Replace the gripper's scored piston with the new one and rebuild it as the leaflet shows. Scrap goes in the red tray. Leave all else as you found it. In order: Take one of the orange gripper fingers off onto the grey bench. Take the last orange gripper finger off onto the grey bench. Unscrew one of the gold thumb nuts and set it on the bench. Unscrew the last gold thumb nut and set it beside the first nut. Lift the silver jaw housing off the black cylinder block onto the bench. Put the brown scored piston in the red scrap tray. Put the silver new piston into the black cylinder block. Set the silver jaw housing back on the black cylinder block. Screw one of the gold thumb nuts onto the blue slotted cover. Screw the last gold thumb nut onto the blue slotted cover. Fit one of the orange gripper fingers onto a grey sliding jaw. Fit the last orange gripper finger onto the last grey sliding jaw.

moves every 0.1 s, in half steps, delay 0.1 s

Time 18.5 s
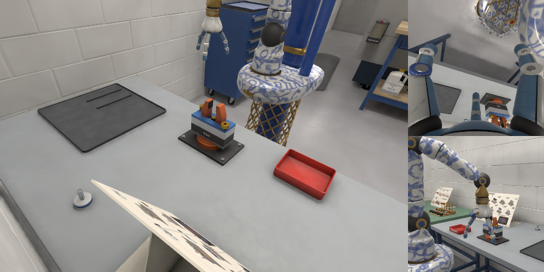C538 R514581515501600500567499426142t500418647i571541647m429541647e582478534

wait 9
R500498500
R500490500t500506500i495497500m505497500
R500480498500502500500t500512500i490494500m510494500
R500472488500512500500t500511500i490494500m510494500
R499470472500528500500t500509499i491495499m509495499
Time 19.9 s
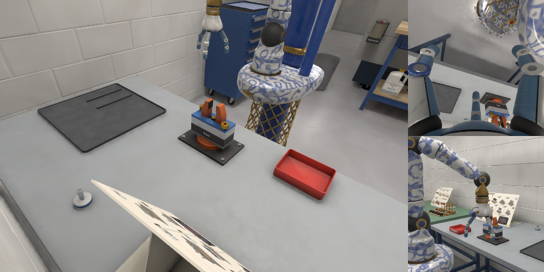C538 R514579515501600500567500426135t500425647i565538647m435538647e583478535

R498478443500554500500t500506500i491495500m509495500
R500490419500578500500t500505500i490495500m510495500
R499500403498594500500t500506500i490494500m510494500
R499504394498602500500t500507500i490494500m510494500
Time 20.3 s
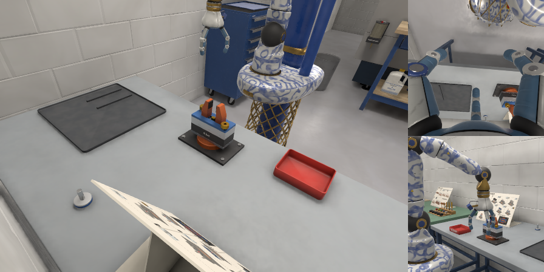C538 R514575502501600501529501404107t500436647i552530647m448530647e580478531

R498506391498608500500t500508500i490494500m510494500
R498508391498608498500t500508500i490494500m510494500
R499508392496608501500t500508500i490494500m510494500
R499506394498606500500t500508500i490494500m510494500
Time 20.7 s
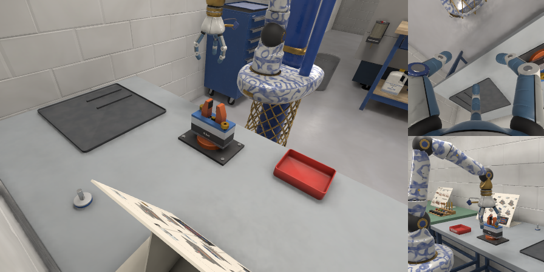C538 R514576483501600501463501407085t500444647i541524647m459524647e575479523

R499506405498594500500t500508500i489494500m511494500
R498506421498578500500t500511500i490495500m510495500
R498504445496554501500t500512500i495497500m505497500
R500502465496534501500t500512500i497498500m503498500
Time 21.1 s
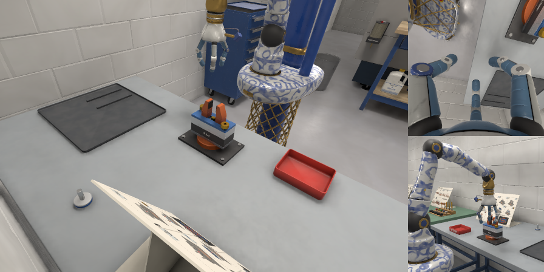C538 R514578462501600501411501455056t500457647i528516647m472516647e569482509

R499500486498516500500t500505500
R499500496t500509497i486492495m514492495
Rt500503500i499500500m501500500
Rt500504500i496498499m503498499
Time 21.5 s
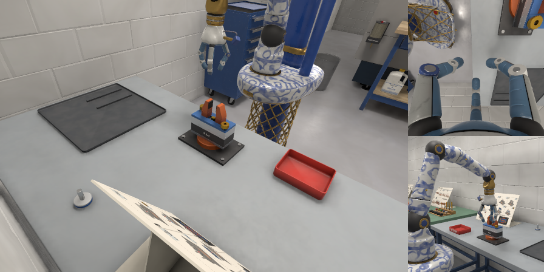C538 R514578459501600500406501465043t500466646i524514646m476514646e569483508

Ri506504502m494503502
Ri504502501m496502501 B505505500
B513512500
B523521500
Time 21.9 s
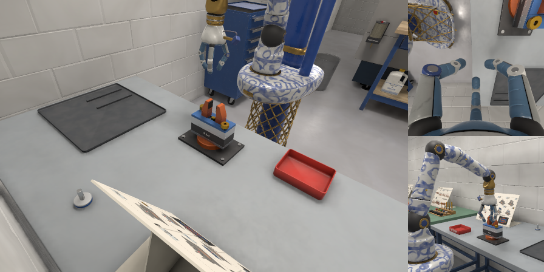C538 R514577457501600500406500465042t500470646i524514646m475514646e569483505

B531528500
B536534500
B539537500
B542539499
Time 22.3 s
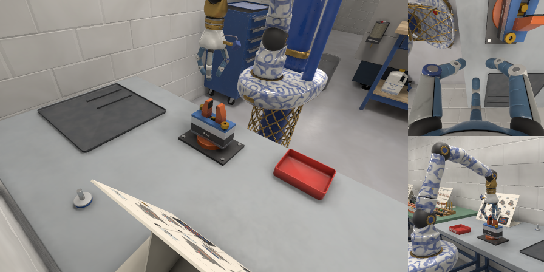C538 R512578442501600500406501465043t500470646i525515647m475515647e568483492

B540537499
B535533500
B529527500
B522520500
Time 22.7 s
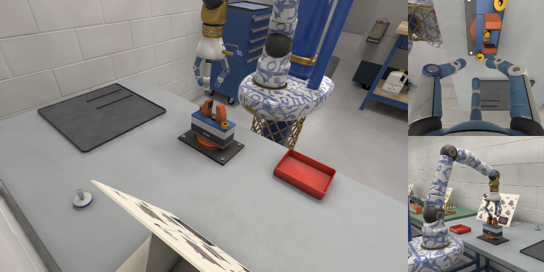C538 R510578418501600500406501465043t500470646i525515647m475515647e566483466

B512510500
hold
hold
hold
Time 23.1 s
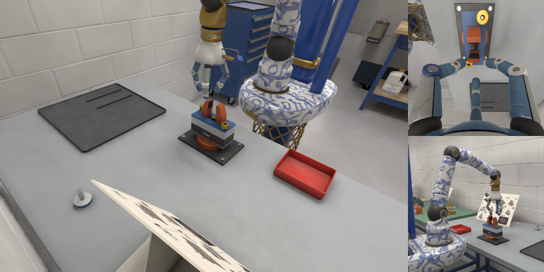C538 R510578412501600500406501465043t500470646i525515647m475515647e565483462

hold
hold
hold
R500506502
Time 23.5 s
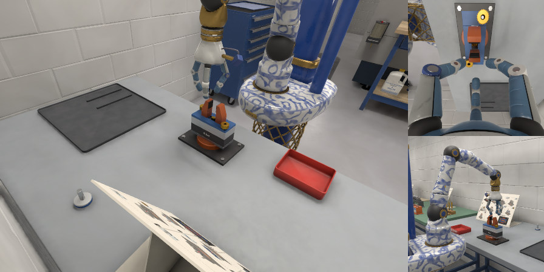C538 R510578412501600500406501465043t500470646i525515647m475515647e565483462

R499516506
R499532506
R499542506
R498542502
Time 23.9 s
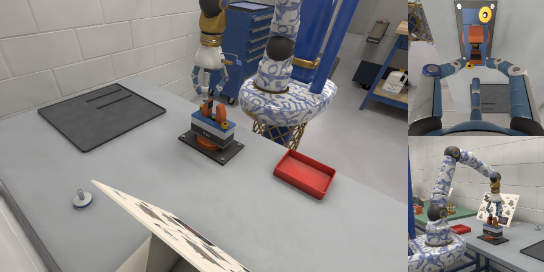C538 R510582413501600500406501465043t500470646i525515647m475515647e564483461

R500538502t500502500i498499500m502499500
R500528500t500507500i493496500m507496500
R500520502t500511500i490494500m510494500
Rt500511500i491495500m509495500
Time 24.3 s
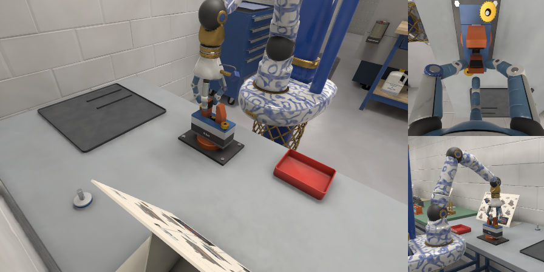C538 R510590413501600500406501465034t500475646i522513647m478513647e562484458

R500504500t500502499i496498498m504498498
Rt500504497i491494495m506496496
Rt500508495i486490491m510494493
Rt500509496i488490493
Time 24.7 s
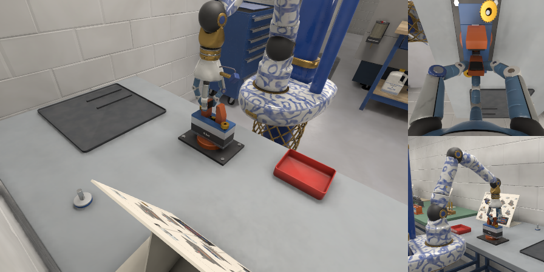C538 R510591413501600500406501465023t500478646i517512646m487508644e562485458

Rt500511496i487489493m508496496
Rt500509497i490490495m502499500
Rt500507498i493491496m499501501
Ri493490496
hold
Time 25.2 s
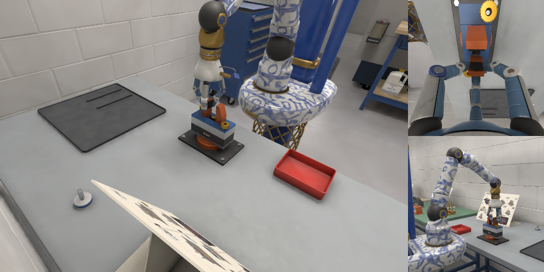C538 R510591413501600500406501465019t500479646i517512646m491505642e562485458

Rm501500500
hold
Rt500506498i495491497m499500501
Rt500507497i494490496m500499500
Ri493489495m501499499
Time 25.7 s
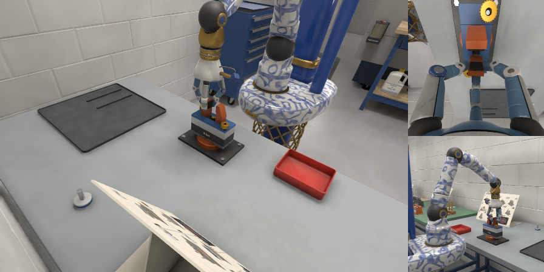C538 R510590413501600500406501465019t500479646i517512646m490506643e562485458

R500492500t500506497i495491496m499501500
R500482500t500506498i495491497
R500472500m499501501
R500464500
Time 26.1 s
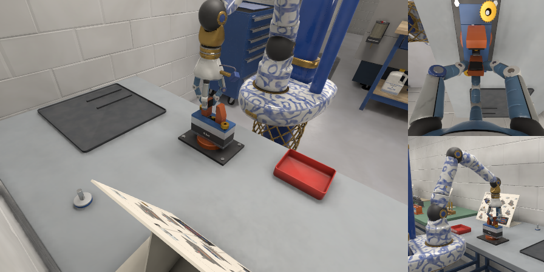C538 R510588413501600500406501465021t500478646i518511646m489506643e563484459

R500450500t500507497i494491496m501499500
R500438500t500508497i492490495m503498499
R498436498t500509496i490489494m504498498
R494442491t500510495i489488493m504498497
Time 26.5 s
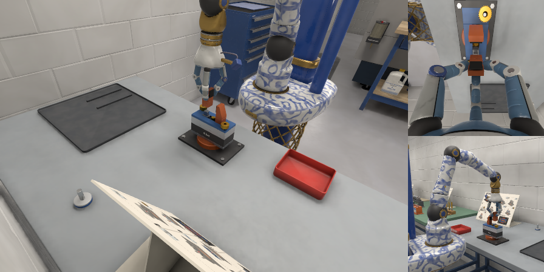C538 R510577413501600500406500465019t500479646i518511646m491505643e566482463

R484460470502500500500t500511495i488488492m505497497
R472478446m504498498
R459498422
R454514413500500502500m503498498
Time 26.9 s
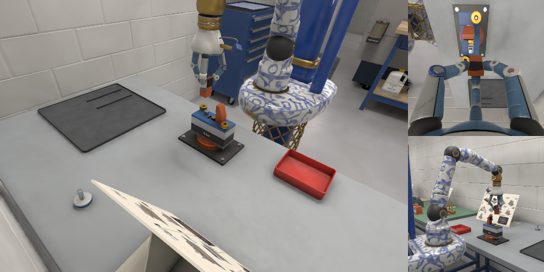C538 R506570407501600501406501465018t500479646i518511646m492504642e563484459

R459532418
R465550433500500502500
R475576454
R484598468498500502500
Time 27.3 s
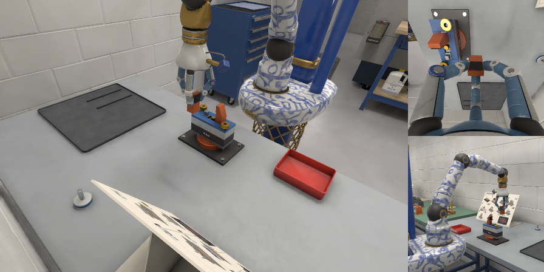C538 R498576391500600502406501465018t500479646i518511646m492504642e554493445

R491616483499500504500i489487493
R497622494
R502610500
R502594500500500502500
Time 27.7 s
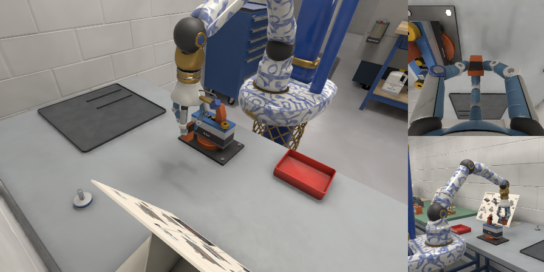C538 R495599387499600502406500465018t500479646i518511646m492504642e549501436

R500570500
R500548500
R500530502
R502520502
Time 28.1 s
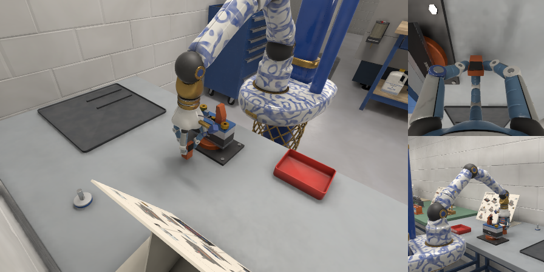C538 R495614386498600503406499465018t500479646i518511646m492504642e546507432

hold
Rt500512495i489486493m503499499
R500500500
hold
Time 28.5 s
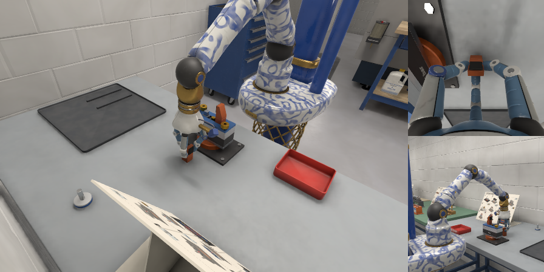C538 R496617387498600503406499465018t500479646i518511646m492504642e546508431

Rt500509497i491491495m502499499
R500500500500498500500t500503499i497496499m501500500
Rt500499500i501500500m499500500
Rt500499500i501500500m499501500
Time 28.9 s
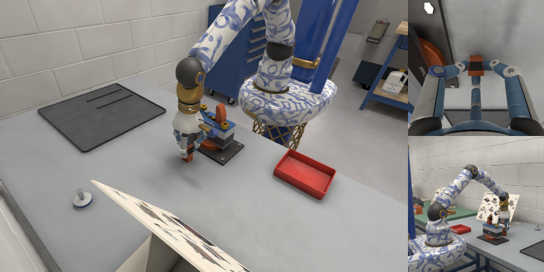C538 R496617387498600503406499465019t500478646i518511647m492505642e546508431

R500498500500502500500t500498500i502501500m498501500
R500490500t500498499m497502500
R500476500t500494499i505502499m492504501
R500454500t500494500i505502500m489507503
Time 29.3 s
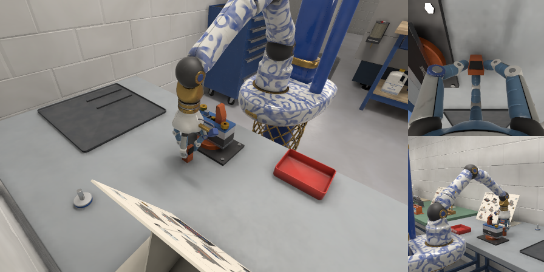C538 R496616387498600503406499465023t500476646i520512647m490506642e546508431

R500430500t500496501m489507504
R500406502t500499501m491505503
R501388504i502501500m494503502
R507386507m496502501
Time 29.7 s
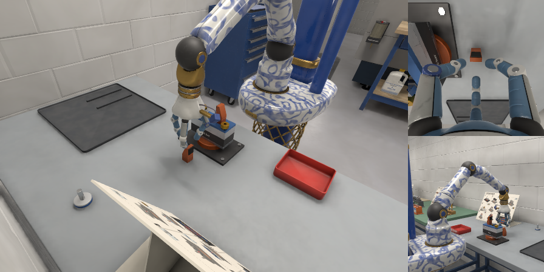C538 R496602387498600502406499465039t500470646i525514647m478513646e549502435

R514398512t500499500
R526422520500500498500
R543450533
R562472548500500498500
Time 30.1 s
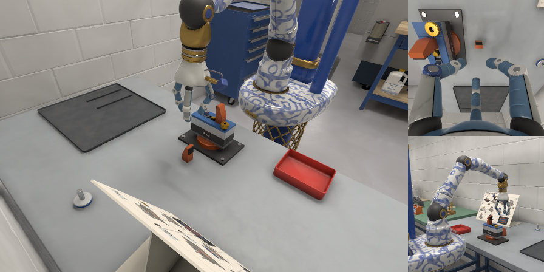C538 R499582389498600502406499465043t500470647i526515647m475515646e555494443

R575484555499500496500
R576492557499500496500
R564496549499500496500
R545500534
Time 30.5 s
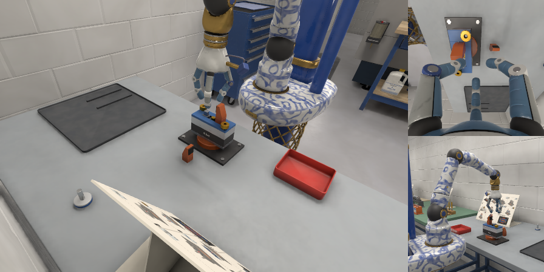C538 R513577400499600500406499465044t500470647i526515647m475515647e564485455

R528500521
hold
R505500503
hold
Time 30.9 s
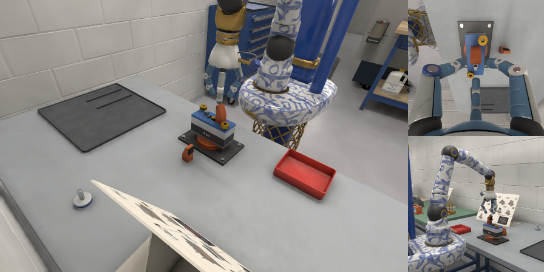C538 R519577405500600500406500465044t500470647i526515647m475515647e568482462

hold
R500508500
R498518500
R498532500
R500542500500502498500
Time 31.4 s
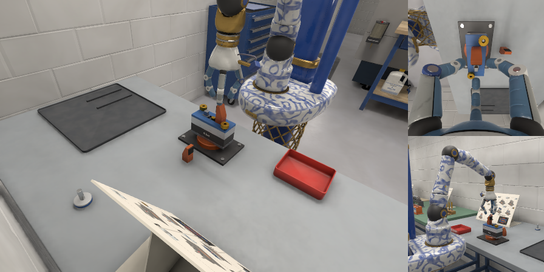C538 R519579405501600501406501465044t500470647i526515647m475515647e567483461

R500542500
R500536500t500503500i498499500m502499500
R500526500t500508500i493496500m507496500
R500520500t500512500i490494500m510494500
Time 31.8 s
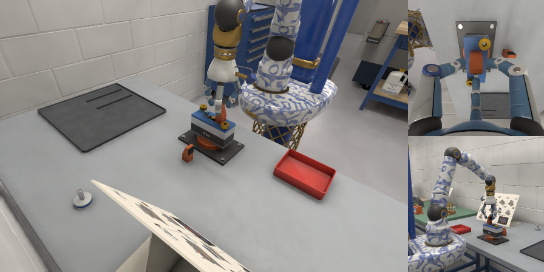C538 R519587405502600501406502466043t500470646i526515647m475515647e565484457

R500512500t500506500i495497500m505497500
R500506500t500503499i495497498m505497498
Rt500507496i490494494m508495495
Rt500511495i486491492m513493493
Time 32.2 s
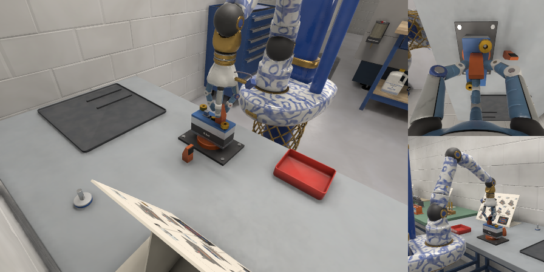C538 R519590405501600500406502466027t500478647i519512647m483510646e565485456

Ri488491493m510494494
Rt500511496i488489494m507496497
hold
Rt500509496i491490495m504498498
Rt500507497i493490496m502499499
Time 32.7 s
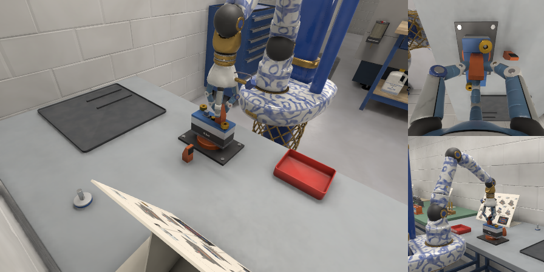C538 R520591405501600500406502466020t500480646i517512646m489506643e565485456

hold
Ri493490496
Rt500508497
hold
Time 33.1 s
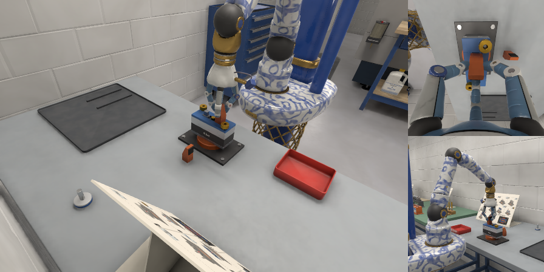C538 R519590405501600500406501466020t500479646i518512646m489506643e565485456

hold
R500490500t500509496i492489495m503498498
R500482500m504498498
R500472500i491488494
R500468500t500510496
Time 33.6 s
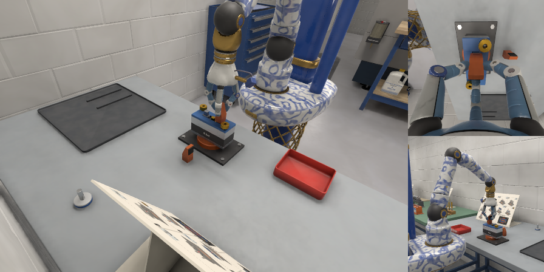C538 R519589405501600500406501466020t500479646i518511646m489506643e565484457

R497466494i490488494m504497498
R495470483t500512495i489487493m505497497
R490480457
R488492433
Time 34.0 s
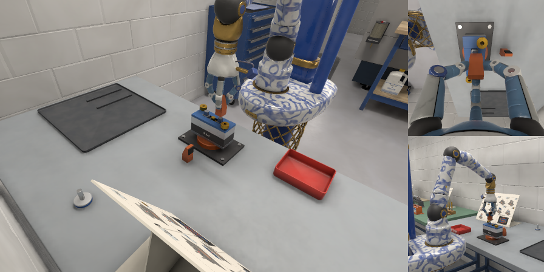C538 R519582402501600500406501466020t500479646i518511646m490506643e565484457

R481504408e481536428
R479518394
R480538400
R483558416
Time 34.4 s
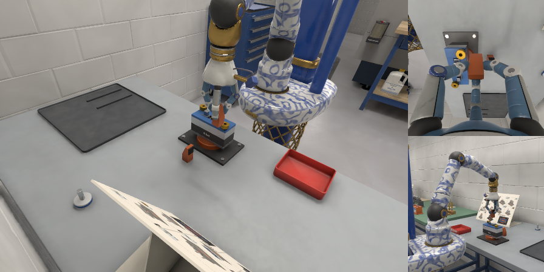C538 R515583386502600501406502466020t500479646i518511646m490506643e562491445

R488582443
R493602463496500501500
R495604483
R497592496i489486493m504497498
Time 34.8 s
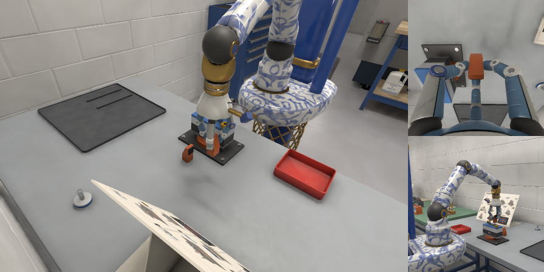C538 R513599372502600501406502466020t500479646i518511646m490506643e556502431

R500568502
R500550502
R500530500
R500520502
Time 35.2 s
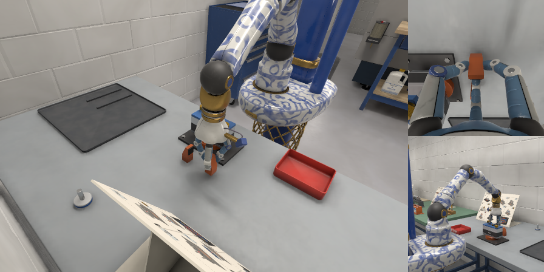C538 R513614372502600500406502466020t500479646i519510646m490506643e553508427

R500508502
Rm503497498
hold
hold
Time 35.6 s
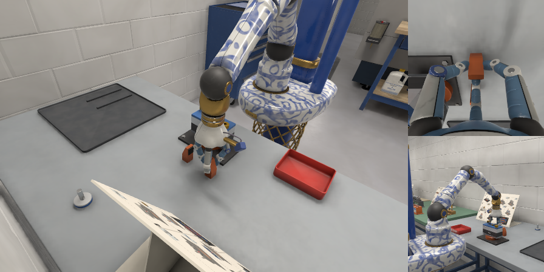C538 R513617372502600500406501466020t500479646i519510646m490506643e553509426

R500500500500498500500t500506498i494493497m501499499
Rt500501500i499500500m501500500
Rt500499500i501500500m499500500
R500498500500502500500t500498500i502500500m499501500
R500490500t500498500i502500500m498501500
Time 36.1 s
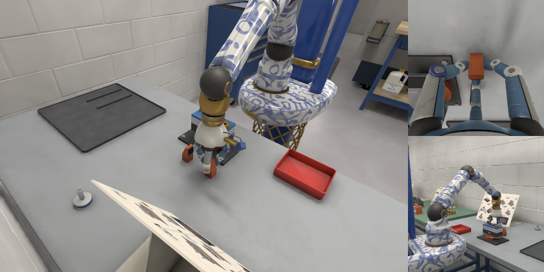C538 R513617372502600500406501465022t500478647i519512647m489506643e553509426

R500478500t500497500i502501500m497502500
R500456500t500494500i505503500m491505502
R500436502500502500500t500498500i502501500
R499420506500512500500m493504503
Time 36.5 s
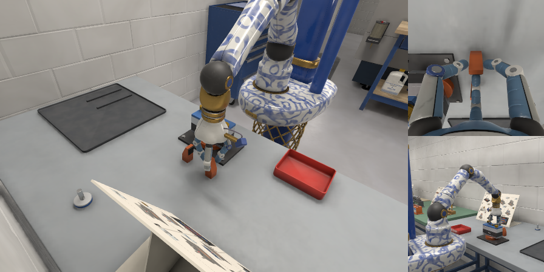C538 R513612372502600500406501466030t500474647i522513647m485509644e554507428

R499416516502526500500t500502500i499499500
R496426535502556498500m498501501
R494438554502586498500
R494456566502602500500m499501500
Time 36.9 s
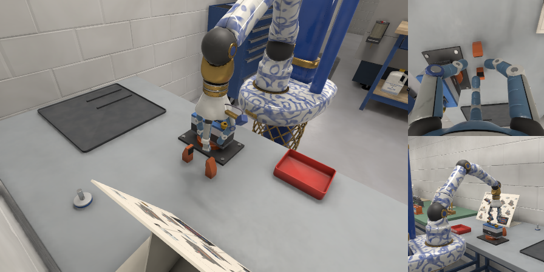C538 R512594377502600499400502495035t500474647i523513647m479512646e559497436

R493470572502606500500
R493482574502606500500
R492490577504606499500
R492494579504606499500
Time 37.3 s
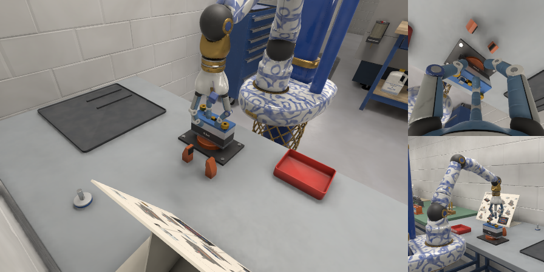C538 R511589390501600499418502558036t500474647i523513647m478513646e564492442

R492496581502606500500
R490496581502606500500
R492496579502602500500
R493498570502594500500
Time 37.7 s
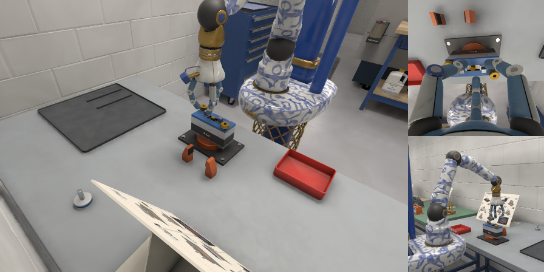C538 R509588407501600499481501598036t500474647i523513647m478513646e568488448

R495498560502580500500
R496498543504556499500e511496504
R496498525502534500500
R498500513502516500500
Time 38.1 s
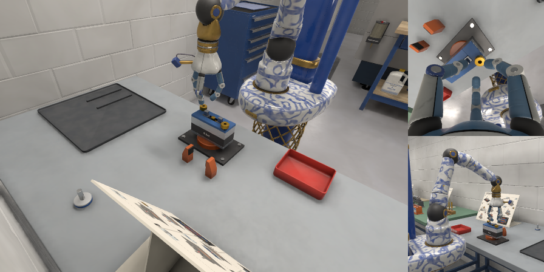C538 R508587419501600500538500593036t500474647i523513647m478513646e570485453

hold
hold
R500500498500500500500
R500500500500502500500
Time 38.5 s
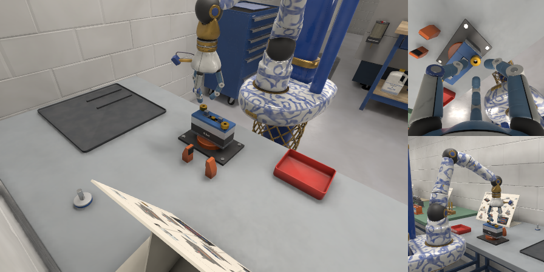C538 R507587421501600500545499590036t500474647i523513647m478513646e570485452

R500506500500508500500
R500514500500516500500
R500526498500520502500
R502534498500516502500
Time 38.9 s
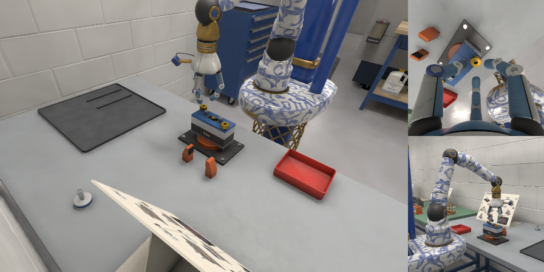C538 R507589421501600500550499587036t500474647i523513647m478513646e570486451

R502532500500510500500
R500524502t500503500i497499500m502499500
R500514500t500505500i495498500m504498500
R500506500t500505500
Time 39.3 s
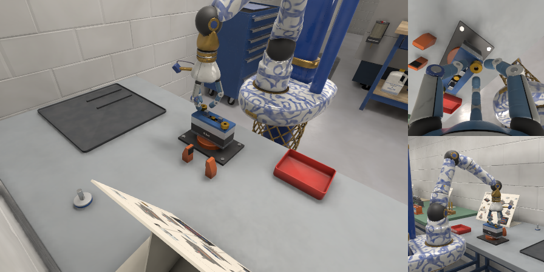C538 R508595421501600500557499582035t500475647i522513647m478513646e569488447

Rt500505500i496497500m504497500
Rt500505500i496497500m504497500
Rt500505500i496497500m504497500
Rt500500499i498499500m504498500
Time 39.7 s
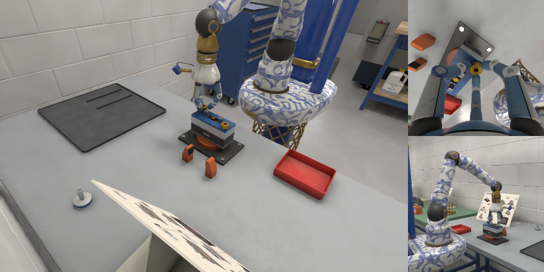C538 R507596421501600500557499582022t500481647i517510647m483510647e569488447

Rt500504498i495498498m503498498
Rt500509496i489494494m509494495
Rt500514494i484491490m515491491
Ri483490490m515491491
Rt500513494
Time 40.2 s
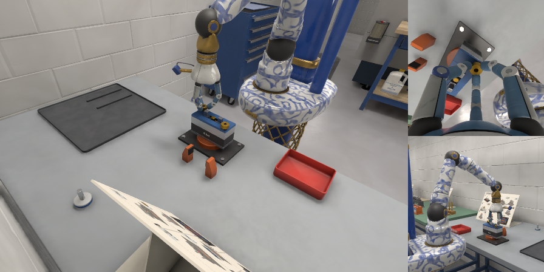C538 R507596421501600500557499582019t500483646i515509646m485509646e569488447

Ri484491491
hold
hold
R500498500
R500496500
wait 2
R500498500500460500500
R500498500500418500500
R500496500500394500500
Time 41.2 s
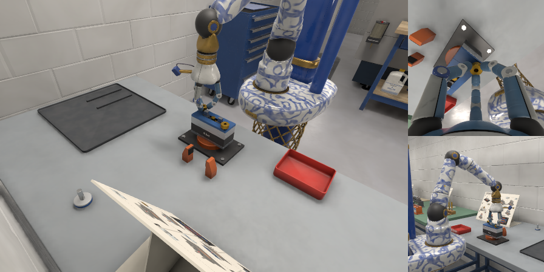C538 R507596421501600500540499591019t500483646i515510646m484508646e569488448

R500496500500388500500i486489491
R500496500500386500500
R500496500500386500500
R500496500500386500500
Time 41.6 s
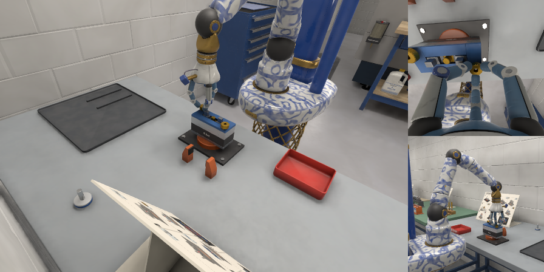C538 R507596421501600501453500588019t500483646i515509646m484508646e565486453

R500496500500386500500
R500496500500386500500
R500496500500384498500i486489492m516493492
R500496500500386498500
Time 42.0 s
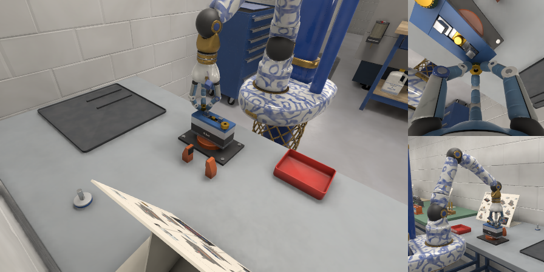C538 R508596421501600501403500525019t500483646i515509646m484508646e562485456

R500496500500386500500
R500496500500386500500
R500496500500386500500
R500498500500386500500i487488491m517493491
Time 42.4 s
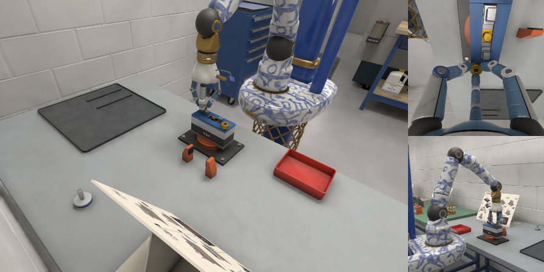C538 R508596421501600501411501455019t500483646i515509646m484508646e561485459

R500498500500384500500
R500496498500386500500
R500498500500384500500
R500496500500386500500
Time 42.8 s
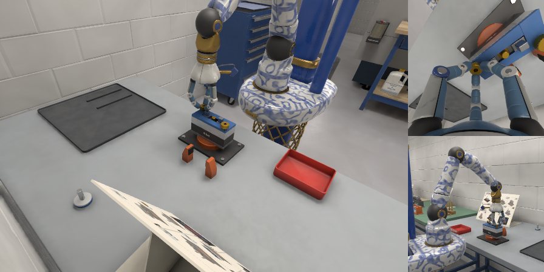C538 R508596421501600500473500404019t500482647i515508646m485508646e559485461

R500496500500386500500
R500498500500384500500
R500496500500386500500
R500496500500390500500
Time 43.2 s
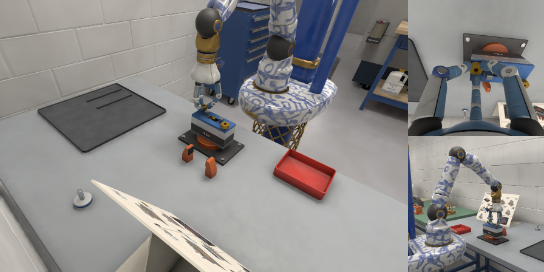C538 R508596421501600500561500421019t500482647i516508646m485509646e556484464

R500496500500406500500t500510495i489492494m511494494
R500494500500452500500t500503498i496497498m504498498
R500492500500508500500t500499500i501500500m499500500
R500488500500562500500t500499500i501500500m499501500
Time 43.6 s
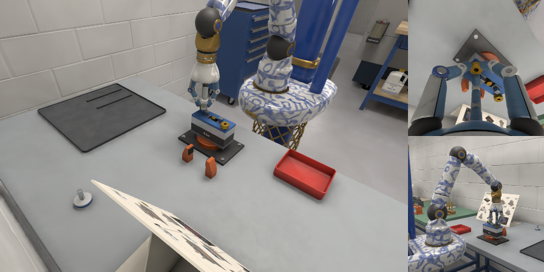C538 R508595420501600500587499451021t500482647i517509647m485509646e555485465

R500486500500598500500t500498500i501501500m498501500
R500492500500612500500t500497500i501502500m498501500
R500496500500614500500t500496500i502502500m497501500
R500498500500614500500i502502500m497501500e513500483
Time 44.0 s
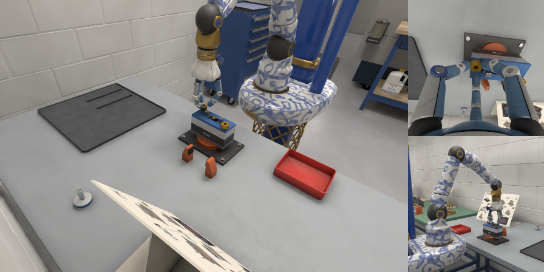C538 R507593420501600500527500404026t500478647i518510647m482510646e558484464

R500500500500614500500
R500500500500614500500
R500500500500614500500
R500500500500614500500
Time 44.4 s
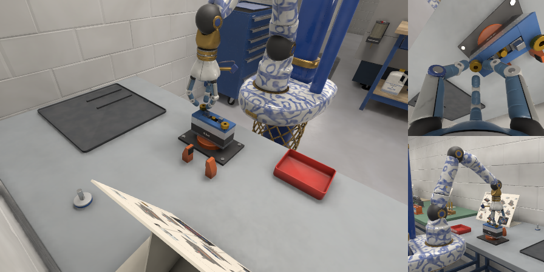C538 R508593420501600500447501415030t500477647i520511647m480511646e560484461

R500500500500614500500
R500500500500616500500
R500500500500614500500
R500500502500614500500
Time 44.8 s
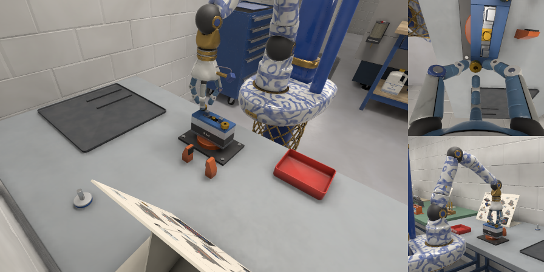C538 R508593420501600501402501482030t500477647i520511647m480511646e562484459

R500500502500614500500
R500498500500614500500
R500498498500614500500
R500500500500614502500
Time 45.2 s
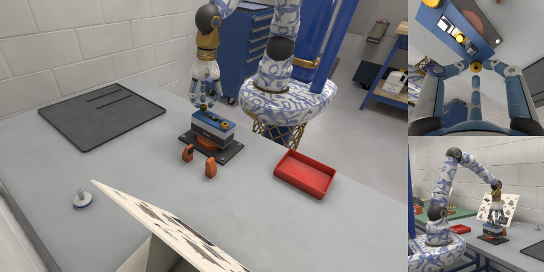C538 R507593420501600500420501560030t500477647i520511647m480511646e563485457

R500500500500614502500
R500500500500614500500
R500500500500614500500
R500504502500614500500
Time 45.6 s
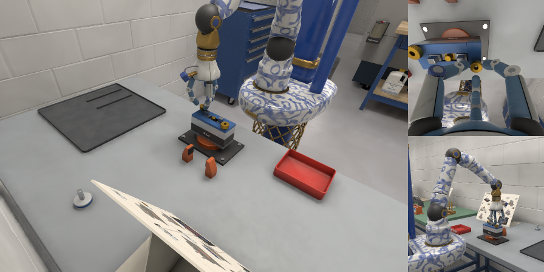C538 R507593420501600500479500598030t500477647i520511647m480511646e565485454

R502508500500610500500
R500510500500588500500
R500508500500562500500t500503500i497499500m502499501
R500504500500534500500t500505500i495498500m503498501
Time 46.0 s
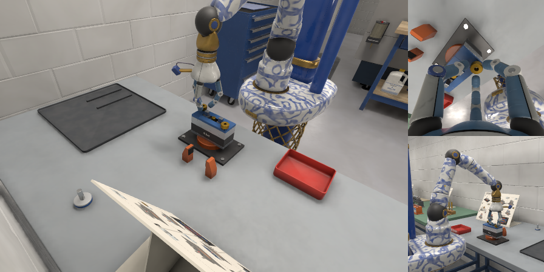C538 R507595420501600500547499588030t500477647i520511647m480511646e567486451

R500502500500514500500t500505500i495497500m504498500e508504490
R500500500t500505500i498499500m505497500
Rt500505500i500500499m501500500
Rt500504498i492496496m506497497
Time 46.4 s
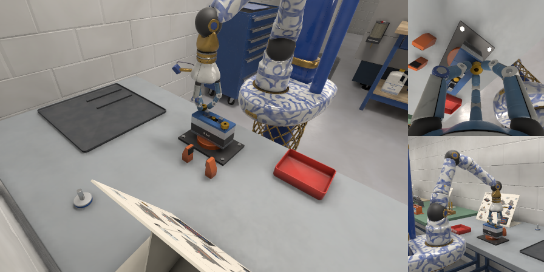C538 R507595420501600500556499583022t500482647i518510647m483510647e568487449

Rt500508496i487492494m511494494
R500500502500494500500t500508495i486492493m512493493
R500500500500460500500
R500498500500422500500
R500498500500396500500t500509496m512495494
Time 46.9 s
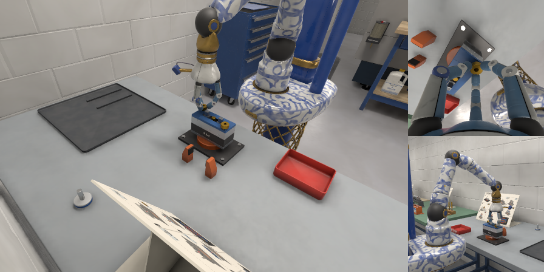C538 R508595420501600500547499588019t500483646i516509646m484508646e568487449

R500498500500388500500t500510496i486491493m514494493
R500498500500386500500t500511495i485490492m516493492
R500498500500386500500t500512494i484489491m517493491
R500498500500386500500i485489491
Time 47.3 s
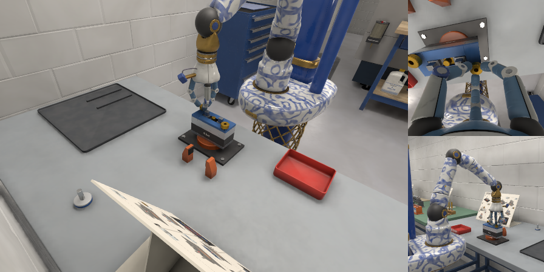C538 R508595420501600501462500592019t500483646i515510646m484508646e564486454

R500498500500386500500
R500498500500386500500
R500500500500386498500
R500500500500388498500
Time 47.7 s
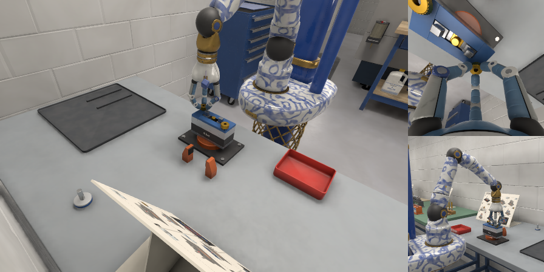C538 R508595420500600501410500544019t500483646i515510646m484508646e563485457

R500498500500388500500
R500498500500386500500
R500498500500386498500i486489491m518494491
R498500498500386498500
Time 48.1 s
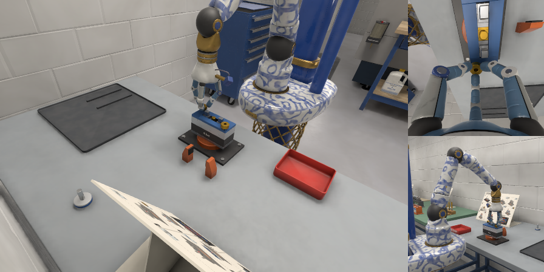C538 R508595421500600501407501464019t500483646i515509646m484508646e560485459

R500500498500386500500
R500498498500384500500
R500498500500384500500
R500500500500386500500
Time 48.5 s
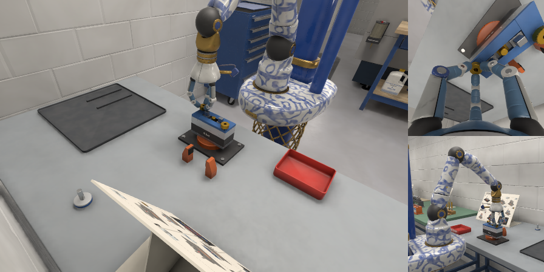C538 R508595421501600501473501404019t500483646i515509646m484508646e558484462

R500500498500386500500
R500500498500386500500
R500498500500386500500
R500498500500392500500i485490492m516495492
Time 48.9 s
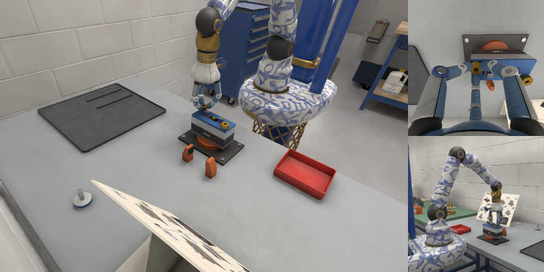C538 R508595421501600501544500410019t500483646i515508646m485508646e556484464

R500498500500406500500t500510496i488492494m512496494
R500498500500452500500t500503498i496497498m504498498
R500496500500508500500t500499500i500500499m499500500
R500490500500562500500t500498500i501500500m499500500
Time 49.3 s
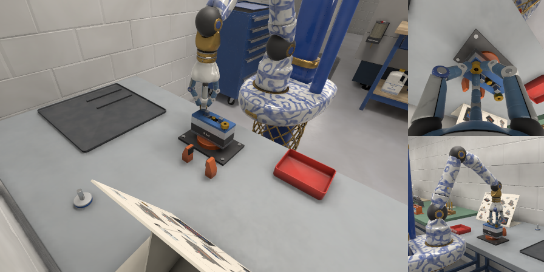C538 R507595421501600501587500450020t500482646i516509647m484509646e555484466

R500486500500596500500t500498500i501501500m499501500
R500490500500612500500t500498500i502501500m498501500
R500498498500614500500t500497500i502502500m497502500
R500500500500614500500i502502500
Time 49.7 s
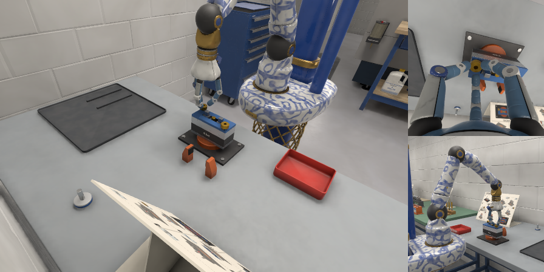C538 R508593420501600501536500407024t500479646i518509646m483510646e557484464

R500500500500614500500
R500500500500614500500
R500500500500616500500m499501500
R500500500500614500500
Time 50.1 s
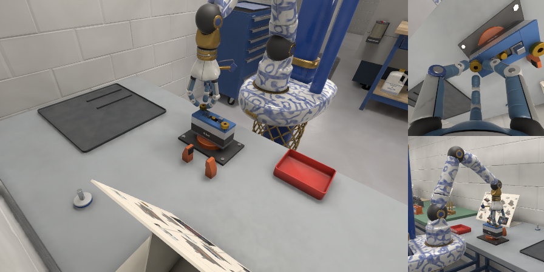C538 R507593420501600501456501410028t500478646i520511647m481511646e559484462

R500500502500612500500
R500500500500614500500e514500485
R500500500500614500500
R500500500500614500500
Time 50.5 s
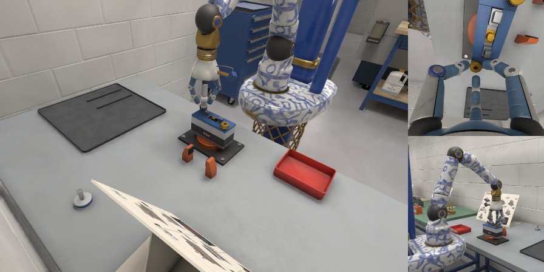C538 R508593420501600501408501461029t500478646i520511647m480512646e560484461

R498500502500616502500
R500500500500616502500
R502500500500614500500
R500500500500614500500
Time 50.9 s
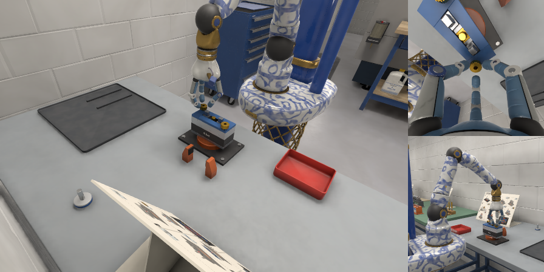C538 R508593420501600501414500551029t500478646i520511647m480512646e563485457

R500500500500614500500
R500498500500614500500
R500500500500614500500
R500504500500614502500
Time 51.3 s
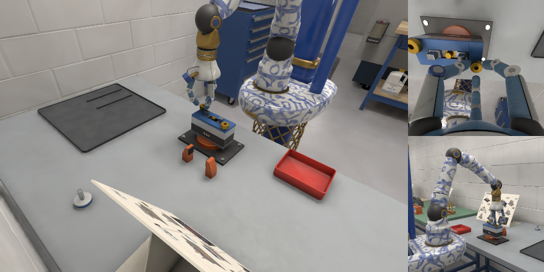C538 R508593420501600501469500595029t500478646i520511647m480512646e564485455

R500510500500610502500
R502510500500588500500
R500508500500562500500t500502500i498499500m502499500
R500504500500532500500t500504500i496498500m504498500
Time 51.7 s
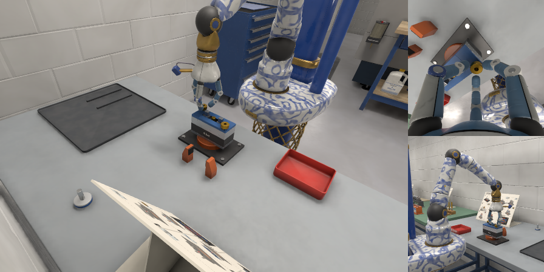C538 R508595420501600500543499590029t500478646i520511647m480512646e566486452

R500500500500514500500i496498500
Rt500504500i496498500m504498500
R500500500t500504500i500500499m504498500
Rt500502499i495497498m503498498
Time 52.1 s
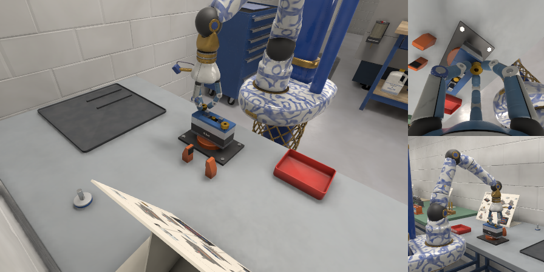C538 R507595420501600500556499583022t500482647i517510647m484510647e567486451

Rt500506497i489494495m509494495
Rt500508496i486492494m511493494
Ri488494494
R500500500500478500500
R500500500500440500500m511495495
R500498500500408500500i488493494m512495494
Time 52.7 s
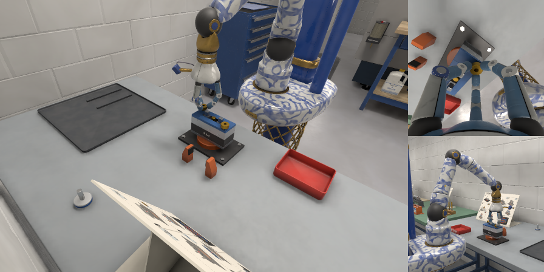C538 R507595420501600501547499588020t500483646i515509646m484508646e566486452

R502498500500392500500i489492494
R500498500500388500500t500509495i488491493m514494493
R500498500500386500500t500510495i486490492m515493492
R500498500500386500500t500511495m516493492
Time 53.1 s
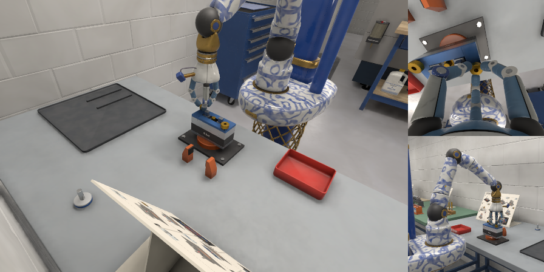C538 R508595420501600501482499598019t500483646i515509646m484508646e564486454

R500498500500386500500
R500498500500384498500
R500498500500386498500
R500498500500386500500
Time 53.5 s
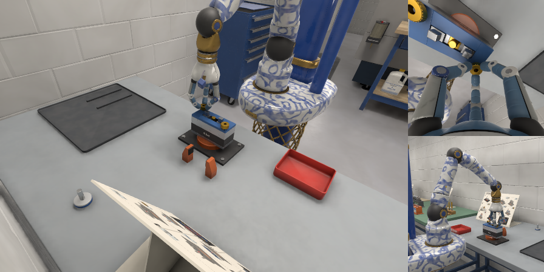C538 R508595420501600501415500553019t500483646i515509646m484508646e562485457

R500498500500386500500
R500498500500386500500
R500498500500384500500
R500498500500386500500
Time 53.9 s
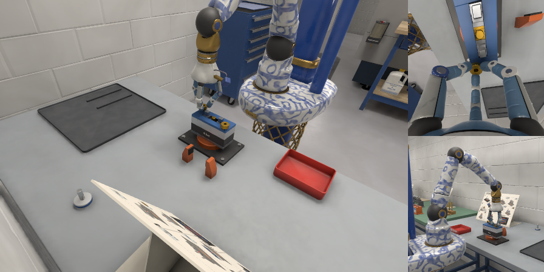C538 R508595421500600501403501474019t500483646i515509646m484508646e560485460

R500498498500384498500i487489492m517494492
R500498498500384498500
R500498498500384500500
R500498500500386500500
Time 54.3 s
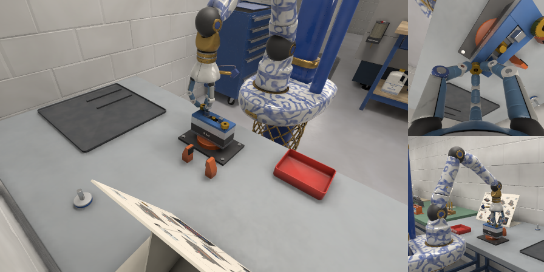C538 R508595421501600500454501411019t500482646i515508646m484508646e558484462

R500498500500386500500
R500500500500386500500
R500498500500386500500
R500498500500388500500
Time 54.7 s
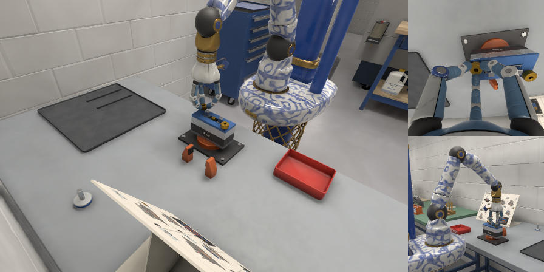C538 R507595421501600500534500406019t500482646i516508646m485508646e556484465

R500498500500392500500
R500498500500426500500t500506497i492495496m508497496
R500496500500480500500t500499500i499500500m500499500
R500492500500538500500i501500500m499500500
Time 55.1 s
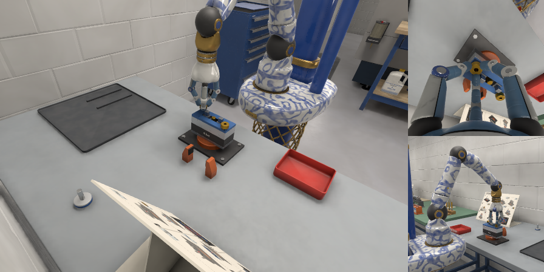C538 R507595421501600501588500452020t500482646i516508646m485509646e554484466

R500488500500582500500t500498500i501500500m499501500
R500488500500606500500i501501499m498501499
R500494500500614500500t500498500i502502500m497502500
R500498500500614500500t500498500i502502500
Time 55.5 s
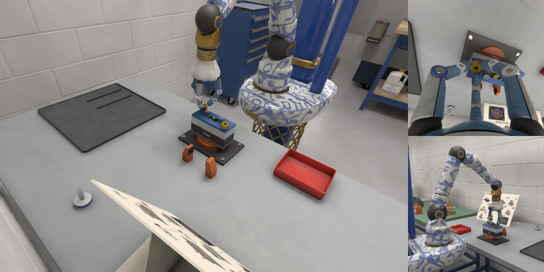C538 R508593421501600500555500416023t500480646i518509647m483509646e556484466

R500500500500614500500t500498500i502502500
R500500500500614500500
R500500500500614500500
R500500500500616500500t500499500m499501500
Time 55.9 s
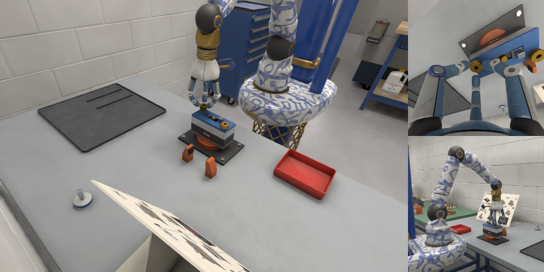C538 R508593420501600500466501406028t500478646i520511646m481511646e558484464

R500500500500616500500e513500483
R500500500500616500500
R500500500500614500500
R498500500500614500500
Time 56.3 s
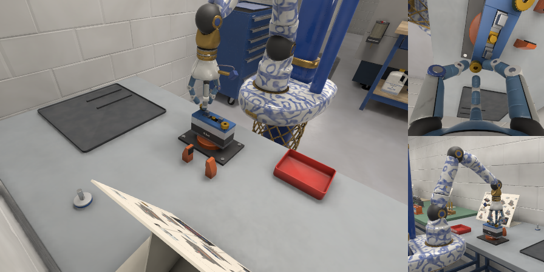C538 R508593420501600500412501452030t500477646i520511646m480512646e560484461

R500500500500614500500
R500500500500612502500
R500500502500614502500
R500500500500614500500
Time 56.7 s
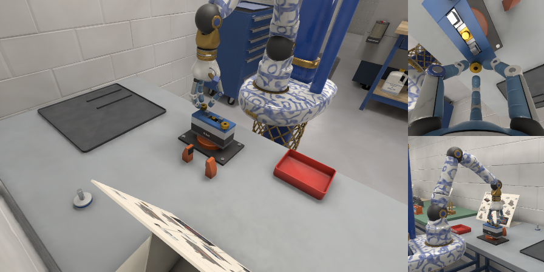C538 R507593420501600500405501533030t500477646i520511646m480512646e562484459

R500500500500614500500
R500500500500614500500
R502498502500614500500
R500502500500614500500
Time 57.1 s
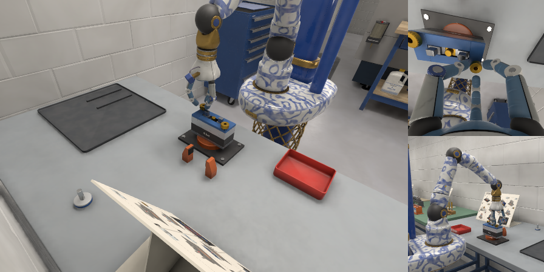C538 R507593420501600500469500595030t500477646i520511646m480512646e564485456

R500508500500614500500
R500510500500600500500
R500508500500576500500
R500504500500546502500t500504500i496498500m503498500
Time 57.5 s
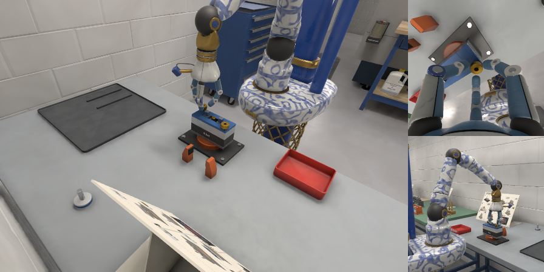C538 R508594420501600500537499593030t500477646i520511646m480512646e566486453

R500502500500522500500
R500502502500508500500t500504500i496498500
Rt500504500i500501500m503498500
Rt500502500m503498500
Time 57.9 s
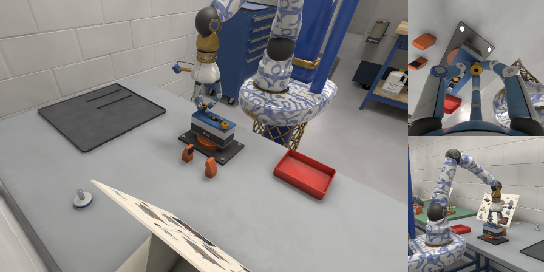C538 R507595421501600500557499582024t500481646i517510647m483510646e566486452

Ri496498498m502499499
R500500500t500505497i491495496m507496496
R500500500502478500500m506496497
R500500500500440500500t500506497i491495496m507495496
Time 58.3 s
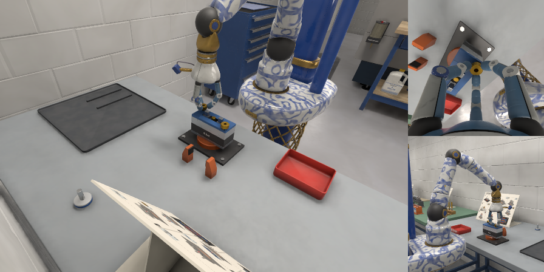C538 R508595420501600500555499583021t500482646i516510646m484509646e566486452

R500498500500408500500t500507497i490494496m509495496
R500498500500392500500t500508497i489492495m511495495
R500498500500386500500t500510496i489491494m513495494
R500498500500386500500t500511495i487490492m515494492
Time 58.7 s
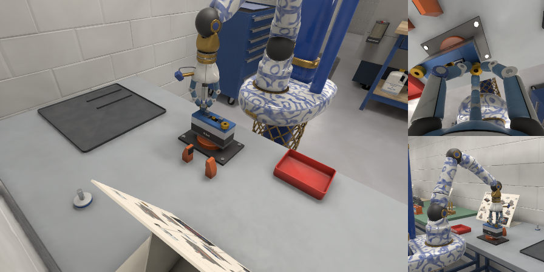C538 R507595421501600501492499600020t500483646i515510646m484508646e564486454

R500498500500386500500m516493492
R500498500500386498500i487490492
R500498500500386498500
R500498500500386500500
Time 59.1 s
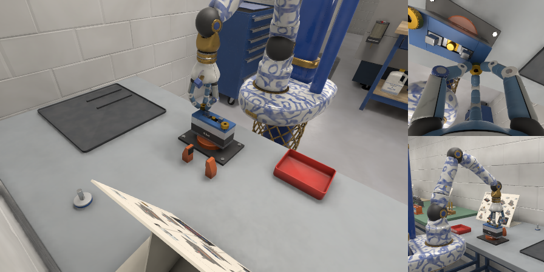C538 R508595420501600501416500553019t500483646i515510646m484508646e561485458

R500498500500386500500
R500498500500386500500
R500498500500384498500
R500498500500386498500
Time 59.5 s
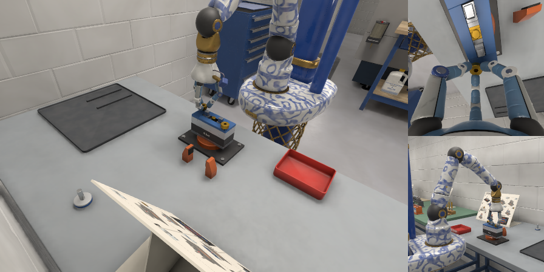C538 R508595421500600501401500484019t500483646i515509646m484508646e560484460

R500498500500386500500
R500498500500384500500i488489492m515494492
R500498500500384500500
R500498498500386500500
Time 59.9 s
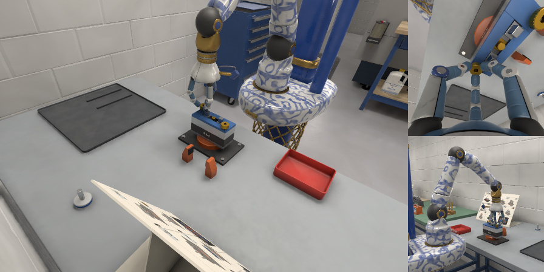C538 R508595421501600501445501416019t500483646i515509646m484508646e558484462

R500498498500386500500
R500498500500384500500
R500498500500386500500
R500498500500386500500
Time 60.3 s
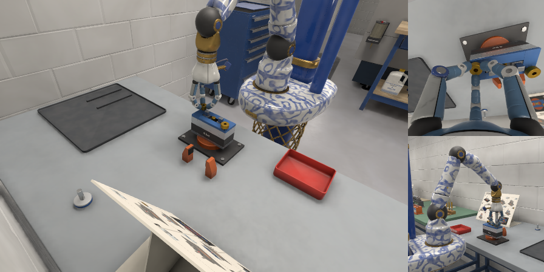C538 R508595421501600500524500403019t500482646i515508646m484508645e556484464

R500498500500388500500
R500498500500392500500
R500496500500426500500t500506498i493495497m507497497
R500496500500482500500t500499500i499500500m500499500
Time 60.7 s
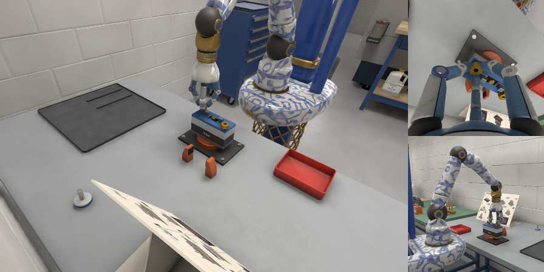C538 R508595421501600500585500448019t500482646i516508646m485508645e554484467

R500492500500538500500i501500500m499500500
R500488500500582500500t500498500i501500500m499501500
R500488500500606500500t500499499i501501499m498501499
R500494500500614500500t500498500m499501500
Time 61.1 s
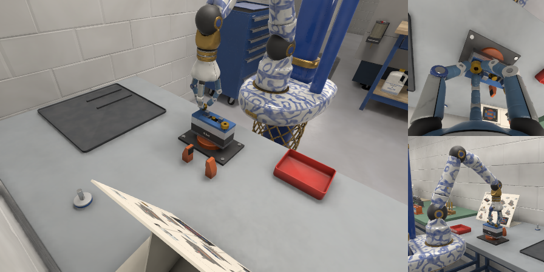C538 R508593421501600501563500422023t500480646i517509646m483509646e555484467

R500498500500614500500t500498500i502502500m498501500
R500500500500616500500m498502501
R500500500500614500500t500498501
R500500500500614500500
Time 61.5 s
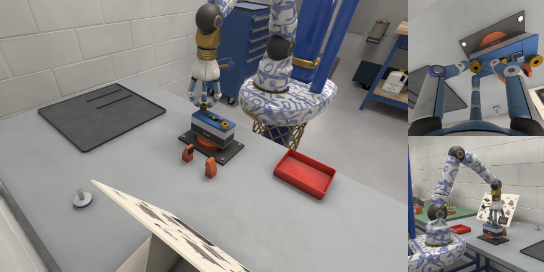C538 R508593420501600500485501401027t500478646i519511646m481510646e557484465

R500500500500614500500i501501500
R500500500500614500500
R500498500500614500500
R500498500500614500500
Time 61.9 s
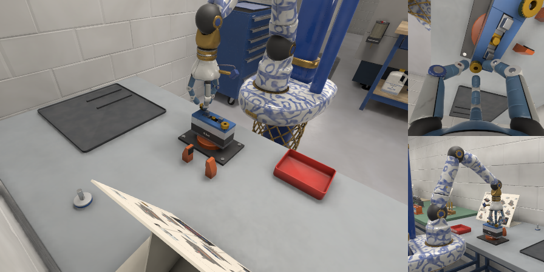C538 R508593420501600501412501453030t500477647i520512646m481511646e559484462

R500500500500614500500
R500500500500614500500
R500500500500614500500
R500500500500614502500
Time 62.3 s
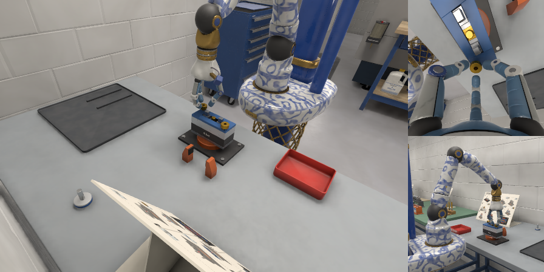C538 R508593420501600500403501522030t500477647i520512646m481511646e560484461

R500500500500614502500
R500500500500614500500
R500500500500614500500e513504483
R500500500500614500500
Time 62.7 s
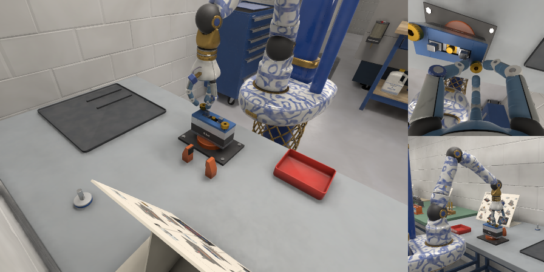C538 R507593420501600500451500587030t500477647i520512646m481511646e562484459

R502502500500614500500
R500506502500612500500
R500510500500600500500
R500510500500576500500
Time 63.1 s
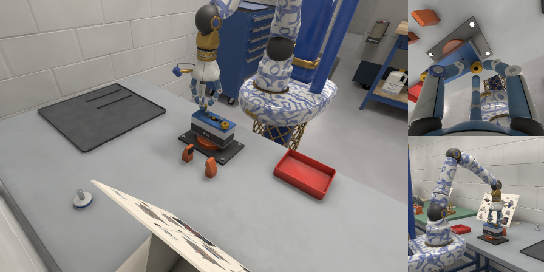C538 R508594420501600500529500596030t500477647i520512646m481511646e564485455

R500506500500546502500t500506500i497498501m503498501
R500502500500524502500
Rt500506500i496497500m504498500
Rt500506500i495497500m505497500
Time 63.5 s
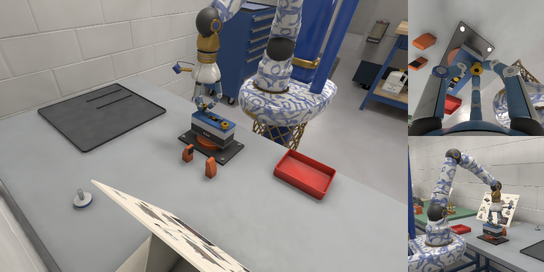C538 R508595420500600500557500582023t500482647i518510647m483510647e566486453

Rt500501499i499499499m505497499
R500500502t500506497i493496496m507496496
Rt500510495i487492493m512493493
Rt500511495
R500500500500494500500
R500498500502460500500
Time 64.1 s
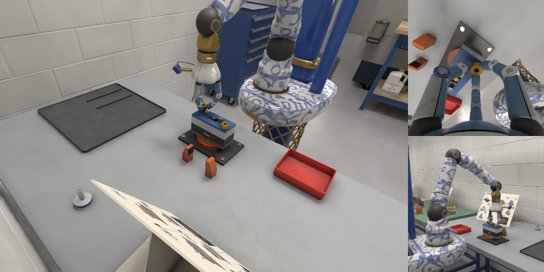C538 R508595420500600500556500583020t500483647i517509647m485508647e565486453

R500498502502422500500
R500498500500398498500i487492493m513495493
R498498500500388498500t500512494i486491492m515494492
R498498500500384500500t500513493i485490491m517493491
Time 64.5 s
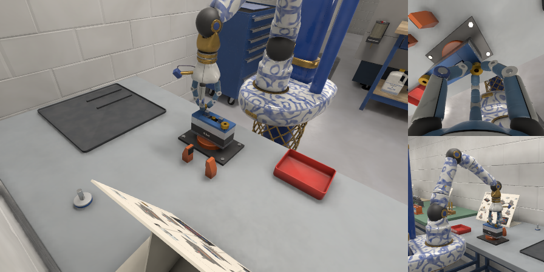C538 R508595420501600501503499600019t500483647i516510646m484508647e563485455

R500498500500384500500i485489491
R500498500500386500500t500513494m518493491
R498498500500386498500m518493490
R498498500500386498500
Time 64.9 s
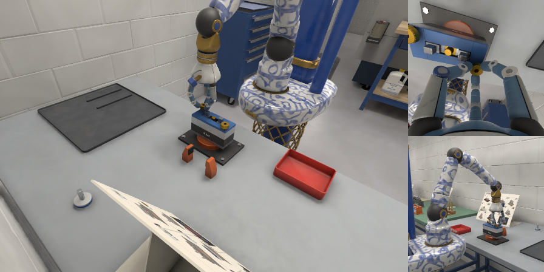C538 R508595420500600501428500570019t500484646i515510646m484508647e561485458

R498498500498386500500
R498498500498384500500
R498498498500386500500
R498498498500386500500
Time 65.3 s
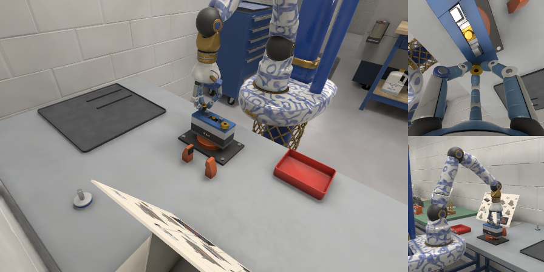C538 R508595421500600500400500504019t500483646i516509646m484508646e560485460

R500498498500386500500
R500498498500384500500
R500498498500386500500
R500498498500384500500
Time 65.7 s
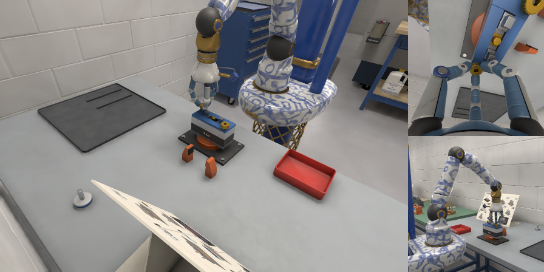C538 R508595421500600501429501430019t500483647i515509646m484508646e558484463

R500498498500386500500
R500498498500386500500
R500498498500386500500i486489492m518494491
R502498498500386500500
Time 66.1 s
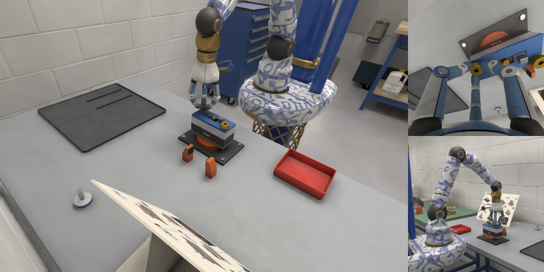C538 R507595421500600500514500401019t500483647i516509646m484508646e555484465

R502498498500388500500
R502498498500390500500
R502498500500404500500t500511495i489492494m513495494
R502496500500452500500t500504498i496497498m504498498
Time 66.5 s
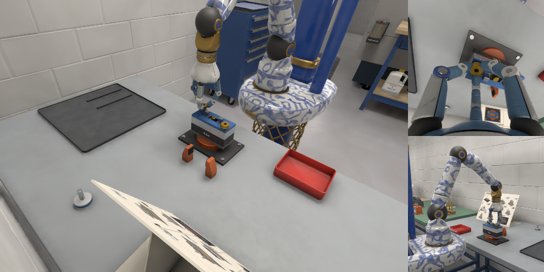C538 R507595420500600500580500441019t500483647i517509646m485509646e554485467

R502494500500508500500t500499500i500501500m499500500
R502490500500562500500t500499500i501501500m499501500
R500486500500596500500t500499500i501501500m499501500
R500490500500612500500t500499499i501501499m498501499
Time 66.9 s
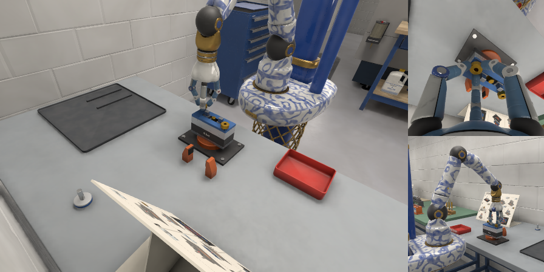C538 R507594420500600500577500436023t500481647i518509647m484509647e554484467

R500496500500614500500t500497500i502501500m497502500
R500500500500616500500
R500500500500614500500t500498500i501501500
R500500500500616500500
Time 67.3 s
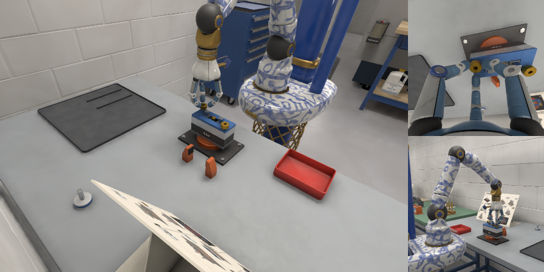C538 R508593420500600501507501400027t500478647i519510647m481511646e557484466

R500500500500614500500
R500500500500614500500t500499500
R500500500500614500500
R500500500500614500500
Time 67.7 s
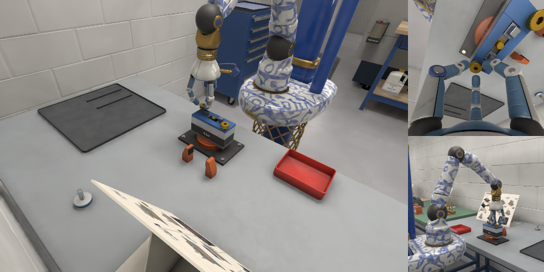C538 R508593420501600501431501428029t500477647i520511646m481511646e558484463

R500500500500614500500
R500498500500614500500
R500498502500614502500
R500500502500616502500
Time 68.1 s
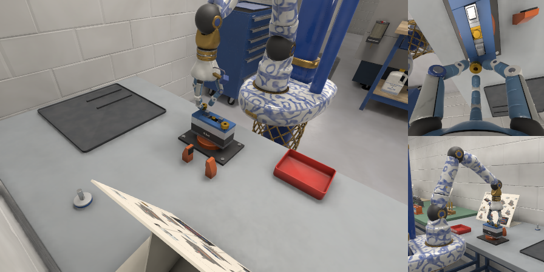C538 R508593420501600501401501512029t500477647i520511646m481511646e560484461

R500500500500614500500
R500500500500614500500
R500500500500614502500
R500500500500614502500
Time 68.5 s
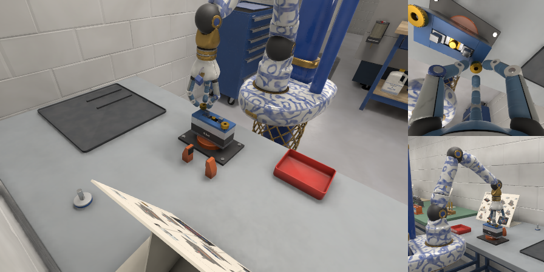C538 R507593420501600501434500575029t500477647i520511646m481511646e561484459

R500502500500614500500
R500506500500614500500
R500508500500610500500
R500508500500588502500
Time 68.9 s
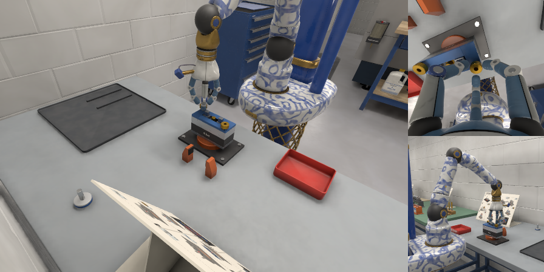C538 R507594420501600501510499599029t500477647i520511646m481511646e563485457

R500506500500560502500t500503500i498499500m502499500
R500504500500534500500t500506500i496498500m504498500
R500502500500514500500
R500500500500504500500t500506500i496498500m504498500
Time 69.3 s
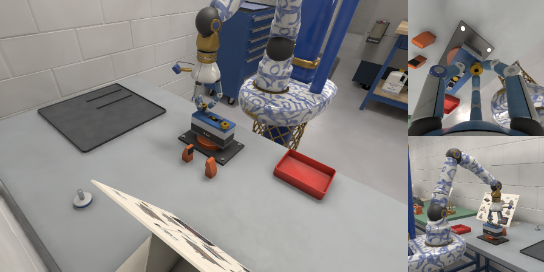C538 R508595420501600501555499584025t500480647i518510646m482510647e564486454

Rt500503499i497498499m503498499
Rt500507496i491495495m509494495
Rt500512493i485491491m515491491
Rt500513493i483491490m516491490
Rt500512494i484492491m516492491
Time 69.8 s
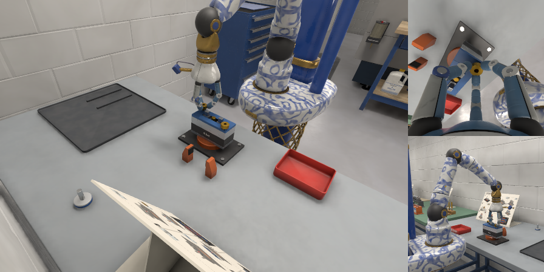C538 R508595420501600501557499582019t500483646i517509646m485509646e564486454

R500498500500478500500m515492492
R500498502500440500500
R500498502500408500500
R500498500500392500500
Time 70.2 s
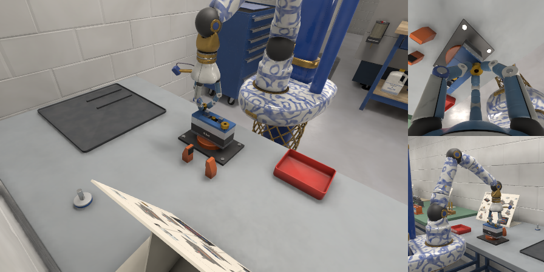C538 R508595420501600501540499592019t500483646i516510646m484508646e564485455

R500498500500388500500m517494492
R500498500500386500500
R500498500500386498500i486490492m517494491
R500498500500386498500
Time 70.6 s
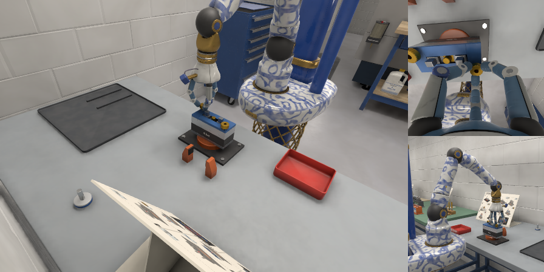C538 R508595420500600501452499588019t500483646i515510646m484508646e561485458

R500498500500386500500
R498498500500384500500
R498498500500386500500
R498498500500384498500
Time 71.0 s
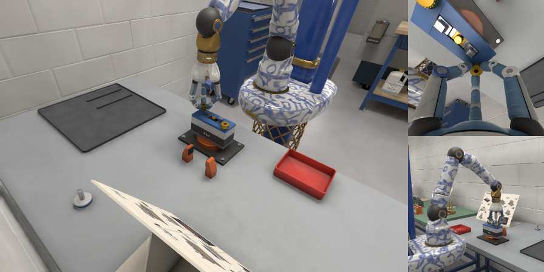C538 R508595421501600501403500525019t500483646i516509646m484508646e559485461

R500500500500386498500
R500500498500386500500
R500500498500386500500m517494491
R500498500500384500500
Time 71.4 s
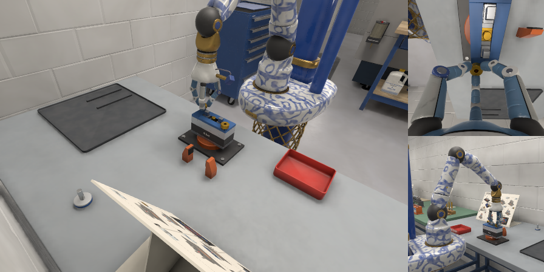C538 R508595421501600501411501455019t500483646i516509646m484508646e558484463

R500500500500386498500
R500500498500386498500
R500500498500386500500
R500500498500386500500
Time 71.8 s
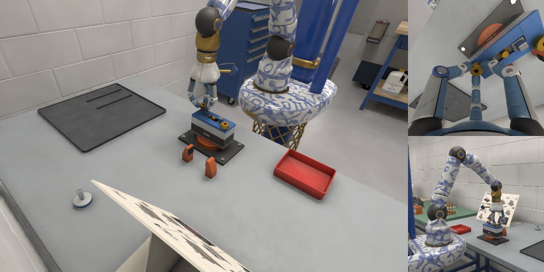C538 R507595421501600501483501402019t500483646i516509646m485509646e555485465

R500498500500384500500
R500498500500386500500
R502500500500388500500
R502500500500394500500
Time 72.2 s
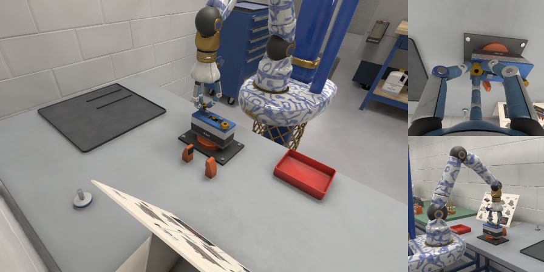C538 R507595421501600501553500415019t500483646i516508646m485509646e554485467

R500498500500418500500
R500494500500458500500
hold
hold
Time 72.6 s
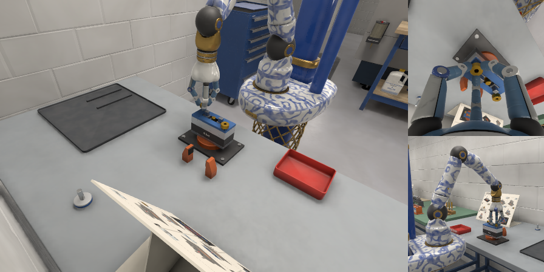C538 R508594420501600501590500457019t500483646i516509646m485509646e553485469

R500498500
hold
hold
R500490500
R500480500
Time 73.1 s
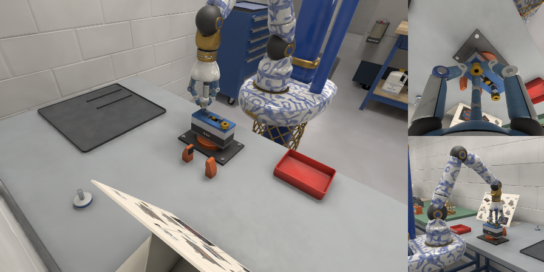C538 R508593420501600501590500457019t500483646i516509646m485509646e553484469

R496470503500506500500
R491464506500516500500
R473470517500540500500
R454482529500566500500
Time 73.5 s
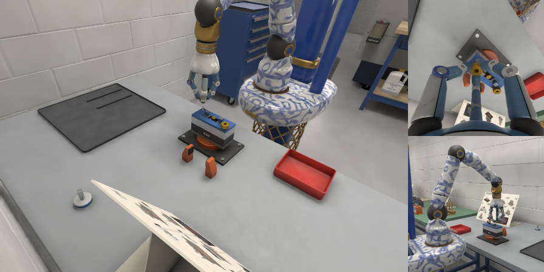C538 R506588421500600500586500450019t500483646i516509646m485509646e555483470

R439496535500588500500
R436506538500598500500
R436518540500602500500
R440528537500602500500i484492491m516493492
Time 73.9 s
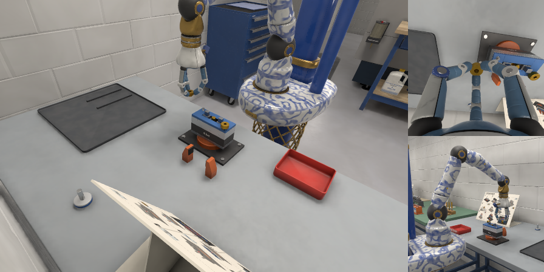C538 R494587428501600500539500408019t500483646i516509646m485509646e552485470

R445536532500602502500
R451546531502602502500
R462554525500602502500
R471562518500602502500
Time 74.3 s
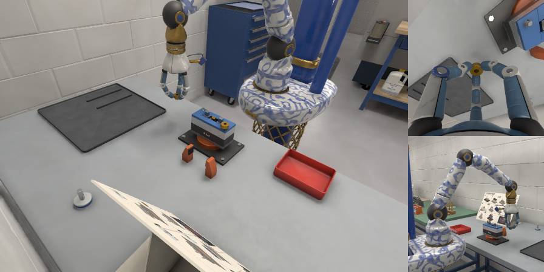C538 R482598436501600501458501409019t500483646i516509646m485509646e542490465

R482568511500602502500
R491572506500600502500e476530458
R496572503500596502500e480530455
R500566500498586502500e483530460
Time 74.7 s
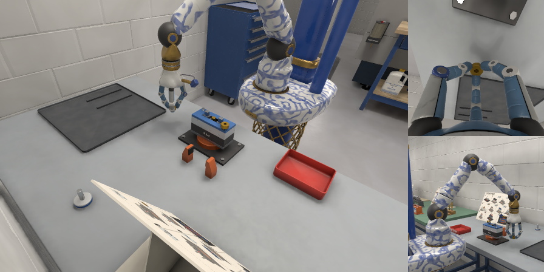C538 R479611437501600501412502452019t500483646i516509646m485509646e538495460

R500552500498568502500e484524470
R500536500500546502500
R500524500500524500500
R500518500
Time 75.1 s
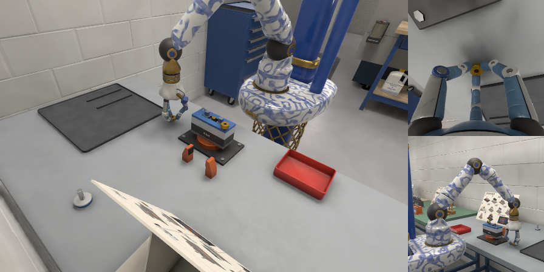C538 R479621437501600501400501494019t500483646i516509646m485509646e534500453

R500508500
hold
hold
R500500500500498500500t500506497i492496496m508496496
Rt500501500i499500500m501500500
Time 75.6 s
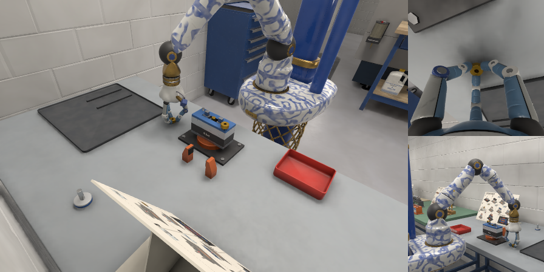C538 R479622437501600501400501496019t500483646i516509646m485509646e533501452

Rt500499500i501500500m499501500
R500498500t500498500i501500500m499501500
R500490500t500498500i502501500m499501500
R500480500t500497500i502501500m498501500
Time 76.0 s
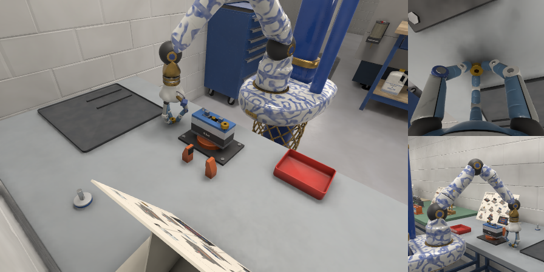C538 R479622437501600501400501495024t500481646i518510646m483510646e534501452

R500460500t500497500i503502500m497502500
R502442500500502500500t500496500i502501500
R502418500i502501500m498501500
R506404497500506500500t500497500i502501500m497501500
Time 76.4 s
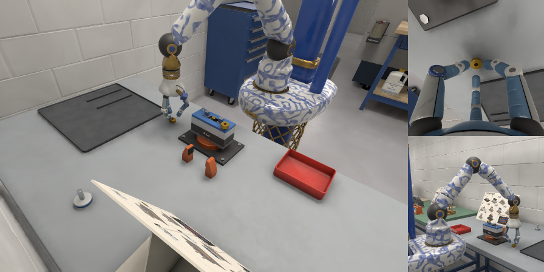C538 R479615437501600501400501495030t500478646i520512646m480512646e537498454

R516404485500522500500
R531412470500542500500t500498500
R550430452500566500500
R566448437500582498500
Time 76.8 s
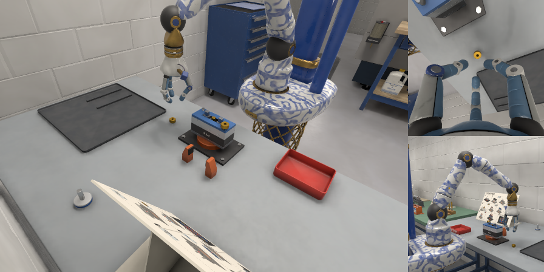C538 R483595434500600500401500511035t500475646i522512646m478513646e548490458

R578468425502592498500
R585482419502596498500
R588490417500598500500
R588494417498598500500
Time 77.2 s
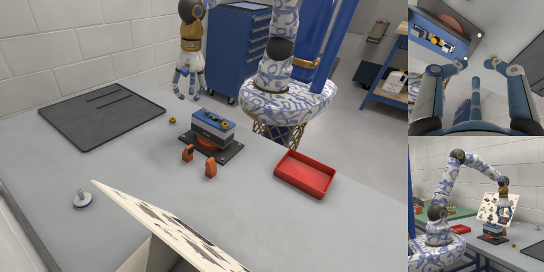C538 R498588420500600501426500568036t500474646i522513646m477513646e560486455

R585496417498594500500
R579496422500588498500
R568498437500574498500
R554498450500558500500
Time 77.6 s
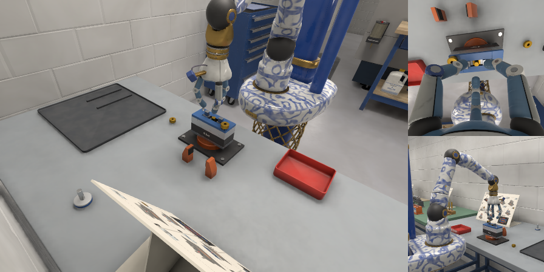C538 R516586403500600501484499599036t500474646i522512646m477513646e569486451

R537498467498540500500
R521500480498524498500
R509500492500512498500
R502500498
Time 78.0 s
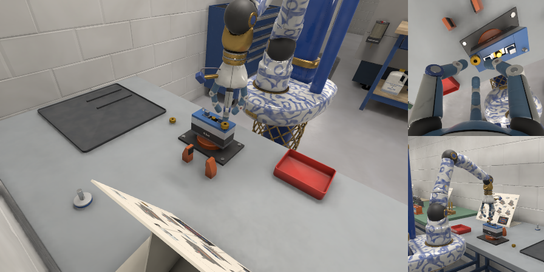C538 R524586395501600501517499599036t500474646i522513646m477513646e573487448

hold
hold
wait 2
R500506500500510500500
R498516502498518500500
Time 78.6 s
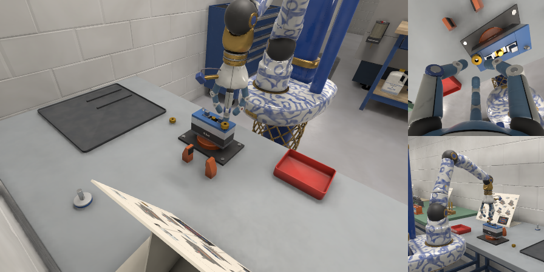C538 R524586395501600501518499598036t500474646i522513646m477513646e573487447

R498530502498520500500
R498538502500516500500
R498536500
R500526500t500502500i498499500m502499500
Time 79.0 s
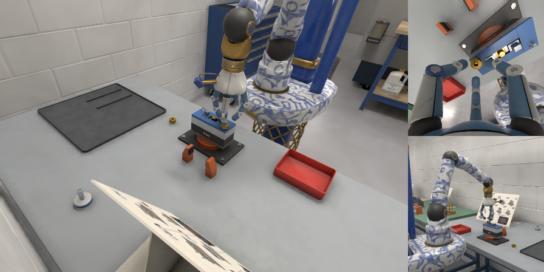C538 R524593395501600501530499595036t500474646i522513646m477513646e573489444

R500514500t500504500i496498500m504498500
R500506500t500504500
Rt500504500i496498500m504498500
Rt500504500i496498500m504498500
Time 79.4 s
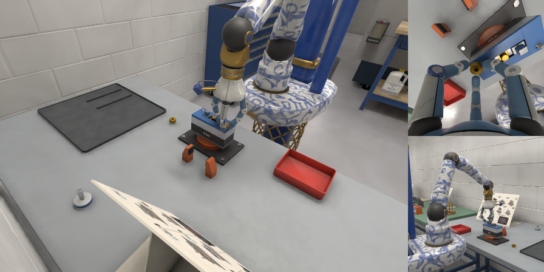C538 R524596395501600501531499595029t500477646i519511646m480511646e572489443

Rt500504500i496498500m504498500
Rt500504500i496498500m504498500
Rt500500501i499500500m501500500
Rt500504498i493496497m506497497
Rt500509495i487493493m512493493
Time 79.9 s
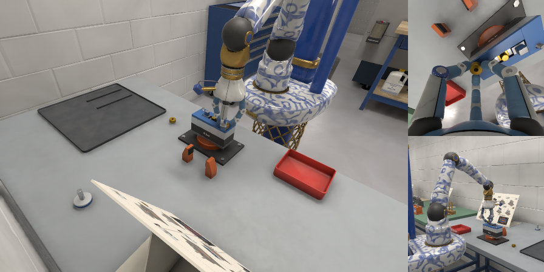C538 R524596395501600501531499595020t500482646i516509647m484509646e572489443

Rt500513493i483490490m516491490
Rt500512494m516491491
Rt500509496i487492493m513493494
R500498500500494500500t500507497i490493494m510495495
R500498500500458500500
R500498500500416500500
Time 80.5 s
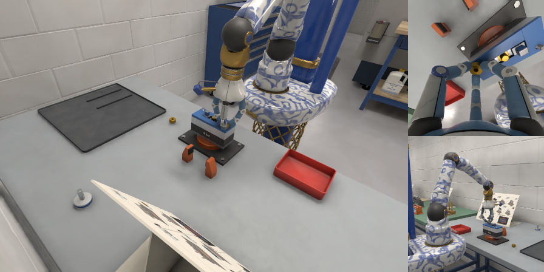C538 R524596395501600501526499597019t500482646i515509646m485509646e572489443

R500498500498390500500i489493494m511494494
R500498500498382500500t500509496i487492493m513493493
R500498500500378500500t500511495i485491492m515492492
R500498500500378500500
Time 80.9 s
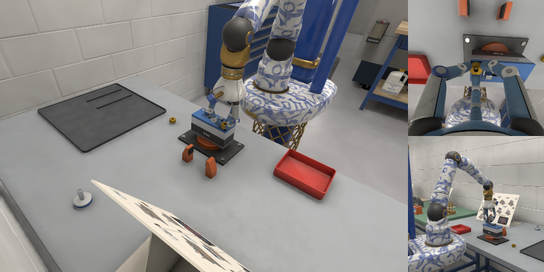C538 R524596395501600500450500587019t500482646i515509646m485509646e569488446

R500498500500378500500
R500498500500376500500
R500498500500376500500
R500498500500378500500
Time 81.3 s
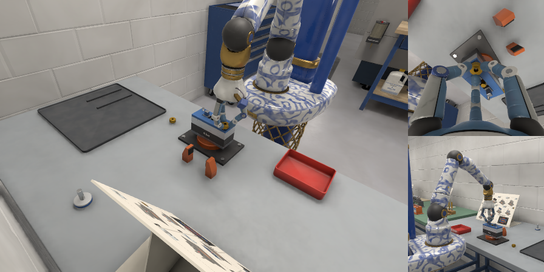C538 R524596395500600501400500505019t500483646i515510646m484507646e564488449

R500500500500378500500
R500498500500378500500
R500498500500378500500
R500498500500378500500
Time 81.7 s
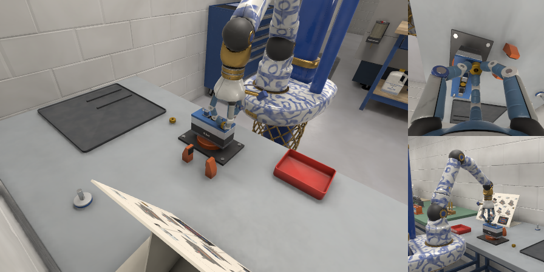C538 R524596395500600500425500434019t500483646i515509646m484508646e562487451

R500498500500378500500i486490492m516493492
R500498500500378500500
R500498500500378500500
R500498500500376500500
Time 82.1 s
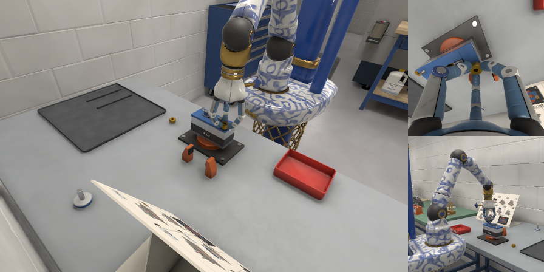C538 R524596395500600500503500400019t500482646i515509646m485509646e558487454

R500498500500376500500
R500498500500376500500
R500498500500378500500
R500498500500378502500
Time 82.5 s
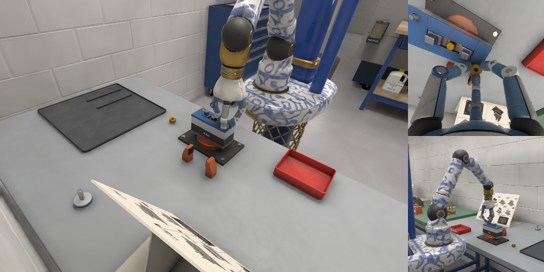C538 R524596395501600500586499449019t500482646i516508646m485509646e553488457

R500498500500380502500
R500498500500378500500
R500498500500382500500
R500498500500396500500t500508496i488493494m511494494
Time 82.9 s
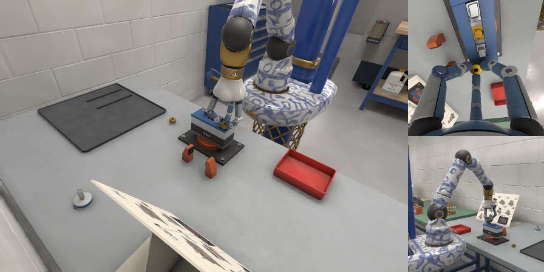C538 R524595395501600500597499523019t500483646i516508646m486509646e550489458

R500496500500450500500t500503499i496498498m504498498
R500494500500510500500t500499500i501500500m499500500
R500490500500566500500t500499500i501500500m499501500
R500486502500602500500t500498500i501501500m499500500
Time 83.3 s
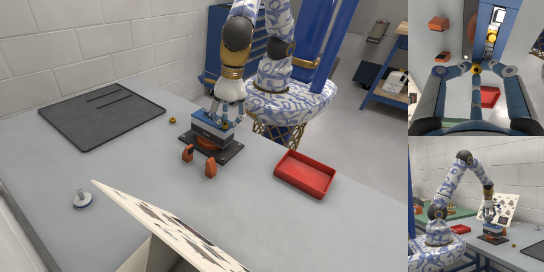C538 R524595395501600500590499543022t500481646i518509647m484510646e548489460

R500490500500620500500t500497500i502501500m498501500
R500496500500622500500i502502500m497501500
R500500500500622500500t500498500i502502500m497501500
R500500500500622500500
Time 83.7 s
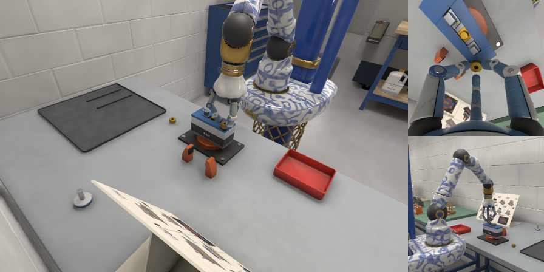C538 R524593395500600500592500461026t500479646i519510647m482510646e553488458

R500500500500622500500t500499500
R500500500500624498500
R500500500500622498500
R500498500500622500500
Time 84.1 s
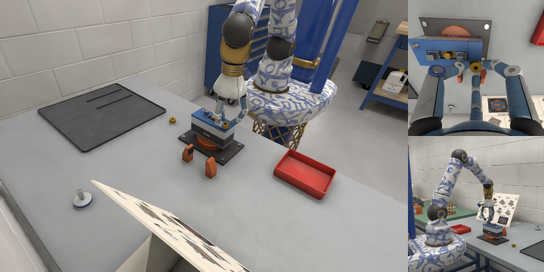C538 R524593395501600500528500404029t500477646i520511647m481511646e556487456

R500498500500622500500
R500500500500624500500
R500500500500624500500
R500500500500622500500
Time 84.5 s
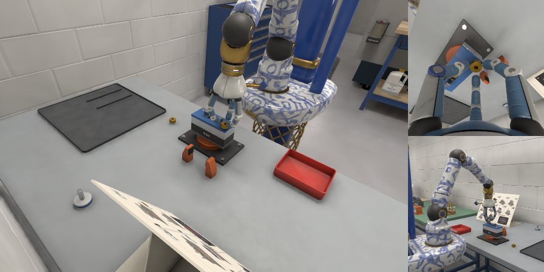C538 R524593395501600500443501418029t500477646i520511647m481511646e560487454

R500500502500620500500
R500500500500622500500
R500500500500622500500
R500500500500624500500
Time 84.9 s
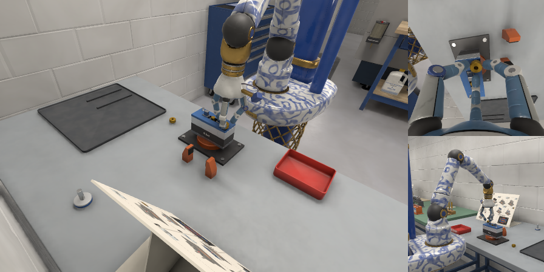C538 R524593395501600501400501503029t500477646i520511647m481511646e564487451

R500500500500622500500
R500498500500622500500
R500498500500622500500e524502487
R500500502500622500500
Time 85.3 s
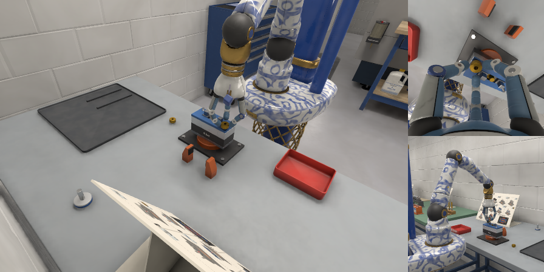C538 R524593395501600501430500571029t500477646i520511647m481511646e566487449

R500504500500622500500
R500508500500618500500
R500510500500594502500
R500508500500566502500t500502501i497499500m502499501
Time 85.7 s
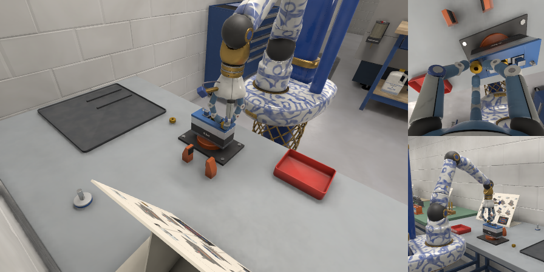C538 R524594395501600500508500600029t500477646i520511647m481511646e570488446

R500504500500536500500t500504501i495498500m503498501
R500502500500514500500t500504500m504498500
R500500502500504500500t500506500i495497500m505497500
Rt500506500i500499500m501499500
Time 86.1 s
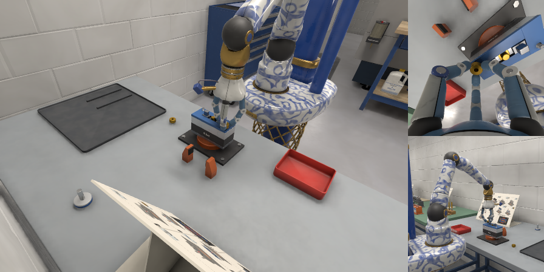C538 R524595395500600500531500595023t500481647i517510647m483510647e572489444

Rt500503499i495497498m505497498
Rt500508495i489494494m511494494
R500502500500492500500t500513493i483490490m517491490
R500500500500456500500t500514493i483490490m517491490
R500498500500416500500t500513494
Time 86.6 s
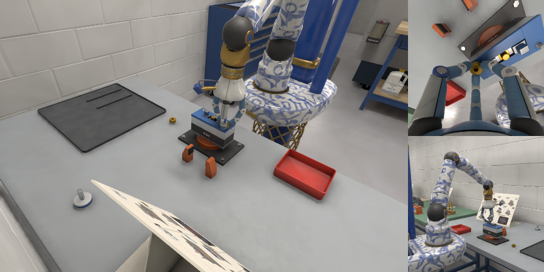C538 R524596395501600500526500597019t500483646i516509646m484508646e571489445

R500498500500390500500
R500498500500382500500m517493491
R500498500500378500500
R500498500500378500500
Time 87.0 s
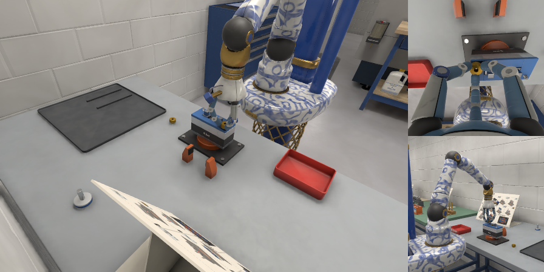C538 R524595395501600501460500592019t500483646i515509646m484508646e568488447

R500498500500378500500
R500498500500378500500
R498498500500378500500
R500498500500378500500
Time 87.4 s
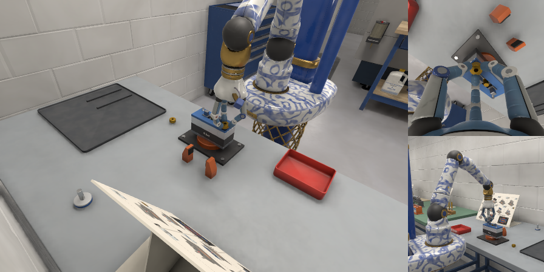C538 R524595395500600501404500527019t500483646i515510646m484508646e565488449

R500498500500378500500m518494491
R500498500500378500500
R500498500500378500500
R498498500500378500500
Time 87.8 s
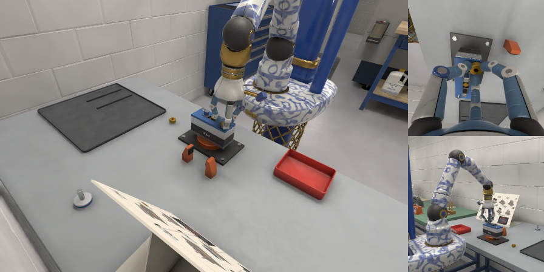C538 R524595395500600500418500443019t500483646i515510646m484508646e561487452

R498498500500378500500
R500498500500378500500
R500498500500376500500
R500498498500376500500
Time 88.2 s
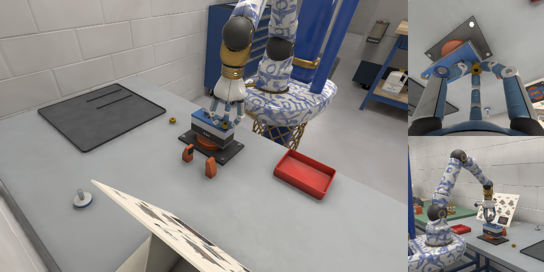C538 R524595395500600500504500400019t500483646i515509646m484509646e557487455

R500498498500378500500
R500498500500378500500
R500498500500378502500
R500498500500378502500
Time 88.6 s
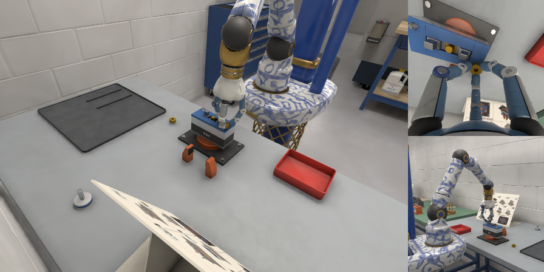C538 R524595395501600500579499439019t500483646i515509646m484509646e553488457

R500498500500378500500i485489491
R500498500500378500500
R500498500500382500500
R500498500500398500500t500509496i489492494m514495494
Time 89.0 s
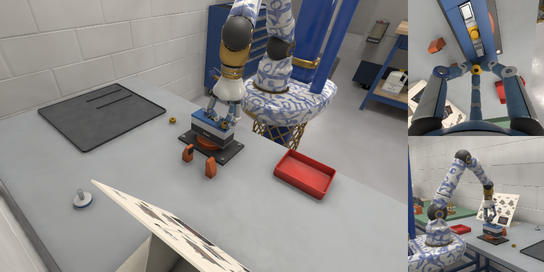C538 R524595395501600500599499512019t500483646i515509646m484509646e550489459

R500496500500450500500t500503498i496497498m505498498
R500494500500510500500t500499500i500501500m499500500
R500490500500566500500t500499500i501501500m499501500
R500486500500602500500t500499500i501501500m499501500
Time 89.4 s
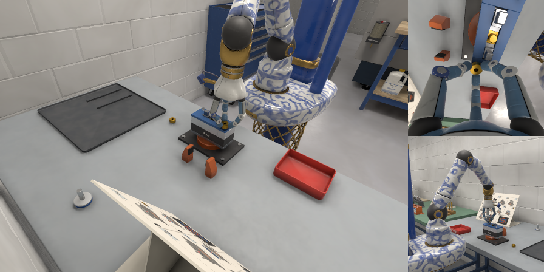C538 R524595395501600500588499548022t500482647i516510647m483509647e548489460

R502490500500620500500t500498500i502501500m498501500
R500496500500624500500t500496500i503501500m497502500
R500500500500622500500
R500500500500622500500
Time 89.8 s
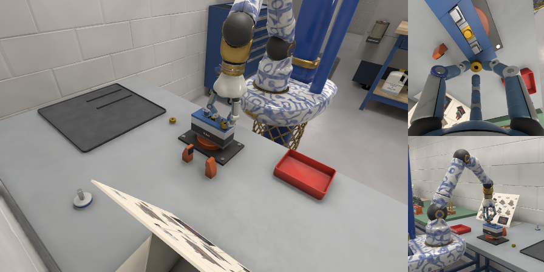C538 R524593395500600500596500471026t500479647i518511647m481510647e552488458

R500500500500624500500
R500500500500624500500
R500500500500622500500
R500500500500622498500
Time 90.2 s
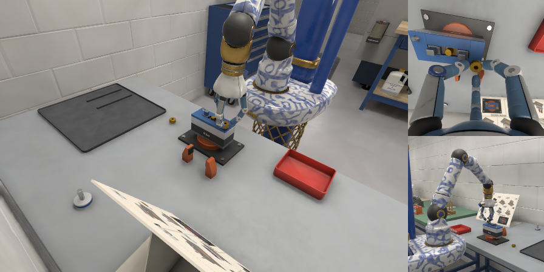C538 R524593395500600500538500408029t500477647i519511647m480512647e556487456

R500500500500620498500
R500500502500622500500
R500500502500622500500
R500500500500622500500
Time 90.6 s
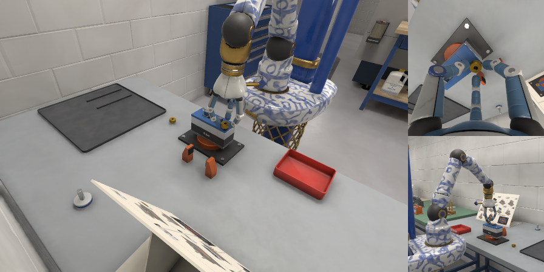C538 R524593395501600500453501412029t500477647i519511647m480512647e559487454

R498500500500622500500
R500500500500624500500
R500500500500624500500
R500500500500622500500
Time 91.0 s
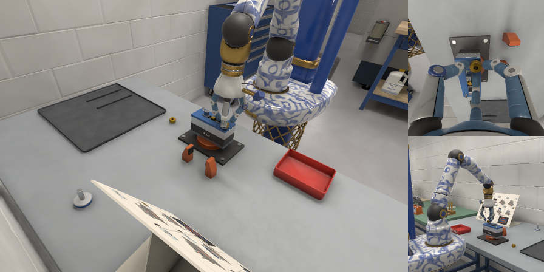C538 R524593395501600500402501481029t500477647i519511647m480512647e562487452

R500500500500620500500
R500498502500622500500
R500498500500622500500
R500500500500622500500
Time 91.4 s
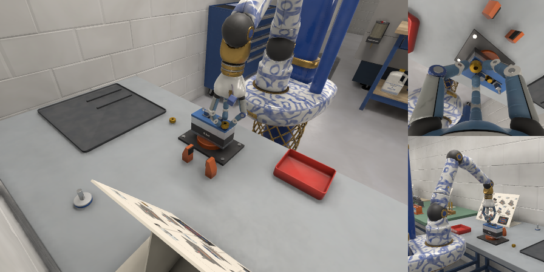C538 R524593395501600500423500564029t500477647i519511647m480512647e566487450

R500506500500622500500
R502508500500618500500
R502508500500592502500
R500508500500566502500t500503500i497498500m503498500
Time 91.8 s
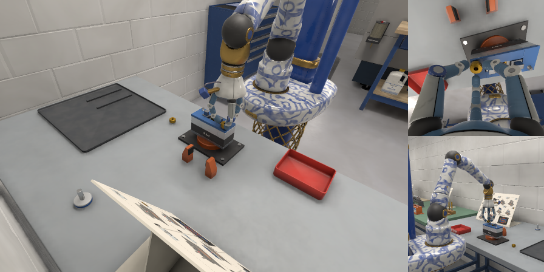C538 R524594395501600500499500600030t500477647i519511647m480512647e569488447

R500506500500536500500t500505500i496497500m505497500
R498502500500516500500t500505500i496497500m505497500
Rt500505500i495497500m505497500
Rt500501500i498499499m503498499
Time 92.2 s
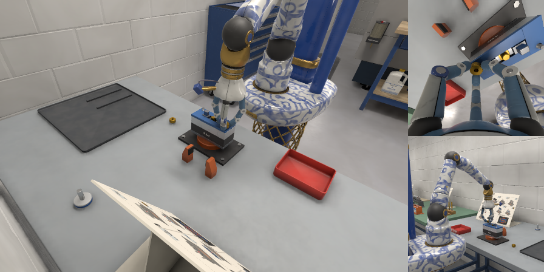C538 R524595395500600500531500595022t500481647i517510647m483510648e570489445

Rt500506497i492496496m509495495
Rt500510494i486492492m515492491
Rt500513493i483490490m518490489
Rt500512494m517490490
R500498500500476500500
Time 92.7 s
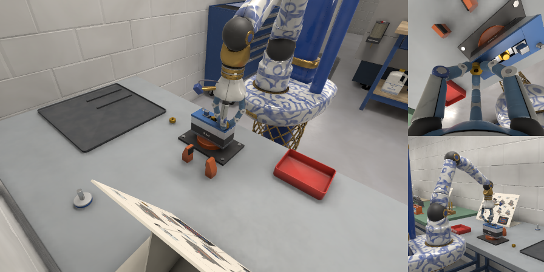C538 R524596395500600500531500595019t500483646i515509646m485509647e570489445

R500498500500434500500
R500498500500400500500t500510496i486492493m514492493
R500498500500386500500t500511495i485491492m516491491
R500498500500380500500i484490491m517491490
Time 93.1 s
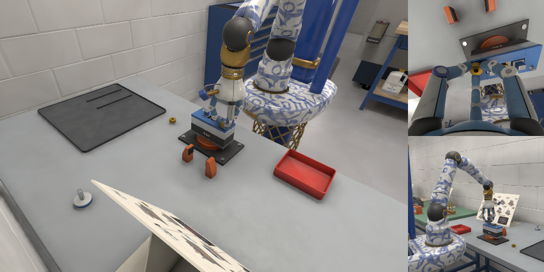C538 R524595395500600500470500595019t500483646i515509646m484508647e568488447

R500498500500378500500t500512494i485490491
R500498500500378500500
R500498500500378500500
R500498500500378500500
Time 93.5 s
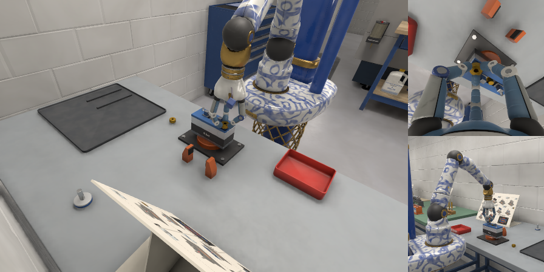C538 R524595395500600500412500547019t500483646i515509646m485508647e565488449

R500498500500378500500
R500498500500378500500
R500498500500376500500
R500498500500376500500
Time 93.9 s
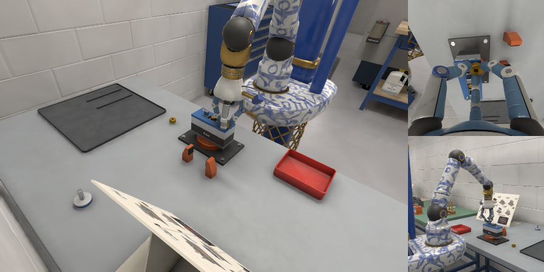C538 R524595395500600500408500462019t500483646i515509646m485508647e561487452

R500498500500378500500
R500498500500378500500
R500498500502380500500
R500498500502378500500
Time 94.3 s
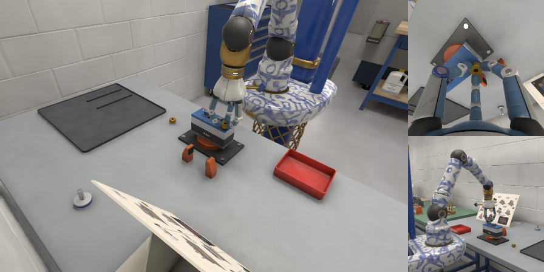C538 R524595395500600500471500404019t500483646i515509646m485508646e558487454

R500498500500378500500
R500498500500376500500
R500498500500376500500
R500498500500376500500
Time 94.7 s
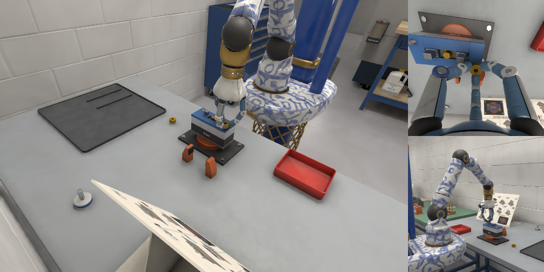C538 R524595395501600501564500423019t500483646i515508646m485508646e553488457

R500498500500378500500m517492491
R500498500500378500500
R500498500500378500500
R500498500500380500500
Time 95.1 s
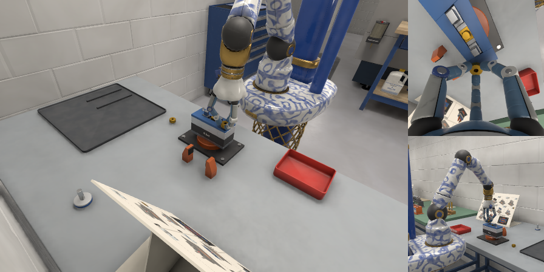C538 R524595395501600501599499490019t500483646i515508646m485509646e550489458

R500498500500384500500
R500496500498422500500t500506497i492495496m509496496
R500494500498480500500t500499500i500499500m501500500
R500492500500540500500i501500500m499500500
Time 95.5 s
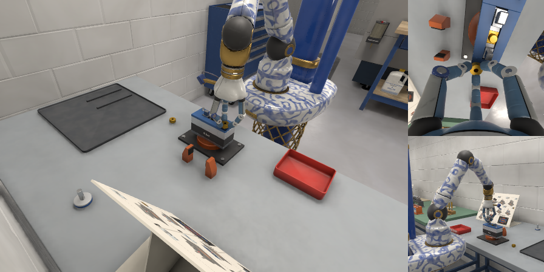C538 R524595395501600500585499553019t500482646i516509646m485509647e546490461

R500488500500588500500t500499500i501501500m499500500
R500488500500614500500t500498499i501501499m498500499
R500492500500622500500t500497500i502502499m498501499
R500498500500624500500m497502500
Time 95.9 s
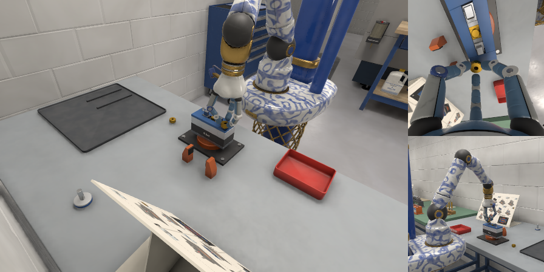C538 R524593395500600500600500493023t500480646i517509646m483509647e550488460

R500500500500622500500i502502500
R500500500500622498500t500499500
R500500500500622498500
R500500500500622500500
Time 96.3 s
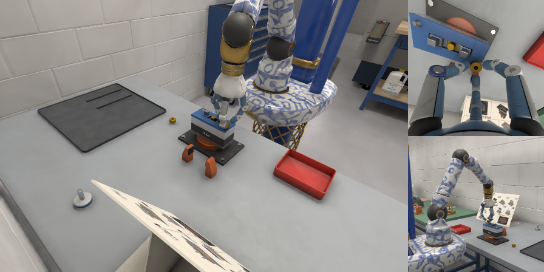C538 R524593395501600500557500418029t500478646i520511646m481511647e554487458

R500500502500622500500
R500500500500622500500t500499501
R500500500500622500500
R500500500500622500500
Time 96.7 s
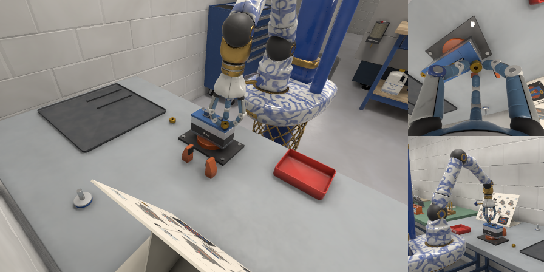C538 R524593395500600500473500404029t500477647i520512646m481511647e557487455

R500500500500622500500
R500500500500622500500
R500500500500622500500
R500498502500624500500
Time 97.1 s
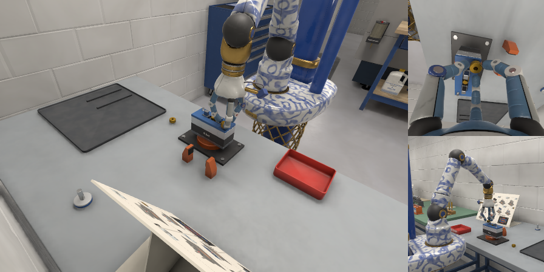C538 R524593395500600501409501459030t500477647i520512646m481511647e561487453

R500498500498622500500
R500500500498622500500
R500500500500622500500
R500500500500622500500
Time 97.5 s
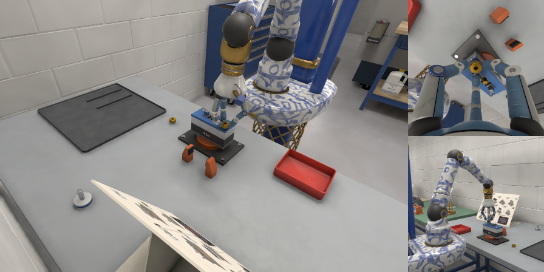C538 R524593395500600500411500545030t500477647i520512646m481511647e564487451

R500500500500622500500
R500502502500622500500
R500506500500622500500
R500510500500608500500
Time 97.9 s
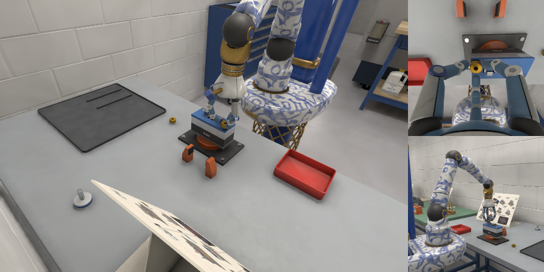C538 R524594395501600500478500598030t500477647i520512646m481511647e567487449

R500510500500580500500
R500506500500550500500t500506500i497498501m505497500
R500502500500524500500
R500500500500508500500t500506499i496498500
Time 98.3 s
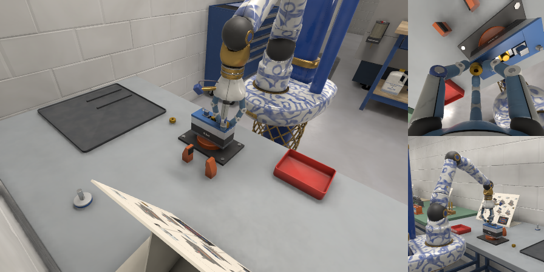C538 R524595395501600500530499595024t500481647i518511647m483510647e569489446

Rt500501500i495497500m501500500
Rt500502499i498499499m503498499
Rt500507497i492495496m509495496
Rt500512495i488493493m514492493
R500500500500478500500t500511495
R500500500500436500500
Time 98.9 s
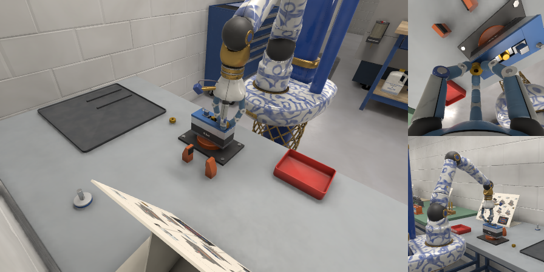C538 R524595395501600500531499595020t500482647i516509647m484509647e569489446

R500498502500400500500
R500498502500384500500i488493494m513492493
R500498500500380500500t500512495i487492493m515491492
R500498500500378500500t500513494i485491492m516490491
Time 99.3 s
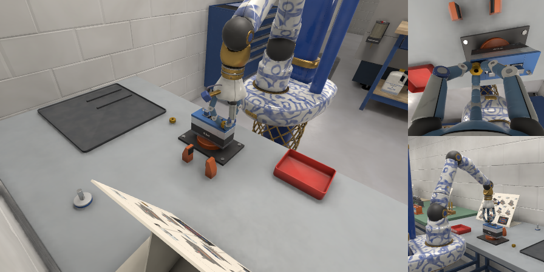C538 R524595395501600501470500595019t500483647i516509646m485509647e567488448

R500498500498376500500t500514494i484490491m517490490
R498498500498378500500
R498498500500378500500
R500498500500378500500
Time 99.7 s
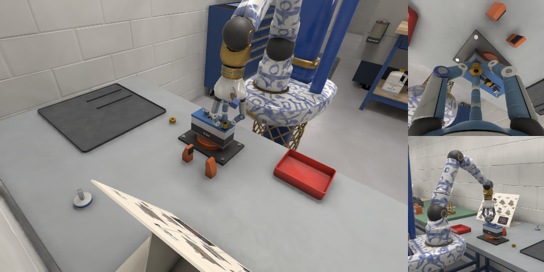C538 R524595395500600500407500537019t500483647i515509646m484509647e563487450

R500498500500378500500
R500498500500378500500
R500498500500376500500
R500498500500378500500
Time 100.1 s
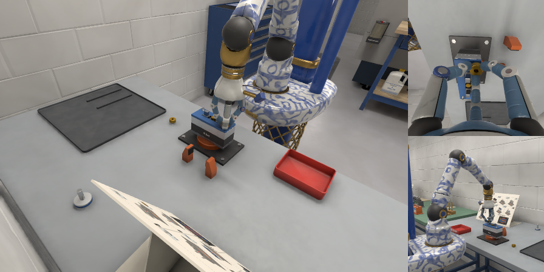C538 R524595395500600500418501443019t500483647i515509646m485508647e559487453

R500498500500378500500
R500498500500378500500
R500498500500376500500
R500498498500378500500
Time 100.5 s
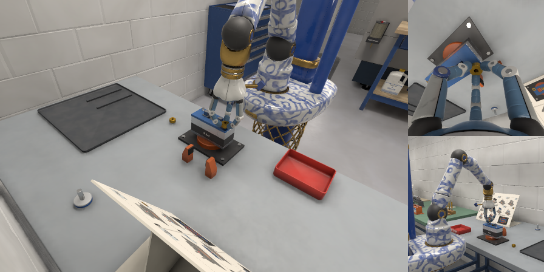C538 R524595395501600500481500402019t500483647i515509646m485509647e556488455

R500498498500376500500
R500498500500378500500
R500498500500378500500
R500498500500380500500
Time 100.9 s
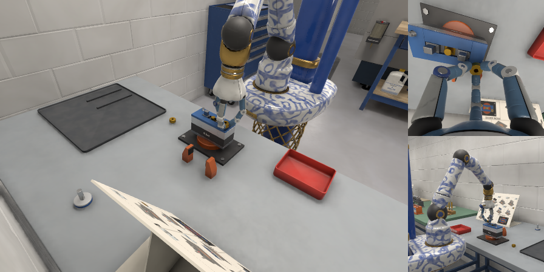C538 R524595395501600501565500424019t500483647i515509646m485509647e552488457

R500498500500376500500
R500498500498378500500
R500498500498380500500
R500498500500386500500
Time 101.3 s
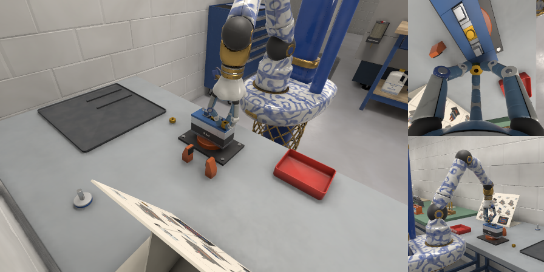C538 R524595395501600500600499501019t500483647i516509646m485509647e548489460

R500498500500422500500t500507497i492495496m509495496
R500496500500480500500t500500499i500499500m501500500
R500492500500540500500t500499500i501500500m499500500
R500488500500586500500t500499500i501501500m499500500
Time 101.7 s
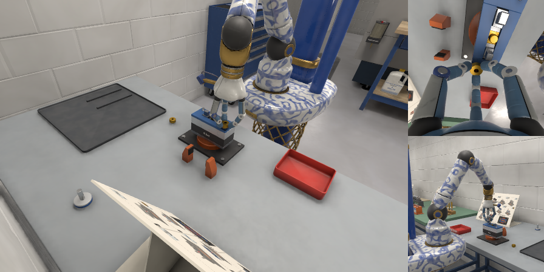C538 R524595395501600500586499552021t500482647i516509647m484509647e545490461

R500488500500612500500t500498500i501501499m498500499
R500492500500622500500t500497500i502502500m498501500
R500498500500622500500t500496500m497502500
R500500500500624500500i502501500
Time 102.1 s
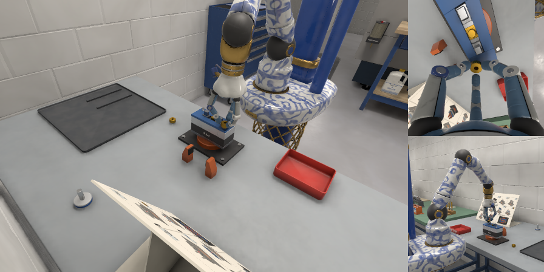C538 R524593395501600500598500482025t500480647i518510646m482510647e550488460

R500500500500624500500
R500500500500622500500
R500500502500622498500
R500500502500622498500
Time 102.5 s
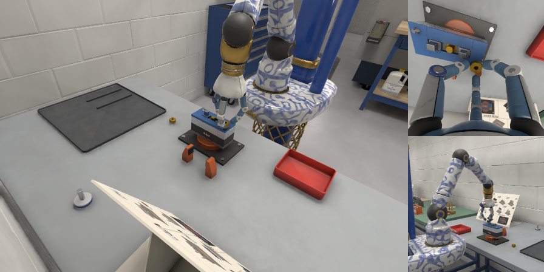C538 R524593395500600500548500412030t500477647i520511646m480512647e554487457

R500500500500622500500
R500500498500622500500
R500500500500622500500
R500498502500622500500
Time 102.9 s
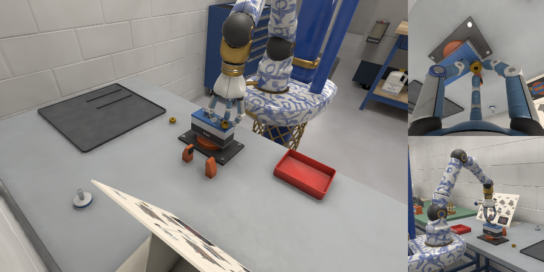C538 R524593395501600500453500412030t500477647i520511646m480512647e558487454

R502498500500622500500
R500500500500622500500
R500502500500622500500
R500500500500622500500
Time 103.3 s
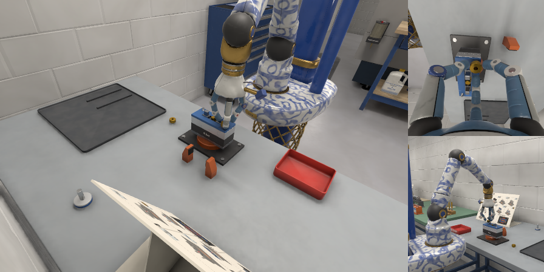C538 R524593395500600501405501470030t500477647i520511646m480512647e561487453

R500500500500622500500
R500500500498622500500
R500500500498622500500
R500498502500622500500
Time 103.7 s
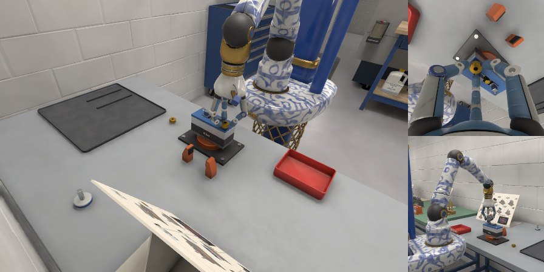C538 R524593395501600500416500555030t500477647i520511646m480512647e564487451

R500502500500622500500
R500506500500624500500
R500508500500606500500
R500508500500580500500
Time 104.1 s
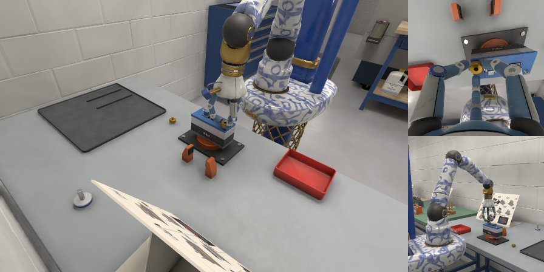C538 R524594395500600500490500599030t500477647i520511646m480512647e567488448

R500508500500548500500t500506499i496498500m505497499
R500504500500524500500
R500500500500510500500t500506500i496498500m505497500
Rt500499500i496498500m500499500
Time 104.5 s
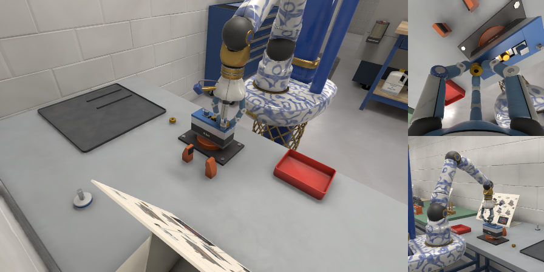C538 R524595395501600500531500595023t500481647i517510647m483510647e569488446

Rt500503499i496498498m504497498
Rt500508496i490495495m510494494
Rt500510496i489494494m512493494
R500500500500476500500
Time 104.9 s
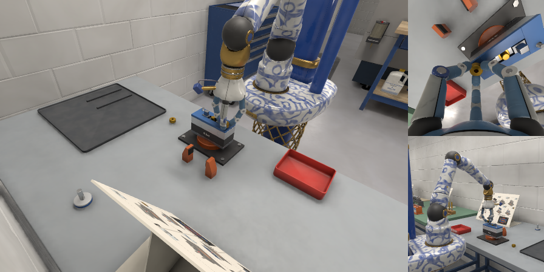C538 R524595395501600500531500595020t500483646i516509646m484510646e569488446

R500498502500434500500
R500498502500400500500i489493494m512493494
R500498500500384500500t500509496
R500498500500378500500t500510495i488492493m514493493
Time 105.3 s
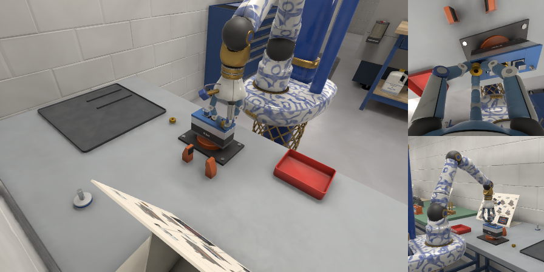C538 R524595395501600500481500598019t500483646i515509646m484508646e567488448

R500498500500376500500t500511494i487491492m516493491
R500498500500378500500t500512494i486490492m517492491
R500498500500378500500
R500498500500378500500
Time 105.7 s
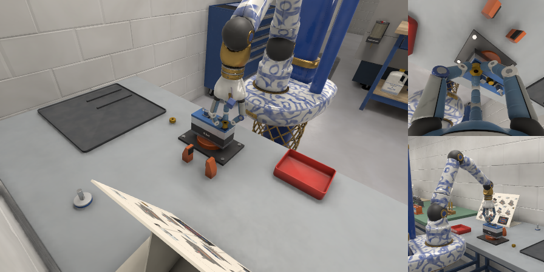C538 R524595395501600501412500547019t500483646i515509646m484509646e564488450

R500498500500378500500
R500498500500378500500
R498498500500378500500
R498498500500378500500
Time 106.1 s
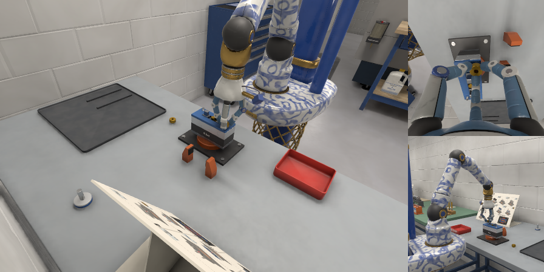C538 R524595395500600500412501452019t500483646i515509646m484508646e560487453

R500498500500376500500
R500498500500378500500
R500498500500378500500
R500498500500376500500
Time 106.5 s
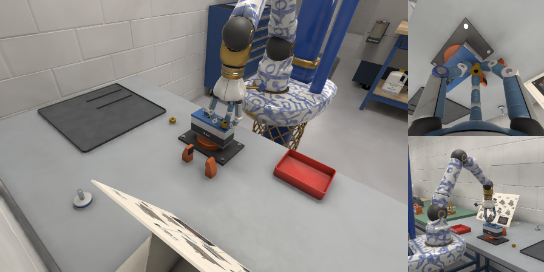C538 R524595395500600500470500404019t500483646i515509646m485509646e557488454

R500500500500376500500
R500500500500378500500
R500500500500380500500
R500500500500378500500
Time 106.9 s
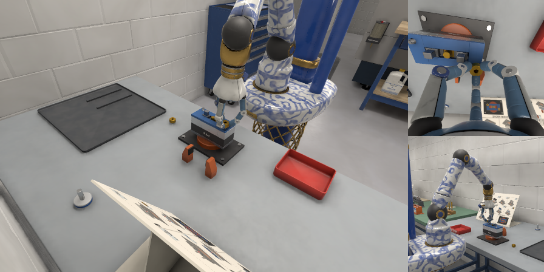C538 R524595395501600500555500417019t500483646i515509646m485509646e553488457

R500500500500378500500
R500498500500378502500
R500498500500376502500
R500500500500380500500
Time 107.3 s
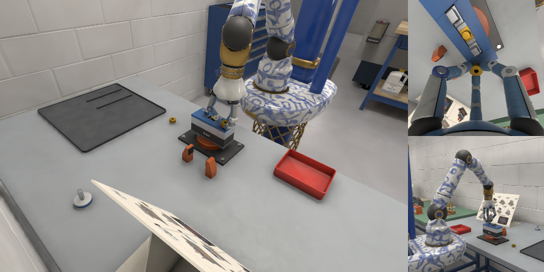C538 R524595395500600500600500490019t500483646i515509646m485509646e549489459

R500500500500386500500
R500498500500414500500
R500494500500456500500
R500494500
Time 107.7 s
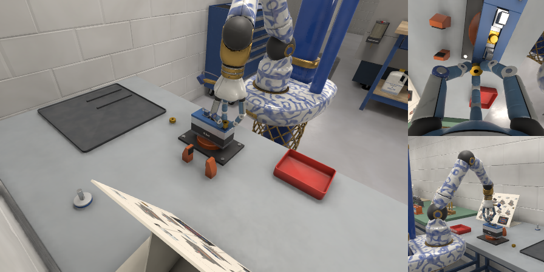C538 R524595395501600501581499558019t500483646i515509646m485509646e544490462

Rt500510495i489492493m513493493
Rt500508496i491493495m511495494
R500500500500500500500
Rm511495495
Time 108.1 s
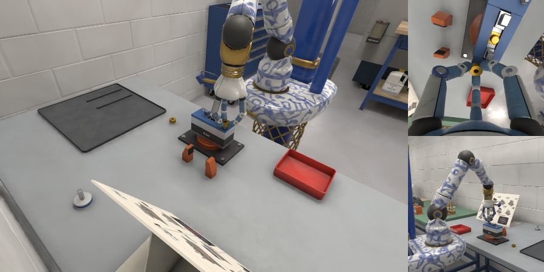C538 R524594395501600500581499558019t500482646i516508646m485509646e544490462

R500494500
R500484502
R498474502500502500500
R494468503500504500500
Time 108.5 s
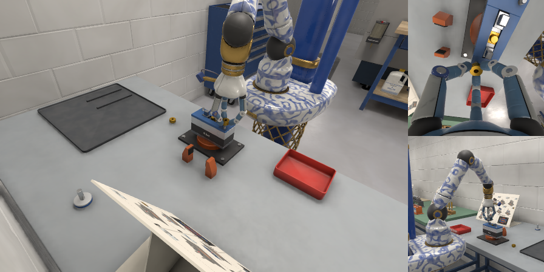C538 R524592395501600500581499558019t500482646i516508646m485509646e545490462

R481468508500512500500
R460476517500526500500i490494495m510493495
R436486530500542500500
R416494540500556500500
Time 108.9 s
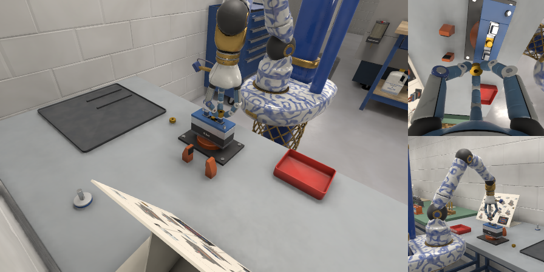C538 R516587399500600500590500543019t500482646i516508646m484509646e546488465

R400498545500566500500
R391504548500572500500t500509496i490493495m512494494
R387512551502576500500t500510495i488492493m513493493
R391524550502578500500t500512495i486491493m515492492
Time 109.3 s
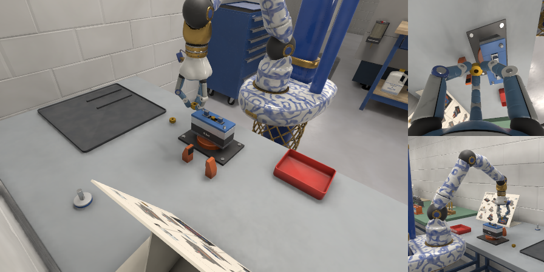C538 R497587407501600500600499500019t500483646i516508646m485509646e542490467

R395542548500578502500i486491492m515491492
R401560547500578502500
R417576537500578502500t500512494
R438590528500576502500
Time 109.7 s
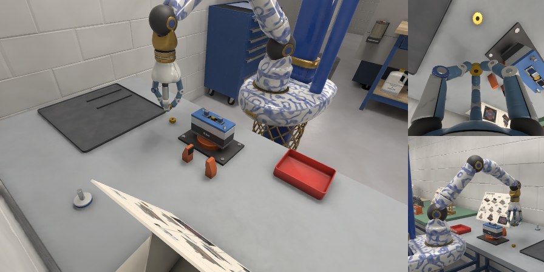C538 R476597417502600500584499446019t500483646i516508646m485509646e531497466

R460594517500570502500
R481588508500560502500
R496572501500546502500
R502550500500530502500
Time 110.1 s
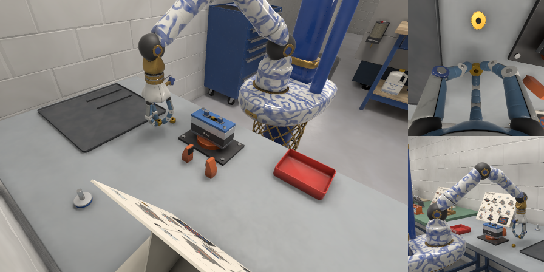C538 R469615420502600500550499413019t500483646i516508646m485509646e522507461

R502534500500518502500
R500522500
R502514498t500508496i491494495m510494495
hold
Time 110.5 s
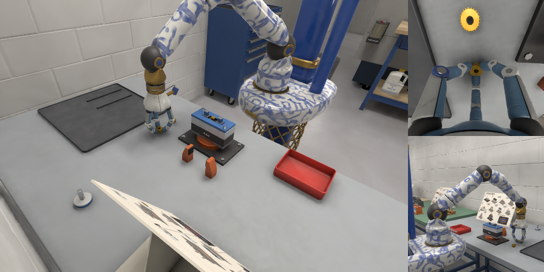C538 R469622420501600501540500408019t500483646i516508646m485509646e521511458

hold
R500500500
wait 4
R500502500
hold
hold
R500500500500498500500t500507497i492495496m508496496
Rt500502499i497498499m503498499
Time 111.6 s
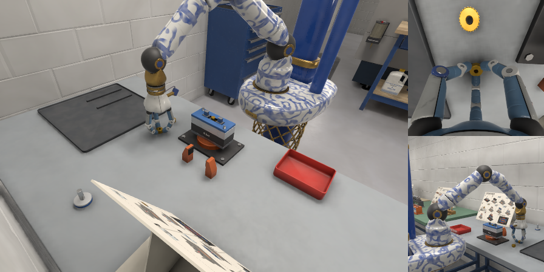C538 R469623420501600501540500408019t500482646i516508646m485509646e520511458

Rt500499500i501500500m499500500
R500498500500502500500t500499500i501501500m499501500
R498492500t500498500i502501500m499501500
R500480500t500498500i502501500m498501500
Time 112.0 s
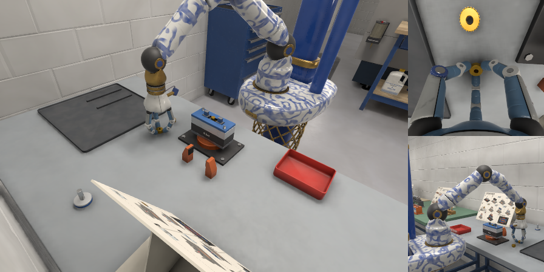C538 R469622420501600501540500408023t500481646i517510646m483510646e520511458

R500460500t500496500i503501500m497502500
R500442500i503502500m497502500
R500418500m497502500
R502402500t500497500i502502500m497502500
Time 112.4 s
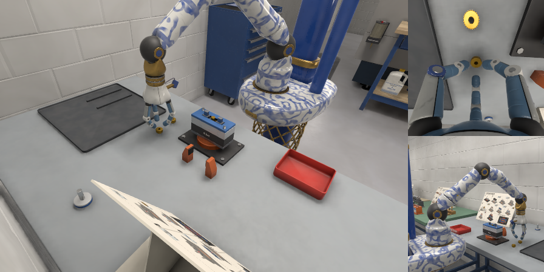C538 R469613420501600501540500408030t500477646i520511646m480511646e523507460

R506400499500504500500t500492500i507504500m493504500
R510412498500510500500t500487500i511507500m489507500
R521432494500518498500t500484500i515509500m486508500
R535454490502528498500t500483500i516509500m484509500
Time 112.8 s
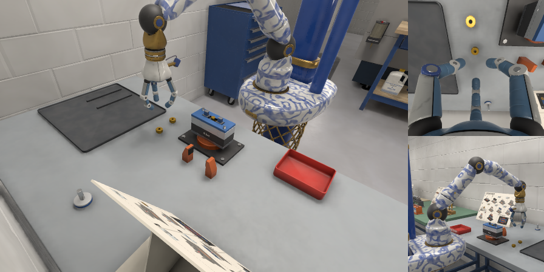C538 R471592419500600500534500406055t500464646i531518646m469518646e532498463

R554474482502540498500t500482500i516509500m484509500
R573486475500552500500t500482500i516509500m483510500
R594492469500564500500t500484500i515509500m485509500
R608496466500574500500
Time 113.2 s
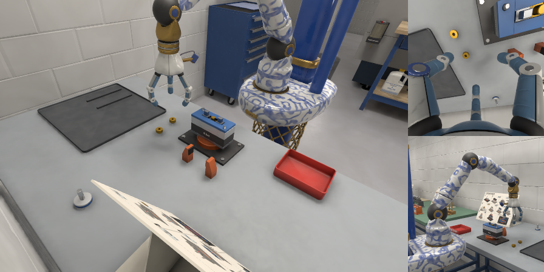C538 R483589415500600500505500400095t500444646i548527647m452528647e539493462

R609498464500576498500t500495500
R602498467500570498500
R586500472500558498500
R569500479500546498500
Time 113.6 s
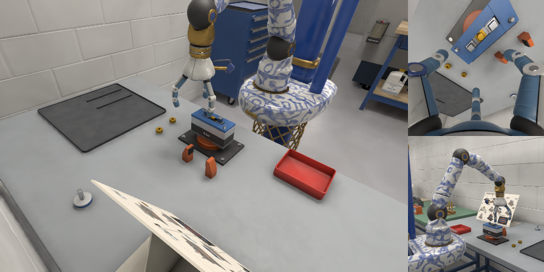C538 R505588408500600500454500411111t500436646i555532647m445532647e552487460

R546500485500532498500
R529500491500520498500
hold
hold
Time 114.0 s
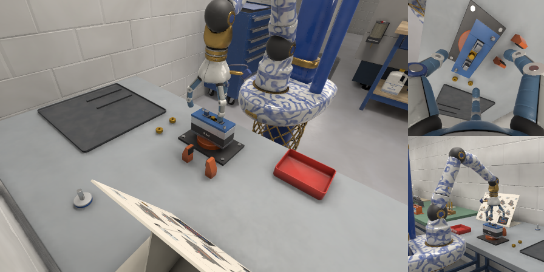C538 R514588406501600500437501423111t500436646i555532646m445532647e558485460

R500500500
R500500500500500500500
hold
R500500500
R500506500
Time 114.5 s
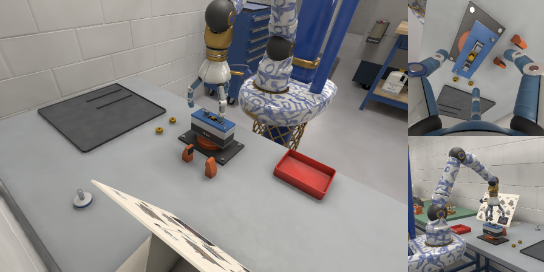C538 R514588406501600500436501423111t500436646i555532646m445532647e558485460

R502516500
R502532500
R502544500
R502548500
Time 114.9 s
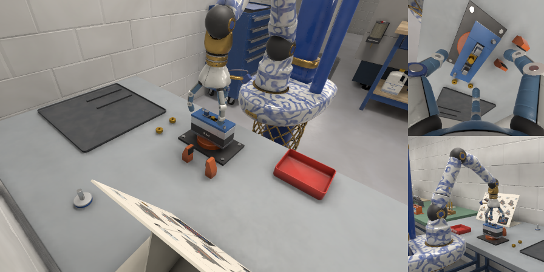C538 R514594406501600501436501423111t500436646i555532646m445532647e556486458

R500542502
R503534504
R503528504
R503524504
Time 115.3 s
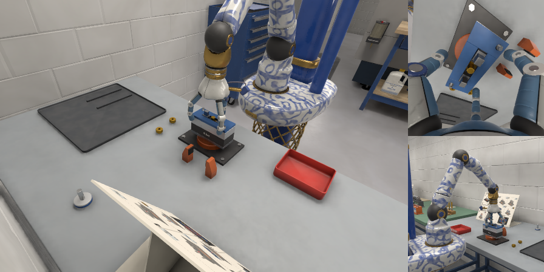C538 R514601406501600501436501423111t500436646i555532646m445532647e554488456

R500518502t500507500i497498500m502499500
R500510502t500509500i495497500m504497500
R500504500t500507500
R500502500t500501500i495497500m504497500
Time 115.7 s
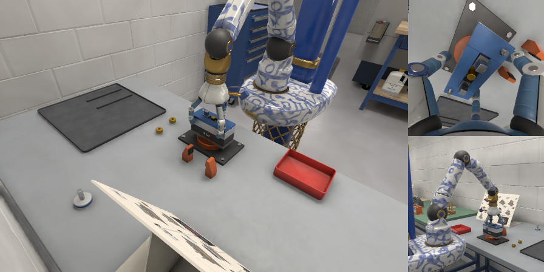C538 R515605406501600501436501423102t500443646i552530646m448530647e553489455

Ri495497500m504498500
Rt500499500i495497500m504498500
Rt500502500i495497500m505498500
Rt500503500m504498500
Rt500504500i496497500m504497500
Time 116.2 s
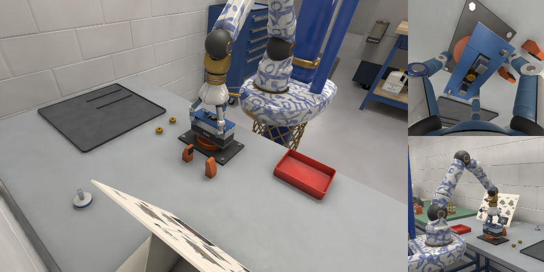C538 R514605406501600500436501423093t500444647i546528646m453527647e553489455

Rt500503500i496497500m504497500
Rt500503500i496497500m499500500
Rt500504500i496497500m499500500
Rt500505500
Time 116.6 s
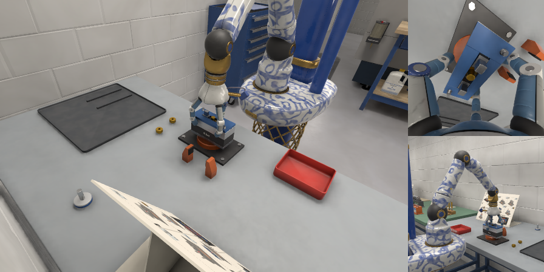C538 R514605406501600500436501423088t500448647i545527646m455526647e553489455

Rt500505500i496496500
Rt500505500
Rt500505500
Rt500505500
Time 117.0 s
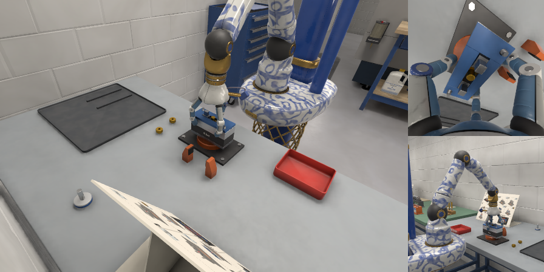C538 R515605406501600500436501423084t500454647i544527647m454527647e553489455

Rt500501500i500498500m500499500
Rt500509499i488491499m513492499
Rt500518495i476484494m525485495
Rt500526493i467479490m532481491
Rt500526492i475480491m523481492
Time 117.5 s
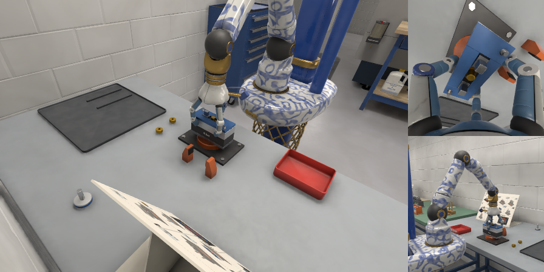C538 R514605406501600500436501423074t500457647i537526646m462525646e553489455

Rt500532490i481478492m518479493
Rt500531491i488477493m512478494
Rt500530491i489476493m511477494
Ri489475493m510476494
Ri490475493
R502498502i491474494m509476494
R502490502
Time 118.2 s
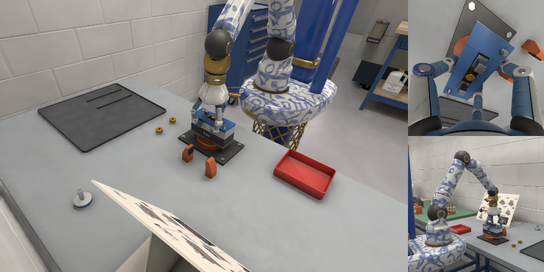C538 R514605406501600501436501423061t500456647i526524645m472524645e552489454

R500480500i492474494m507475494
R500468500
R500460500i494474493m506475494
R500452500
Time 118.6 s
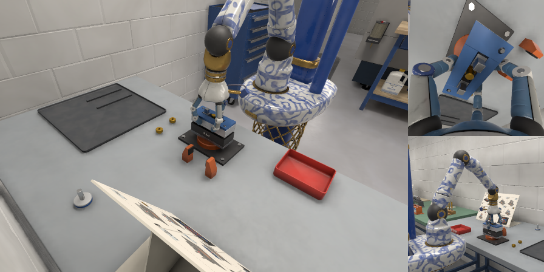C538 R514602406501600500436501423061t500455647i527523645m472522645e553489455

R500452500t500532490i496473493m504475494
R500454500
R502458500
R505462493
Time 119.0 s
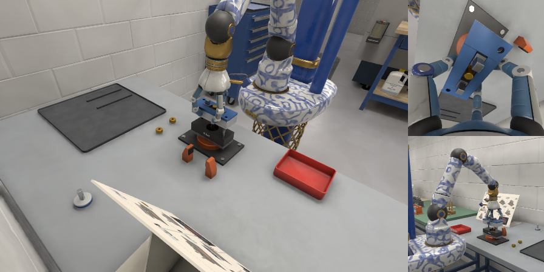C538 R514594406501600500436501423061t500454647i527521645m471521645e556486458

R511466480
R523476457i496476494m503477495
R534484439
R541492425
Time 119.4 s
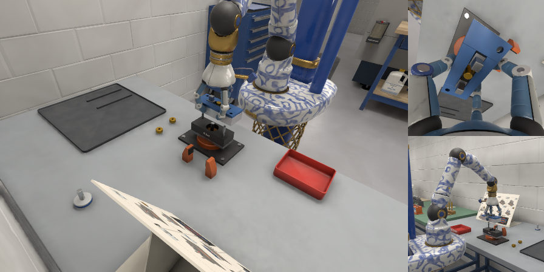C538 R517589400501600500436501423061t500453647i527520645m471520645e558486458

R542496419
R546498418500502500500
R544500419
R544508421
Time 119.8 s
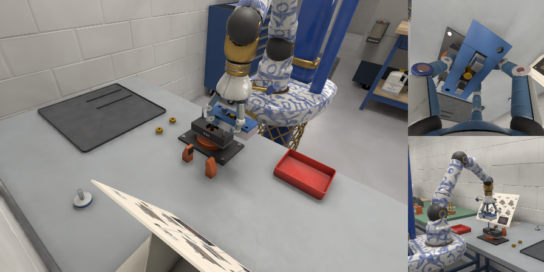C538 R526589383500600501436501423061t500453647i527520645m471520645e558489450

R544516421
R543526423
R542534427
R538544432
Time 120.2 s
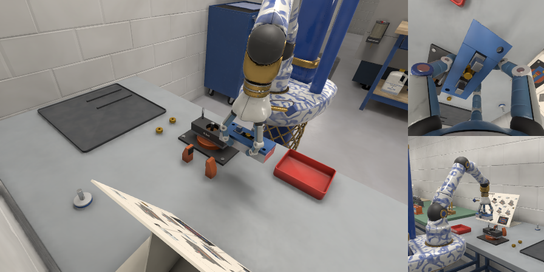C538 R535594367500600501436501423061t500453647i527520645m471520645e558496438

R535550437
R532556439
R530560444
R525562457
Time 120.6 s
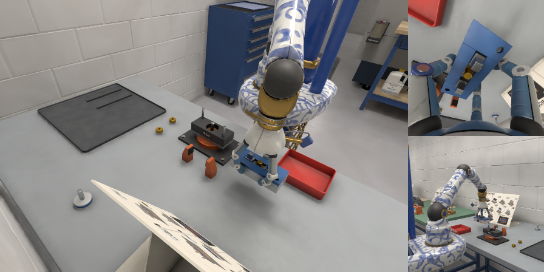C538 R543608352500600501436501423061t500453647i527520645m471520645e559510423

R516560475
R506552489
R502540498
R498524502
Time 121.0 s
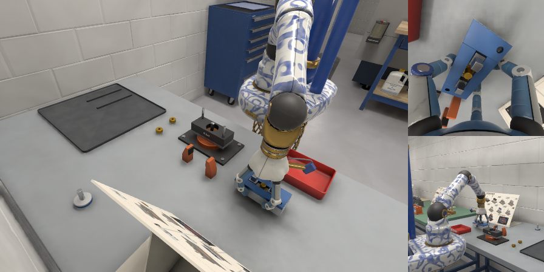C538 R546620348500600501436501423061t500453647i527520645m471520645e560516418

R498512502
R498502502
R500500502
hold
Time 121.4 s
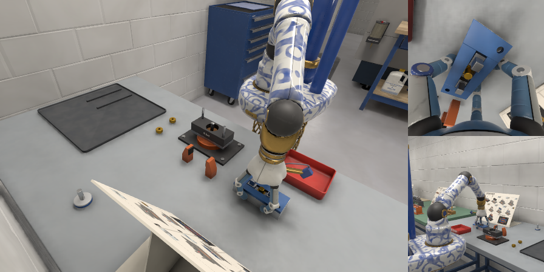C538 R545622348500600501436501423061t500453647i527520645m471520645e559518417

hold
R500494500
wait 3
R500494500500500500500
hold
hold
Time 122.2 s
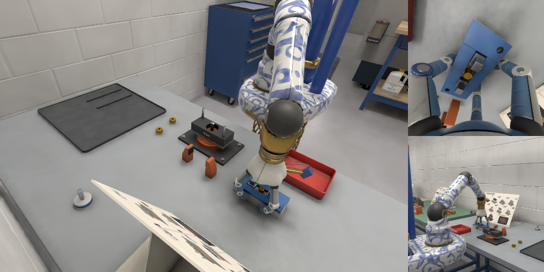C538 R545622348501600501436501423061t500452647i527520645m471519645e559519417

hold
R500502502500498500500t500525494i494487497m505488497
R500504502t500508499i499496499m501496499
Rt500499500i501500500m499500500
Rt500498500i502500500
Rt500498500i503500500m498500500
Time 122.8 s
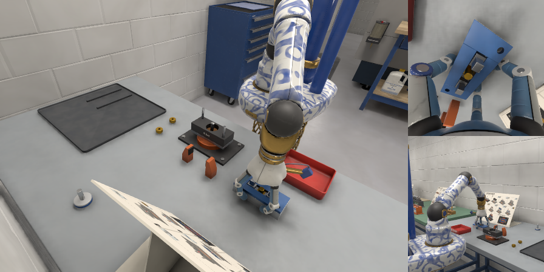C538 R545623348501600501436501423064t500451647i527522645m471521645e559519416

Rt500498500i503500500m497500500
Rt500494500i509502501m490503501
R500498500t500490500i521507501m480508501
R500490500500502500500t500490500i526509500m477509500
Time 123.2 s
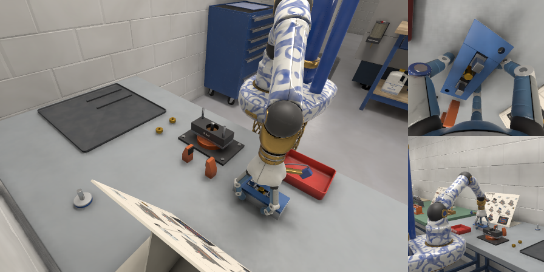C538 R545623348501600501436501423075t500446647i533524646m465523646e559519416

R500478500t500495500i516506500m487505500
R500458500t500500499i505501500m496501500
R500440500t500507499i496497500m504498500
R499434504t500512500i490494501m509495501
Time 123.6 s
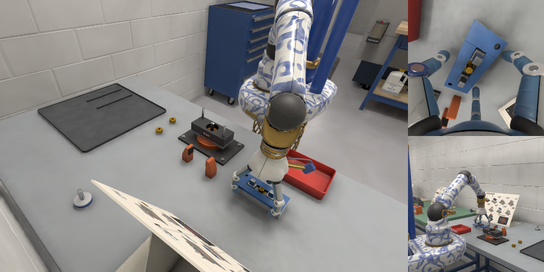C538 R545615348501600501436501423101t500441646i551529646m449529646e560515419

R494436511500502500500t500513500i489494500m511494500
R483438531500508500500t500508500i489494500m511494500
R473436554500514500500i490494500m510494500
R463436576500520500500t500504500i490494500m510494500
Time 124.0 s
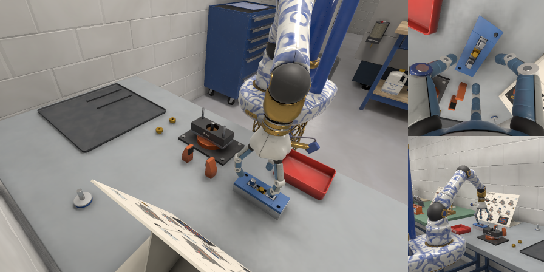C538 R543604352500600500433501426076t500453646i540523646m460523647e560509423

R456440591502526500500t500510500i490494500m510494500
R448452603502528500500t500512500i490494500m511494500
R446466607502528500500t500512500i490494500m511494500
R445478612502528500500t500512500i490494500m511494500
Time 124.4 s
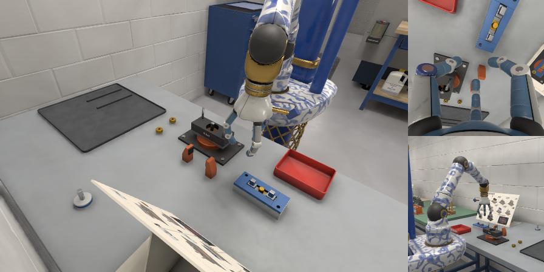C538 R534592371500600500421500439051t500464646i528516647m472516647e560496438

R445488612502526500500t500512500i491495500m505497500
R446496607502526500500t500511500i495498500m505497500
R448500603502524500500t500505500i496498500
R457500587502520500500i497498499m504498499
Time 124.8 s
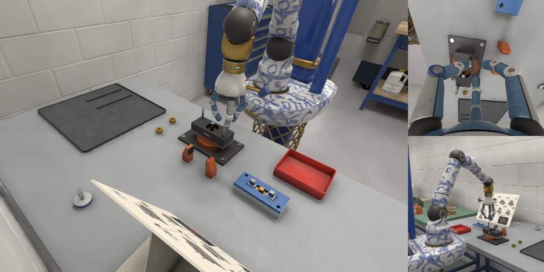C538 R523590394500600500411500455028t500478647i519511647m481511647e561487452

R466500569502516500500t500508496i487493494m512493494
R478500547502512500500t500503499i496498498m504497498
R487500527t500507497i492495496m509495496
R494500513502504500500t500497502i507503503m494503503
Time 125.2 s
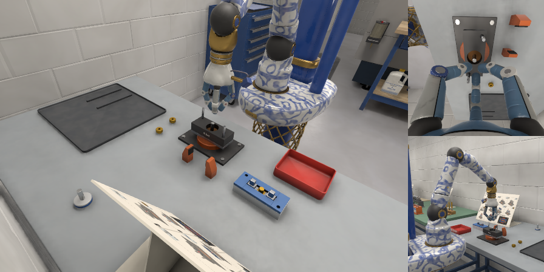C538 R516590407501600500407501464013t500483645i511507643m488507644e561485459

hold
R500500500m493504503
hold
hold
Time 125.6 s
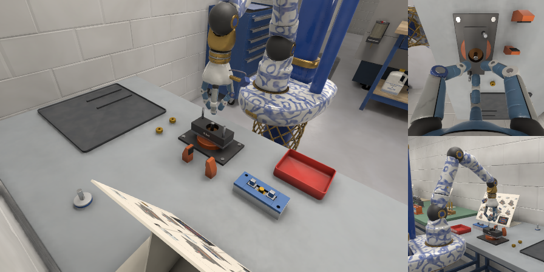C538 R516590408501600500406501466022t500481646i517509646m483509646e561484460

R500508500
R498520502
R498538502500498500500
R498552502
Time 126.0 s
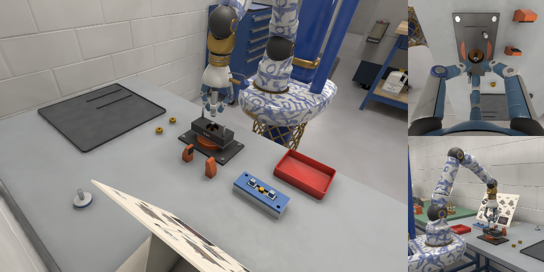C538 R516595408501600501406501465023t500480646i517509646m483510646e559485458

R500554500
R500546500
R500534500
R500522500t500502500i498499500m502499500
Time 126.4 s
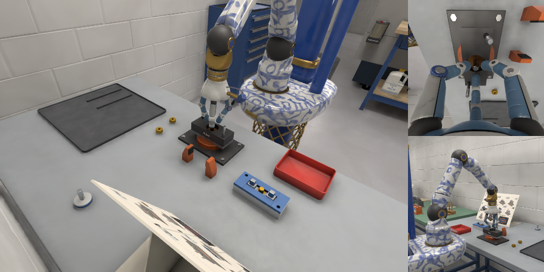C538 R516604408501600501406501465023t500480646i517509646m483510646e556488455

R500512500t500504500i496498500m504498500
R500506500t500504500
Rt500504500i496498500m504498500
Rt500504500i496498500m504498500
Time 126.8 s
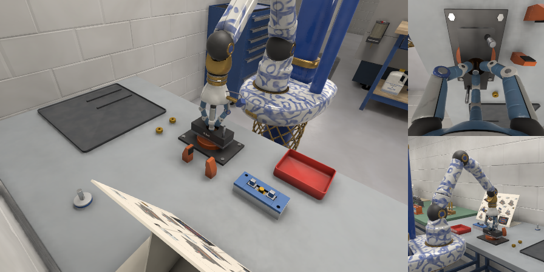C538 R516606408501600501406501465016t500484646i514508646m486508646e555489453

Rt500504500i496498500m504498500
Rt500504500i496498500m504498500
Rt500499500i496498500m500499500
Rt500502499i497499499m504498498
Rt500508496i491495495m510494494
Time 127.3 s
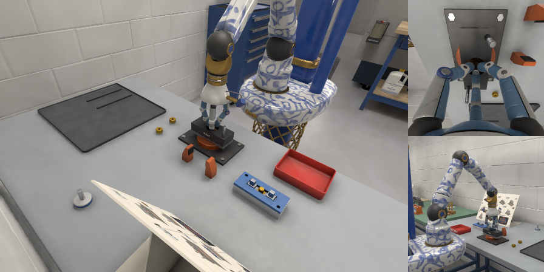C538 R516606408501600501406501465009t500487647i510506647m489507647e555489453

Rt500511495i489494493m513493493
R500498500m512493493
R500490500
R500480500
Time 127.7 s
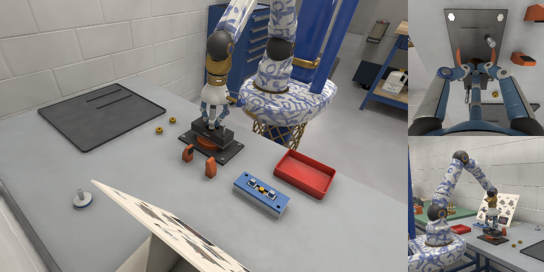C538 R516606408501600501406501465007t500488646i509505646m490506646e555489453

R500472502
R500468502
R500466500t500510495i489493493m513492492
R500464500t500511494i487492491m514491491
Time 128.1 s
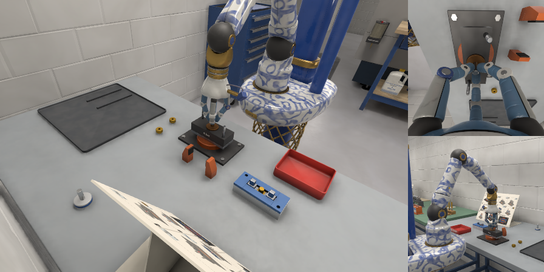C538 R516599408501600500406501465007t500488646i509505646m490506646e558487456

R500452500t500512493i486491490m516490489
R500440500m516490490
R502440500i486492491
R509448496502500500500t500512494m515490490
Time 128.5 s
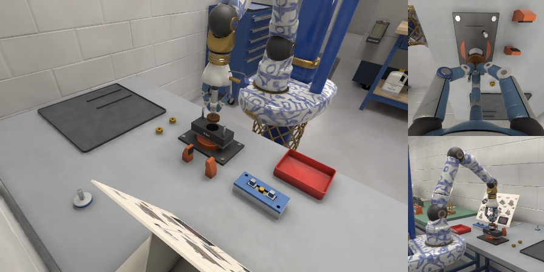C538 R516590408501600500406501465006t500488646i509505646m490506646e560485459

R528462485502498500500
R550476475500496500500
R576488462500494500500
R597496452500492500500
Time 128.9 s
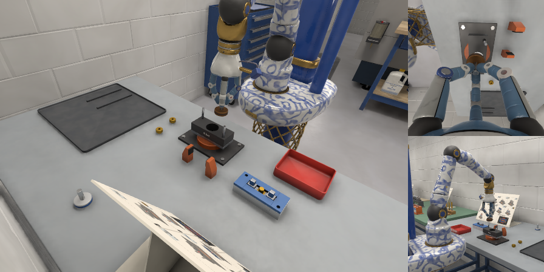C538 R523583404500600501407500463006t500488646i509505646m490506646e565483462

R608508444500492500500
R612516443500490498500
R614528443500490498500
R612536445498490498500
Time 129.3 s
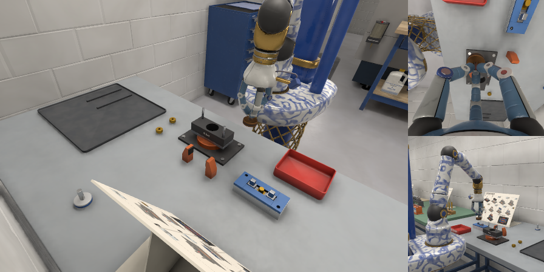C538 R548586392500600501410501456006t500488646i509505646m490506646e570483458

R610542445498492498500
R606546448498492498500
R602546449498490500500
R599544449498490500500
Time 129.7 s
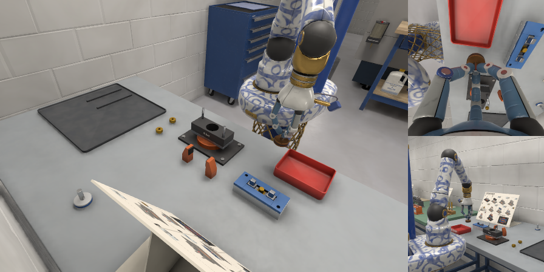C538 R571595381499600501413500451006t500488646i509505646m490506646e574487448

R584538458500492498500
R567532467500494498500
R543522478498496498500
R526514487
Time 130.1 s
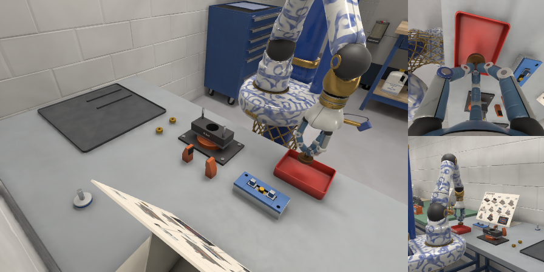C538 R584602374500600501415500447006t500488646i509505646m490506646e577491440

R511506494
hold
hold
hold
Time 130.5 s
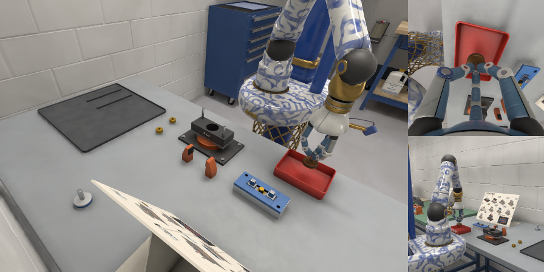C538 R587603373500600500416500446006t500488646i509505646m490506646e578492438

hold
R498506500
R496518501
R494534501
R494544501
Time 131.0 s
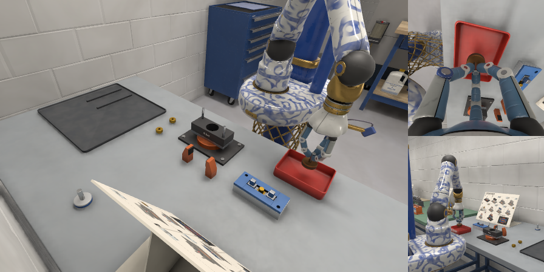C538 R586606373500600500416500446006t500488646i509505646m490506646e578494436

R494542501
R496532501i487491491m515490490
R498522500
R500514500
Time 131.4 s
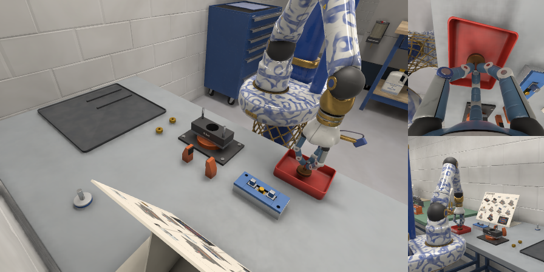C538 R585613373500600501416500446006t500488646i509505646m490506646e578496433

hold
hold
R500500500
hold
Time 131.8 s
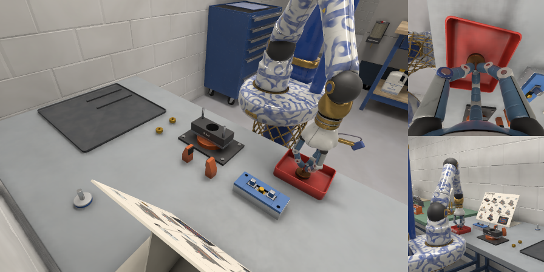C538 R585615373500600500416500446006t500488646i509505646m490506646e578497432

Rt500510495i490493494m511492493
R500500500500498500500t500503498i496498498m504497498
Rt500499500i501500500m499500500
Rt500499500i501501500m499501500
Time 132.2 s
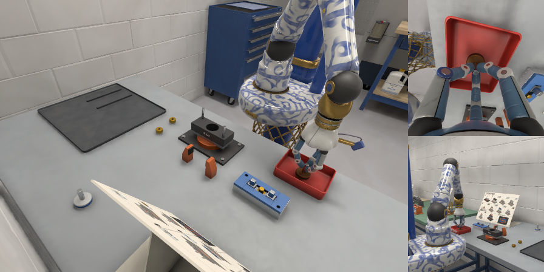C538 R585615373500600500416500446007t500488646i509505646m490506646e578497432

R498496502t500498500i501501500m499501500
R498488502500502500500t500498500i502501500m498501500
R498480500
R489468498498500500500t500493500i507504500m493504500
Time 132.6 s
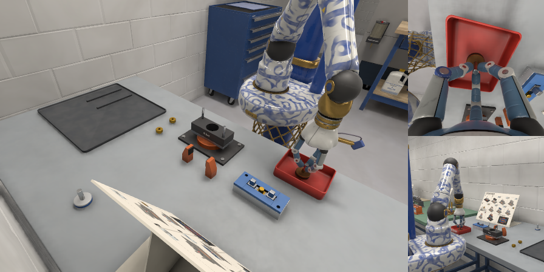C538 R585614373500600500416500446012t500485646i512506646m488507647e578496433

R475460494498498502500t500493500i507505500m493504500
R447466489497496505500t500494500i506504500
R421478482495494505500
R396486476491494508500i502501500
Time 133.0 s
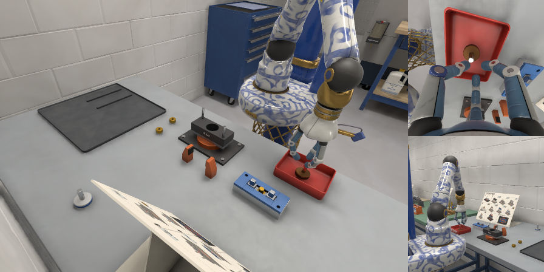C538 R580608372499600499416498445026t500478646i518510646m481511646e576494436

R384490475492492510500
R378492476492492510500
R375492474490492510500
R375492474490492510500
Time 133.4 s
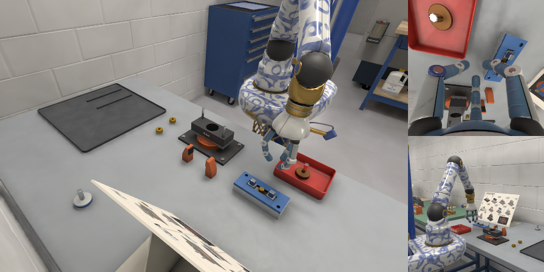C538 R557605366494600493420491441029t500477646i520511646m480511647e568495436

R377494474490492512500
R375496474490492512500
R376496476490492512500
R375498474490492512500
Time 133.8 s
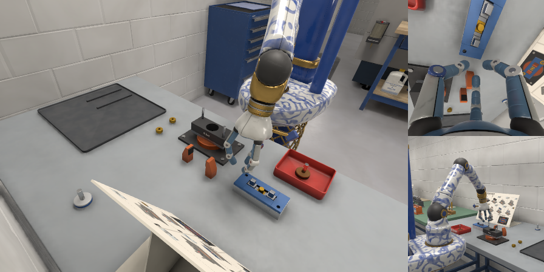C538 R531604360488598485424481437029t500477646i520511646m480511647e559498435

R375500474490492512500
R375502474492492512500
R375504474492492512500
R379506473490492512500
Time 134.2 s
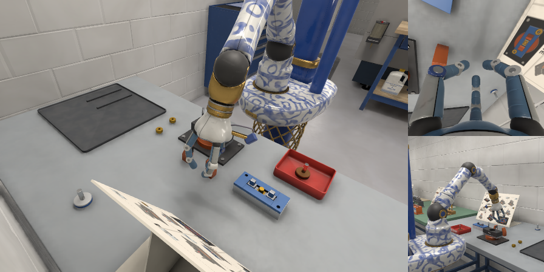C538 R501604354481596478431471434029t500477646i520511646m480511647e544508432

R379506473490492512500
R382506475490492512500
R388508476490494512500
R405506479492494510500
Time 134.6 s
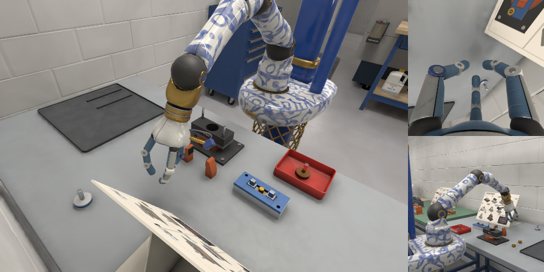C538 R479605349476593472436463432029t500477646i520511646m480511647e535518430

R427504481494496509500
R449502487495498507500
R470502491497498505500
R487500496
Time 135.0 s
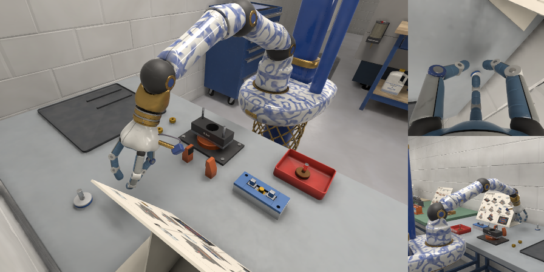C538 R461606345472590468441457432029t500477646i520511646m480511647e527532428

hold
hold
hold
B501499500
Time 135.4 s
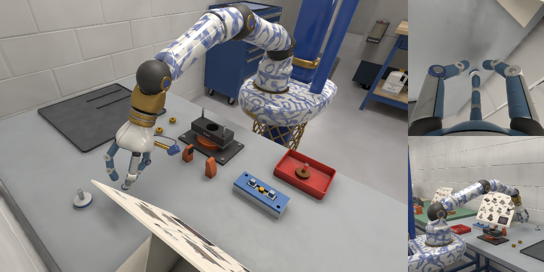C538 R460606345471590467441456432029t500477646i520511646m480511647e527532428

B506493500
B514483500
B523473500
B529466500
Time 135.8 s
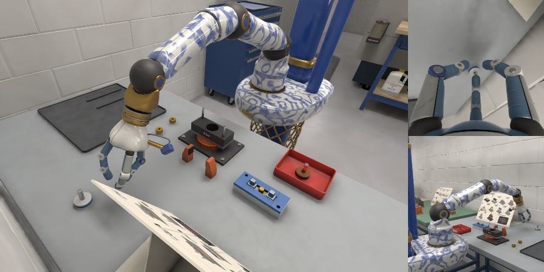C538 R452606346471590467441456432029t500477646i520511646m480511647e519532429

B529465501
B525470501
B517480500
hold
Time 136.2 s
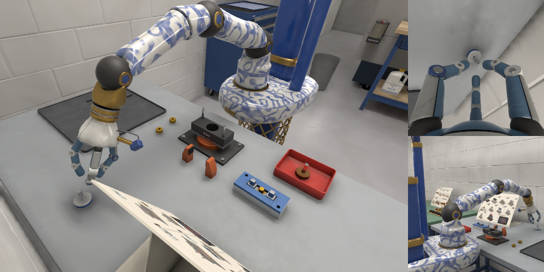C538 R437607348472590467441456432029t500477646i520511646m480511647e503532431

R502498500
hold
hold
hold
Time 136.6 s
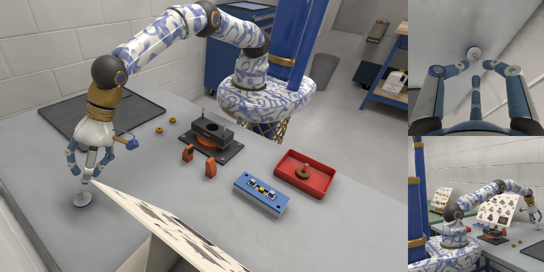C538 R436606348471590467441456432029t500477646i520511646m480511647e503532431

hold
hold
hold
R497506496
R494516491498500500500
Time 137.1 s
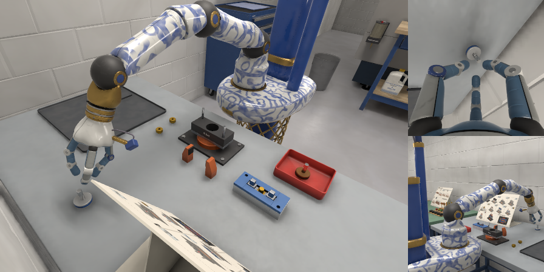C538 R436606348471590467441456432029t500477646i520511646m480511647e503532431

R489530486
R487538482498500502500
R489536484498500502500
R492528487
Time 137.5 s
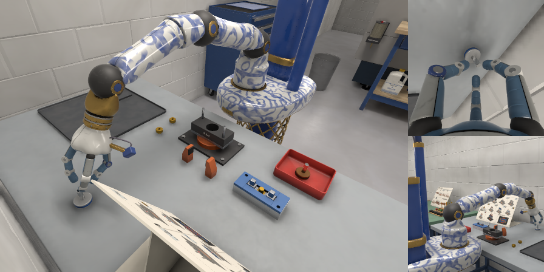C538 R434613345471590466442455432029t500477646i520511646m480511647e502542428

R493520493
R495516495
R497508496
hold
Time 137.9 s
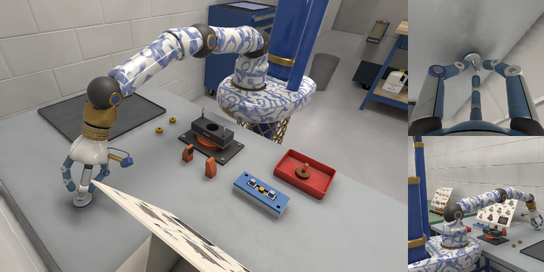C538 R433617343471589466442455432029t500477646i520511646m480511647e501547427

hold
Rt500502500i498499500m502499500
R500500500t500505500i496498500m504498500
hold
Rt500505500i496498500m504497500
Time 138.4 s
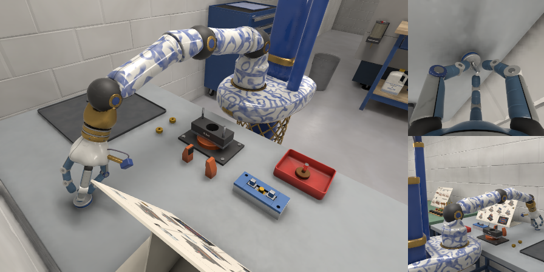C538 R433617343470589466442455432026t500479646i518510646m482511647e501547427

R500500500t500505500i496498500m504497500
Rt500505500i496498500m504497500
Rt500505500i496498500m505498500
Rt500505500i496498500m505498500
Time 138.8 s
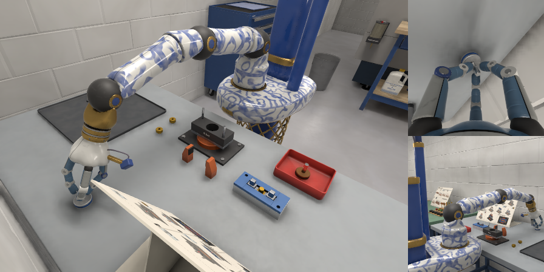C538 R433617343470589466442455432014t500486646i514508646m486507647e501547427

Rt500499500i496498500m501500499
Rt500502499i498498499m504497498
Rt500507496i492495495m510494494
Rt500511495i489494493m514492492
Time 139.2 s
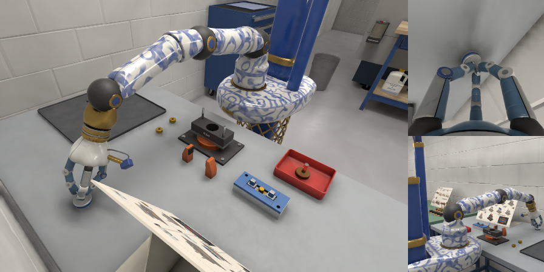C538 R433617343470589466442455432011t500487647i511507647m488507647e501547427

Rm513493493
Rt500509496
Rt500508496
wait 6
R501492504
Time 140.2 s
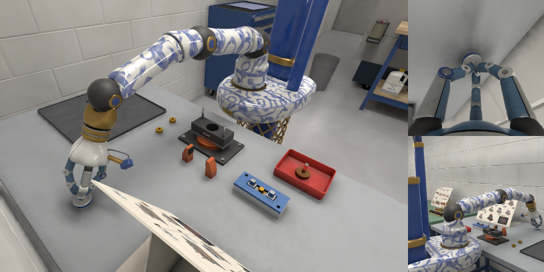C538 R433617343471589466442455432008t500489646i511506646m489506647e501547427

R505486507
R510478512
R518474519
R528462531t500509495i488494493m513492492
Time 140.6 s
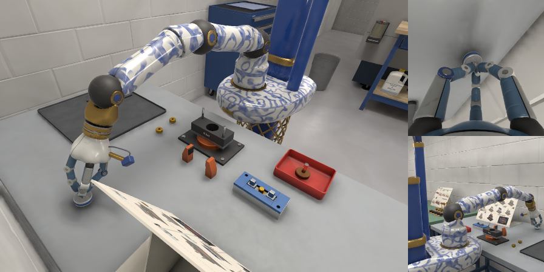C538 R434615344470589466442455432007t500489646i511506646m489506646e501542428

R536454542t500511494i486493492m515492491
R546448553502500498500t500512494i485492491m517491490
R551450558
R554454561
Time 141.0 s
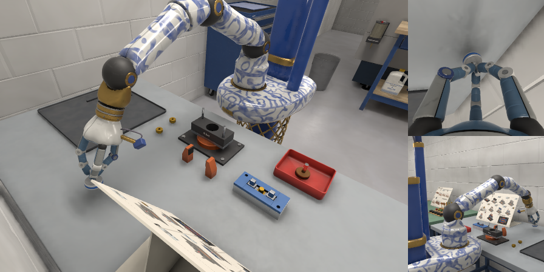C538 R441606352470589465442454433007t500490646i510506646m489506646e505522435

R559460567504500497500
R566468573
R571472579503500495500
R574476582
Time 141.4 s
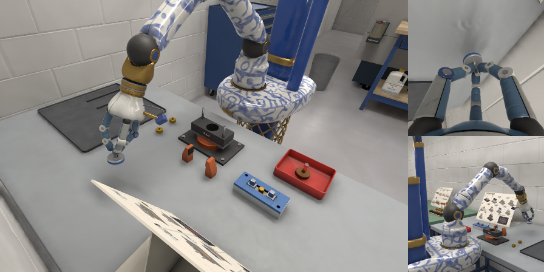C538 R455597368471589466442455432007t500490646i510506646m489506646e517500449

R574482584
R576484584504500497500
R576482584
R572484581503500495500
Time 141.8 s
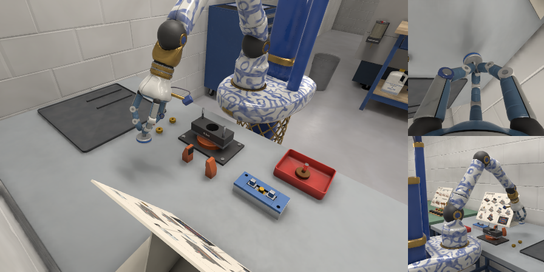C538 R468594384471590467441456432007t500490646i510506646m489506646e525490458

R567484577
R557488565
R548490550504498497500
R532494533
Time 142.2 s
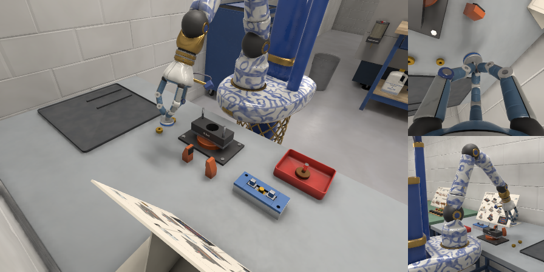C538 R482591400473590467440457432007t500490646i510506646m489506646e537482470

R518494521
hold
R502498502
hold
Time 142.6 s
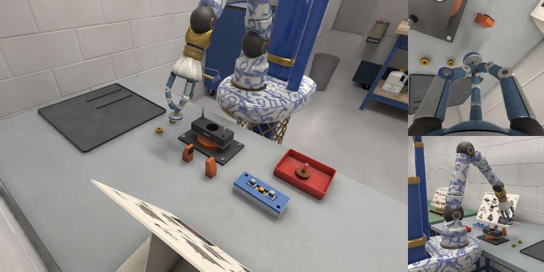C538 R487590405473591468441458431007t500490646i510506646m489506646e542480474

hold
hold
B496504500
B490511500
B483519500
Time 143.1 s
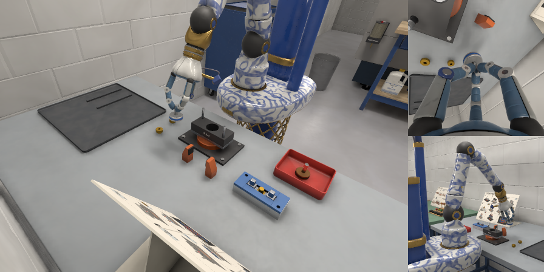C538 R487590405474591468441459431007t500490646i510506646m489506646e543480474

Rm517492491 B478525500
B475528499
B475528499
B478524500
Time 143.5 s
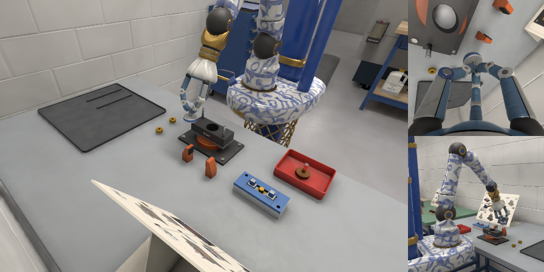C538 R502590404474591468441459431007t500490646i510506646m489506647e559480472

B483519500
B490512500
hold
hold
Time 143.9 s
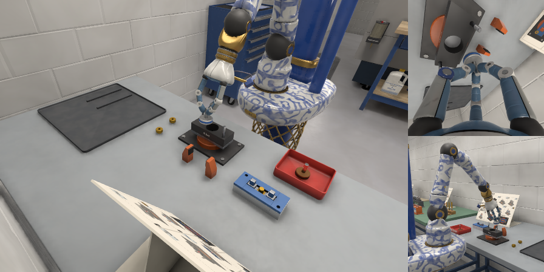C538 R511590402474591468441459431007t500490646i510506646m489506647e566480472

hold
hold
hold
hold
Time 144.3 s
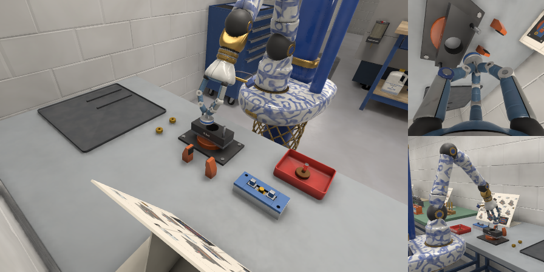C538 R511590403474591468441459431007t500490646i510506646m489506647e566480472

hold
R505502505502504498500
R508506511504512497500i484493491m517492490
R517512517509522494500
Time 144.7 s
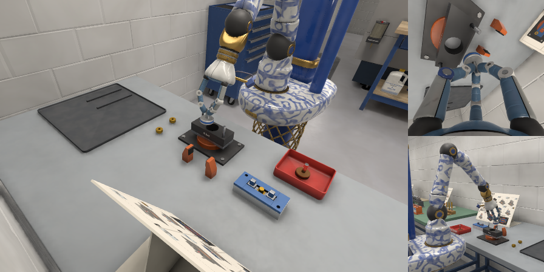C538 R511590403474591469440460431007t500490646i510506646m489506647e566480472

R522518520511528492500
R520526521509528492500
R515528516505522495500
R510524508504514499500
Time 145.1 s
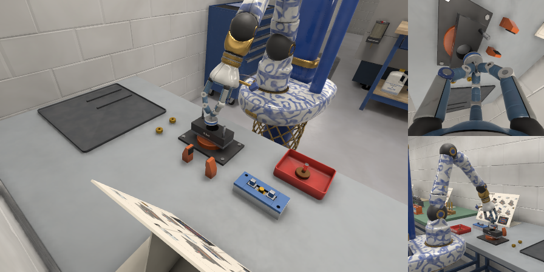C538 R515594407474594479427467441007t500490646i510506646m489506647e567481469

R505518503502508500500
R502510502
hold
hold
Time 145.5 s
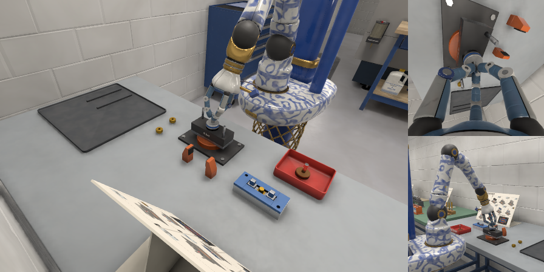C538 R516598408473595483422468446007t500490646i510506646m489506647e566481467

hold
hold
R498504502
R498508502
R498510500
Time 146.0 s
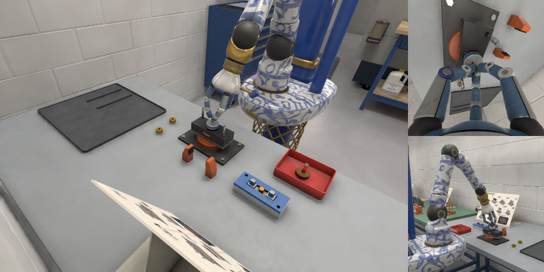C538 R516599409473595483422468446007t500490646i510506646m489506647e566482467

R500510500
R500510500
R500498500
hold
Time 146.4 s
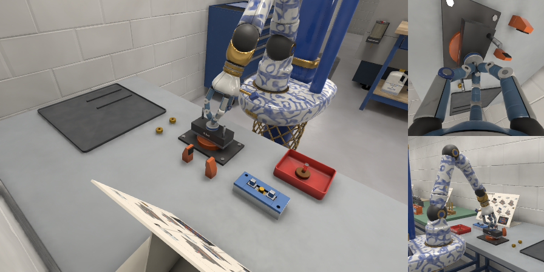C538 R516600409473595483422468446006t500490646i510506646m490506646e565482466

hold
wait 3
Rt500511494i484492490m517493490
hold
R502498502502500500500
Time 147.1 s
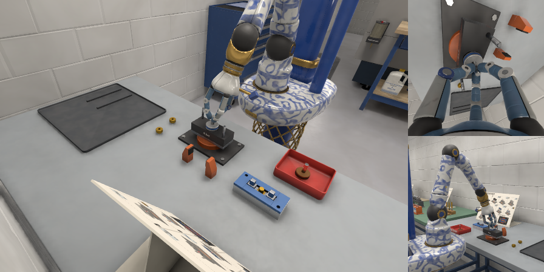C538 R516600409473595483422468446007t500490646i510506646m490506647e565482466

R502496502
hold
R500500500
R500504500
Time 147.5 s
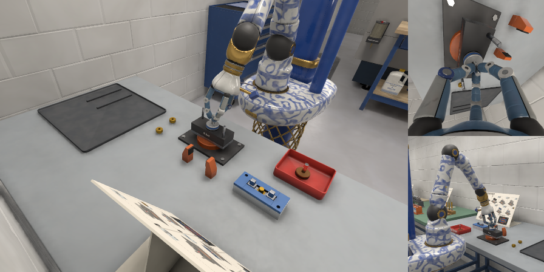C538 R516599409473595484422469446007t500490646i510506646m490506647e566482466

R500506500
R500506500
R500506500
R500508500
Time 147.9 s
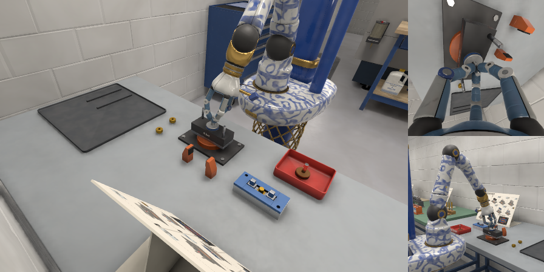C538 R516601409473595484422469445007t500490646i510506646m490506647e565482465

R500510500
R500510500
R500508500
R500510500
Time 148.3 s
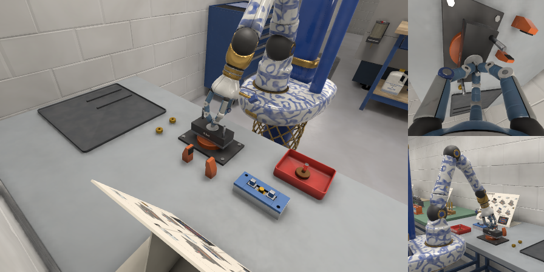C538 R516603409473595484422469446007t500490646i510506646m490506647e564483464

R500510500
R500510500
R500510500
R500510500
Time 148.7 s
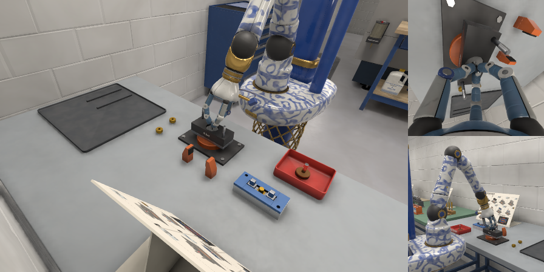C538 R516605409473595484422469445007t500490646i510506646m490506647e563483462

R500508500
R500508502
hold
R500502500
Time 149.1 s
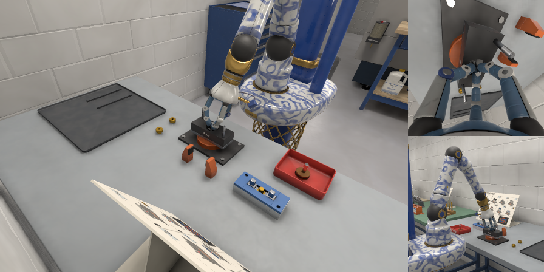C538 R516607409473595484422469446007t500490646i510506646m490506647e563484461

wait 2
Rt500506497i491496495m510496495
R500498500500498500500t500501500i499500500m501500500
R500494500t500499500i501500500m499500500
R500490500500500500500t500498500i501501500m499501500
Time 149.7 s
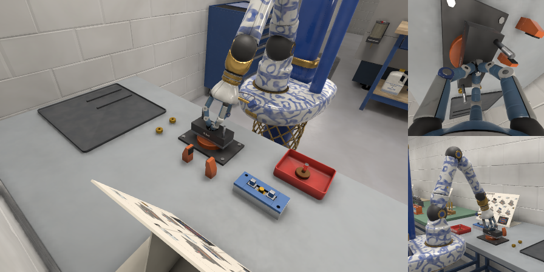C538 R516607409473595483423469445010t500489647i512507647m488507647e563484461

R500484500500502500500t500498499i501501499m499501499
R500476500t500498499i502501499m498501499
R500458500t500497500i503502500m497502500
R500444500t500496500
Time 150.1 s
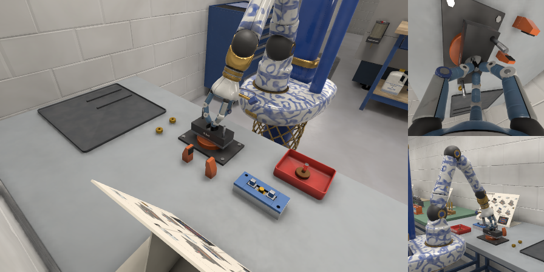C538 R516603409473595484422469445013t500487646i513508646m487508646e564483463

R503444495t500491501i507504501m494504500
R506452489502498498500t500487501i511506501m490506500
R514466467505496495500t500483501i515508501m486508500
R526478442507494493500t500482500i516509500m484509500
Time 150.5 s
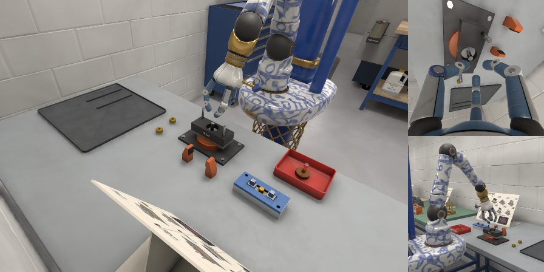C538 R517592407474595484423469445033t500475647i522513647m479513647e568480469

R537490414508492490500t500482500i516509500m484509500
R546498398510488490500t500482500i516509500m484509500
R551504387510486488500t500483500i517510500m484509500
R554508384510486488500t500483500i517510500m483509500
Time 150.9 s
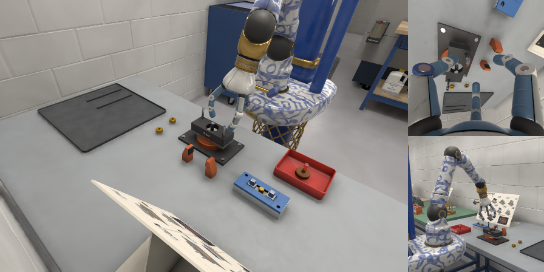C538 R527590386483598490425480436084t500449647i543525647m458525647e563485456

R554520384510486486500t500487499i512507499m487507499
R551532389510486486500
R546544396508486486500
R544550405508486486500
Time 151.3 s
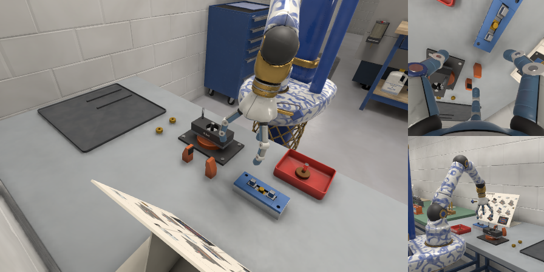C538 R538596363493600497431493428111t500437646i555532647m445531646e558498437

R536548420506490489500
R527542438502492491500
R517528460499494496500
R510516476499496496500
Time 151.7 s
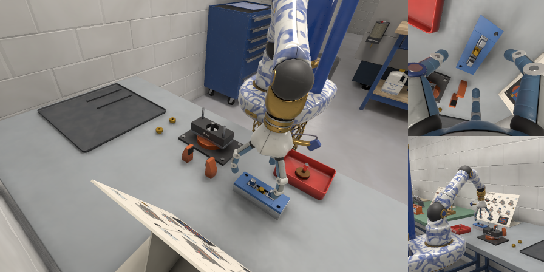C538 R545605350500600501435501424111t500437646i555532646m445532646e556511424

R506506489500498498500
R502502498
R500500500
hold
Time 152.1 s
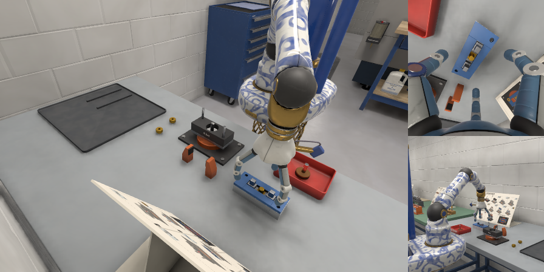C538 R546606348501600501436501423111t500437646i555532646m445532646e556513422

hold
R498506502
R498516502
R500534502
R500546500
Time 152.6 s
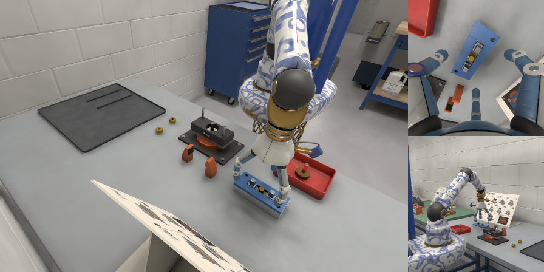C538 R545607348501600501436501423111t500437646i555532646m445532646e556513422

R500548502
R500542502
R502534502
R503528504
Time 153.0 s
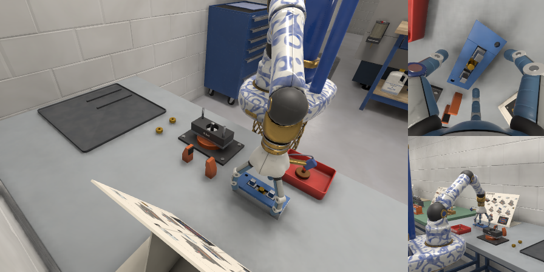C538 R546618349501600501436501423111t500437646i555532646m445532646e555518419

R503522504
R503518504t500506500i497498500m504498500
R502512502t500508500i495497500m506497500
R500506500t500506500
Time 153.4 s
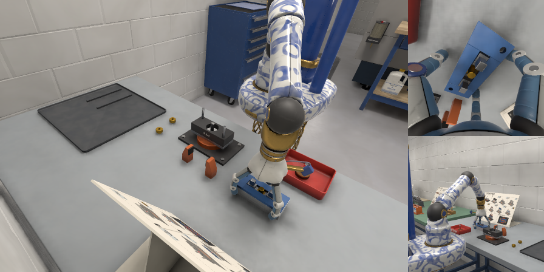C538 R546622349500600501436501423110t500438646i555532646m445531646e555519419

Rt500502500i495497500m506497500
Ri495497500m505497500
Ri495497500m505497500
Rt500502500i495497500m505497500
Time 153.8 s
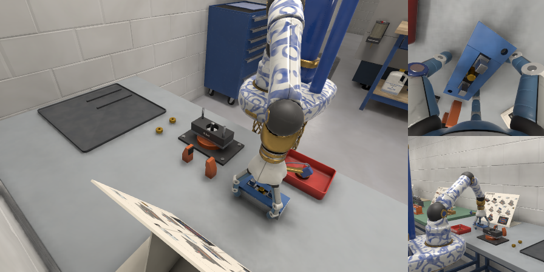C538 R546623349500600501436501423096t500443646i549528646m453528646e555519418

Rt500504500i495497500m501499500
hold
Rt500504500i496497500
Rt500504500i496497500
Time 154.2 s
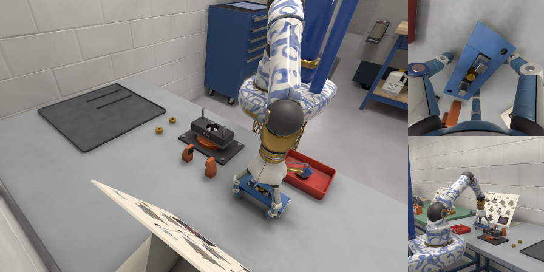C538 R546623349500600501436501423090t500447646i545527646m455527646e555519418

Rt500505500
Rt500505500i496497500
Rt500505500i496496500
Rt500505500
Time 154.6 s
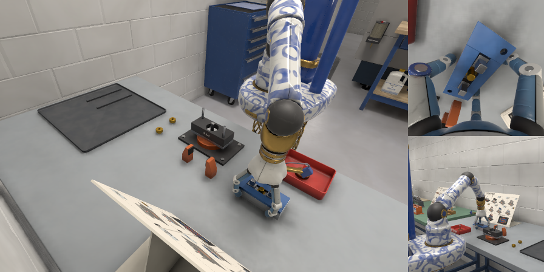C538 R546623349500600501436501423085t500453646i543527647m455527646e555519418

Rt500505500
Rt500500501i500498500m501499500
Rt500509499i488491498m514492499
Rt500518496i475484494m526485495
Rt500526492i468479489m532480491
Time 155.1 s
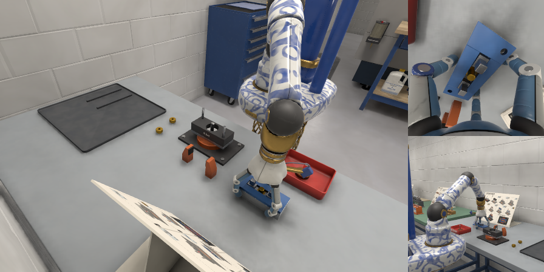C538 R546623349500600501436501423080t500456647i542526646m457526646e555519418

Rt500526492i476480492m522481493
Rt500532490i482478492m517479493
Rt500530491i488477494m512478494
Ri488476493m511477493
Ri489475493m510476493
hold
Ri491475494m509476494
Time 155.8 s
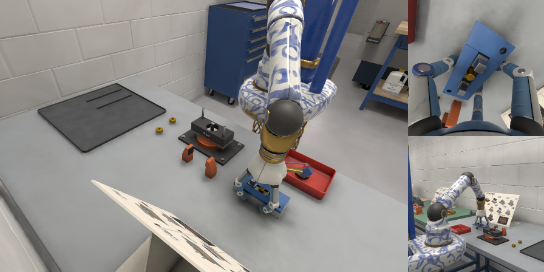C538 R546623349501600501436501423061t500456647i526523645m472523645e555519418

R500498502
R500490502i493475494m508476494
R500478502i493474494m507476494
R500458500i494475494m506476494
R498440502
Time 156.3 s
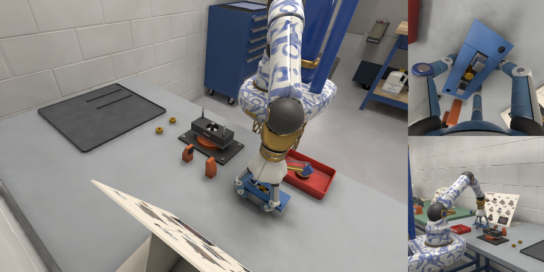C538 R546621349500600501436501423061t500454647i527521645m472521645e555518419

R492426514i496476494m504477494
R485424529
R476426545e487450549
R469432554
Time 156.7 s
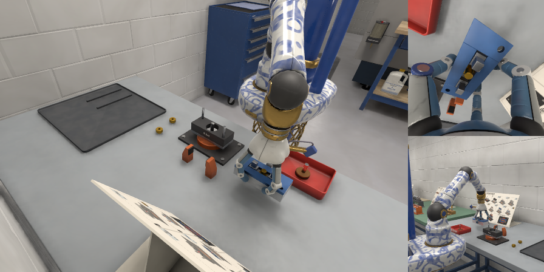C538 R544607353500600500436500423061t500453647i527520645m472520645e555511424

R464436561
R463438566
R462446570
R460454572
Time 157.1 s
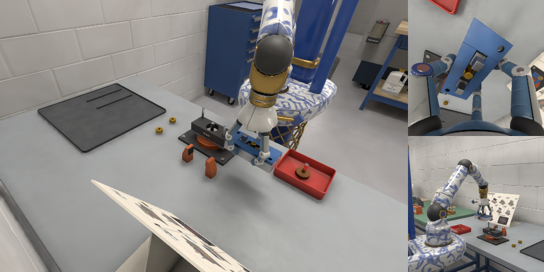C538 R537595366500600500436500423061t500453647i527520645m472520645e553500436

R457464577t500534490m503477495
R456472579
R456482579
R456488579
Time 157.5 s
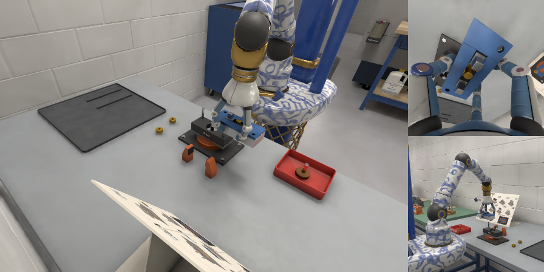C538 R526590383500600500436500423061t500452647i527520645m472519645e553491451

R454494582
R456496579
R459500575
R465504565
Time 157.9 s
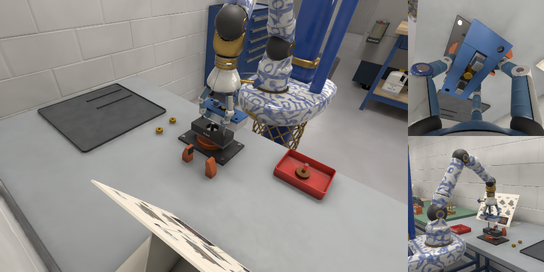C538 R517590400500600500436500423061t500452647i527520645m471519645e554487460

R475508543
R488508523
R498504509
hold
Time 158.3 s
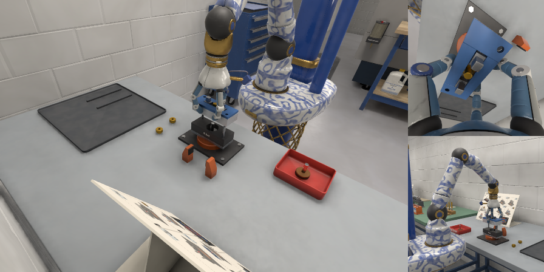C538 R514593406501600500436501423061t500452647i526520645m471519645e553486462

R500494500
hold
hold
R500496498500498498500
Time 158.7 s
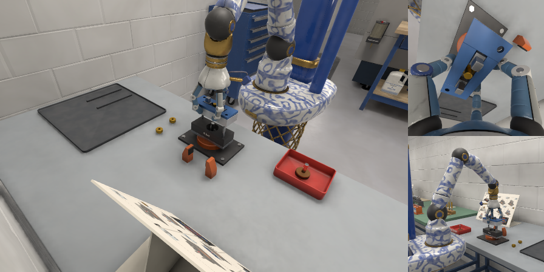C538 R514593406501600500436501423061t500452647i526520645m471519645e553486462

R497500496500496498500
R498502498
R498504500
R500504500
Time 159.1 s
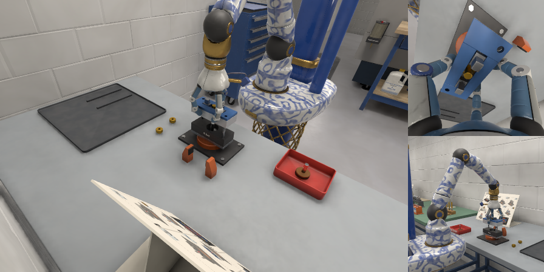C538 R513594405501600500437501422061t500452647i526520645m471519645e552487461

R500504500
R500504500
R500506502
R500506502
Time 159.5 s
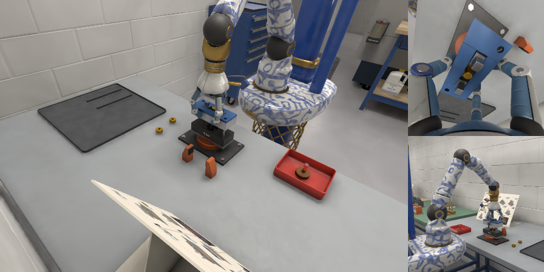C538 R513596405501600500437501422061t500452647i526520645m471519645e551488461

R500504500
R500504500
R500504500
R500506502
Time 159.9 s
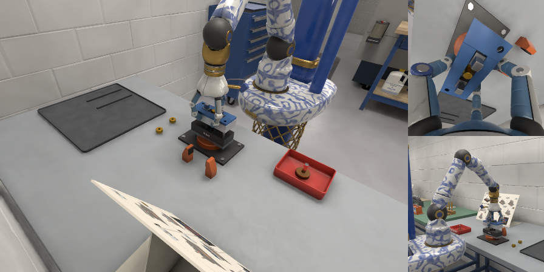C538 R513599405501600500437501422061t500452647i526520645m471519645e550488460

R500506502
R500506502
R500504500
R500504502
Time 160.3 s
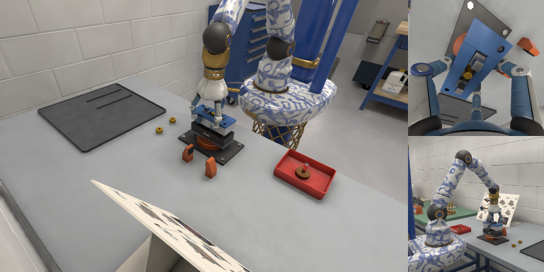C538 R513601405501600500437501422061t500452647i526520645m471519645e549489459

R500504502
R500506502
R500506500
R500504500
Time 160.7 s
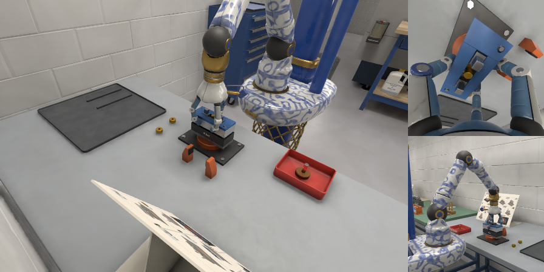C538 R513604405501600500437501422061t500452647i526520645m471519645e548490458

R500504500
R500504502
R500504502
hold
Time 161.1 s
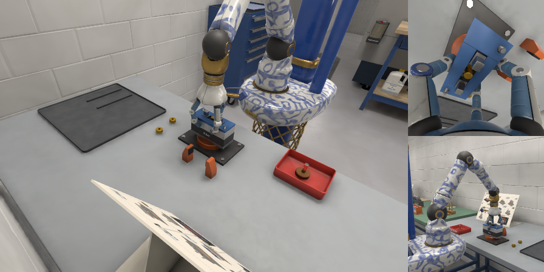C538 R513605405501600500437501422061t500452647i526520645m471519645e547491457

R500494500
hold
hold
Rt500535489i497477495m503479495
hold
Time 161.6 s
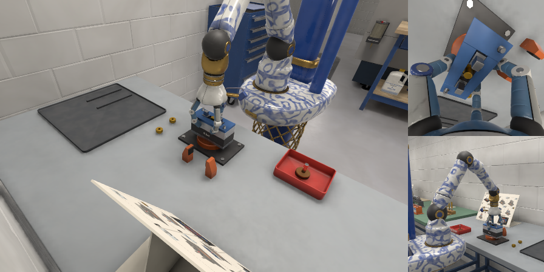C538 R513605405501600500437501422061t500452647i526520645m471519645e547491457

hold
R500500502500498500500t500520496i496491498m505492498
Rt500502500i500499500m500499500
R500498502t500499500i501500500m499500500
Rt500498500i502499500m498500500
Rt500498500i503500500m497500500
Rt500498500i503500500m497500500
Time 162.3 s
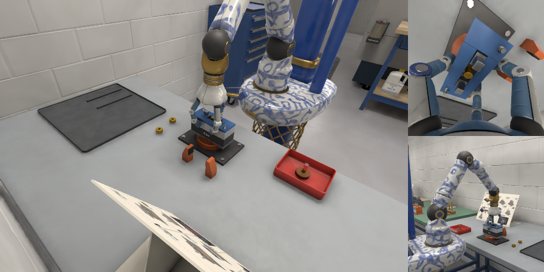C538 R513605405501600500438501422064t500450647i527522645m471521645e547490457

Rt500493500i513504501m487505501
R502496500t500488500i524509500m478509500
R502490500500502500500i526509499m480509500
R500478500t500496500i513504500m490504500
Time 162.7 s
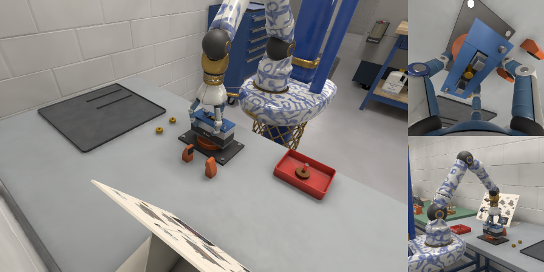C538 R513604405501600501438501422093t500440647i544528647m455527646e548490458

R498460500t500502499i503500500m498501500
R498444500t500507500i495497501m504498501
R498442502500498498500t500512500i491495501m508495501
R491448504500496498500t500513500i489494500m511494500
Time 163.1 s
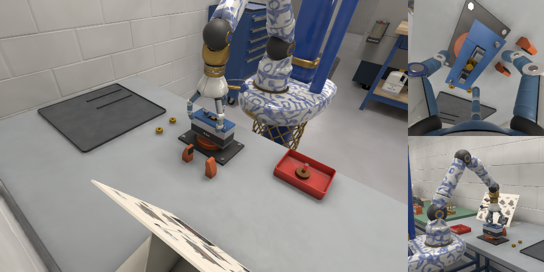C538 R513597405501600500437501422101t500441646i551529646m450529646e551488460

R469462510500486500500t500508500i490494500m510494500
R446474516500474500500t500504500i490494500m510494500
R421486527500462500500t500504500i490494500m510494500
R403494534500452502500t500509500i489494500m511494500
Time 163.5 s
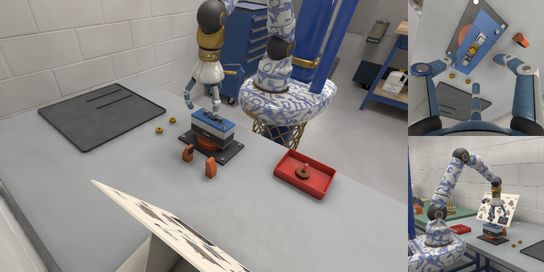C538 R507589407502600500445501416075t500453647i539522647m461522647e551487463

R389502537500446502500t500512500i489494500m511494500
R387506537500446502500t500512500i490494500m510494500
R397510535500450502500t500512500i495497500m505497500
R414516530500456502500t500506500i496498500m504498500
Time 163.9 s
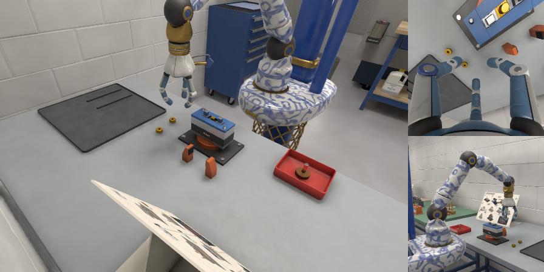C538 R483589415502600500484501401045t500466647i525515647m475514647e536495465

R439528521500462502500t500506500
R456542514500466502500t500503499i495497498m505497498
R473562509498464502500t500509497i488493495m512493495
R485580505498460502500t500501500i501500500m499500500
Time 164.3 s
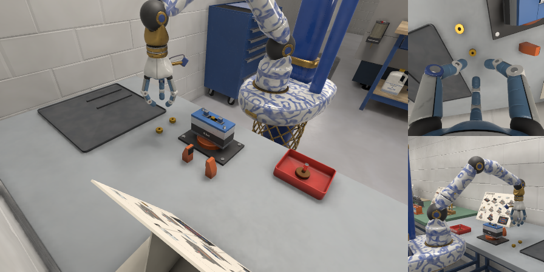C538 R471594419502600501508500400036t500473647i522513646m478513647e529500466

R494582501500460502500i504502502
R498570498500466502500
R500550500500476502500
R500532502498486502500
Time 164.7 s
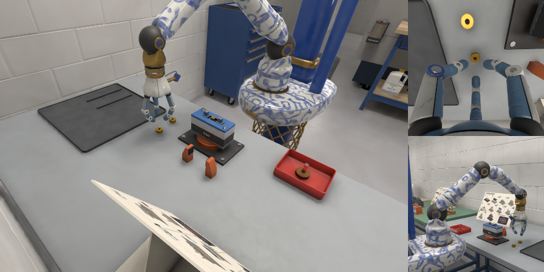C538 R469610419501600501535500406034t500475646i522512647m478512646e522506465

R502514500
R502504500500498500500
hold
hold
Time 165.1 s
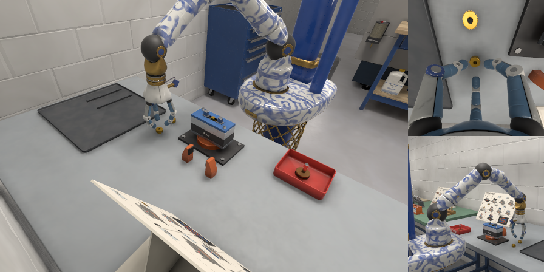C538 R469614419501600500541500409035t500474647i522513647m478513647e520508465

hold
hold
hold
R500498502
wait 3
R498508500
R496518501
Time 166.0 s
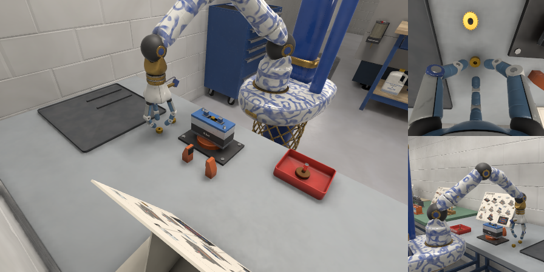C538 R469614420501600500541500409035t500474647i522513647m478513647e521508465

R498528498
R498534498
R500530500
R500522502t500503500i497498500m502499500
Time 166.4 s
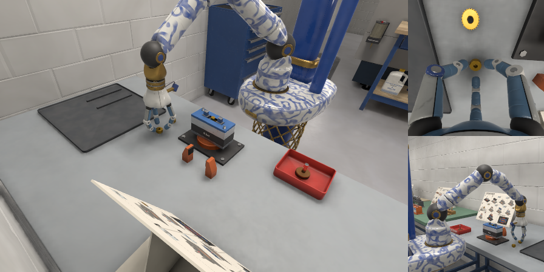C538 R469619420501600500541500409035t500474647i522513647m477513647e518511464

R500512500t500505500i495497500m504498500
R500506500t500505500m504498500
Rt500505500i495497500m504498500
Rt500505500i495497500m504498500
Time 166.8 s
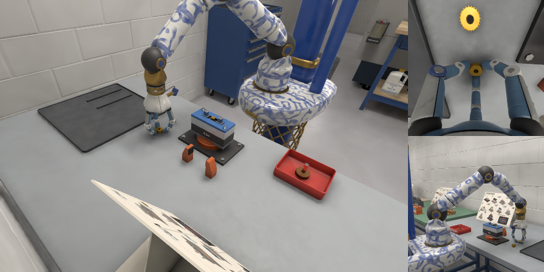C538 R469623420501600500541500409026t500479647i518510647m481511647e517512464

Rt500505500i495497500m504497500
Rt500499500i499500499m504497500
Rt500503498i495497497m504498498
Rt500509496i489493494m510495495
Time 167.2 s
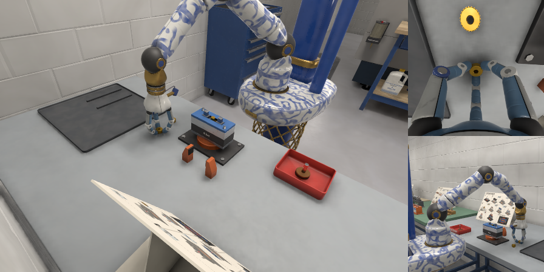C538 R469623420501600500541500409022t500481647i516509648m483510647e518512464

Rt500511495i487492493m511494493
Rm511494494
hold
hold
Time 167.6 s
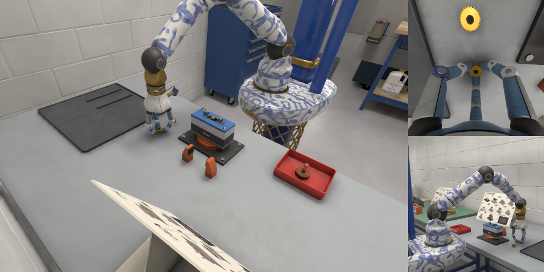C538 R469623420501600500541500409019t500483646i515509647m484509646e517512464

R500490500t500509496
R500480500
R500462500
R500444500
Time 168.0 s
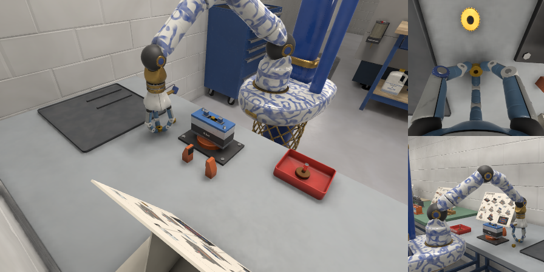C538 R469620420501600500541500409019t500483646i515509647m484509646e518511464

R502432500
R506428497500494500500
R523426490500476500500t500510496i487492493m511494494
R543426480500454500500t500511495i486491492m513493493
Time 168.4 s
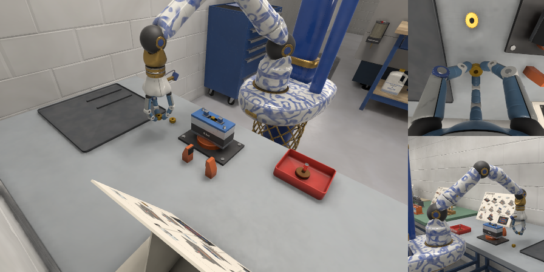C538 R470606419500600500544500410019t500483646i515509647m484509646e523505466

R568426469502430500500t500513494i484490491m515492492
R585430462502414498500i483489491
R598444456500404498500
R607460452500400498500i484489491e535472512
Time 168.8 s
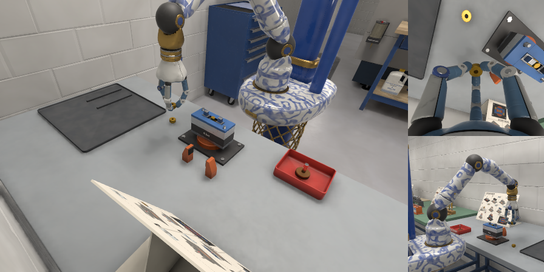C538 R484591413500600500583500445019t500483646i515508647m485509646e532497469

R613478449500400498500
R613492449500402498500
R609500450500406498500
R601504453500412500500
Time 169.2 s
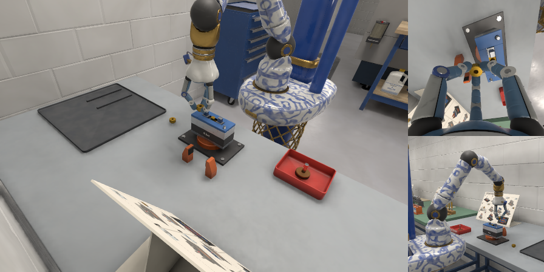C538 R508587402500600500599500513019t500483646i515508647m485509646e538491470

R583512463500422500500
R564520470500432498500
R538524483500450498500
R519520490500470498500
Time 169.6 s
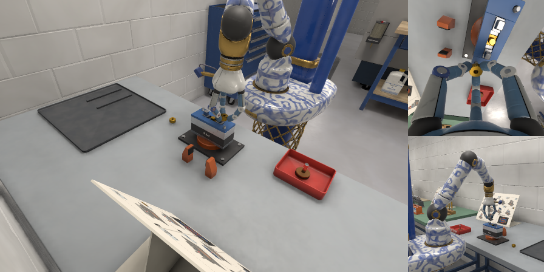C538 R523590395500600500578500562019t500483646i515508647m485509646e539492467

R508512499500486498500
Rt500509496i489492494m510494495
hold
R498498500
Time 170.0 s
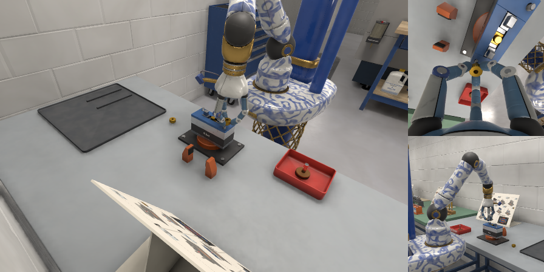C538 R525593395501600500572499570019t500483646i515508647m484509646e538493466

R498500500500500500500
R498502500500492500500
R496504501500484502500
R494506503500480502500
R494508503500482500500
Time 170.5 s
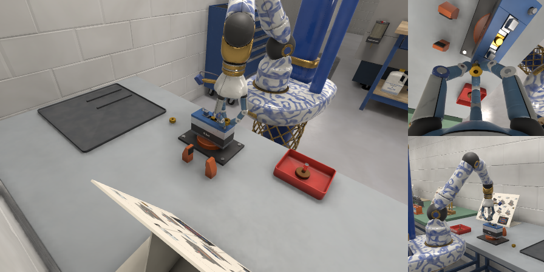C538 R524593395500600501567500575019t500482646i515508647m484509646e537494466

R496510503500490500500
R498512500
R500510500
R500510500t500510495i488491493m511494494
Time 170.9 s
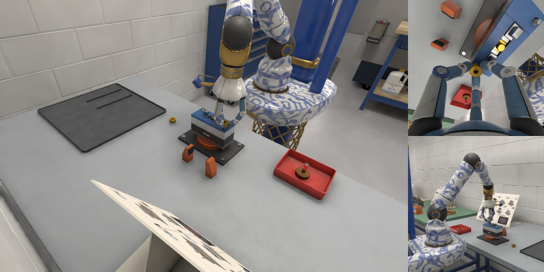C538 R524595395500600501562499579019t500483646i515508647m484509646e535495466

R500500500t500512495i487491492m513493493
Rm515492492
Ri486491492
R498498500i486490492
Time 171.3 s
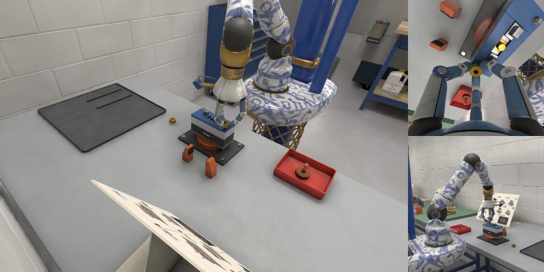C538 R524596395500600501562499579019t500483646i514508646m484509646e535495466

hold
hold
R500498500500542500500t500513494i485489491m516490491
R500498500500586500500
R500498500500612500500i484490491
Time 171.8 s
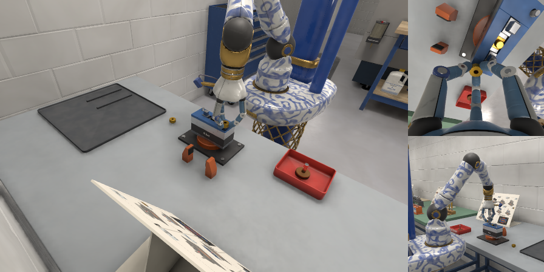C538 R524596395500600501576499565019t500483646i515508646m484509646e536494465

R500498500500618500500
R500498500500622500500
R500498498498622500500
R502498498500622500500
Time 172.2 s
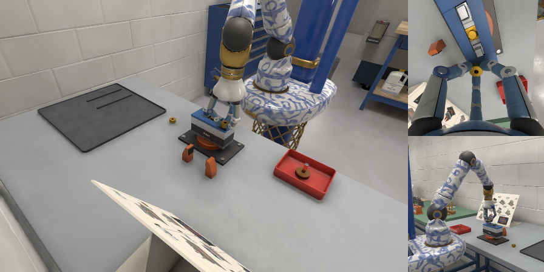C538 R524596395500600501597500475019t500483646i515508647m485509646e544491461

R502498498500622500500
R502498498500622500500
R502498498500622502500m514490492
R500498498500622500500
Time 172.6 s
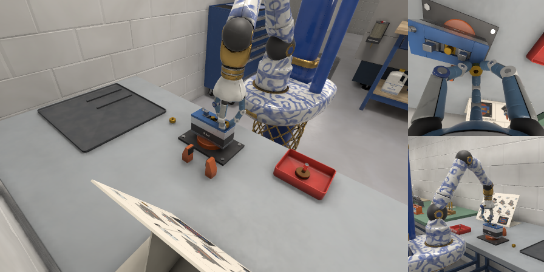C538 R524596395500600501552501415019t500483647i516507647m485509646e548489459

R499498496498622500500
R499498496498622500500
R499498496500620502500
R499498496500620500500
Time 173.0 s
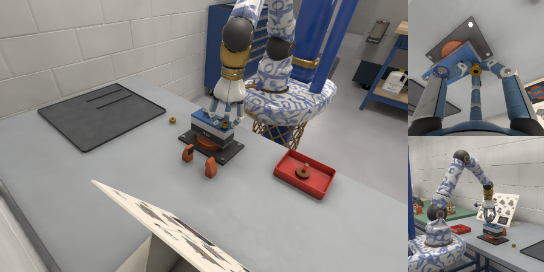C538 R524596395500600501467501406019t500482647i515507647m485508646e553489456

R499498496498622500500
R498498498498622502500i484492491
R498498498498620502500
R498500498498622500500
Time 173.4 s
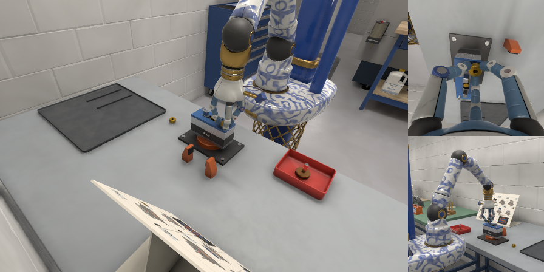C538 R524596395500600501403500475019t500482647i514508646m484508646e558488453

R498500498498622500500
R498498498500622500500
R498500498500622500500
R498500498500622502500
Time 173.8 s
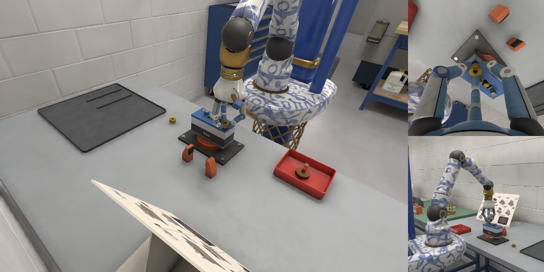C538 R524596395501600501413500549019t500482647i514508646m483508647e560488451

R498498500500622502500t500514493i486490492
R498498500498616502500
R498500500498602502500t500511495i490492494m513493493
R498496500500550500500t500503499i496497498m504497498
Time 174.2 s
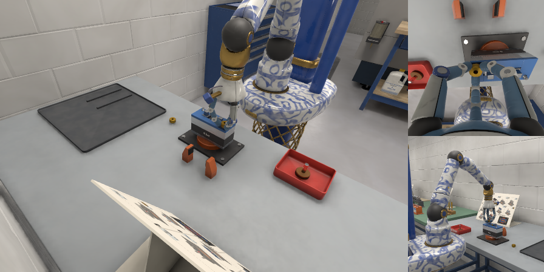C538 R524596395500600500479500598019t500483646i514509647m483509647e564488449

R498494498502490500500t500499500i500500499m499500500
R498490498500434500500t500498500i500500499m499500500
R500486500500398500500t500498500i501501500m499500500
R500490502500380500500t500497500i502501500m500501499
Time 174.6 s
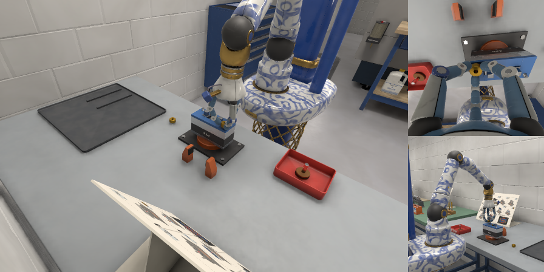C538 R523594395500600501455500589023t500481647i515510646m480510648e564488450

R500496502502376500500t500496500i503502500m498502499
R500500500502378500500i504502500m499501500e476500515
R500500500502380500500m500501500
R500500500500378498500
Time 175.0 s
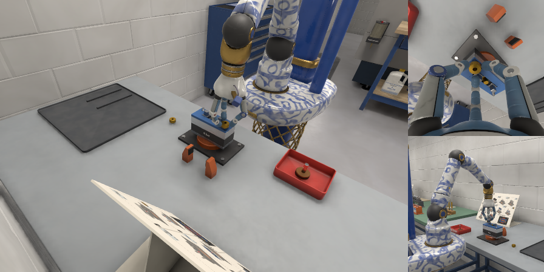C538 R523594395500600501405499532029t500477647i518511647m479511647e561488452

R502500500500378498500i502500500
R500500500500378500500i501500500
R500498500502378500500
R500498502502378500500
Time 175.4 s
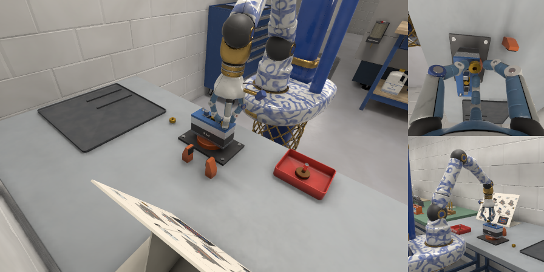C538 R524594395500600501415500447030t500477647i520512647m480511647e557488455

R500500500502380500500
R500500500500378500500
R500500500500378500500
R500500502502380500500
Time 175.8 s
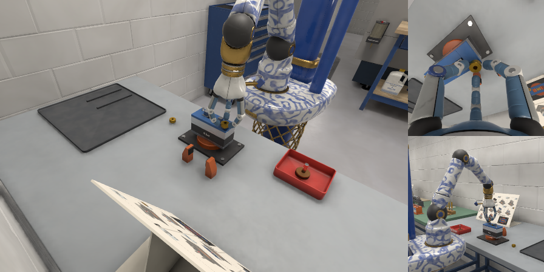C538 R524593395500600500487500401030t500477647i520512647m480511647e554488457

R500500500502380500500
R500498500502378500500
R500498500500378500500
R500500500500378498500
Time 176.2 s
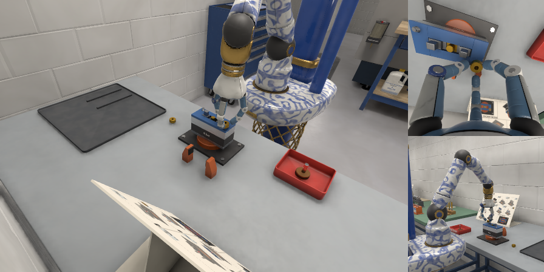C538 R524593395500600501568501426030t500477647i520512647m480511647e550489459

R500500500502380498500
R500500500502380500500
R500500500500378500500
R500504500500378500500e464514517
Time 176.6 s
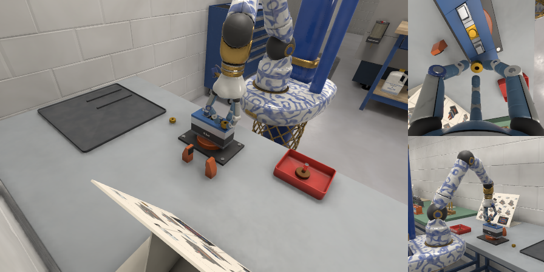C538 R524593395500600501600500504030t500477647i520512647m480511647e545490462

R500506500500384500500
R500508500500406500500
R500508500500434500500t500503500i498498500m503499500
R500504500500466500500t500505500i496497500m505498500
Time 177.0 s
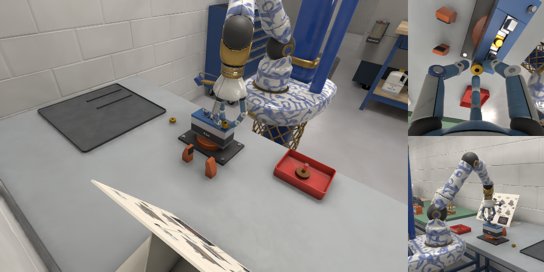C538 R524595395500600501570499572030t500477647i519512647m480511647e538493464

R500502502500486500500t500505500i496497500m505497500
Rt500505500i500499500m502499500
Rt500505500i501501500m500500499
R500500500500500500500t500503499i495498498m505498498
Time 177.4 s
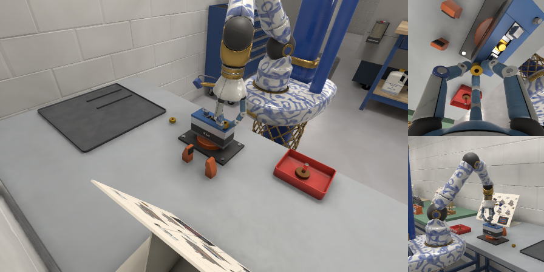C538 R524595395500600501562499579022t500483647i518510647m482510647e537494465

Rt500507496i488494495m512494495
R500500500500506500500t500511494i483490491m518490491
R500500500500544500500t500512493i483490490m518490490
R500500500500584500500t500512494i483491491
R498500502498610500500i482493491
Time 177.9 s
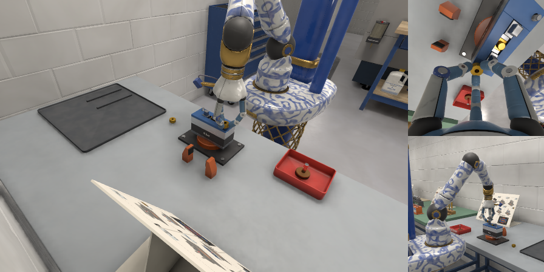C538 R524595395500600501571499571019t500484646i517508646m484509646e538493464

R498498502498618500500i481494491m516490491
R500498502500622500500i481495491
R500500500500622500500
R500500500500622500500
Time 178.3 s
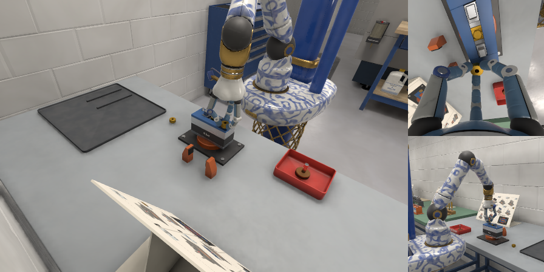C538 R524595395500600501600500496019t500484646i517507646m485509646e544491462

R500498500500622500500
R502498500500622500500
R502500500500622502500
R502500500500624502500
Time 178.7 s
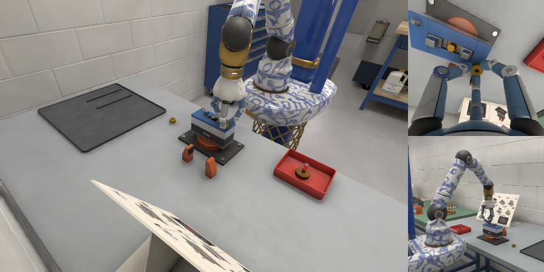C538 R524595396501600501561500421019t500484646i517507646m485509646e549489459

R502498500500622500500
R502498500498622500500i481496491m516490491
R500500498498622500500
R500500498500620500500
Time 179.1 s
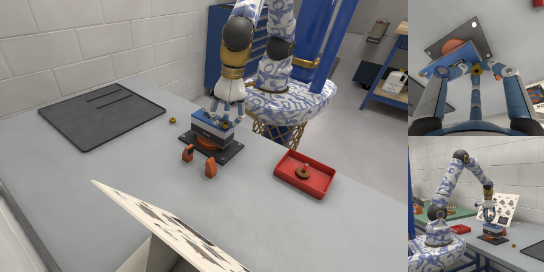C538 R524595396500600501476501403019t500484646i516508646m484509646e554488456

R500500498500620500500
R500500498500622502500
R500498498498622502500
R500500498498620500500
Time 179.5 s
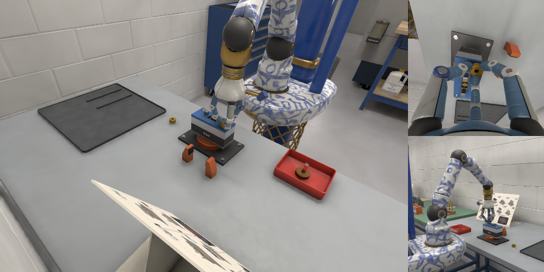C538 R524595395500600501410501456019t500484646i516509646m483508646e558488454

R498500498498622500500m518492491
R498500498500624500500
R500500500500624500500
R498500500500622500500
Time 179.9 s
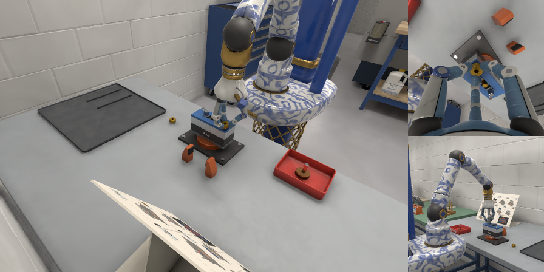C538 R524595395500600501409500541019t500484646i515509646m483508647e561488451

R498500500500620500500i483493492m519493491
R498500500500616502500
R500498500500602502500t500509496i487495494m515495493
R500498500500552502500t500503499i495498498m505497498
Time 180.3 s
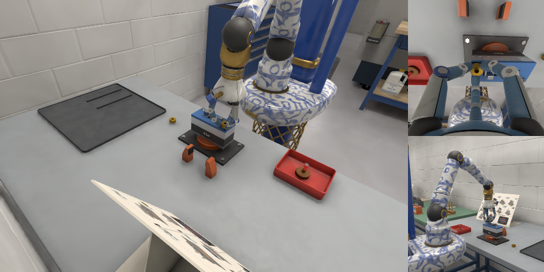C538 R524595395500600501472499596019t500484646i516509646m483509647e565488449

R500494502500490500500t500499500i500501500m499499500
R500490502500434500500t500499500m498499500
R500488500500398500500t500498499i501501499m498501499
R500490500500380500500i501501499
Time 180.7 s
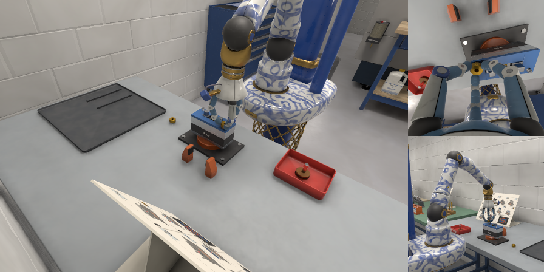C538 R524594395500600501466499594022t500482646i517510647m481508647e565488450

R500496500500378498500t500496500i503502500m498502500
R500500502502378498500i502501500
R498500502502378500500t500497501
R500500500500378500500i501500500m500501500
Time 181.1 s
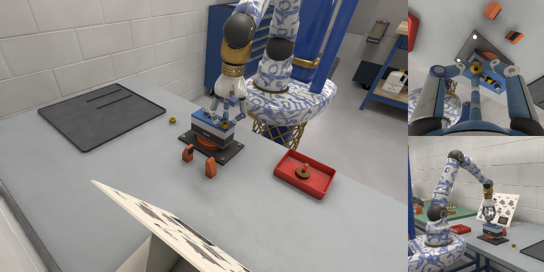C538 R524593395500600501410500544027t500479646i519511646m480510647e562487452

R500498500500378500500
R500498500500378500500t500499500
R500500500502378498500m500501500
R500500500502378498500e476502513
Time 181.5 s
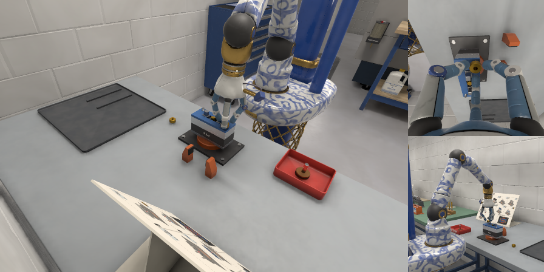C538 R524593395500600501409500458029t500478647i519511646m480511647e559487454

R500500500502378500500
R500500502500378500500
R500500500500378500500
R498500500502378500500
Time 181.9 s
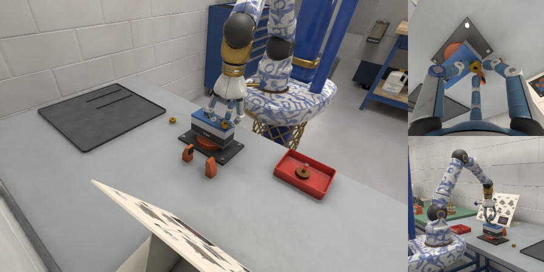C538 R524593395500600501474501403030t500477647i519511646m480512647e555488456

R500500500502378500500
R500500500502380498500
R500500502500378498500
R500500500500376500500
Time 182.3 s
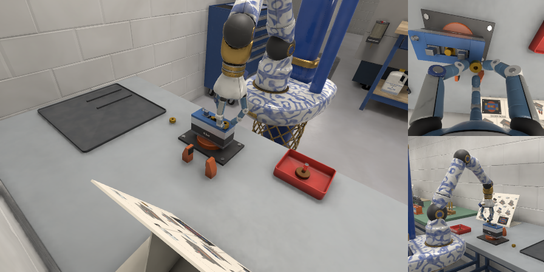C538 R524593395500600501567501425030t500477647i519511646m480512647e550489459

R500500500500378500500
R500500500500378500500
R500500502500380500500
R500504502500378500500
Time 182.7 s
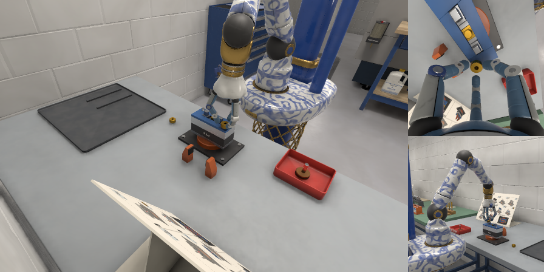C538 R524594395500600501600500493030t500477647i519511646m480512647e546490461

R500508500502382500500e462516515
R500510500500406500500
R500508500500434500500t500503500i499499501m503498500
R500504500500466500500t500505500i498498501m505497500
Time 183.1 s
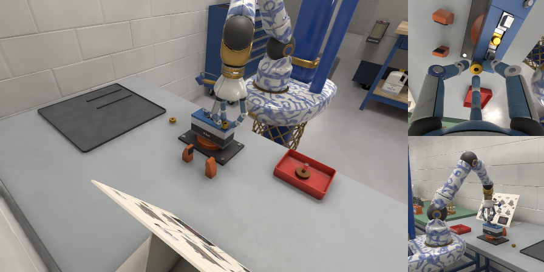C538 R524595395500600501574499568029t500477647i519512646m480512647e540492464

R498502500500486500500t500505500i498498501
R498502500500496500500t500505500i501499500m505497500
Rt500501500i500498500m501499499
Rt500505497i495495497m507496496
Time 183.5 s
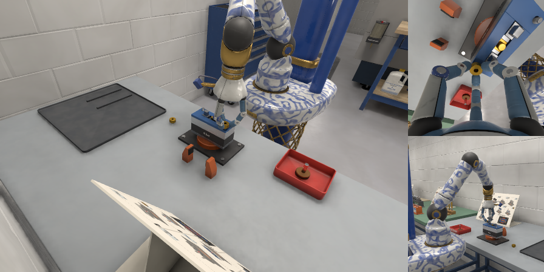C538 R524595395500600501561499579022t500481647i516511646m484509647e538493464

Rt500510495i488491494m513493493
R500500500500508500500t500513493i485489491m517491490
R500500500500544500500t500508496i490493495m512494494
R498500500498584500500
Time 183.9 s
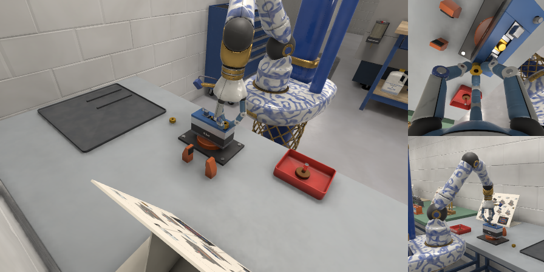C538 R524595395500600501563499578019t500483646i515510646m485509646e538493464

R498498500498610500500i489493494m511493494
R498498500500618500500t500510496i487493493m513491493
R498500502500622500500t500511495i485492492m514491492
R498500502500622500500t500512495i485491492m515490492
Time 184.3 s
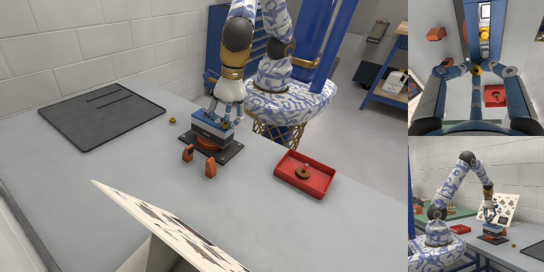C538 R524596395500600501598500518019t500483646i515510646m485509646e544491462

R498498502500622500500
R500498502500624500500t500511495m516490491
R500500502500622502500
R500500502500622502500
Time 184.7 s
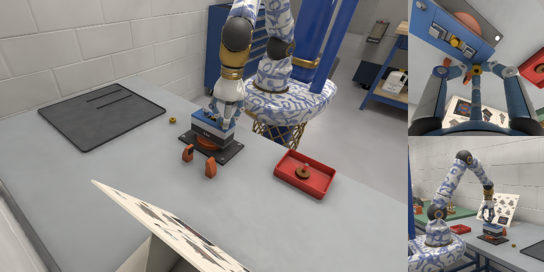C538 R524596395501600501576500435019t500483646i515510646m485509646e549489459

R500500502500622500500
R500500502498622500500
R500498502500622500500
R500500502500624500500
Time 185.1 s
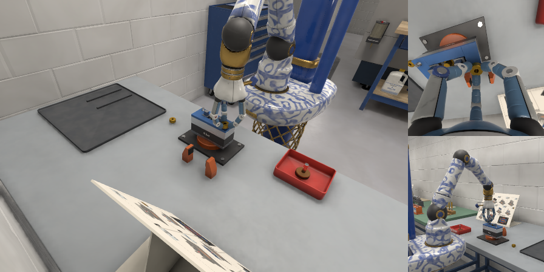C538 R524596396500600501498501400019t500483646i515510646m485509646e554488456

R502500502500624500500
R502498502498622500500i484492491m515490491
R502500500500622500500
R502500500500622500500
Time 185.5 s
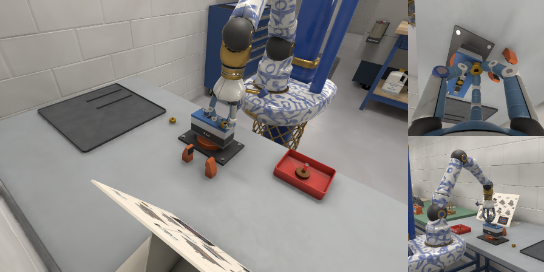C538 R524596396500600500415500448019t500483646i515510646m486509646e558488453

R502500500500622500500
R502498500500622502500
R500500500500624502500
R500500500498624500500
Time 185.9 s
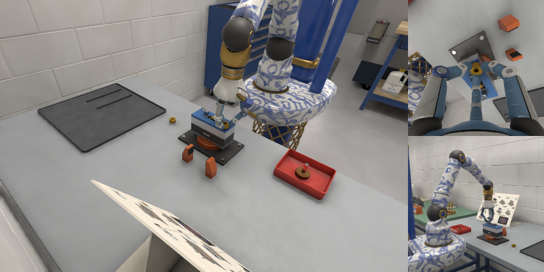C538 R524596395500600501405500532019t500483646i515510646m486509646e562488451

R500498500498624500500
R500500500500622500500
R500500500500616502500
R500498500500602502500t500509496i488494494m511493494
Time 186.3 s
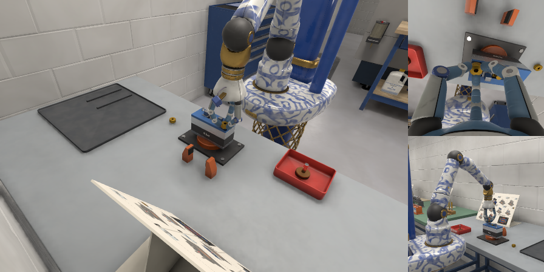C538 R524596395501600501455500590019t500483646i515510646m485509646e565488449

R500496500500550500500t500503498i496498498m504498498
R500494500500492500500t500499500i501500500m499500500
R500490500500434500500t500499500i501501500m499501500
R500486500500396500500t500499500i501501500m499501500
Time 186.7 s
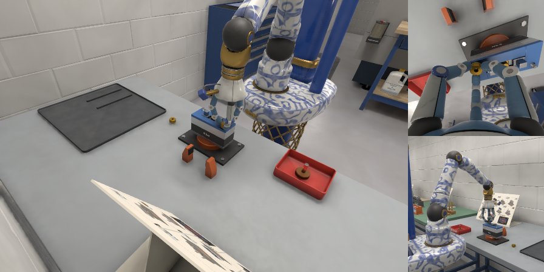C538 R524596395500600501492499600021t500482646i516511646m484509646e566488448

R500490500500380500500t500498500i502501500m499501500
R500496500500376500500t500497500m498502500
R500500500502378500500i502500500m497502500
R500500500502376500500t500498500
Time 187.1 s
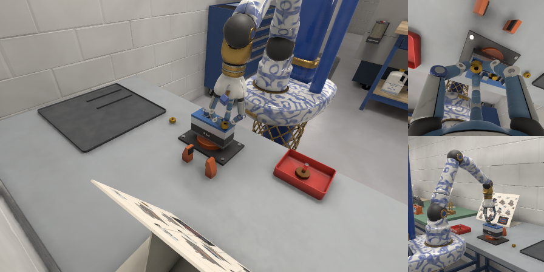C538 R524594395500600501423499564025t500479646i518512646m483510647e564487451

R500500500500378500500i501500500
R498500502500378498500m499500500
R498500502502378498500
R500500500502378500500
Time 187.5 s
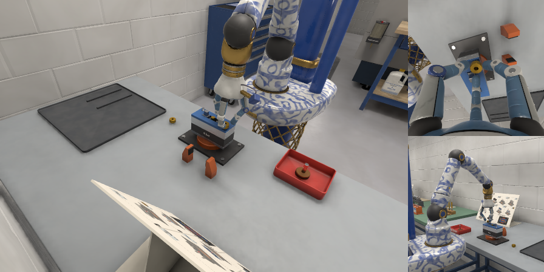C538 R524594395500600501402500480029t500477646i519512646m480512647e560487453

R500500500500378500500
R500498500500378500500i501500500
R500500500502380500500
R500500500502378500500
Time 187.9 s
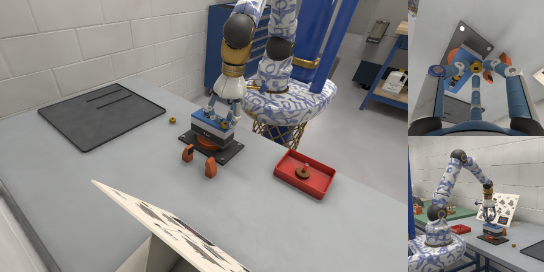C538 R524594395500600501463500407030t500477646i520512646m480511647e556487456

R500500500502376500500
R500500500500376498500e474504515
R500500500500378498500
R498500502502380500500
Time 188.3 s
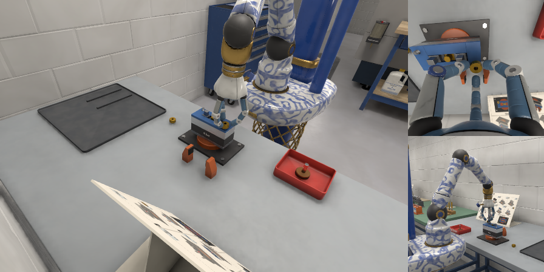C538 R524594395500600501539501408030t500477646i520512646m480511647e553488458

R500498500502378500500
R500500500500378500500
R500500500500378500500
R500500502500378500500
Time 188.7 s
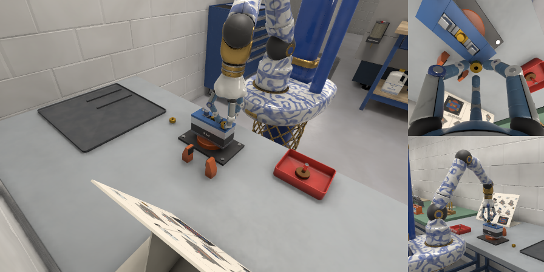C538 R524594395500600501596500471030t500477646i520512646m480511647e548489460

R500504500500378500500
R500510500500382500500
R500510500500406500500
R500506500500434500500t500502500i499499500m502499500
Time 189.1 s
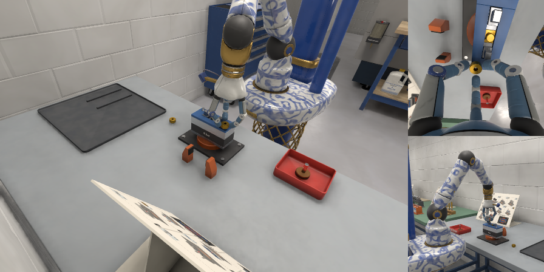C538 R524595395500600501583500555030t500477646i520512646m480511647e543491463

R500504502500466500500t500504500i498497501m504498500
R498504500500486500500t500504500
Rt500504500i499497501m504498500
R500502500t500499500i504500501m504497500
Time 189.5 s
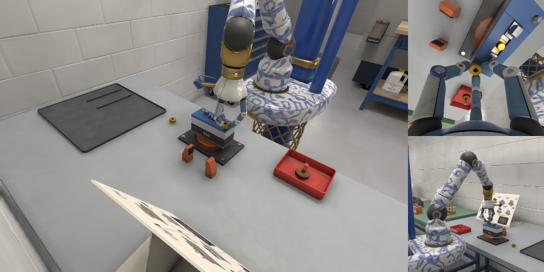C538 R524596395500600501562499579022t500480647i515511646m483510647e540492464

Rt500503499i499497499m504498498
Rt500508497i492493496m509494495
R498502500500508500500t500513494i486490492m514492491
R500502500500544500500t500513494i486490492m515491491
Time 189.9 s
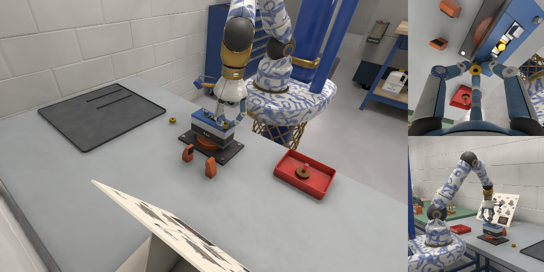C538 R524596396500600501562500579021t500481647i515510646m484509646e540492464

R500500500500584500500
R500500500500612500500
R500500500498622500500
R500500500498622500500
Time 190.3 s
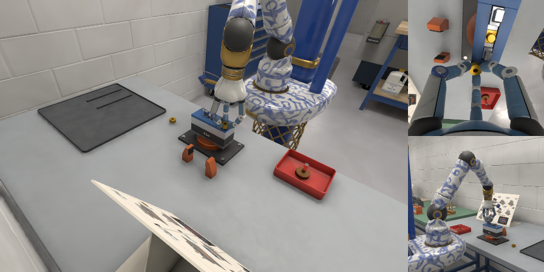C538 R524596395500600501592500538019t500481646i514510645m486509646e544491462

R500500500500624500500
R500500500500624500500
R500500500500624500500
R500500500500624500500
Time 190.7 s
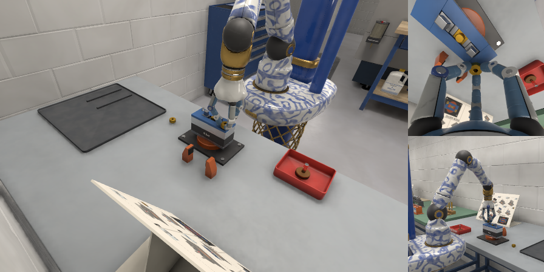C538 R524596395500600501588500453019t500481646i514510645m486509646e549489459

R500500500500624500500
R500500500498624500500m513490492
R500500500498622500500
R500500500500622500500
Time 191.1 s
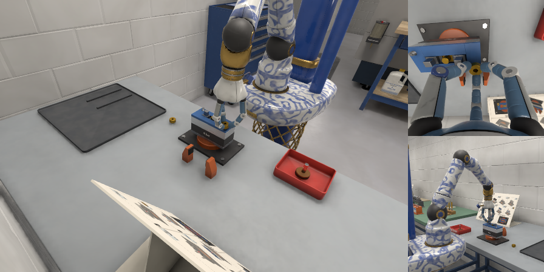C538 R524596395500600501518501402019t500482646i514510645m486509646e554488456

R500500500500624500500
R500500500500624500500
R500500500498624502500
R500500500500624502500
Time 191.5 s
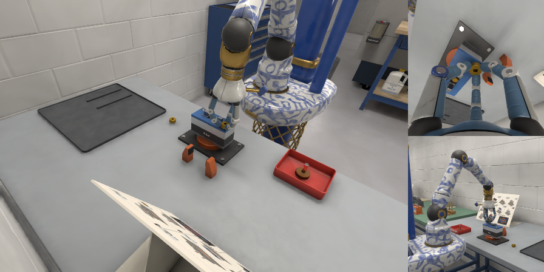C538 R524596395501600501435501424019t500482646i514510645m485509646e557488454

R500500500500624500500
R500500500498624500500
R500500502498624502500
R500500502500622502500
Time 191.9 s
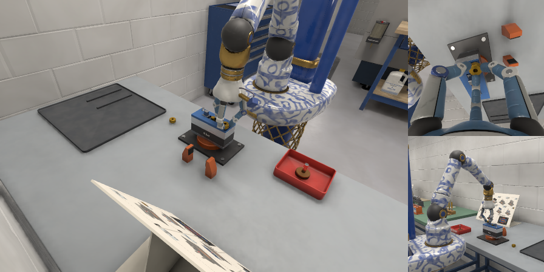C538 R524596395500600501400500503019t500481646i514510645m485509646e561488451

R500500500500624500500m510487493
R500500500498622500500
R502500500498622500500
R502500500500618500500i486493493
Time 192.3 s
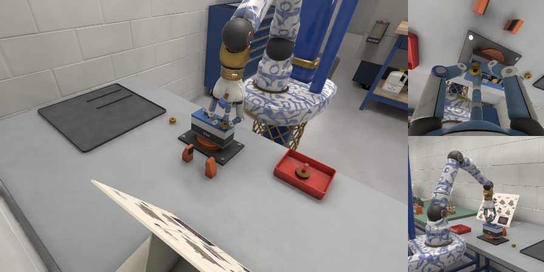C538 R524596395500600501439500579019t500481646i514509645m486510646e565488449

R502500500500602500500t500510496i489494495m509491495
R500498500500550502500t500503499i496498499m503497499
R500496500500490502500t500499500i500499500m499500500
R500492500500434500500t500499500i501500500m499501500
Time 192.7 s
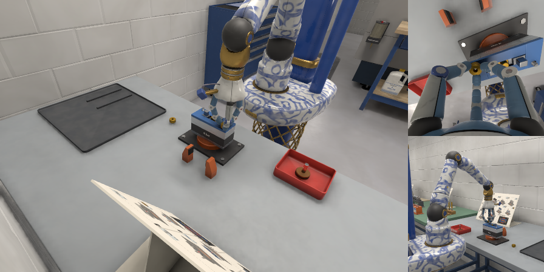C538 R524596396500600501499499600021t500481647i515510646m485510647e568488447

R500488500500396500500t500498499i502500499m499501499
R500490500502380500500i502500499m499501499
R500496500502378500500t500498500m498501500
R500500500500376500500i502501501m497501501
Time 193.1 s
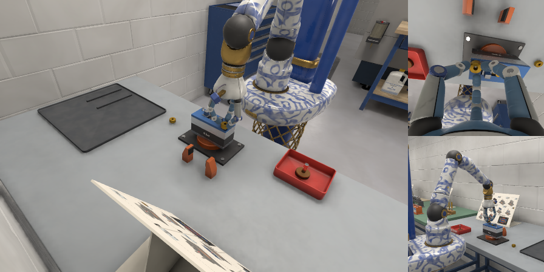C538 R524594396500600501433499574024t500479646i517510645m484511646e565488450

R500500500500376498500i502501501m497500501
R500498500502376498500i502501501
R498500500502378500500t500499500
R500500500500378500500m499500500
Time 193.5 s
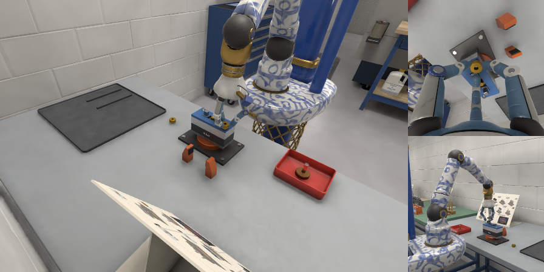C538 R524594395500600501400500505028t500478646i518511646m481511647e562487452

R500500500500376500500i501500500
R500500500500376500500
R500500500502378500500
R500498500502376500500
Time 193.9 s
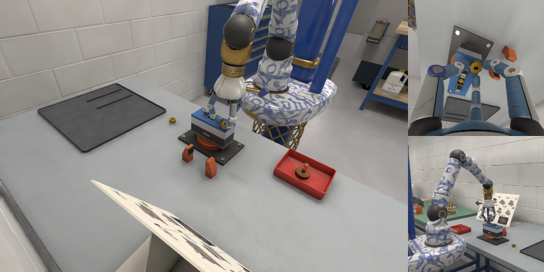C538 R524594395500600501433500426029t500477646i519511646m480511647e559487454

R500498500502378498500
R500500500502376498500
R500500500500376500500
R500500500500378500500
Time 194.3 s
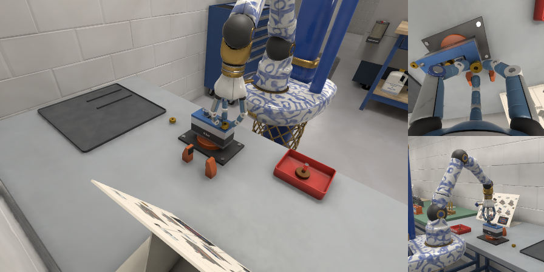C538 R524594395500600501516501401030t500477646i520511646m480511647e555488456

R500500500500378500500e474506515
R500500500502378500500
R498500500502376500500
R500500500500376500500
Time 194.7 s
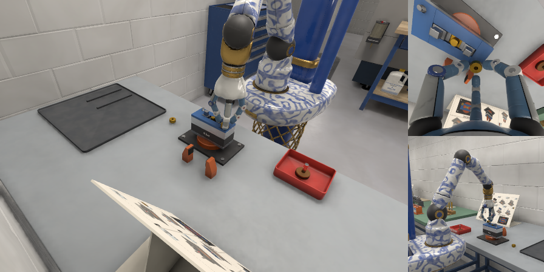C538 R524594395500600501587501450030t500477646i520511646m480511647e550489459

R500502500500378500500
R500504500500376500500
R500508500502380500500
R500510500502406500500
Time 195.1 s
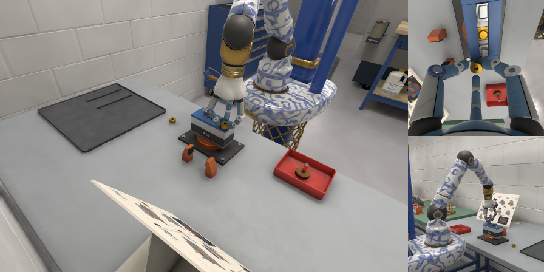C538 R524594395500600501593500536030t500477646i520511646m480511647e545490462

R500506500500436500500t500502500i498499500m503499500
R500504502500464500500t500504500i497497500m504497500
R498502502500484500500t500504500i498497501m504497500
Rt500504500i504500501m505497500
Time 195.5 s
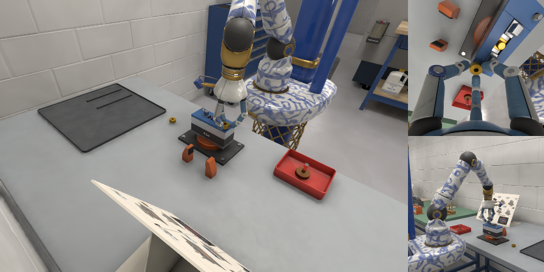C538 R524596395500600502562499578023t500479646i515511646m483510647e541492463

Rt500499500m502499500
Rt500504498i496495498m507497497
Rt500509496i489491495m512493493
R498502500498508500500t500513494i485489492m517490490
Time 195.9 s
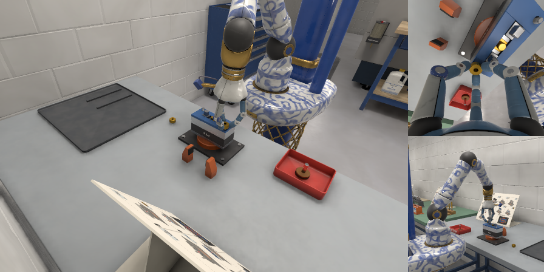C538 R524596395500600502561499579022t500480646i515511645m484509647e541492463

R498502498498540500500
R500502498498576500500
R500500498500600500500t500511495i486491492
R500500500500610500500m515490491
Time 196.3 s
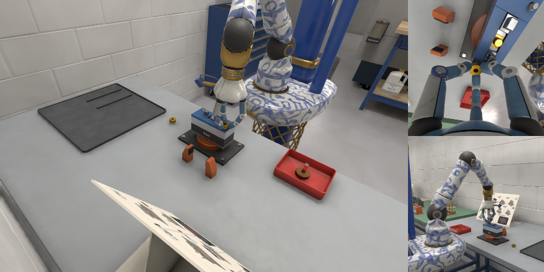C538 R524596395500600501585500553019t500482646i514509645m486509646e544491461

R500500498498612500500
R500500498498612500500
R500500500500610500500
R500500498500610500500
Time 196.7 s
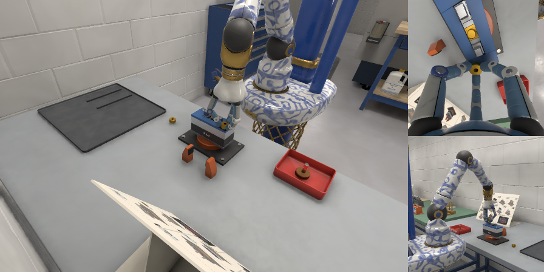C538 R524596395500600501599500485019t500482646i514509645m486509646e548490459

R500500498500610500500
R500500500500612500500
R500500500500610500500i485493492m514491492
R500500500498610500500
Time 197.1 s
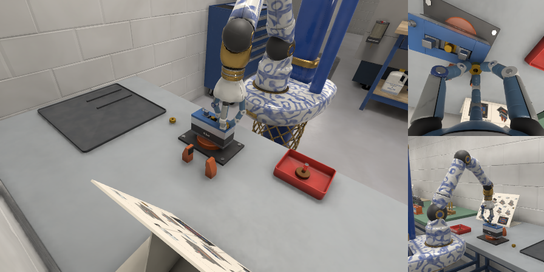C538 R524596395500600501559501419019t500482646i514509645m486508646e552489457

R500500500498610500500
R500500500500612500500
R500500498500610500500
R500500498500610500500
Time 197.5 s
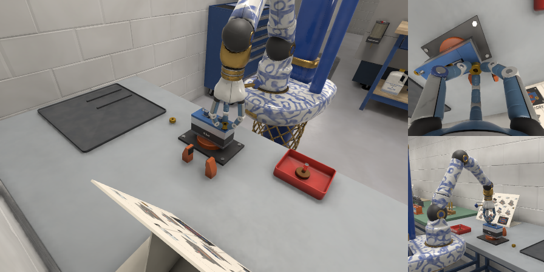C538 R524596395500600501473501404019t500482646i514510645m485508646e556488454

R500500500500606500500
R500500500500592500500t500509496i489495494m511493494
R500498498500546502500t500503499i496498498m504498498
R500496498500492502500t500499500i501500500m499500500
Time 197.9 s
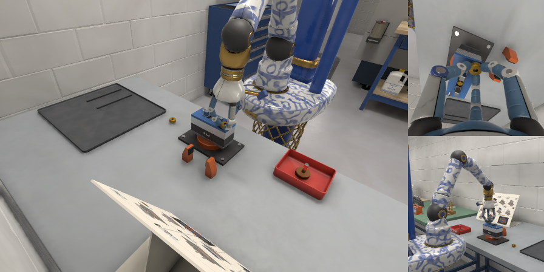C538 R524596395501600501421501439019t500481646i514510645m485508646e559488453

R500492500500440500500t500499500m499500500
R500488500500406500500t500499500i502501500m500501500
R500490500500392500500t500499500i502501500m500501500
R500496500500390500500m499501500
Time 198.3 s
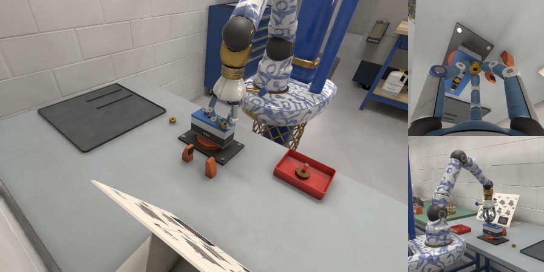C538 R524595395500600501444501417023t500479646i515510645m483509647e558488454

R500500500502390500500t500499500i503501501m497502500
R498500502502388500500t500499500i503500501
R500500502502390500500i503500501
R500500502502390498500t500499500
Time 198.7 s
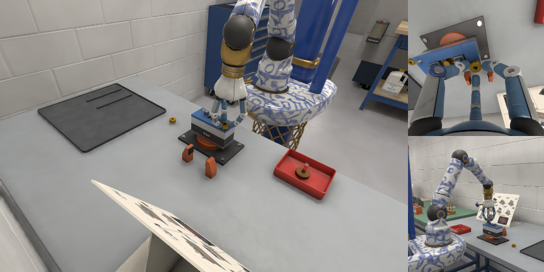C538 R524594395500600501520501402027t500478646i518511646m481511647e555488456

R500500500500390498500
R500498500500390500500
R500498500500390500500
R500500500500390500500
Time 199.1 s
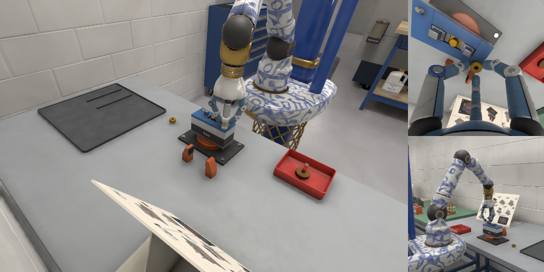C538 R524594395500600501589500454029t500477646i519511646m480511647e550489459

R498500500500390500500
R500500502500390500500
R500504500502388500500
R500508500502394500500
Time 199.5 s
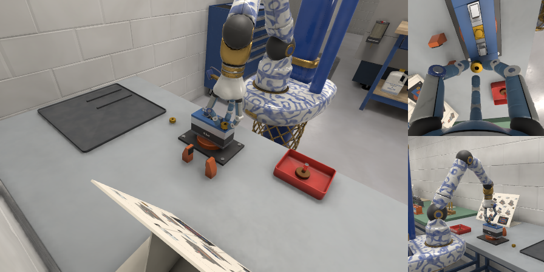C538 R524594395500600501598500522029t500477646i519511646m480511647e547490461

R500510500500416500500
R500508502498442500500t500502500i498499500m503499500
R500504502500468500500t500505500i497497500m505497499
R498504500500486500500i503499501m505497500
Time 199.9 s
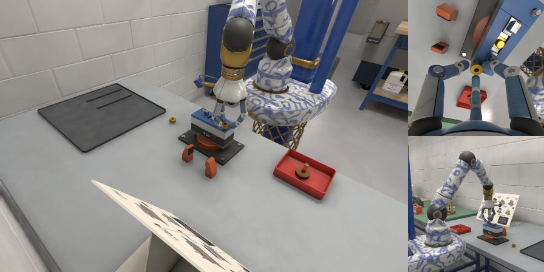C538 R524596395500600501564500577026t500478646i516512646m481511647e542491462

Rt500505500m505497500
Rt500502499i500497500m502499499
Rt500506497i493493497m508495495
Rt500510495i487489493m514492492
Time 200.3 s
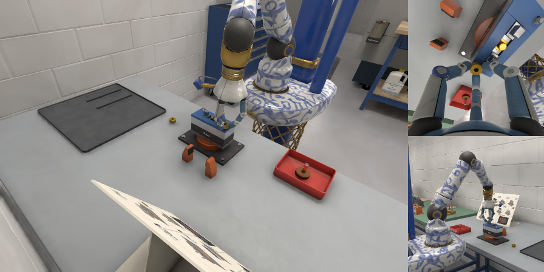C538 R524596395500600501561499579022t500482647i516512646m484509647e542492462

Rt500512494i486489492m516491491
R498502498500510500500t500512494i485489491m516491490
R498500498500536500500t500512494
R498500498498566500500m516490491
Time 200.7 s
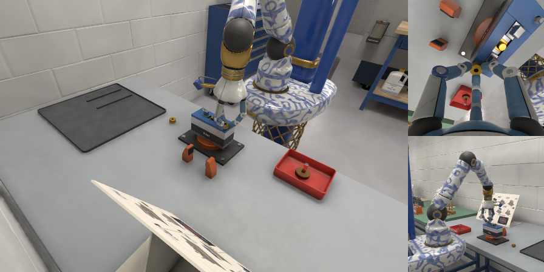C538 R524596395500600501563499578019t500483646i514511645m485509646e542492462

R498500500498588500500i485488491
R498500500498600500500
R498500500500606500500
R498500500500606500500
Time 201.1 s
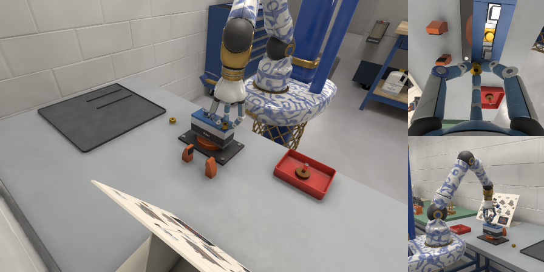C538 R524596395500600501597500524019t500482646i515510645m486510646e547490460

R498500500500604500500
R498500500498604500500i483493491m513487491
R500500500498604500500i481496491m512486491
R500500500500602500500t500509496i483499493m507486494
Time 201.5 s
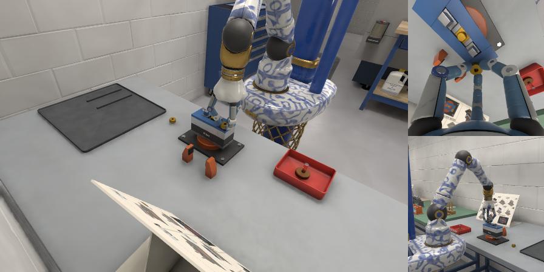C538 R524596395500600501587500451019t500482646i517506645m488512645e551489458

R500500500500602500500t500508497i484501494m505486495
R500500500500596500500t501510496i482501493m506484494
R500500500500572500500t501512495i479501492m508483492
R498500498500546500500t501513494i480501492m510481491
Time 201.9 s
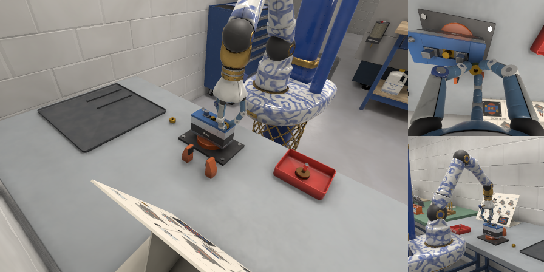C538 R524596395500600501542501409019t500482646i516506645m488512646e554489456

R498500498500536500500t501513494i480502492
R500500500500498500500t501513494m510480491
Rt501513494m509479491
Rt501513493i485497492m508479490
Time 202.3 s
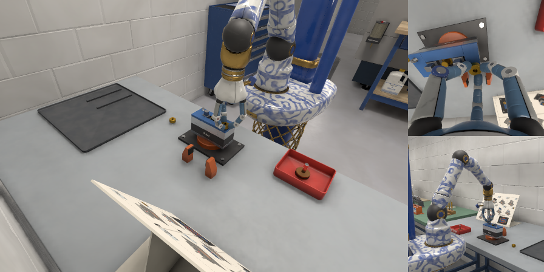C538 R524596395500600501522501402018t500481646i512510645m488512646e555489455

hold
Rt501514493i487495493m509479490
Rt501512495i489496495m508482492
R498500502500500500500t500505498i495499498m504494497
R498500502500498500500t500499500i500501500m500501500
Rt500499500i501501500m499500500
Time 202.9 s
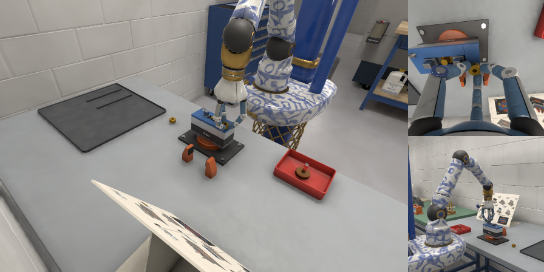C538 R525596395500600501527501404019t500481646i511511645m487512646e554489455

R498498500500502500500t500498500i501501500m498500500
R498492500t500498500i501501500m497499500
R498482502t500497500i501501499m497500500
R497472505t500496500i501501499
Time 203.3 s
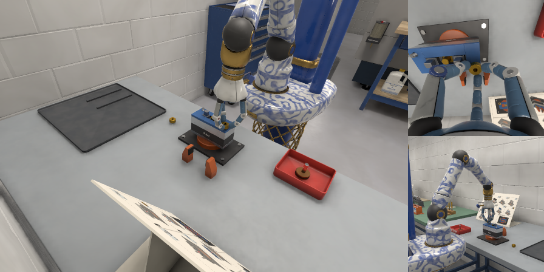C538 R524595395500600501526501403023t500479646i514512645m484513646e554488456

R492464510500498500500t500498500i502500500m498500500
R476468523500494500500t500498500i506501501m495501500
R457478540500490500500t500498500i507501501m495500500
R436490561502486500500i506501501
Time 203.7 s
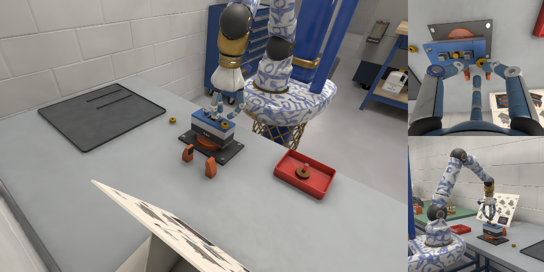C538 R521589399500600501529501404030t500476646i517513645m481513646e556486459

R420496574502482500500i504500501
R411500581500480500500
R408502586500480500500
R408508588502478500500
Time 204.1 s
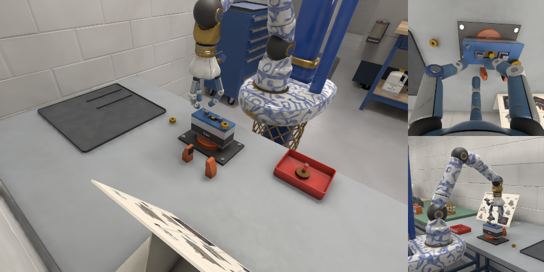C538 R504588414501600500541500409035t500474646i522513646m478513646e553486465

R410514586502478500500
R418524576500480500500
R431538566500482500500
R446560551500482502500
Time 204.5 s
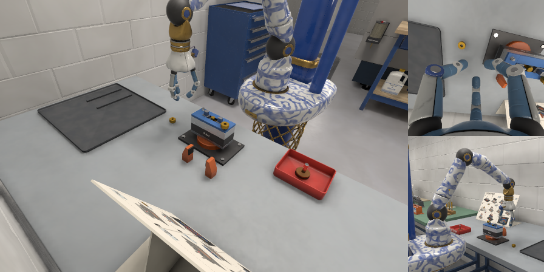C538 R486592430502600500554499416035t500474646i522513646m478513646e545488470

R463580533500482502500
R479582518500484502500
R490576510500488502500
R499554504500492502500
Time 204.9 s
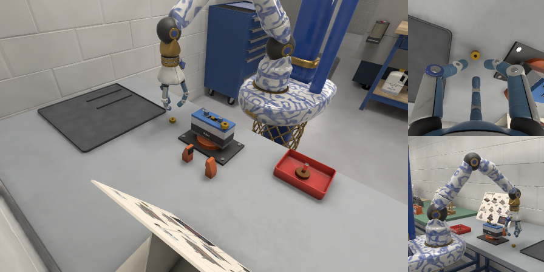C538 R479609437502600501565500424035t500474646i522513646m478513646e532496470

R502534500500494500500
R500516498
R500506500
R500500500
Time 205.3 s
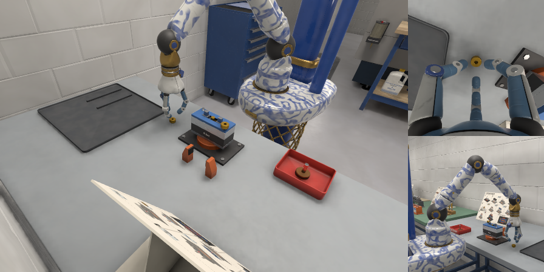C538 R479614437502600501567499426035t500474646i522513646m478513646e530498469

hold
hold
R500506500
R502514500
R502526500
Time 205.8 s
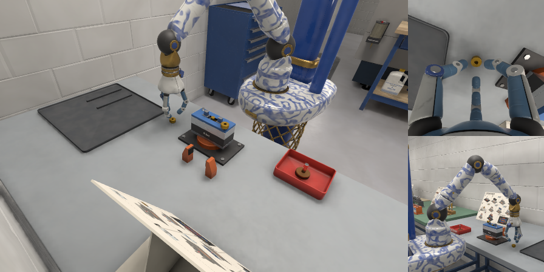C538 R479614437502600501567500426035t500474646i522513646m478513646e530498469

R502534500
R500532500
R500524500500500502500t500501500
R500516500t500504500i497498500m503498500
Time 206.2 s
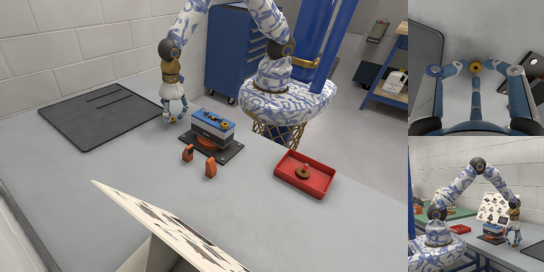C538 R479621437502600501567499426035t500474646i522513646m478513646e527501468

hold
Rt500504500i497498500
Rt500504500i497498500m503498500
R500500500t500504500i497498500m503498500
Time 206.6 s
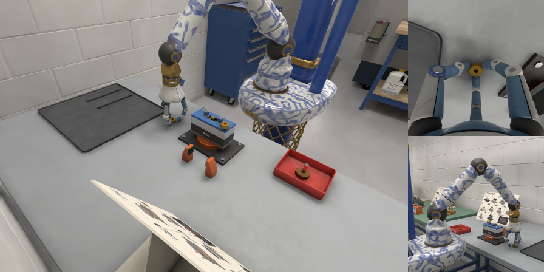C538 R479623437501600501567500426028t500479646i519511646m481511646e526502467

Rt500504500i497498500m503498500
Rt500504500i496498500m503498500
Rt500499500i501500500m503498500
Rt500502499i498499499m502499499
Rt500507497i492495496m508495496
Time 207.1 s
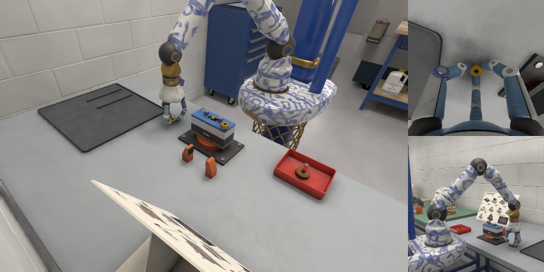C538 R479623437501600501567500426022t500482646i517510646m484509646e526502467

Rt500510496i488493494m510494494
hold
hold
R500492500
R500482500
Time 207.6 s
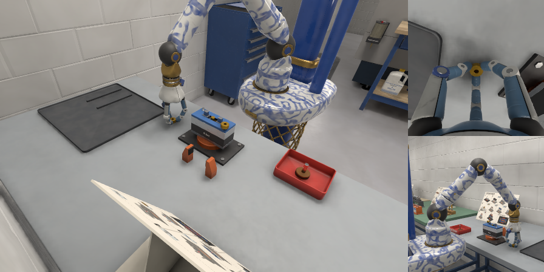C538 R479623437501600501567500426019t500483646i516509646m485509646e526502467

R500464500
R502446500
R502424500
R504406499500496498500t500509496m510494495
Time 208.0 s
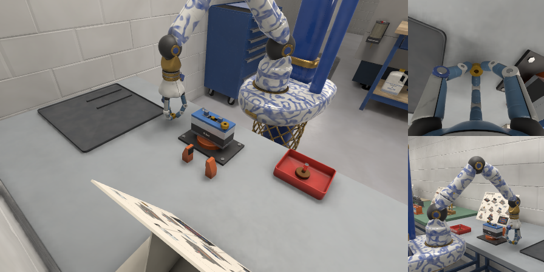C538 R479616437501600501567500426019t500483646i516509646m485509646e529498469

R517402491500478498500t500510495i487492493m512493494
R533408480500456500500t500512494i486491492m513492493
R555422466500430500500i485491492m514492492
R571438456500410498500
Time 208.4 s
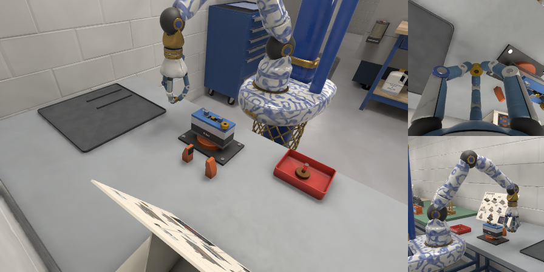C538 R483597435500600501578500437019t500483646i516509646m485509646e540490473

R582462448502400498500
R588482445500400498500
R577504453500408498500
R561518465500420498500
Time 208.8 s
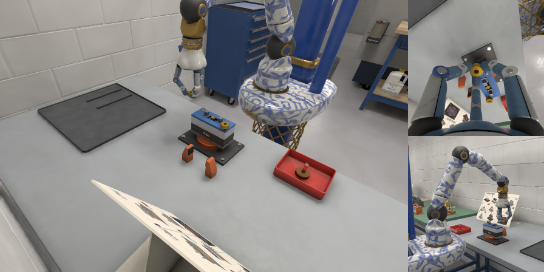C538 R501588424500600501600500508019t500483646i516509646m485509645e550485474

R535524477500440498500
R518522489500462498500
R506514497500480498500
hold
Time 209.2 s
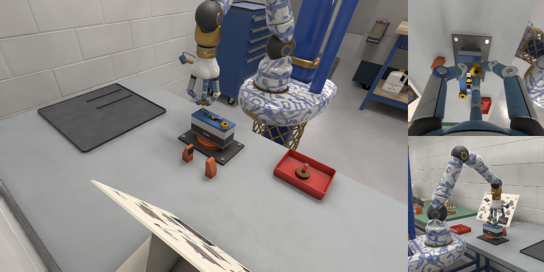C538 R507592420501600501590499543019t500483646i516509646m485509645e549485473

hold
hold
R500500500498500500500
R500504500498496502500
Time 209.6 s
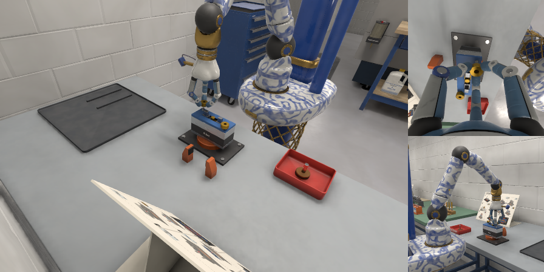C538 R508593420501600501589498546019t500483646i516509646m485509645e549486473

R498508502500492502500
R498510502500492502500
R498510502500494500500
R500510502
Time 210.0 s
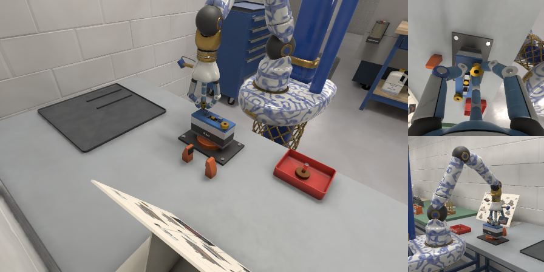C538 R507594420500600501586500550019t500483646i516509646m485509645e548486473

R500510500
R500508500
R500508500
hold
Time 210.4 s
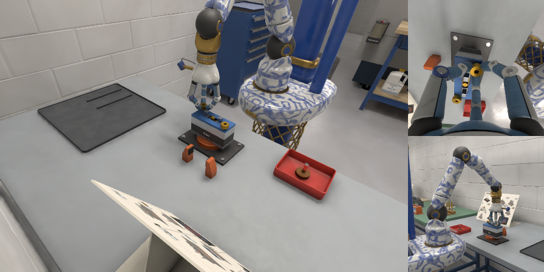C538 R507596420500600501586500551018t500484646i516509646m485509645e547486473

R500498500
hold
hold
Ri486490492m514492493
hold
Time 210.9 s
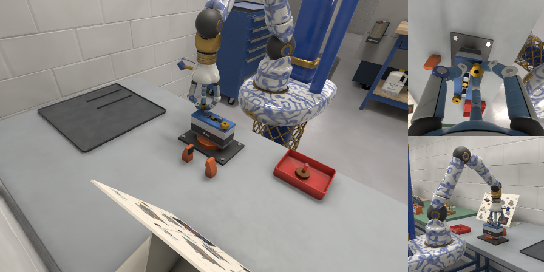C538 R507596420500600501586499551019t500484646i516509646m485509645e548486473

hold
R500500500498544500500
R500500500498590500500
R500500500500614500500
R500502500500620500500
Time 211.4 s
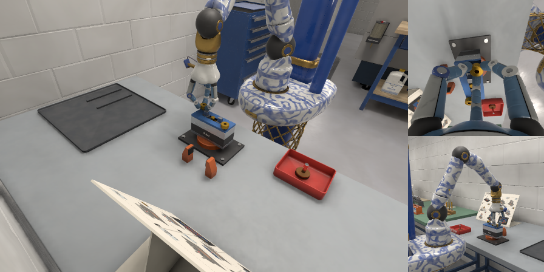C538 R507596420500600500599500512019t500484646i516508646m486509645e549486472

R500500500500622500500
R500502502500624500500i483493492m509487494
R500502502500626500500i482495491m506486494
R500500502500626500500
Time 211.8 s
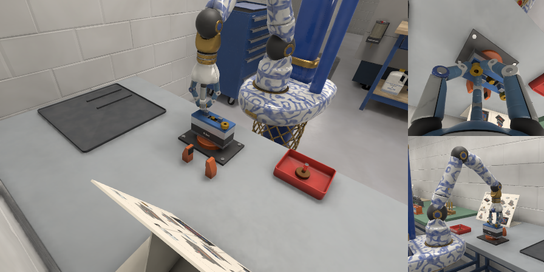C538 R507596421500600500565500424019t500483646i516508646m486510646e552485469

R500502502498626500500
R500502500498626500500i486492492m512489492
R500500500500624500500
R500502500500624498500
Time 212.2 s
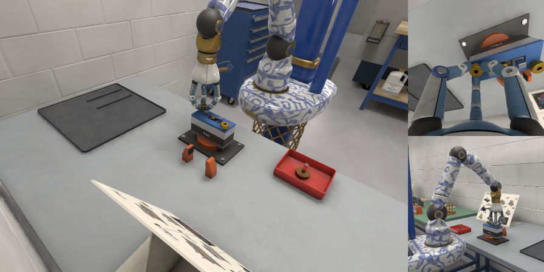C538 R508596421500600500490500400019t500483646i515509645m485509645e554485467

R500502500498624500500
R502500500498624500500
R502502500500624500500
R502502500500626500500t500513494i484498494m511487493
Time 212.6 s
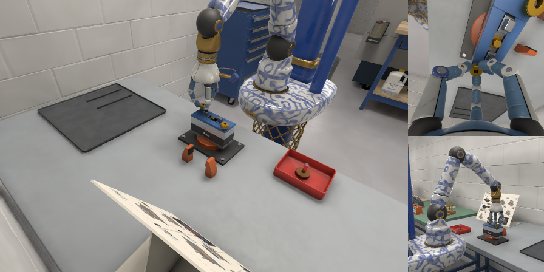C538 R508596421500600500417500444019t500483646i516506645m485510645e556485464

R502502500500626500500
R502502500498624500500i486494493
R500502500498626500500i486492493m513489492
R500502500498626500500
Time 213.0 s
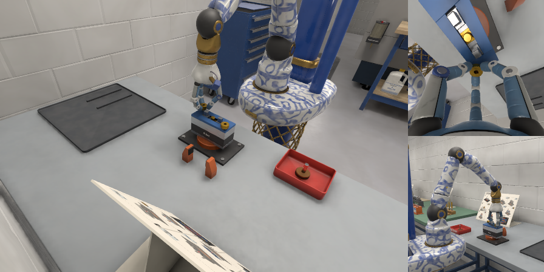C538 R508596420500600500405500531019t500483646i515509645m484508646e558485462

R500502500500624500500
R502502500500624500500
R502502498500624500500
R500502500498624500500
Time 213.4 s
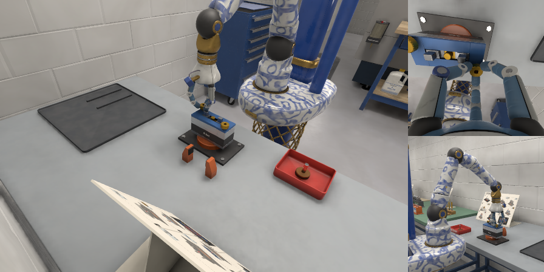C538 R508596420500600501465499594018t500484646i515509646m484509646e561485459

R500502498498620500500
R502502498500604500500t500509496i489494495m510492495
R502500498500552500500t500503499i496498499m504497499
R502496498500490500500t500499500i500501500m499500500
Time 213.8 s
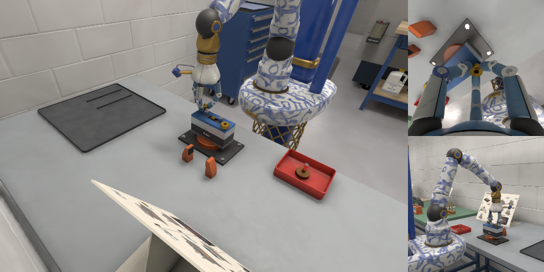C538 R507596420500600501541499591019t500483646i516509646m485509646e563486456

R500492500500432500500t500499500i501501500m499500500
R500490500500394500500t500498499m498500499
R500490500502378500500t500498499i502500499m498501499
R500494500502376500500
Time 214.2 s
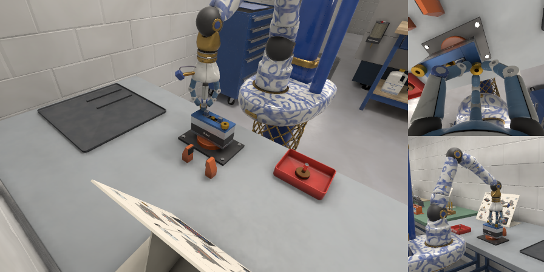C538 R508594420500600500490500599024t500481646i517510646m482510646e562485458

R500498500500376500500t500499500m499501500
R500500500500376500500t500498501
R500498500500376500500t500498501i501500501m499501501
R500498500502376500500t500498501
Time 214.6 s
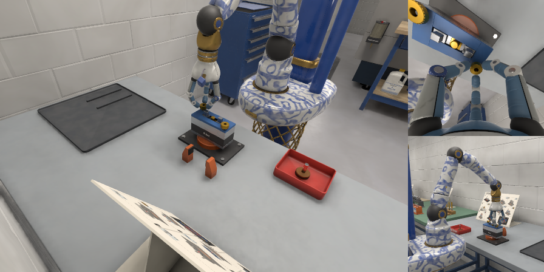C538 R508594420500600500416499554027t500479646i519511646m481511646e560485461

R500500502502374500500i501501501
R500500500502374500500t500499500
R500498500502376498500
R498498500502376498500
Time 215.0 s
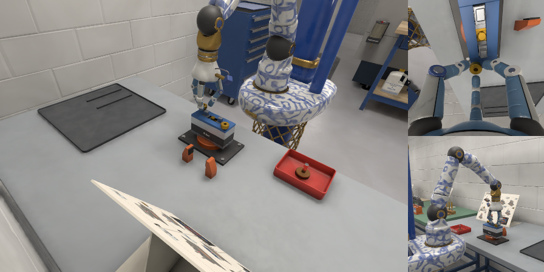C538 R508594420500600501406500467029t500477646i520511647m480511646e559484463

R498500500500378500500
R500500500500378500500
R502498500500376500500
R500498500502374500500
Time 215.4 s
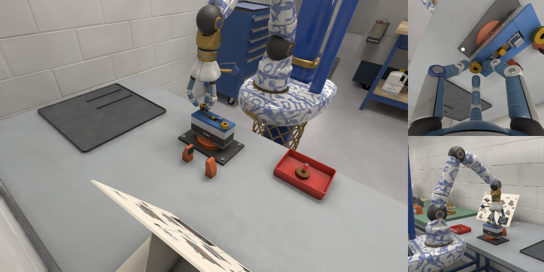C538 R508594420500600500466500406030t500477646i520512647m480511646e557484465

R500498500502374500500
R500500500500376500500
R500500500500376500500
R500500502502376500500
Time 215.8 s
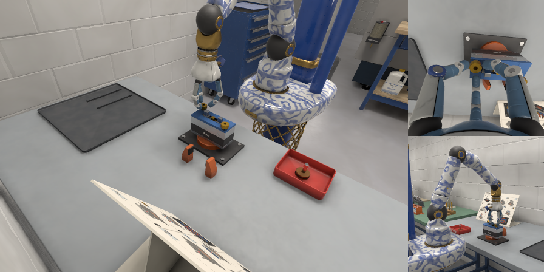C538 R508594420500600500562500422030t500477646i520512647m480511646e554484468

R500498500502376500500
R500500500500376500500
R500504500500376500500
R500508500500380500500
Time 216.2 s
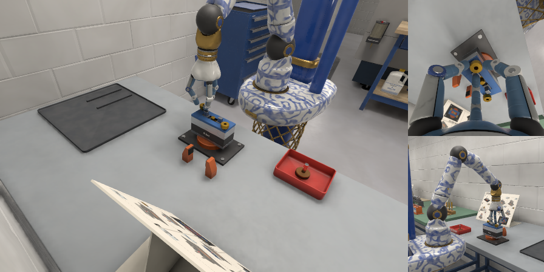C538 R508594420500600500599500488030t500477646i520512647m480511646e553485470

R500508500500406500500
R500506502500434500500t500502500i497498500m502499500
R500504502500464500500t500505500i495497500m504498500
R500502500500484500500
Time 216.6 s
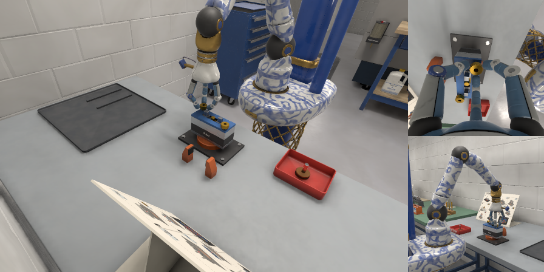C538 R508595421500600500587500549025t500479646i518510647m482511646e550486472

Rt500505500i495497500m504498500
Rt500499500i500499499m504498500
R500500500500500500500t500502499i496497498m502498499
Rt500507497i490494495m508495496
R500500500500506500500t500510495i486492493m511494493
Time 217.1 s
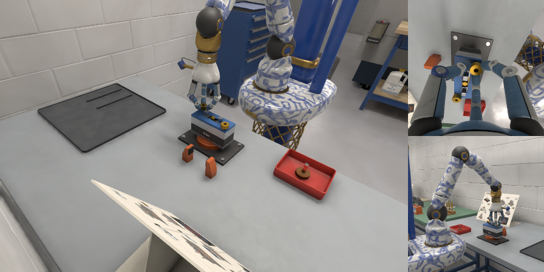C538 R508595421500600500586500551020t500482646i516509647m484509647e549486472

R500500500500544500500t500509496m511494494
R500500498500586500500
R500498498500612500500t500509496m511493494
R498498500500622500500t500510495i485492492m512492493
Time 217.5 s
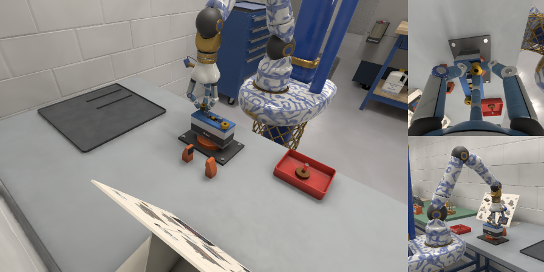C538 R508595420500600501600500502019t500482646i516509647m485509646e551485470

R498500500498624500500t500512495i483491491m514491492
R498500500498624500500i482491490m513490492
R498498500500624500500
R498498500500624500500
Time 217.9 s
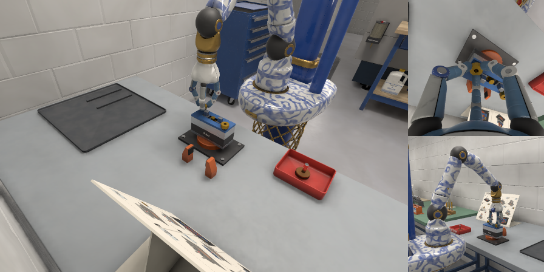C538 R507595421500600500564500423019t500483646i516509647m485509646e553485468

R498500500500626500500
R498500500500624500500
R498498500500624500500
R500498500498626500500
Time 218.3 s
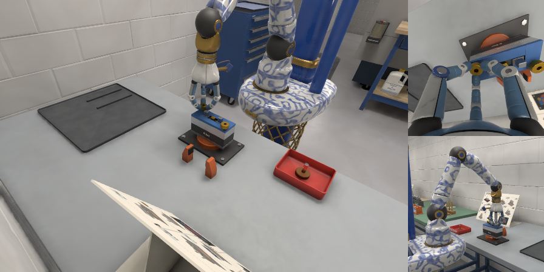C538 R507596421501600501491501400019t500483646i516509647m485509646e555485466

R500500500498624502500
R498500500500624500500
R498500500500624500500
R500500502500626500500t500511495i484494493m511492494
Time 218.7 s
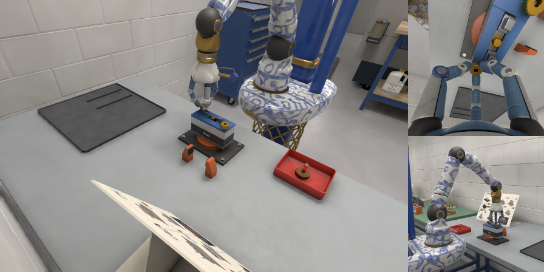C538 R507596421501600501411501455019t500482646i515508646m485508646e557485463

R500498502498624502500t500512494i484493492m513492493
R500500502498624500500t500513494i483492491m514492492
R500500502500624500500i483491491
R500500500500624500500
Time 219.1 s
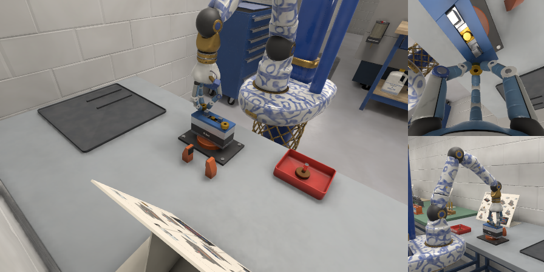C538 R508596421500600500405500531019t500483646i515509647m485508646e559485461

R500500500500624500500
R500500500500626500500
R500500500500626500500
R502500500500624502500
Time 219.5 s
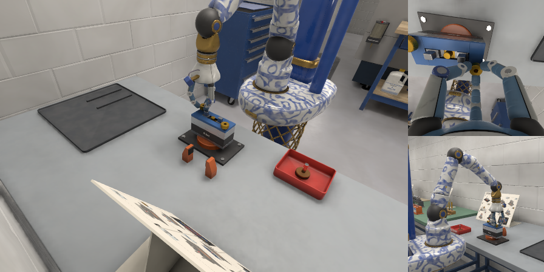C538 R508596421501600500476500597019t500483646i515509647m485508646e562485458

R502500500500618502500
R500498500500604500500t500510495i487493493m511493494
R500498500500552500500t500503498i495498498m504498498
R500494500500490500500t500499500i501500500m499500500
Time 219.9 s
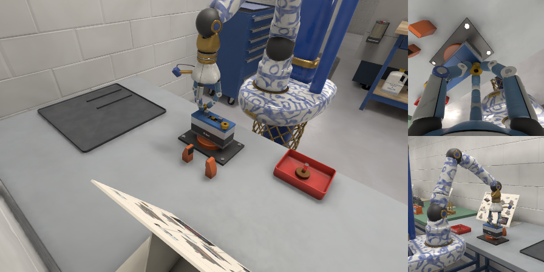C538 R508596421500600501541499591019t500483646i515509647m485509646e564486456

R502490500500432500500t500499500i501501500m499500500
R500486500500396500500t500498500i501500500m499501500
R500490500500378500500t500498500i502500500m498502500
R498496500500376500500t500497500i502500499
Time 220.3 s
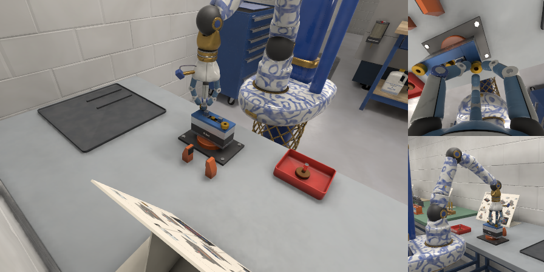C538 R508594421500600500490500600023t500480646i517510647m483509646e563485458

R500500500502374500500i503501499
R500500500502376500500m499501500
R500500500500376500500t500499500i501501500m499501500
R498500500500376500500
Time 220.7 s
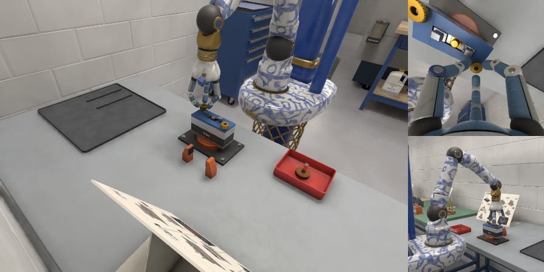C538 R508594421500600501416499554028t500478646i520511646m481511646e561485460

R498500500500376500500
R500498500502376500500
R500498500502376500500
R500500500502376500500
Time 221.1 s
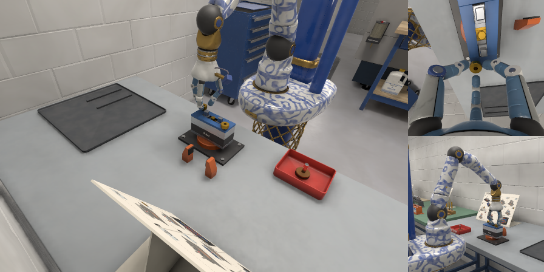C538 R508594421500600501409500458029t500477646i520511646m481511646e559484463

R500500500502374500500
R500500500502374500500
R500500500500376498500
R500500500500378498500
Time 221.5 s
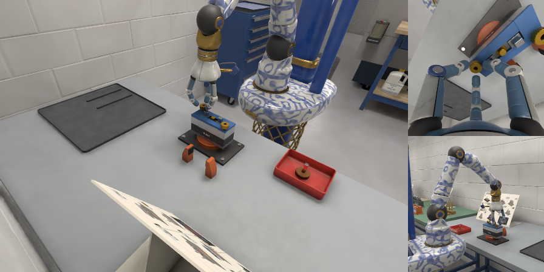C538 R508594420500600500477500403029t500477646i520512646m481511646e557484466

R500500500502376500500
R500498500502376502500
R500500500500376500500
R498500502500376500500
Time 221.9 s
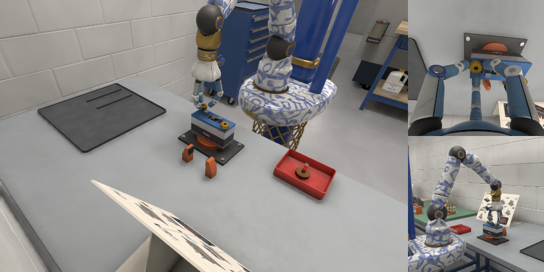C538 R508594420500600501553501415029t500477646i520512646m481511646e555484467

R498500500502376500500
R500500500502376500500
R500504500500376500500
R500508502500380500500
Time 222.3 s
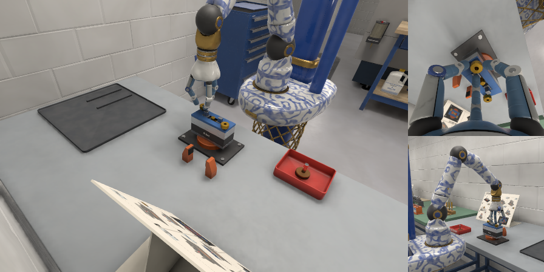C538 R507594421500600501599500488029t500477646i520512646m481511646e553485469

R500508500500404500500
R500508500500434500500t500502500i498499500m502499500
R500504500500464500500t500505500i496498500m504498500
R500502500500484500500i496498500
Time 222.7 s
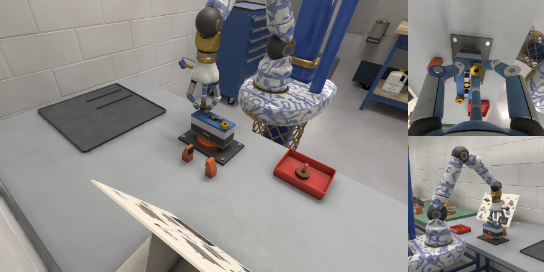C538 R507595421500600500588500548028t500478646i519511646m481511646e550485471

Rt500505500i496498500m504498500
Rt500505500i500499500m499500500
Rt500502499i497498498m503498498
Rt500506496i491494495m510494495
R500500502500508500500t500511494i485491492m516491492
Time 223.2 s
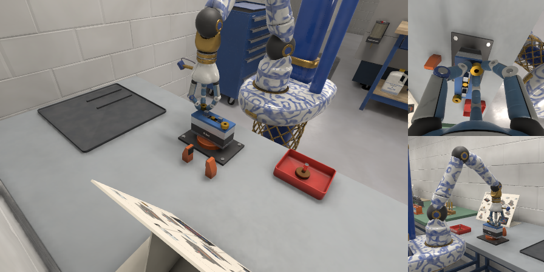C538 R507596420500600500586500551021t500483647i517510646m483510646e550486471

R500500502500544500500t500512494i484491491m517490491
R500500502500584500500i484492492
R500498502500612500500m515491492
R500498502500622500500
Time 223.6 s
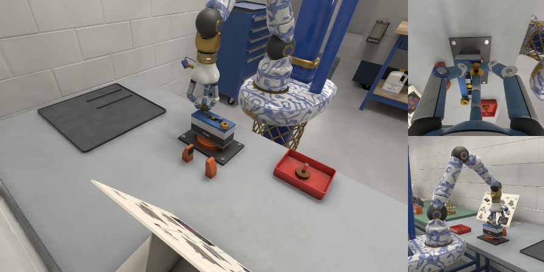C538 R507596421500600500597500523019t500483646i515509646m484509646e551485470

R500500500500624500500i485492492
R500500500500626500500
R500500502500624500500i484494492m513488492
R500500502500624500500
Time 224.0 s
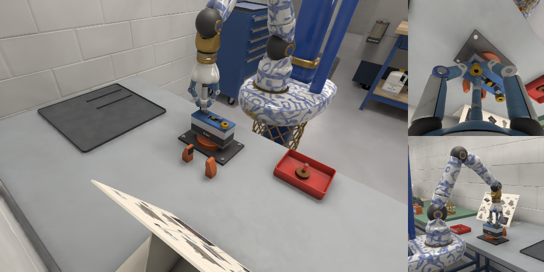C538 R507596421500600500572500431019t500483646i515508646m485510646e554485467

R500500502500624500500
R500500502500626500500
R502500500498626500500
R502500500498624500500
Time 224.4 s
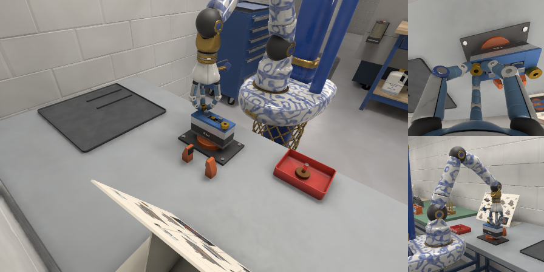C538 R508596421500600500491501400019t500483646i515509646m485509646e556485465

R500500500500624500500
R500500500500624500500
R500500500500626500500
R500500500500626500500
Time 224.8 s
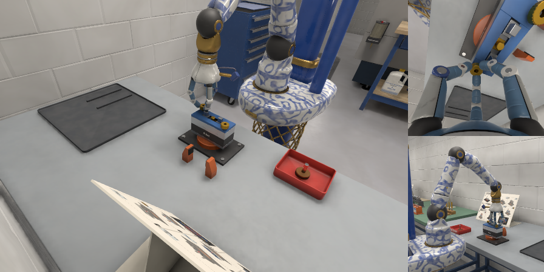C538 R508596421500600500423500436019t500483646i516506645m485511646e558485463

R500500500500624500500
R500500500498624500500
R500500500498624500500
R500500500500624500500
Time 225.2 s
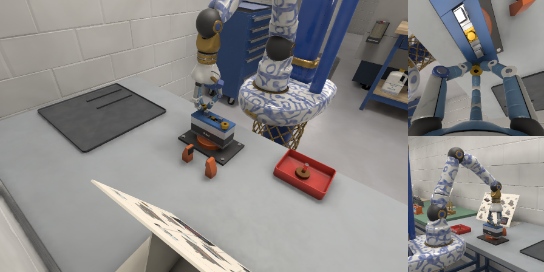C538 R508596421500600500402500520019t500483646i515508646m485509646e560485461

R500500500500626500500
R500500500500624500500
R500500500500624500500
R500500500500624500500
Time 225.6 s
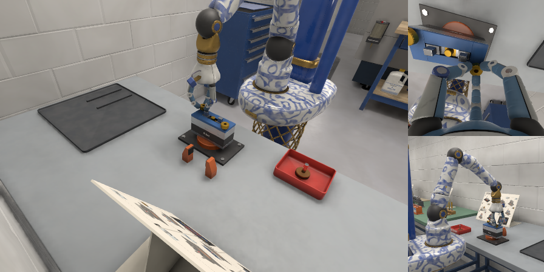C538 R508596420500600500455500589019t500483646i515508646m485509646e562485458

R500500500500620502500
R500500500500604502500t500509496i488495494m511491494
R500498500500552500500t500503498i496498498m504497498
R500494500500490500500t500499500i501500500m500501500
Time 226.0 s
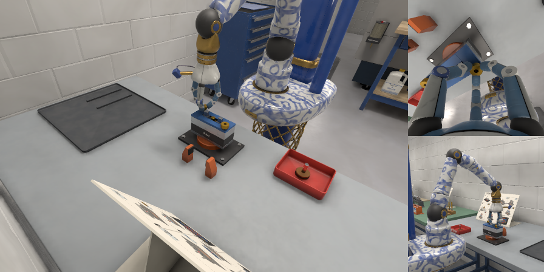C538 R507596420500600501536499593019t500483646i515509646m484509646e564486454

R500490500500432500500t500499500i501501500m499501500
R500486500500396500500t500498500i501501500m499501500
R500490500500378500500t500498500i502501500m498501500
R500496500500376500500t500498500
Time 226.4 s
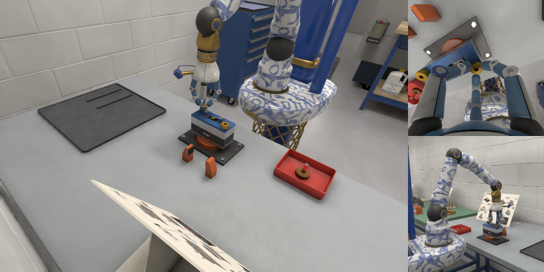C538 R507594421500600501501499600023t500481646i517510646m483510646e563485457

R500500500500376500500t500498500i502501500m498501500
R500500502500376500500t500498500
R500500502502376500500i501501500
R500500500502376500500
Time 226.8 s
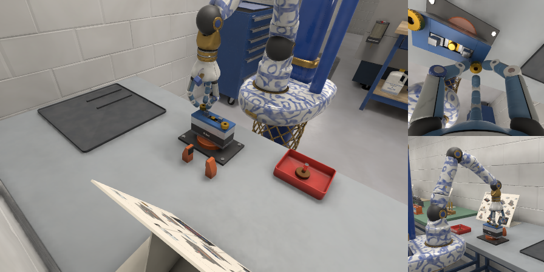C538 R508594421500600500416500554028t500478646i519511646m481511646e561484461

R500500500502374500500
R500500500500376500500
R500500500500376498500t500499500
R500500500502376500500
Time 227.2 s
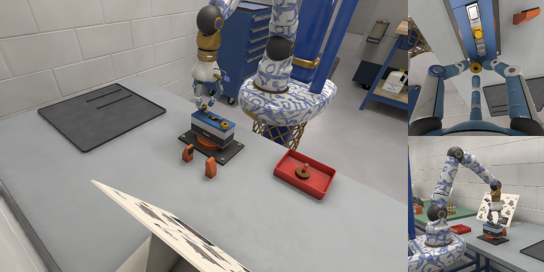C538 R508594421500600500402500478029t500478646i519512646m481511646e559484462

R500500500502376500500
R500498500502376500500
R500498500500376500500
R500500500500374500500
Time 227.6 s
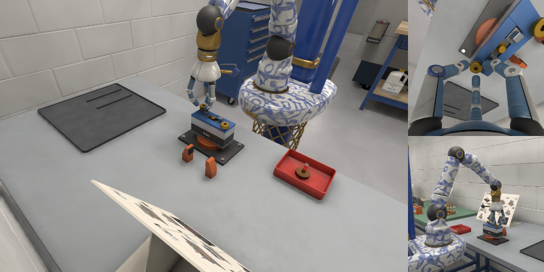C538 R508594421500600501456501410029t500477646i519512646m481511646e557484464

R500500502502376500500
R500500500502376500500
R500500500502376500500
R500500500500376500500
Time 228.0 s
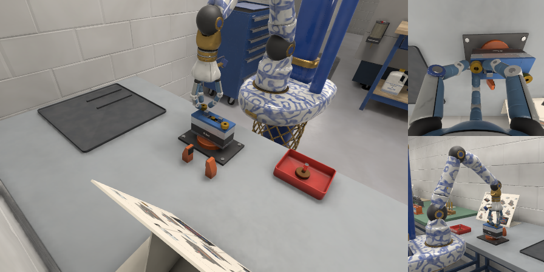C538 R508594421500600500553500415029t500477646i519512646m481511646e555484467

R500500502500376500500
R500500502502376500500
R500504500502376500500
R500508500500380500500
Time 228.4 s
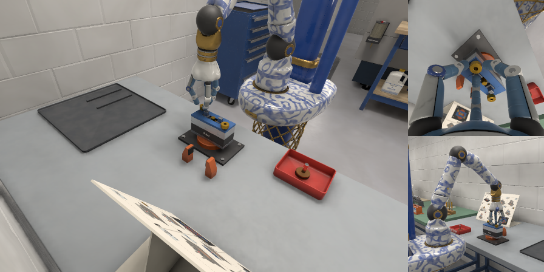C538 R508594421500600501597500477029t500477646i519512646m481511646e553485469

R500508500500406500500
R500506500500434500500t500502500i498499500m502499500
R500504500500464500500t500504500i496498500m504498500
R500502500500486500500
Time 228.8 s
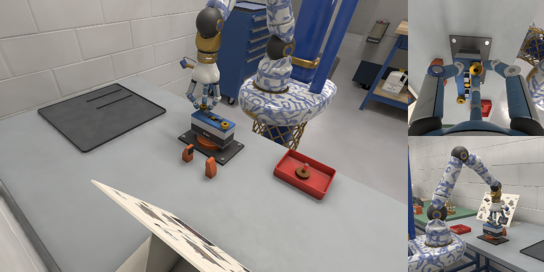C538 R508595421500600501589500545029t500477646i519511646m481511646e551485471

R500500500500496500500t500504500i496497500m504497500
R500500500t500504500i496497500m500499500
R500500500500500500500t500501499i497498498m503498498
Rt500506497i491495495m510494495
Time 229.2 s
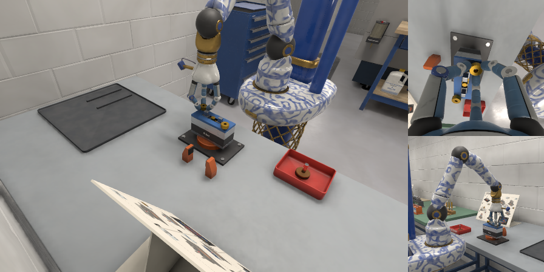C538 R508596421500600501586500551022t500481647i516509647m483510647e550485471

R500500500500508500500t500508496i489493494m513493494
R500500500500544500500i489494494
R500500500500586500500
R500500500498612500500t500509496i488494494m512493494
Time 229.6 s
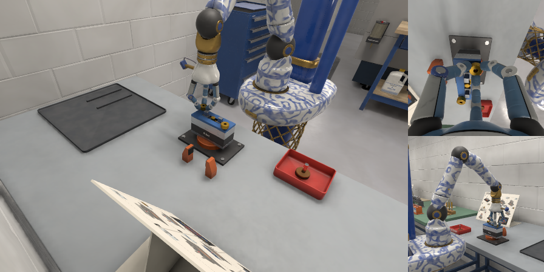C538 R508596421500600501595500533020t500482646i515508646m485509646e551485470

R500500500498622500500t500510496i486493493m513492493
R502500500500624500500t500511495i485492492m514491492
R502500500500624500500t500510495i486495493m509489493
R500500500500624500500t500512495i484496493m507485494
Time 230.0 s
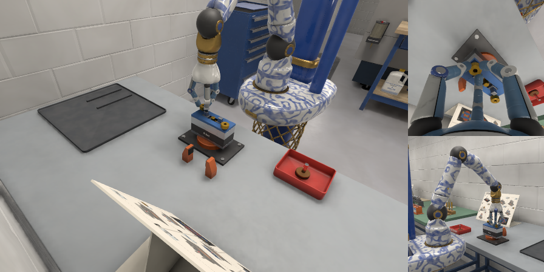C538 R508596421500600500586500449018t500481646i516506646m490513645e553485468

R500500500500626500500t500512494i483496492m508485493
R500500498500626500500i485495492m510485492
R500500498500624500500
R498500500498626500500
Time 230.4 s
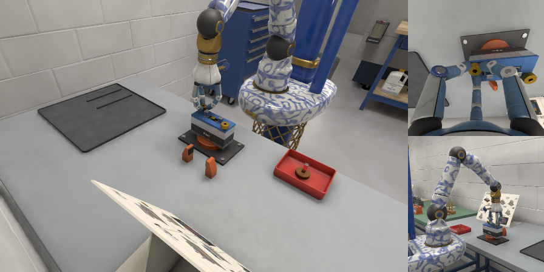C538 R508596420500600501514501401019t500481646i514508646m486510646e555485466

R498500500498626500500
R498500500498626500500
R500500500500624498500
R500500500500624498500i486499494m512484492
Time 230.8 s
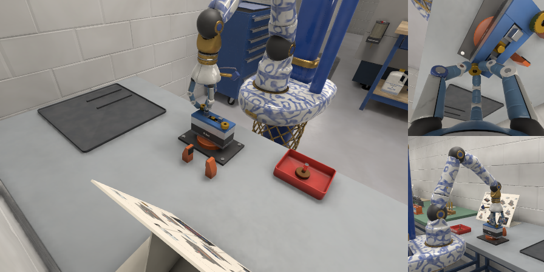C538 R508596420500600500431500428018t500481646i514504645m485511646e557485463

R498502502500626500500
R500500502500624502500
R500500502498624500500
R500500502498624500500
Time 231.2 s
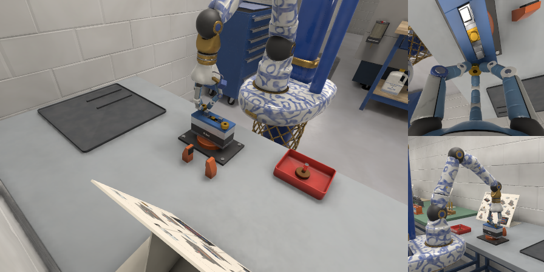C538 R507596420500600501400500509019t500482645i512509645m483508647e559485460

R502500502500626500500
R502500502500624500500i489495494m515487490
R502500502498624500500
R502500502498624500500
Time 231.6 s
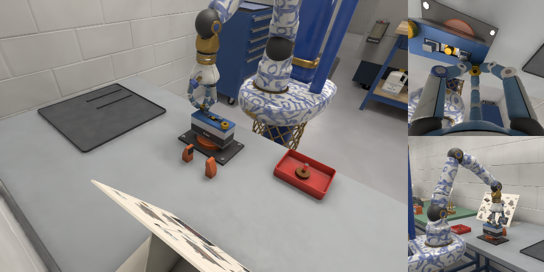C538 R507596420500600501445499584019t500482645i512509645m483508646e561485458

R504500501498624500500e518504478
R504500499500618500500
R504500499500604500500t500509496i491496496m512491494
R504498499500552500500t500503499i497498499m504497499
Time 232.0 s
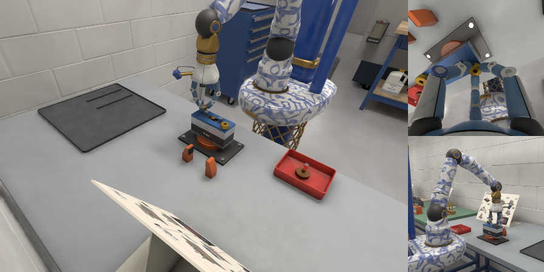C538 R507596421500600501528499596019t500482645i513509645m483508646e565486454

R504496497500490500500t500499500i500501500m499500500
R502492498500432500500t500499500i500501500m498500500
R502488498500394500500t500498500i500501499m498500500
R500490500500378500500i500499499m498501500
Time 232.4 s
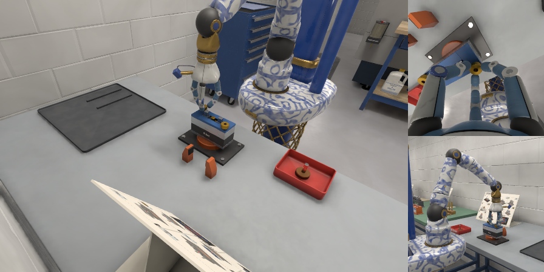C538 R507595421500600501512499599023t500480646i515511646m482508647e565486454

R500496500500376500500
R500500500502376500500i503501500m499502500
R500500500502376500500t500499500i504501501
R500500500500376500500i504501501m500502500
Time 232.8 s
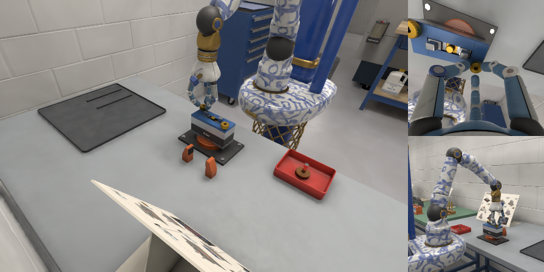C538 R508594421500600501422499563026t500479646i517511645m480510647e562485459

R500498500500376500500t500499501
R500498500502376500500t500499501i502501501
R500500500502374500500
R500500500502376498500
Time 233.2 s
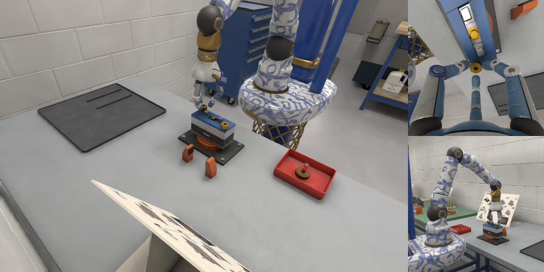C538 R508594421499600501401500490029t500477647i519511646m480511647e561484461

R500500500502376498500
R500500500500376500500
R500500500500376500500
R502500500502376500500
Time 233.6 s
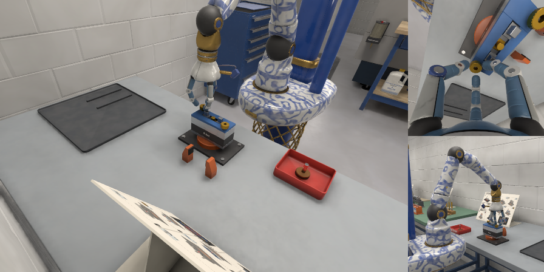C538 R508594421500600500446500416029t500477647i519512647m480511647e558484463

R500500500502376500500
R500500500500376500500i501500500
R500500500500376500500
R500500500502376500500
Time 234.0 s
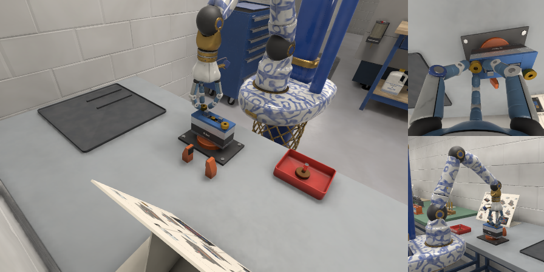C538 R508594420500600500543500410030t500477647i520512647m480511647e556484466

R500500500502376500500
R500500500500376500500
R500500500500374500500
R500504500502376500500
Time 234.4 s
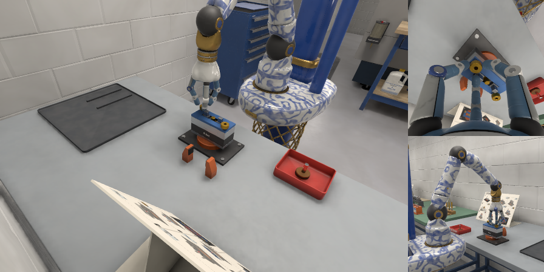C538 R508594420500600500594500466029t500477647i520512647m480511646e554485468

R502508500502380500500
R502510500500406500500
R500508500500434500500t500504500i497498500m502500501
R500504500500462500500t500506500i495497500m504498500
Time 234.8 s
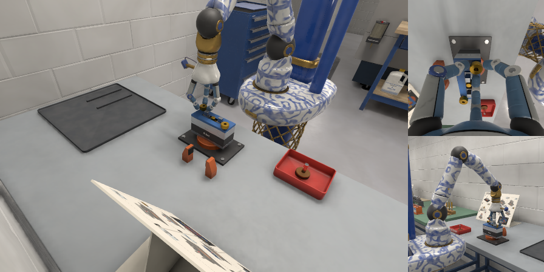C538 R508596420500600501591500541029t500477647i520512647m481511647e552485469

R500502500500484500500t500506500m505497500
Ri498499500m505497500
Rt500500499i500500499m505497500
Rt500505498i495497498m504498498
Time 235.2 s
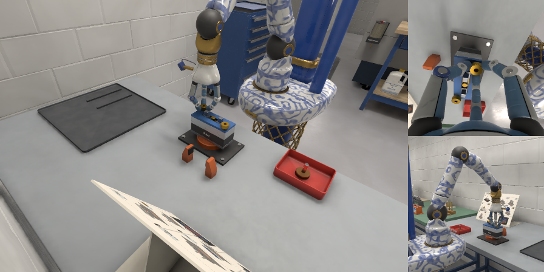C538 R508596420500600501586500551022t500481648i518510647m485509648e551485470

Rt500510495i488493494m509494494
Rt500512495i486492493m511494493
Ri487492494
R500498500500518500500t500512495m512493493
R500498500500548500500i486492493
R500498500498576500500m512492493
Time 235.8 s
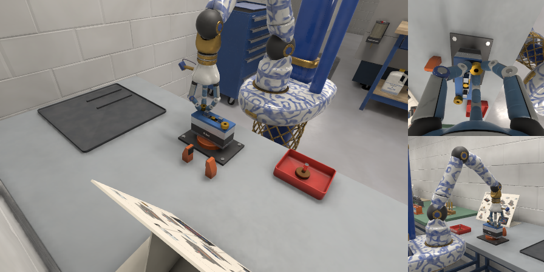C538 R508596420500600501590499543019t500483647i516509647m486509646e551485470

R500498502498596500500t500513494i485491492m513491492
R500498500500608500500t500514493i483490491m515491491
R500500500500610500500t500516493i482489490m517490490
R500500500500610500500m513486491
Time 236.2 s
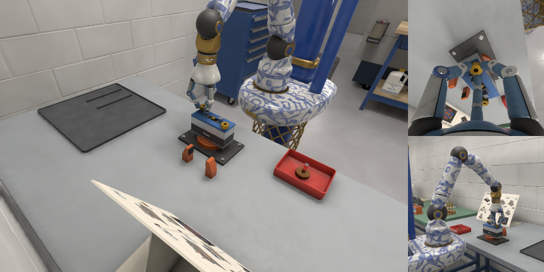C538 R508596420500600500597500475019t500482647i516508647m490512645e553485468

R500500502500610500500i480492490m507482493
R500500500500482500500t500517492m504481494
Rm509483492
Ri484491491m513486491
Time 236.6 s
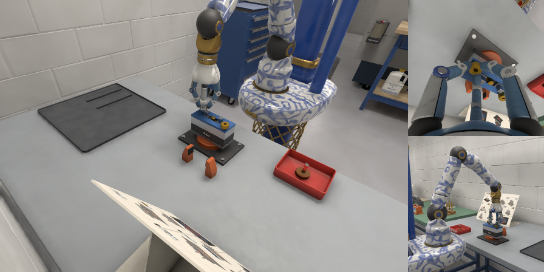C538 R508596421500600500589500455018t500482647i513510646m486508646e554485467

hold
Ri486489491
hold
R498500498500508500500
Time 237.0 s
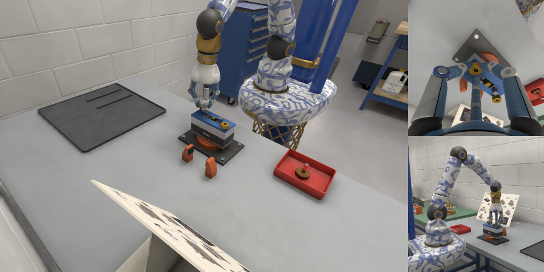C538 R508596420500600500589500455018t500482647i514510646m486508646e554485467

R498500498500536500500
R498500498500568500500
R498500498498590500500i486489491
R498500498498602500500
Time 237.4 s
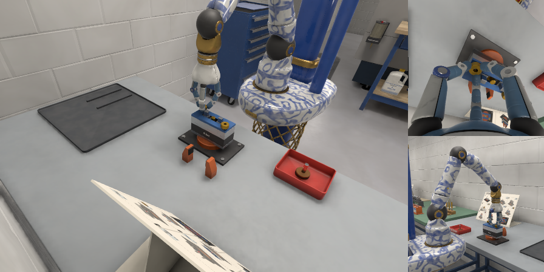C538 R508596420500600500564500423018t500482647i514509646m486509646e555485466

R498500498500606498500
R500500498500606498500i486489491m513485491
R500500500498606500500
R500500500498606500500
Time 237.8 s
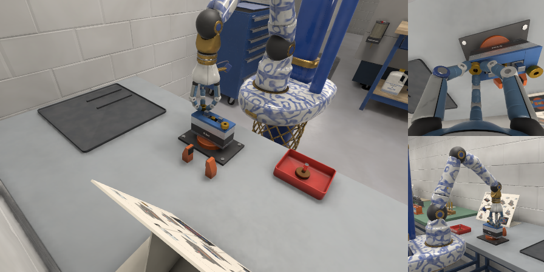C538 R508596420500600500492500400018t500481648i514508646m486508646e556485464

R500500500500606498500
R500500500500606498500
R500500500498606500500
R500500500498608500500t500518491i484495492m513484490
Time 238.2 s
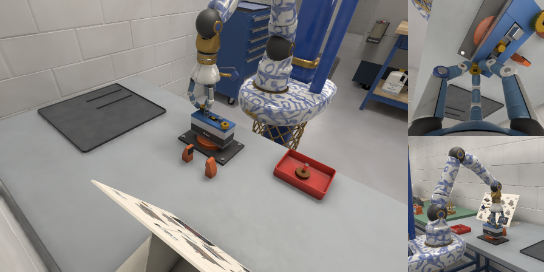C538 R507596420500600500432500427019t500482647i517503646m486509646e557485462

R500502500500608500500i483501493m513483489
R500502498500598498500i483504494m513482489
R500500500500572500500
R500500500500550500500
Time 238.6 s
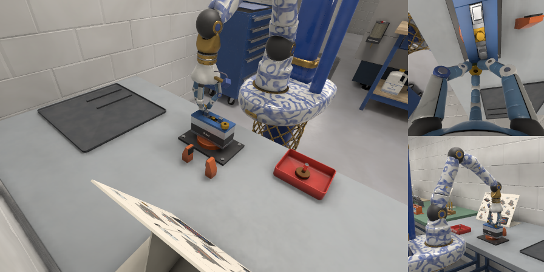C538 R508596420500600500401500489018t500483647i516503645m484508647e559485460

R500500500500538500500i482502494
R500500500500498500500
Ri481504494m515482489
hold
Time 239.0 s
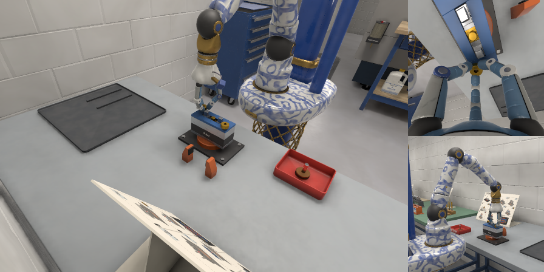C538 R508596420500600500400500500018t500484647i516504646m483508647e560485460

hold
Rt500515492i481503493
Rt500514493i484500494m516487490
Rt500506497i493500498m507493496
R498500500500500500500t500499500i500500501m500500501
Rt500499500i501501500m499500500
R500500500500502500500t500499500i501502500m498500500
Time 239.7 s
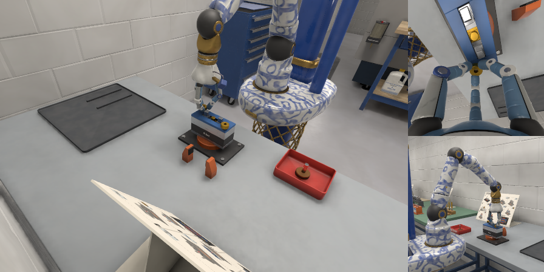C538 R508596420500600500400500500020t500482647i517504646m482508647e560485460

R500492500t500499499i501502499m498501499
R500482500t500497500i503503500m497502500
R499472496t500494499i504506500m497503499
R502466489500498500500t500498500i500504501m501501500
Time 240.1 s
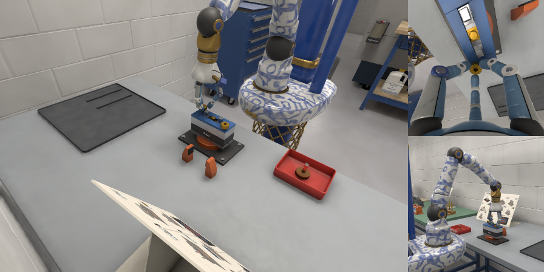C538 R508594420500600500400500501026t500479647i519506646m479510647e561484461

R504468467500494500500t500495500i503506501m498503500
R505476440500490498500t500493500i506505500m495504500
R506488411502484498500
R508496391500480500500i504503500
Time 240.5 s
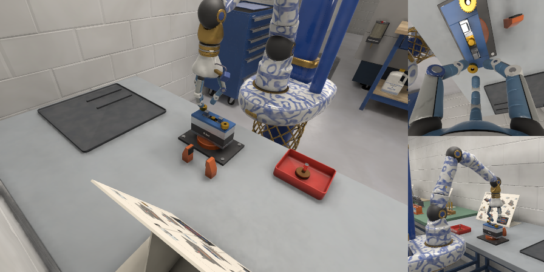C538 R508588411500600500400500495038t500472647i523513646m476513647e560486457

R512504378500478500500t500499500
R512512376498478500500
R509526384498478498500
R510538399498480498500
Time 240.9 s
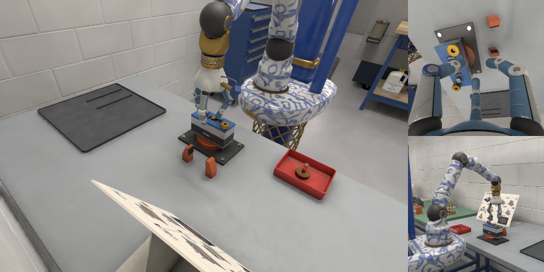C538 R510589390500600501402501482044t500470646i526515646m474515647e557492446

R506550424498484500500
R504558446498484500500
R503550471498488500500
R500536488498492500500
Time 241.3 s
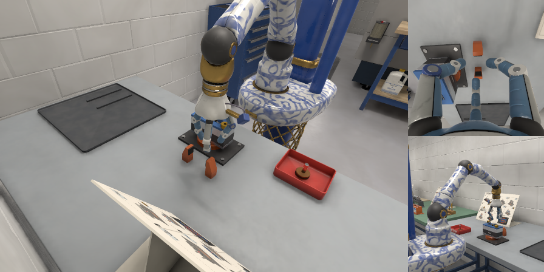C538 R512598373501600501405502469044t500470646i526515647m474515647e553502434

R500518498
hold
hold
hold
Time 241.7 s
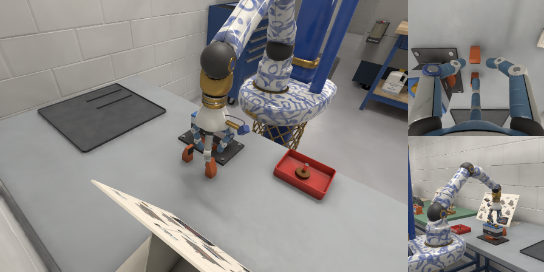C538 R512603371501600501406501466044t500470646i526515647m474515647e552505432

R500508502
R502518502
R502532502
R502542502
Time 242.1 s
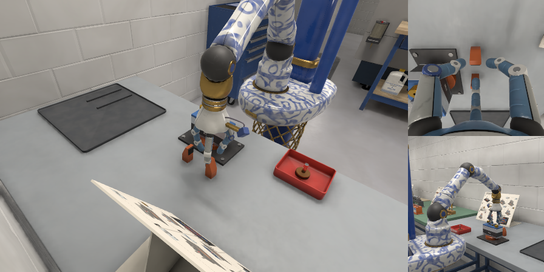C538 R512606372501600501406501466044t500470646i526515647m474515647e552505432

R500544502
R500538502t500502500i498499500m503499500
R500528500t500508500i493496500m508496500
R500520500t500512500i490494500m511494500
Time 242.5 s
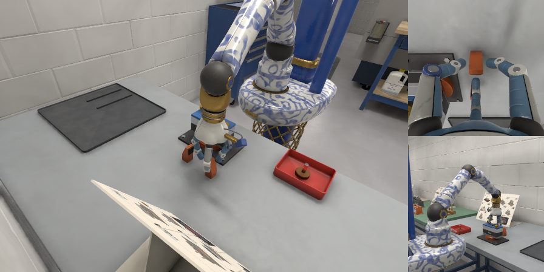C538 R513615372501600501406501466039t500473646i524514647m476514647e550509429

R500512500t500507500i495497500m505497500
Rt500503499i495497498m505497498
Rt500506497i490494495m508495495
Rt500510495i486491492m513493493
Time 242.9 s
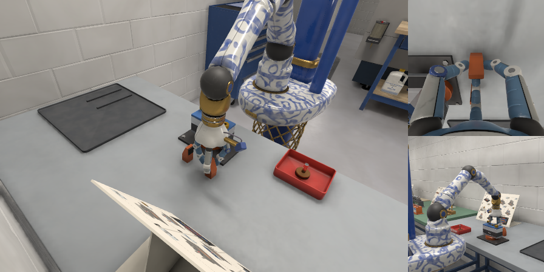C538 R513616372501600501406501466026t500478647i519512647m484509646e550509428

Rm510494494
R500500500t500512495i488488493m508496496
Rt500510496i491489495m505497498
Rt500508497i493490496m502499499
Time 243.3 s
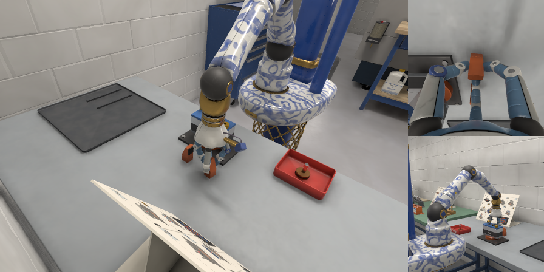C538 R513617372501600501406501466020t500479646i517512646m489506643e550509428

hold
hold
Rm503498499
hold
Ri493489496
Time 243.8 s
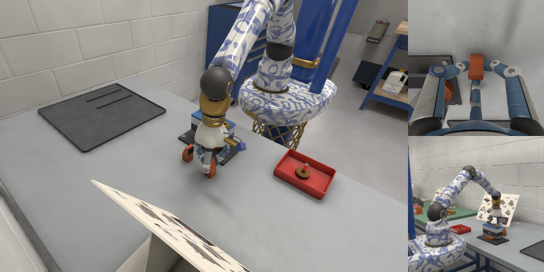C538 R513617372501600501406501466020t500479646i517512646m489507643e550509428

hold
R500498500
R500492500
R500482500
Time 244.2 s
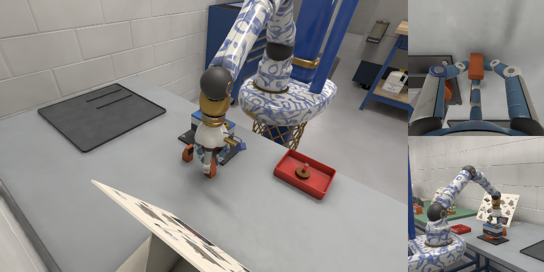C538 R513616372501600501406501466020t500479646i518511646m489506643e550509428

R500462500
R500444502i493489495m502499499
R500422502t500509496i492488494m503498498
R501408504t500511496i491487494m504497498
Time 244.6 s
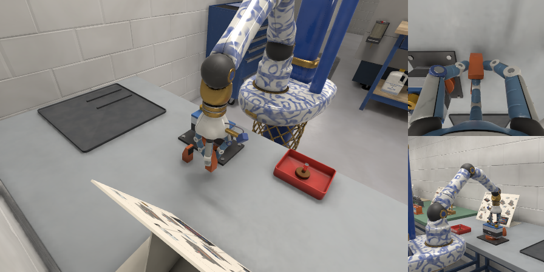C538 R513608372501600500406501466020t500479646i518511646m489507643e551506431

R503404516500500500500t500512495i489487493m505496497
R506408533i488486493m506496497
R513422563i488486492m505496497
R518440586
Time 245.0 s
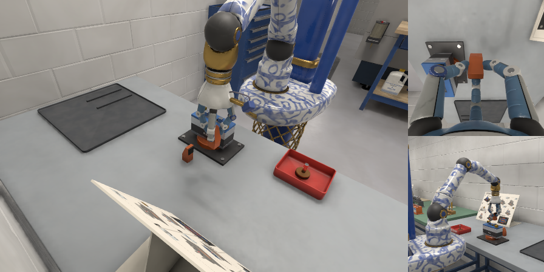C538 R513588377501600500406500466020t500479646i519510646m490506643e555498438

R520460600
R521480602
R518498588502500498500
R513506571
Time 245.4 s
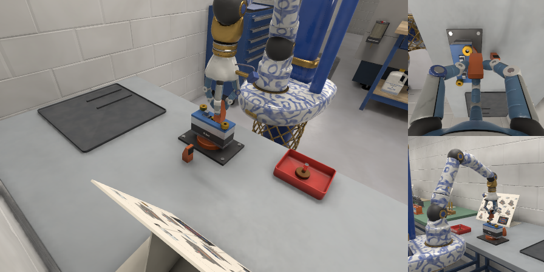C538 R518581396501600499406500466020t500479646i519510646m490506643e562487454

R509510547m503497498
R505512526
R502510510
R501504504
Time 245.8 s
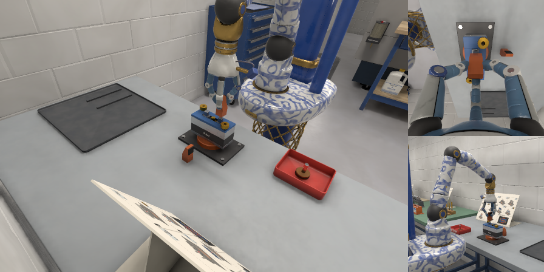C538 R519583405501600500406501466020t500479646i519510646m490506643e565483461

hold
hold
hold
R500502498499500496500
R498506500497500494500
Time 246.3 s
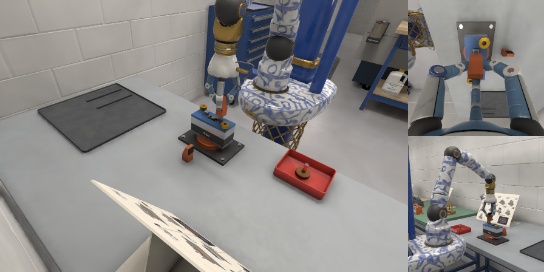C538 R519584405502600500406502466020t500479646i519510646m490506643e565483461

R498510500
R500510500499500496500i488486492m502497498
R500510500
R500510500
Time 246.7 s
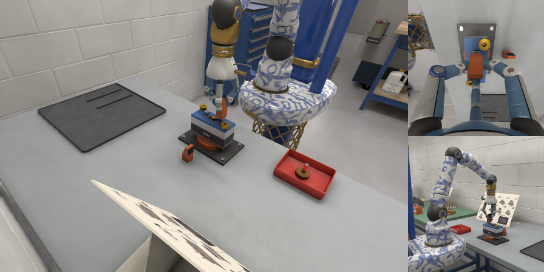C538 R519586405505600499406504466020t500479646i519510646m490506643e563484460

R500510500
R502510500
R500510500
R500508500
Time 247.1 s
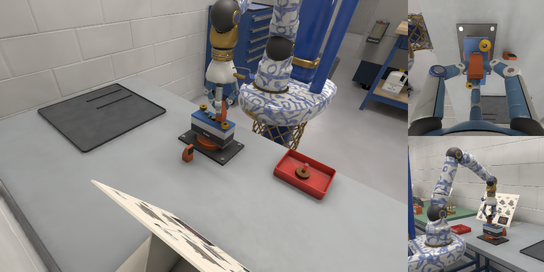C538 R519588405505600499406505466020t500479646i518510646m490506643e562485459

R500508500m502497499
R500510500
R500510500
R502508500
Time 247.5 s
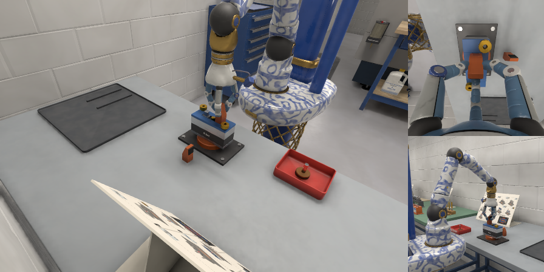C538 R519590405505600499406505466020t500479646i518510646m490505643e562485458

hold
R500498500
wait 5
Rt500507498i494493497m501499500
R502500500500498500500t500501500i499500500m501500500
Rt500499500i501500500m499500500
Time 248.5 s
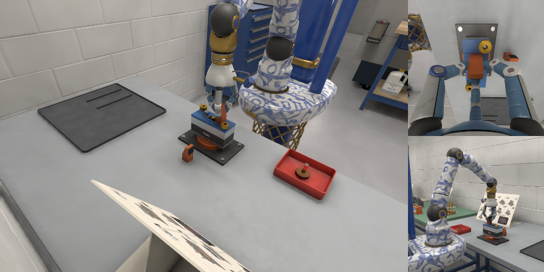C538 R519590405505600499406505466021t500478647i519510646m489505644e562485458

R500498500500500500500t500498500i502500500m498501500
R500490500500502500500t500498500i502500500
R500478500t500497500i502500500m497502500
R500460500t500494499i505503499m490506501
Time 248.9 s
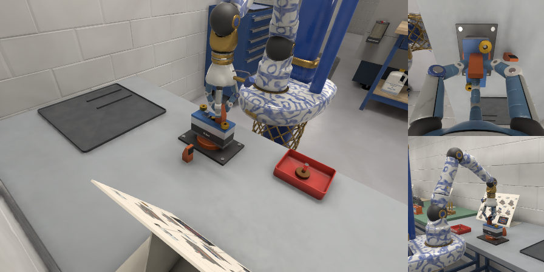C538 R520589405505600499406505466025t500476647i521512647m488506644e562485459

R498448498t500499500i501501500m493504502
R491450494t500496500i504503500m491506502
R479460484t500498500m494504502
R455476466500500502500m495504501
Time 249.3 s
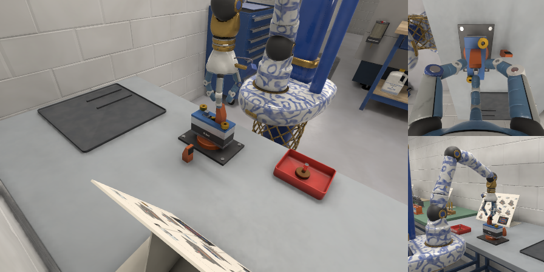C538 R519580404505600499406504466036t500472647i523513646m480511645e564484461

R436490451m497502501
R424506441500500502500
R424516441501500504500
R438528450501500504500
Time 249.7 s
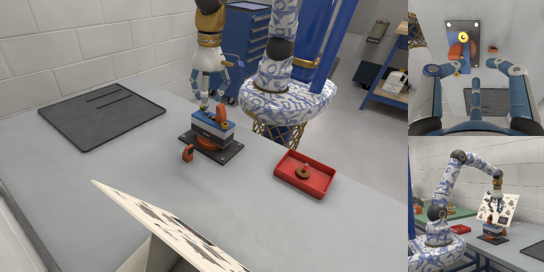C538 R507577395504600499406504466043t500470647i526515647m475514647e557489452

R455540464
R469564477499500504500m499500500
R483582487
R493586493501500504500
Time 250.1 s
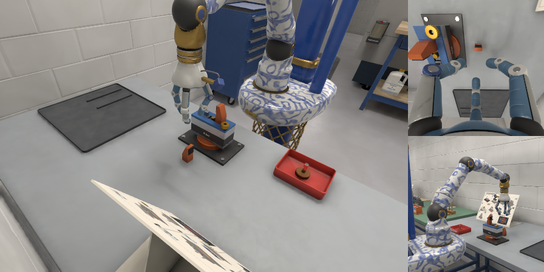C538 R496588386502600500406502466043t500470647i526515647m475515647e547499441

R497576496
R500552498
R500532500498500502500
R500514502
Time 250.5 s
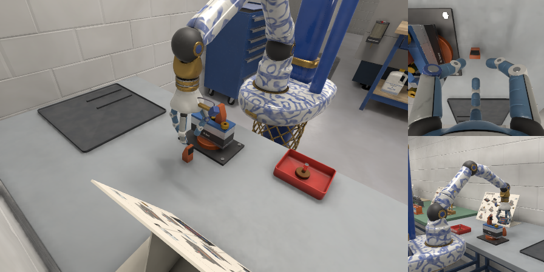C538 R496601386501600501406502466044t500470647i526515647m474515647e545503438

R500504502
hold
hold
R500508502
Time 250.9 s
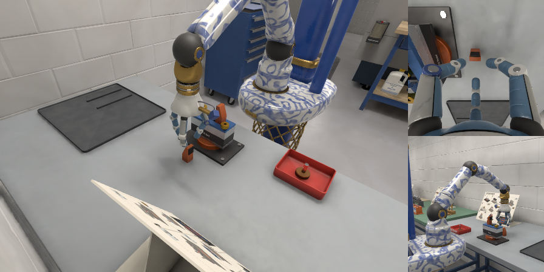C538 R496603386500600501406501466044t500470647i526515647m474515647e545503438

R500516502500502500500
R501532504
R501544504500502500500
R500546502500502500500
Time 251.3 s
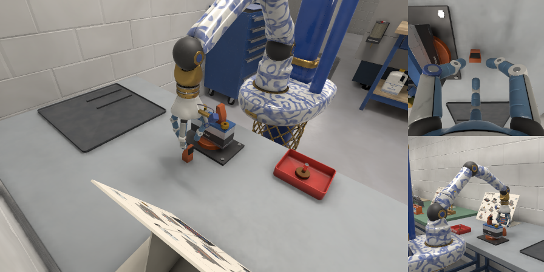C538 R496607386500600501406501467044t500470647i526515647m474515647e545504437

R500538500t500503500i498499500m503499500
R500528500t500508500i493496500m508496500
R500520500t500512500i490494500m511494500
R500512500t500506500i495497500m505497500
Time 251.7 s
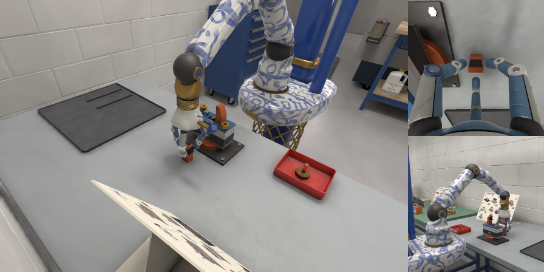C538 R496615386501600501405501467038t500473647i524514647m477513647e543508435

Rt500504499i495497498m505497498
Rt500507496i490493495m508495495
Rt500511494i486490492m513493492
Rt500510495m510494494
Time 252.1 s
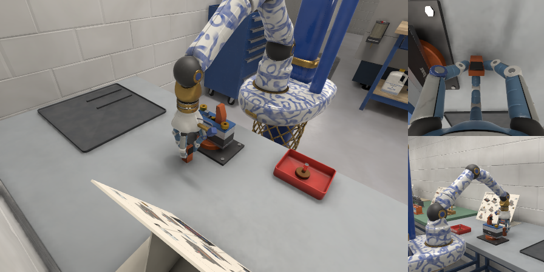C538 R496617386501600501405501467024t500479646i518512646m485508645e542508434

Rt500511496i488488493m507496497
Rt500511496m505497498
Ri488487493
R500500500
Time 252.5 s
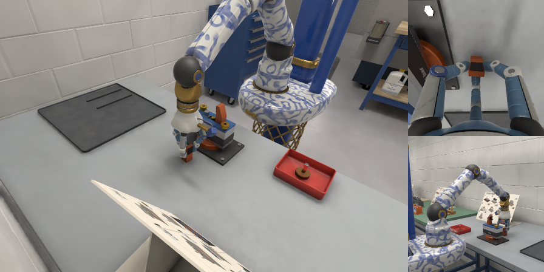C538 R496617386500600501405501467019t500480646i517512646m490505642e542508434

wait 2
R500492500i489486493
R500480500
R500462500
R500444500
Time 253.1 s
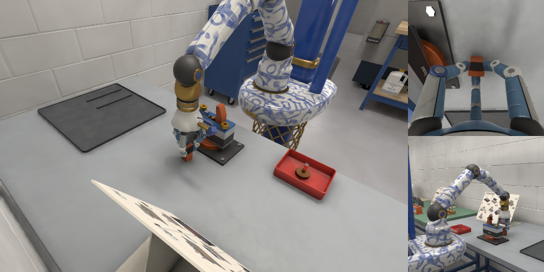C538 R496614387501600501405501467019t500480646i517512646m491505642e543506436

R500422500
R500404500t500512495i489485493m505498498
R501390504
R503382508
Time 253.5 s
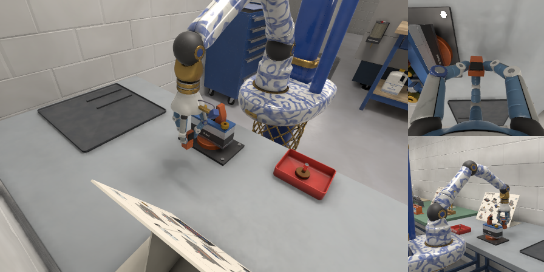C538 R496597386500600500405500467019t500480646i518511646m491505642e547500441

R507390517
R513408528
R523430547502500500500
R532450561502498502500
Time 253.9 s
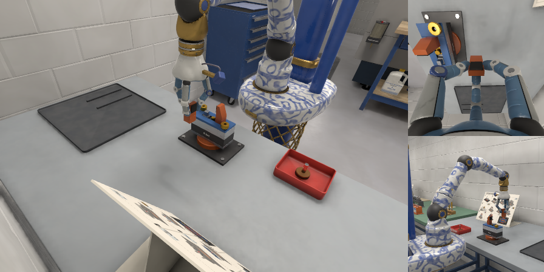C538 R497578390500600500406500467018t500480646i519511646m492505642e551494446

R540470574
R543488582502498502500i488485492m503498498
R538512572
R530534555504498499500
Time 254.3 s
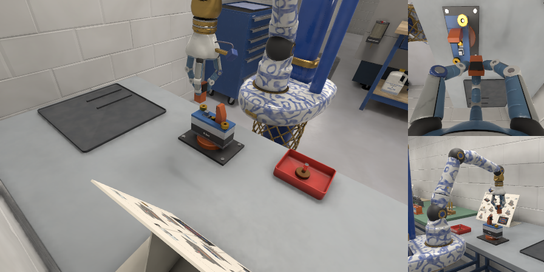C538 R506571406498600501406498466018t500479646i519511646m492505642e563484462

R519550535
R510554521m502498499
R504546509502500502500
R503530504
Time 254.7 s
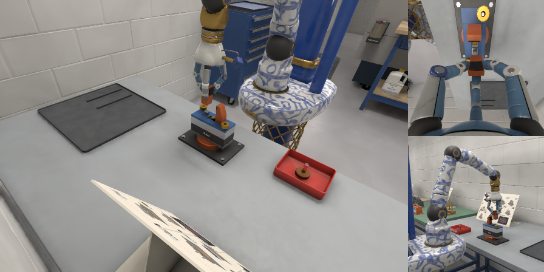C538 R509581413499600502406499465019t500479646i519510646m492505642e563483462

R502512500
hold
R500500500
Rm501498499
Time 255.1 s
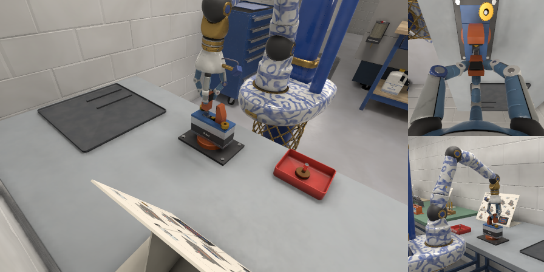C538 R510584413498600503406499465019t500479646i519510646m492505643e563484462

hold
R500502500500500498500
R500506500498502498500
R500508500
R500508502
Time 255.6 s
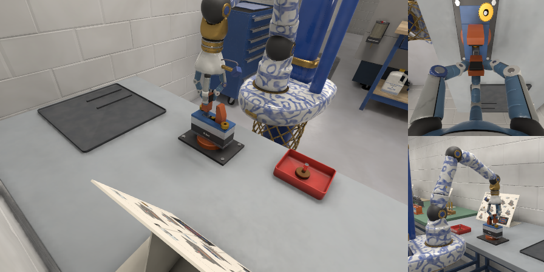C538 R510585413498600502406499466019t500479646i519510646m491505643e562484462

R500510500500502498500
R500510500
R500508500500500500500t501512495m500499500
R500508500
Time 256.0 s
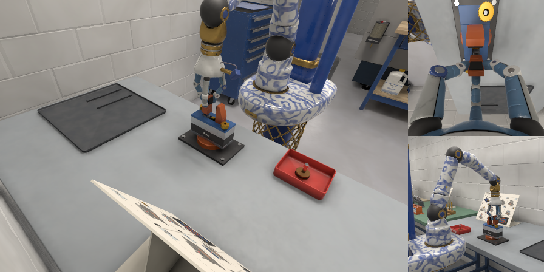C538 R510587413499600502406500467019t500479646i519510646m491505643e561484461

R500510500
R500510500
R502510500
R502510500
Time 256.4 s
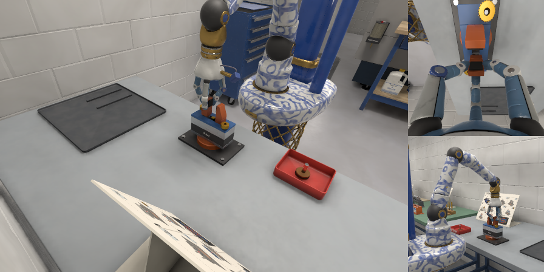C538 R510589413499600502406500467019t500479646i519510646m491505643e561485460

R502510500
R500508500
R500498500
hold
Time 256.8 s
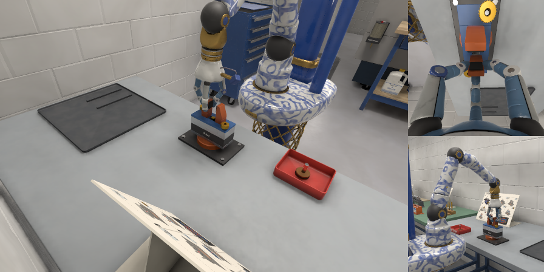C538 R510590413499600502406500467019t500479646i519510646m491505643e560485460

hold
hold
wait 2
R500500502t501509496i490491494
R500500502500498500500t500503499i497496499
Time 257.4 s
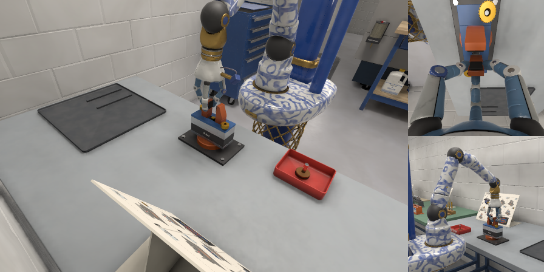C538 R510590413499600502406500467019t500479646i519510646m491505643e561485460

Rt500499500i501500500m499500500
R500498500500502500500t500499500i501500500m499501500
R500490500t500498500i502500500m498501500
R500480500t500498499i502500499m497502500
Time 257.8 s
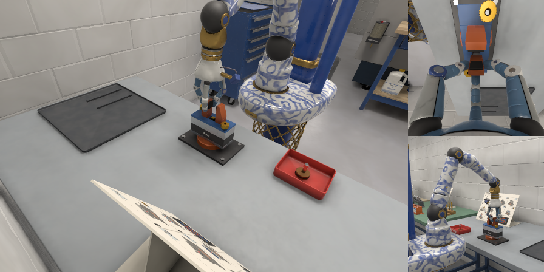C538 R510590413499600502406500467023t500477647i521512647m490505643e561485460

R500462500t500494499i505502499m492505501
R502448502t500498500i502501500m493504502
R509442504t500494500i505503500m489507502
R522444510t500490500i509506500m486508502
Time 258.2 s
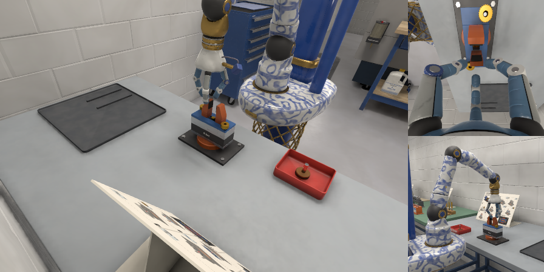C538 R511580413499600502406499467035t500473646i524513646m482510645e564483464

R542444519500500498500t500489500m486508502
R560444528i506504500m490506501
R562452529500500498500
R555462524500500498500
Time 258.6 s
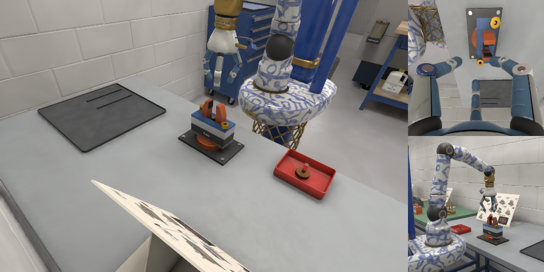C538 R521569418499600501406499467059t500462646i532519646m468518646e573479475

R540476517
R524484510
R511492504
hold
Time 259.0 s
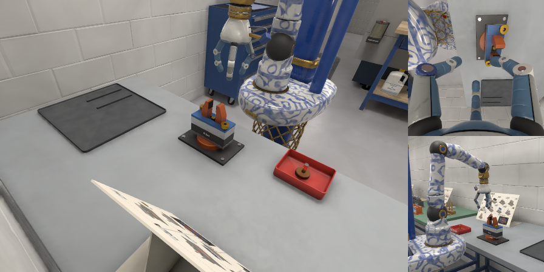C538 R527565421499600501406500467060t500462646i533519646m467519646e577478480

R500500500500500498500
hold
hold
hold
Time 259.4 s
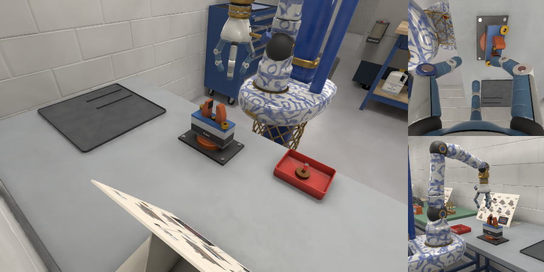C538 R527565421500600500406500467060t500462646i533519646m467519646e577478480

hold
hold
hold
hold
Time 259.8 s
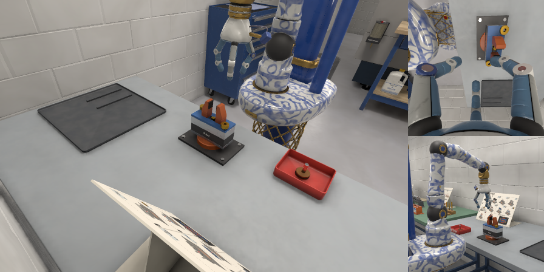C538 R527565421500600500406500467060t500462646i533519646m467519646e577478480

hold
hold
hold
hold
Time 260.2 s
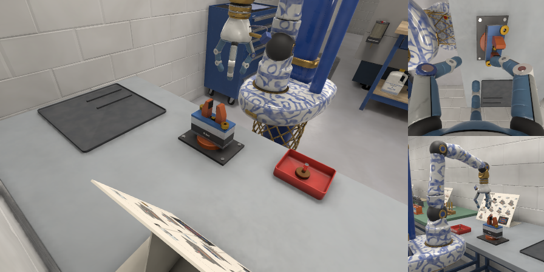C538 R527565421500600500406501467060t500462646i533519646m467519646e577478480

done
